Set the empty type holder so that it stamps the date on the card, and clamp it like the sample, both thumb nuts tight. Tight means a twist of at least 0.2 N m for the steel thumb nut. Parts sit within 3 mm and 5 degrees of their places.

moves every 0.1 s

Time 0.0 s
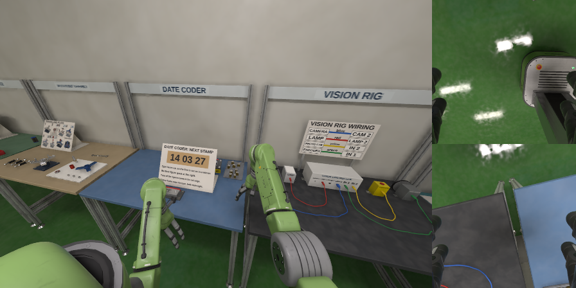C528 R541634363500600500409500541126t518426647i518574647m482574647r482426647e544594289 L444655340498600501590503457126t518574647i518426647m482426647r482574647e456621268 E525528

R501499498 L500499499
R501497498 L501497499
R500491498e500492501 L501491498e500492501
R500483498e500485501 L501484498e500485501
R500476498e500478501 L500476498e500480501
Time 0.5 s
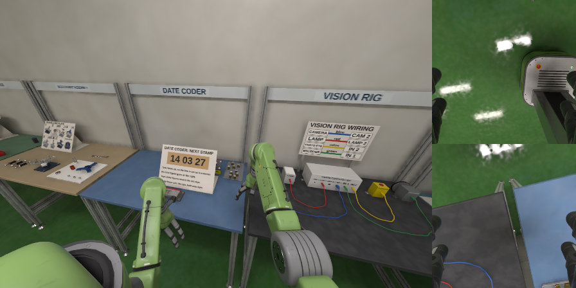C528 R540633363500600500409500541126t518426647i518574647m482574647r482426647e544594289 L444654340498600501590503457126t518574647i518426647m482426647r482574647e456621267 E525528

R501473498e500475501 L500473498e500478501
R501474498e500475501 L500474498e500478501
R501476498e500476501 L501476499e500478501
R501477498e500477500 L501476499e500478501
R501475498e500476500 L500475499e500478501
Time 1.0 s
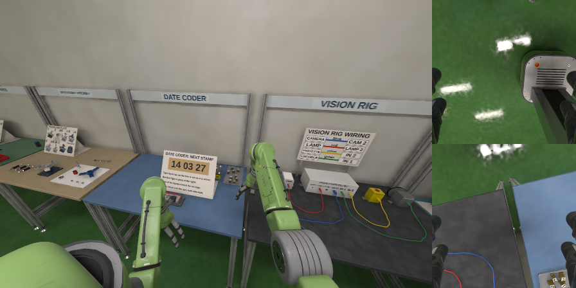C528 R541633363500600500409500541126t518426647i518574647m482574647r482426647e544593289 L444653340498600502590503457126t518574647i518426647m482426647r482574647e456620268 E525528

R501476498e500476500 L500475498e500478501
R500476498e500476501 L500476498e500478501
R500480498e500479501 L501479498e500478501
R500486498e500485500 L501486498e500485501
R501494498
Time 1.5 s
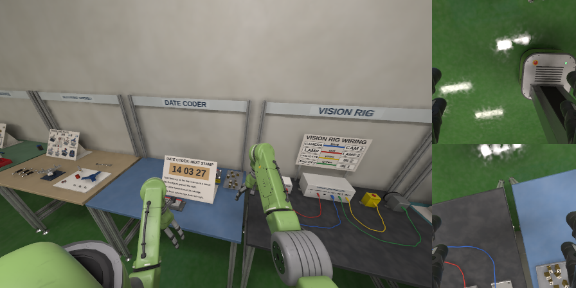C527 R541634363500600500409500541126t518426647i518574647m482574647r482426647e544594289 L444655340498600501590503457126t518574647i518426647m482426647r482574647e456620268 E525528

L500498499
R501499498
hold
hold
R508502492500498501500 L489504498
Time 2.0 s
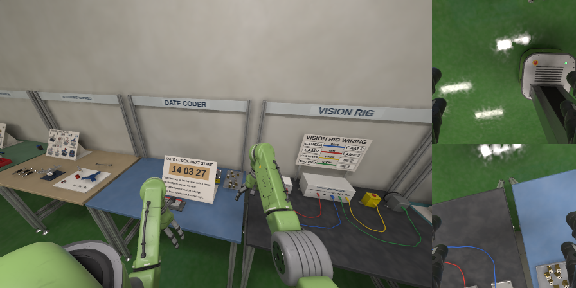C528 R541633363500600500409500541126t518426647i518574647m482574647r482426647e544593289 L444654340498600501590503457126t518574647i518426647m482426647r482574647e456620267 E525528

R517506486498496501500e510501491 L475510498
R530512478496494501500e516499485 L460515499
R538515472495492502500e520501482 L453517501e488512512
R545520468494491502500e523507481 L456517501e488508510
R548521468494490502500e523507482 L465513500e491503508
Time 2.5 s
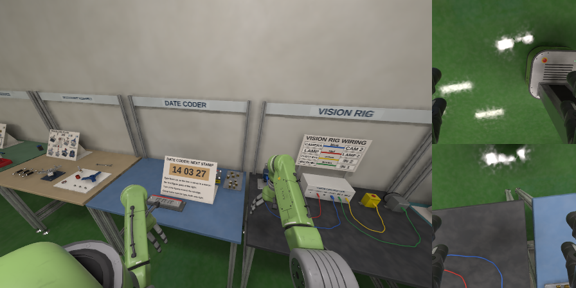C528 R556641352498600494405500531126t518426647i518574647m482574647r482426647e553597281 L425663341499600501590501457126t518574647i518426647m482426647r482574647e452626272 E525528

R549522467494490502500 L481507499
R549521466493490501500 L494501499
R548521466493489501500
R548521467493489501500
R548521468494490500500
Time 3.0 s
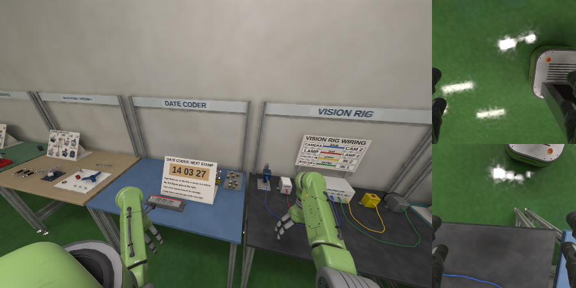C527 R583654334497598481401499510126t518426647i518574647m482574647r482426647e563601272 L419666341498600501590502457126t518574647i518426647m482426647r482574647e450627273 E525528

R547520468494490500500e518510490
R547520467494490500500
R547520466493490499500
R547520466493490499500
R546521467494490499500e517513493
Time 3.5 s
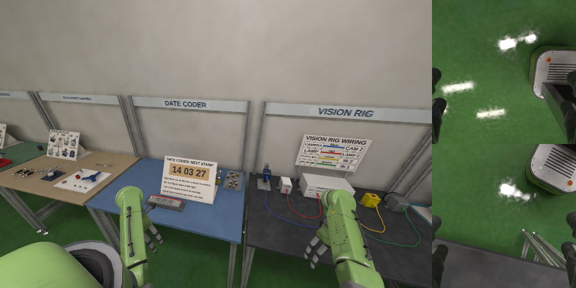C528 R606664318501596471400499494126t518426647i518574647m482574647r482426647e573604266 L419665341498600501590502457126t518574647i518426647m482426647r482574647e450627273 E525528

R546520467494490499500
R547520466494490498500
R547518466494490498500
R546519466494490498500
R546519467495490498500
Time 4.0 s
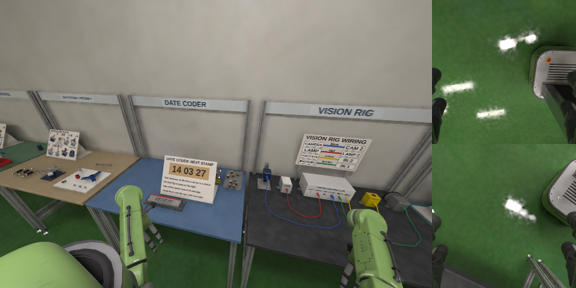C527 R630673301508592462403498476126t518426647i518574647m482574647r482426647e582609262 L419664341498600501590503457126t518574647i518426647m482426647r482574647e450626273 E525528

R544519469495490497500
R534515476496492498500
R522510484498495498500
R510505492499497498500
hold
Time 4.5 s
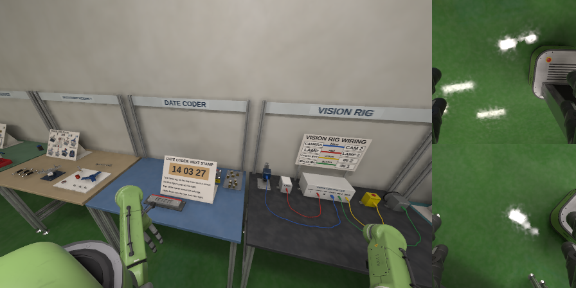C527 R646680290515589457407499464126t518426647i518574647m482574647r482426647e587612259 L419664341498600501590503457126t518574647i518426647m482426647r482574647e449626273 E525528

hold
hold
hold
hold
L500499498
R500499498
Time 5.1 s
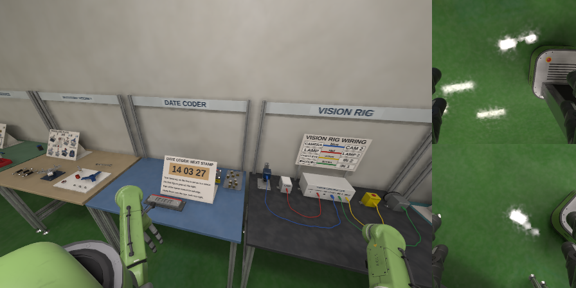C527 R646680290515589457407499464126t518426647i518574647m482574647r482426647e587613259 L419664341498600501590503457126t518574647i518426647m482426647r482574647e450626273 E525528

hold
hold
hold
B502502502
B508507509
B516515519
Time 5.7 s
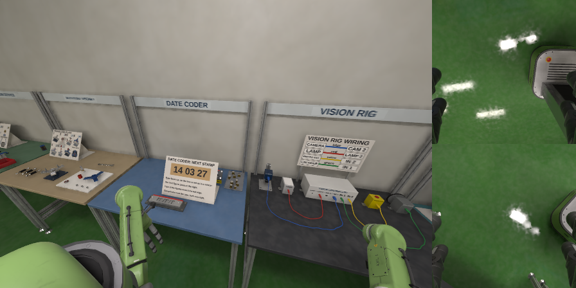C527 R646680291515589458407499464126t518426647i518574647m482574647r482426647e586613261 L419663342498600502590503457126t518574647i518426647m482426647r482574647e449626275 E525528

B525523529
B532530538
B539537546
B543542552
B547546556
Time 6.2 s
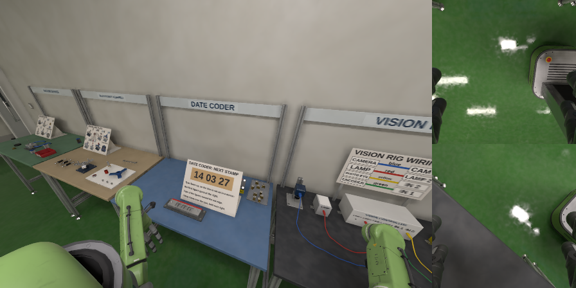C528 R646680291515589457407499464126t518426647i518574647m482574647r482426647e588613254 L419664341498600501590503457126t518574647i518426647m482426647r482574647e451626271 E525528

B548548558
B548548559
B547547558
B545544555
B541540550
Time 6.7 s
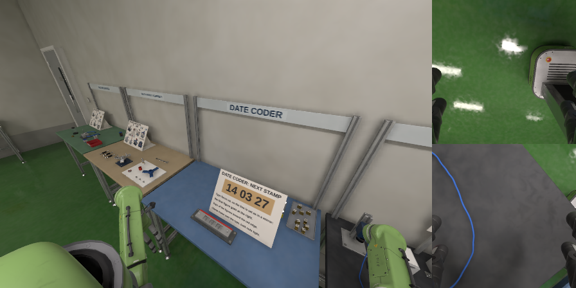C528 R646680290516589457407499464126t518426647i518574647m482574647r482426647e588613253 L419664340498600501590502457126t518574647i518426647m482426647r482574647e452626270 E525528

B536534543
L501498496 B529528535
B522520525
B513512515
B506505506
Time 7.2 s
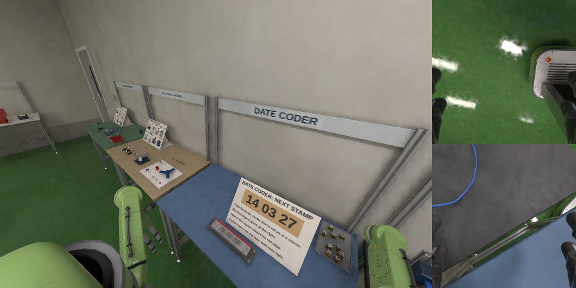C528 R647680289516589457407499464126t518426647i518574647m482574647r482426647e588613256 L420664339498600501590502457126t518574647i518426647m482426647r482574647e451626270 E525528

B506502501
B512502499
B521504500
B530506500
B538509500
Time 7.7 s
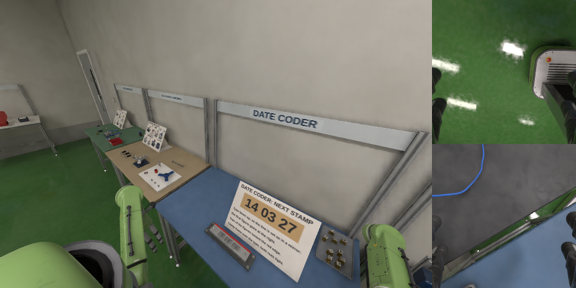C527 R646680292515589458407499464126t518426647i518574647m482574647r482426647e587613260 L420663342498600502590503457126t518574647i518426647m482426647r482574647e449626274 E525528

B544510500
B548511500
B551511500
B553512500
B554512500
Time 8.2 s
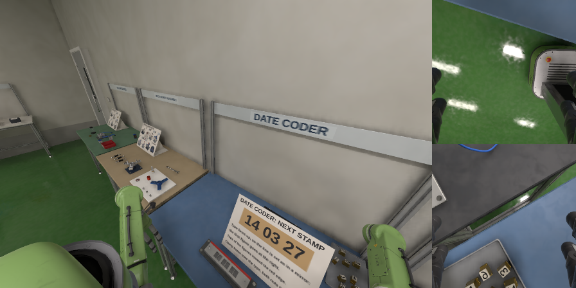C527 R646680290515589457407499464126t518426647i518574647m482574647r482426647e586613257 L419664341498600501590503457126t518574647i518426647m482426647r482574647e449626270 E525528

B554512500
B552511501
B549511501
B544510500
B538509500
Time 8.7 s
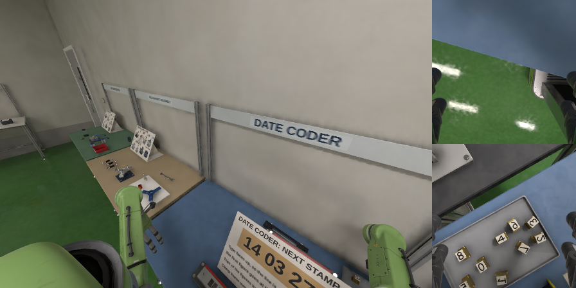C528 R646680290515589457407499464126t518426647i518574647m482574647r482426647e586613258 L419664340498600501590503457126t518574647i518426647m482426647r482574647e449626271 E525528

B531507500
B524505500
B516503500
hold
hold
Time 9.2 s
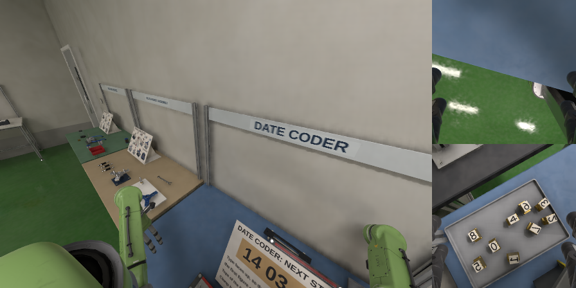C528 R646680289515589457407499464126t518426647i518574647m482574647r482426647e586613257 L419664340498600501590503457126t518574647i518426647m482426647r482574647e449626271 E525528

hold
hold
hold
hold
E499501
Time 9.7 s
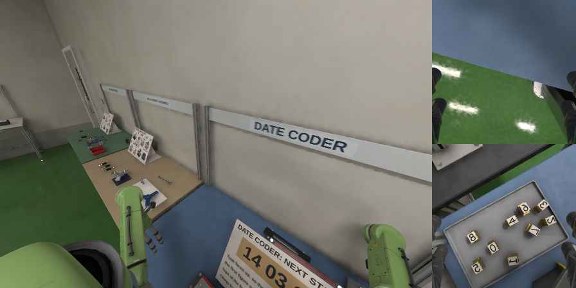C527 R646680290515589457407499464126t518426647i518574647m482574647r482426647e587613259 L419664341498600501590503457126t518574647i518426647m482426647r482574647e450626273 E525528

E484515
E455540
E421571
E394594
E386602
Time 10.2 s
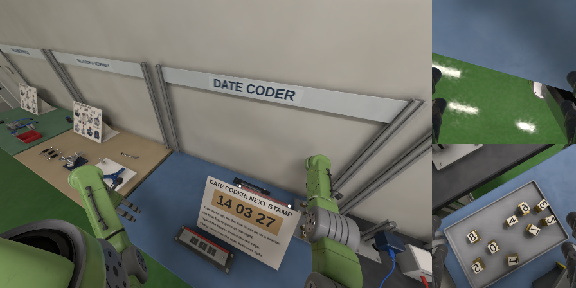C544 R617673337528589464423499436126t518426647i518574647m482574647r482426647e571606289 L386656312497600501599503488126t518574647i518426647m482426647r482574647e437619258 E507544

E398591
E429564
hold
hold
hold
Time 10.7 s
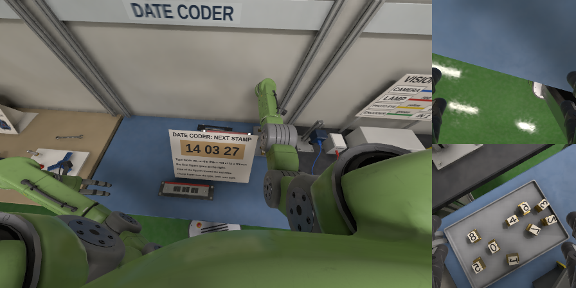C560 R578667372538589475446499416126t518426647i518574647m482574647r482426647e549600312 L365651279497600500598503519126t518574647i518426647m482426647r482574647e430613242 E489560

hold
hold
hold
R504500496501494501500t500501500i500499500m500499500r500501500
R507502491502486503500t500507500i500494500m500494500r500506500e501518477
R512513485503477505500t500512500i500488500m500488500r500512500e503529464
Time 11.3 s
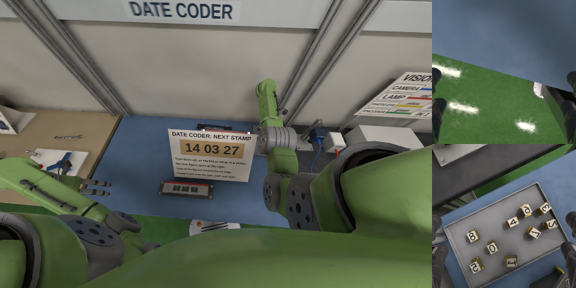C560 R579667371538590480454499411126t518428647i518572647m482572647r482428647e549602307 L365650278497600500598503519126t518574647i518426647m482426647r482574647e430613241 E489560

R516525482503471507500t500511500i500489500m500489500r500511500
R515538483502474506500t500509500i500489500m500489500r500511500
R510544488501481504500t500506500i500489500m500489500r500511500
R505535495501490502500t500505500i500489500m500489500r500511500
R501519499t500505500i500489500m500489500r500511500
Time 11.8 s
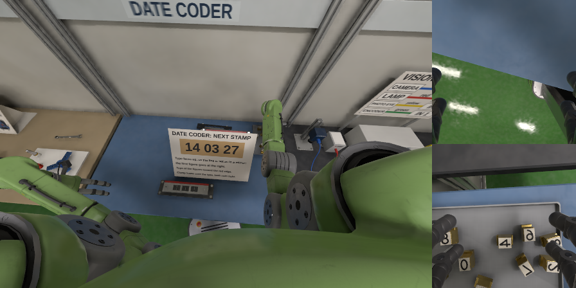C560 R584685366535594496491499400094t518443647i518554647m482554647r482446647e550615294 L365650279497600500598503519126t518574647i518426647m482426647r482574647e430612243 E489560

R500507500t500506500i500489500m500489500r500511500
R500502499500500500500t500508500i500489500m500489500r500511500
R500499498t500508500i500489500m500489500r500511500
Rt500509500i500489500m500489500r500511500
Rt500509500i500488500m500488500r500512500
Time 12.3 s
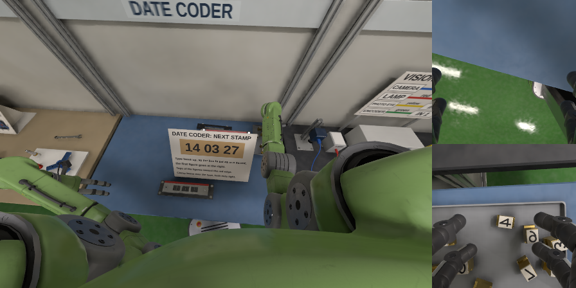C560 R584686366534594497491500400068t518454647i518538647m482538647r482462647e551616293 L365650278497600500598503519126t518574647i518426647m482426647r482574647e430612242 E489560

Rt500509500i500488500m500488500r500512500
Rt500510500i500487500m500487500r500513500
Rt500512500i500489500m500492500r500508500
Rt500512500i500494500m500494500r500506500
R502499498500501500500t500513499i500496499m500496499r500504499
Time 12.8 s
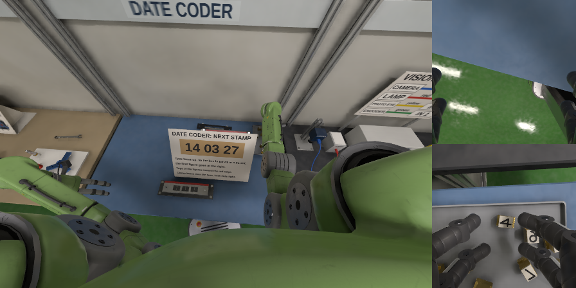C560 R584686366534594496491500400035t518470647i518522647m482523647r482477647e551616293 L365650278497600500598503519126t518574647i518426647m482426647r482574647e430612242 E489560

R506498497500503500500t500504499i500493498m500492498r500508498
R510498497500506500500t500511496i500481493m500480493r500520493
R514498496500509500500t500503500i500500501m500500501r500500501
R515499496500509500500t500508499i500493498m500493498r500507498
R513500496500507500500t500499502i500510503m500510503r500490503
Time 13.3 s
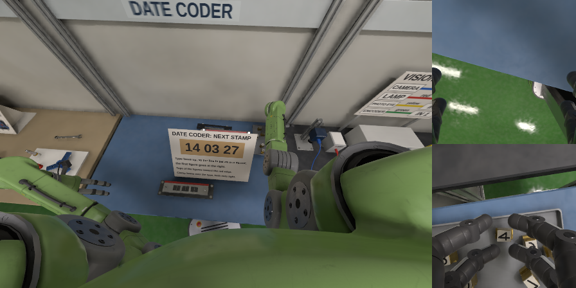C560 R590686365534594493480499402016t518481645i518513645m482514645r482486645e553615295 L365650278497600500598503519126t518574647i518426647m482426647r482574647e430612242 E489560

R508500497500505500500
R504499498
hold
hold
hold
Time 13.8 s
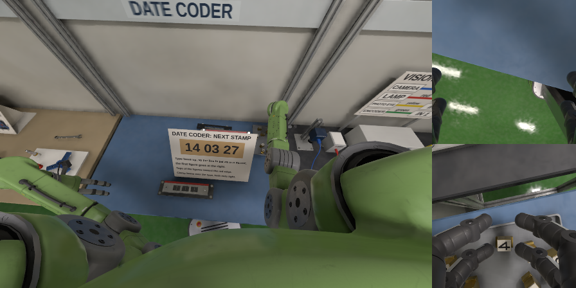C560 R592686364534594491476499403023t518480647i518520646m482520646r482480646e554615296 L365650278497600500598503519126t518574647i518426647m482426647r482574647e430612242 E489560

R501502499
R502506499500501500500
R502509499
R501510499
R500508499
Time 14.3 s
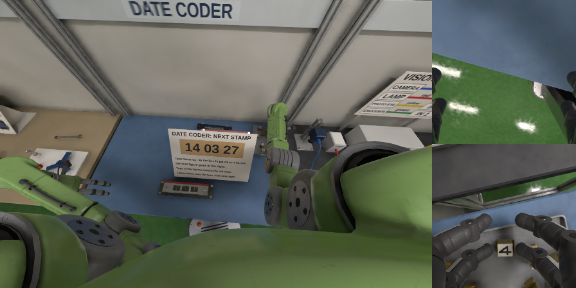C560 R592690364533594490475499403023t518480647i518520646m482520646r482480646e554616297 L365650278497600500598503519126t518574647i518426647m482426647r482574647e430612242 E489560

R500506499
R500502499501500500500
hold
hold
hold
Rm500487497r500513497
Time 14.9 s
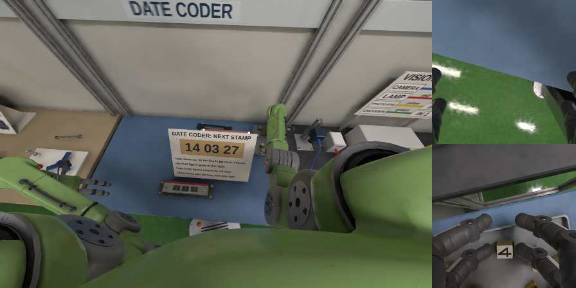C560 R592691364533594491475500403023t518480647i518520646m482520646r482480646e554616296 L365650278497600500598503519126t518574647i518426647m482426647r482574647e430612242 E489560

Rm500485495r500515495
Rm500485495r500515495
Rm500484493r500516493
hold
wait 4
R500496499
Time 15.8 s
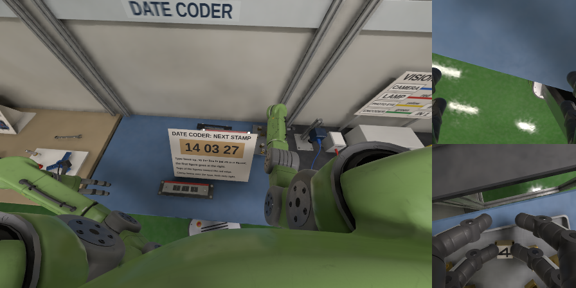C560 R592691364533594491475500403023t518480647i518520646m482514645r482486645e554616296 L365650278497600500598503519126t518574647i518426647m482426647r482574647e430612242 E489560

R501491499
R501481500
R500473501
R494471503500501501500
R486474505500502503500
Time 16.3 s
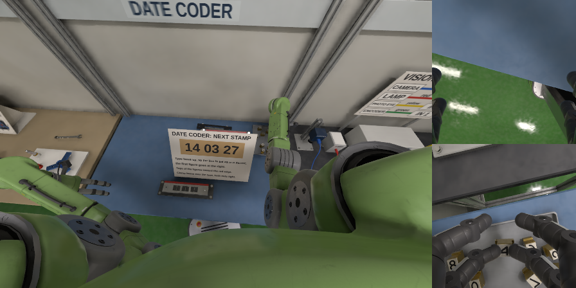C560 R591681365533594491475500403023t518480647i518520646m482512644r482489644e554613296 L365650278497600500598503519126t518574647i518426647m482426647r482574647e430612242 E489560

R475468509501503504500
R465459512502504506500
R459453511502505506500
R455451509502505507500
R451452508502505507500
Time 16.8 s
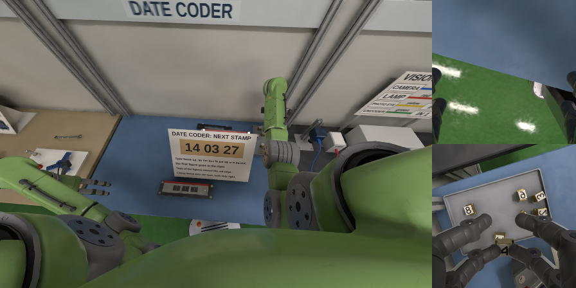C560 R573661370523597493468501405023t518480647i518520646m482512644r482489644e550605298 L365650278497600500598503519126t518574647i518426647m482426647r482574647e430612242 E489560

R448454508502505507500
R446455505501505506500
R445456501501505506500
R444457497502505505500
R442459494502505505500
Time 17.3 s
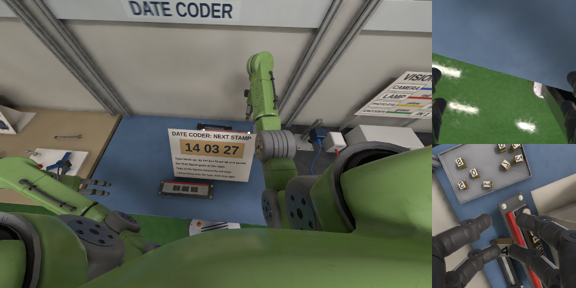C560 R542636372513599496459501409023t518480647i518520646m482512644r482489644e541593300 L365650278497600500598503519126t518574647i518426647m482426647r482574647e430612242 E489560

R439462492501504505500
R438464491501503504500
R438468487501503504500
R439472483501503503500
R440477477500502503500
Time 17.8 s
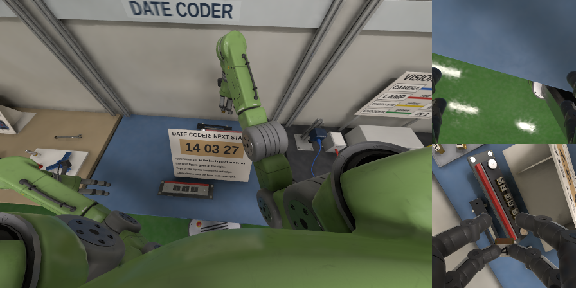C560 R510619366507600498454501411023t518480647i518520646m482512644r482489644e530583298 L365650278497600500598503519126t518574647i518426647m482426647r482574647e430612242 E489560

R439481473500501502500
R438485469
R439489466
R442495464500499500500
R445503460499498499500 L501499499
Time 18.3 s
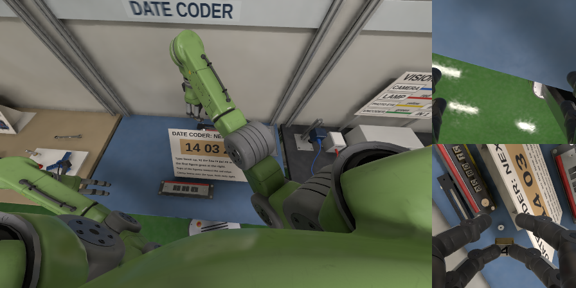C560 R478614349507600498454501411023t518480647i518520646m482512644r482489644e518576291 L365650278497600500598503519126t518574647i518426647m482426647r482574647e431612242 E489560

R450511455498497499500
R456519450498495498500
R465528449497493497500
R473535450497493496500
R484542452497492495500
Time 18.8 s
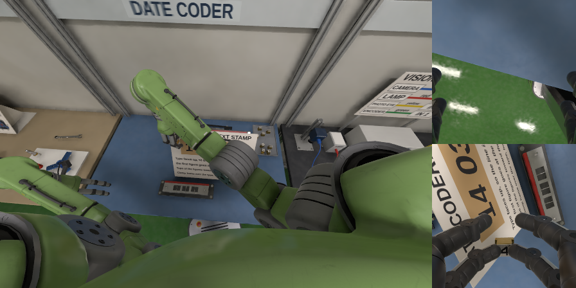C560 R459626326513599495463500407023t518480647i518520646m482512644r482489644e509583281 L366650278497600500598503519126t518574647i518426647m482426647r482574647e431612242 E489560

R493547453497491494500
R503552456497490494500
R509554459498490494500
R514555463498489494500e512533480 Le499499500
R517554465498490494500
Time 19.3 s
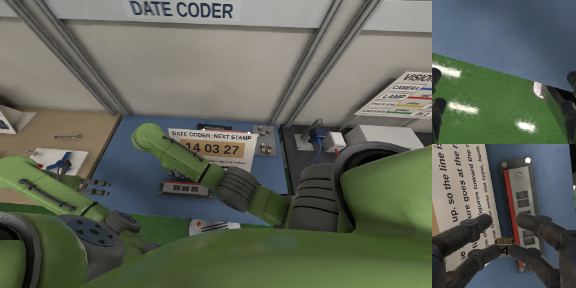C560 R461656302527596495482500402023t518480647i518520646m482512644r482489644e512600270 L365650278498600500598502519126t518574647i518426647m482426647r482574647e431612242 E489560

R521553469498490495500e516527483 Le500499500
R523549472499491495500
R521539479499493496500
R515527487500495497500
R508516494
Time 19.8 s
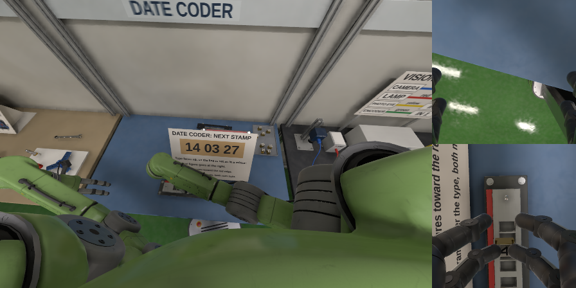C560 R470676292535594498495500400023t518480647i518520646m482512644r482489644e519612263 L365650279497600500598503519126t518574647i518426647m482426647r482574647e430612242 E489560

R503509497500499500500
hold
hold
hold
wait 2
R502500500
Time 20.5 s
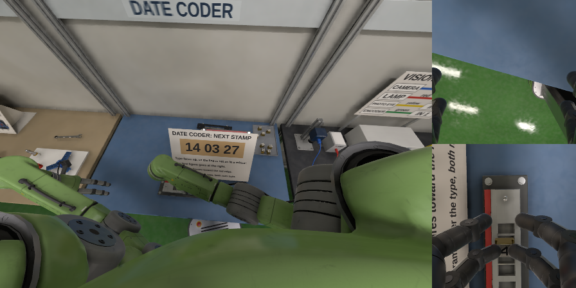C560 R471678291535594498495500400023t518480647i518520646m482512644r482489644e520613263 L365650279497600500598503519126t518574647i518426647m482426647r482574647e431612242 E489560

hold
hold
hold
R502502498500500503500
R503506497501501505500
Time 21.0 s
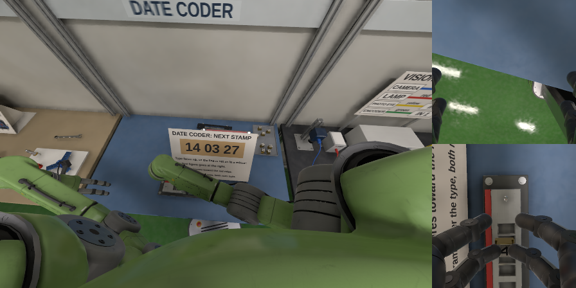C560 R471678291533594498495499400023t518480647i518520646m482512644r482489644e521614263 L365650278498600500598502519126t518574647i518426647m482426647r482574647e431612242 E489560

R504508496501501506500
R503506497500500505500
R502504499500500503500
R501503500
hold
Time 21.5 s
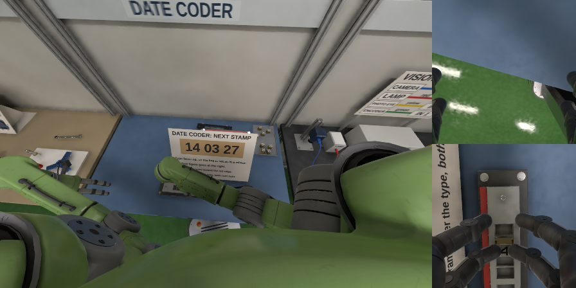C560 R471682291527596498494500400023t518480647i518520646m482512644r482489644e525617261 L365650279497600500598503519126t518574647i518426647m482426647r482574647e430612243 E489560

R500500500
hold
hold
R502500499
R501502499
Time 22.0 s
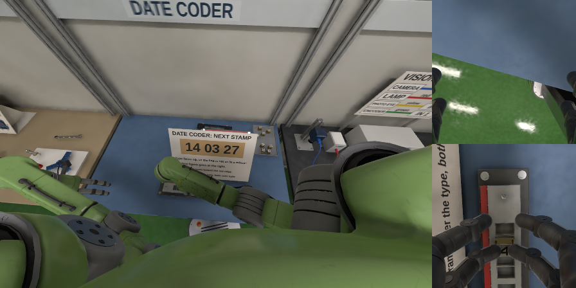C560 R471682291527596498494500400023t518480647i518520646m482512644r482489644e525617261 L365650278498600500598503519126t518574647i518426647m482426647r482574647e431612242 E489560

R501504499
R501505499
R501507499
R501507499
R502505499
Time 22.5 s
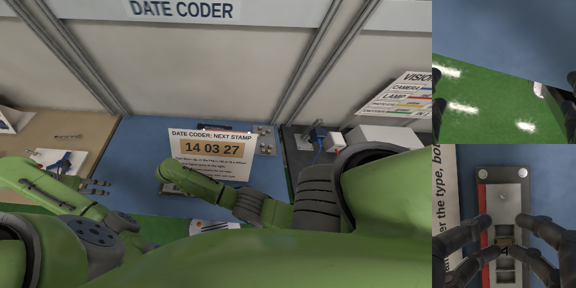C560 R471685291527596498494500400023t518480647i518520646m482512644r482489644e525619261 L365650279498600500598502519126t518574647i518426647m482426647r482574647e431612242 E489560

hold
hold
Rm500491496r500509496
Rm500497499r500503499
Rm500501500r500499500
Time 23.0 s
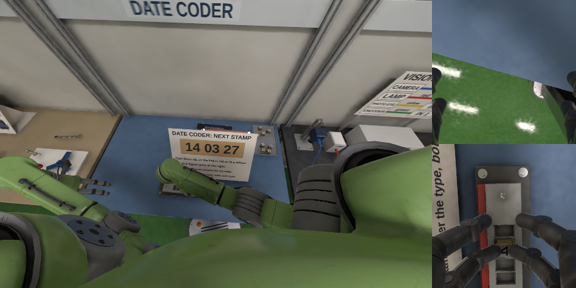C560 R471686291527596498494500400023t518480647i518520646m482512644r482489644e525619261 L365650279497600500598503519126t518574647i518426647m482426647r482574647e431612243 E489560

Rt500498500i500502500m500502500r500498500
Rt500497500i500503500m500503500r500497500
Rt500496500i500504500m500503500r500497500
Rt500495500i500505500m500508501r500492501
Rt500497500i500503500m500509502r500491502
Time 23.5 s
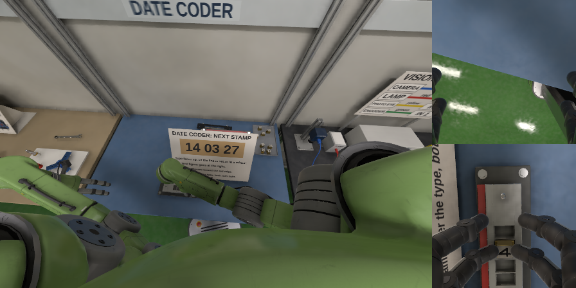C560 R472686291527596498494500400031t518476647i518523646m482516644r482485644e525619261 L365650279497600500598503519126t518574647i518426647m482426647r482574647e430612242 E489560

Rm500509502r500491502
hold
Rr500496501
Rm500502501
hold
hold
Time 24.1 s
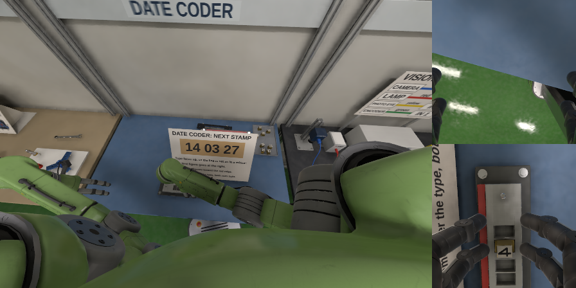C560 R471686291527596498494500400034t518475647i518525646m482525647r482475647e525619261 L365650279497600500598503519126t518574647i518426647m482426647r482574647e431612242 E489560

R501495500
R501490500
R501484499
R500480499
R495478502500501501500
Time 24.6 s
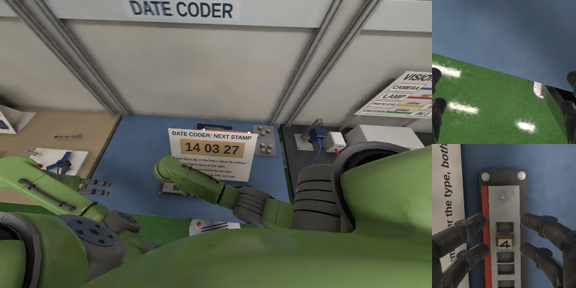C560 R471679291527596498494500400034t518475647i518525646m482525647r482475647e525617261 L365650279497600500598503519126t518574647i518426647m482426647r482574647e430612242 E489560

R488477507500503503500
R480468514501504506500
R476457520501505507500
R475449526501504508500
R479445532501502508500
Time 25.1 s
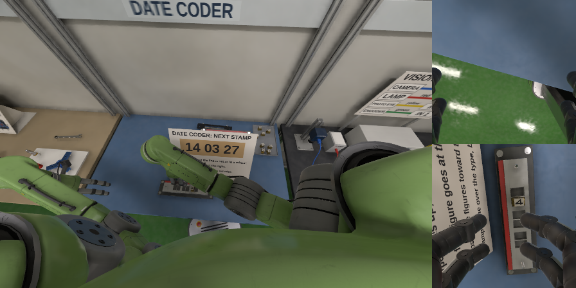C560 R459659301515599498487500401034t518475647i518525646m482525647r482475647e519609266 L365650279497600500598503519126t518574647i518426647m482426647r482574647e431612242 E489560

R486443536501500508500
R494444540501497508500
R502447544501494507500
R509450547501491506500e495474523
R519454548501489505500e500475524 Le499501500
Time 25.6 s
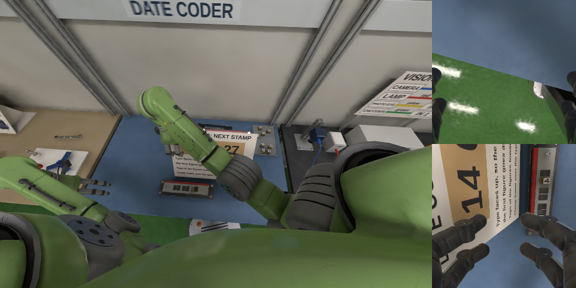C560 R458631324503600499497500400034t518475647i518525646m482525647r482475647e514594277 L365650278497600500598503519126t518574647i518426647m482426647r482574647e431612242 E489560

R529458549501487504500
R538465548501485502500e509479523
R544473548501484501500
R548479547501483500500
R553483544501483499500e515485522
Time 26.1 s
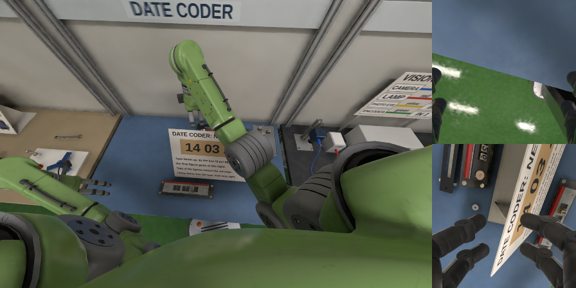C560 R479616349500600500525500403034t518475647i518525646m482525647r482475647e519582288 L365650278497600500598503519126t518574647i518426647m482426647r482574647e431613242 E489560

R558489539501485498500e517491519 Le499501500
R560496534501486497500e519498516
R562504529502487496500e520505512
R564510525503488496500e521512509
R565516519503490496500
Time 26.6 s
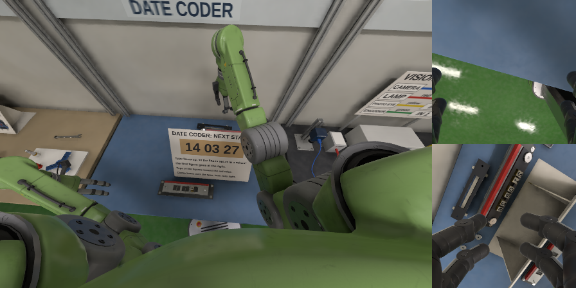C560 R507616365503600502545500411034t518475647i518525646m482525647r482475647e529581296 L365650278497600500598503519126t518574647i518426647m482426647r482574647e430612242 E489560

R565522513503493495500
R563529507503495494500
R561534502503498494500
R557537499503500494500
R554540496503502494500
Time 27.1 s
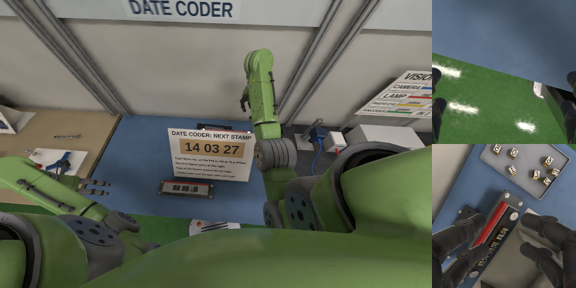C560 R540630370512599507552500414034t518475647i518525646m482525647r482475647e540594293 L365649278497600500598503519126t518574647i518426647m482426647r482574647e430612242 E489560

R552544491503505494500
R549548486504507494500
R544551482503509494500
R541552479503511494500
R538553478503513494500
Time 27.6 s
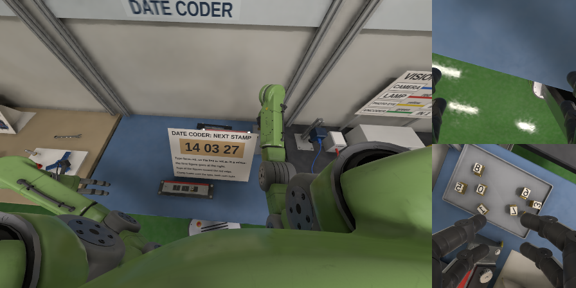C560 R567658362523597509538500407034t518475647i518525646m482525647r482475647e546611282 L365649278497600500598503519126t518574647i518426647m482426647r482574647e430612242 E489560

R535553476502514494500
R532552474502514494500
R530548473502514494500
R523537478501511496500
R514527484500508497500
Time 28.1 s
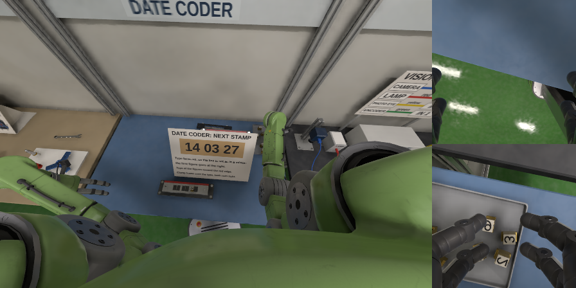C560 R582682350533594505516499401034t518475647i518525646m482525647r482475647e547623272 L365649278497600500598503519126t518574647i518426647m482426647r482574647e430612242 E489560

R507517492501505498500
R502511497
hold
R500501499
hold
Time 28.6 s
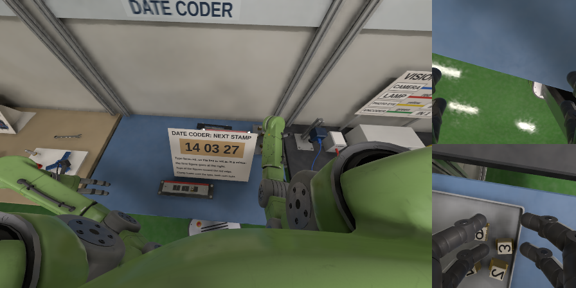C560 R583686349534594504513500401034t518475647i518525646m482525647r482475647e547625271 L365649278497600500598503519126t518574647i518426647m482426647r482574647e430612242 E489560

hold
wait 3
R499499499
hold
hold
hold
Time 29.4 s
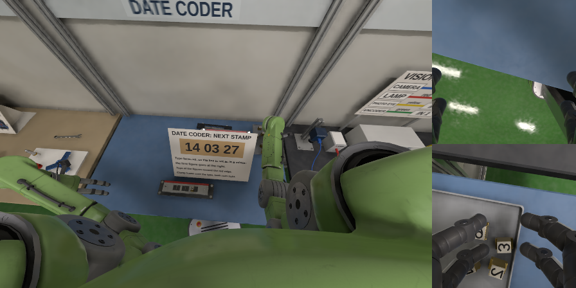C560 R583686349534594504513500401034t518475647i518525646m482525647r482475647e547625271 L365649278497600500598503519126t518574647i518426647m482426647r482574647e430612242 E489560

R499503499500499500500t500505500i500495500m500495500r500505500e500494501
R498507499e500496500
R499509499
R499511499t500507498i500491497m500489497r500510497
R500509499t500501500i500499500m500499500r500501500
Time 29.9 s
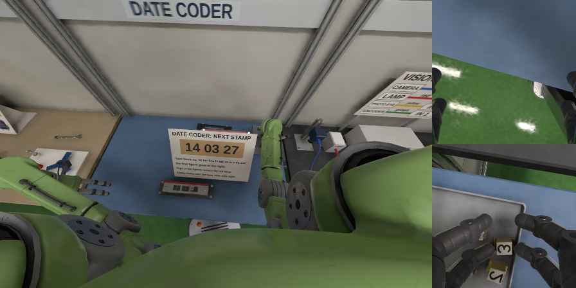C560 R582691349534594504514500401019t518482646i518517645m482517646r482483645e547626271 L365650278497600500598503519126t518574647i518426647m482426647r482574647e430613242 E489560

R500507498
Rr500496502
R501501499r500498501
Rr500499500
hold
Rm500492500r500509500
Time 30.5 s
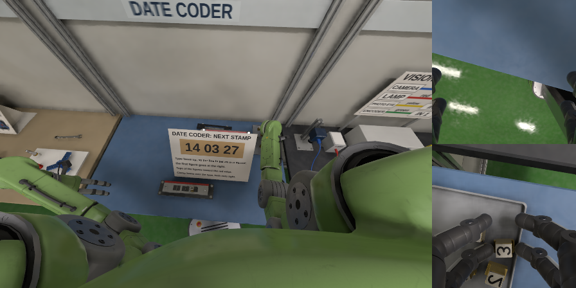C560 R582692349534594505514500401023t518480647i518519646m482520647r482480647e547626271 L365650278497600500598503519126t518574647i518426647m482426647r482574647e430613242 E489560

Rm500484494r500516494
Rm500484494r500516494
Rm500484493r500516493
Rm500484493r500516493
hold
R500499499
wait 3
R500495499
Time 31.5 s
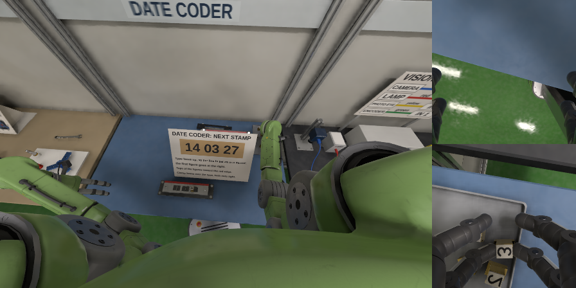C560 R582692349534594505514500401023t518480647i518519646m482515646r482485646e547626271 L365650278497600500598503519126t518574647i518426647m482426647r482574647e430613242 E489560

R501490499
R501480499
R500472500
R498469503500497500500
R496470507499493500500
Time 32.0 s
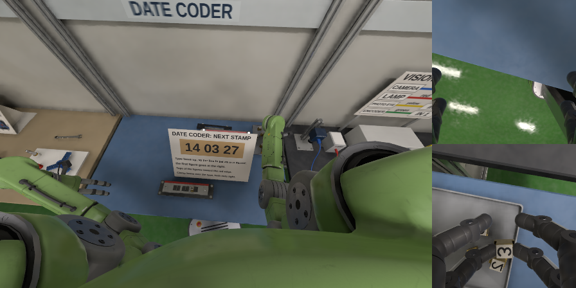C560 R582684349534594505514500401023t518480647i518519646m482515646r482485646e547623270 L365650278497600500598503519126t518574647i518426647m482426647r482574647e430613242 E489560

R491461514500487499500
R486450517500482498500
R480442517500478498500
R475439514500475498500
R470440511501473499500
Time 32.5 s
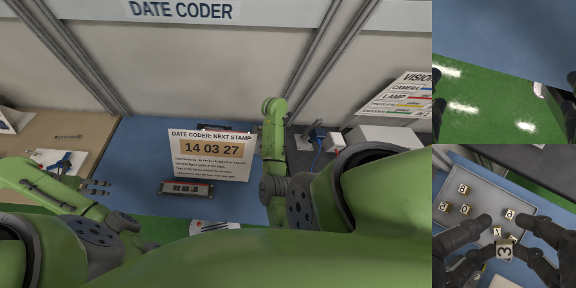C560 R573656357534593517547499412023t518480647i518520646m482515646r482485646e546615272 L365650278497600500598503519126t518574647i518426647m482426647r482574647e430613242 E489560

R467442508501472499500
R463446504501470499500
R458450500501469499500
R453455495501468499500
R450458491501467499500
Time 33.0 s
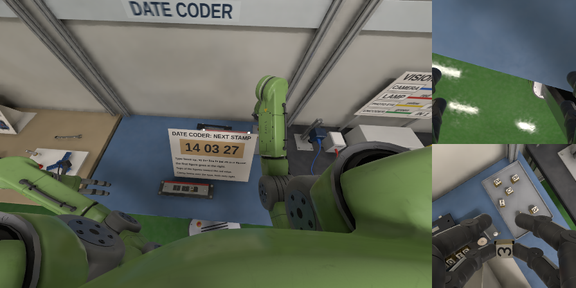C560 R552629360522591535586499449023t518480647i518520646m482515646r482485646e543606269 L365650278497600500598503519126t518574647i518426647m482426647r482574647e430613242 E489560

R447465487501466500500
R445472484501465501500
R442479480501465501500
R440484476501466501500
R440491473501466501500
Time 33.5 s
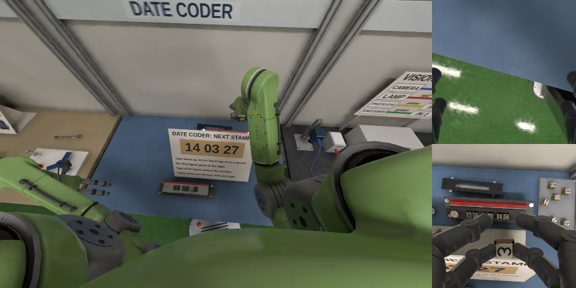C560 R526615353500590544600499502023t518480647i518520646m482515646r482485646e540606266 L365650278497600500598503519126t518574647i518426647m482426647r482574647e430613242 E489560

R442497470500467501500
R444505467500468501500
R445511464499468501500
R446515461499469501500
R447518458499471501500
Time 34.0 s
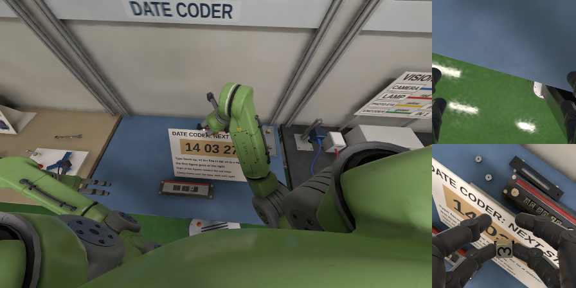C560 R492617334474590536579499561023t518480647i518520646m482515646r482485646e539609260 L365650279497600500598503519126t518574647i518426647m482426647r482574647e430613243 E489560

R449524458499472500500
R451531459499473500500
R455536462498475500500
R459541463498476500500
R463547464498478499500
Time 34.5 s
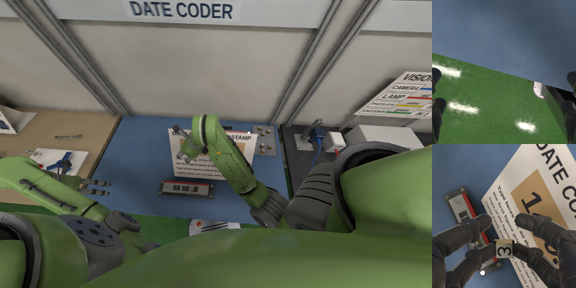C560 R469631316463591521547499588023t518480647i518520646m482515646r482485646e539616257 L365650279497600500598503519126t518574647i518426647m482426647r482574647e430613243 E489560

R466553465498479499500
R471558468499482498500
R477561471499484498500
R483562474499486498500
R489559477499489498500
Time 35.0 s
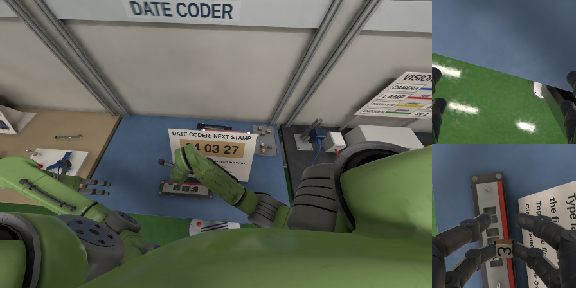C560 R453660299463593507515499599023t518480647i518520646m482515646r482485646e539625256 L365650279497600500598503519126t518574647i518426647m482426647r482574647e430613243 E489560

R494548483499493498500
R498535488499496499500
R500525494
R502519497
R502513499
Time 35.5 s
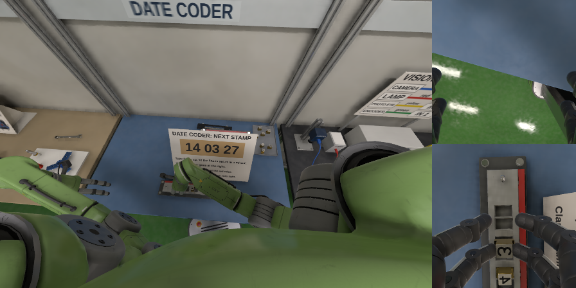C560 R450681293466594502506500600023t518480647i518520646m482515646r482485646e539629255 L365650279497600500598503519126t518574647i518426647m482426647r482574647e430613243 E489560

R502508499
hold
R502501499500499500500
hold
hold
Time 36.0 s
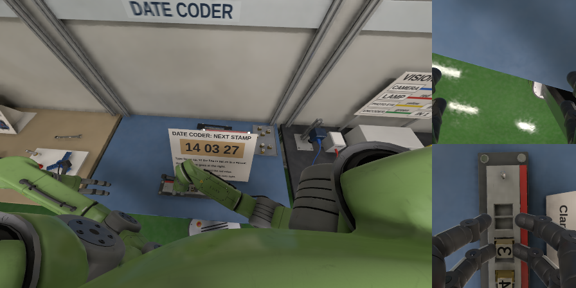C560 R450684293466594502505500600023t518480647i518520646m482515646r482485646e540630255 L365650279497600500598503519126t518574647i518426647m482426647r482574647e430613243 E489560

hold
hold
hold
R502499500
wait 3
R501501498500501500500
R501504498500502500500
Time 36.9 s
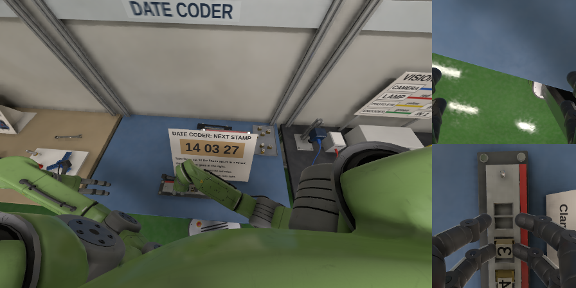C560 R451684293466594502506500600023t518480647i518520646m482515646r482485646e540630255 L365650279497600500598503519126t518574647i518426647m482426647r482574647e430613243 E489560

R501507498
R501510499
R501509499
R502507499
hold
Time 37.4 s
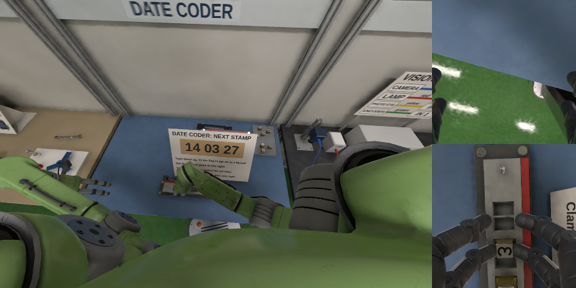C560 R451689293466594502507500600023t518480647i518520646m482515646r482485645e540631255 L365650279497600500598503519126t518574647i518426647m482426647r482574647e430613242 E489560

R501501499
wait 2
Rm500488495r500512495
Rm500496499r500504499
Rm500501500r500499500
Rt500498500i500502500m500501500r500499500
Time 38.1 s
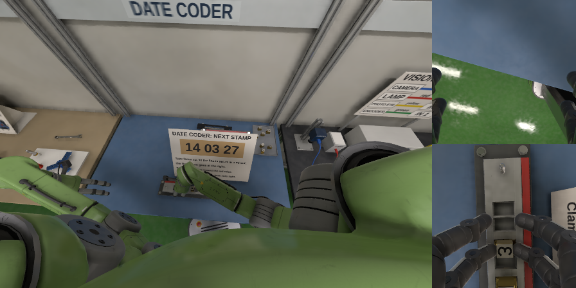C560 R451689293466594502507500600023t518480647i518520646m482517646r482484646e540631255 L365650279497600500598503519126t518574647i518426647m482426647r482574647e430613243 E489560

Rt500497500i500503500m500501500r500498500
R501500499t500496500i500504500m500502500r500498500
Rt500495500i500505500m500507500r500493500
Rt500497500i500503500m500508500r500493500
R501499499i500502500m500506500r500493501
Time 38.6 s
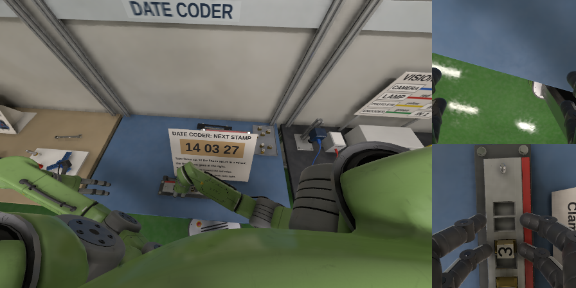C560 R451689293466594502507500600034t518475647i518525646m482524646r482478646e540631255 L365650279497600500598503519126t518574647i518426647m482426647r482574647e430613243 E489560

hold
hold
hold
R501495500
R501490500
R501484500
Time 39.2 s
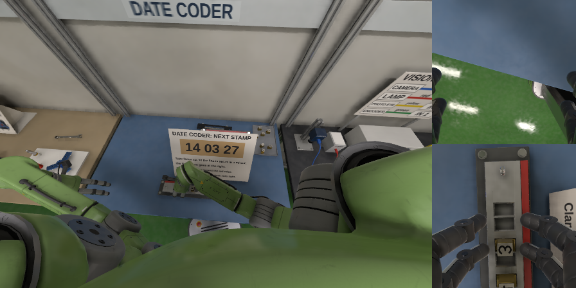C560 R451686293466594502507500600034t518475647i518525646m482525646r482475647e540631255 L365650279497600500598503519126t518574647i518426647m482426647r482574647e430613243 E489560

R502480500
R504477504500503500500
R508475510500507500500
R512465518500511501500
R517456524501515501500
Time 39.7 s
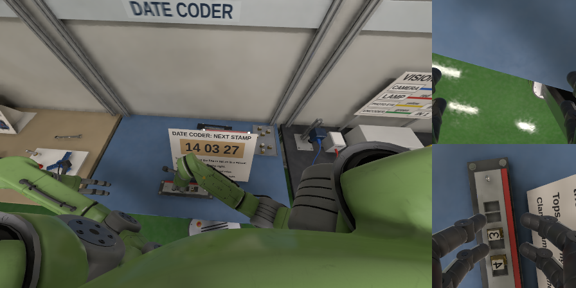C560 R453674297465594505516500599034t518475647i518525646m482525646r482475647e541628255 L365650279498600500598502519126t518574647i518426647m482426647r482574647e430613243 E489560

R521448528501517501500
R524445530500519501500
R527445532500519501500
R529446533501519501500
R532448534502519501500
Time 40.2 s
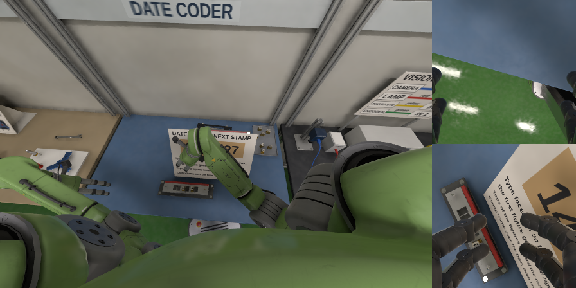C560 R466646313466592517547500589034t518475647i518525646m482525646r482475647e539621257 L365650279498600500598502519126t518574647i518426647m482426647r482574647e430613243 E489560

R534450536502519501500
R538455536502520501500
R542458537502520502500
R547465537503519502500
R551473537504519502500e501494511
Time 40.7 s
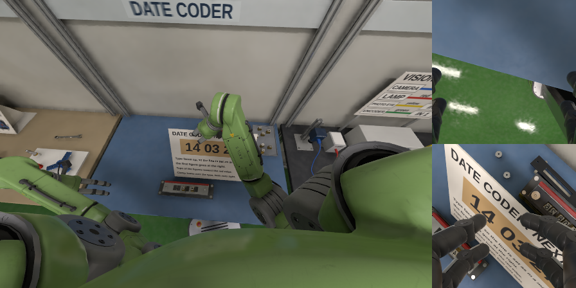C560 R489622335471590533576501565034t518475647i518525646m482525646r482475647e538613261 L365650279498600500598502519126t518574647i518426647m482426647r482574647e430613243 E489560

R554483536504518501500e502499511
R557490537503518501500
R560500537503517501500
R561509537503516500500
R560519535502514499500
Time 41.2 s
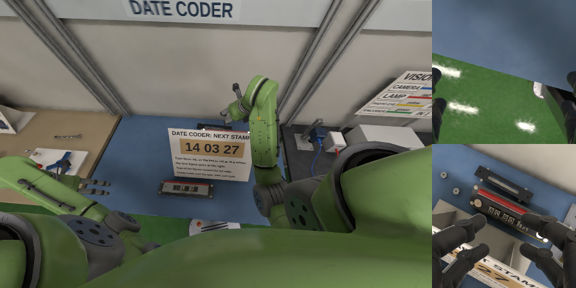C560 R518620355480587544592500540034t518475647i518525646m482525646r482475647e541614267 L365649279498600500598502519126t518574647i518426647m482426647r482574647e430612243 E489560

R558528534501513499500
R554535531500513499500
R550540527500512499500
R548544524499511499500
R547547522499510499500
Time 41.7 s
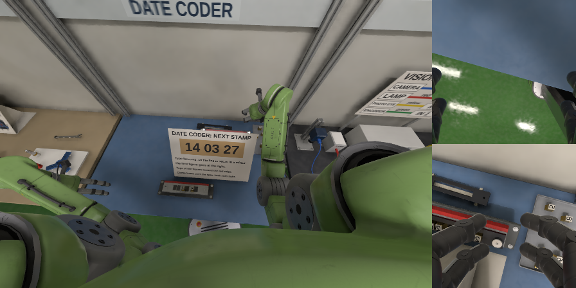C560 R545640370490589545598500520034t518475647i518525646m482525646r482475647e545620273 L365649278497600500598503519126t518574647i518426647m482426647r482574647e430612242 E489560

R546550521498510499500
R545552520497510499500
R542554520496510499500
R539556520496509499500
R537556518496508499500
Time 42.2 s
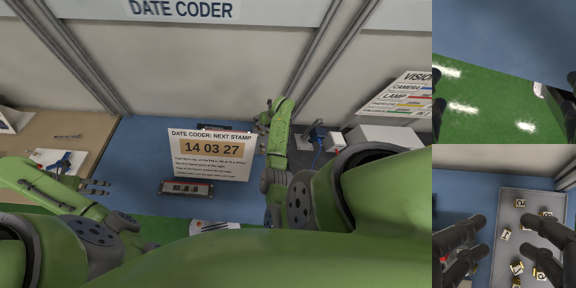C560 R564665380497592540600501505034t518475647i518525646m482525646r482475647e550625281 L365649278497600500598503519126t518574647i518426647m482426647r482574647e430612242 E489560

R534552516496508499500
R525540512497507499500
R516529508498505499500
R508518503
R503511500
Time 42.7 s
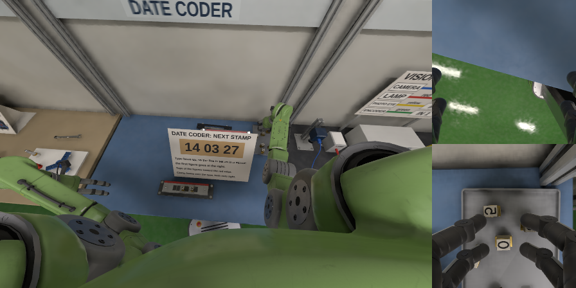C560 R576685385502594534600500495034t518475647i518525646m482525646r482475647e554625289 L365649278497600500598503519126t518574647i518426647m482426647r482574647e430612242 E489560

hold
R500501499500500500500
hold
hold
hold
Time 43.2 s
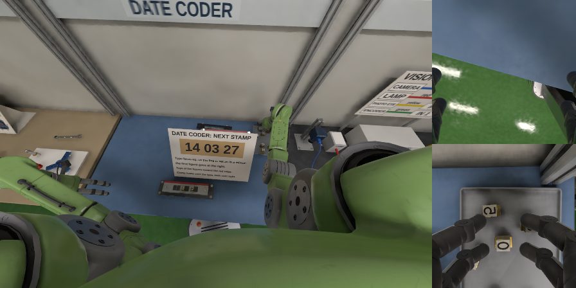C560 R576686385502594534600500495034t518475647i518525646m482525646r482475647e554625290 L365649278497600500598503519126t518574647i518426647m482426647r482574647e430612242 E489560

hold
hold
R499499499
hold
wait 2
R500503498500499500500t500505500i500495500m500496500r500505500e500494500
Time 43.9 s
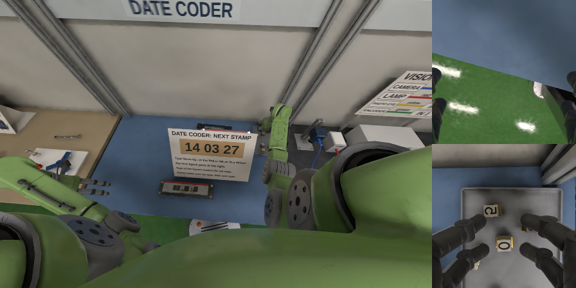C560 R576686385502594534600500496034t518475647i518525646m482525646r482475647e554626290 L365650278497600500598503519126t518574647i518426647m482426647r482574647e430612242 E489560

R500507498500498500500
R500510498m500496500
R500511498t500503499i500495499m500495499r500506499
R500509498t500509497i500488496m500488496r500513496
R500506499t500501500i500500501m500499500r500499500
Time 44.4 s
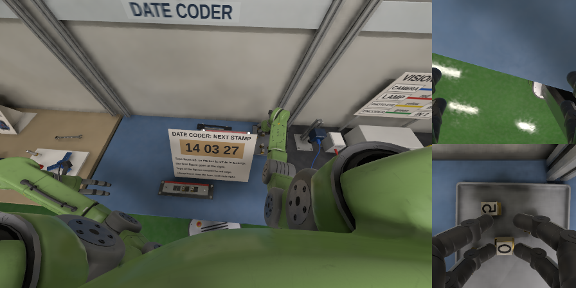C560 R576692385501594534600500497014t518484645i518515645m482517645r482485645e554626290 L365651278497600500598503519126t518574647i518426647m482426647r482574647e430613242 E489560

R500503499t500498501i500503501r500497501
Rm500504502r500494502
R500500499r500497501
Rr500499500
Rm500491500r500509499
Rm500484494r500516494
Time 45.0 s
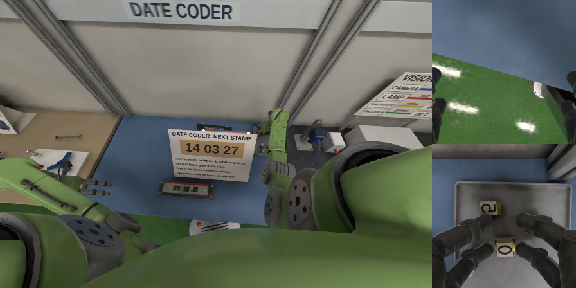C560 R576693385501594534600500497023t518481646i518520646m482519647r482481647e554626290 L365651278497600500598503519126t518574647i518426647m482426647r482574647e430613242 E489560

Rm500484494r500516494
Rm500484493r500516493
Rm500484493r500516493
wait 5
R500495499
R500489498
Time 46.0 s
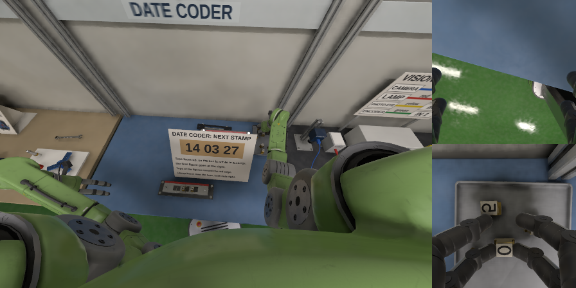C560 R576693385501594534600500497023t518480646i518520646m482515646r482485646e554626289 L365651278497600500598503519126t518574647i518426647m482426647r482574647e430613242 E489560

R500479499
R499471499
R496468499500499500500
R491469497499498500500
R485460495498497500500
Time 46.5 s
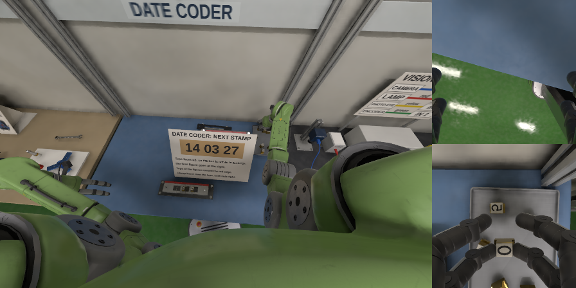C560 R574679384501594534600500499024t518480647i518520646m482515646r482485646e553624288 L365651278497600500598503519126t518574647i518426647m482426647r482574647e430613242 E489560

R479448493497497500500
R472441490498497500500
R467440487498498500500
R462442485
R459444484499499500500
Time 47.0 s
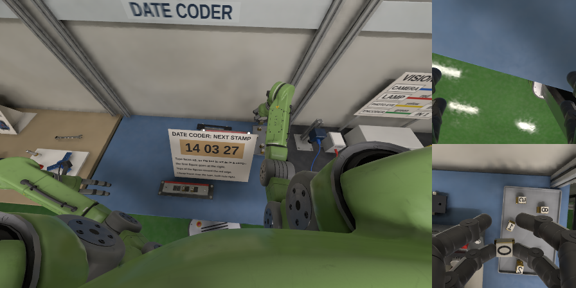C560 R561654379500595532600499502024t518480647i518520646m482515646r482485646e549617287 L365651278497600500598503519126t518574647i518426647m482426647r482574647e430613242 E489560

R455448482500500501500
R452452480501501501500
R449456477502502500500
R448460474502503500500
R447465472503505501500
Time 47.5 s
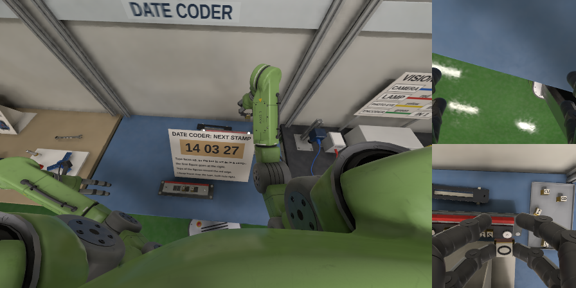C560 R534627368501593536600499500024t518480647i518520646m482515646r482485645e540610281 L365651278497600500598503519126t518574647i518426647m482426647r482574647e430613242 E489560

R445469471504507501500
R444475469504509500500
R443480467504510499500
R442489464504512499500
R441496461505513500500
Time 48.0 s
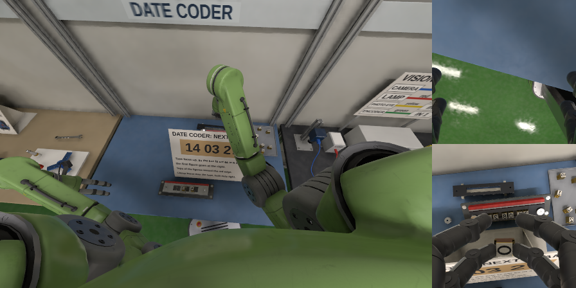C560 R505615352508590543599499483024t518480647i518520646m482515646r482485645e531606273 L365651278497600500598503519126t518574647i518426647m482426647r482574647e430613242 E489560

R443503460505515499500
R447509459504517499500
R450516459503519499500
R453522459503521499500
R457529460502523499500
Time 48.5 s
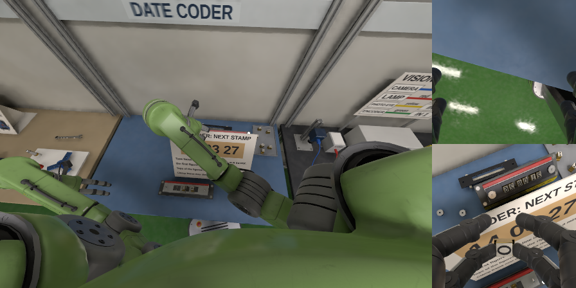C560 R477621331525586544588499452024t518480647i518520646m482515646r482485645e520602268 L365651278497600500598503519126t518574647i518426647m482426647r482574647e430613242 E489560

R461535460501524500500
R468540461499525501500
R474545462498527503500
R482549463498528504500
R488553465497529505500
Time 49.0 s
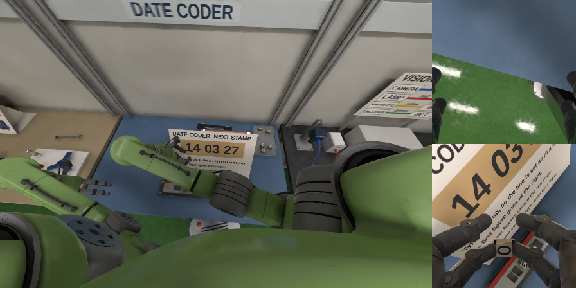C560 R461643310542586528556500417024t518480647i518520646m482515646r482485645e507597266 L366651278497600500598503519126t518574647i518426647m482426647r482574647e431613242 E489560

R495554467497529506500
R501554469497529508500e502527500 Le499499500
R507554471497529509500
R511551474498527510500e519531496
R511540481499521509500
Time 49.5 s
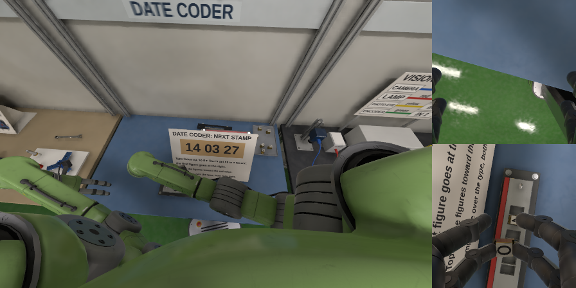C560 R462671294540591504508500400024t518480647i518520646m482515646r482485645e509610266 L366651278498600500598502519126t518574647i518426647m482426647r482574647e431613242 E489560

R508529488499515507500
R505518495499508504500
R502510499
R500504500
hold
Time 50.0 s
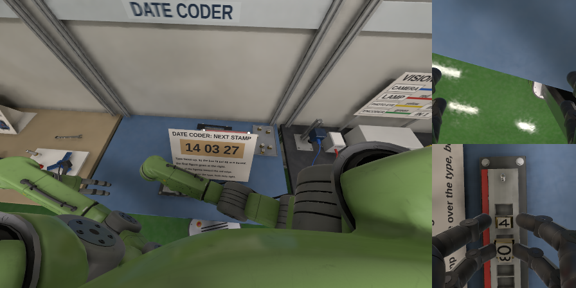C560 R463680291535594498494500400024t518480647i518520646m482515646r482485645e513617265 L365651278497600500598503519126t518574647i518426647m482426647r482574647e431613242 E489560

hold
hold
hold
hold
hold
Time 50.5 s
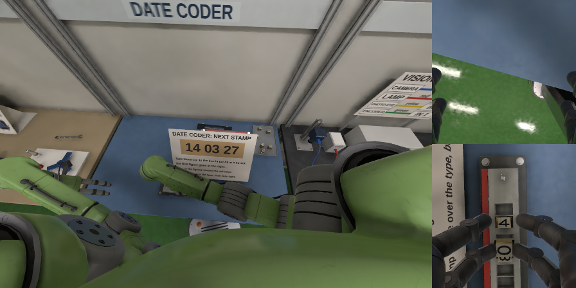C560 R463680291535594498494499400024t518480647i518520646m482515646r482485645e513618265 L365651279497600500598503519126t518574647i518426647m482426647r482574647e431613242 E489560

R502500500
hold
hold
hold
R501501498e500497500
R501504498
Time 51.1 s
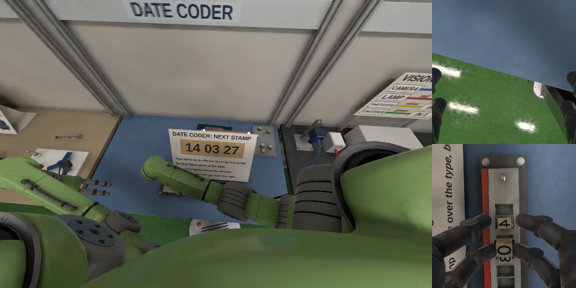C560 R463682291535594497494499400024t518480647i518520646m482515646r482485645e513618265 L365651278497600500598503519126t518574647i518426647m482426647r482574647e431613242 E489560

R501511499
R501516500
R501515500
R501510499
R501507500
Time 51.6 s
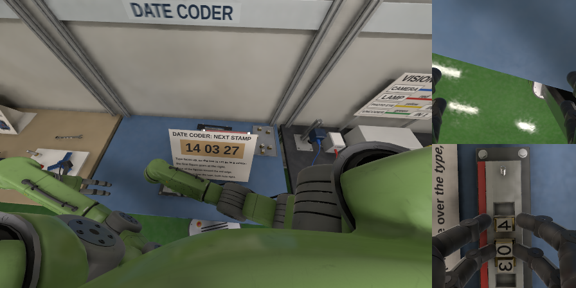C560 R463688291535594497494499400024t518480647i518520646m482515646r482485645e513621265 L365651278497600500598503519126t518574647i518426647m482426647r482574647e431613242 E489560

R501506499
hold
hold
hold
Rm500492497r500508497
Rm500499500r500501500
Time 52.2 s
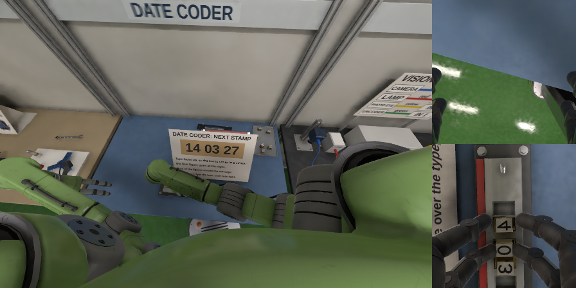C560 R463690291535594498494499400024t518480647i518520646m482515646r482485645e513622265 L365651278497600500598503519126t518574647i518426647m482426647r482574647e431613242 E489560

Rt500499500i500501500m500501500r500499500
R501500499t500498500i500502500m500501500r500498500
Rt500497500i500503500m500502500r500498500
Rt500496500i500504500m500503500r500497500
Rt500496500i500504500m500507500r500493500
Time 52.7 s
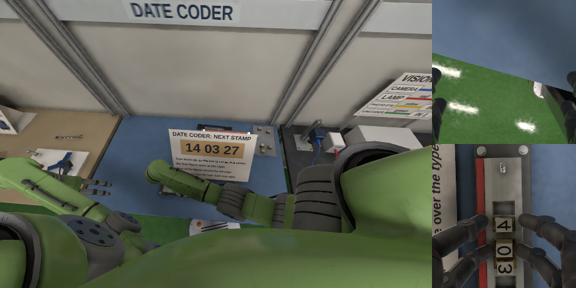C560 R463690291535594498494499400031t518476647i518523646m482518646r482482646e513622265 L365651279497600500598503519126t518574647i518426647m482426647r482574647e431613242 E489560

Rm500507500
Rr500494501
hold
hold
hold
R501495499m500501501
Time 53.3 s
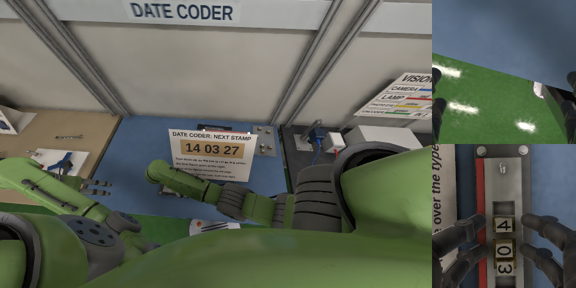C560 R463690291535594498494499400035t518474647i518526647m482525646r482475647e513622265 L365651279497600500598503519126t518574647i518426647m482426647r482574647e431613242 E489560

R501490499
R501485499
R501482500500499500500
R498479505500496499500
R494477511500491497500
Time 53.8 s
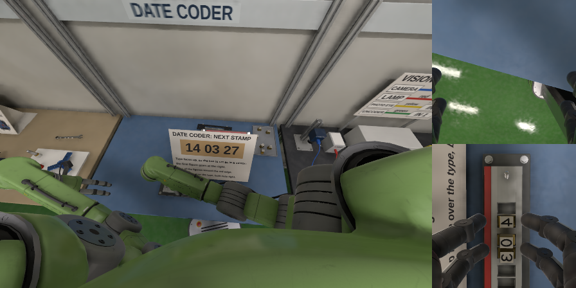C560 R463682292535594498497500400035t518474647i518526647m482526647r482475647e513618265 L365651279497600500598503519126t518574647i518426647m482426647r482574647e431613242 E489560

R490466519500485495500
R488455526501479493500
R490447532502476493500
R494444535502475493500
R500444536502475494500
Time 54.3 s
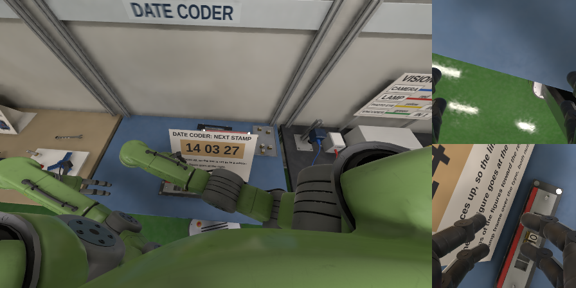C560 R458656309542589516537499407035t518474647i518526647m482526647r482475647e504600269 L366651278498600500598502519126t518574647i518426647m482426647r482574647e431613242 E489560

R506445536503475495500e500475504
R514447537503476495500e508489503
R520450538503477496500e513497503
R526454539502478497500
R531458540502479498500
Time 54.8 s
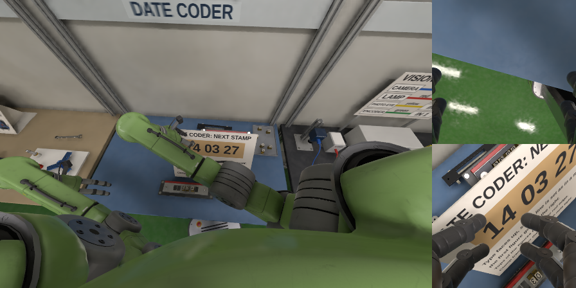C560 R466629330536586536572499430035t518474647i518526647m482526647r482475647e509592271 L366651278498600500598502519126t518574647i518426647m482426647r482574647e431613242 E489560

R539464540502480499500
R547471538501481499500
R554477536500483499500
R558482534499484500500
R561490531498484501500
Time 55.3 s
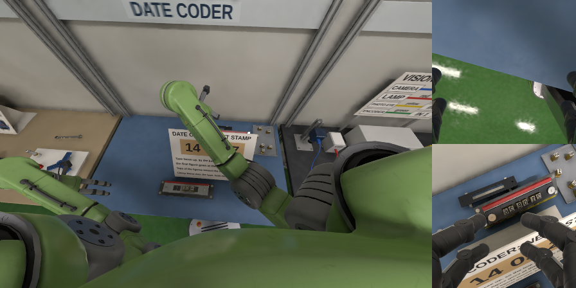C560 R488617348523586545589500455035t518474647i518526647m482526647r482475647e523599273 L365651278498600500598502519126t518574647i518426647m482426647r482574647e430613242 E489560

R563498528498485501500
R564505525497486501500
R563511523496487501500
R562518521496487501500
R561525519496486500500
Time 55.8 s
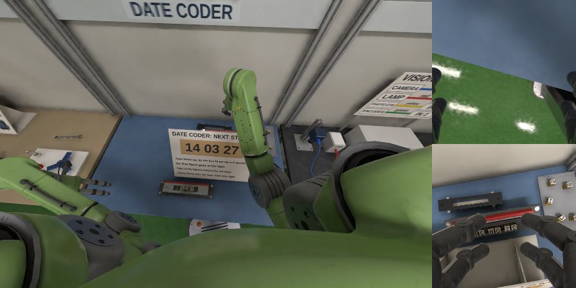C560 R520621362509590543598500479035t518474647i518526647m482526647r482475647e537605273 L365651278498600500598502519126t518574647i518426647m482426647r482574647e430613242 E489560

R559532516495486500500
R556537513495487500500
R553543509495487500500
R549547506495486500500
R544551501495486500500
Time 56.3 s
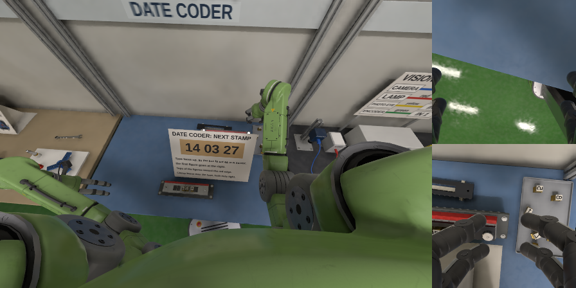C560 R550644369497594534600500508035t518474647i518526647m482526647r482475647e545611275 L365651278497600500598503519126t518574647i518426647m482426647r482574647e430613242 E489560

R539554498496485499500
R534557495496485499500
R529559493496485498500
R524559491496485498500
R520557490497486498500
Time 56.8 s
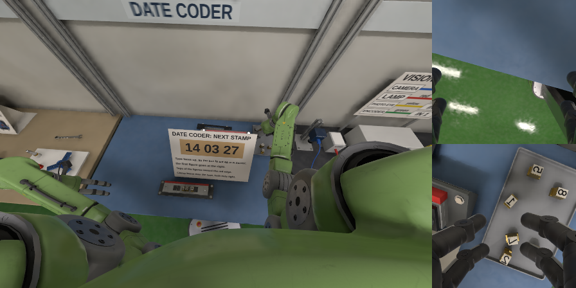C560 R566674366490596525594500534035t518474647i518526647m482526647r482475647e550618276 L365651278497600500598503519126t518574647i518426647m482426647r482574647e430613242 E489560

R514545492498489499500
R508532494498493499500
R504519496499496499500
R501511497
R499505499
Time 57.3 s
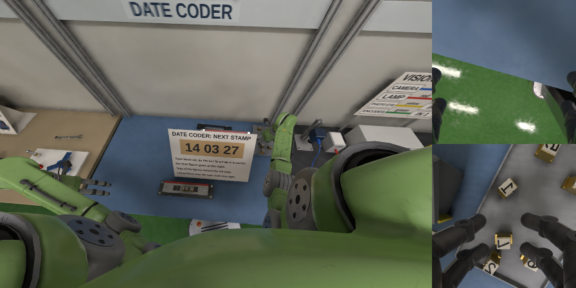C560 R569687364489597522590501543035t518474647i518526647m482526647r482475647e552621277 L365651278497600500598503519126t518574647i518426647m482426647r482574647e430613242 E489560

R499501499
hold
hold
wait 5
R500503499t500505500i500495500m500494500r500505500
R500507499
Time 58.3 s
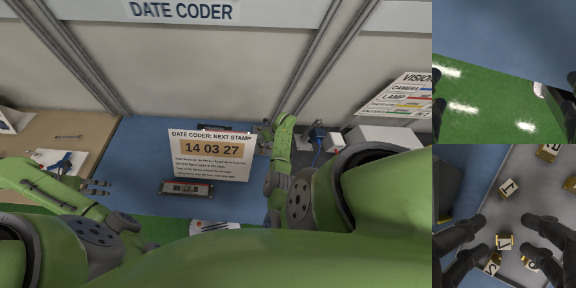C560 R569688364489597522590500543034t518475647i518525647m482525647r482476647e552622277 L365651278497600500598503519126t518574647i518426647m482426647r482574647e430613242 E489560

R500510499t500505500i500495500
R500511499t500503499i500495499m500494498r500505499
R500510499t500508497i500488496m500488495r500512496
R500507498t500500501i500499500m500501500r500499500
Rt500498501i500502501r500497501
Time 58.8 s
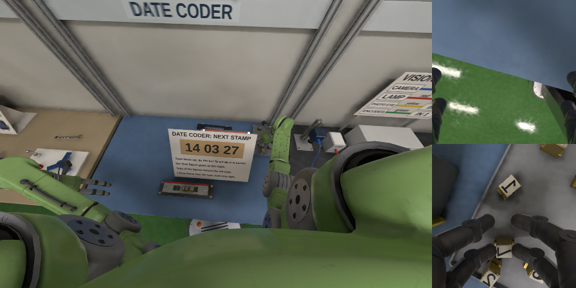C560 R569693364489597522590500543014t518484645i518514644m482516645r482484645e552623277 L365651278497600500598503519126t518574647i518426647m482426647r482574647e430613242 E489560

Ri500506502m500505502r500495501
Rr500498501
hold
Rm500491500r500509500
Rm500484494r500516494
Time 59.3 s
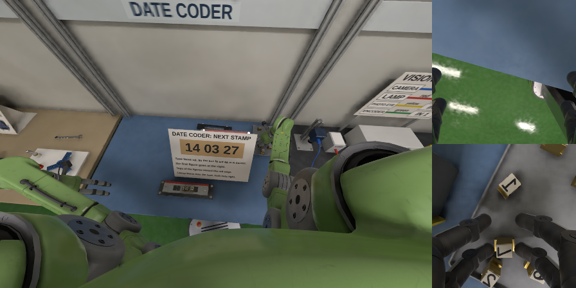C560 R569693364489597522590500543024t518480647i518520646m482517647r482483647e552623277 L365651278497600500598503519126t518574647i518426647m482426647r482574647e430613242 E489560

Rm500484494r500516494
Rm500484493r500516493
Rm500484493r500516493
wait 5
R500495500
R500489500
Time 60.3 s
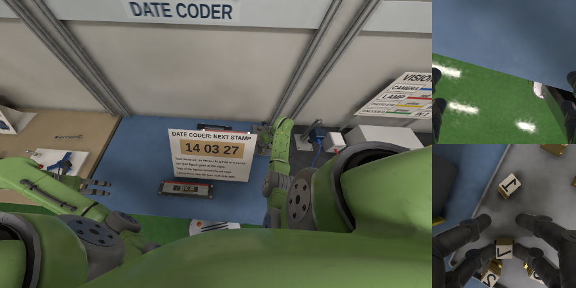C560 R569693364489597522590500543024t518480647i518520646m482515646r482485646e552623277 L365651278497600500598503519126t518574647i518426647m482426647r482574647e430613242 E489560

R501480499
R501472499
R500470503501501500500
R497469507502504500500
R492461512502507501500
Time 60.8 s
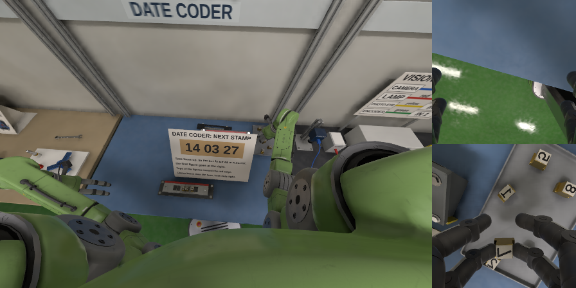C560 R569680365490597524591500541024t518480647i518520646m482515646r482485646e551620277 L365651278497600500598503519126t518574647i518426647m482426647r482574647e430613242 E489560

R487449517503509502500
R482441518504511502500
R476439515504513501500
R470441511505514501500
R464444506505515501500
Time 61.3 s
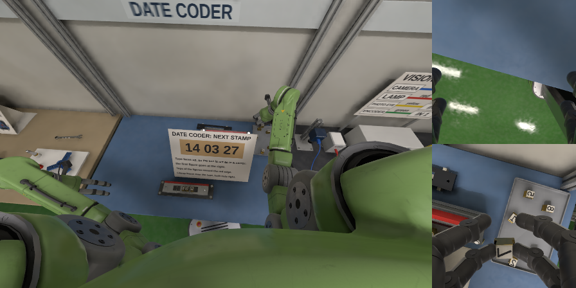C560 R560654373493595532597499523024t518480647i518520646m482515646r482485646e549613280 L365651278497600500598503519126t518574647i518426647m482426647r482574647e430613242 E489560

R458449501504515501500
R453453497504516501500
R450457492504516500500
R447460487503517500500e480491501
R445465482502517500500e478494504
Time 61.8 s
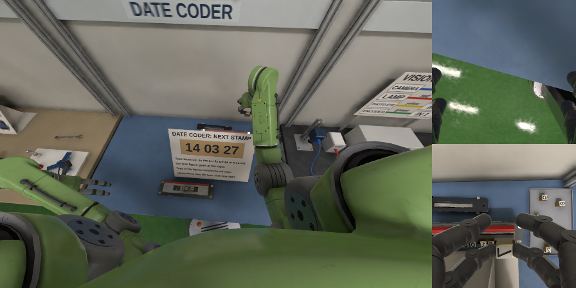C560 R537629372503592540600499495024t518480647i518520646m482515646r482485646e540608280 L365651278497600500598503519126t518574647i518426647m482426647r482574647e430613242 E489560

R444470479502517500500e476492503
R443477476502517500500e474490501
R442483473501517500500e473489500
R442489471501517500500
R441492469501517499500
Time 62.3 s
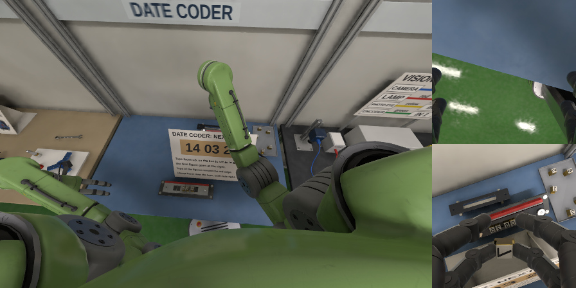C560 R504616359518590541592500461024t518480647i518520646m482515646r482485646e527603280 L365651278497600500598503519126t518574647i518426647m482426647r482574647e430613242 E489560

R443497467500518500500
R444500465499518500500
R447505464499518501500
R448509463499518501500
R450515462499518501500
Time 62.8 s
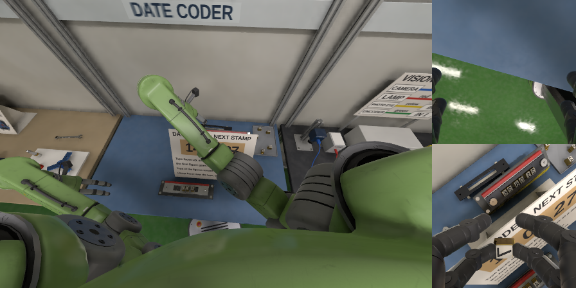C560 R475617340531589533574499433024t518480647i518520646m482515646r482485646e512590277 L365651278497600500598503519126t518574647i518426647m482426647r482574647e431613242 E489560

R452521460499518502500
R456526459498519503500
R460529458498519504500
R464535459498520504500
R469542459498520505500
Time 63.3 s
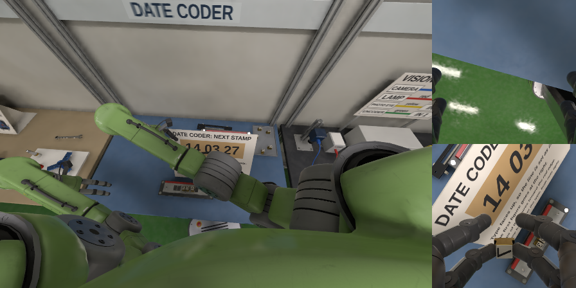C560 R452631319537591519546500411024t518480647i518520646m482515646r482485645e498585274 L366651278497600500598503519126t518574647i518426647m482426647r482574647e431613242 E489560

R475549461497519506500
R482554463497519506500e493534494
R491557466498519507500
R498559468499519508500e511538491
R506560472499517508500
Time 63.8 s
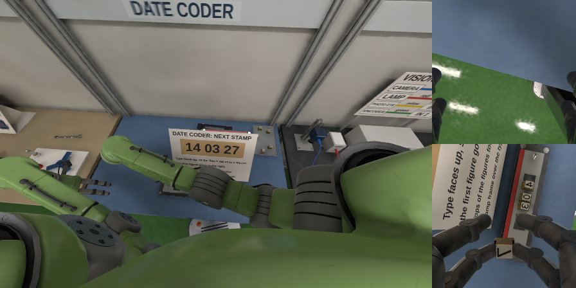C560 R443655301534594506516500401024t518480647i518520646m482515646r482485645e495601271 L366650278497600500598503519126t518574647i518426647m482426647r482574647e431612242 E489560

R510557477499515508500e522539491
R512546484499511506500
R509533490499508505500
R505524496
R503519499500501502500
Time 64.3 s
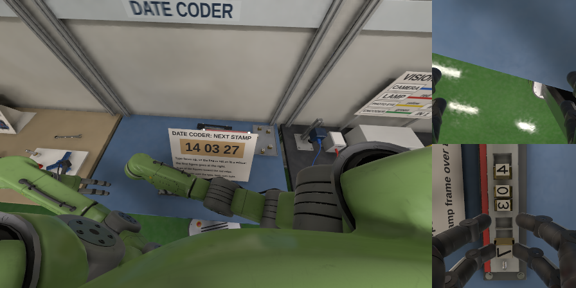C560 R446680292525597498495500400024t518480647i518520646m482515646r482485645e503616268 L365650279497600500598503519126t518574647i518426647m482426647r482574647e430612242 E489560

R501512500
R502508499
hold
hold
R501499500
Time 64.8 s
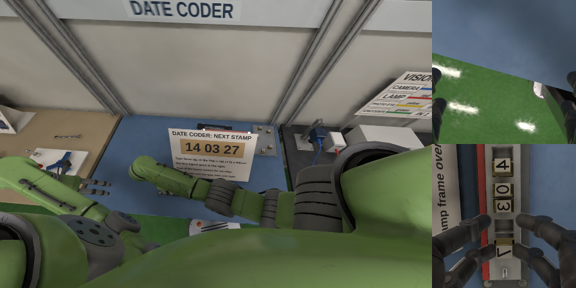C560 R446684292525597499495500400024t518480647i518520646m482515646r482485645e504618267 L366650278497600500598503519126t518574647i518426647m482426647r482574647e431612242 E489560

hold
hold
R501501499
R502504499
R502508499
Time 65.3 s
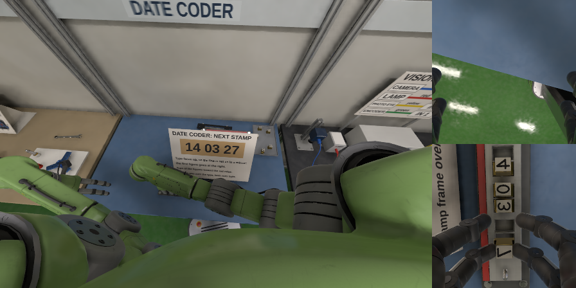C560 R446685292524597498495500400024t518480647i518520646m482515646r482485645e504618267 L366650278498600500598502519126t518574647i518426647m482426647r482574647e431612242 E489560

R502511499
R502510499
R501507499
R500503499
hold
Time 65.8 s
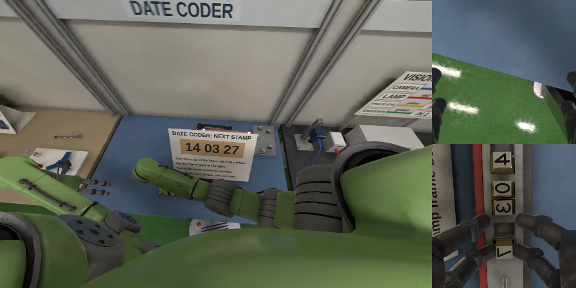C560 R446689292524597498495500400024t518480647i518520646m482515645r482485645e503620267 L365650278497600500598503519126t518574647i518426647m482426647r482574647e431612242 E489560

hold
Rm500492497r500508497
R502501500m500499500r500501500
Rt500499500i500501500m500501500r500499500
Rt500498500i500502500m500501500r500499500
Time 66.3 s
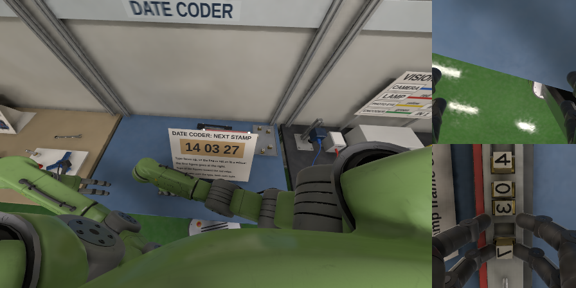C560 R446689293524597499495500400024t518479647i518520646m482516646r482484646e504620268 L365650279497600500598503519126t518574647i518426647m482426647r482574647e431612243 E489560

Rt500497500i500503500m500502500r500498500
Rt500496500i500504500m500502500r500497500
Ri500504500m500508500r500492500
R501499499
Rr500494501
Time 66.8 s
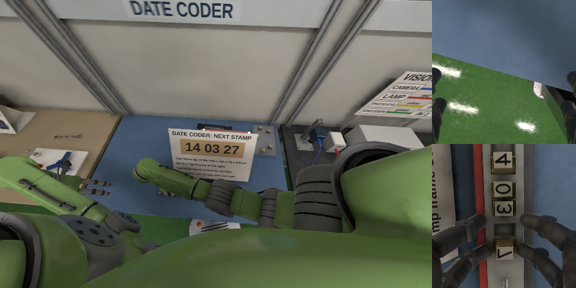C560 R447689292524597498495500400034t518475647i518525646m482522646r482478646e504620267 L366650278497600500598503519126t518574647i518426647m482426647r482574647e431612242 E489560

Rm500503501
hold
hold
R501495499
R501490499
R501484499
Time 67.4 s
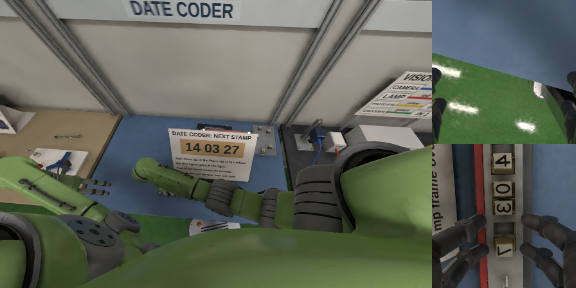C560 R447688292524597499495500400034t518475647i518525646m482526647r482475647e504619267 L366650278497600500598503519126t518574647i518426647m482426647r482574647e431612242 E489560

R501480500
R499477504
R497475509500499499500
R494464517500497499500
R494452523500496499500
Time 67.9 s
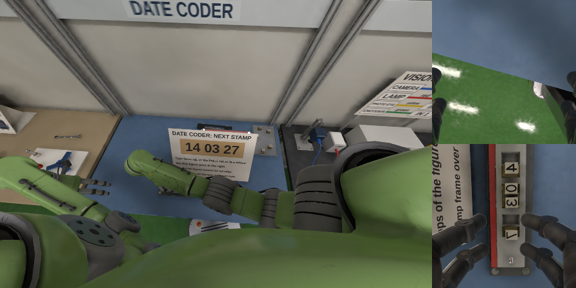C560 R445677295525597499496500400034t518475647i518525646m482526647r482475647e502613269 L365650279497600500598503519126t518574647i518426647m482426647r482574647e431612243 E489560

R496444529500495500500
R501442532500494499500
R507442535500493499500
R513443537500492499500
R520447538500492499500
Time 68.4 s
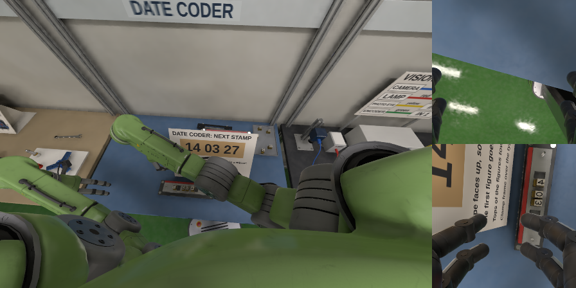C560 R446645314525597502508500400034t518475647i518525646m482526647r482475647e499593277 L366650278498600500598502519126t518574647i518426647m482426647r482574647e431612242 E489560

R526450540500492499500
R532456542500492499500e511473516
R538460543501491499500e513481516
R544467542501492499500e517486514
R548472540500492499500e520488513
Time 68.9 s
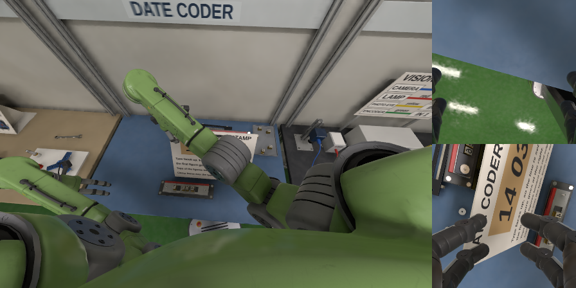C560 R460625334524597505522500402034t518475647i518525646m482526647r482475647e506580284 L366651278498600500598502519126t518574647i518426647m482426647r482574647e431612242 E489560

R552479538500493499500e521493512
R554483537501494499500e522496512
R557490536501495499500e522502512
R558494534500497500500e522507513
R560500531500498500500
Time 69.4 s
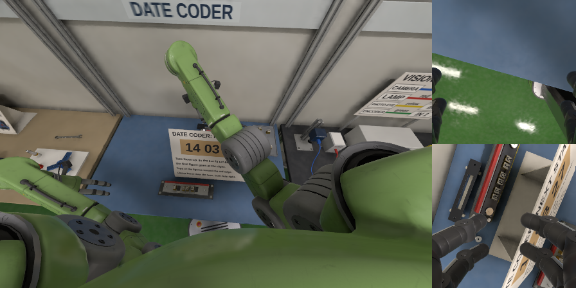C560 R490616356524597508532500405034t518475647i518525646m482526647r482475647e518579291 L365650278498600500598502519126t518574647i518426647m482426647r482574647e431612242 E489560

R560505529
R560512526500501500500
R559518524500503500500
R558524522500504500500
R557529521501506500500
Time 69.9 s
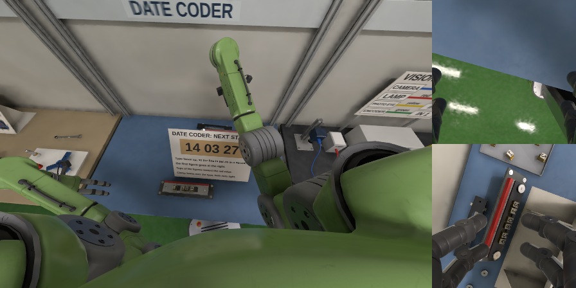C560 R520623370523597506530499405034t518475647i518525646m482526647r482475647e529587297 L365650278498600500598502519126t518574647i518426647m482426647r482574647e430612242 E489560

R555534518501508501500
R553538515501510501500
R550541512501512501500e519523508 Le500499500
R547544509501514501500
R543548505501516501500
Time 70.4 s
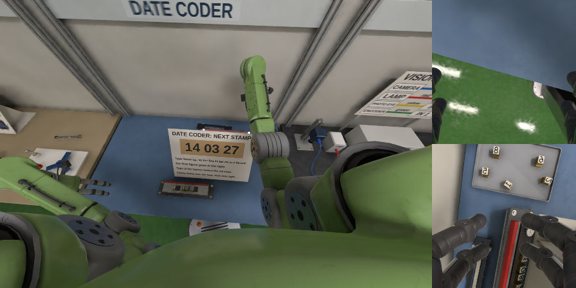C560 R545641377522598502514499401034t518475647i518525646m482526647r482475647e540599302 L365650278497600500598503519126t518574647i518426647m482426647r482574647e430612242 E489560

R541553501501518501500
R535556499501520501500
R529557498501521502500
R524556495502522501500
R520553492502521501500
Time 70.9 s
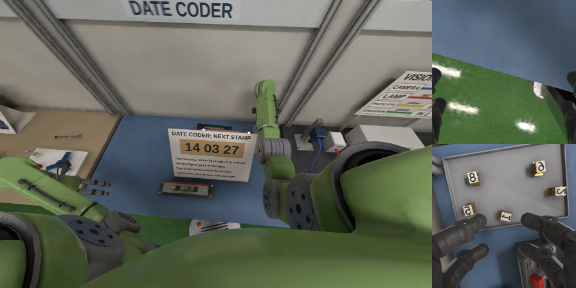C560 R565672378518598494476499403034t518475647i518525646m482525647r482475647e548612304 L365650278497600500598503519126t518574647i518426647m482426647r482574647e430612242 E489560

R513542492502517501500
R507529494502513501500
R503518496
R500511497
hold
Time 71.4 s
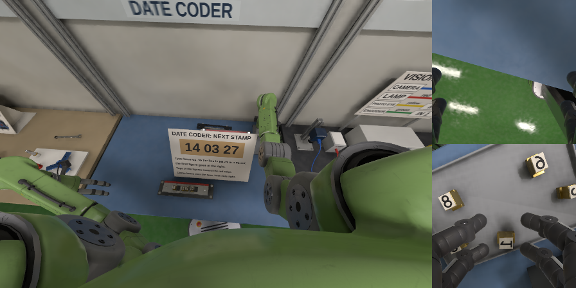C560 R569687375516598492458500409034t518475647i518525646m482525647r482475647e550617304 L365650278497600500598503519126t518574647i518426647m482426647r482574647e430612242 E489560

R499501499500500500500
hold
hold
hold
Re500493502
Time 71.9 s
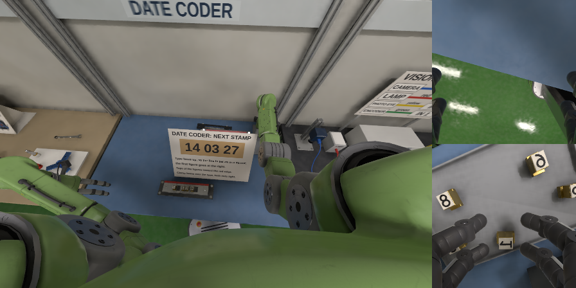C560 R568688375516598492458500409034t518475647i518525646m482525647r482475647e550617304 L365650278497600500598503519126t518574647i518426647m482426647r482574647e430612242 E489560

hold
hold
hold
hold
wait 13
R500502498t500504500i500496500m500496500r500504500
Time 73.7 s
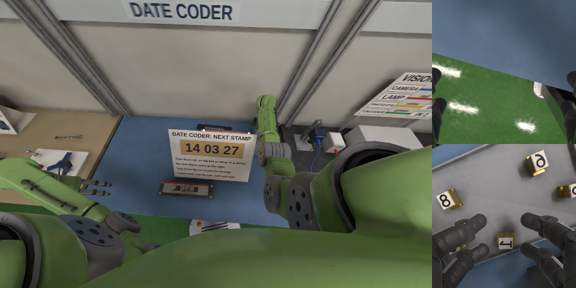C560 R568689375516598492458500409034t518475647i518525646m482525647r482475647e550617304 L365651278497600500598503519126t518574647i518426647m482426647r482574647e430613242 E489560

R500505498t500505500i500495500m500495500r500505500
R500508498500499500500m500495500
R500509499t500503499i500496499m500494499r500505499
R500508499t500509497i500487496m500486496r500513496
R500506500t500501500i500499500m500499500r500501500
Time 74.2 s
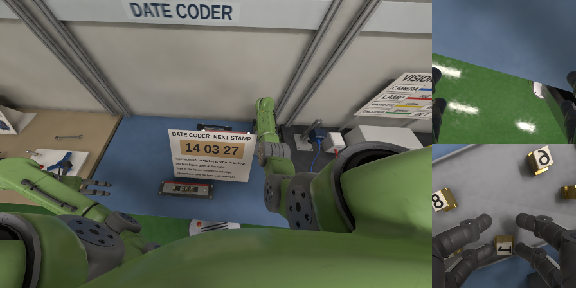C560 R568693375516598492459500409020t518482646i518518645m482517646r482482646e550618304 L365651278497600500598503519126t518574647i518426647m482426647r482574647e430613242 E489560

R500503499t500498501m500503501
Rm500505501r500495501
R501500499i500503501r500497501
Rm500501500r500499500
Rm500491500r500509500
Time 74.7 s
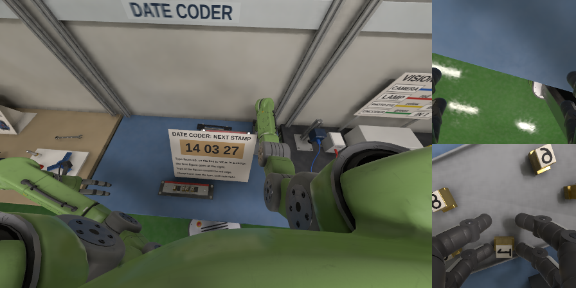C560 R568694375516598492459500409023t518480647i518519646m482520647r482480647e550618305 L365651278497600500598503519126t518574647i518426647m482426647r482574647e430613242 E489560

Rm500484495r500516495
Rm500484494r500516494
Rm500484493r500516493
Rm500484493r500516493
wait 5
R500495499
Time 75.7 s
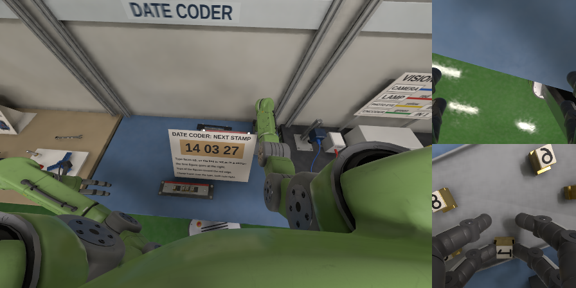C560 R568694375516598492459500409023t518480647i518520646m482515646r482485646e550618305 L365651278497600500598503519126t518574647i518426647m482426647r482574647e430613242 E489560

R500489499
R501480499
R502472499501500501500
R507471502501498502500
R512474504502496505500
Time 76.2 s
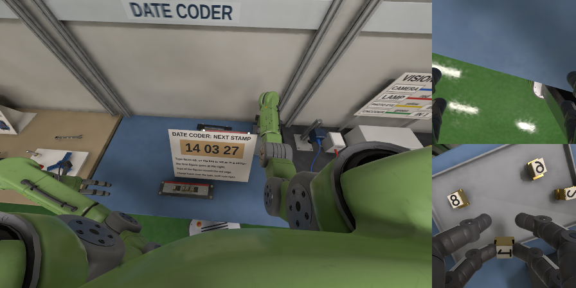C560 R570682376514599494461500408023t518480647i518520646m482515646r482485646e551616303 L365651278497600500598503519126t518574647i518426647m482426647r482574647e430613242 E489560

R513464507503492508500
R508452508503488510500
R493444506503485510500
R476442501502484508500
R463444496501484506500
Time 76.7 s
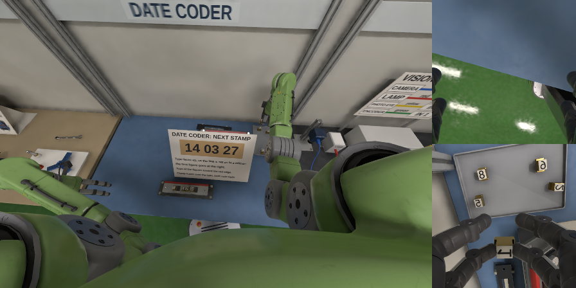C560 R566657379499600501483501401024t518480647i518520646m482515646r482485646e553608303 L365651278497600500598503519126t518574647i518426647m482426647r482574647e430613242 E489560

R455449493500485505500
R449455491499486503500
R445460490499487502500
R443464487499487501500
R442466484499488500500
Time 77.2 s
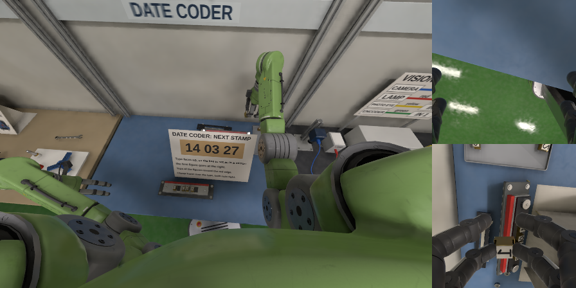C560 R539635374496600501508501400024t518480647i518520646m482515646r482485646e544597300 L365651278497600500598503519126t518574647i518426647m482426647r482574647e430613242 E489560

R441468481499489500500
R439470479499489500500
R439473478499489499500
R438476477500490498500e475477490 Le499501500
R438480475500491498500
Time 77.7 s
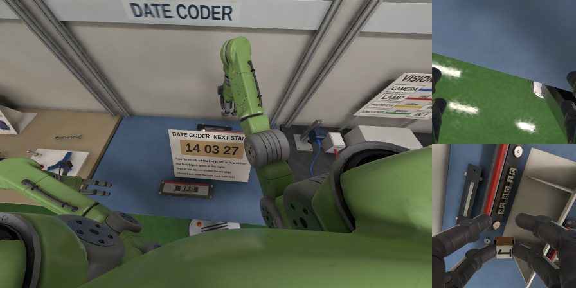C560 R508622363498600501526501404024t518480647i518520646m482515646r482485646e532587295 L365652278497600500598503519126t518574647i518426647m482426647r482574647e430614242 E489560

R437484472500492498500
R438489469500493498500
R438492467500494497500
R440497463501495497500
R443502460501496497500
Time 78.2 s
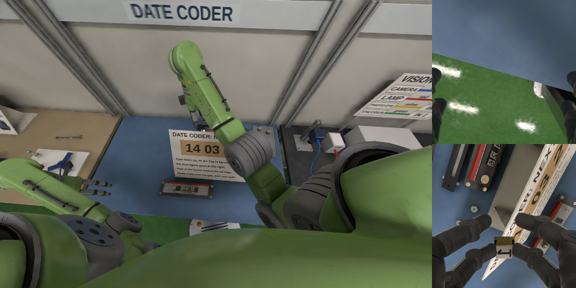C560 R475618346504600502537500407024t518480647i518520646m482515646r482485646e518582288 L365652278497600500598503519126t518574647i518426647m482426647r482574647e431614242 E489560

R448511456501498497500
R455518453501501497500
R466529450502504497500
R477538449501506497500
R490547451501508497500
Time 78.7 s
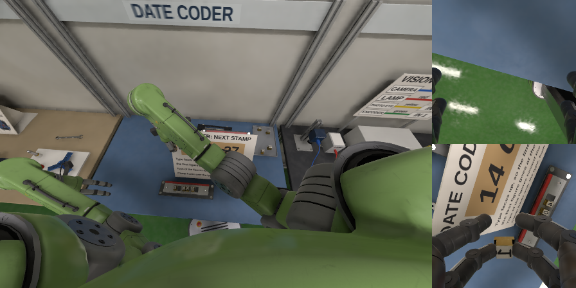C560 R457630324511599505533501406024t518480647i518520646m482515646r482485646e510592278 L366652278497600500598503519126t518574647i518426647m482426647r482574647e431614242 E489560

R500551455500510497500e509537477
R510554458500511498500e517534477
R516553462500512498500
R522552465500513499500e527529479
R527553467500513499500
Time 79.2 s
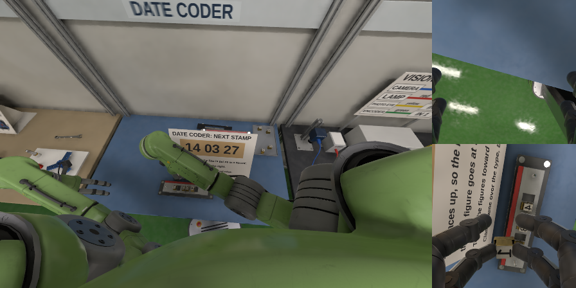C560 R463659301516599503511501401024t518480647i518520646m482515646r482485646e519608266 L365650278498600500598502519126t518574647i518426647m482426647r482574647e431613242 E489560

R529551468499513499500
R530547471499512500500
R525536478500509500500
R519526486500506500500
R510516493
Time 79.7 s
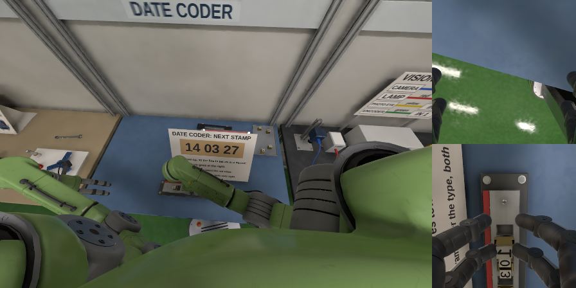C560 R475679290517599500495500400024t518480647i518520646m482515646r482485646e533622258 L365650279497600500598503519126t518574647i518426647m482426647r482574647e430613243 E489560

R505510497499501500500
hold
hold
hold
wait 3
R502500500
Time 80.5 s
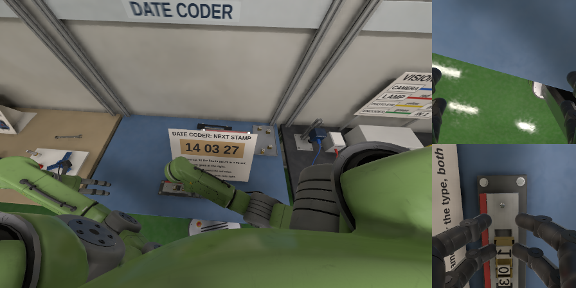C560 R475681290517598499495500400024t518480647i518520646m482515646r482485646e534623258 L365650279497600500598503519126t518574647i518426647m482426647r482574647e430613243 E489560

hold
hold
R501499499
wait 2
R502501499
R502504500
R502511500
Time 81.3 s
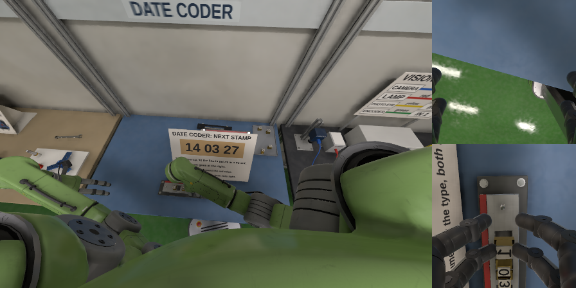C560 R476682290518598499495500400024t518480647i518520646m482515646r482485646e534623257 L365650279497600500598503519126t518574647i518426647m482426647r482574647e430613243 E489560

R501516500
R501515499
R501511499
R501508499
R501506499
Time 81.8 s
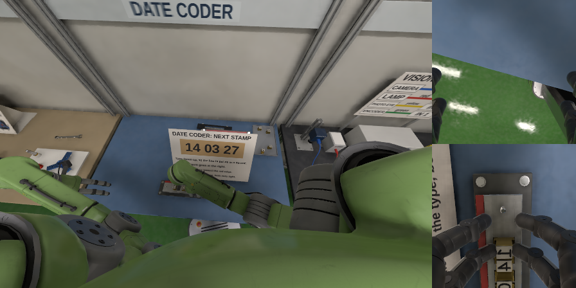C560 R476688290518598499495500400024t518480647i518520646m482515646r482485646e534626257 L365650279497600500598503519126t518574647i518426647m482426647r482574647e430613242 E489560

hold
R501501499
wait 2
Rm500488495r500512495
Rm500496499r500504499
R502500499m500501500r500499500
Rt500498500i500502500m500501500r500499500
Rt500497500i500503500m500502500r500498500
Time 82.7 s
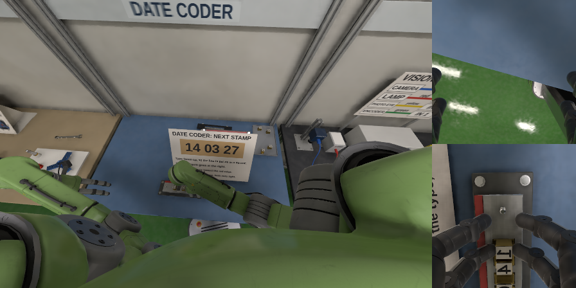C560 R476690290517598499495500400024t518480647i518520646m482516646r482483646e535627257 L365651279497600500598503519126t518574647i518426647m482426647r482574647e430613243 E489560

Rt500496500i500504500m500502500r500498500
Rt500495500i500505500m500507500r500494500
Rt500497500i500503500m500508500r500493500
Rt500499500
hold
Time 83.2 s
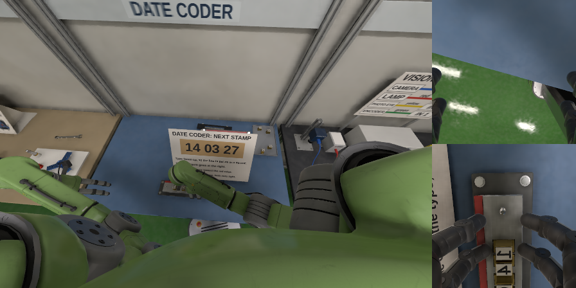C560 R476690290517598499495500400035t518474647i518525646m482524646r482477646e535627257 L365650279497600500598503519126t518574647i518426647m482426647r482574647e430613243 E489560

Rr500498500
hold
hold
R501495500
R501490499
R501485499
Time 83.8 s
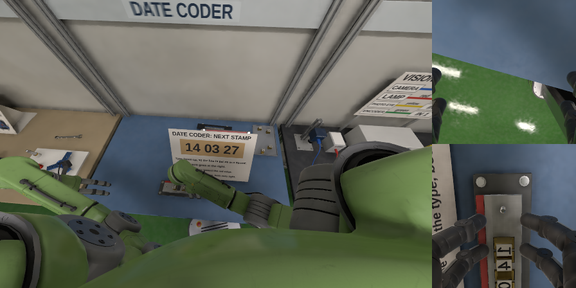C560 R476687290517598499495500400034t518475647i518525646m482525646r482475646e535626257 L365650279497600500598503519126t518574647i518426647m482426647r482574647e430613243 E489560

R500481500
R496478505501500501500
R490477509500501502500
R481468516500503503500
R474459521500504504500
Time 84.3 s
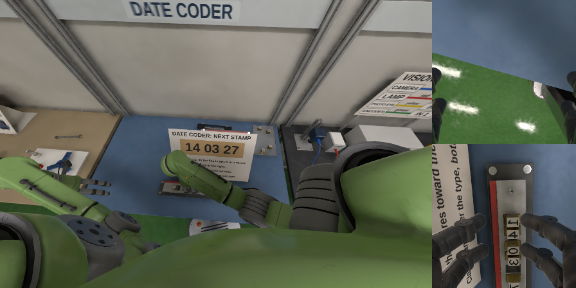C560 R470673295514599499492500400034t518475647i518525646m482525646r482475646e530622260 L365650279497600500598503519126t518574647i518426647m482426647r482574647e430613243 E489560

R472451527501505505500
R473447529501505505500
R476445531501505505500e474463521 Le500501500
R480445532501505504500e486476512 Le501497500
R485446535501505504500
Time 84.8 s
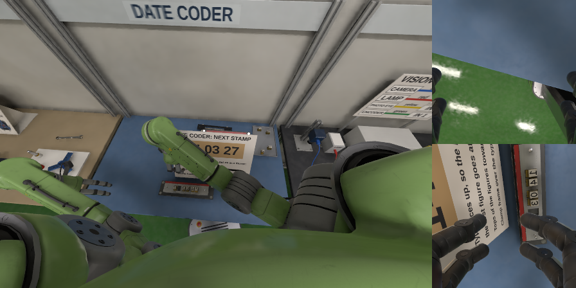C560 R457648311505600500483500401034t518475647i518525646m482525646r482475646e517609270 L365652278498600500598502519126t518574647i518426647m482426647r482574647e431614242 E489560

R490448539501504503500
R499449545501504503500
R510454548501503502500
R524462549500502501500
R536471548500502499500
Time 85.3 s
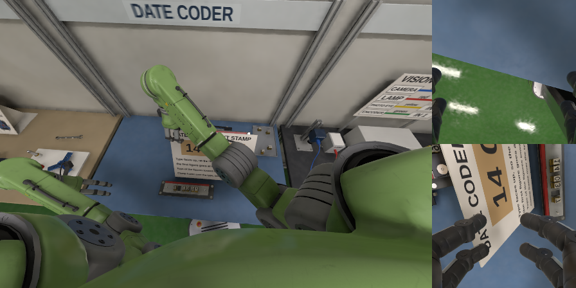C560 R461625336502600499477499403034t518475647i518525646m482525646r482475646e511590284 L366652278498600500598502519126t518574647i518426647m482426647r482574647e431614242 E489560

R547482544500501498500
R554492540500499497500
R559502534500498495500
R562509528500498494500
R562515523500498494500e521511507
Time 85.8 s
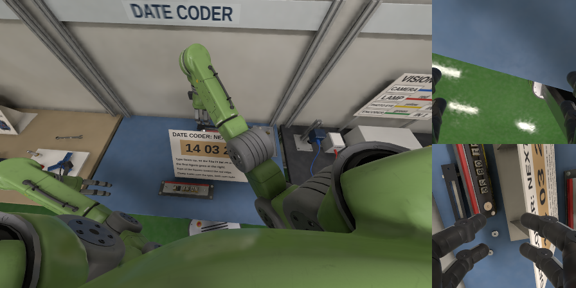C560 R489624355509600498479500402034t518475647i518525646m482525646r482475646e520583292 L365652278498600500598502519126t518574647i518426647m482426647r482574647e431613242 E489560

R562519520499498495500e520516506
R562523518499498495500
R563525517500498494500
R562527513500498494500
R561528510499497494500
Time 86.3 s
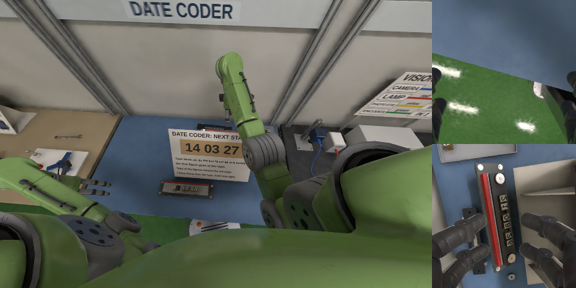C560 R521635364518598497483500401034t518475647i518525646m482525646r482475646e531590294 L365650278498600500598502519126t518574647i518426647m482426647r482574647e430612242 E489560

R560529508499498494500e518515500
R560532507500498495500
R559536505500498495500
R558540502500498495500
R555542496500499495500
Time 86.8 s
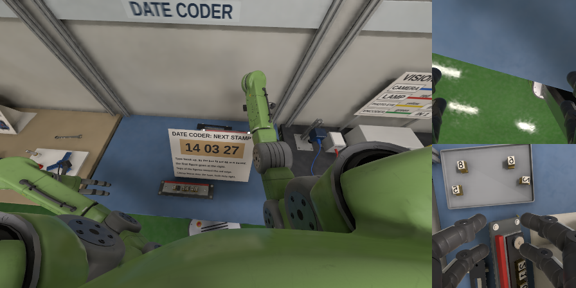C560 R553653367526596495486499401034t518475647i518525646m482525646r482475646e540600294 L365650278497600500598503519126t518574647i518426647m482426647r482574647e430612242 E489560

R553544490501499496500
R550546485501500497500
R546548480501501498500
R534548472501503501500
R520546466502504503500
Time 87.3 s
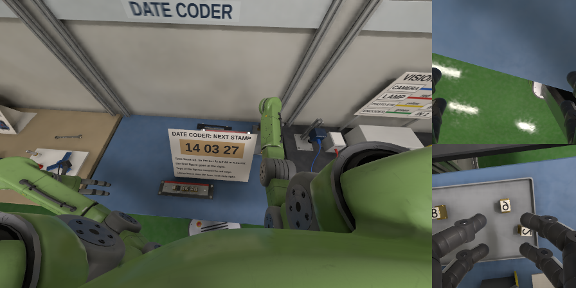C560 R574675359528596495485499401034t518475647i518525646m482525646r482475646e548614286 L365650278497600500598503519126t518574647i518426647m482426647r482574647e430612242 E489560

R506534468502505503500
R497522475501504502500
R495512487501502502500
R497510495500501501500
hold
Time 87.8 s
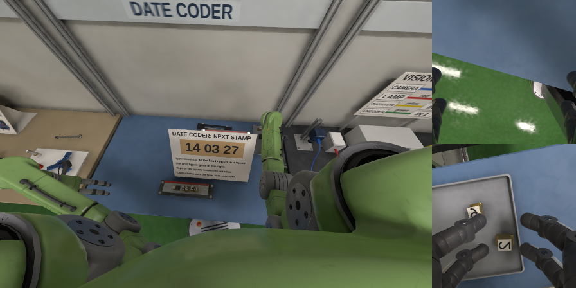C560 R574687349524597495479500402034t518475647i518525646m482525646r482475646e548620277 L365650279497600500598503519126t518574647i518426647m482426647r482574647e430613243 E489560

hold
hold
hold
hold
hold
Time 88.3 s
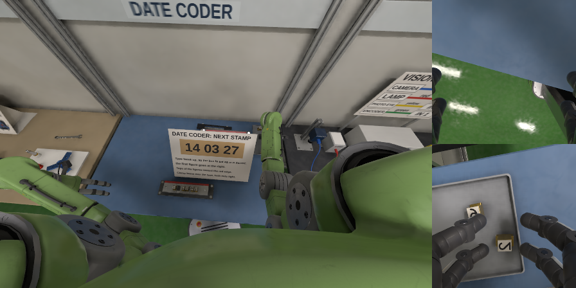C560 R574687349524597495479500402034t518475647i518525646m482525646r482475646e548620277 L365650278497600500598503519126t518574647i518426647m482426647r482574647e430612242 E489560

R499500499
hold
hold
hold
hold
R500503499500499500500t500505500i500495500m500496500r500504500
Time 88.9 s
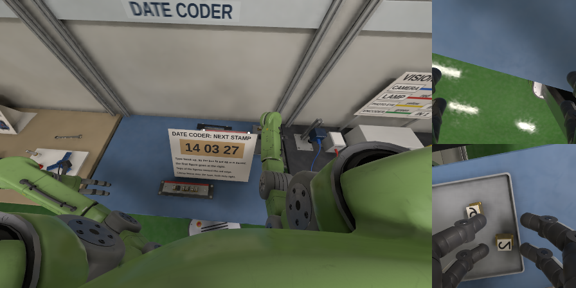C560 R574688349524597495479500402034t518475647i518525646m482525646r482475646e548620277 L365650278497600500598503519126t518574647i518426647m482426647r482574647e430612242 E489560

R499506500
R499509500m500496501
R499509500t500503499i500496499m500497499r500503499
R500509499t500509497i500488496m500488497r500512497
R500507499t500502500i500498500m500498500r500501500
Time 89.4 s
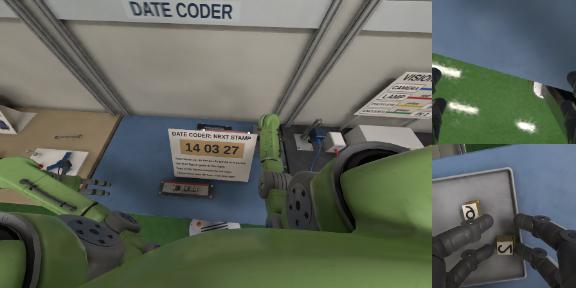C560 R574692349524597495480500402015t518484645i518515645m482516645r482483645e548621277 L365650278497600500598503519126t518574647i518426647m482426647r482574647e430612242 E489560

Rt500505499i500493498m500492498r500507498
R500501499t500495502i500506502m500505502r500496502
Rm500504501
Rm500505502r500496502
Rm500492501r500508501
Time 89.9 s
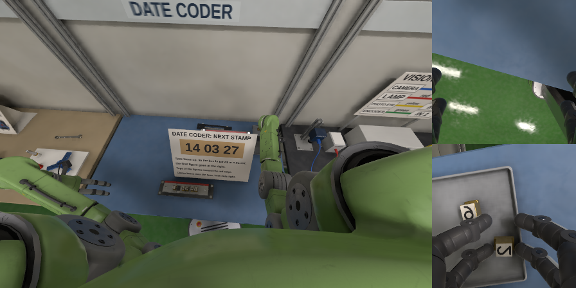C560 R573693349524597495480500402023t518480647i518519646m482520647r482480647e548622277 L365650278497600500598503519126t518574647i518426647m482426647r482574647e430612242 E489560

Rm500484495r500516495
Rm500484494r500516494
Rm500484493r500516493
Rm500484493r500516493
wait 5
R501495499
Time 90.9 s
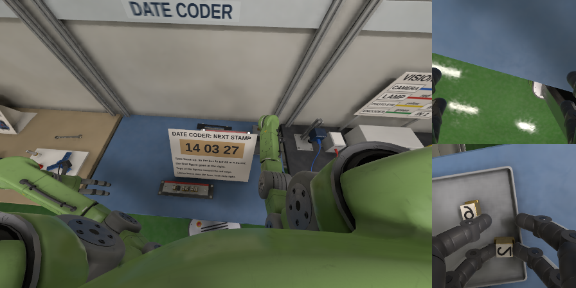C560 R573693349524597495480500402023t518480647i518520646m482515646r482485646e548622277 L365650278497600500598503519126t518574647i518426647m482426647r482574647e430612242 E489560

R501490499
R500480500
R500473501
R500472508501501503500
R500475516501502505500
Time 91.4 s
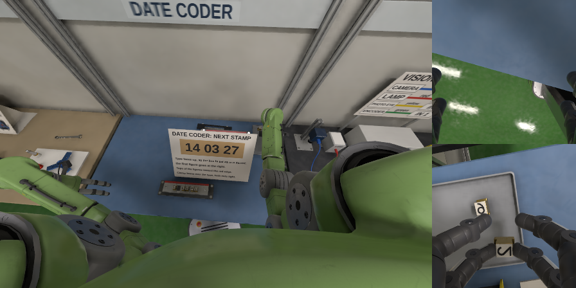C560 R573682352521598496479500402023t518480647i518520646m482515646r482485646e548619278 L365650278497600500598503519126t518574647i518426647m482426647r482574647e430612242 E489560

R496469525502503509500
R490460530503504511500
R481451531503504512500
R471448527503503511500
R462448519503502509500
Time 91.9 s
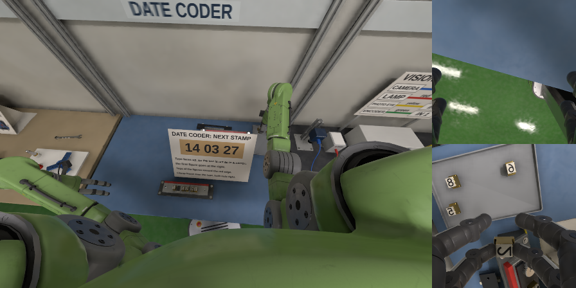C560 R563660366503600500473500404023t518480647i518520646m482515646r482485646e550609290 L365650278497600500598503519126t518574647i518426647m482426647r482574647e430612242 E489560

R455450512502501508500
R449452505501500507500
R445455499501499505500
R442459495501498503500
R440463492500498502500
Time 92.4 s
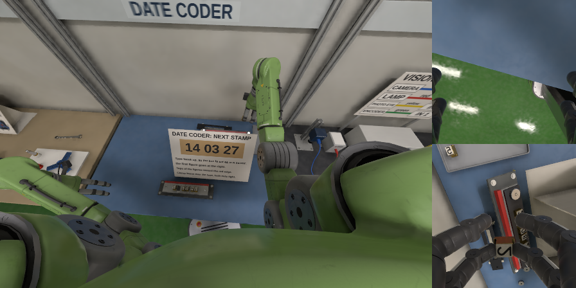C560 R535636368495600502474501403023t518480647i518520646m482515646r482485646e543598293 L365650278497600500598503519126t518574647i518426647m482426647r482574647e430612242 E489560

R439467490500498502500
R439470487500497501500
R437474483499497500500
R436477479499496499500
R436480475499496499500
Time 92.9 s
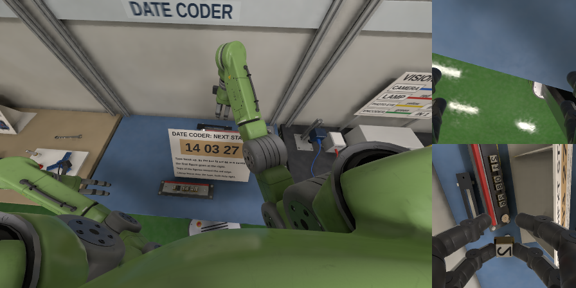C560 R502622360496600502480501402023t518480647i518520646m482515646r482485646e531589292 L365650278497600500598503519126t518574647i518426647m482426647r482574647e430612242 E489560

R437482472499496498500
R437485470499496498500
R437488468499496497500
R438493466499496497500
R440498463499495496500
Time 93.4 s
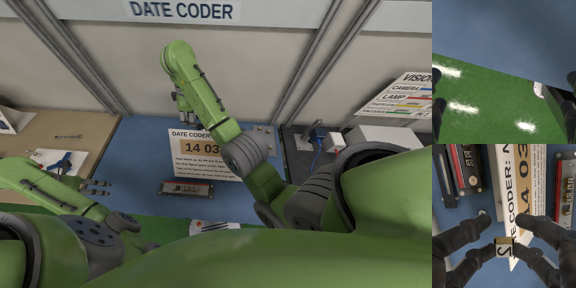C560 R469617343502600500487500401023t518480647i518520646m482515646r482485646e516582289 L365650278497600500598503519126t518574647i518426647m482426647r482574647e431613242 E489560

R444506460499495496500
R447512457499496495500
R452520455499496495500
R459528454500496495500e474511485
R470538454500497495500
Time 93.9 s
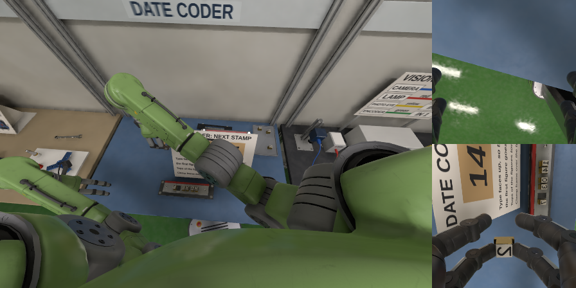C560 R444627321513599500495500400023t518480647i518520646m482515646r482485646e500583282 L366651278497600500598503519126t518574647i518426647m482426647r482574647e431613242 E489560

R480546455499498495500e488525482 Le499499501
R491553459499499496500
R500557463500499497500e503532482
R509560466500500497500
R517562468499501497500
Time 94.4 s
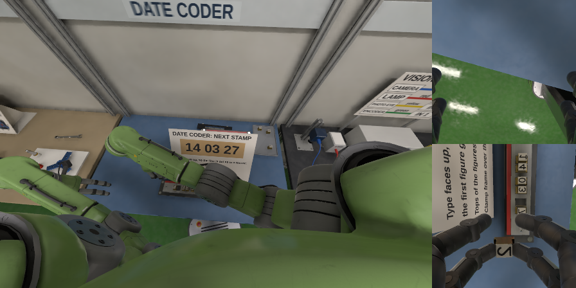C560 R442656301522598499496500400023t518480647i518520646m482515646r482485646e499598273 L366650278497600500598503519126t518574647i518426647m482426647r482574647e431612242 E489560

R522561473499501498500
R523556478500501499500
R520543484500501499500
R515529488
R508517493
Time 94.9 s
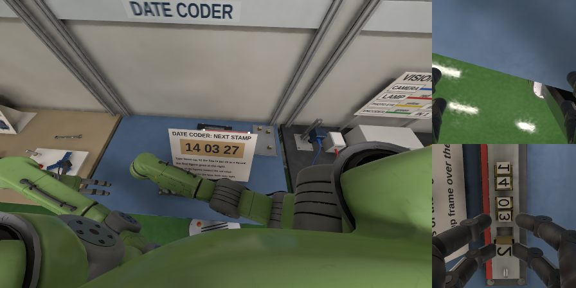C560 R450678292524597498495500400023t518480647i518520646m482515646r482485646e507615266 L365650279497600500598503519126t518574647i518426647m482426647r482574647e431612242 E489560

R504510497
hold
hold
hold
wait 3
R502499500
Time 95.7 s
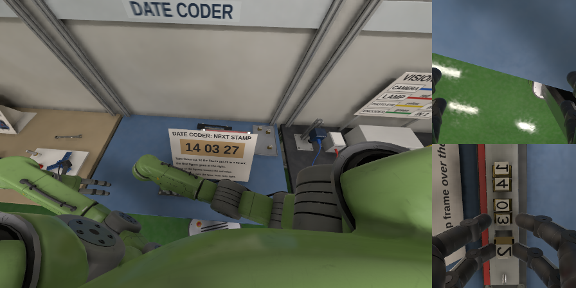C560 R451681292524597498495500400023t518480647i518520646m482515646r482485646e508616266 L365650278497600500598503519126t518574647i518426647m482426647r482574647e431612242 E489560

hold
hold
hold
R501502499
R502505500500501500500
R502511499
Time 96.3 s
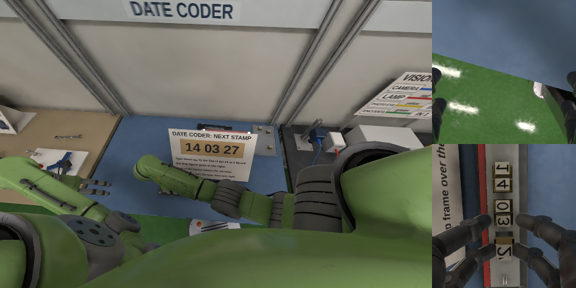C560 R451682292524597498494500400023t518480647i518520646m482515646r482485646e509617266 L365650278497600500598503519126t518574647i518426647m482426647r482574647e431612242 E489560

R502516499
R502515499
R501510500
R501507500
R501506499
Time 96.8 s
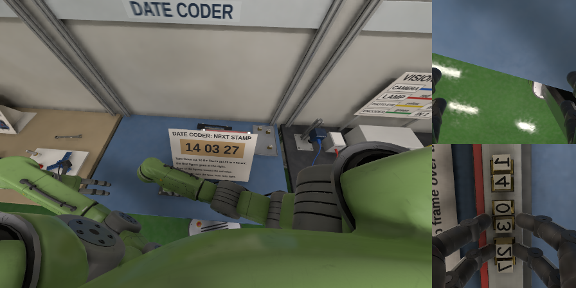C560 R452689292525597498494500400023t518480647i518520646m482515646r482485646e508620266 L365650278497600500598503519126t518574647i518426647m482426647r482574647e431612242 E489560

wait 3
Rm500492497r500508497
R502500500m500499500r500501500
Rt500499500i500501500m500501500r500499500
Rt500498500i500502500m500501500r500498500
Rt500497500i500503500m500502500r500498500
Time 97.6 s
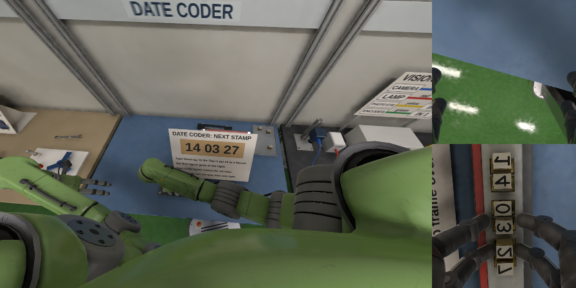C560 R452689292524597498494500400026t518479647i518521646m482517646r482483646e508620266 L365650279497600500598503519126t518574647i518426647m482426647r482574647e431612242 E489560

Rt500496500i500504500m500502500r500497500
Rt500496500i500505500m500509500r500492500
Ri500503500m500508500
Rm500506500
hold
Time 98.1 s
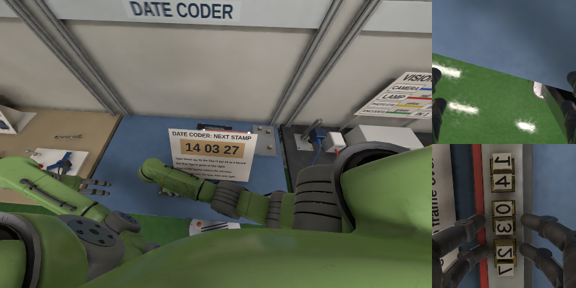C560 R452689292524597498494500400034t518474647i518525646m482525647r482476646e508620266 L365650278497600500598503519126t518574647i518426647m482426647r482574647e431612242 E489560

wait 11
Rt500495500i500506500m500506500r500494500 Lt500494500i500506500m500506500r500494500
Rt500489500i500511500m500511500r500489500 Lt500489500i500511500m500511500r500489500
Rt500485500i500516500m500516500r500484500 Lt500488500i500512500m500512500r500488500
Lt500491500i500511500m500511500r500489500
Lt500493500i500511500m500511500r500489500
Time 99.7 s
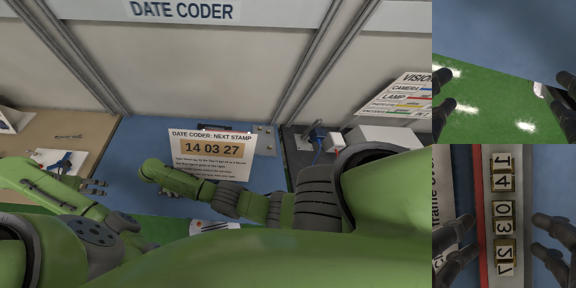C560 R452689292524597498494500400062t518460647i518539647m482539647r482461646e508620266 L365650278497600500598503519106t518561647i518439647m482439647r482561647e431612242 E489560

Lt500495500i500511500m500511500r500489500
Lt500495500i500511500m500511500r500489500
Lt500494500i500511499m500511499r500489499
Lt500493499i500511494m500511494r500489494
Lt500492500i500512490m500512490r500488490
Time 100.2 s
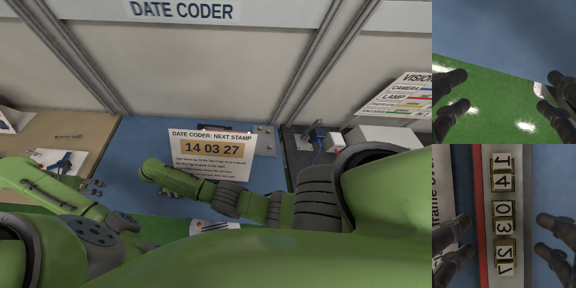C560 R452689292524597498494500400067t518459647i518542646m482542647r482459646e508620266 L365650278497600500598503519080t518552647i518456645m482456645r482544645e431612242 E489560

Lt500491498i500513485m500513485r500487485
Lt500491495i500511489m500511489r500489489
Lt500491491i500509493m500509493r500491493
Lt500491489i500503498m500503498r500497498
Lt500488488i500503499m500503499r500497499
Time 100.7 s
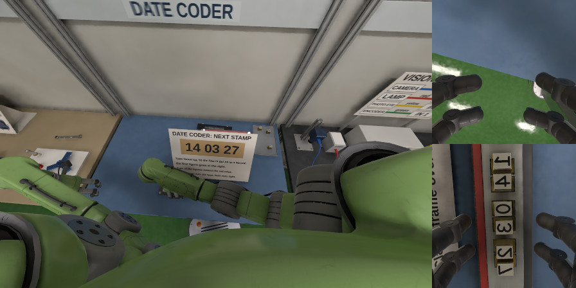C560 R452689292524597498494500400067t518459647i518542646m482542647r482459646e508620266 L365650278497600500598503519051t518539640i518472631m482472631r482528631e431612242 E489560

Lt500490493
Lt500494500i500504499m500504499r500496499
Lt500497503i500513495m500513495r500487495
Lt500504501i500500501m500500501r500500501
Lt500500497i500497501m500497501r500503501
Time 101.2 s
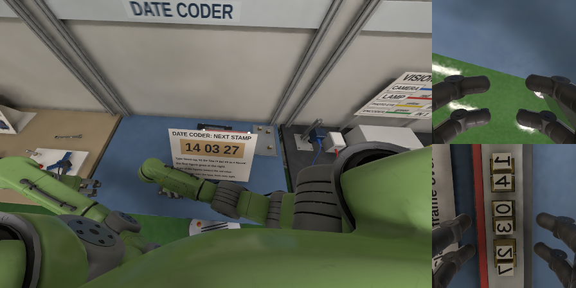C560 R452689292524597498494500400067t518459647i518542646m482542647r482459646e508620266 L365650278497600500598503519032t518528634i518480628m482480628r482520628e431612242 E489560

Lt500498497
hold
Lt500498499
hold
R500498499
R500494499
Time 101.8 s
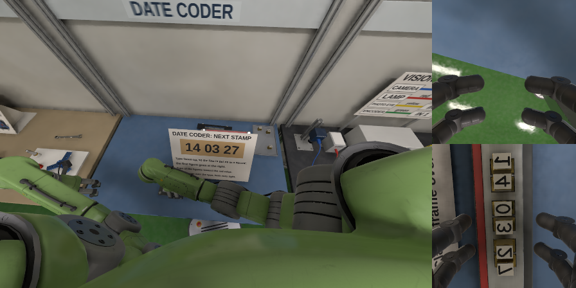C560 R452689292524597498494500400067t518459647i518542646m482542647r482459646e508620266 L365650278497600500598503519036t518526630i518474630m482474630r482526630e431612242 E489560

R501488499
R502483499
R503480502501503501500
R505481507501510502500
R509480514501520504500
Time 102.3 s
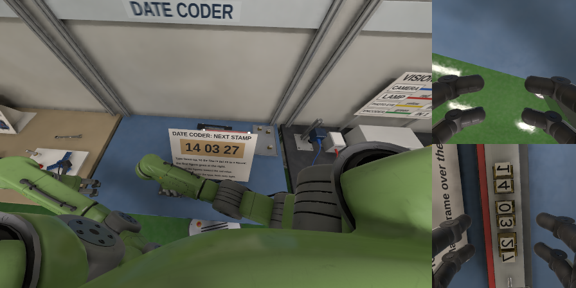C560 R452681293522597498488500401067t518459647i518542646m482542647r482459646e510618267 L366650279498600500598502519036t518526630i518474630m482474630r482526630e431612242 E489560

R511473521501530506500
R512466526502536506500 L504500503500503500500
R512461528504540506500 L509501508501508500500
R512459528505542506500 L516504515502516501500e509502499
R513458527506542505500 L524507524503525500500e512504499
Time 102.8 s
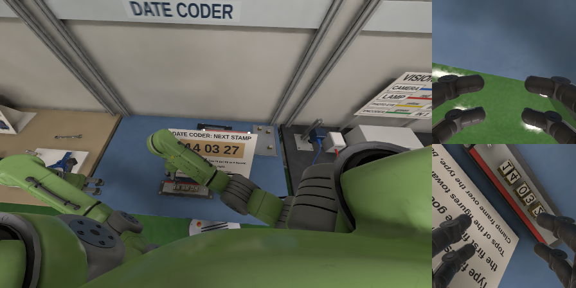C560 R457664307507600493430500429067t518459647i518542646m482542647r482459646e517616270 L369652282497600501600502508036t518526630i518474630m482474630r482526630e433613242 E489560

R513458526506541504500e507481505 L530509529504532500500e512504500
R512459524507541502500e506474504 L532510532504535499500
R511458524507541501500e502472505 L532510532504535499500
R510459524506541500500e498477508 L533510531504535498500
R510458526505541500500e494477512 L532509531504535498500
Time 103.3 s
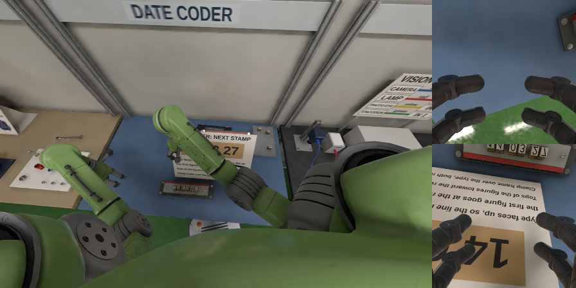C560 R462644321500600503400500496067t518459647i518542646m482542647r482459646e519607273 L385659299502600508586503449036t518526630i518474630m482474630r482526630e437618243 E489560

R510458528504540499500e492474515 L532511531503535497500
R514462530502540499500e493470517 L531511530503535496500
R520467533500539500500e498468519 L530510529503535496500
R528476537499537501500e503473521 L529509528503535496500
R534486540499534502500e507483523 L529509528502535496500
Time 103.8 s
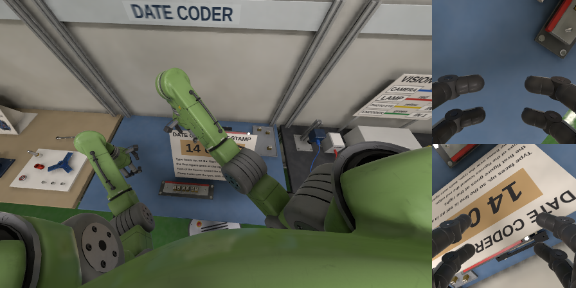C560 R471626338503600503422501563067t518459647i518542646m482542647r482459646e518592282 L402664315513599508538502408036t518526630i518474630m482474630r482526630e436621249 E489560

R538495541499532502500e509493524 L529509528501534496500
R539501540499530502500e510500525 L527510529501534496500e497501514
R538503539499528502500e506501514 L526510529501534496500e495498528
R537504537500526502500 L525509528500534496500
R532503532500522501500e509498521 L521507524500529497500
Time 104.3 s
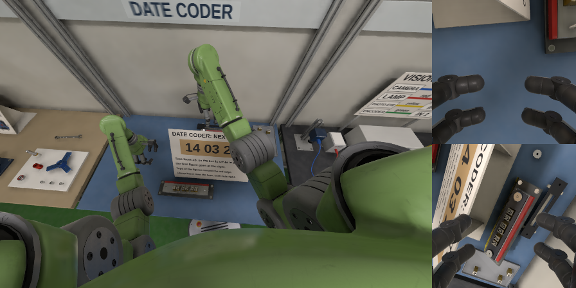C560 R490624359501600499466501594067t518459647i518542646m482542647r482459646e523588294 L415668329522598497476502403036t518526630i518474630m482474630r482526630e433620263 E489560

R524502523500517500500 L515504517500521498500
R514501513501510500500e504497509 L509502508500512498500
hold
L501499498
hold
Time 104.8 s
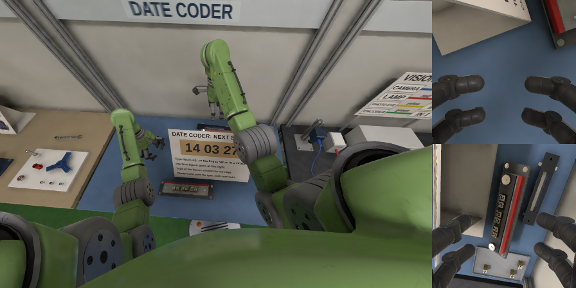C560 R496625366500600499482501598067t518459647i518542646m482542647r482459646e525587298 L420670333523597492457502410036t518526630i518474630m482474630r482526630e433619268 E489560

R501499499
B501502498
R501500500 B505510494
B510520488
B515531481
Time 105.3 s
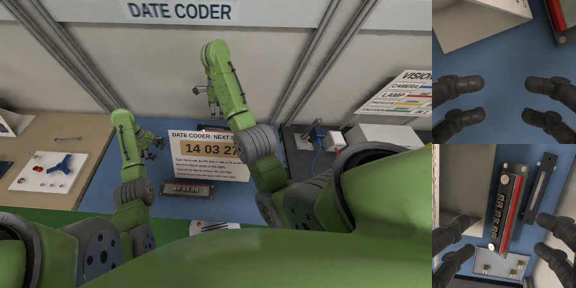C560 R496625367500600500482500598067t518459647i518542646m482542647r482459646e522587299 L419669334523597492457502410036t518526630i518474630m482474630r482526630e430619270 E489560

B520541475
B525549470
B528554466
B529557464
L502499500 B530558463
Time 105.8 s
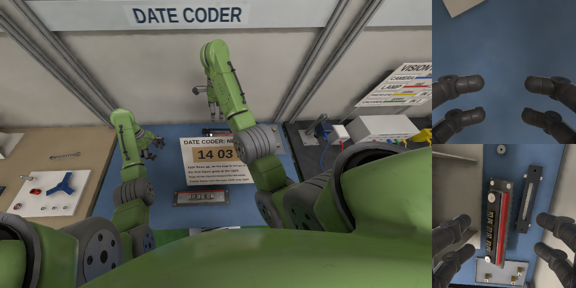C560 R497625367500600500482500598067t518459647i518542646m482542647r482459646e525587299 L420670334523597492457503410036t518526630i518474630m482474630r482526630e434619269 E489560

B530556464
B528553466
B525549470
B521542474
B517533479
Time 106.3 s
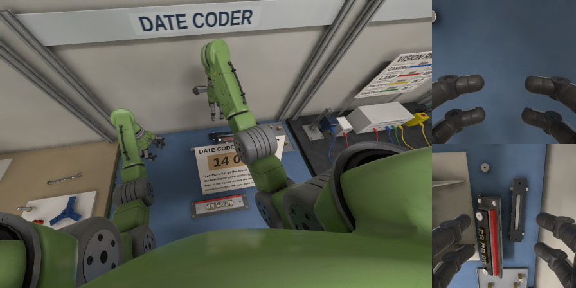C560 R497625366500600500482501598067t518459647i518542646m482542647r482459646e524587298 L420670333523597492457503410036t518526630i518474630m482474630r482526630e432619269 E489560

B511523485
B506512492
hold
hold
hold
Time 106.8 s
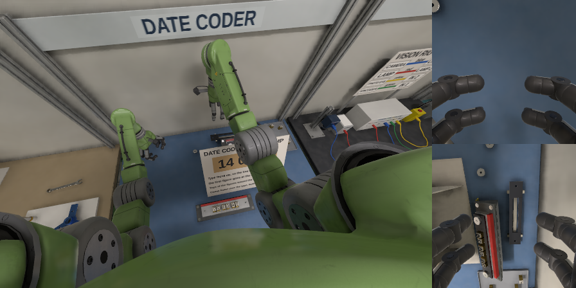C560 R497625366500600500482500598067t518459647i518542646m482542647r482459646e526587297 L420670333523597492457503410036t518526630i518474630m482474630r482526630e434619268 E489560

hold
hold
hold
hold
hold
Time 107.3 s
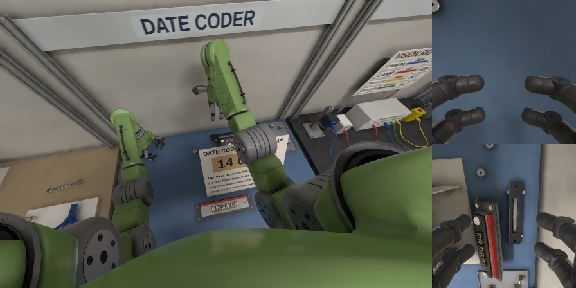C560 R497625366500600500482501598067t518459647i518542646m482542647r482459646e525587298 L420670334523597492457503410036t518526630i518474630m482474630r482526630e433619268 E489560

hold
hold
R501509502 L510502501
R500522506e499511505 L520506505
R499539510e499520506 L535512510e505502503
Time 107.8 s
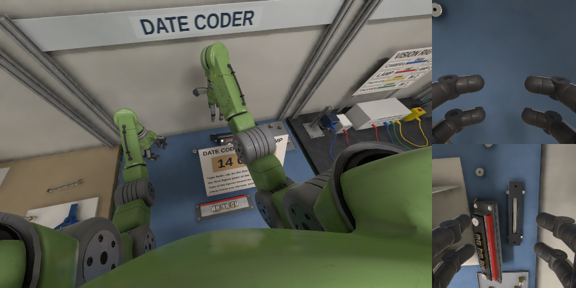C560 R496629368500600499482501598067t518459647i518542646m482542647r482458646e524589299 L424671335523597492457503410036t518526630i518474630m482474630r482526630e434619269 E489560

R499551513500501500500 L547515513
R499559516 L556517514
R499561518501501501500 L559518515
R499562516 L558519517
R499563513502501501500 L556521517
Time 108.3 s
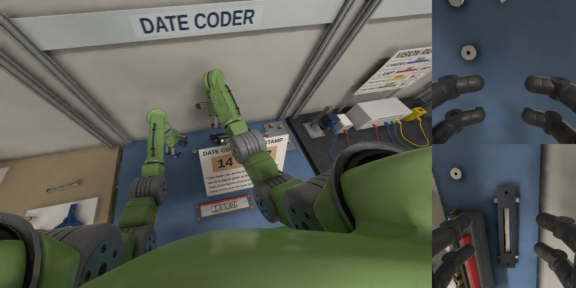C560 R495655375501600498483502599067t518459647i518542646m482542647r482458646e523603305 L448679342523597491457502410036t518526630i518474630m482474630r482526630e443621272 E489560

R499563508 L551525514
R499560505 L544530510
R499548501e499510504 L526529504
R499532499 L509524499
R500515498 L500514497
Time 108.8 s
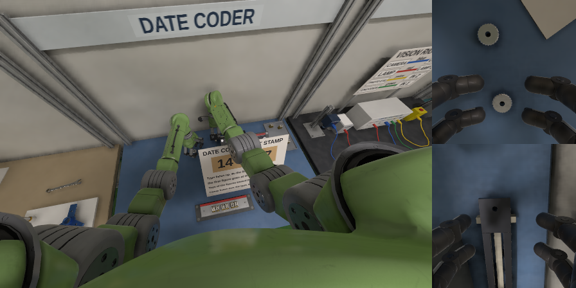C560 R495686378500600499484501599067t518459647i518542646m482542647r482458646e522610307 L468694347523597491457502410036t518526630i518474630m482474630r482526630e449622277 E489560

R500504498
hold
hold
hold
hold
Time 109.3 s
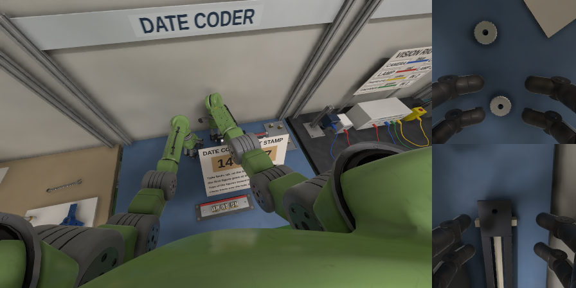C560 R495687379500600500484500599067t518459647i518542646m482542647r482458646e522611307 L468695347523597492457503410036t518526630i518474630m482474630r482526630e449623277 E489560

R500499499
R499499499
hold
hold
L500499499
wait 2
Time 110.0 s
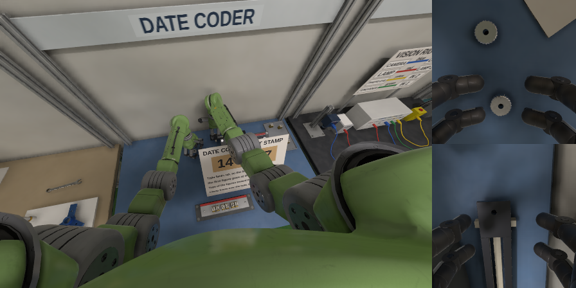C560 R494687379500600500484500599067t518459647i518542646m482542647r482458646e522611307 L468695347523597492457503410036t518526630i518474630m482474630r482526630e449623277 E489560

Re499489504 Le500503502
Re498482505
R500499498e498481506 Le500501502
Re498481506 Le500503502
Re498481507 Le500504501
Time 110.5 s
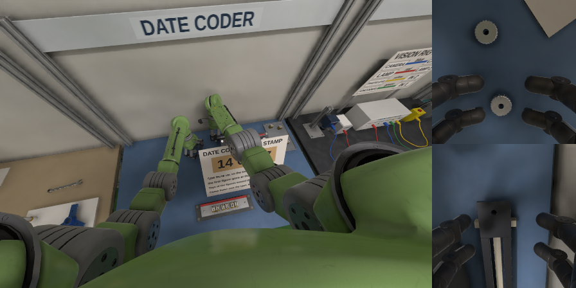C560 R494689379500600500484500599067t518459647i518542646m482542647r482458646e522605309 L468696347523597492457503410036t518526630i518474630m482474630r482526630e449626277 E489560

hold
Re499492504 Le500500502
hold
hold
hold
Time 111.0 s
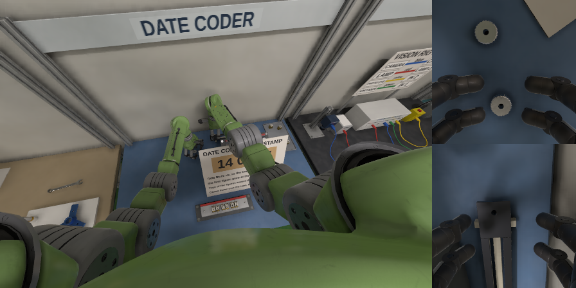C560 R494689379500600500484500599067t518459647i518542646m482542647r482458646e521602310 L468697347523597492457503410036t518526630i518474630m482474630r482526630e449626277 E489560

R501504497 L501502499
R501510496500499500500e500508500 L501506500
R501516496e500513501 L502509501e501496506
R501518497e500514501 L502511500
R500514499e499511502 L501508500e501495505
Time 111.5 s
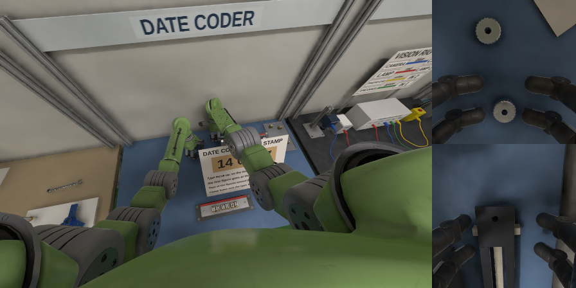C560 R495695378500600500483500599067t518459647i518542646m482542647r482458646e521605310 L469700348523597492457502410036t518526630i518474630m482474630r482526630e450625278 E489560

R500512497e499510501 L501507498e500498504
R500503499 L501501500
L500501498
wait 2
Lm500500501r500501501
hold
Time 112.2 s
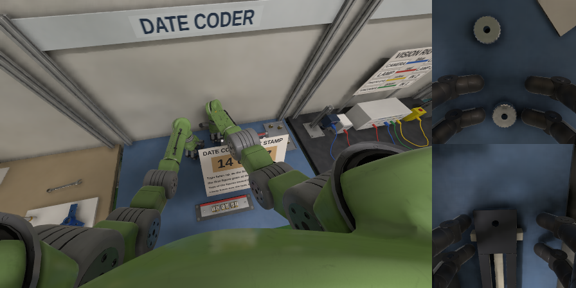C560 R495697378500600500483500599067t518459647i518542646m482542647r482458646e521607310 L469701348523597492457503410036t518526630i518474630m482474630r482526630e450624279 E489560

R500500498t500506500i500494500m500494500r500506500 Lt500494500i500505500m500505500r500495500
Rt500511500i500489500m500489500r500511500 Lt500489500i500511500m500510500r500489500
R499499498t500512500i500488500m500488500r500512500e500504500 Lt500489500i500512500m500512500r500488500e500498502
R499498498500499500500t500512500i500488500m500488500r500512500e500505499 Lt500492500i500510500m500510500r500490500
Rt500513500i500488500m500488500r500512500e500503500 Lt500495500i500505500m500499500r500501500
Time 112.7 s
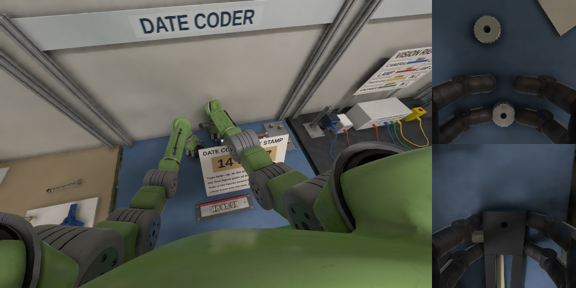C560 R494697378500600500483500599043t518471647i518530647m482530647r482470646e521609309 L469700348523597492457503410014t518515630i518485630m482481631r482519631e450624279 E489560

Rt500513500i500488500m500488500r500512500 Lt500505499i500502499m500504498r500496498
Rt500506498i500491498m500492498r500508498 Lt500501497i500509494m500513493r500488493
Rt500518492i500473490m500474490r500525490 Lt500494493i500517487m500522487r500478487
Rt500529486i500458479m500459479r500540480 Lt500487491i500521484m500527482r500473482
R500499499t500533484i500455476m500456476r500544477 Lt500490494i500515490
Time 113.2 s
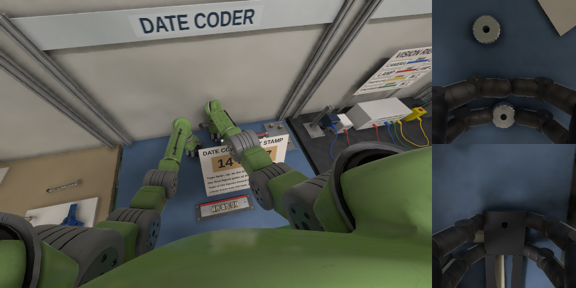C560 R494697377500600500483500598037t519475647i518528647m482526647r482473646e521609309 L469700348523597492457503410000t518511625i518498622m482482630r482518630e450624279 E489560

R500497499t500532485 L500497499t500494497i500509496m500526483r500474483
R500494499m500457478 L500493499t500495498i500508497m500526484r500474484
R500488498 L499487499i500507496m500525485r500475485
R501481498i500456478 L496481498t500496497i500506496m500523486r500477486
R500469498 L487474494t500497498i500504497m500521487r500478487
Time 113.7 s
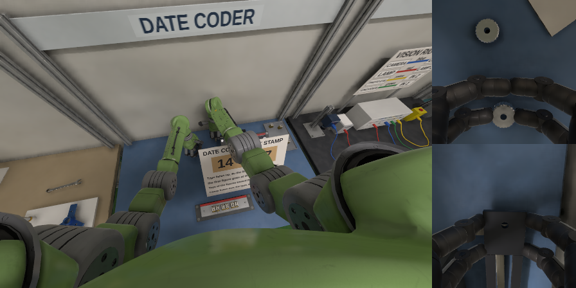C560 R494691377500600500482500598037t519475647i518528646m482526646r482473646e522609307 L468695347523597492457503410000t518511626i518499623m482482630r482518630e449624277 E489560

R499455497 L472465490t500499499i500503498m500520489r500480489
R499444496 L459463485t500499499i500501499m500519490r500481490
R501439493 L449468482t500500499m500518490r500482490e483498489
R502439490e500486499 L445474481i500501500m500517491r500483491e482498491
R502441487e500495499 L443477483i500501500e481495495
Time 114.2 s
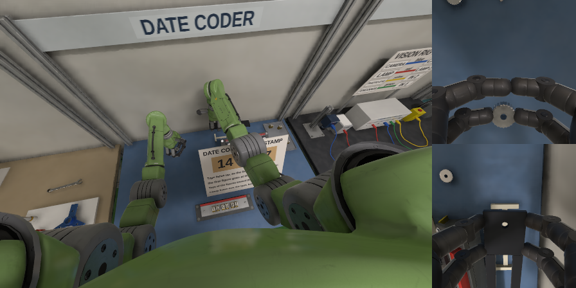C560 R495663375499600500482500598037t519475647i518528646m482526646r482473646e524604303 L444679340523597493457504410000t518512626i518498623m482482630r482518630e442624270 E489560

R502442485 L444477485t500499500r500482491
R504441484 L445476486m500518490r500482490
R504441483 L452479486i500501499
R503441484 L465485487
R502449487 L480491491t500499499
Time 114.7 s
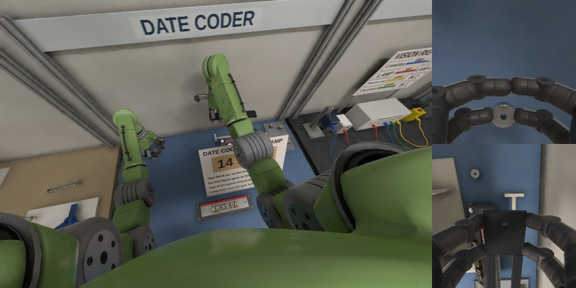C560 R496633367499600501482499598037t519475647i518528646m482526646r482473646e525595298 L421670334524597492457503410000t518512626i518498623m482482630r482518630e434619268 E489560

R503462491 L492496496
R503478494 Li500501500r500482491
R502490498
R501497499 Lr500482490
hold
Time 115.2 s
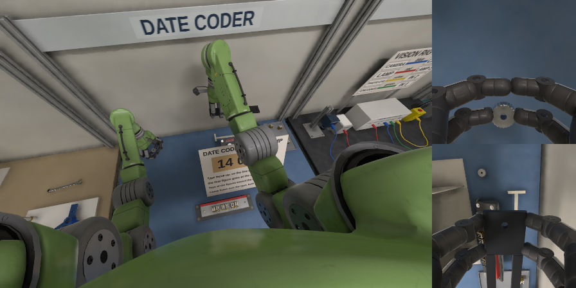C560 R497625365499600500482500598037t519475647i518528646m482526646r482473646e525587297 L420670333523597492457503410000t518512626i518498624m482482630r482518630e433619268 E489560

hold
hold
hold
R501499498 L501498498
Re501491497
Re501491497
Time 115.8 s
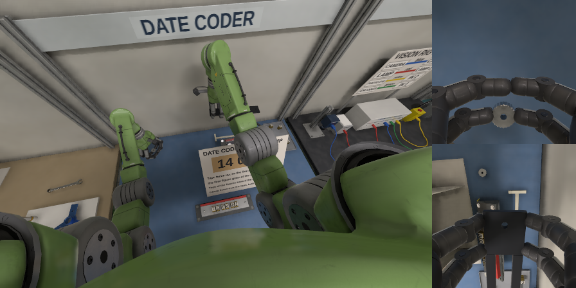C560 R497625365500600500482500598037t519475647i518528646m482526646r482473646e525587297 L420669333523597492457503410000t518512626i518498624m482482630r482518630e433619268 E489560

hold
R501499498
hold
B494501500
B483503500
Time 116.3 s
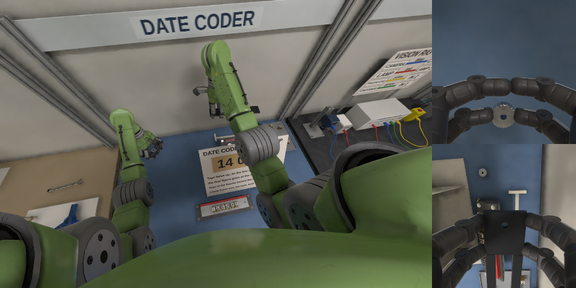C560 R497626365500600499482501598037t519475647i518528646m482526646r482473646e526585296 L420669333523597492457502410000t518512626i518498624m482482630r482518630e433618267 E489560

B470504500
Lr500482491 B459505501
B449507501
B441509501
B436509500
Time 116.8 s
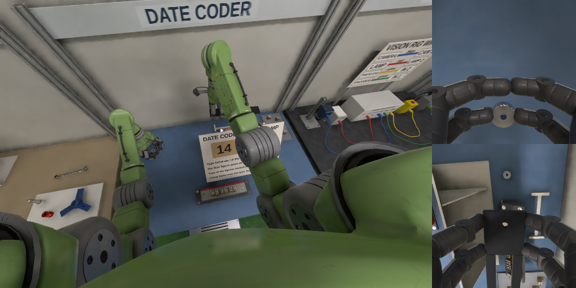C560 R497625364499600500482500598037t519475647i518528646m482526646r482473646e526585295 L420669332523597492457503410000t518512626i518498624m482482630r482518630e433619266 E489560

B434509501
Lm500517491 B434509501
B437509501
B442508500
B450507500
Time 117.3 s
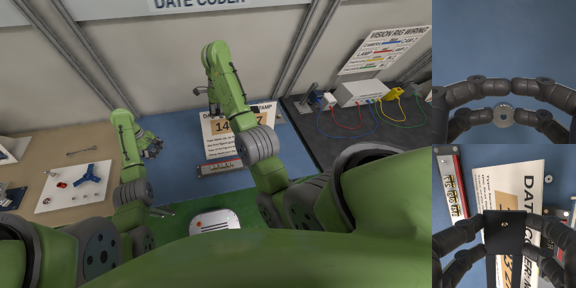C560 R497625365500600500482500598037t519475647i518528646m482526646r482473646e525586297 L420669334523597492457503410000t518512626i518498624m482482630r482518630e433619269 E489560

B459506500
B470504501
B482502500
hold
hold
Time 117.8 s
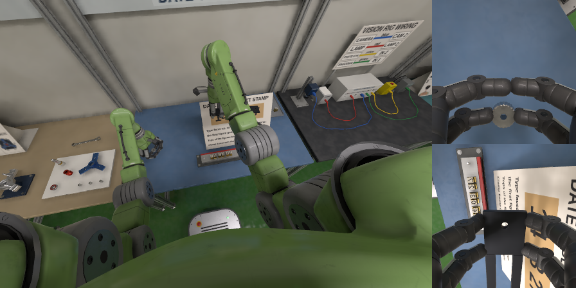C560 R497625366500600500482500598037t519475647i518528646m482526646r482473646e525586299 L420669334523597492457503410000t518512626i518498624m482482630r482518630e433619271 E489560

hold
Lr500483491
hold
hold
hold
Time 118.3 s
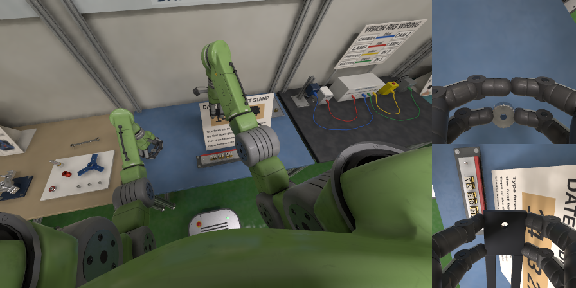C560 R497625365500600500482500598037t519475647i518528646m482526646r482473646e526586296 L420669333523597492457503410000t518512626i518498624m482482630r482518630e433618267 E489560

hold
hold
hold
hold
hold
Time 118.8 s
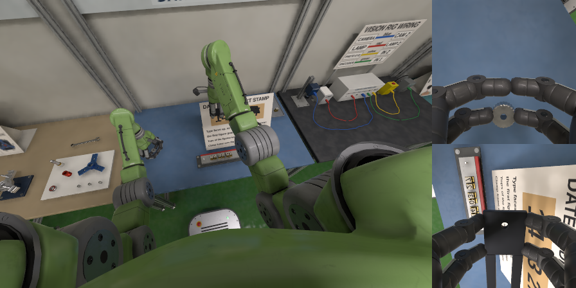C560 R497626365500600499482501598037t519475647i518528646m482526646r482473646e526586296 L420669333523597492457502410000t518512626i518498624m482482630r482518630e433618268 E489560

hold
R498507493
R496518489500499499500
R493532483499499498500
R490540479499498498500
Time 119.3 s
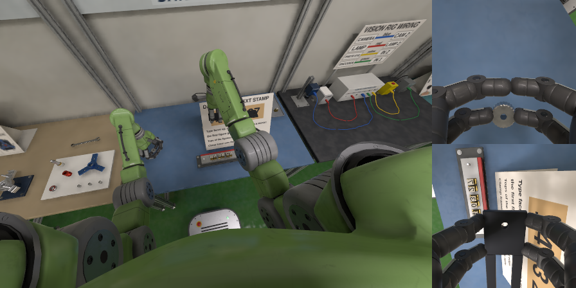C560 R496630363500600499482501598037t519475647i518528646m482526646r482473646e525591294 L420669333523597492457503410000t518512626i518498624m482482630r482518630e433618268 E489560

R488546477
R488546476500498499500
R489547475500498498500e500528483
R489547475e500525483 Le500499502
R488547475499499499500
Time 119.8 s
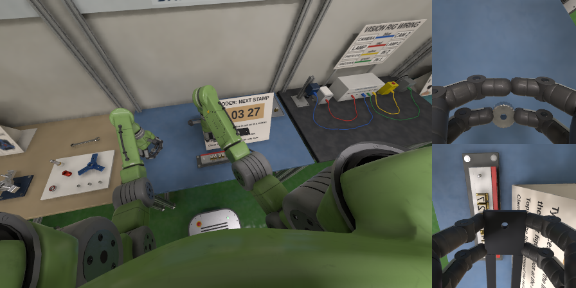C560 R489655351503600498479502598037t519475647i518528646m482526646r482473646e525607284 L420669333523597492457503410000t518512626i518498624m482482630r482518630e433618268 E489560

R487546475499498499500
R488545476500498500500
R490544476500498500500
R493535481
R496525486
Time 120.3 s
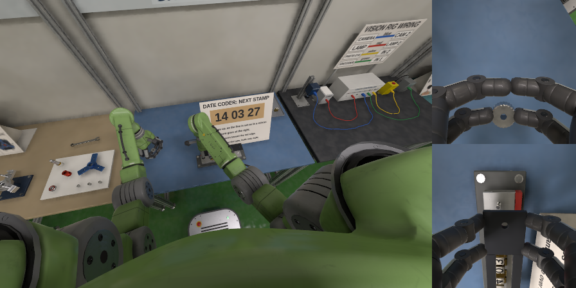C560 R483680338505600497476504597037t519475647i518528646m482526646r482473646e526618277 L420669333523597492457503410000t518512626i518498624m482482630r482518630e433618268 E489560

R499518493
R501514497
R502507500
hold
R501499499501499500500
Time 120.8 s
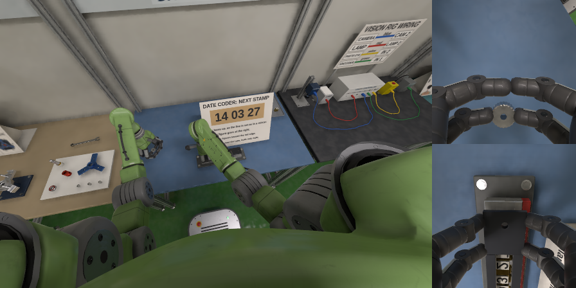C560 R482686336504600497476504597037t519475647i518528646m482526646r482473646e526621276 L420669333523597492457503410000t518512626i518498624m482482630r482518630e433618268 E489560

hold
hold
R502500498
R502501497
R502501498500501500500
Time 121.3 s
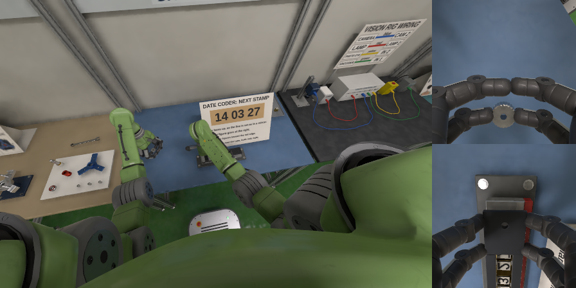C560 R483687336504600498475503597037t519475647i518528646m482526646r482473646e527622275 L420669333523597492457503410000t518512626i518498624m482482630r482518630e433618268 E489560

R501501498
hold
hold
hold
R501498500
hold
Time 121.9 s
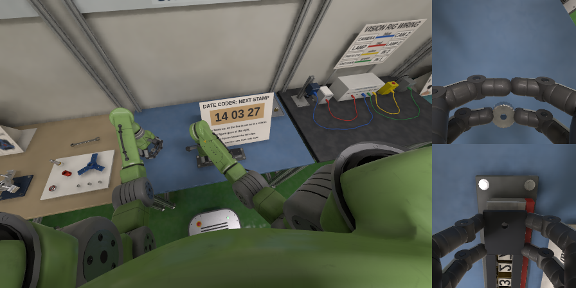C560 R483687336504600498476503597037t519475647i518528646m482526646r482473646e527622275 L420669333523597492457503410000t518512626i518498624m482482630r482518630e433618268 E489560

R501500500
hold
R501502500
R500503500
R500504499
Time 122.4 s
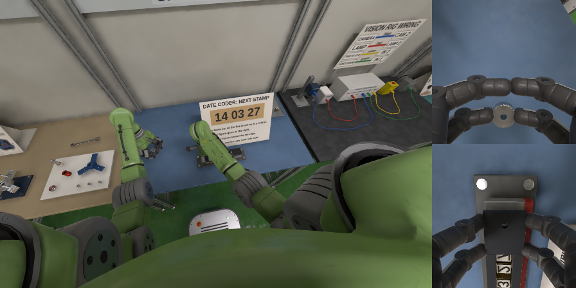C560 R483688336504600498476503597037t519475647i518528646m482526646r482473646e527622275 L420669333523597492457503410000t518512626i518498624m482482630r482518630e433618268 E489560

R501504498
hold
R501501499
hold
hold
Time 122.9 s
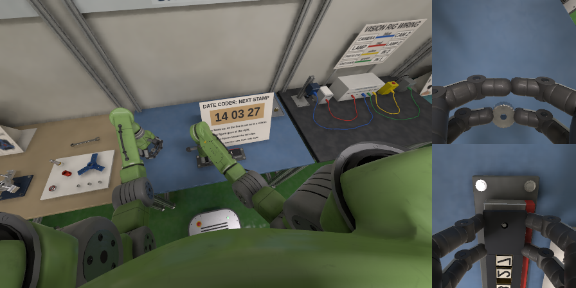C560 R483690336504600498476503597037t519475646i518528646m482526646r482473646e527623275 L420669333523597492457503410000t518512626i518498624m482482630r482518630e433618268 E489560

R501502499
R500505499t500531486i500456477m500457477
R500506499e499498502
R500504499
R501503499
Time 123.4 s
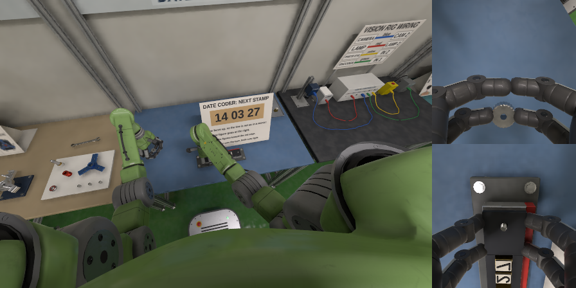C560 R482692336504600498476503597036t519475647i518527646m482526646r482473646e527623275 L420669333523597492457503410000t518512626i518498624m482482630r482518630e433618268 E489560

hold
hold
R501503499499499499500t500524490i500466486m500466485r500534485
Rt500509498i500487497m500488497r500513497
R502502498t500499500i500500501m500501500r500500501
Rt500499500i500501501r500499500
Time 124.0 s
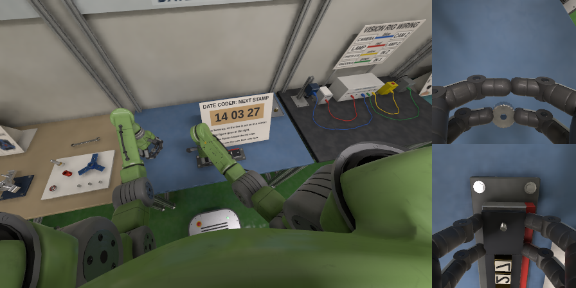C560 R482692336503600498475503597039t519472647i518527646m482526646r482471647e527623276 L420669334523597492457503410000t518512626i518498624m482482630r482518630e433618269 E489560

R502499499t500499499i500502500m500502500
R501495499t500499499i500503500m500502500r500499499 L503499499
R501486498t500495500i500506500m500506500r500496499 L513499500500497500500
R502478499500499500500t500493500i500508500m500507500r500494499 L526499502500494500500
R512480501500492501500t500495500i500505501r500496500 L543498504500491500500
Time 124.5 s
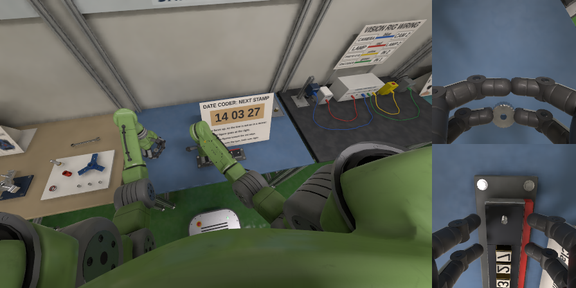C560 R483687336504600498475503597050t519467647i518533646m482532647r482467646e527622275 L425669334524597493461503408000t518512626i518498624m482482630r482518630e435618267 E489560

R524485506501483502500i500502501m500503500 L557498504500488500500e519505493
R542486511500473502500 L563498505500487500500
R556483515500465502500i500499500 L564500505500486500500
R564484515500462502500 L564501506500486500500
R568487514500464501500e518487494 L564501507500486499500e510501499
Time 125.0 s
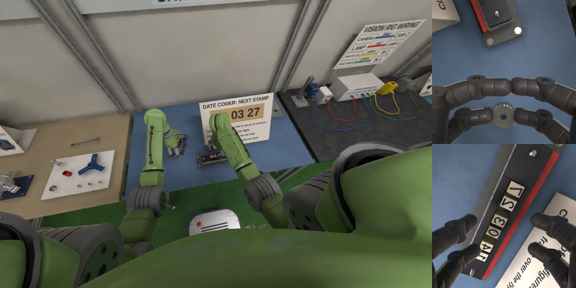C560 R501680341500600499436501577054t519465646i518535647m482535647r482465646e536618271 L452669337524597497481502402000t518512626i518498624m482482630r482518630e445620264 E489560

R569489513500467500500e509491499 L563500507501486499500e517502502
R568491511500468499500 L562500507501486499500e518502503
R568493509500469499500 L562503505501486499500
R569493506500469499500 L562505506501486499500
R571494501500469499500 L562510506500486499500
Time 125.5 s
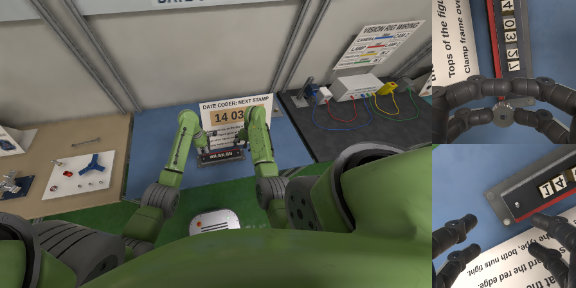C560 R540675348499600499403499523054t519465646i518535647m482535647r482465646e543615271 L488672342524597504509502400000t518512626i518498624m482482630r482518630e455621266 E489560

R571494497500469499500 L562513506500486499500
R571495493500470499500e514498503 L563515506501486500500
R570496489500469498500 L563516506501486500500
R567497483500469498500 L562516506501486499500
R565497477500469499500 L559516506501486499500
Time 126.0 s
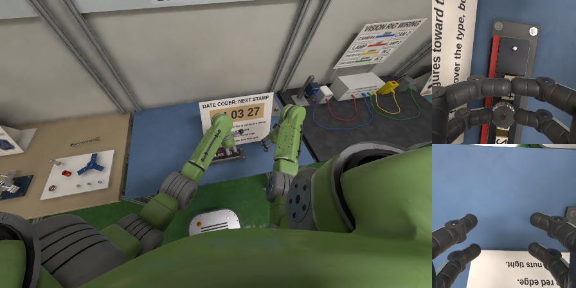C560 R577671344500600500405500467054t519465646i518535647m482535647r482465646e550610271 L521679346522597509533501406000t518512626i518498624m482482630r482518630e469618273 E489560

R563498470500469499500 L546517505501489499500
R561497465500469499500 L532515504502492499500
R557498461500469499500 L516512502
R553499461500470499500 L504510501
R542500468500476498500
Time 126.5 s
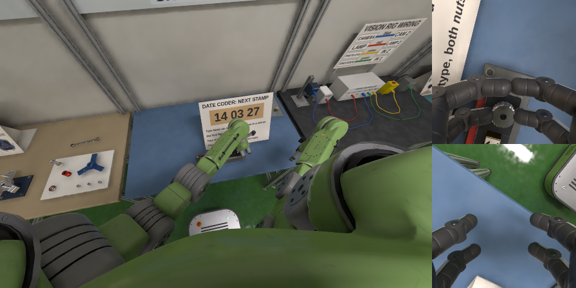C560 R607671327499600500437500422054t519465646i518535647m482535647r482465646e557607268 L535687348521597513545502411000t518512626i518498624m482482630r482518630e477615278 E489560

R529501477500483498500
R515500488499491499500
R505500495
L499500499
hold
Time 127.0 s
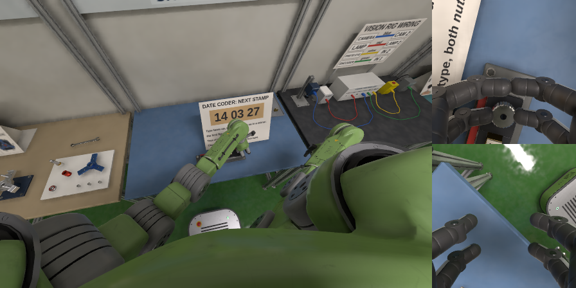C560 R616672321500600500450500413054t519465646i518535647m482535647r482465646e560606268 L535687349521597513544502410000t518512626i518498624m482482630r482518630e477615278 E489560

hold
hold
hold
R498499499 L498499499
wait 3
R499499499 L500500498
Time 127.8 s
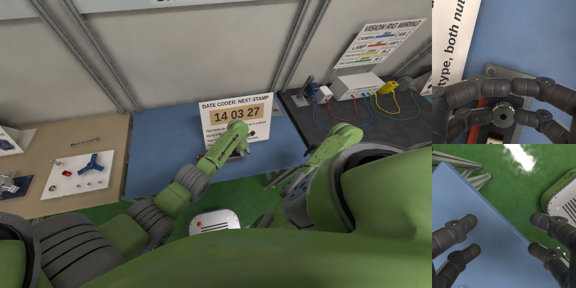C560 R616671321500600500450500413054t519465646i518535647m482535647r482465646e560606268 L535687349521597513544502410000t518512626i518498624m482482630r482518630e477615278 E489560

L500501497
L500502498
L499502499
L499504499
L499505499
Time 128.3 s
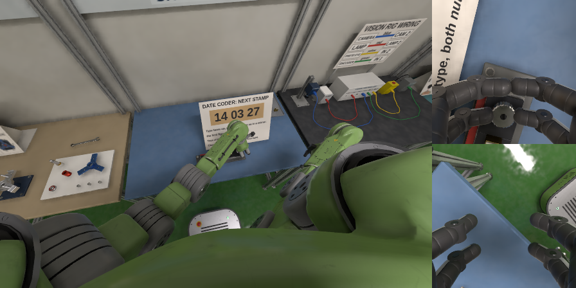C560 R616671321500600500450500413054t519465646i518535647m482535647r482465646e560606268 L535689348521597513544502410000t518512626i518498624m482482630r482518630e477615278 E489560

L499504499
L499502499500503500500
L500501497500519500500
L501499494500537500500
L500498493500546500500
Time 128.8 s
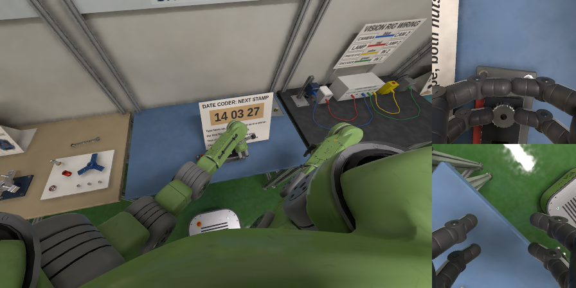C560 R616671321500600500450500413054t519465646i518535647m482535647r482465646e560606268 L536691347523597507520502402000t518512626i518498624m482483630r482518630e478614281 E489560

L499498493500545500500
L499498495500530499500i500500499
L499498498
L499498500500502500500i500501500
Li500501500
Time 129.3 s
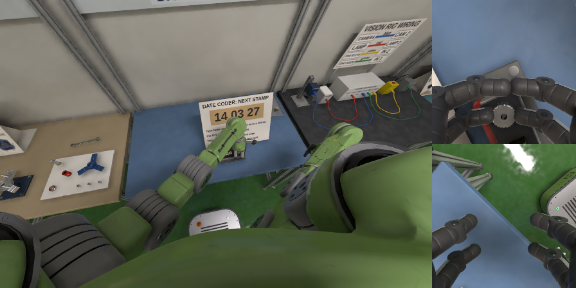C560 R616671321500600500450500413054t519465646i518535647m482535647r482465646e560606268 L536691344525597496477502403000t518512626i518498623m482483630r482518630e479611285 E489560

Lm500517491r500482490
Lt500499501
Lt500503502i500495502m500511494r500488493
L499498500t500509503i500484505m500500498r500499498
Lt500514504i500477507m500492501r500507500
L499498499i500480505m500490501r500508500
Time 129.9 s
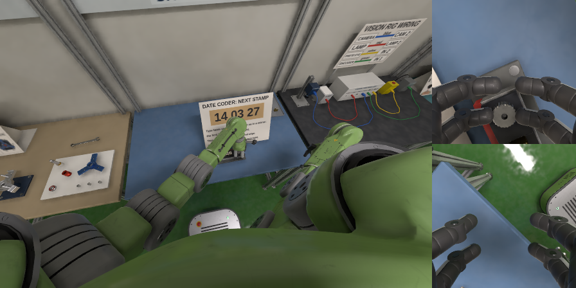C560 R616671321500600500450500413054t519465646i518535647m482535647r482465646e560606268 L536691344524597496477502403017t518520629i518486628m482481630r482520630e479611285 E489560

L499496499m500490501r500508501
L499494498m500495500r500504500
L499485498t500501500m500499500
L497477498
L488469499500501499500r500499500
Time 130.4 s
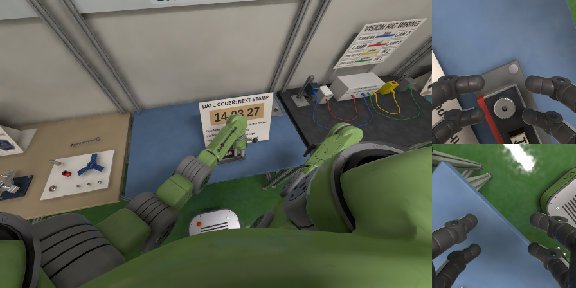C560 R616672321500600500450500413054t519465646i518535647m482535647r482465646e560606268 L535685344524597497477503403036t518527631i518474630m482473631r482527630e478611283 E489560

L476465500
L459463500499501498500
L446464500498502497500
L439478501498502496500e469506493
L438492501498502496500e470509495
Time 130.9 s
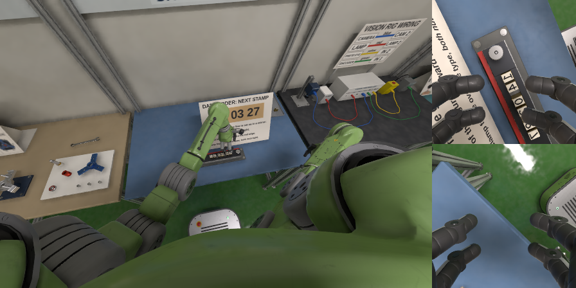C560 R616671321500600500450500413054t519465646i518535647m482535647r482465646e560606268 L514668345529595496475504403037t518527631i518474630m482473631r482526630e465613278 E489560

L439500501497503497500
L439500502498503497500
L439500502498502497500
L440498501498502496500
L440498502498502496500
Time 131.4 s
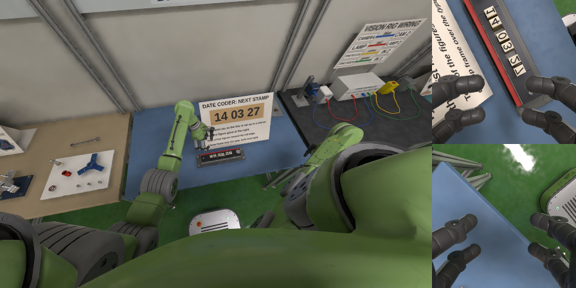C560 R616671321500600500450500413054t519465646i518535647m482535647r482465646e560606268 L483667346536593492471503404037t518527631i518474630m482473631r482526630e451614276 E489560

L441498502498502497500
L452499502499502498500
L467500501499502498500
R500499499 L483501500
hold
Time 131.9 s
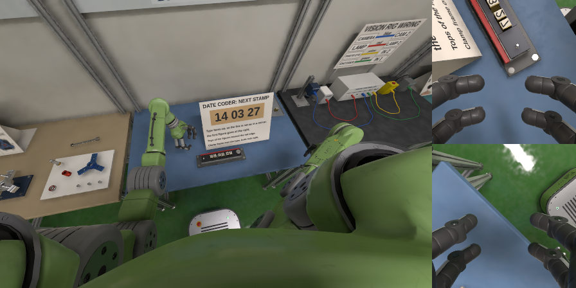C560 R616671321500600500450500413054t519465646i518535647m482535647r482465646e560606268 L463667347540591489468502405037t518527631i518474630m482473631r482526630e443612278 E489560

hold
hold
hold
hold
hold
L499500500
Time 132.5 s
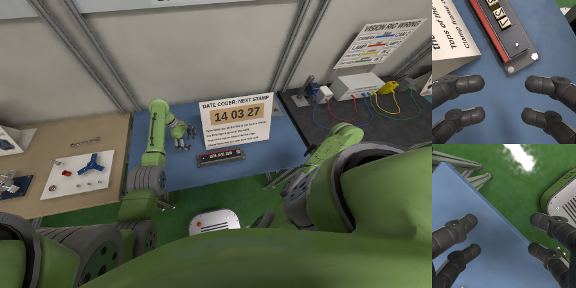C560 R616671321500600500450500413054t519465646i518535647m482535647r482465646e560606268 L462667347540591489468502405037t518527631i518474630m482473631r482526630e443613278 E489560

hold
hold
hold
B502500500
B508500500
B518500500
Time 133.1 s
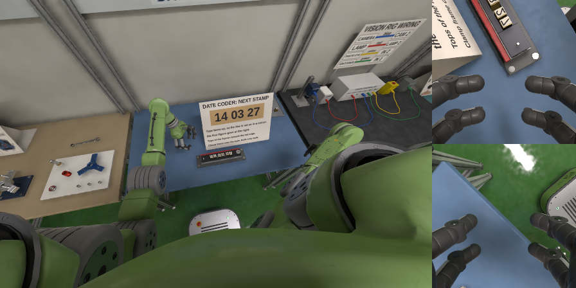C560 R616671321500600500450500413054t519465646i518535647m482535647r482465646e560606269 L462667348540591489468502405037t518527631i518474630m482473631r482526630e443613280 E489560

B528500500
B537500500
B544501500
B549501499
B552501499
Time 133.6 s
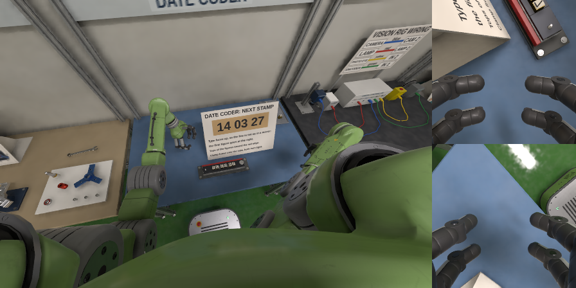C560 R616671321500600500450500413054t519465646i518535647m482535647r482465646e560606268 L462667348540591489468502405037t518527631i518474630m482473631r482526630e443612279 E489560

B554500500
B554500500
B552500499
B548501499
L500499498 B542501500
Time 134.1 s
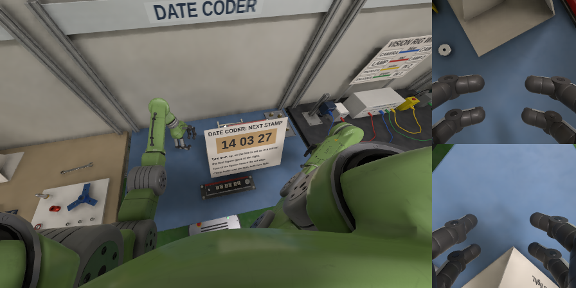C560 R616671321500600499450500413054t519465646i518535647m482535647r482465646e560606270 L462667347540591488468502405037t518527631i518474630m482473631r482526630e443612280 E489560

B535501500
B527500500
B518500500
B508500500
hold
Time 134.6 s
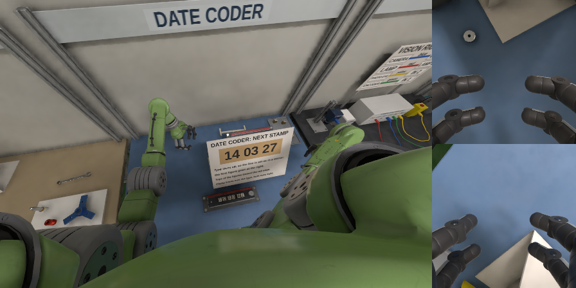C560 R616671320500600499450500413054t519465646i518535647m482535647r482465646e560606266 L463667346540591488468502405037t518527631i518474630m482473631r482526630e444612276 E489560

hold
hold
hold
hold
hold
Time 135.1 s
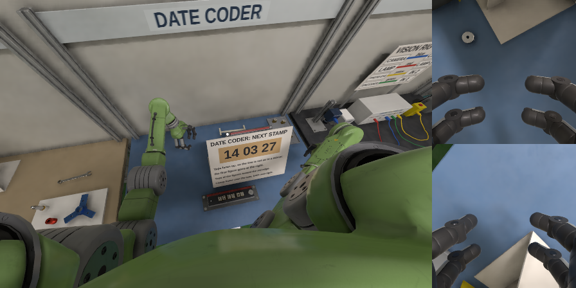C560 R616671321500600500450500413054t519465646i518535647m482535647r482465646e560606269 L463667348540591488468502405037t518527631i518474630m482473631r482526630e443613279 E489560

hold
hold
hold
L508504499
L518510502
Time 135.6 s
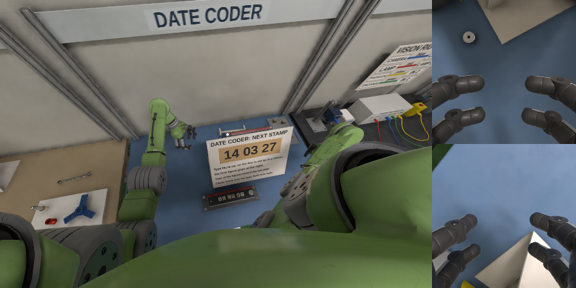C560 R616671321500600500450500413054t519465646i518535647m482535647r482465646e560606268 L464668348540591489468502405037t518527631i518474630m482473631r482526630e444613279 E489560

L532518506
L543524509
L551527510
L553528510501499500500
L551530509502499500500
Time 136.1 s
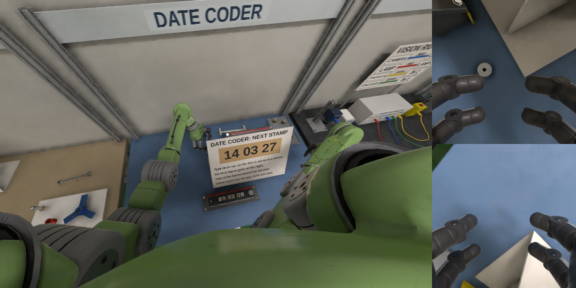C560 R616671321500600499450500413054t519465646i518535647m482535647r482465646e560606268 L483679352539591488468501405037t518527631i518474630m482473631r482526630e452614285 E489560

L545532507
L529529504
L512524501
L501514499
L499505498
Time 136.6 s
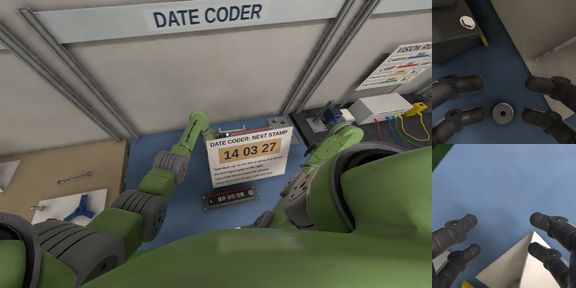C560 R616671321500600500450500413054t519465646i518535647m482535647r482465646e560606268 L499694355539591488468501405037t518527631i518474630m482473631r482526630e458614291 E489560

hold
hold
hold
hold
L498503500
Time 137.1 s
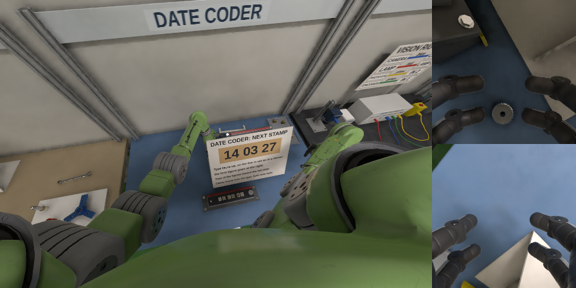C560 R616671321500600500450500413054t519465646i518535647m482535647r482465646e560606268 L499694355540591489469502405037t518527631i518474630m482473631r482526630e459614290 E489560

L497506500
L497509500
L498510500
L499509500
L499506499
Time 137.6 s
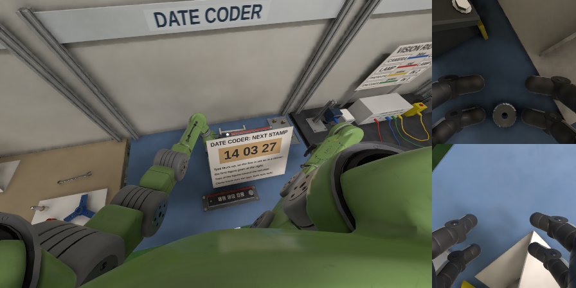C560 R616671321500600500450500413054t519465646i518535647m482535647r482465646e560606268 L499699355540591489469502405037t518527631i518474630m482473631r482526630e459613293 E489560

hold
L499501498
hold
Lr500501501
Lt500497500i500502501m500502501r500498501
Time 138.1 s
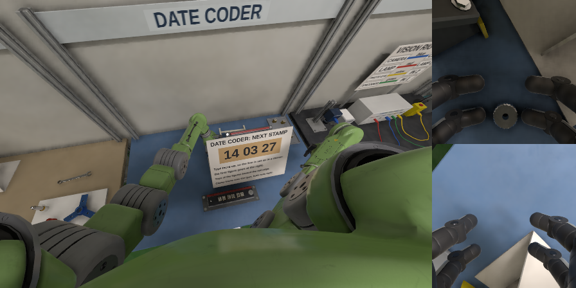C560 R616671321500600500450500413054t519465646i518535647m482535647r482465646e560606268 L498699356539591490469503405037t518527631i518474630m482474630r482526630e459613294 E489560

Lt500491500i500508501m500508501r500492501
Lt500488500i500512501m500512501r500488501
Lt500490499i500512499m500512500r500488500
Lt500493499i500506499m500505500r500495500
Lt500505499i500502498m500503498r500497498
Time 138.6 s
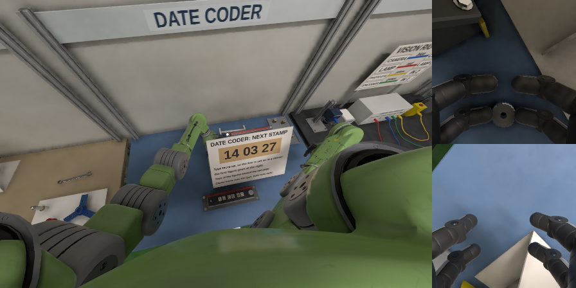C560 R616671321500600500450500413054t519465646i518535647m482535647r482465646e560606268 L498699356539591490469503405011t518513630i518486630m482481631r482519631e459613294 E489560

Lt500501497i500509494m500512493r500488493
Lt500495494i500518488m500522487r500479487
Lt500487491i500522484m500527482r500473482
L499497498t500489494i500515490
L499492498t500494497i500508496r500474483
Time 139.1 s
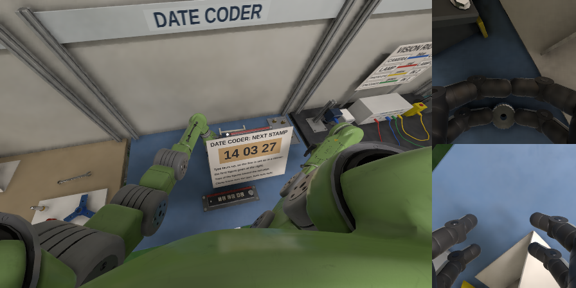C560 R616671321500600500450500413054t519465646i518535647m482535647r482465646e560606268 L498699355539591489469502405000t518511625i518499622m482482630r482518629e459613293 E489560

L497484498m500526483
L493477497m500526484r500475484
L480466495t500496498i500507496m500524486r500476486
L465458493t500497498i500505497m500522487r500478487
L451458489t500498499i500504498m500521488r500479489e478502482
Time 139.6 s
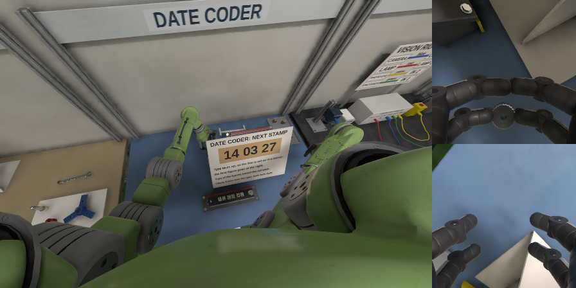C560 R616671321500600500450500413054t519465646i518535647m482535647r482465646e560606268 L488683354540591490469503405000t518511626i518499623m482482630r482518630e454615286 E489560

L445463488t500499499i500503498m500520489r500481489
L444468488t500499499i500502499m500519490r500481490
L447472489t500500499i500501499m500518490r500482490
L458478491m500518491r500482491
L471485492r500483491
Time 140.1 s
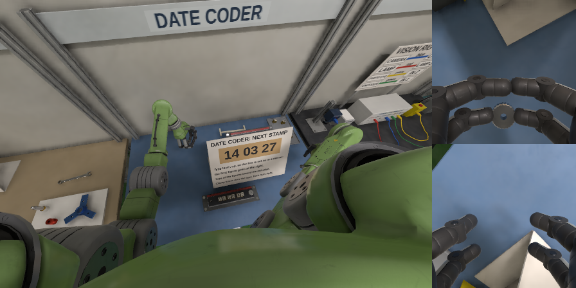C560 R616672321500600500450500413054t519465646i518535647m482535647r482465646e560606268 L465670349540591491469504405000t518512626i518499623m482482630r482518630e444614279 E489560

L485492495r500482491
Lt500498499m500519489r500482490
Li500502499r500481490
hold
L499499499
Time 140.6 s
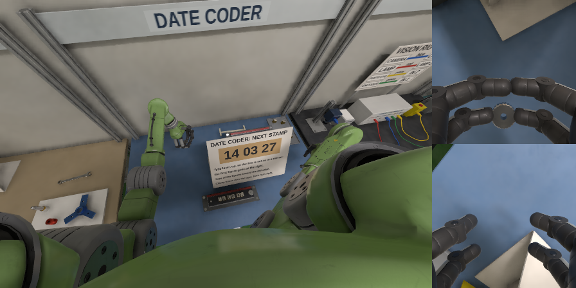C560 R616672321500600500450500413054t519465646i518535647m482535647r482465646e560606268 L461668348540591489469502405000t518512626i518499623m482482630r482518630e443613279 E489560

Lm500519490 B493500500
B481500500
B467500500
Li500501500r500482490 B455500501
B445500501
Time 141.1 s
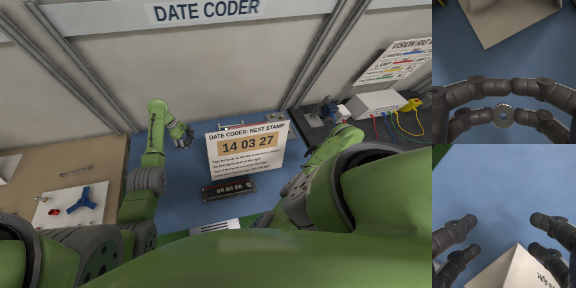C561 R617672319501600499450499413054t519465646i518535647m482535647r482465646e561606264 L462668346540591489469502405000t518512626i518499623m482482630r482518630e443613274 E489560

B439500501
Lm500518490 B435500500
Lt500499500i500501499 B435499501
B438499501
B445500501
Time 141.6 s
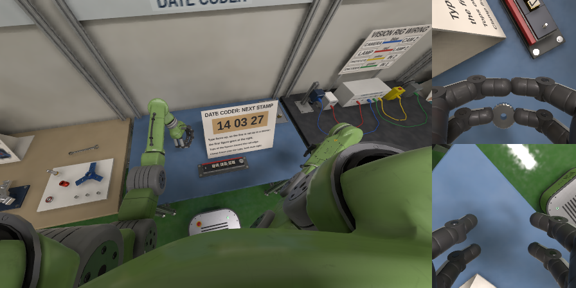C560 R616672321500600500450500413054t519465646i518535647m482535647r482465646e559606272 L461668348540591489469503405000t518512626i518498623m482482630r482518630e442613283 E489560

B454500500
B465500500
B477500500
hold
hold
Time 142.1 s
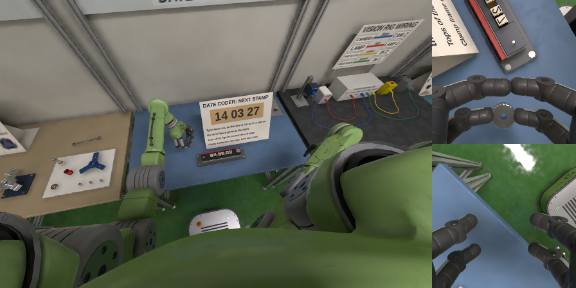C560 R616672322500600500450500413054t519465646i518535647m482535647r482465646e560606271 L461668349540591490469503405000t518512626i518498623m482482630r482518630e442613281 E489560

hold
hold
Li500501500r500482491
hold
hold
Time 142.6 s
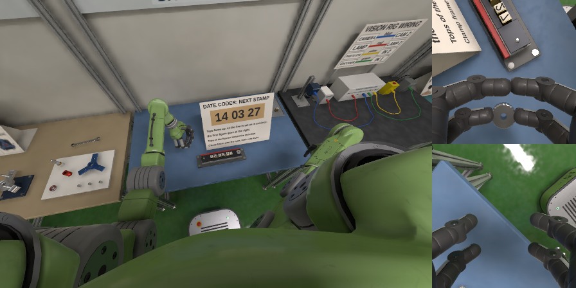C560 R616672321500600500450500413054t519465646i518535647m482535647r482465646e560606268 L461668347540591489469502405000t518512626i518498624m482482630r482518630e443613278 E489560

hold
hold
Lm500517491r500483491
hold
hold
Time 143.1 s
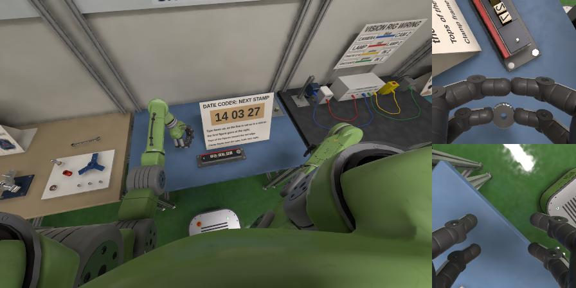C560 R616672321500600499450500413054t519465646i518535647m482535647r482465646e560606268 L461668348540591489469502405000t518512626i518498624m482482630r482518630e443613278 E489560

hold
hold
hold
hold
R490480503500490500500t500501500i500498500m500498500r500502500e496498499 L507500496500493500500
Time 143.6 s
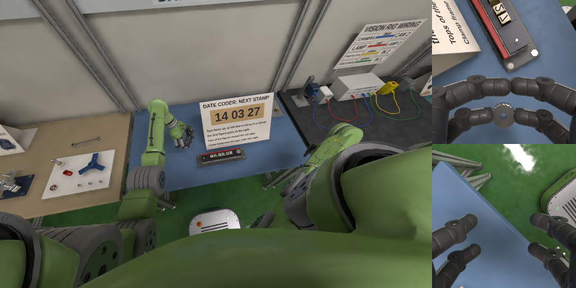C560 R616671321500600499451500413054t519465646i518535647m482535647r482465646e560606268 L461668348540591490470503405000t518512626i518498624m482482630r482518630e443613279 E489560

R478459508500478500500t500507500i500493500m500493500r500507500e491496498 L515500492500485500500
R464449513500462500500t500512500i500488500m500488500r500512500e487497498 L526502487500476500500
R452453516500450500500t500512500i500488500m500488500r500512500e487500500 L534506483500468500500
R445470519500445501500t500512500i500488500m500488500r500512500e487508501 L538517481500464500500e507512474
R443489521500444501500t500503500i500498500m500498500r500502500 L537527482500464499500
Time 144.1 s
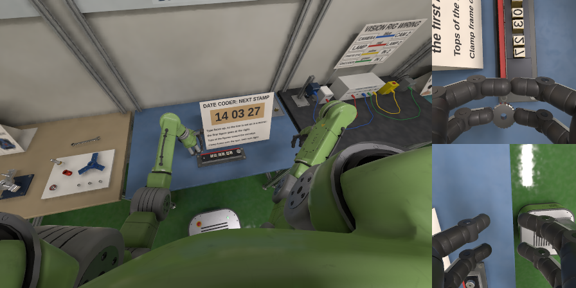C560 R595651330502600501526500404025t519480646i518521647m482521647r482479647e554606267 L478673343539592509520501402000t518512626i518498624m482482630r482518630e448619263 E489560

R441504521499443501500t500508497i500487496m500487496r500513496e492500499 L529534485501471499500t500500499e506522463
R439511520499443501500t500502500i500497500m500498500r500502500 L520534489501480500500
R437519518500443501500t500503501i500496501m500496501r500504501 L509526495501489500500
R436525517500443501500t500501502i500500502m500500502r500500502 L502516497
R435531515500443501500t500506498i500489497m500489497r500511497 L499507498t500498499i500501499m500518490r500482490
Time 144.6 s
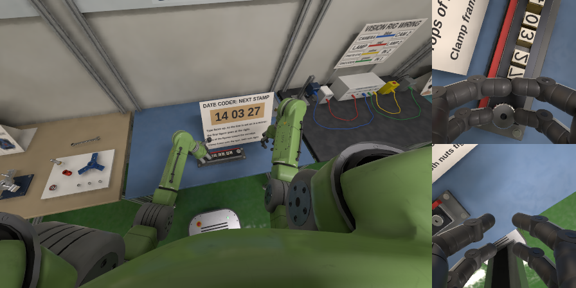C560 R563660340501600499596498472016t519484647i518516647m482516647r482484647e547608265 L484686339535591520545502411000t518512626i518499624m482482630r482518630e449626251 E489560

R435534513501444502500t500518492i500473487m500473487r500527487
R436533512501444502500t500500501i500501500m500501500r500499500
R439531510501445502500m500508503
R451530507501455501500t500493503
R466530504501469501500
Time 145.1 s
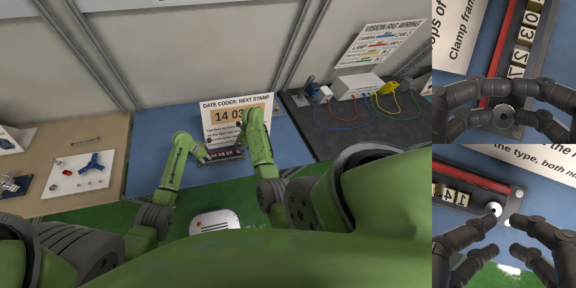C560 R534677345501600499581500558013t519485647i518514646m482514646r482486646e542612268 L485686339535591520545502411000t518512626i518498623m482482630r482518630e450626251 E489560

R482523502501483502500
R494514501
R499506499
hold
hold
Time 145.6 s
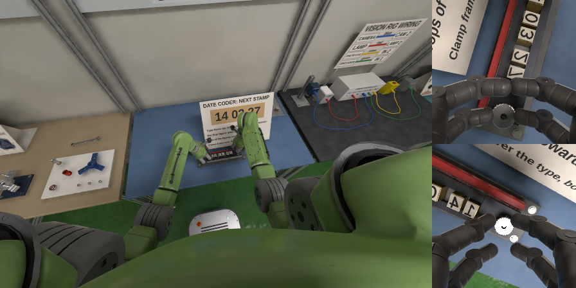C560 R531682346499600500575501566014t519485647i518515646m482514646r482485646e541615269 L484686339535591520545502411000t518512626i518498623m482482630r482518630e449626251 E489560

R500500499
hold
hold
hold
R501500500
hold
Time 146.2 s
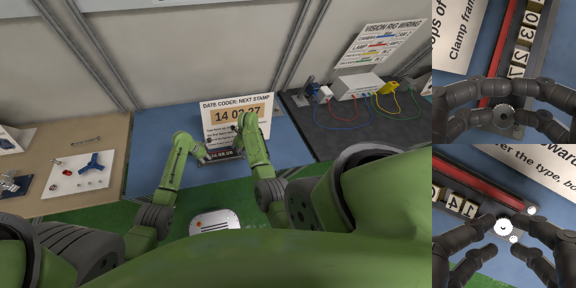C560 R531682346499600500575501566014t519485647i518515646m482514646r482485646e541615269 L485686339536591520545502411000t518512626i518498623m482482630r482518630e449626251 E489560

hold
hold
L500501498
L500502498
L500503498
L500503499
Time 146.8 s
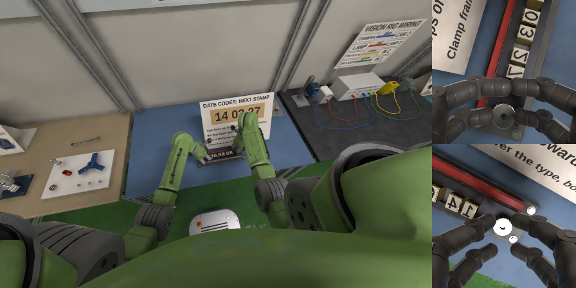C560 R531682346499600500575500566014t519485647i518515646m482514646r482485646e541615269 L485687339535591520545502411000t518512626i518498623m482482630r482518630e449626251 E489560

L500504499
L500505499
L500505499
L500503498500503500500
L500502496500520500500
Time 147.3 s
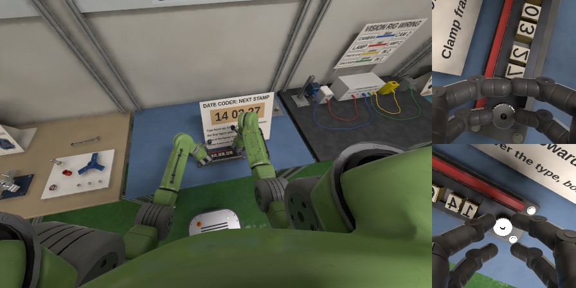C560 R531682346499600500575500566014t519485647i518515646m482514646r482485646e541615269 L485689338536591518541502409000t518512626i518498623m482482630r482518630e450627251 E489560

L500501494500537500500
R500499499 L499500492500546500500
L498500493500545500500
L498500495499530500500
hold
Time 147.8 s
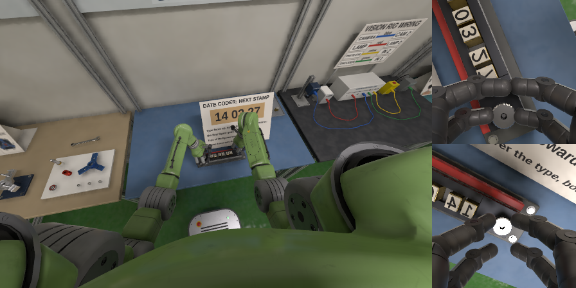C560 R531682346499600500575501566014t519485647i518515646m482514646r482485646e541615269 L485689335540591493479502402000t518512626i518498623m482482630r482518630e450624264 E489560

hold
hold
Lt500501500i500499500m500516491r500484491
Lt500506503i500490504m500507496r500493496
Lt500512505i500479507m500495500r500504500
Lt500513506i500477507m500491501r500508501
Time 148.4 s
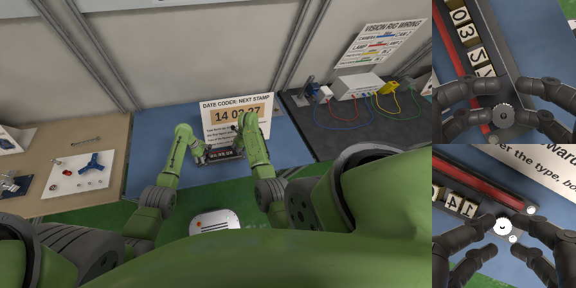C560 R531682346499600500575501566014t519485647i518515646m482514646r482485646e541615269 L485689334540591492477502403017t518520630i518486628m482480630r482520630e450623265 E489560

L499497499t500510503m500491501r500509501
L500492500501499500500
L501483500501493500500m500498500r500503500
L501477500500484500500t500500499
L500477501500475500500
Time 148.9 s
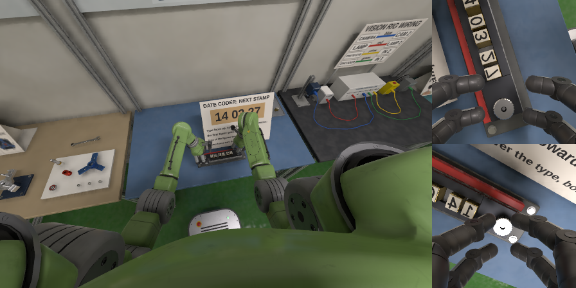C560 R531682346499600500575501566014t519485647i518515646m482514646r482485646e541615269 L485682335541591499492502400037t518527631i518474631m482473631r482527631e450622261 E489560

L499482502500472500500
L499490502500481499500
hold
L500500500500499500500
hold
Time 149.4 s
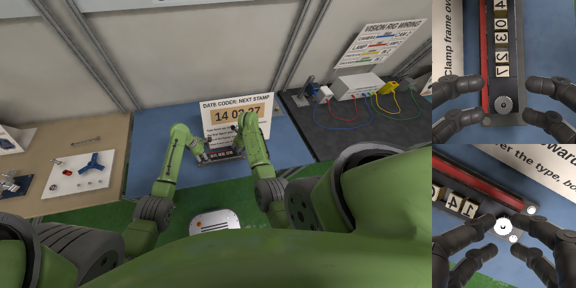C560 R531682346499600500575501566014t519485647i518515646m482514646r482485646e541615269 L485679337540591508515502401037t518527631i518474631m482473631r482527631e450622256 E489560

hold
hold
hold
L500499498
L500499498
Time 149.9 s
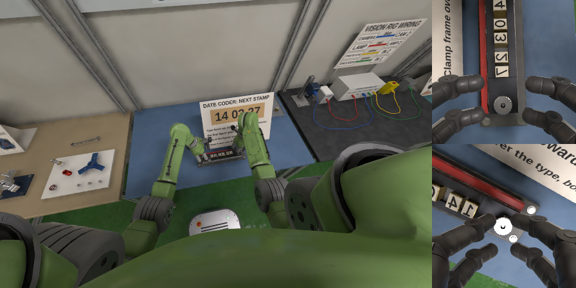C560 R531682346499600500575500566014t519485647i518515646m482514646r482485646e541615269 L485679337540591508515502401037t518527631i518474631m482473631r482527631e450622256 E489560

hold
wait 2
Lt500505506i500494506m500495506r500505506
Lt500517513i500480514m500480514r500520514
Lt500533516i500463516m500464516r500536516
Lt500537511i500460510m500460510r500540510
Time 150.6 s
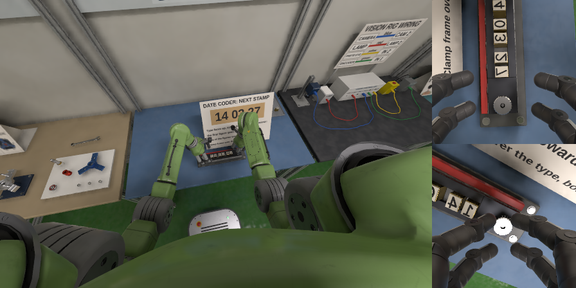C560 R531682346499600500575500566014t519485647i518515646m482514646r482485646e541615269 L485679336540591508515502401072t518543644i518455644m482455644r482546644e450622256 E489560

Lt500529504
Lt500516499i500487499m500486499r500514499
Li500496499r500504499
hold
L500500499500498500500t500496500i500502500m500502500r500497500
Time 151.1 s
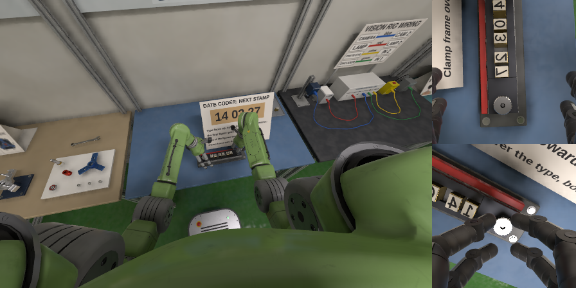C560 R531682346499600500575500566014t519485647i518515646m482514646r482485646e541615269 L485679336540591508515502401126t518573647i518427647m482426647r482574647e450622256 E489560

L498500498499486503500t500490500i500508500m500508500r500492500
L497499497498474506500t500488500i500512500m500512500r500488500
L497499496497468508500t500490500i500511500m500511500r500489500
L498501497497466508500t500493500i500510500m500511500r500489500
L498501498496466507500t500495500i500511500m500511500r500489500e504501495
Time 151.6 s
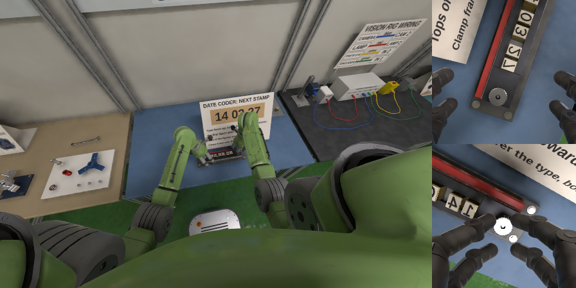C560 R531682346499600500575500566014t519485647i518515646m482514646r482485646e541615269 L483679336525595518555502416103t518559647i518440647m482440647r482560647e450622250 E489560

L498502499495467506500t500496500i500511500m500511500r500489500
L497502499494467506500t500495500i500510500m500511500r500489500
L496503499493466505500t500493500i500511500m500511500r500489500
L496504499493466504500t500492500i500511500m500511500r500489500
L496504500493466503500t500492500i500511500m500511500r500488500
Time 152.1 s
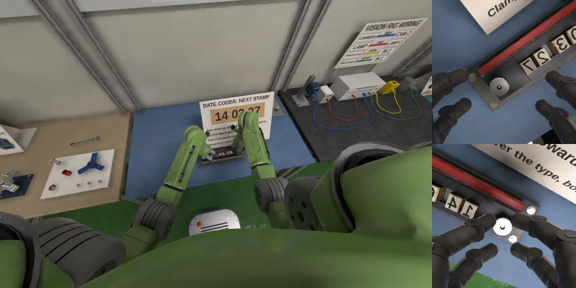C560 R531682346499600500575500566014t519485647i518515646m482514646r482485646e541615269 L481680336506598517590502457080t518551647i518455647m482455647r482545647e453619252 E489560

L497504499492467502500t500492500i500511500m500512500r500488500
R500500499 L498504500492467501500t500492500i500512500m500512500r500488500
R499505498 L498506500492466500500t500492500i500512500m500512500r500488500
R498510498 L499507500492468499500t500489500i500513500m500513500r500487500
R498510498 L499507499495480499500t500488500i500513500m500513500r500487500
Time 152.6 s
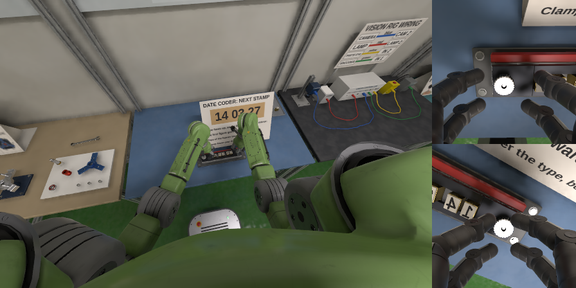C560 R531684346499600500575501566014t519485647i518515646m482514646r482485646e541616269 L479684336498600501598502522048t518537647i518473647m482474647r482526647e456615261 E489560

R499508499 L499506499t500488500i500512500m500511500r500492500
R499506499 L499505498t500487499i500507499r500494499
R499504499 L500504498t500487499i500504499m500504499r500496499
Lt500496499i500507498m500507498r500492498
R500501499 Lt500489496i500520492m500520491r500479492
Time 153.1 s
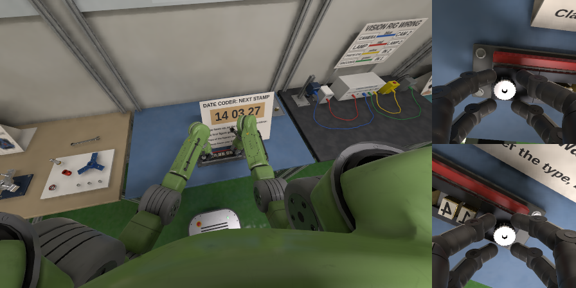C560 R531687346499600500576501566014t519485647i518515646m482514646r482485646e541617270 L479687336498600499596502528018t518519646i518485646m482485646r482515646e456615262 E489560

Lt500497500i500500501m500499500r500500501
Lt500493498i500507497m500507497r500494497
Rt500503500i500498500m500498500r500502500 Lt500491496i500512494m500512494r500489494
Rt500505500i500496500m500496500r500504500 L501500500t500484492i500523487m500524487r500477487
R501498499500501499500t500505500 Lt500482492i500525485m500526485r500475485
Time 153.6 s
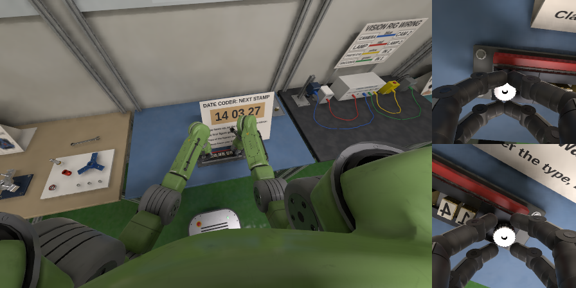C560 R531687346499600500575501566010t519487647i518514646m482513646r482486646e541617269 L479687336498600500596502527000t518509642i518497642m482495643r482506643e456615262 E489560

Rt500505500i500495500m500496500r500504500 L501500500i500522487m500526485r500475485
R500499499500501500500t500505500i500495500m500496500r500504500 L501500500500501500500t500485493i500522487r500475485
Rt500505500m500496500r500504500 Lt500504504i500496505m500497504r500503504
R500500499500505500500t500504500i500495500m500495500r500504500 L500500499500505500500t500503504m500498504
R500500499500524500500i500496500m500500501r500504500 L500500499500524500500t500501503i500498504m500499503r500501503
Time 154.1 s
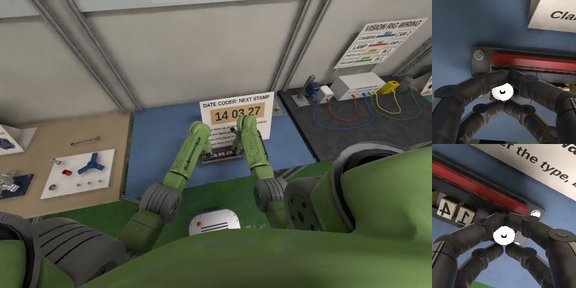C560 R531687346500600500578500563000t519494647i518508647m482508647r482492646e541617270 L479686337498600500597502524000t518511646i518496645m482494646r482508646e456615263 E489560

R500500499500546500500t500502499i500498499m500498499r500501500 L499501499500546500500t500497501i500500502m500502501r500497501
R500499499500558500500t500512495i500485493m500485493r500514494 L499501499500558500500t500495500r500496500
R500499499500560500500t500521489i500473484m500472484r500525485 L499500499500560500500t500494500
R500499499500560500500t500526484i500466477m500466477r500532478 L500499500500560500500t500491495i500514493m500513494r500486493
R500499499500560500500 L500499500500560500500t500482490i500527484m500526485r500473484
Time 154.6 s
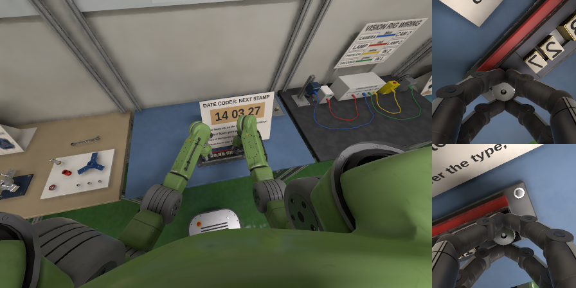C560 R531687346500600500596500472000t519496647i518506646m482505646r482495646e541621269 L480687337498600501575502434000t518506647i518494647m482495647r482507647e456617263 E489560

R499499499500560500500t499524485e500503500 L500500500500560499500t500475484i500536475m500535476r500463475
R499499499500560499500m500468479 L500499500500560499500i500534476r500464476
R499498499500560499500 L501499500500560500500t500477486m500531478r500467478
R500498499500560500500 L501499500501560500500
R500499500500560500500 L501499499500560499500
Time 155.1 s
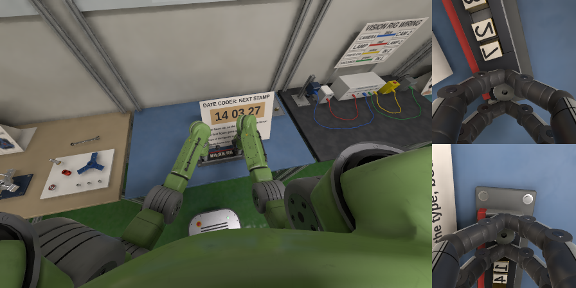C560 R531686345500600500520500402000t519498646i518504645m482503645r482497644e541623269 L481687336500600502477502403000t519505646i518496646m482499645r482505646e456620262 E489560

R500500499500560500500i500469479r500528481 L500499499500560499500
R500500499500560500500 L500499499500560500500
R500500499500560500500 L500499499500560500500
R500501499500560500500 L501499499500560500500
R500501498500560500500 L501499499500560500500
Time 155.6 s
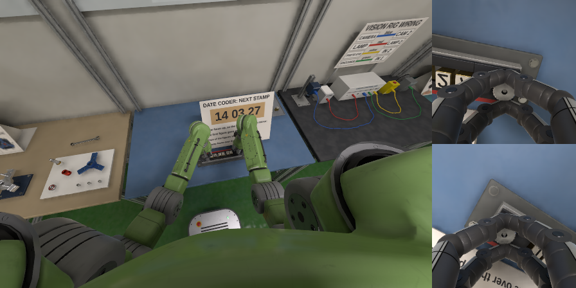C560 R531686346500600500423500437000t519498646i518504645m482503645r482497644e541627269 L480687335502600500403502475000t519505646i518496646m482499645r482505646e456623262 E489560

R500500498500560500500 L501499499500560500500
R500501499500560500500 L501499500500560500500
R500501499500560500500e500502502 L500499500500560500500
R501500499500559500500 L500499500500560500500
R500500499500560500500 L501499500500560500500
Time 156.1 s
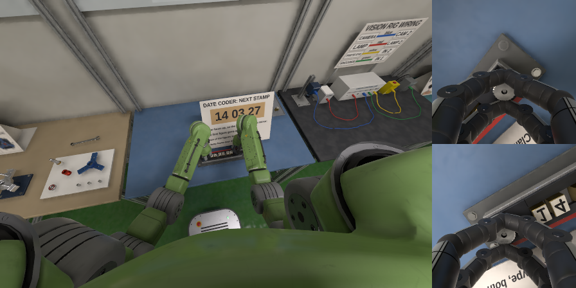C560 R531686346500600500408500538000t519498646i518504645m482503645r482497644e541629269 L479687335501600498432502574000t519505646i518496646m482499645r482505646e456626263 E489560

R500500499500560500500 L501499500501560500500i500534477
R500500499500560501500 L501499500501560499500
R500500499500560501500 L501499500500560499500
R500501499500560500500 L501499500500560500500
R500501499500556500500 L501499500500556500500
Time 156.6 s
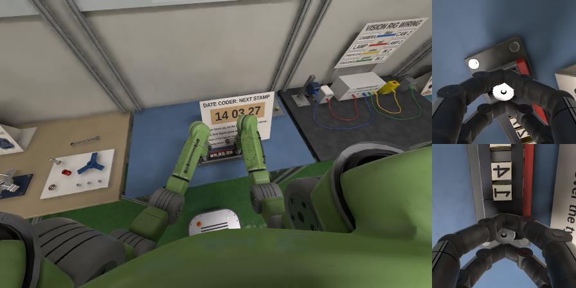C560 R531686346500600500480500598000t519498646i518504645m482503645r482497644e541632270 L478687336500600498523503597000t519505646i518496646m482498645r482505646e456628262 E489560

R500500499500536500500 L501499499500536500500
R500501499500514500500
L501499500501502500500
hold
hold
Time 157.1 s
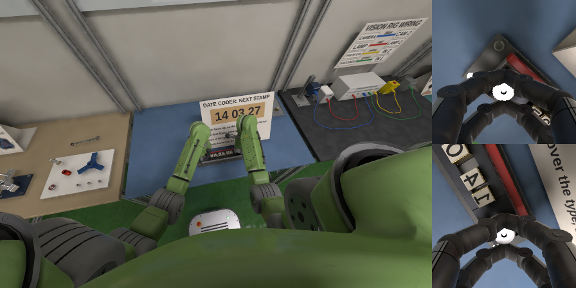C560 R531686346500600500523500597000t519498646i518504645m482503645r482497644e541633270 L478687336498600498562502579000t519505646i518496646m482498645r482505646e456629262 E489560

R500500499m500470479 Li500533477m500530479
R500499499500495500500t500514491i500478487m500478487r500520488 L501498500500495500500t500484491i500525484m500522486r500476485
R500498499500475500500t500500497i500495496m500496496r500503497 L501497500500475500500t500498498i500506495m500503497r500494496
R500497499500453500500t500490501i500508501m500508501r500491502 L501495499500453500500t500507501i500493500m500490501r500507501
R500495499500442500500t499490501i500510501m500510501r500490502 L501495498500441500500t500508501i500491500m500489501r500509501
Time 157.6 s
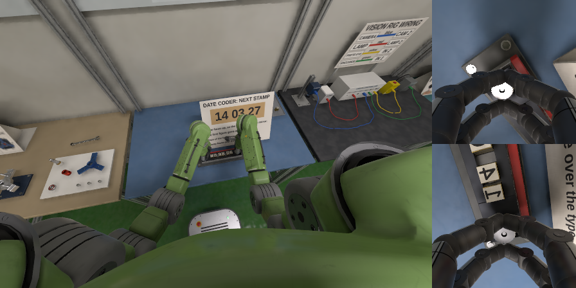C560 R531686346500600500500500600000t519495645i518504645m482504645r482496644e541632269 L479686336498600498542502591000t519506646i518495646m482496645r482505645e456628262 E489560

R500495499500440500500i500509502 L500496498500440500500i500492501
R499496499500440500500m500505501 L500497499500440500500
R499498499500440500500 L499498499500440500500
R499499499500440500500 L499500499500440500500
R500500499500440500500 L499500499500440500500
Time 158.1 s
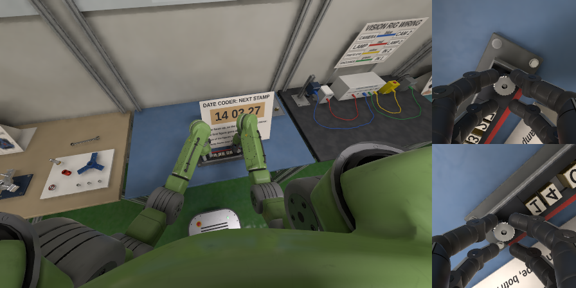C560 R530685346500600500407500537010t518487646i518513646m482513646r482487646e541630269 L479684335501600498431502572010t519513647i518487646m482486646r482513647e456624262 E489560

R500499500500440500500 L499499499500440500500
R500500499500440500500e500490501 L500499499500440500500e500497501
R499499499500440500500 L500499499500440500500
R499499498500440500500 L500499499500440500500
R499500498500440500500 L499500498500440500500
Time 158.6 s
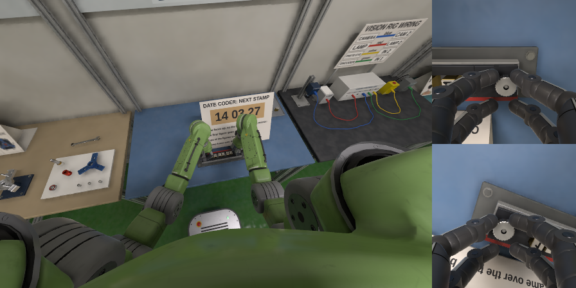C560 R530686345500600499424500435010t518487646i518513646m482513646r482487646e541626269 L481685335502600500404502473010t519513647i518487646m482486647r482513647e456622262 E489560

R500499499501440500500 L499499499501440500500
R500499499501440500500 L499500498500440500500
R500500499500440500500 L500500498500440500500
R500499499500440500500 L499499499500440500500
R500499499500440500500 L500499499500440500500
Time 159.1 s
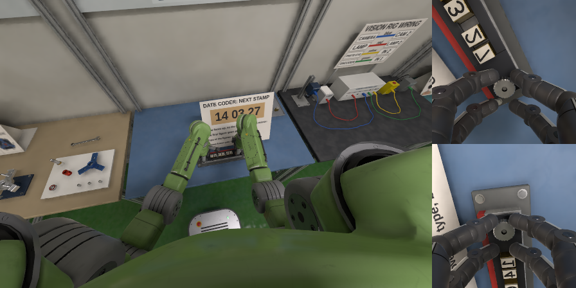C560 R531686345500600500522500403010t518487646i518513646m482513646r482487646e541624269 L481685336501600502479502402010t519513647i518487646m482486647r482513647e456619262 E489560

R500499499501440500500 L500500499500440500500
R499499499501440500500 L500500500501440500500
R499499499500440500500 L499499500501440500500
R499499499500440500500 L499499499500440500500
R500501499500440500500 L499501498500440500500
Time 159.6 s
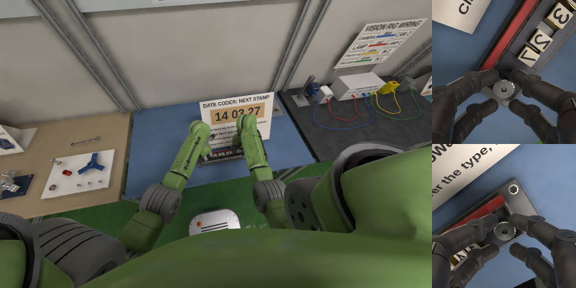C560 R531686346500600500597500475010t518487646i518513646m482513646r482487646e541620269 L480685337498600501577502436010t519513647i518487646m482486647r482513647e456614263 E489560

R500503499500440500500 L500503498500440500500
R500504499500440500500e500498501 L500504498500440500500e500498500
R500505499500444500500 L500504499500444500500
R500503499500464500500 L500502499500464500500
R500501499500486500500 L500500500501486500500
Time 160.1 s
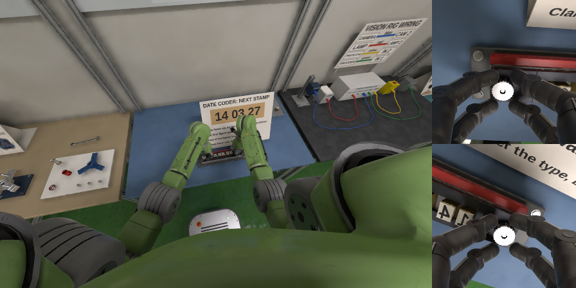C560 R531687346500600500579500562010t518487646i518513646m482513646r482487646e541619270 L479687336498600499597502523010t519513647i518487646m482486647r482513647e456612263 E489560

Re501491500
Re500491500 L499499499500500500500
hold
hold
L500500499
hold
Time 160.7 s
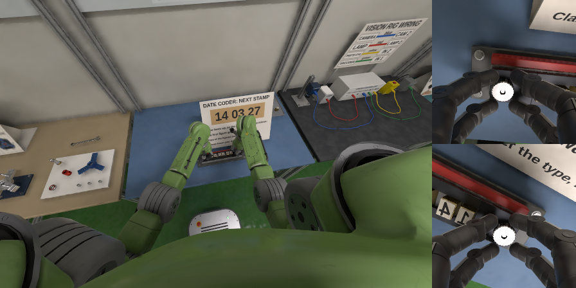C560 R531688346500600500576500566010t518487646i518513646m482513646r482487646e541617270 L479687337498600499596502528010t519513647i518487646m482486647r482513647e456612263 E489560

Rt500505500i500496500m500496500r500505500 Lt500494500i500504500m500505500r500495500
L500500498
Ri500495500m500495500 L500501498500501500500t500494500i500505500m500505500r500495500
R500498498501501500500t500505500i500495500m500495500r500505500 Lt500495500i500505500m500505500r500495500
Rt500505500i500495500m500495500r500505500 Li500505500m500505500r500495500
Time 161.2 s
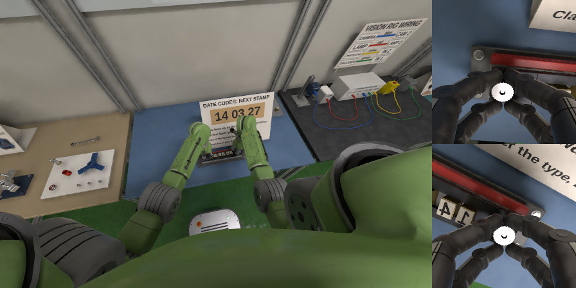C560 R531687346500600501576500565000t518493647i518508647m482508647r482492647e541617269 L479688336498600499596502527000t519506647i518491647m482491647r482507647e456612263 E489560

R500499499500501500500i500495500m500495500 L500499499500501500500t500499500i500503500m500503500r500498500
R499500499500514500500t500506496i500489495m500490495r500510495 L500499499500514500500t499489495i500515493m500515493r500486493
R500500499500537500500t500513492i500480488m500480488r500520488 L500500499500536500500t499480489i500527484m500527484r500474484
R500499499500554501500t500519490i500474485m500473485r500526485 L500500499501553500500t500475484i500535476m500535476r500466476
R500499499500561501500t500520489i500472483m500472483r500527483 L500499499501559500500i500534477r500467477
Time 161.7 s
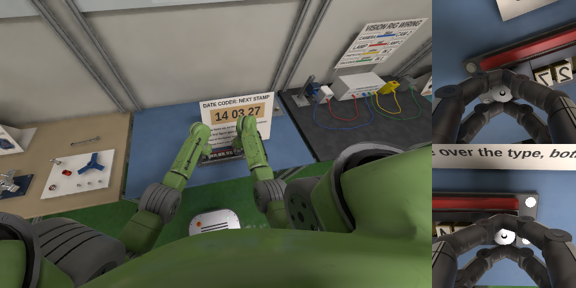C560 R531687346499600500599501514000t518495646i518502644m482505645r482498644e541619269 L480688336498600501596502472000t519501645i518495645m482495646r482505646e456614263 E489560

R499499499500562500500t500521488i500473483m500471482r500527483 L500499499500560500500t500479486i500532479m500532478r500467478
R499499499500562499500t500524486i500471480m500467478r500530480 L500499500500560500500
R500499499500561500500 L500499500500560499500
R500499498500561500500e500504500 L500498500500560499500e500509500
R500500498500561500500e500503501 L500498500500560500500m500530479e500506501
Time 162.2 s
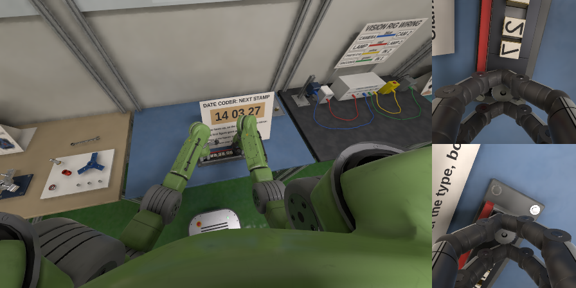C560 R531686345500600501557500418000t519496646i518502644m482505646r482498644e541621269 L481687336500600502521502402000t519501645i518495646m482497645r482503645e456616262 E489560

R500500498500562500500 L501499500500560500500
R500500498500562500500 L501498500500560500500
R500501499500561500500 L501498500500560500500
R499501499500561500500 L501498500500560500500
R500501499500562500500i500471481 L501498500500560499500
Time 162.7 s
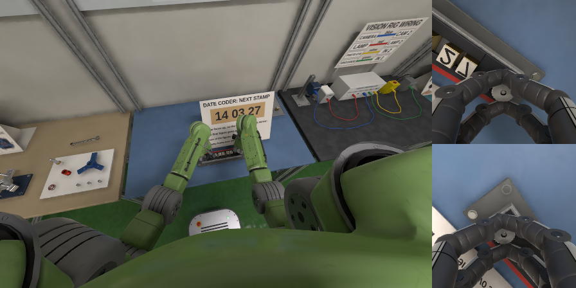C560 R531686345501600500451501413000t519496646i518501644m482505646r482498644e541625269 L480687335501600501423502436000t519501645i518495646m482497645r482503645e456619262 E489560

R500501499500562501500 L502498500500560499500
R500501499500561501500 L502498499500560500500r500469479
R500501499500561500500 L501498499500560500500
R500501499499561500500 L501498499500560500500
R500501498500562500500 L501498499500561499500
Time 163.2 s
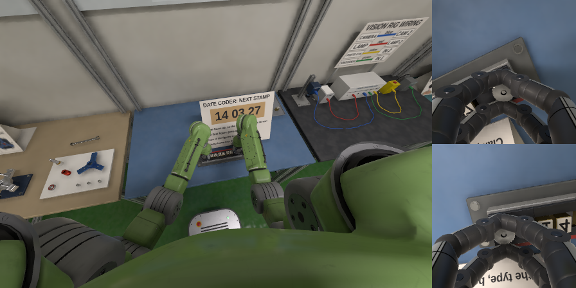C560 R531686346500600500400500494000t519495646i518501644m482505646r482499644e541628269 L480687334502600499404502528000t519501645i518495646m482497645r482503645e456622262 E489560

R500501498500562500500e500503501 L501499499500560500500
R500501498500561500500 L501499499501560500500
R500501498500561501500 L501498499501560500500
R500501498500562500500 L501498499500560500500
R499501498500562500500 L501498499500560500500
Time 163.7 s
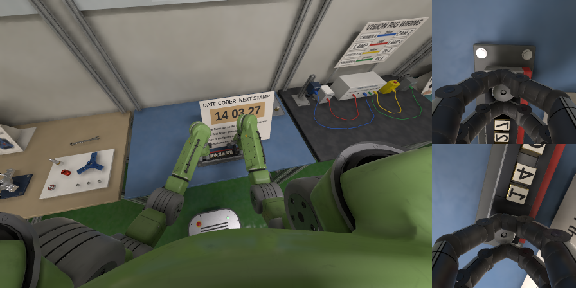C560 R531686346500600500450500587000t519496646i518501644m482505646r482499644e541631269 L479687335500600498480502598000t519501645i518495646m482497645r482503645e456625262 E489560

R499501498500561500500 L501498499500560500500
R499501499500561500500 L501498499500560500500
R500501499500548500500 L501499499500547500500
R500501499500525500500 L500499499500524499500
L500498499500507499500
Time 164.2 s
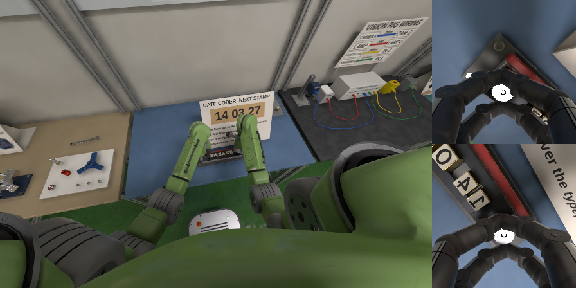C560 R531686346500600500535500594000t519496646i518501644m482505646r482499644e541633270 L478687336498600498561502579000t519501645i518495646m482497645r482503645e456627262 E489560

hold
hold
R499500498t500521487i500474483m500471481r500526483 Lt499482489i500529481m500527482r500472482
R499499498500495500500t500510494i500488493m500485491r500512493e500499500 L501497499500495500500t499494495i500515491m500513492r500486492e501504501
R499498498500474500500t500496499i500505501m500502499r500494501e500495499 L501496499500475500500t499507500i500498499m500496500r500504500
R499496498500452500500t500491501i500512503m500508501r500488503 L501494499500454500500t499512502i500491501m500490502r500510502e501497501
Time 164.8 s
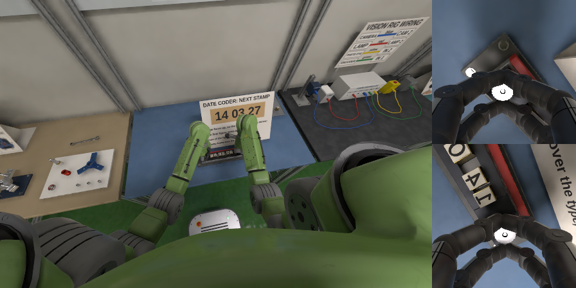C560 R531686345500600499513501599000t519493646i518503644m482506645r482496645e541633269 L479686336499600498542502591000t519505645i518495645m482494645r482504645e456628261 E489560

R500494499500440500500i500511502m500508501r500489502 L500493498500442500500m500492501r500510502
R501495499500438500500t500495501 L500496498500440500500i500492502
R500496499500438501500 L499497499500440500500
R500497500500439501500 L499499500500440500500i500499500
R500499500500439500500 L499500499500440500500
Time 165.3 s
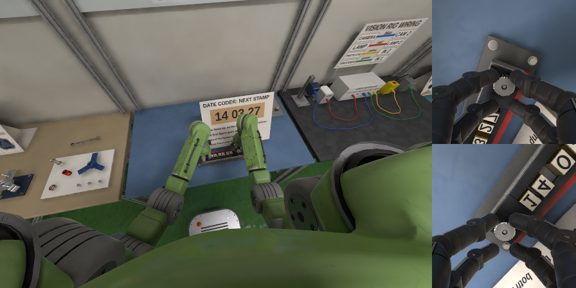C560 R531685346499600499417500556010t519487647i518513646m482513646r482487646e541630269 L479686335501600498439502579011t518513647i518486647m482487646r482513647e456626262 E489560

R500500500501439500500 L500499499500440500500
R499499499501438500500 L500499499500440500500
R499499498500438500500 L500499498500440500500
R500499499500439499500 L500499498500440500500
R500499499500439499500 L500500499500440500500
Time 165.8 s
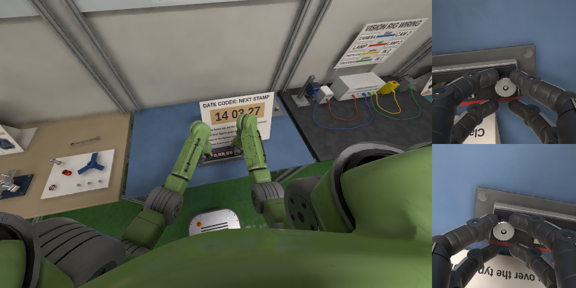C560 R531685345501600500413500450010t519487647i518513646m482513646r482486647e541627269 L480685334502600500401502483010t518513647i518487646m482487646r482513647e456622262 E489560

R500499499500439500500 L499500499500440500500
R499499499500438500500 L499499499500440500500
R499500499500438500500 L499499499500440499500
R499500498500438500500 L500499499500440499500
R500499499500439500500 L500499499500440500500
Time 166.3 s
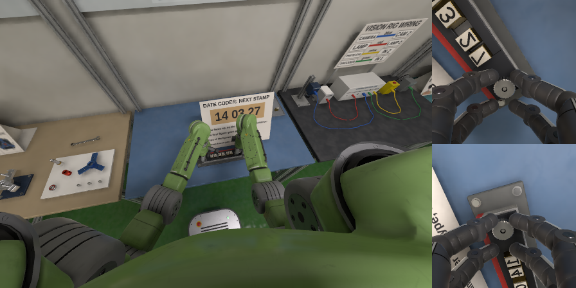C560 R531685345501600500507500400011t519487647i518513646m482513646r482486647e541624269 L481685335501600502469502405010t518513647i518487646m482487646r482513647e456618262 E489560

R500499499501439500500e500497501 L500499499500440500500e500496501
R500500499500439500500 L499499499500440500500
R500499499500439500500 L499500499500440500500
R500499499500439500500 L499499499500440501500
R500499499500438501500 L500500499500440500500
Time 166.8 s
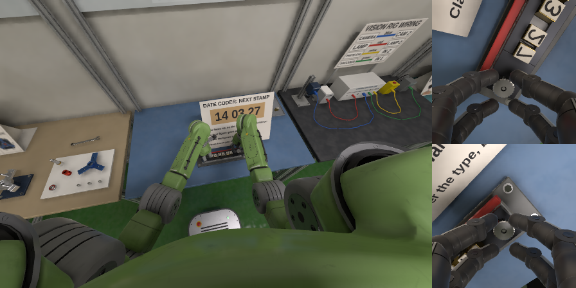C560 R531685345500600500592500462011t519487647i518513646m482513646r482486647e541622269 L480685337498600501570502428010t518513647i518487646m482487646r482513647e456615263 E489560

R500501499500438501500 L500501499501440500500
R499503499500439500500 L500503499501440500500
R499505499501439500500 L500504499500440500500
R500505499501442500500 L499505499500444500500e501498502
R500503499500463500500 L499503500500464500500
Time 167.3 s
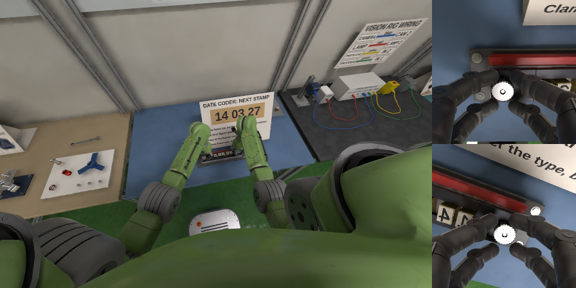C560 R531688346500600500579500562011t519487647i518513646m482513646r482486647e541619269 L479688337498600499597502523010t518513647i518487646m482487646r482513647e456612263 E489560

R500500499500486500500 L499501499500486500500
hold
hold
R500501499t500503500i500498500m500497500r500503500 Lt500496500i500502500m500502500r500497500
R500502499500501500500t500506500i500496500m500495500r500505500 L500499498t500494500i500504500m500505500r500495500
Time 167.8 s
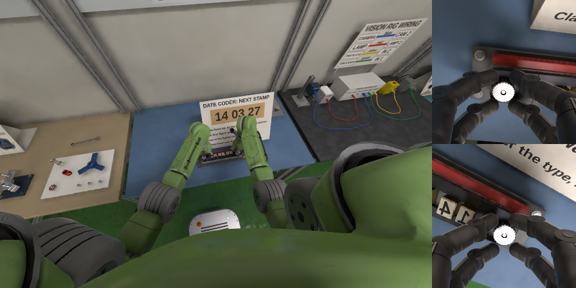C560 R531688346500600500575500566010t519487647i518513646m482513646r482487647e541619269 L479688337498600499596502528010t518513647i518487646m482487646r482513647e456612263 E489560

L500499498500501500500t500494500i500504500r500495500
R499499499500501500500t500506500i500496500m500495500r500505500 Lt500494500i500505500m500505500r500494500
Rt500505500i500496500m500495500r500505500 L500500499500501500500t500499499i500505500m500505500r500495499
R500499499500505500500i500496500m500495500r500505500 L500500498500505500500i500505500m500505500r500496500
R500499499500525500500i500495500r500501500 L500500498500525500500t500497499i500501499m500502499r500498499
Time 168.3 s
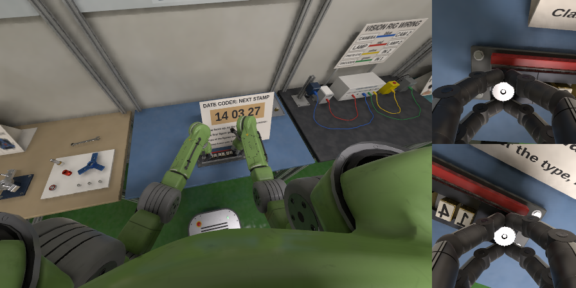C560 R531688346499600500578500563000t519494647i518509647m482507647r482493647e541619269 L479688336498600499597502525000t518508647i518492647m482493647r482507647e456612263 E489560

R500499499500548500500t500506497i500493497m500492496r500508496 L500499499500546500500t500488495i500514493m500514493r500485493
R500499498500559500500t500513493i500483491m500481490r500518491 L500499499500557500500t500479489i500526484m500525484r500473483
R500499498500561500500t500520488i500474484m500473483r500527484 L500499499501560500500t500476486i500533478m500532478r500466477
R500499499500562500500t500525484i500467478m500466477r500534477 L500499499501560500500i500530480
R500499498500562499500 L500498499500560500500r500469479
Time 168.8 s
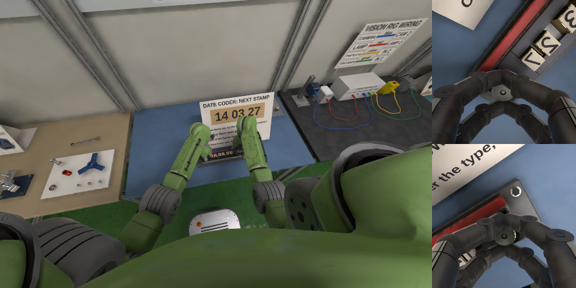C560 R531688345499600500591501459000t519496646i518506646m482504645r482498645e541623269 L480688336498600502568503427000t519501645i518495645m482497644r482503645e456615262 E489560

R500499498500562499500t499524485 L500498499500560500500m500529481
R500499499500562500500r500530479 L500499500500560499500
R500498499500562500500e500503501 L500499500500560500500e500509501
R500498498500561500500e500499502 L500499499500560500500e500509501
R500499498500561500500e500497501 L501499499500560500500e500508501
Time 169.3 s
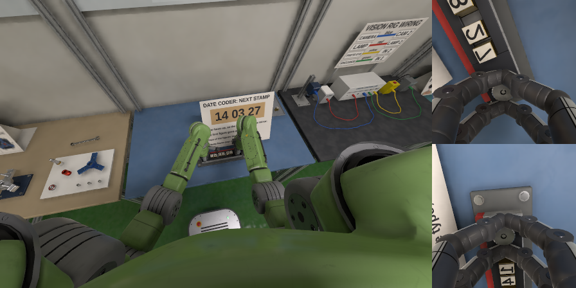C560 R531687345500600500504500400000t519496646i518506646m482504645r482497645e541624269 L481687335501600502467502406000t519501645i518495645m482497644r482503645e456618262 E489560

R500499499500562500500 L501499500500560500500
R500499498500562500500 L501499500500560500500
R500499498500562500500 L501499499500560500500
R500499498500562500500 L501499499500560500500
R500499498500562500500 L502499499500560500500
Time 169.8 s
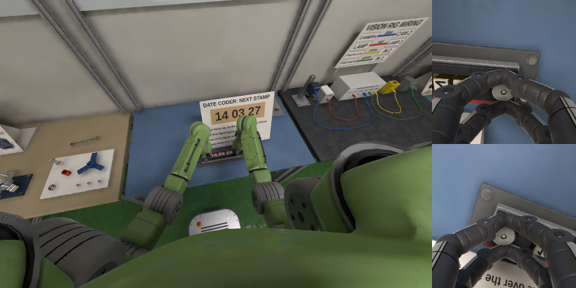C560 R531687345500600500412500453000t519496646i518506646m482504646r482498645e541626268 L480687334502600500401502485000t519501645i518495645m482498644r482504646e456621261 E489560

R500499498500562500500 L502499499500560500500
R500499498500561500500 L502499499500560500500
R500499498500561500500 L501499499500560500500
R500499498500562501500 L501499499500560500500
R500499498500562501500 L501499499500560500500
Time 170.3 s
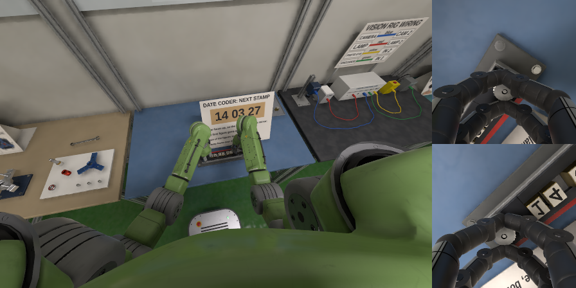C560 R531687346500600500419500558000t519496646i518506646m482504646r482498645e541630269 L479687334501600498440502580000t519501645i518495645m482498644r482504646e456624262 E489560

R500498498499562500500 L501499499500560500500
R499498499499562500500 L501499499500560499500
R499499499500562500500 L501499499500560499500
R500499499501561500500 L501499499500560500500
R500499499501557500500 L501499499501556500500
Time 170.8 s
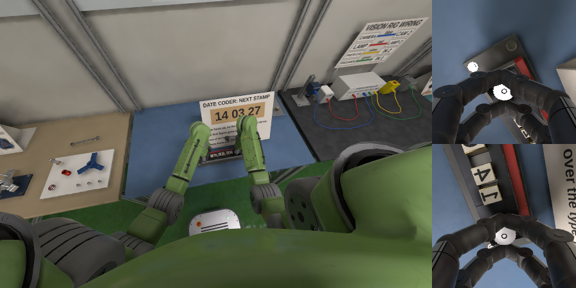C560 R531687346500600500516500599000t519496646i518506646m482504646r482498645e541633269 L478687335498600498542503591000t519501645i518494645m482497644r482504646e456626262 E489560

R500499499500537500500 L501500499500536500500
R500499499500515500500 L501499499500515500500
hold
hold
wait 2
R500498499t500521487i500471481m500471481r500527482 L501499499500499499500t500483489i500528482m500525483r500472481
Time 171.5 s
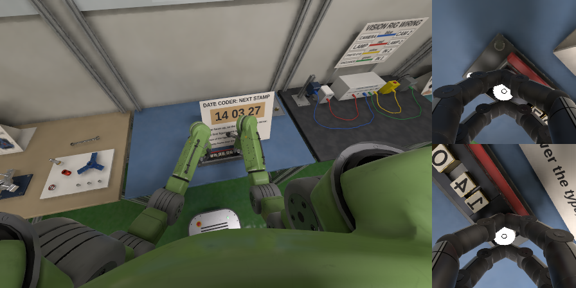C560 R531687346500600500538500593000t519496646i518506646m482504646r482498645e541634269 L479687336498600498562503578000t519501645i518494645m482497644r482504646e456627262 E489560

R500498499500495500500t500509494i500484491m500485491r500513492 L501498499500495499500t500494495i500515492m500512493r500486491
R500496499500475500500t500495499i500501499m500503499r500496500 L501496499500475500500t500508500i500498499m500496500r500503499
R500493499500452500500t499490501i500508501m500509501r500489502 L501495499500453500500t499512502i500492501m500490502r500510501
R500493498500441500500m500509501 L500495498500441500500
R500495498500439500500 L499495498500439500500i500492503m500493502
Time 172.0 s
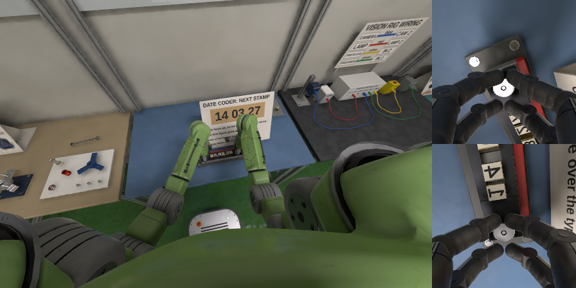C560 R531685346500600500482500598006t518488647i518510646m482510646r482490646e541633269 L479685335500600498511502599005t518511646i518490645m482490646r482510646e456625261 E489560

R499497499500438500500t500498500 L499497499500440500500e500497501
R499499499500438500500r500499500 L499499499500440500500i500499500
R500500500500438500500 L499499499500440500500
R500500499500438500500 L500500499500440500500
R500499499500438500500 L500499499500440500500
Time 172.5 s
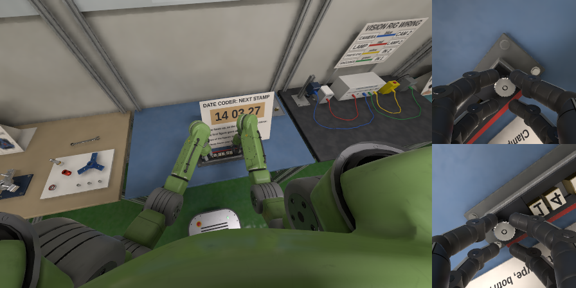C560 R531685346500600500404500526011t518486647i518513647m482513646r482487647e541630269 L479685334502600499417502556010t518513647i518487646m482487647r482513646e456623261 E489560

R500499499500439500500 L500499499500440500500
R500499499500439500500 L500499499500440500500
R499499499500438500500 L500499499500440500500
R499498499500438500500 L500499499500440500500
R499499498501438500500 L500500499500440500500
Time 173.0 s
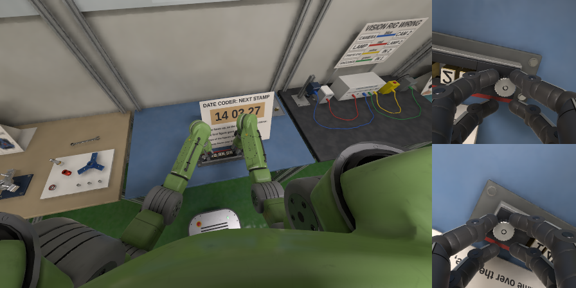C560 R531685345500600499434500425011t518486647i518513647m482513646r482487647e541627270 L481685335502600501412502453010t518513647i518487646m482487647r482513646e456619262 E489560

R500499498501438500500 L500500499500440500500
R499499499500438500500 L499499499500440500500e500497501
R499499499500439500500 L499499499500440500500
R499499499501439500500 L500499500501440500500
R500500499501438500500 L500500499501440500500
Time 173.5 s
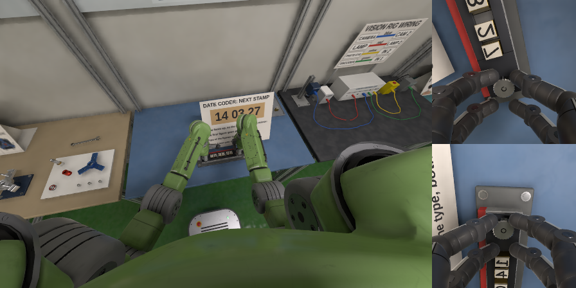C560 R531686345500600500527500404011t518486647i518513647m482513646r482487647e541624269 L481685336500600502490502401010t518513647i518487646m482487647r482513646e456617263 E489560

R500500498500438500500 L500498499501440500500
R501499499500438500500 L500499498500440500500
R500499499500438500500 L500499498500440500500
R500501499500438500500 L499501499500440500500
R500503499501439500500 L499503499500440500500
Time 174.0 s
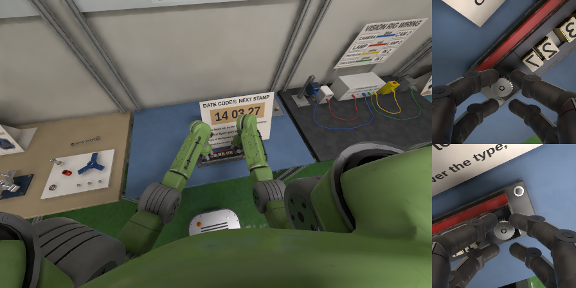C560 R531686345500600500600500494011t518486647i518513647m482513646r482487647e541621269 L480685337498600501589502454010t518513647i518487646m482487647r482513646e456612263 E489560

R500504499501439500500 L499505499501440500500
R499506499500443500500e500492502 L500505499501444500500e500499500
R499504499500463500500 L500504498500464500500
R500501500500485500500 L500501499500486500500
hold
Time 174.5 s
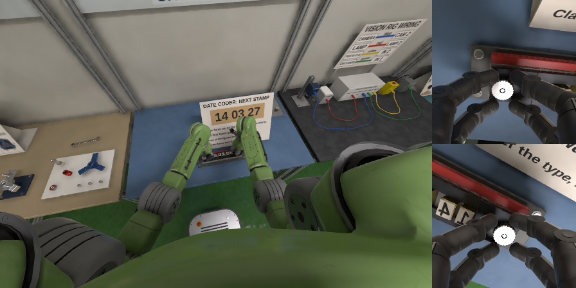C560 R531689346500600500575500566011t518486647i518513647m482513646r482487647e541619269 L479688336498600499596502528010t518513647i518487646m482487647r482513646e456612263 E489560

hold
Rt500503500i500497500m500498500r500503500 Lt500497500i500502500m500503500r500498500
R499500498500501500500t500505500i500495500m500496500r500505500 Lt500495500i500504500m500505500r500495500
Rt500505500i500495500m500496500r500505500 L499500499500501500500t500495500
R500499499500501500500t500505500i500494500m500495500r500506500 Lt500495500i500504500m500505500r500495500
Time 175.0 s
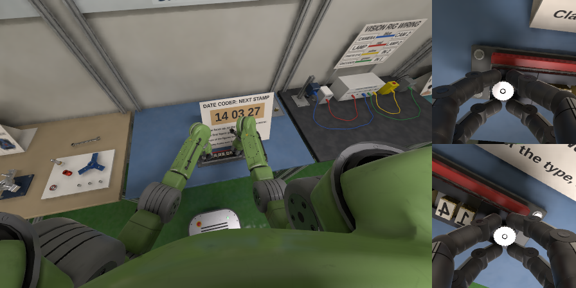C560 R531689346500600500576500565002t518491647i518510647m482510646r482491647e541619269 L479688336498600499596503527003t518509647i518490646m482491647r482509647e456612263 E489560

R500499499t500505500i500494500m500495500r500506500 L500500500500501500500t500495500i500504500m500505500r500495500
R500499499500505500500m500495500 L500499499500505500500i500504500r500495500
R500499498501526500500t500504498i500493497m500494498r500507497 L500499499500525500500t500496498i500505498m500507497r500494498
R500499498501548500500t500514493i500479489m500480490r500521489 L499500499500546500500t500488493i500518490m500519489r500482490
R500499499500559500500t500523487i500468479m500469480r500532479 L499499499500557499500t500479488i500530482m500531481r500470481
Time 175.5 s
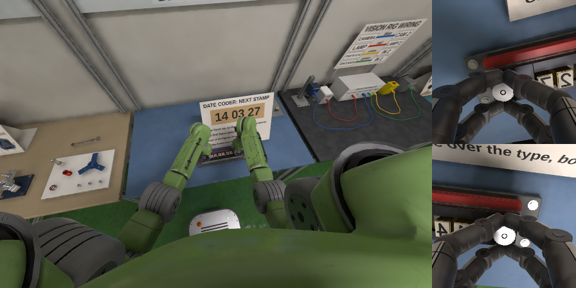C560 R531689345500600501597500525000t518494646i518505647m482506646r482495647e541620269 L479689336497600500598503483000t518504646i518493645m482497645r482504645e457613263 E489560

R500499499500561500500t500525485i500465476m500466477r500535476 L500499499500559499500t500476486i500534479m500534477r500466477
R500499498500562500500 L500499499501560500500i500530481m500530480r500469479
R499499498500562500500r500533477 L500499499501560500500t500479487
R500499498500562500500 L500499499500560500500
R500499499500562500500 L500499499500560500500
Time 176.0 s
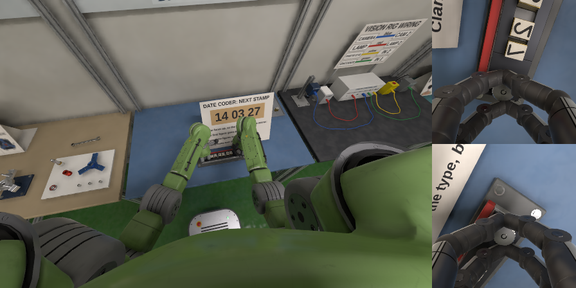C560 R531689345500600501565500424000t519495646i518505647m482506646r482496646e541624268 L480689336499600502531502405000t519502645i518495645m482498644r482504646e456616262 E489560

R500499498500562500500e500503502 L500499499500560500500e500510500
R500499498500561500500e500504501 L500499499500560500500e500507501
R499498498500561500500 L501499499500560500500
R499498498500562500500 L501499500500560500500
R500499499500562500500 L501499500500560500500
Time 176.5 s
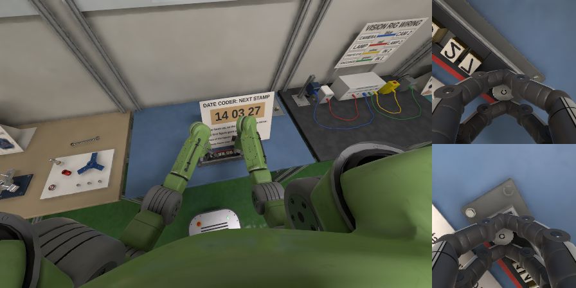C560 R531688345500600500471500404000t519497645i518503646m482506646r482496646e541626268 L481687335501600502439502421000t519502645i518495645m482499644r482505646e456618262 E489560

R500499500500562500500i500468478 L501499500500560500500
R500499499500562500500 L501499500500560500500
R501499499500561500500 L501499500500560500500
R501499499500561500500 L501499500500560500500
R501500498500562500500 L500499499500560500500
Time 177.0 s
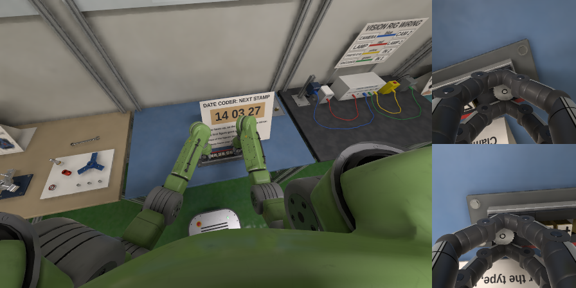C560 R530688345500600500400500495000t519497645i518503646m482506646r482496646e541629269 L480687334502600499404502528000t519502645i518495645m482499644r482505646e456621262 E489560

R501500498500562500500 L500499499500560500500
R500500498500562500500 L500500499500560500500
R500499498500562501500 L500500500500560500500
R499499498500562501500 L500499500500560500500
R499500498499562500500e500501501 L500499500501560500500
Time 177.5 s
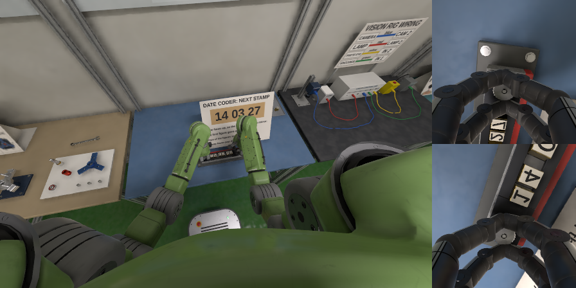C560 R531688346500600500443500582000t519497645i518503646m482504645r482498645e541633269 L479687335500600497469503595000t519501645i518495645m482499644r482505646e456624262 E489560

R499500498499561500500m500469479 L501500500501560500500
R499500498500561500500 L501500500500560500500
R499500498500557500500 L501500500500556499500
R499500498500537500500 L501500500500536499500r500468478
R499500498500515501500e500500500 L500500499500514500500e500506500
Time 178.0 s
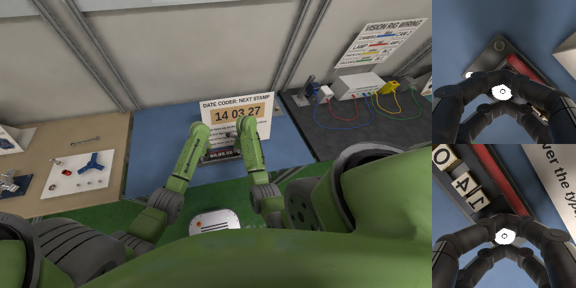C560 R531688346500600500537500593000t519497645i518503646m482504645r482498645e541634270 L478687336498600498561503579000t519501645i518495645m482499644r482505646e456626262 E489560

hold
hold
R499498498m500469480 L500499499
R499497498500495500500t500514491i500477485m500478486r500522485 L500498499500495500500t499487491i500522487m500520487r500477485
R499495498500474500500t500501498i500495496m500495496r500504496 L500496498500475500500t499501498i500505497m500503497r500494496
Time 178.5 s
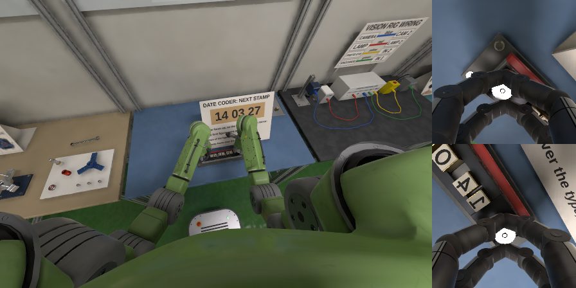C560 R531687346499600500536501593000t519497645i518503646m482504645r482498646e541634269 L478687336498600498559503580000t519502645i518495645m482498644r482505646e456627262 E489560

R500494499500452500500t500491501i500508500m500508501r500490501 L499494498500454500500t500511501i500493501m500490502r500507500
R500494499500440500500t499490501i500510501m500509501r500489501 L499494498501443500500t500510502i500491502m500489502r500509501
R500495499500438500500m500508502 L499495499501440500500
R499497499500438500500r500495501 L500497499500440500500
R499498500501438500500 L500499499499440500500
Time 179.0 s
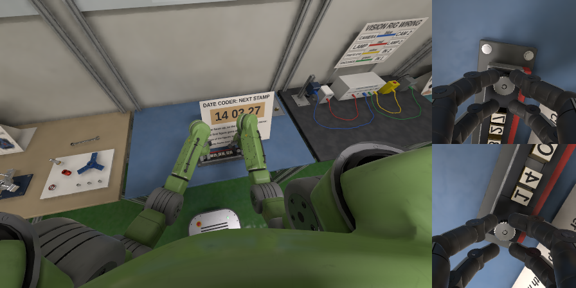C560 R530685346500600499441500581010t518486646i518512646m482513646r482487646e541631270 L479684335500600498468502595009t518513647i518488646m482488646r482513646e456624262 E489560

R499499499500438500500 L500499500500440500500
R500499499500439500500 L499499500500440500500
R500499499500439500500 L499500499500440500500
R500500498500438500500 L500500498500440500500e500497500
R500499499500438500500 L500499498501440500500
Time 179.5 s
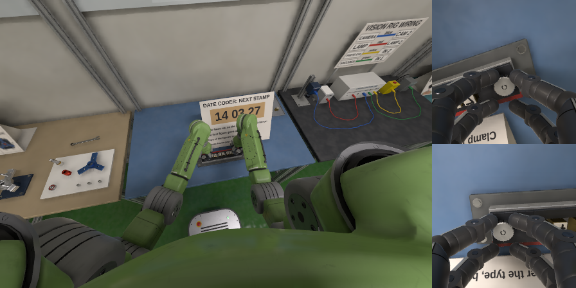C560 R530685345500600499404500471011t518486646i518513646m482513647r482487647e541628269 L480685334502600499400502505010t518513647i518487646m482487646r482514647e456621262 E489560

R500499499501438500500 L500499499501440500500
R500500499501439500500 L500500499500440500500
R499499499500439500500 L500500499500440500500
R499499499500438500500 L500500499500440500500
R500500499500438500500 L500499499500440500500
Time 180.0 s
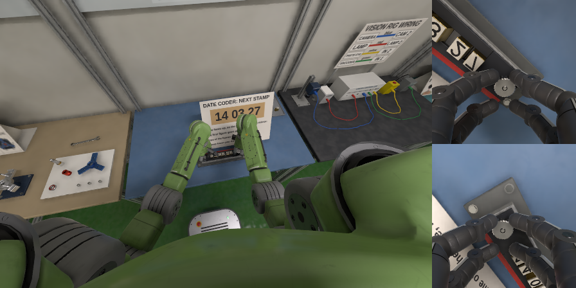C560 R531685345500600500484500401011t518486646i518513646m482513647r482487647e541625269 L481685335501600501449502414010t518513647i518487646m482487646r482514647e456618262 E489560

R500500499500438500500 L499499499500440500500
R500499499501439500500 L499499499501440500500
R500499498501438500500 L499499499501440500500
R500499499500438500500 L500499498501440500500e500496500
R500499499500438500500e500494503 L499500498500440500500e500497500
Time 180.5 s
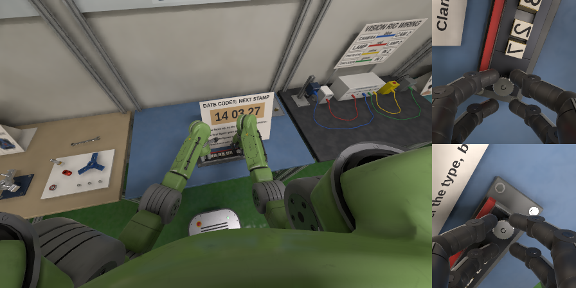C560 R531686345500600500582500442011t518486646i518513646m482513647r482487647e541622269 L480686336499600502553502415010t518513647i518487646m482487646r482514647e456615263 E489560

R499500499500439500500 L500500499500440500500
R500502499501439500500 L500502499500440500500
R500503499500438500500 L500503499501440500500
R500505499500438500500 L499504499501440500500
R500505499500443501500 L499505499500444500500
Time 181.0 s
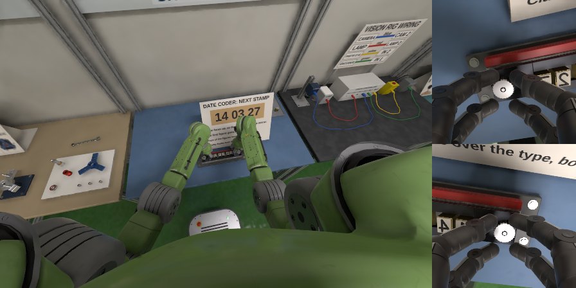C560 R531688346500600500588500547011t518486646i518513646m482513647r482487647e541620269 L479688336497600500600503507010t518513647i518487646m482487646r482514647e456612263 E489560

R500504499500463501500 L499504499500464500500
hold
L500500499500498500500
R500499499501500500500 L500499499
hold
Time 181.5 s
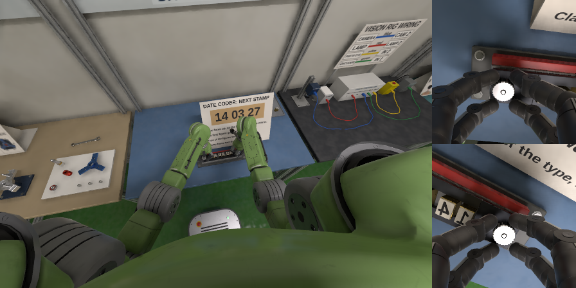C560 R531689346499600500575500566011t518486646i518513646m482513647r482487647e541620269 L479689337498600499596502528010t518513647i518487646m482487646r482514647e456611263 E489560

hold
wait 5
R499499499t500504500i500495500m500495500r500505500 L499500500t500494500i500505500m500504500r500495500
R498500498500501500500
Rt500504500m500495500r500505500 L499500499501501500500t500494500m500504500r500495500
Rt500504500i500495500m500495500r500505500 Lt500495500i500505500m500499500r500495500
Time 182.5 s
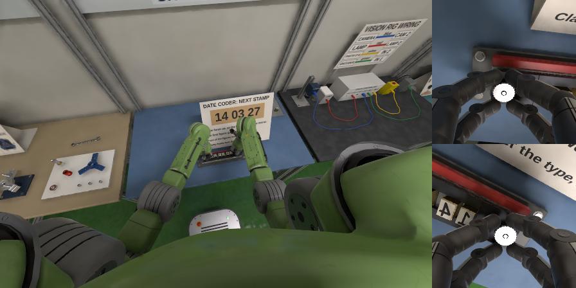C560 R531689346499600500576500565004t518489646i518510647m482510647r482490647e541620269 L479689337498600499596502528001t518508647i518491647m482489647r482511647e456611263 E489560

R500499499500501500500t500504501i500495500m500495500r500505500 L500500499500501500500i500505500m500499500r500500499
R500499499500505500500t500504501i500495500 L500499499500505500500t500494497i500508496m500509496r500491496
R500499499500525500500t500501500i500497499m500497499r500503499 L499499499500525500500t500489493i500516491m500518492r500483491
R499500499500547500500t500511495i500483492m500483492r500517492 L499499499500546500500t500488493i500517491m500518492r500482492
R499500499500559500500t500519489i500473484m500472484r500527484 L500499500500557500500t500486493i500519490m500518492r500482491
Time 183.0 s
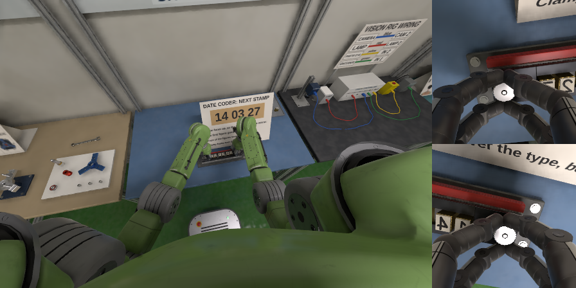C560 R531689346499600500594501535000t518493647i518506647m482507647r482495647e541621269 L479689337498600500600502493000t519505646i518494646m482494645r482506645e456612263 E489560

R500499499500562500500t500525485i500465476m500463475r500535476e500500501 L500499499500559500500t500484492i500522488m500520490r500479489e500509500
R500499498500562500500 L500498499500560499500t500482490i500525485m500523487r500476486e499510499
R500499498500562500500 L499499500500560499500t500480489i500528483m500526485r500473484
R499499498500561500500m500465476e500505501 L499499500500560500500t500478487i500531480m500528482r500470481
R499499498499562500500 L500499499500560500500t499477486i500533479m500529481r500469480
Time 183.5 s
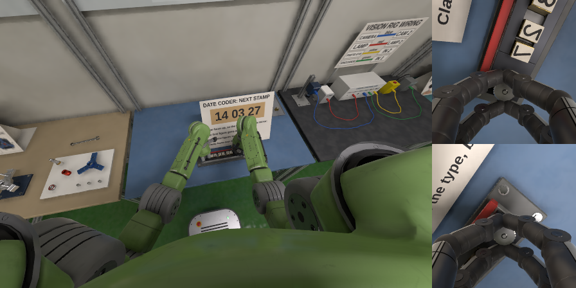C560 R531688345500600501573501432000t518495646i518504646m482505647r482496646e541622268 L480687336499600502541502409000t519503646i518494646m482496645r482506645e456615263 E489560

R499499498500562500500 L500499499500560500500
R499499498500562500500 L500500499500560500500
R499498498500561500500 L499499499500560500500
R499498498500561500500 L499500499500560500500
R498499498500562500500 L499500499500560500500
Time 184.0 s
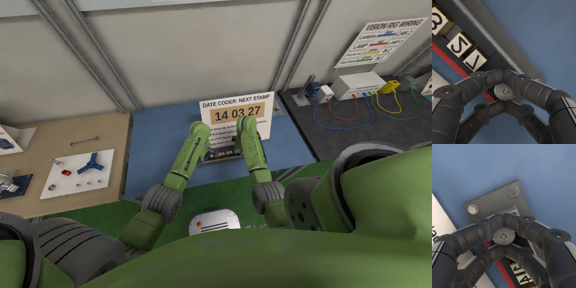C560 R530688345500600501471501404000t518494646i518504646m482505647r482496646e541625268 L480687335501600502439502421000t519503646i518494646m482498644r482503644e456618262 E489560

R498499498499562500500 L499499499500560500500
R498498499499562500500 L498500499500560500500
R499499499500562500500 L498500499500560500500
R499499499500562500500m500467477r500532478 L498499499500560500500
R500499498500562500500e500502501 L499499500500560500500
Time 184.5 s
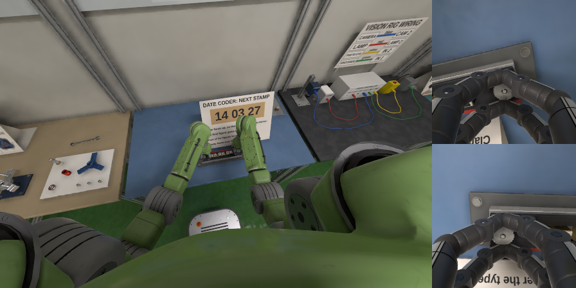C560 R530688346500600500401500484000t518494646i518504646m482504646r482498645e541629269 L480687334502600499402502517000t519501645i518495645m482497644r482504644e456621262 E489560

R500499498500562500500 L499500500500560500500t500480487i500531479
R500499498500562500500 L499500499500560500500
R499499498500561500500 L499501500500560500500
R499499498500561500500 L500501499500560500500
R499499497500562501500 L500501498500560500500
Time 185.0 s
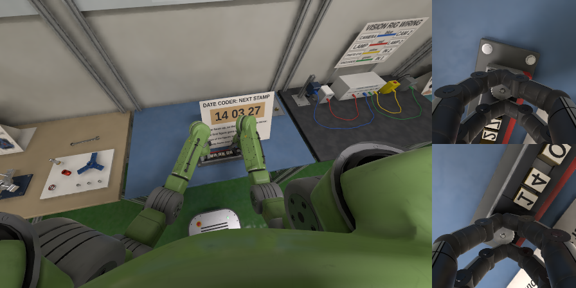C560 R530687346500600500442500581000t518496645i518502645m482505647r482499645e541631269 L478687335500600497469503595000t519501645i518495646m482498644r482504644e456624262 E489560

R499500496500563501500 L500501498500560499500
R499502496499562501500i500469478r500529479 L500500499500560499500
R499502498499558500500 L500501499500556500500
R498502498499537500500 L500501499501536500500
R499502498500514500500 L500501499500514500500
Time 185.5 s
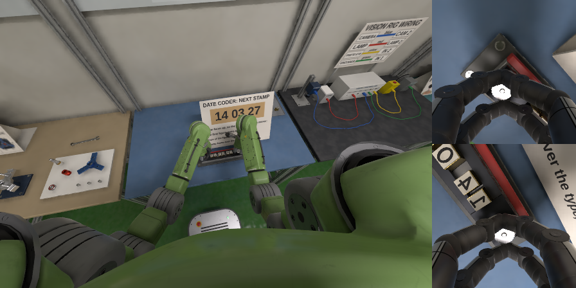C560 R531687346500600500536500593000t518496646i518502645m482505647r482500645e541634270 L478687336498600498560502580000t519501645i518495646m482498644r482504644e456626262 E489560

R499502498
L499501498500500500500
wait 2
Rt500522487i500470479r500529480 Li500531479m500526483r500471481
R498502498t500513492i500481487m500476485r500518488 L499500499t500490493i500521487m500516490r500481489
R498501498t500495498i500503498m500499496r500495498 L499500499500498500500t500508499i500499497m500495499r500502498
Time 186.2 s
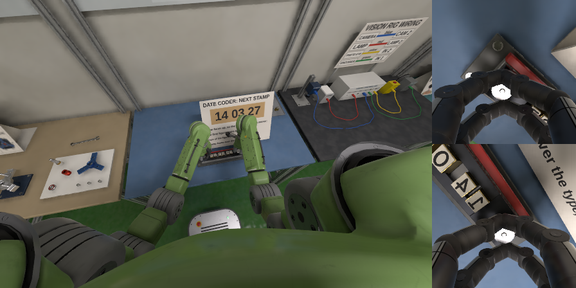C560 R531687346500600500538500593000t518496646i518502645m482506647r482500645e541634270 L478687336498600499562502579000t519501645i518495646m482498644r482504645e456626262 E489560

R498500498500496500500t500482501i500520502m500516500r500478502 L499499498500495500500t500521502i500483501m500480503r500518502
R499497498500480500500t500482501i500522502m500518500r500477502 L499497498500481500500t500521502i500481502m500479503r500520502
R500494499500464500500m500517502r500482503 L499494498500466500500
R502494500500456499500r500491501 L497493499500457501500m500492501
R505494501500454498500e500492502 L494494499501455502500
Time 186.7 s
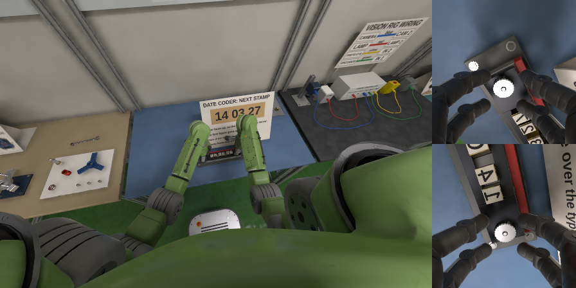C560 R531685346500600500496500600030t518477646i518523646m482523647r482477646e541633269 L478685335499600498524503597030t519524646i518478646m482477646r482523646e456625262 E489560

R506496503500454497500m500501500e500491502 L493497497500455503500e500498501
R505497505501454497500 L493499496500455503500i500499500
R503499506502454497500 L495500494499455503500
R501499507503454497500 L496499492499455503500
R498503505502454498500 L500503491499455502500
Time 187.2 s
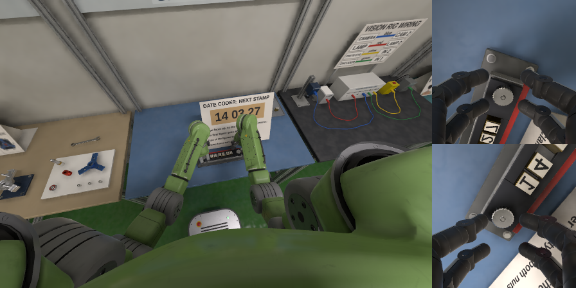C560 R533686349504600504423500564031t518477646i518524646m482524647r482476647e541631269 L475685332496600495445502584032t519524646i518476647m482476646r482524646e456624261 E489560

R495505503501457500500 L503506493499458501500
R496506501500473500500 L503507496499473500500
R498506500500490500500 L501506498
R499503499
hold
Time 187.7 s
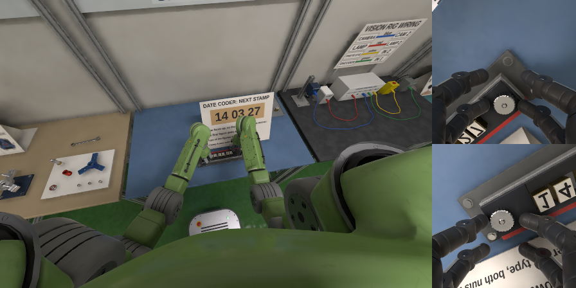C560 R531689350502600506404500527031t518477646i518524646m482524647r482476647e541631270 L477688331498600492417503555032t519524646i518476647m482476646r482524646e456623262 E489560

hold
hold
R501500499t500502500i500498500m500497500r500503500 L499501500t500498500i500503500m500502500r500498500
R501501499t500504500i500495500m500495500r500505500 Lt500495500i500505500m500504500r500496500
R501501499t500504500m500495500 L499501500500501500500
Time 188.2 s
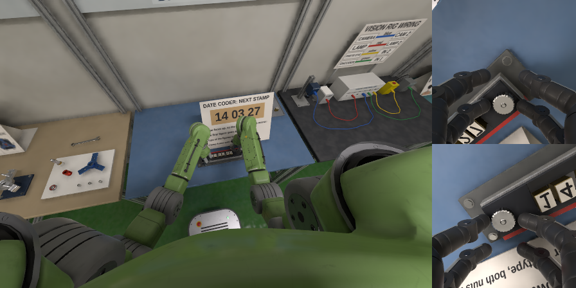C560 R532689350502600506404500528026t518479646i518522646m482521647r482479647e541631270 L477688331498600493417503556026t519521646i518479647m482478646r482522646e456623262 E489560

R500501499500501500500t500504500i500496500m500495500r500505500 Lt500495500i500505500m500504500r500496500
Rt500504500i500496500m500495500r500505500 Lt500495500i500505500m500504500r500496500
Rt500499500i500496500m500495500r500505500 Lt500495500i500505500m500504500r500496500
R500501499500501499500t500499500i500496500m500495500r500505500 L500501499500501501500t500495500i500505500m500499500r500496500
Ri500501500m500495500r500505500 Lt500495500i500505500m500499500r500501500
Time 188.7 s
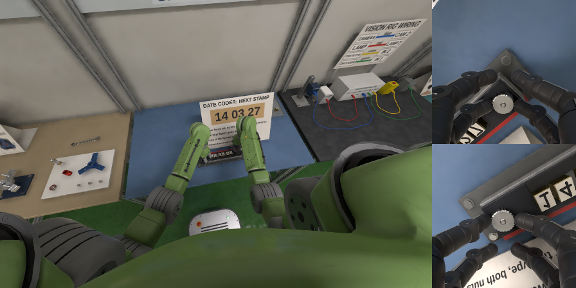C560 R532689350502600506404500529023t518479647i518519646m482514647r482486647e541631270 L477688331497600493418502557012t519514646i518486647m482480646r482519647e456623263 E489560

R500501499500501500500i500501500m500495500r500505500 L500501499500501500500t500495500i500505500
Rm500495500r500505500 Lt500495500i500505500
R501500499500501500500m500494500r500505500 L500501499500501500500t500495500i500505500
Rm500494500r500505500 Lt500495500i500505500
R500501499m500495500r500505500 L500500499500501500500t500496500i500505500
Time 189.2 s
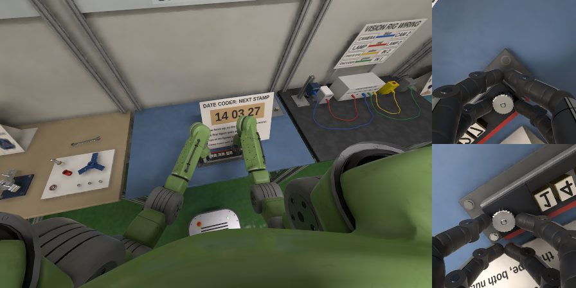C560 R532689350502600506405500530024t518479647i518520646m482507647r482492647e541631270 L477688331498600493419502558000t519507647i518492647m482480646r482520646e456623262 E489560

R500501499501502499500t500512496i500484495m500485492r500515492 L499500499500502500500t500494497i500510495m500510497r500490497
R501501499500508499500t500523489i500469485m500471480r500529480 L499501500500508500500t500485491i500524486m500525490r500475490
R502501498500514500500t500530484i500459475m500462469r500538469 L498501500500514500500t500476483i500536473m500538479r500462479
R502500498500517500500i500460476m500463471r500537471 L498500501500517500500t500474482i500537471m500540476r500460476
R502500497500518500500t501530484r500537472 L497500501500517501500r500461476
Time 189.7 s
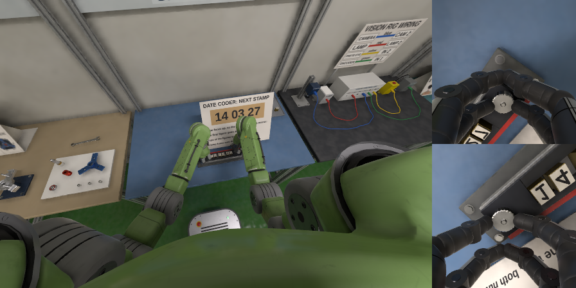C560 R533689350504600505412501548020t516482646i518517645m482504645r482495645e541632269 L476689332497600494432502573000t519504645i518495645m482482645r482516645e456624262 E489560

R502500497500518500500 L497500500500518501500
R502500497501517500500t503530484 L497499500500517500500
R500500495500512501500 L497499499500511500500m500539477
hold
hold
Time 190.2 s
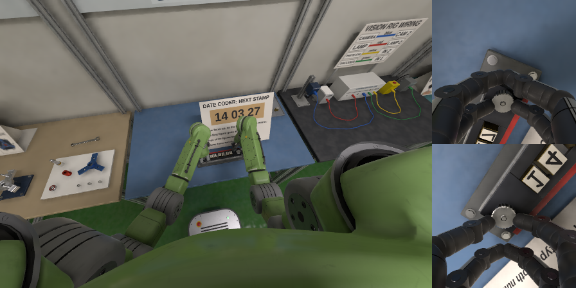C560 R534689349504600505423500564017t517484645i518517645m482504645r482495645e541632269 L475689332495600494446502584000t519504645i518495645m482482645r482516645e456624261 E489560

Rt501527486i499460476
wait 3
Rt502527486i499460476
Ri499460476
Ri499460476
R498500495500505500500i499460475 L497500499500506500500
R499500494500516500500i499460475 L496500500500517500500
R499500493499520500500i498460475 L496500500500520500500
R498500494499513501500i498460475 L496500500500512501500
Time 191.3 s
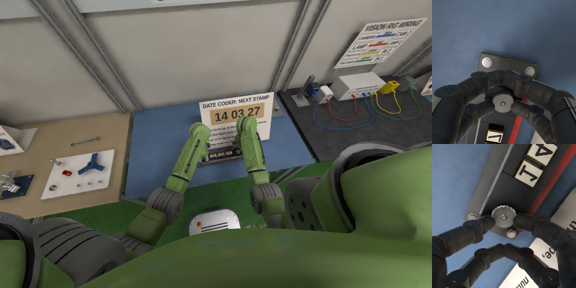C560 R534689349506600504437500578017t517484645i518517645m482504645r482495645e541632269 L474689333495600495464503593000t519504645i518495645m482482645r482516645e455625261 E489560

Ri498459475
Ri498459475 Lr500463477
R496500496i498459475 L497500498500501500500
Ri498459475
Ri498460475
Ri498460475
Ri498459475
Ri498459475
Ri498459475
Ri498459475
Ri498459475
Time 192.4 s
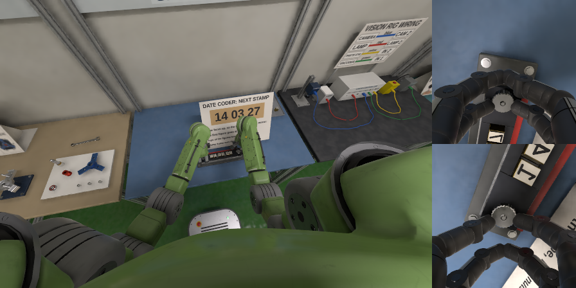C560 R534689349505600504438500578017t517484645i518517645m482504645r482495645e541633269 L474689333494600495465503594000t519504645i518495645m482482645r482516645e455625262 E489560

R496500496500502500500i498459475 L497500499500502500500
R497500494500511500500i498459475 L496500500500511500500
R497500493499521500500i498459475 L496500502501520501500
R496500493499518501500i498459474 L496500501501518501500
R494500494t501526485i500462476 L496500500
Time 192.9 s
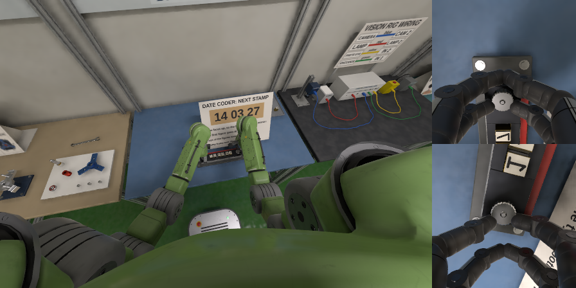C560 R535689348506600503456500590014t517486645i518515645m482504645r482495645e540633269 L474689334494600497485502599000t519504645i518495645m482483645r482514644e454626261 E489560

L495500499500502500500
Lr500465479
Lr500466479
hold
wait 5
L493498498t499479486i500533476m500535481r500469482
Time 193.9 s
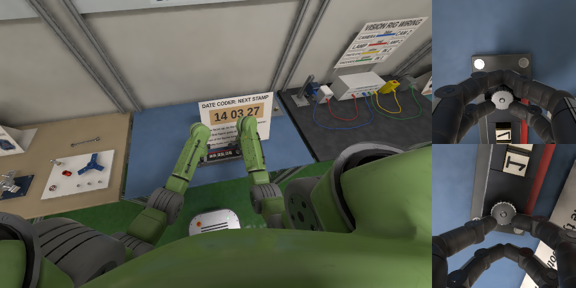C560 R535689348506600503456500590013t517486644i518515645m482504645r482495645e539633269 L474689334494600497486502599000t519504645i518495645m482483645r482513644e454626261 E489560

L493496498500499501500t499494495i500514490m500520492r500484493
L493496498t500513501i500490500m500501500r500503501
L493497498500497500500t500519502i500481502m500493502r500511503
L494498497500490500500m500491502r500513503
L496497496500483501500i500487502m500491502r500513503
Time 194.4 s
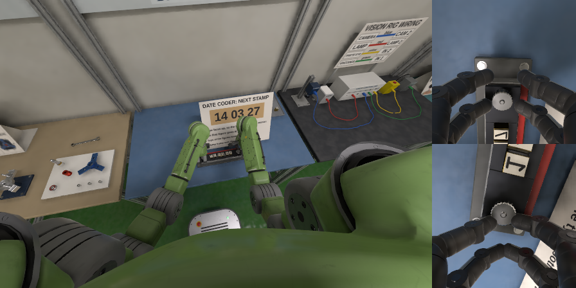C560 R535689348507600503456500590013t517486645i518515645m482504645r482495645e540633269 L473687334494600496476502597027t519522646i518479647m482477647r482522647e455625262 E489560

L499494496500478500500m500494501r500505501
L500494496500477500500m500499500r500501500
L500496496500477500500m500501500r500498500
L500498495500477500500
L500498495500477500500
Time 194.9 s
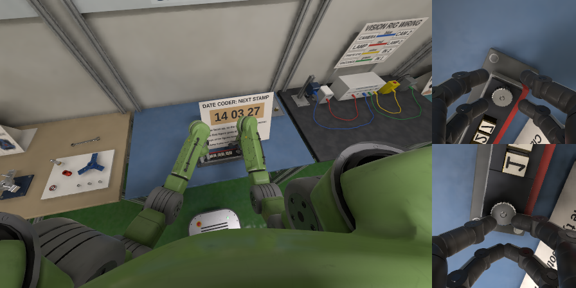C560 R535689348507600503456500590013t517486645i518515645m482504645r482495645e540633269 L474685332495600494442502582031t518524647i518476647m482475647r482524647e455623262 E489560

L500500495500478500500
L500503496500478500500
L500506496500479499500
L500506497500486499500
L499505498
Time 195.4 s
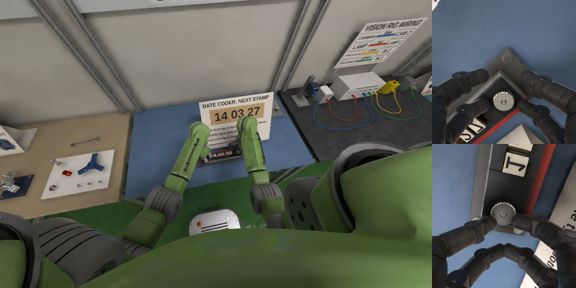C560 R535689348507600503456500590013t517486645i518515645m482504645r482495645e540633269 L476688331498600492417503555031t518524647i518476647m482476647r482524647e455622262 E489560

hold
L498501498
Lr500501500
hold
Lt500497500i500503500m500504500r500496500
Lt500495500i500505500m500506500r500494500
L497501497500501500500t500495500i500505500
Lt500495500i500505500m500506500r500494500
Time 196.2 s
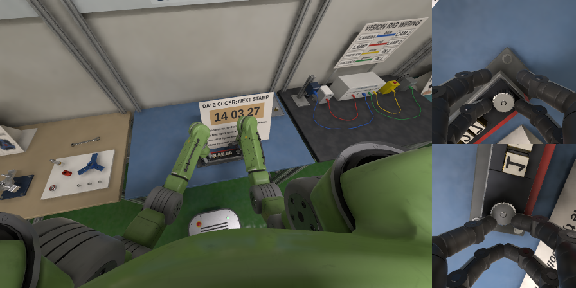C560 R535689348507600503456500590013t517486645i518515645m482504645r482495645e540633269 L476688331498600493417502556023t519520647i518480647m482480647r482520647e455622262 E489560

L498501497500501500500t500495500i500505500m500506500r500499500
Lt500495500i500505500m500501500
L498502497500501500500t500495500i500505500
Lt500495500i500505500m500500499
L497502497500501500500t500495500i500505500
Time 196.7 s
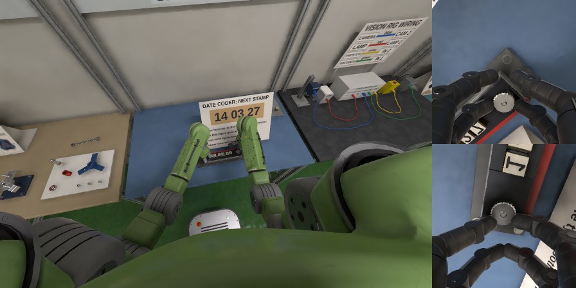C560 R535689348507600503456500590013t517486645i518515645m482504645r482495645e540633269 L476688331498600493418502557009t519512647i518487647m482481647r482520647e455622261 E489560

Lt500495500i500505500
L498501497t500495500i500505500
L498501497499501500500t500495500i500505500
Lt500499499i500502499m500502499r500498499
L498501497500501500500t500493496i500512494m500513496r500487495
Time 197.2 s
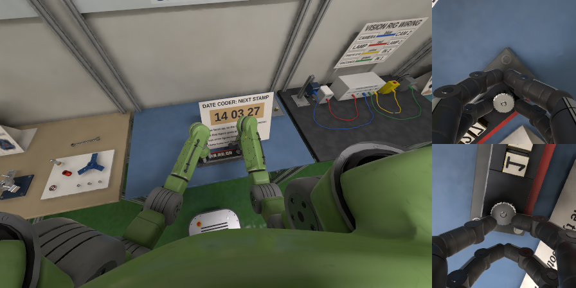C560 R535689348507600503456500590013t517486645i518515645m482504645r482495645e540633269 L476688331498600493418502558000t519506647i518492647m482481647r482520647e455622261 E489560

L498501498500503500500t500483490i500525485m500527488r500472488
L497500498500508500500t500474483i500536473m500539477r500460477
L496500499500514500500t500473482i500537472m500540475r500458475
L495500499500517500500i500537472
L495500499500518500500
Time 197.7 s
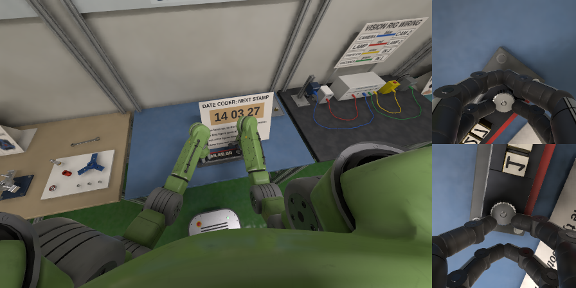C560 R535689348506600503456500590013t517486645i518515645m482504645r482495645e540633269 L475688331496600494429502571000t519504645i518495645m482484645r482517646e455623261 E489560

L495500499500518500500
L495500498500517500500r500460475
L495500498500511500500
hold
hold
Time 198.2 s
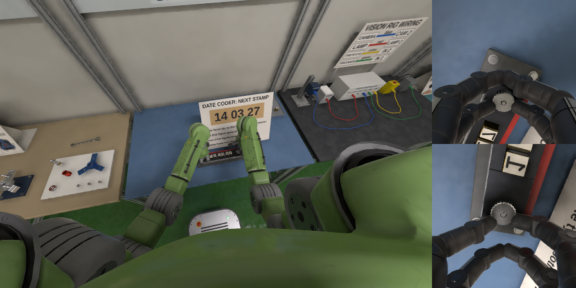C560 R535689348506600503456500590013t517486644i518515645m482504645r482495645e540633269 L474689332496600495446502584000t519504645i518495645m482484645r482517646e454624261 E489560

hold
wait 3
L495500499499513501500
L494501500500523501500
L494501500500518500500
hold
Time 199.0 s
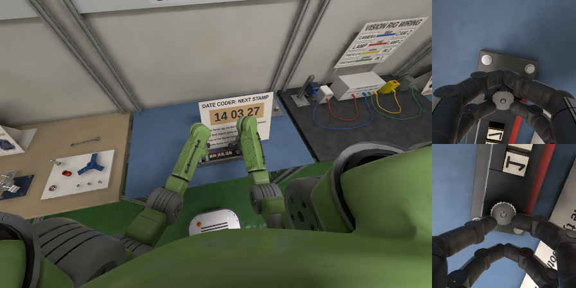C560 R535689348506600503456500590013t517486644i518515645m482504645r482495645e539633269 L474689333495600496464502593000t519504645i518495645m482484645r482514645e454625261 E489560

Lm500539476r500463476
L493500496500501501500
hold
hold
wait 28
R492498495t501521490i500468483m500469479r500531479 L492498497t500475483r500463477
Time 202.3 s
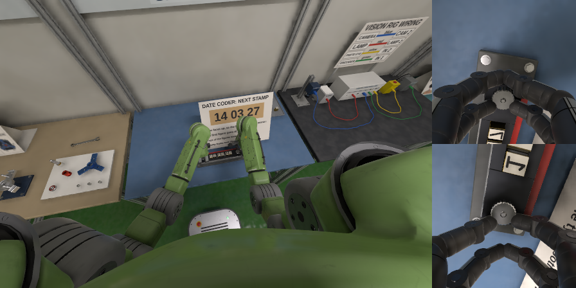C560 R535689348506600503456500590013t517486644i518515645m482504645r482495645e539633268 L474689333495600496466502594000t519504645i518495645m482484645r482514645e454625261 E489560

R492497495t501508497i500487495m500487494r500513494 L492497497500499501500t500483489i500527482m500531484r500471484
R492497495t500499500i500500501m500500501r500500501 L492496497t500502498i500504496m500511496r500490496
R492496495500497500500i500501500m500501500r500499500 L493496496500498501500t500517502i500485501m500495501r500507501
R493494497500490500500t500499499i500501499m500501499r500499499 L493495496500493500500t500519502i500481502m500493501r500511502
R494493499500482500500t500500499i500499499m500501499r500499499 L495497495499487500500t500515502m500491501r500513503
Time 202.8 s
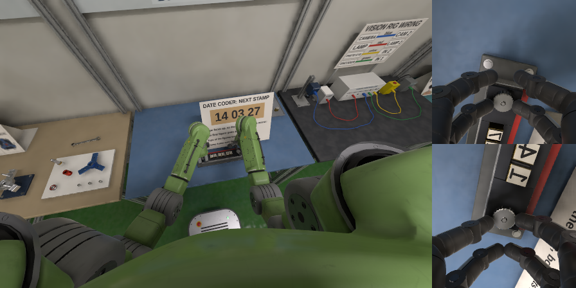C560 R534687348506600504448500585019t517483645i518518645m482507646r482493646e541633269 L474687333495600495458502591022t519520646i518482646m482479646r482520646e455624262 E489560

R497494502499478501500t501496499i500503499m500505499r500495499 L499496497500484500500r500509502
R499496503499477501500t501492502i500507501m500514501r500486501 L503494499500483501500m500498500r500502500
R500497503500477500500t501494502i500506501m500515501r500485501 L504496499500483500500
R499499501500477500500i500502501m500512501 L503498498500483500500
R498499501500477500500m500507500 L502499496500483500500
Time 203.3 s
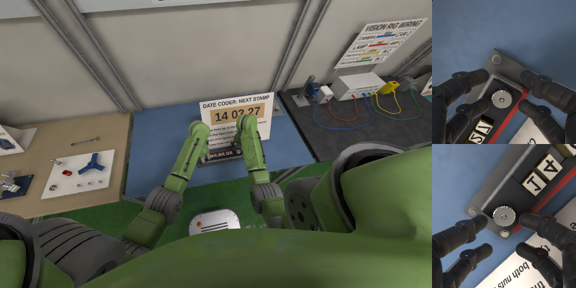C560 R533686349504600505418500557031t518476646i518524646m482522647r482478646e541632269 L475685332496600494433502574031t519524646i518476647m482476647r482525646e455622261 E489560

R497499500500477500500t501500500i500500501r500497500e500495500 L501500496500483500500e500502501
R496502500501478500500 L500503497500483500500
R496505500501479500500 L500506497500484500500
R498508500500487500500 L500507498500490500500
R499506499500495500500 L500505499
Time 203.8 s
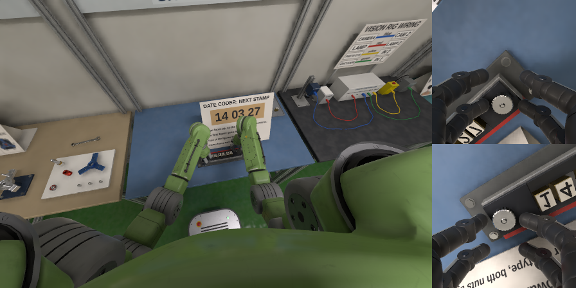C560 R532689350502600506404500528032t519476646i518524647m482524646r482476646e541631269 L476688331498600493417502555031t519524646i518476647m482476647r482524646e456623262 E489560

R500503499 L500503499
hold
hold
Lr500499500
R500501499t500502500i500497500m500498500r500502500 Lt500498500i500503500m500502500r500497500
R500502499t500504500i500495500m500496500r500504500 Lt500495500i500505500m500504500r500500501
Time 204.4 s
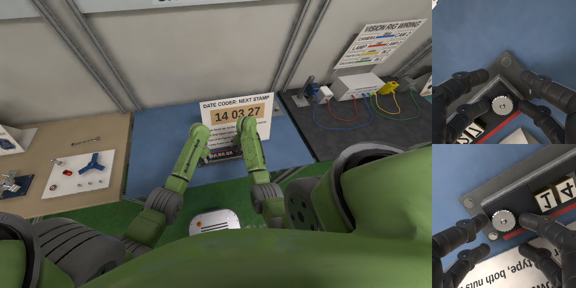C560 R532689350502600506404500527030t519477646i518523647m482523646r482477646e541631269 L476689331498600493417502555029t519523646i518477647m482476646r482524647e456623262 E489560

R500502500t500504500i500495500m500496500 L501500498500501500500r500501500
R500502500500501500500t500504500i500495500m500496500r500504500 Lt500495500i500505500m500504501r500501500
Rt500499500i500495500m500496500r500504500 L500500499500501500500t500495500i500505500m500504500r500500499
R501502499500502499500i500495500m500496500r500504500 Li500505500m500504500
Rm500496500r500504500 L500500500500501500500t500496500i500505500m500505500
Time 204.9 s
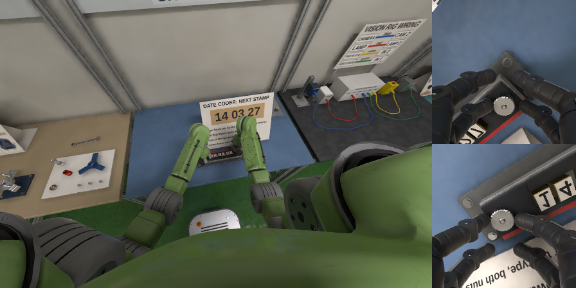C560 R532689350502600506404500529024t519478647i518519646m482517646r482483646e541631270 L477689331498600493418502556014t519515646i518485647m482481646r482526647e456624262 E489560

Ri500501500m500496500r500504500 Lt500496500i500505500m500499500
R501501499i500501500m500496500r500504500 L500501500t500496500i500505500m500499500r500499500
R501501499500501499500m500496500r500504500 L500501500500501501500t500496500i500505500r500499500
Rm500495500r500504500 Lt500496500i500505500r500500501
R501501499500502500500m500495500r500504500 L500500500500501500500t500496500i500505500r500500501
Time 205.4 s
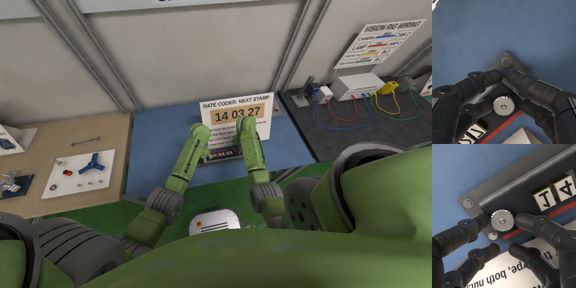C560 R532689350502600506404500529025t519478646i518519646m482512646r482488646e541631270 L477689331498600493418502558001t519509646i518492647m482481646r482526647e456624262 E489560

Ri500501501m500495500r500504500 L500501500500501500500t500496500i500505500r500499500
Rm500495500r500504500 Lt500496500r500500499
R501501500501503499500m500495500r500504500 L500501500500503500500t500494497i500510495m500510497r500487496
R502501499500512499500m500496500r500505500 L499501500500512500500t500484491i500524485m500525490r500472489
R503501498500520500500t500505499i500494498m500493497r500507497 L498500501500520500500t500475483i500537472m500538479r500458479
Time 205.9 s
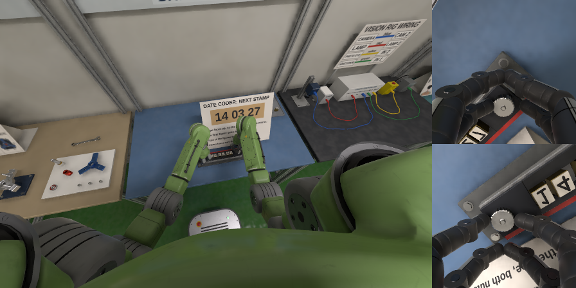C560 R532689350503600505408500540024t519478646i518519646m482506647r482493647e541631271 L476689331497600493425502566000t519505646i518495646m482482645r482527647e456624262 E489560

R503502499500517500500t500517494i500477491m500477487r500522487 L500500502500516500500t500473482i500538470m500540476r500454476
Rt500520492i500473488m500473483r500526484 Lt500474482m500540476r500454475
Rt500516494i500480492m500480488r500519489 Lm500537478r500458476
Rt500514494i500479491m500479488r500520489 Lt500475483
R501501500t500515494m500478487r500521488
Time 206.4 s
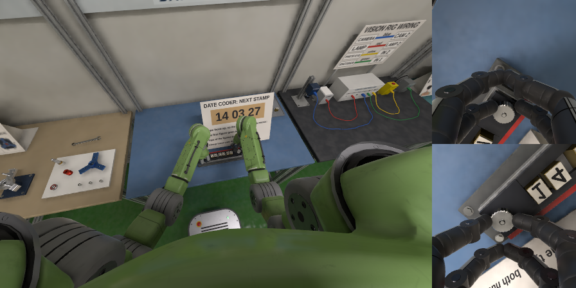C560 R533689351504600505413500550019t518481646i518516645m482505646r482494645e542632271 L475689331495600493432502573000t519504645i518495646m482486644r482521646e456624262 E489560

Rt500516494i500477490m500477487r500522488
Rt501517494i500476489m500476486r500524487
Rt501518493i500475488m500475485r500525486
Ri500473488m500474484r500526485
Rt500519492i500472487m500473483r500527484
Rt500520491i500471486m500471482r500528483
Rt500521491i500470485m500470481r500529482
R502501499500506500500t500522490i500469484m500469480r500530481
R503501498500518500500i500468483m500469479r500531480
R504501498500520500500t501523489i500467482m500468478r500532479
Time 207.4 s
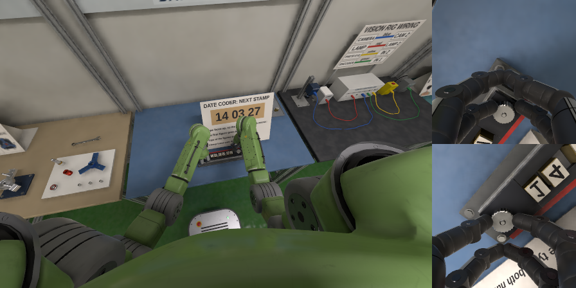C560 R534689350504600505419500559019t517481646i518516646m482504646r482495645e542632271 L475689331495600493432502573000t519504645i518495646m482486644r482521646e456624262 E489560

R503501499500512500500t501524489i500466481m500467477r500533478
Rt501524488i500465480m500466476r500534477
R503501501t500524488i500464479m500465475r500534476
Rt500525488i500463478m500464474r500535475
Rt500525487i500462476m500463472r500536473
Rt500526486i500461475m500462471r500537472
R503501502
hold
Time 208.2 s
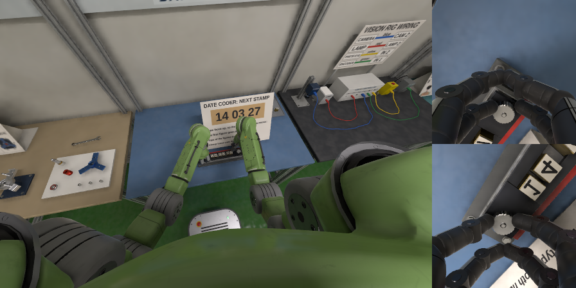C560 R534690350505600504426500567017t518483645i518516645m482504646r482495645e542632271 L475689331495600493432502573000t519504645i518495646m482486644r482521646e457624263 E489560

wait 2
L506497506t500479486i500534475m500532482r500463480
L506496506t500494494i500515489m500517493r500478490
L506495506t500512500i500490499m500498501r500496498
L507494506501500499500t500518502i500480502m500491503r500504501
L507493506501498499500m500489503r500504500
L506493504501496498500m500491502r500503500
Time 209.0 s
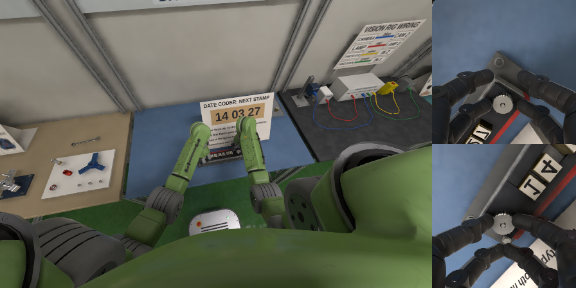C560 R533690349504600504426500567017t519483645i518516645m482504646r482495645e542632270 L476687332496600493430502572026t519522646i518479647m482477647r482524647e457624263 E489560

L502495499500495499500m500496501r500501500
L501494498501494500500i500498500m500500499
L501496498500493500500
L501498499500493500500
L501500500500494500500m500501500
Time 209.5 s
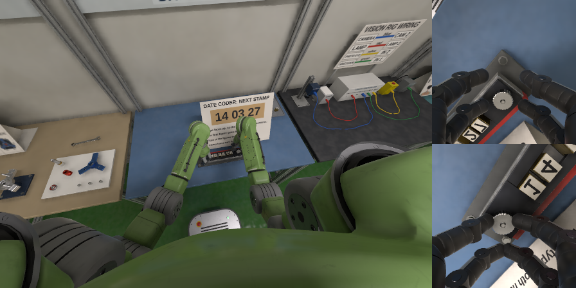C560 R533690349504600504426500567017t519483645i518516645m482504646r482495645e542632270 L476686331497600493423502564031t519524647i518476647m482476646r482524647e456623262 E489560

L502501500500494500500
L502503499500493500500
L502506499500494500500
L502507499500496500500
L501506500
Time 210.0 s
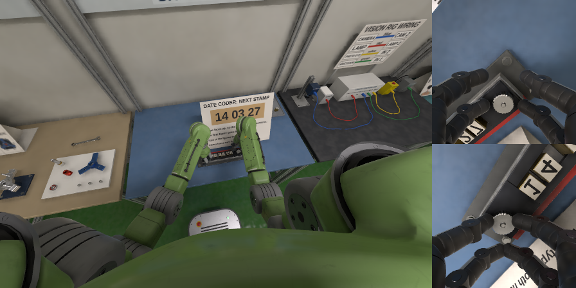C560 R533690349504600504426500567017t519483645i518516645m482504646r482495645e542632270 L477688331498600493417503556031t519524647i518476647m482476646r482524647e457623263 E489560

hold
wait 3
L501501499t500497500i500503500m500502500r500497500
L502502499500501500500t500495500i500506500m500504500r500495500
Lt500495500m500504500
Lt500495500i500506500m500504500r500495500
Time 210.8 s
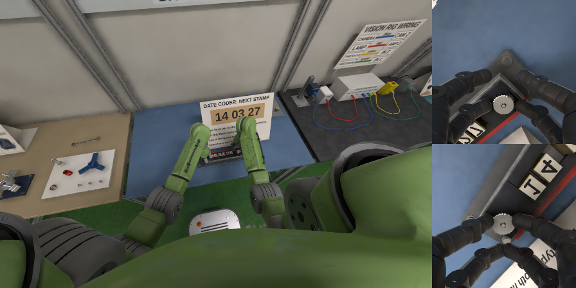C560 R533690349504600504426500567017t519483645i518516645m482504646r482495645e542632270 L477689331498600493417502556023t519519647i518480647m482479646r482521646e457623263 E489560

L501501499499501500500t500495500i500506500m500504500r500496500
Lt500495500i500506500m500504500r500495500
Ri501460475m500462470r500538471 L501502499t500495500i500506500m500499500r500501500
L501502499500501500500t500495500i500506500m500499500r500501500
Lt500495500i500506500
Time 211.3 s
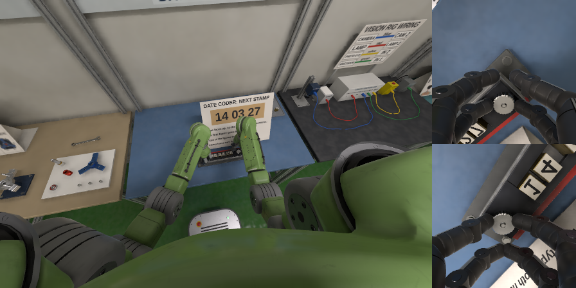C560 R533690349504600504426500567017t519483645i518516645m482504645r482495645e542632270 L477689331498600493418502557007t519512647i518488647m482481646r482520646e457623263 E489560

Lt500495500i500506500
Ri501460475 L500501499499501501500t500495500i500506500
Ri501460475 Lt500499500i500502499m500500501r500499500
Ri501460475 L501501499500501500500t500493496i500511494m500511496r500489496
Ri501460475 L500502499500503500500t500483490i500525484m500526489r500474489
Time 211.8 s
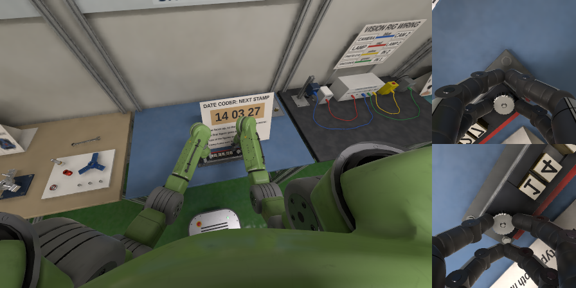C560 R533690349504600504426500567017t519483645i518516645m482504645r482495645e541632270 L477689331498600493419502558000t519507647i518494646m482481646r482520646e457623263 E489560

Ri501460475 L499502500500512500500t500474483i500537473m500538478r500461478
Ri501460475 L498501501500520500500t500473482i500538471m500540476r500459476
Ri502460475 L499501501500516500500m500539476
Ri502460475
Ri502460475
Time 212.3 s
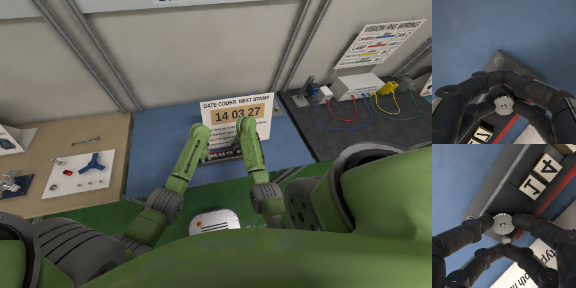C560 R533690349504600504426500567017t519483645i518516645m482504645r482495645e542632270 L476689332497600494432502573000t519505645i518496645m482483645r482518645e456624262 E489560

Ri502460475
Ri502460475
Rt499526487i502460475
Ri502460475
Ri502460475
Rt500526487i502460475 L501500500499503501500
Ri502460475 L500500501499513501500
Ri502460475 L499501502500521500500
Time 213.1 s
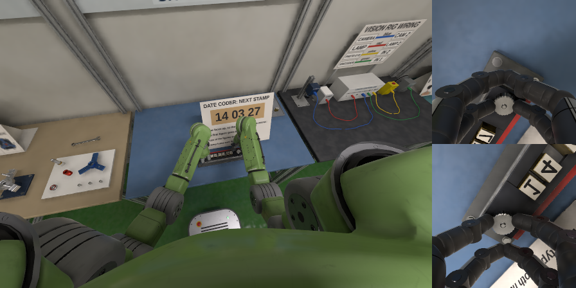C560 R533690349504600504426501567017t518483645i518516645m482504645r482495645e542632270 L476689332495600494440502580000t519505645i518496645m482483645r482518645e457624263 E489560

Ri502460475 L500501501500517500500
Ri502460475
Ri502460475
Ri502460475
Ri502460475
Ri502460475
Ri502460475
Ri502460475
Ri502460475 L501501500500503500500
Ri502460475 L500500501500513500500
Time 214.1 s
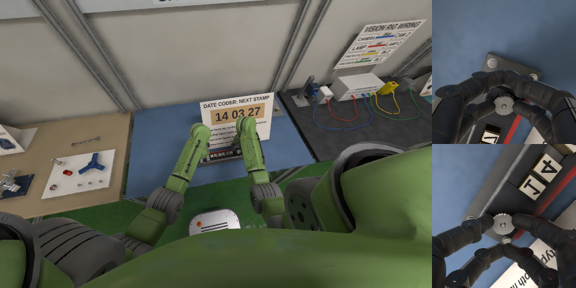C560 R533690349504600504426501567017t518483645i518516645m482504645r482495645e542632270 L475689333495600495449502586000t519505645i518496645m482483645r482518645e457625263 E489560

Ri502460475 L500500502500522500500
Ri502460475 L500500502500517500500
Ri502460474
Ri502460474 L499500499500502501500r500461477
Ri502460474
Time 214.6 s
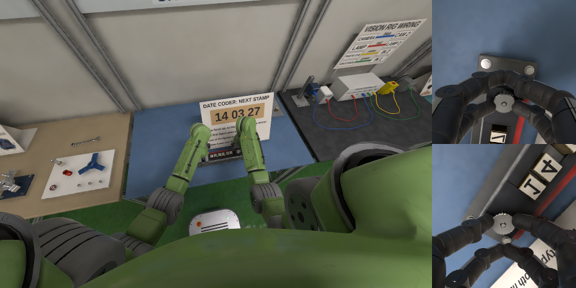C560 R533690349504600504426500567017t518483645i518516645m482504645r482495645e541632270 L475689334494600496468502595000t519505645i518496645m482484645r482517645e456625262 E489560

Ri502460474
Ri502460474
Ri502460474
Ri502460474
Ri502460474 L498500499500501500500
Ri502460474 L498500500500510500500
Ri502460474 L498500502500520500500
Ri502460474 L498500502500517501500
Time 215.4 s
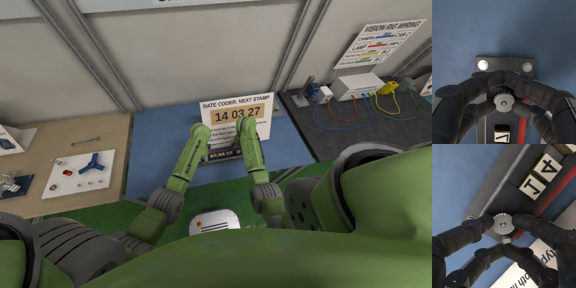C560 R533690349504600504426500567017t518483645i518516645m482504645r482495645e541632270 L475689335494600497482502598000t519505645i518496645m482484645r482517645e456626262 E489560

Ri502460474 L497500500500508501500
Ri502460474 Lm500538477
Ri502460474
Ri502460474
Ri503460474
Ri503460474
Ri503460474
Ri503460474
Ri503460474
Ri503460474
Ri503460474
Ri503460474
Rt500520491i502468482m500469479r500530480 Lt500475483i500536472m500537477r500464478
Rt500507498i501488496m500488495r500511495 Lt500485490i500525483m500527486r500474486
Rt500499500i500500501m500501500r500499500 Lt500507499i500498497m500505497r500495497
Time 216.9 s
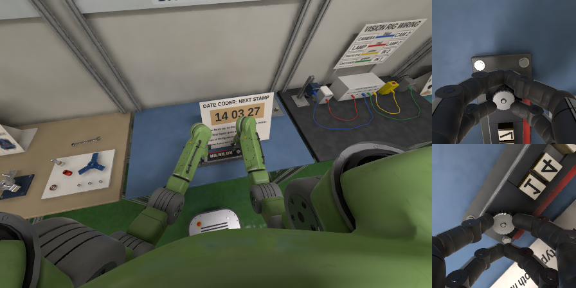C560 R533690349504600504426500567017t519483645i518516645m482504646r482495645e541632270 L476689335494600497489502599000t519505645i518496645m482485645r482515645e456626262 E489560

Rt500499500i500501500m500501500 Lt500522501i500478501m500489501r500512501
Rt500498500i500501500m500502500r500499500 Lt500522502i500475502m500486501r500514501
Rt500498500i500501500r500499500 Lm500485502r500515502
Rt500494500i500505500m500506499r500493499 Lm500487502r500512502
R502497500t499486501i500514501m500518500r500482500 L500496499m500496501r500504501
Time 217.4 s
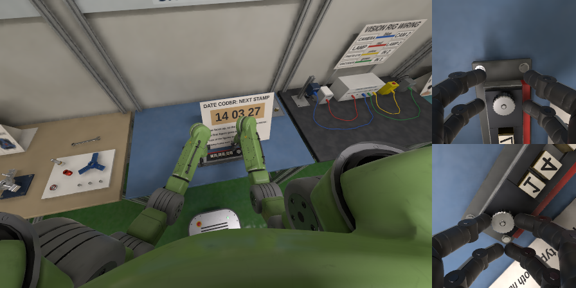C560 R534689349504600504426500567024t519479645i518519645m482508646r482491646e542632270 L475689335493600497489502599039t519528646i518473646m482469647r482531647e457626262 E489560

R502491500t499483501i500517501m500521500r500480501 L501490499m500501500r500499500
R500483500t500490501i500512501 L501482499m500504500r500497500
R500475499t500499500i500502500 L499476497r500497500
R506468498t500505500i500496500 L493469495
R514463499t500506500 L485464493
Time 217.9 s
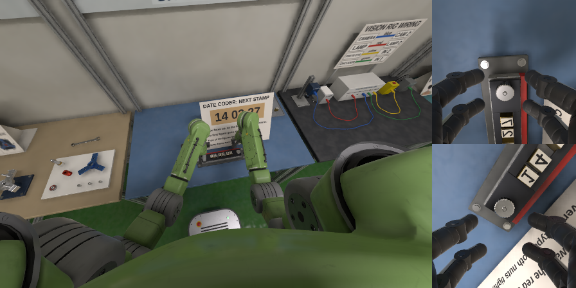C560 R535680349505600505426500567049t518467646i518532646m482528646r482472647e541630270 L473679334493600498489502599041t519529646i518471646m482471647r482529647e455624260 E489560

R524461499 L475462491
R531463500 L469464489
R529476500 L472477490
R522490500 L479491492
R512498499 L489500495
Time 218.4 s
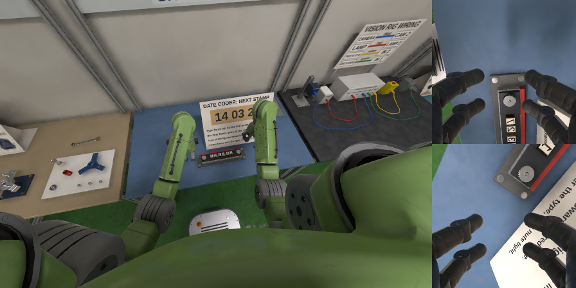C560 R548666349504600505426500567042t518471646i518529646m482529646r482472647e544625272 L461666330493600498489501599041t519529646i518471646m482471647r482529647e451620256 E489560

L496500498
hold
hold
hold
hold
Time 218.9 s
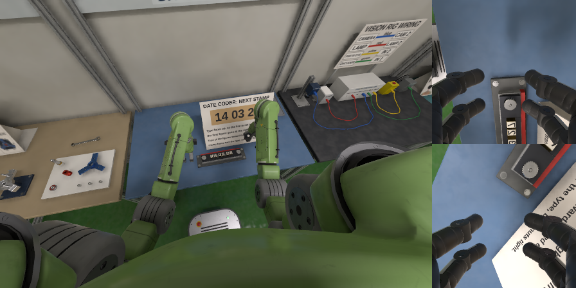C560 R549666349505600505426500567042t518471646i518529646m482529646r482472647e544624272 L460666329493600497489502599041t519529646i518471646m482471647r482529647e451620255 E489560

hold
R499499499
hold
hold
hold
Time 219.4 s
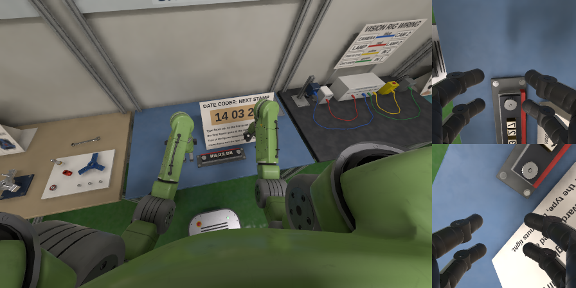C560 R548666349505600505426500567042t518471646i518529646m482529646r482472647e544624272 L460666329493600497489502599041t519529646i518471646m482471647r482529647e451620255 E489560

done
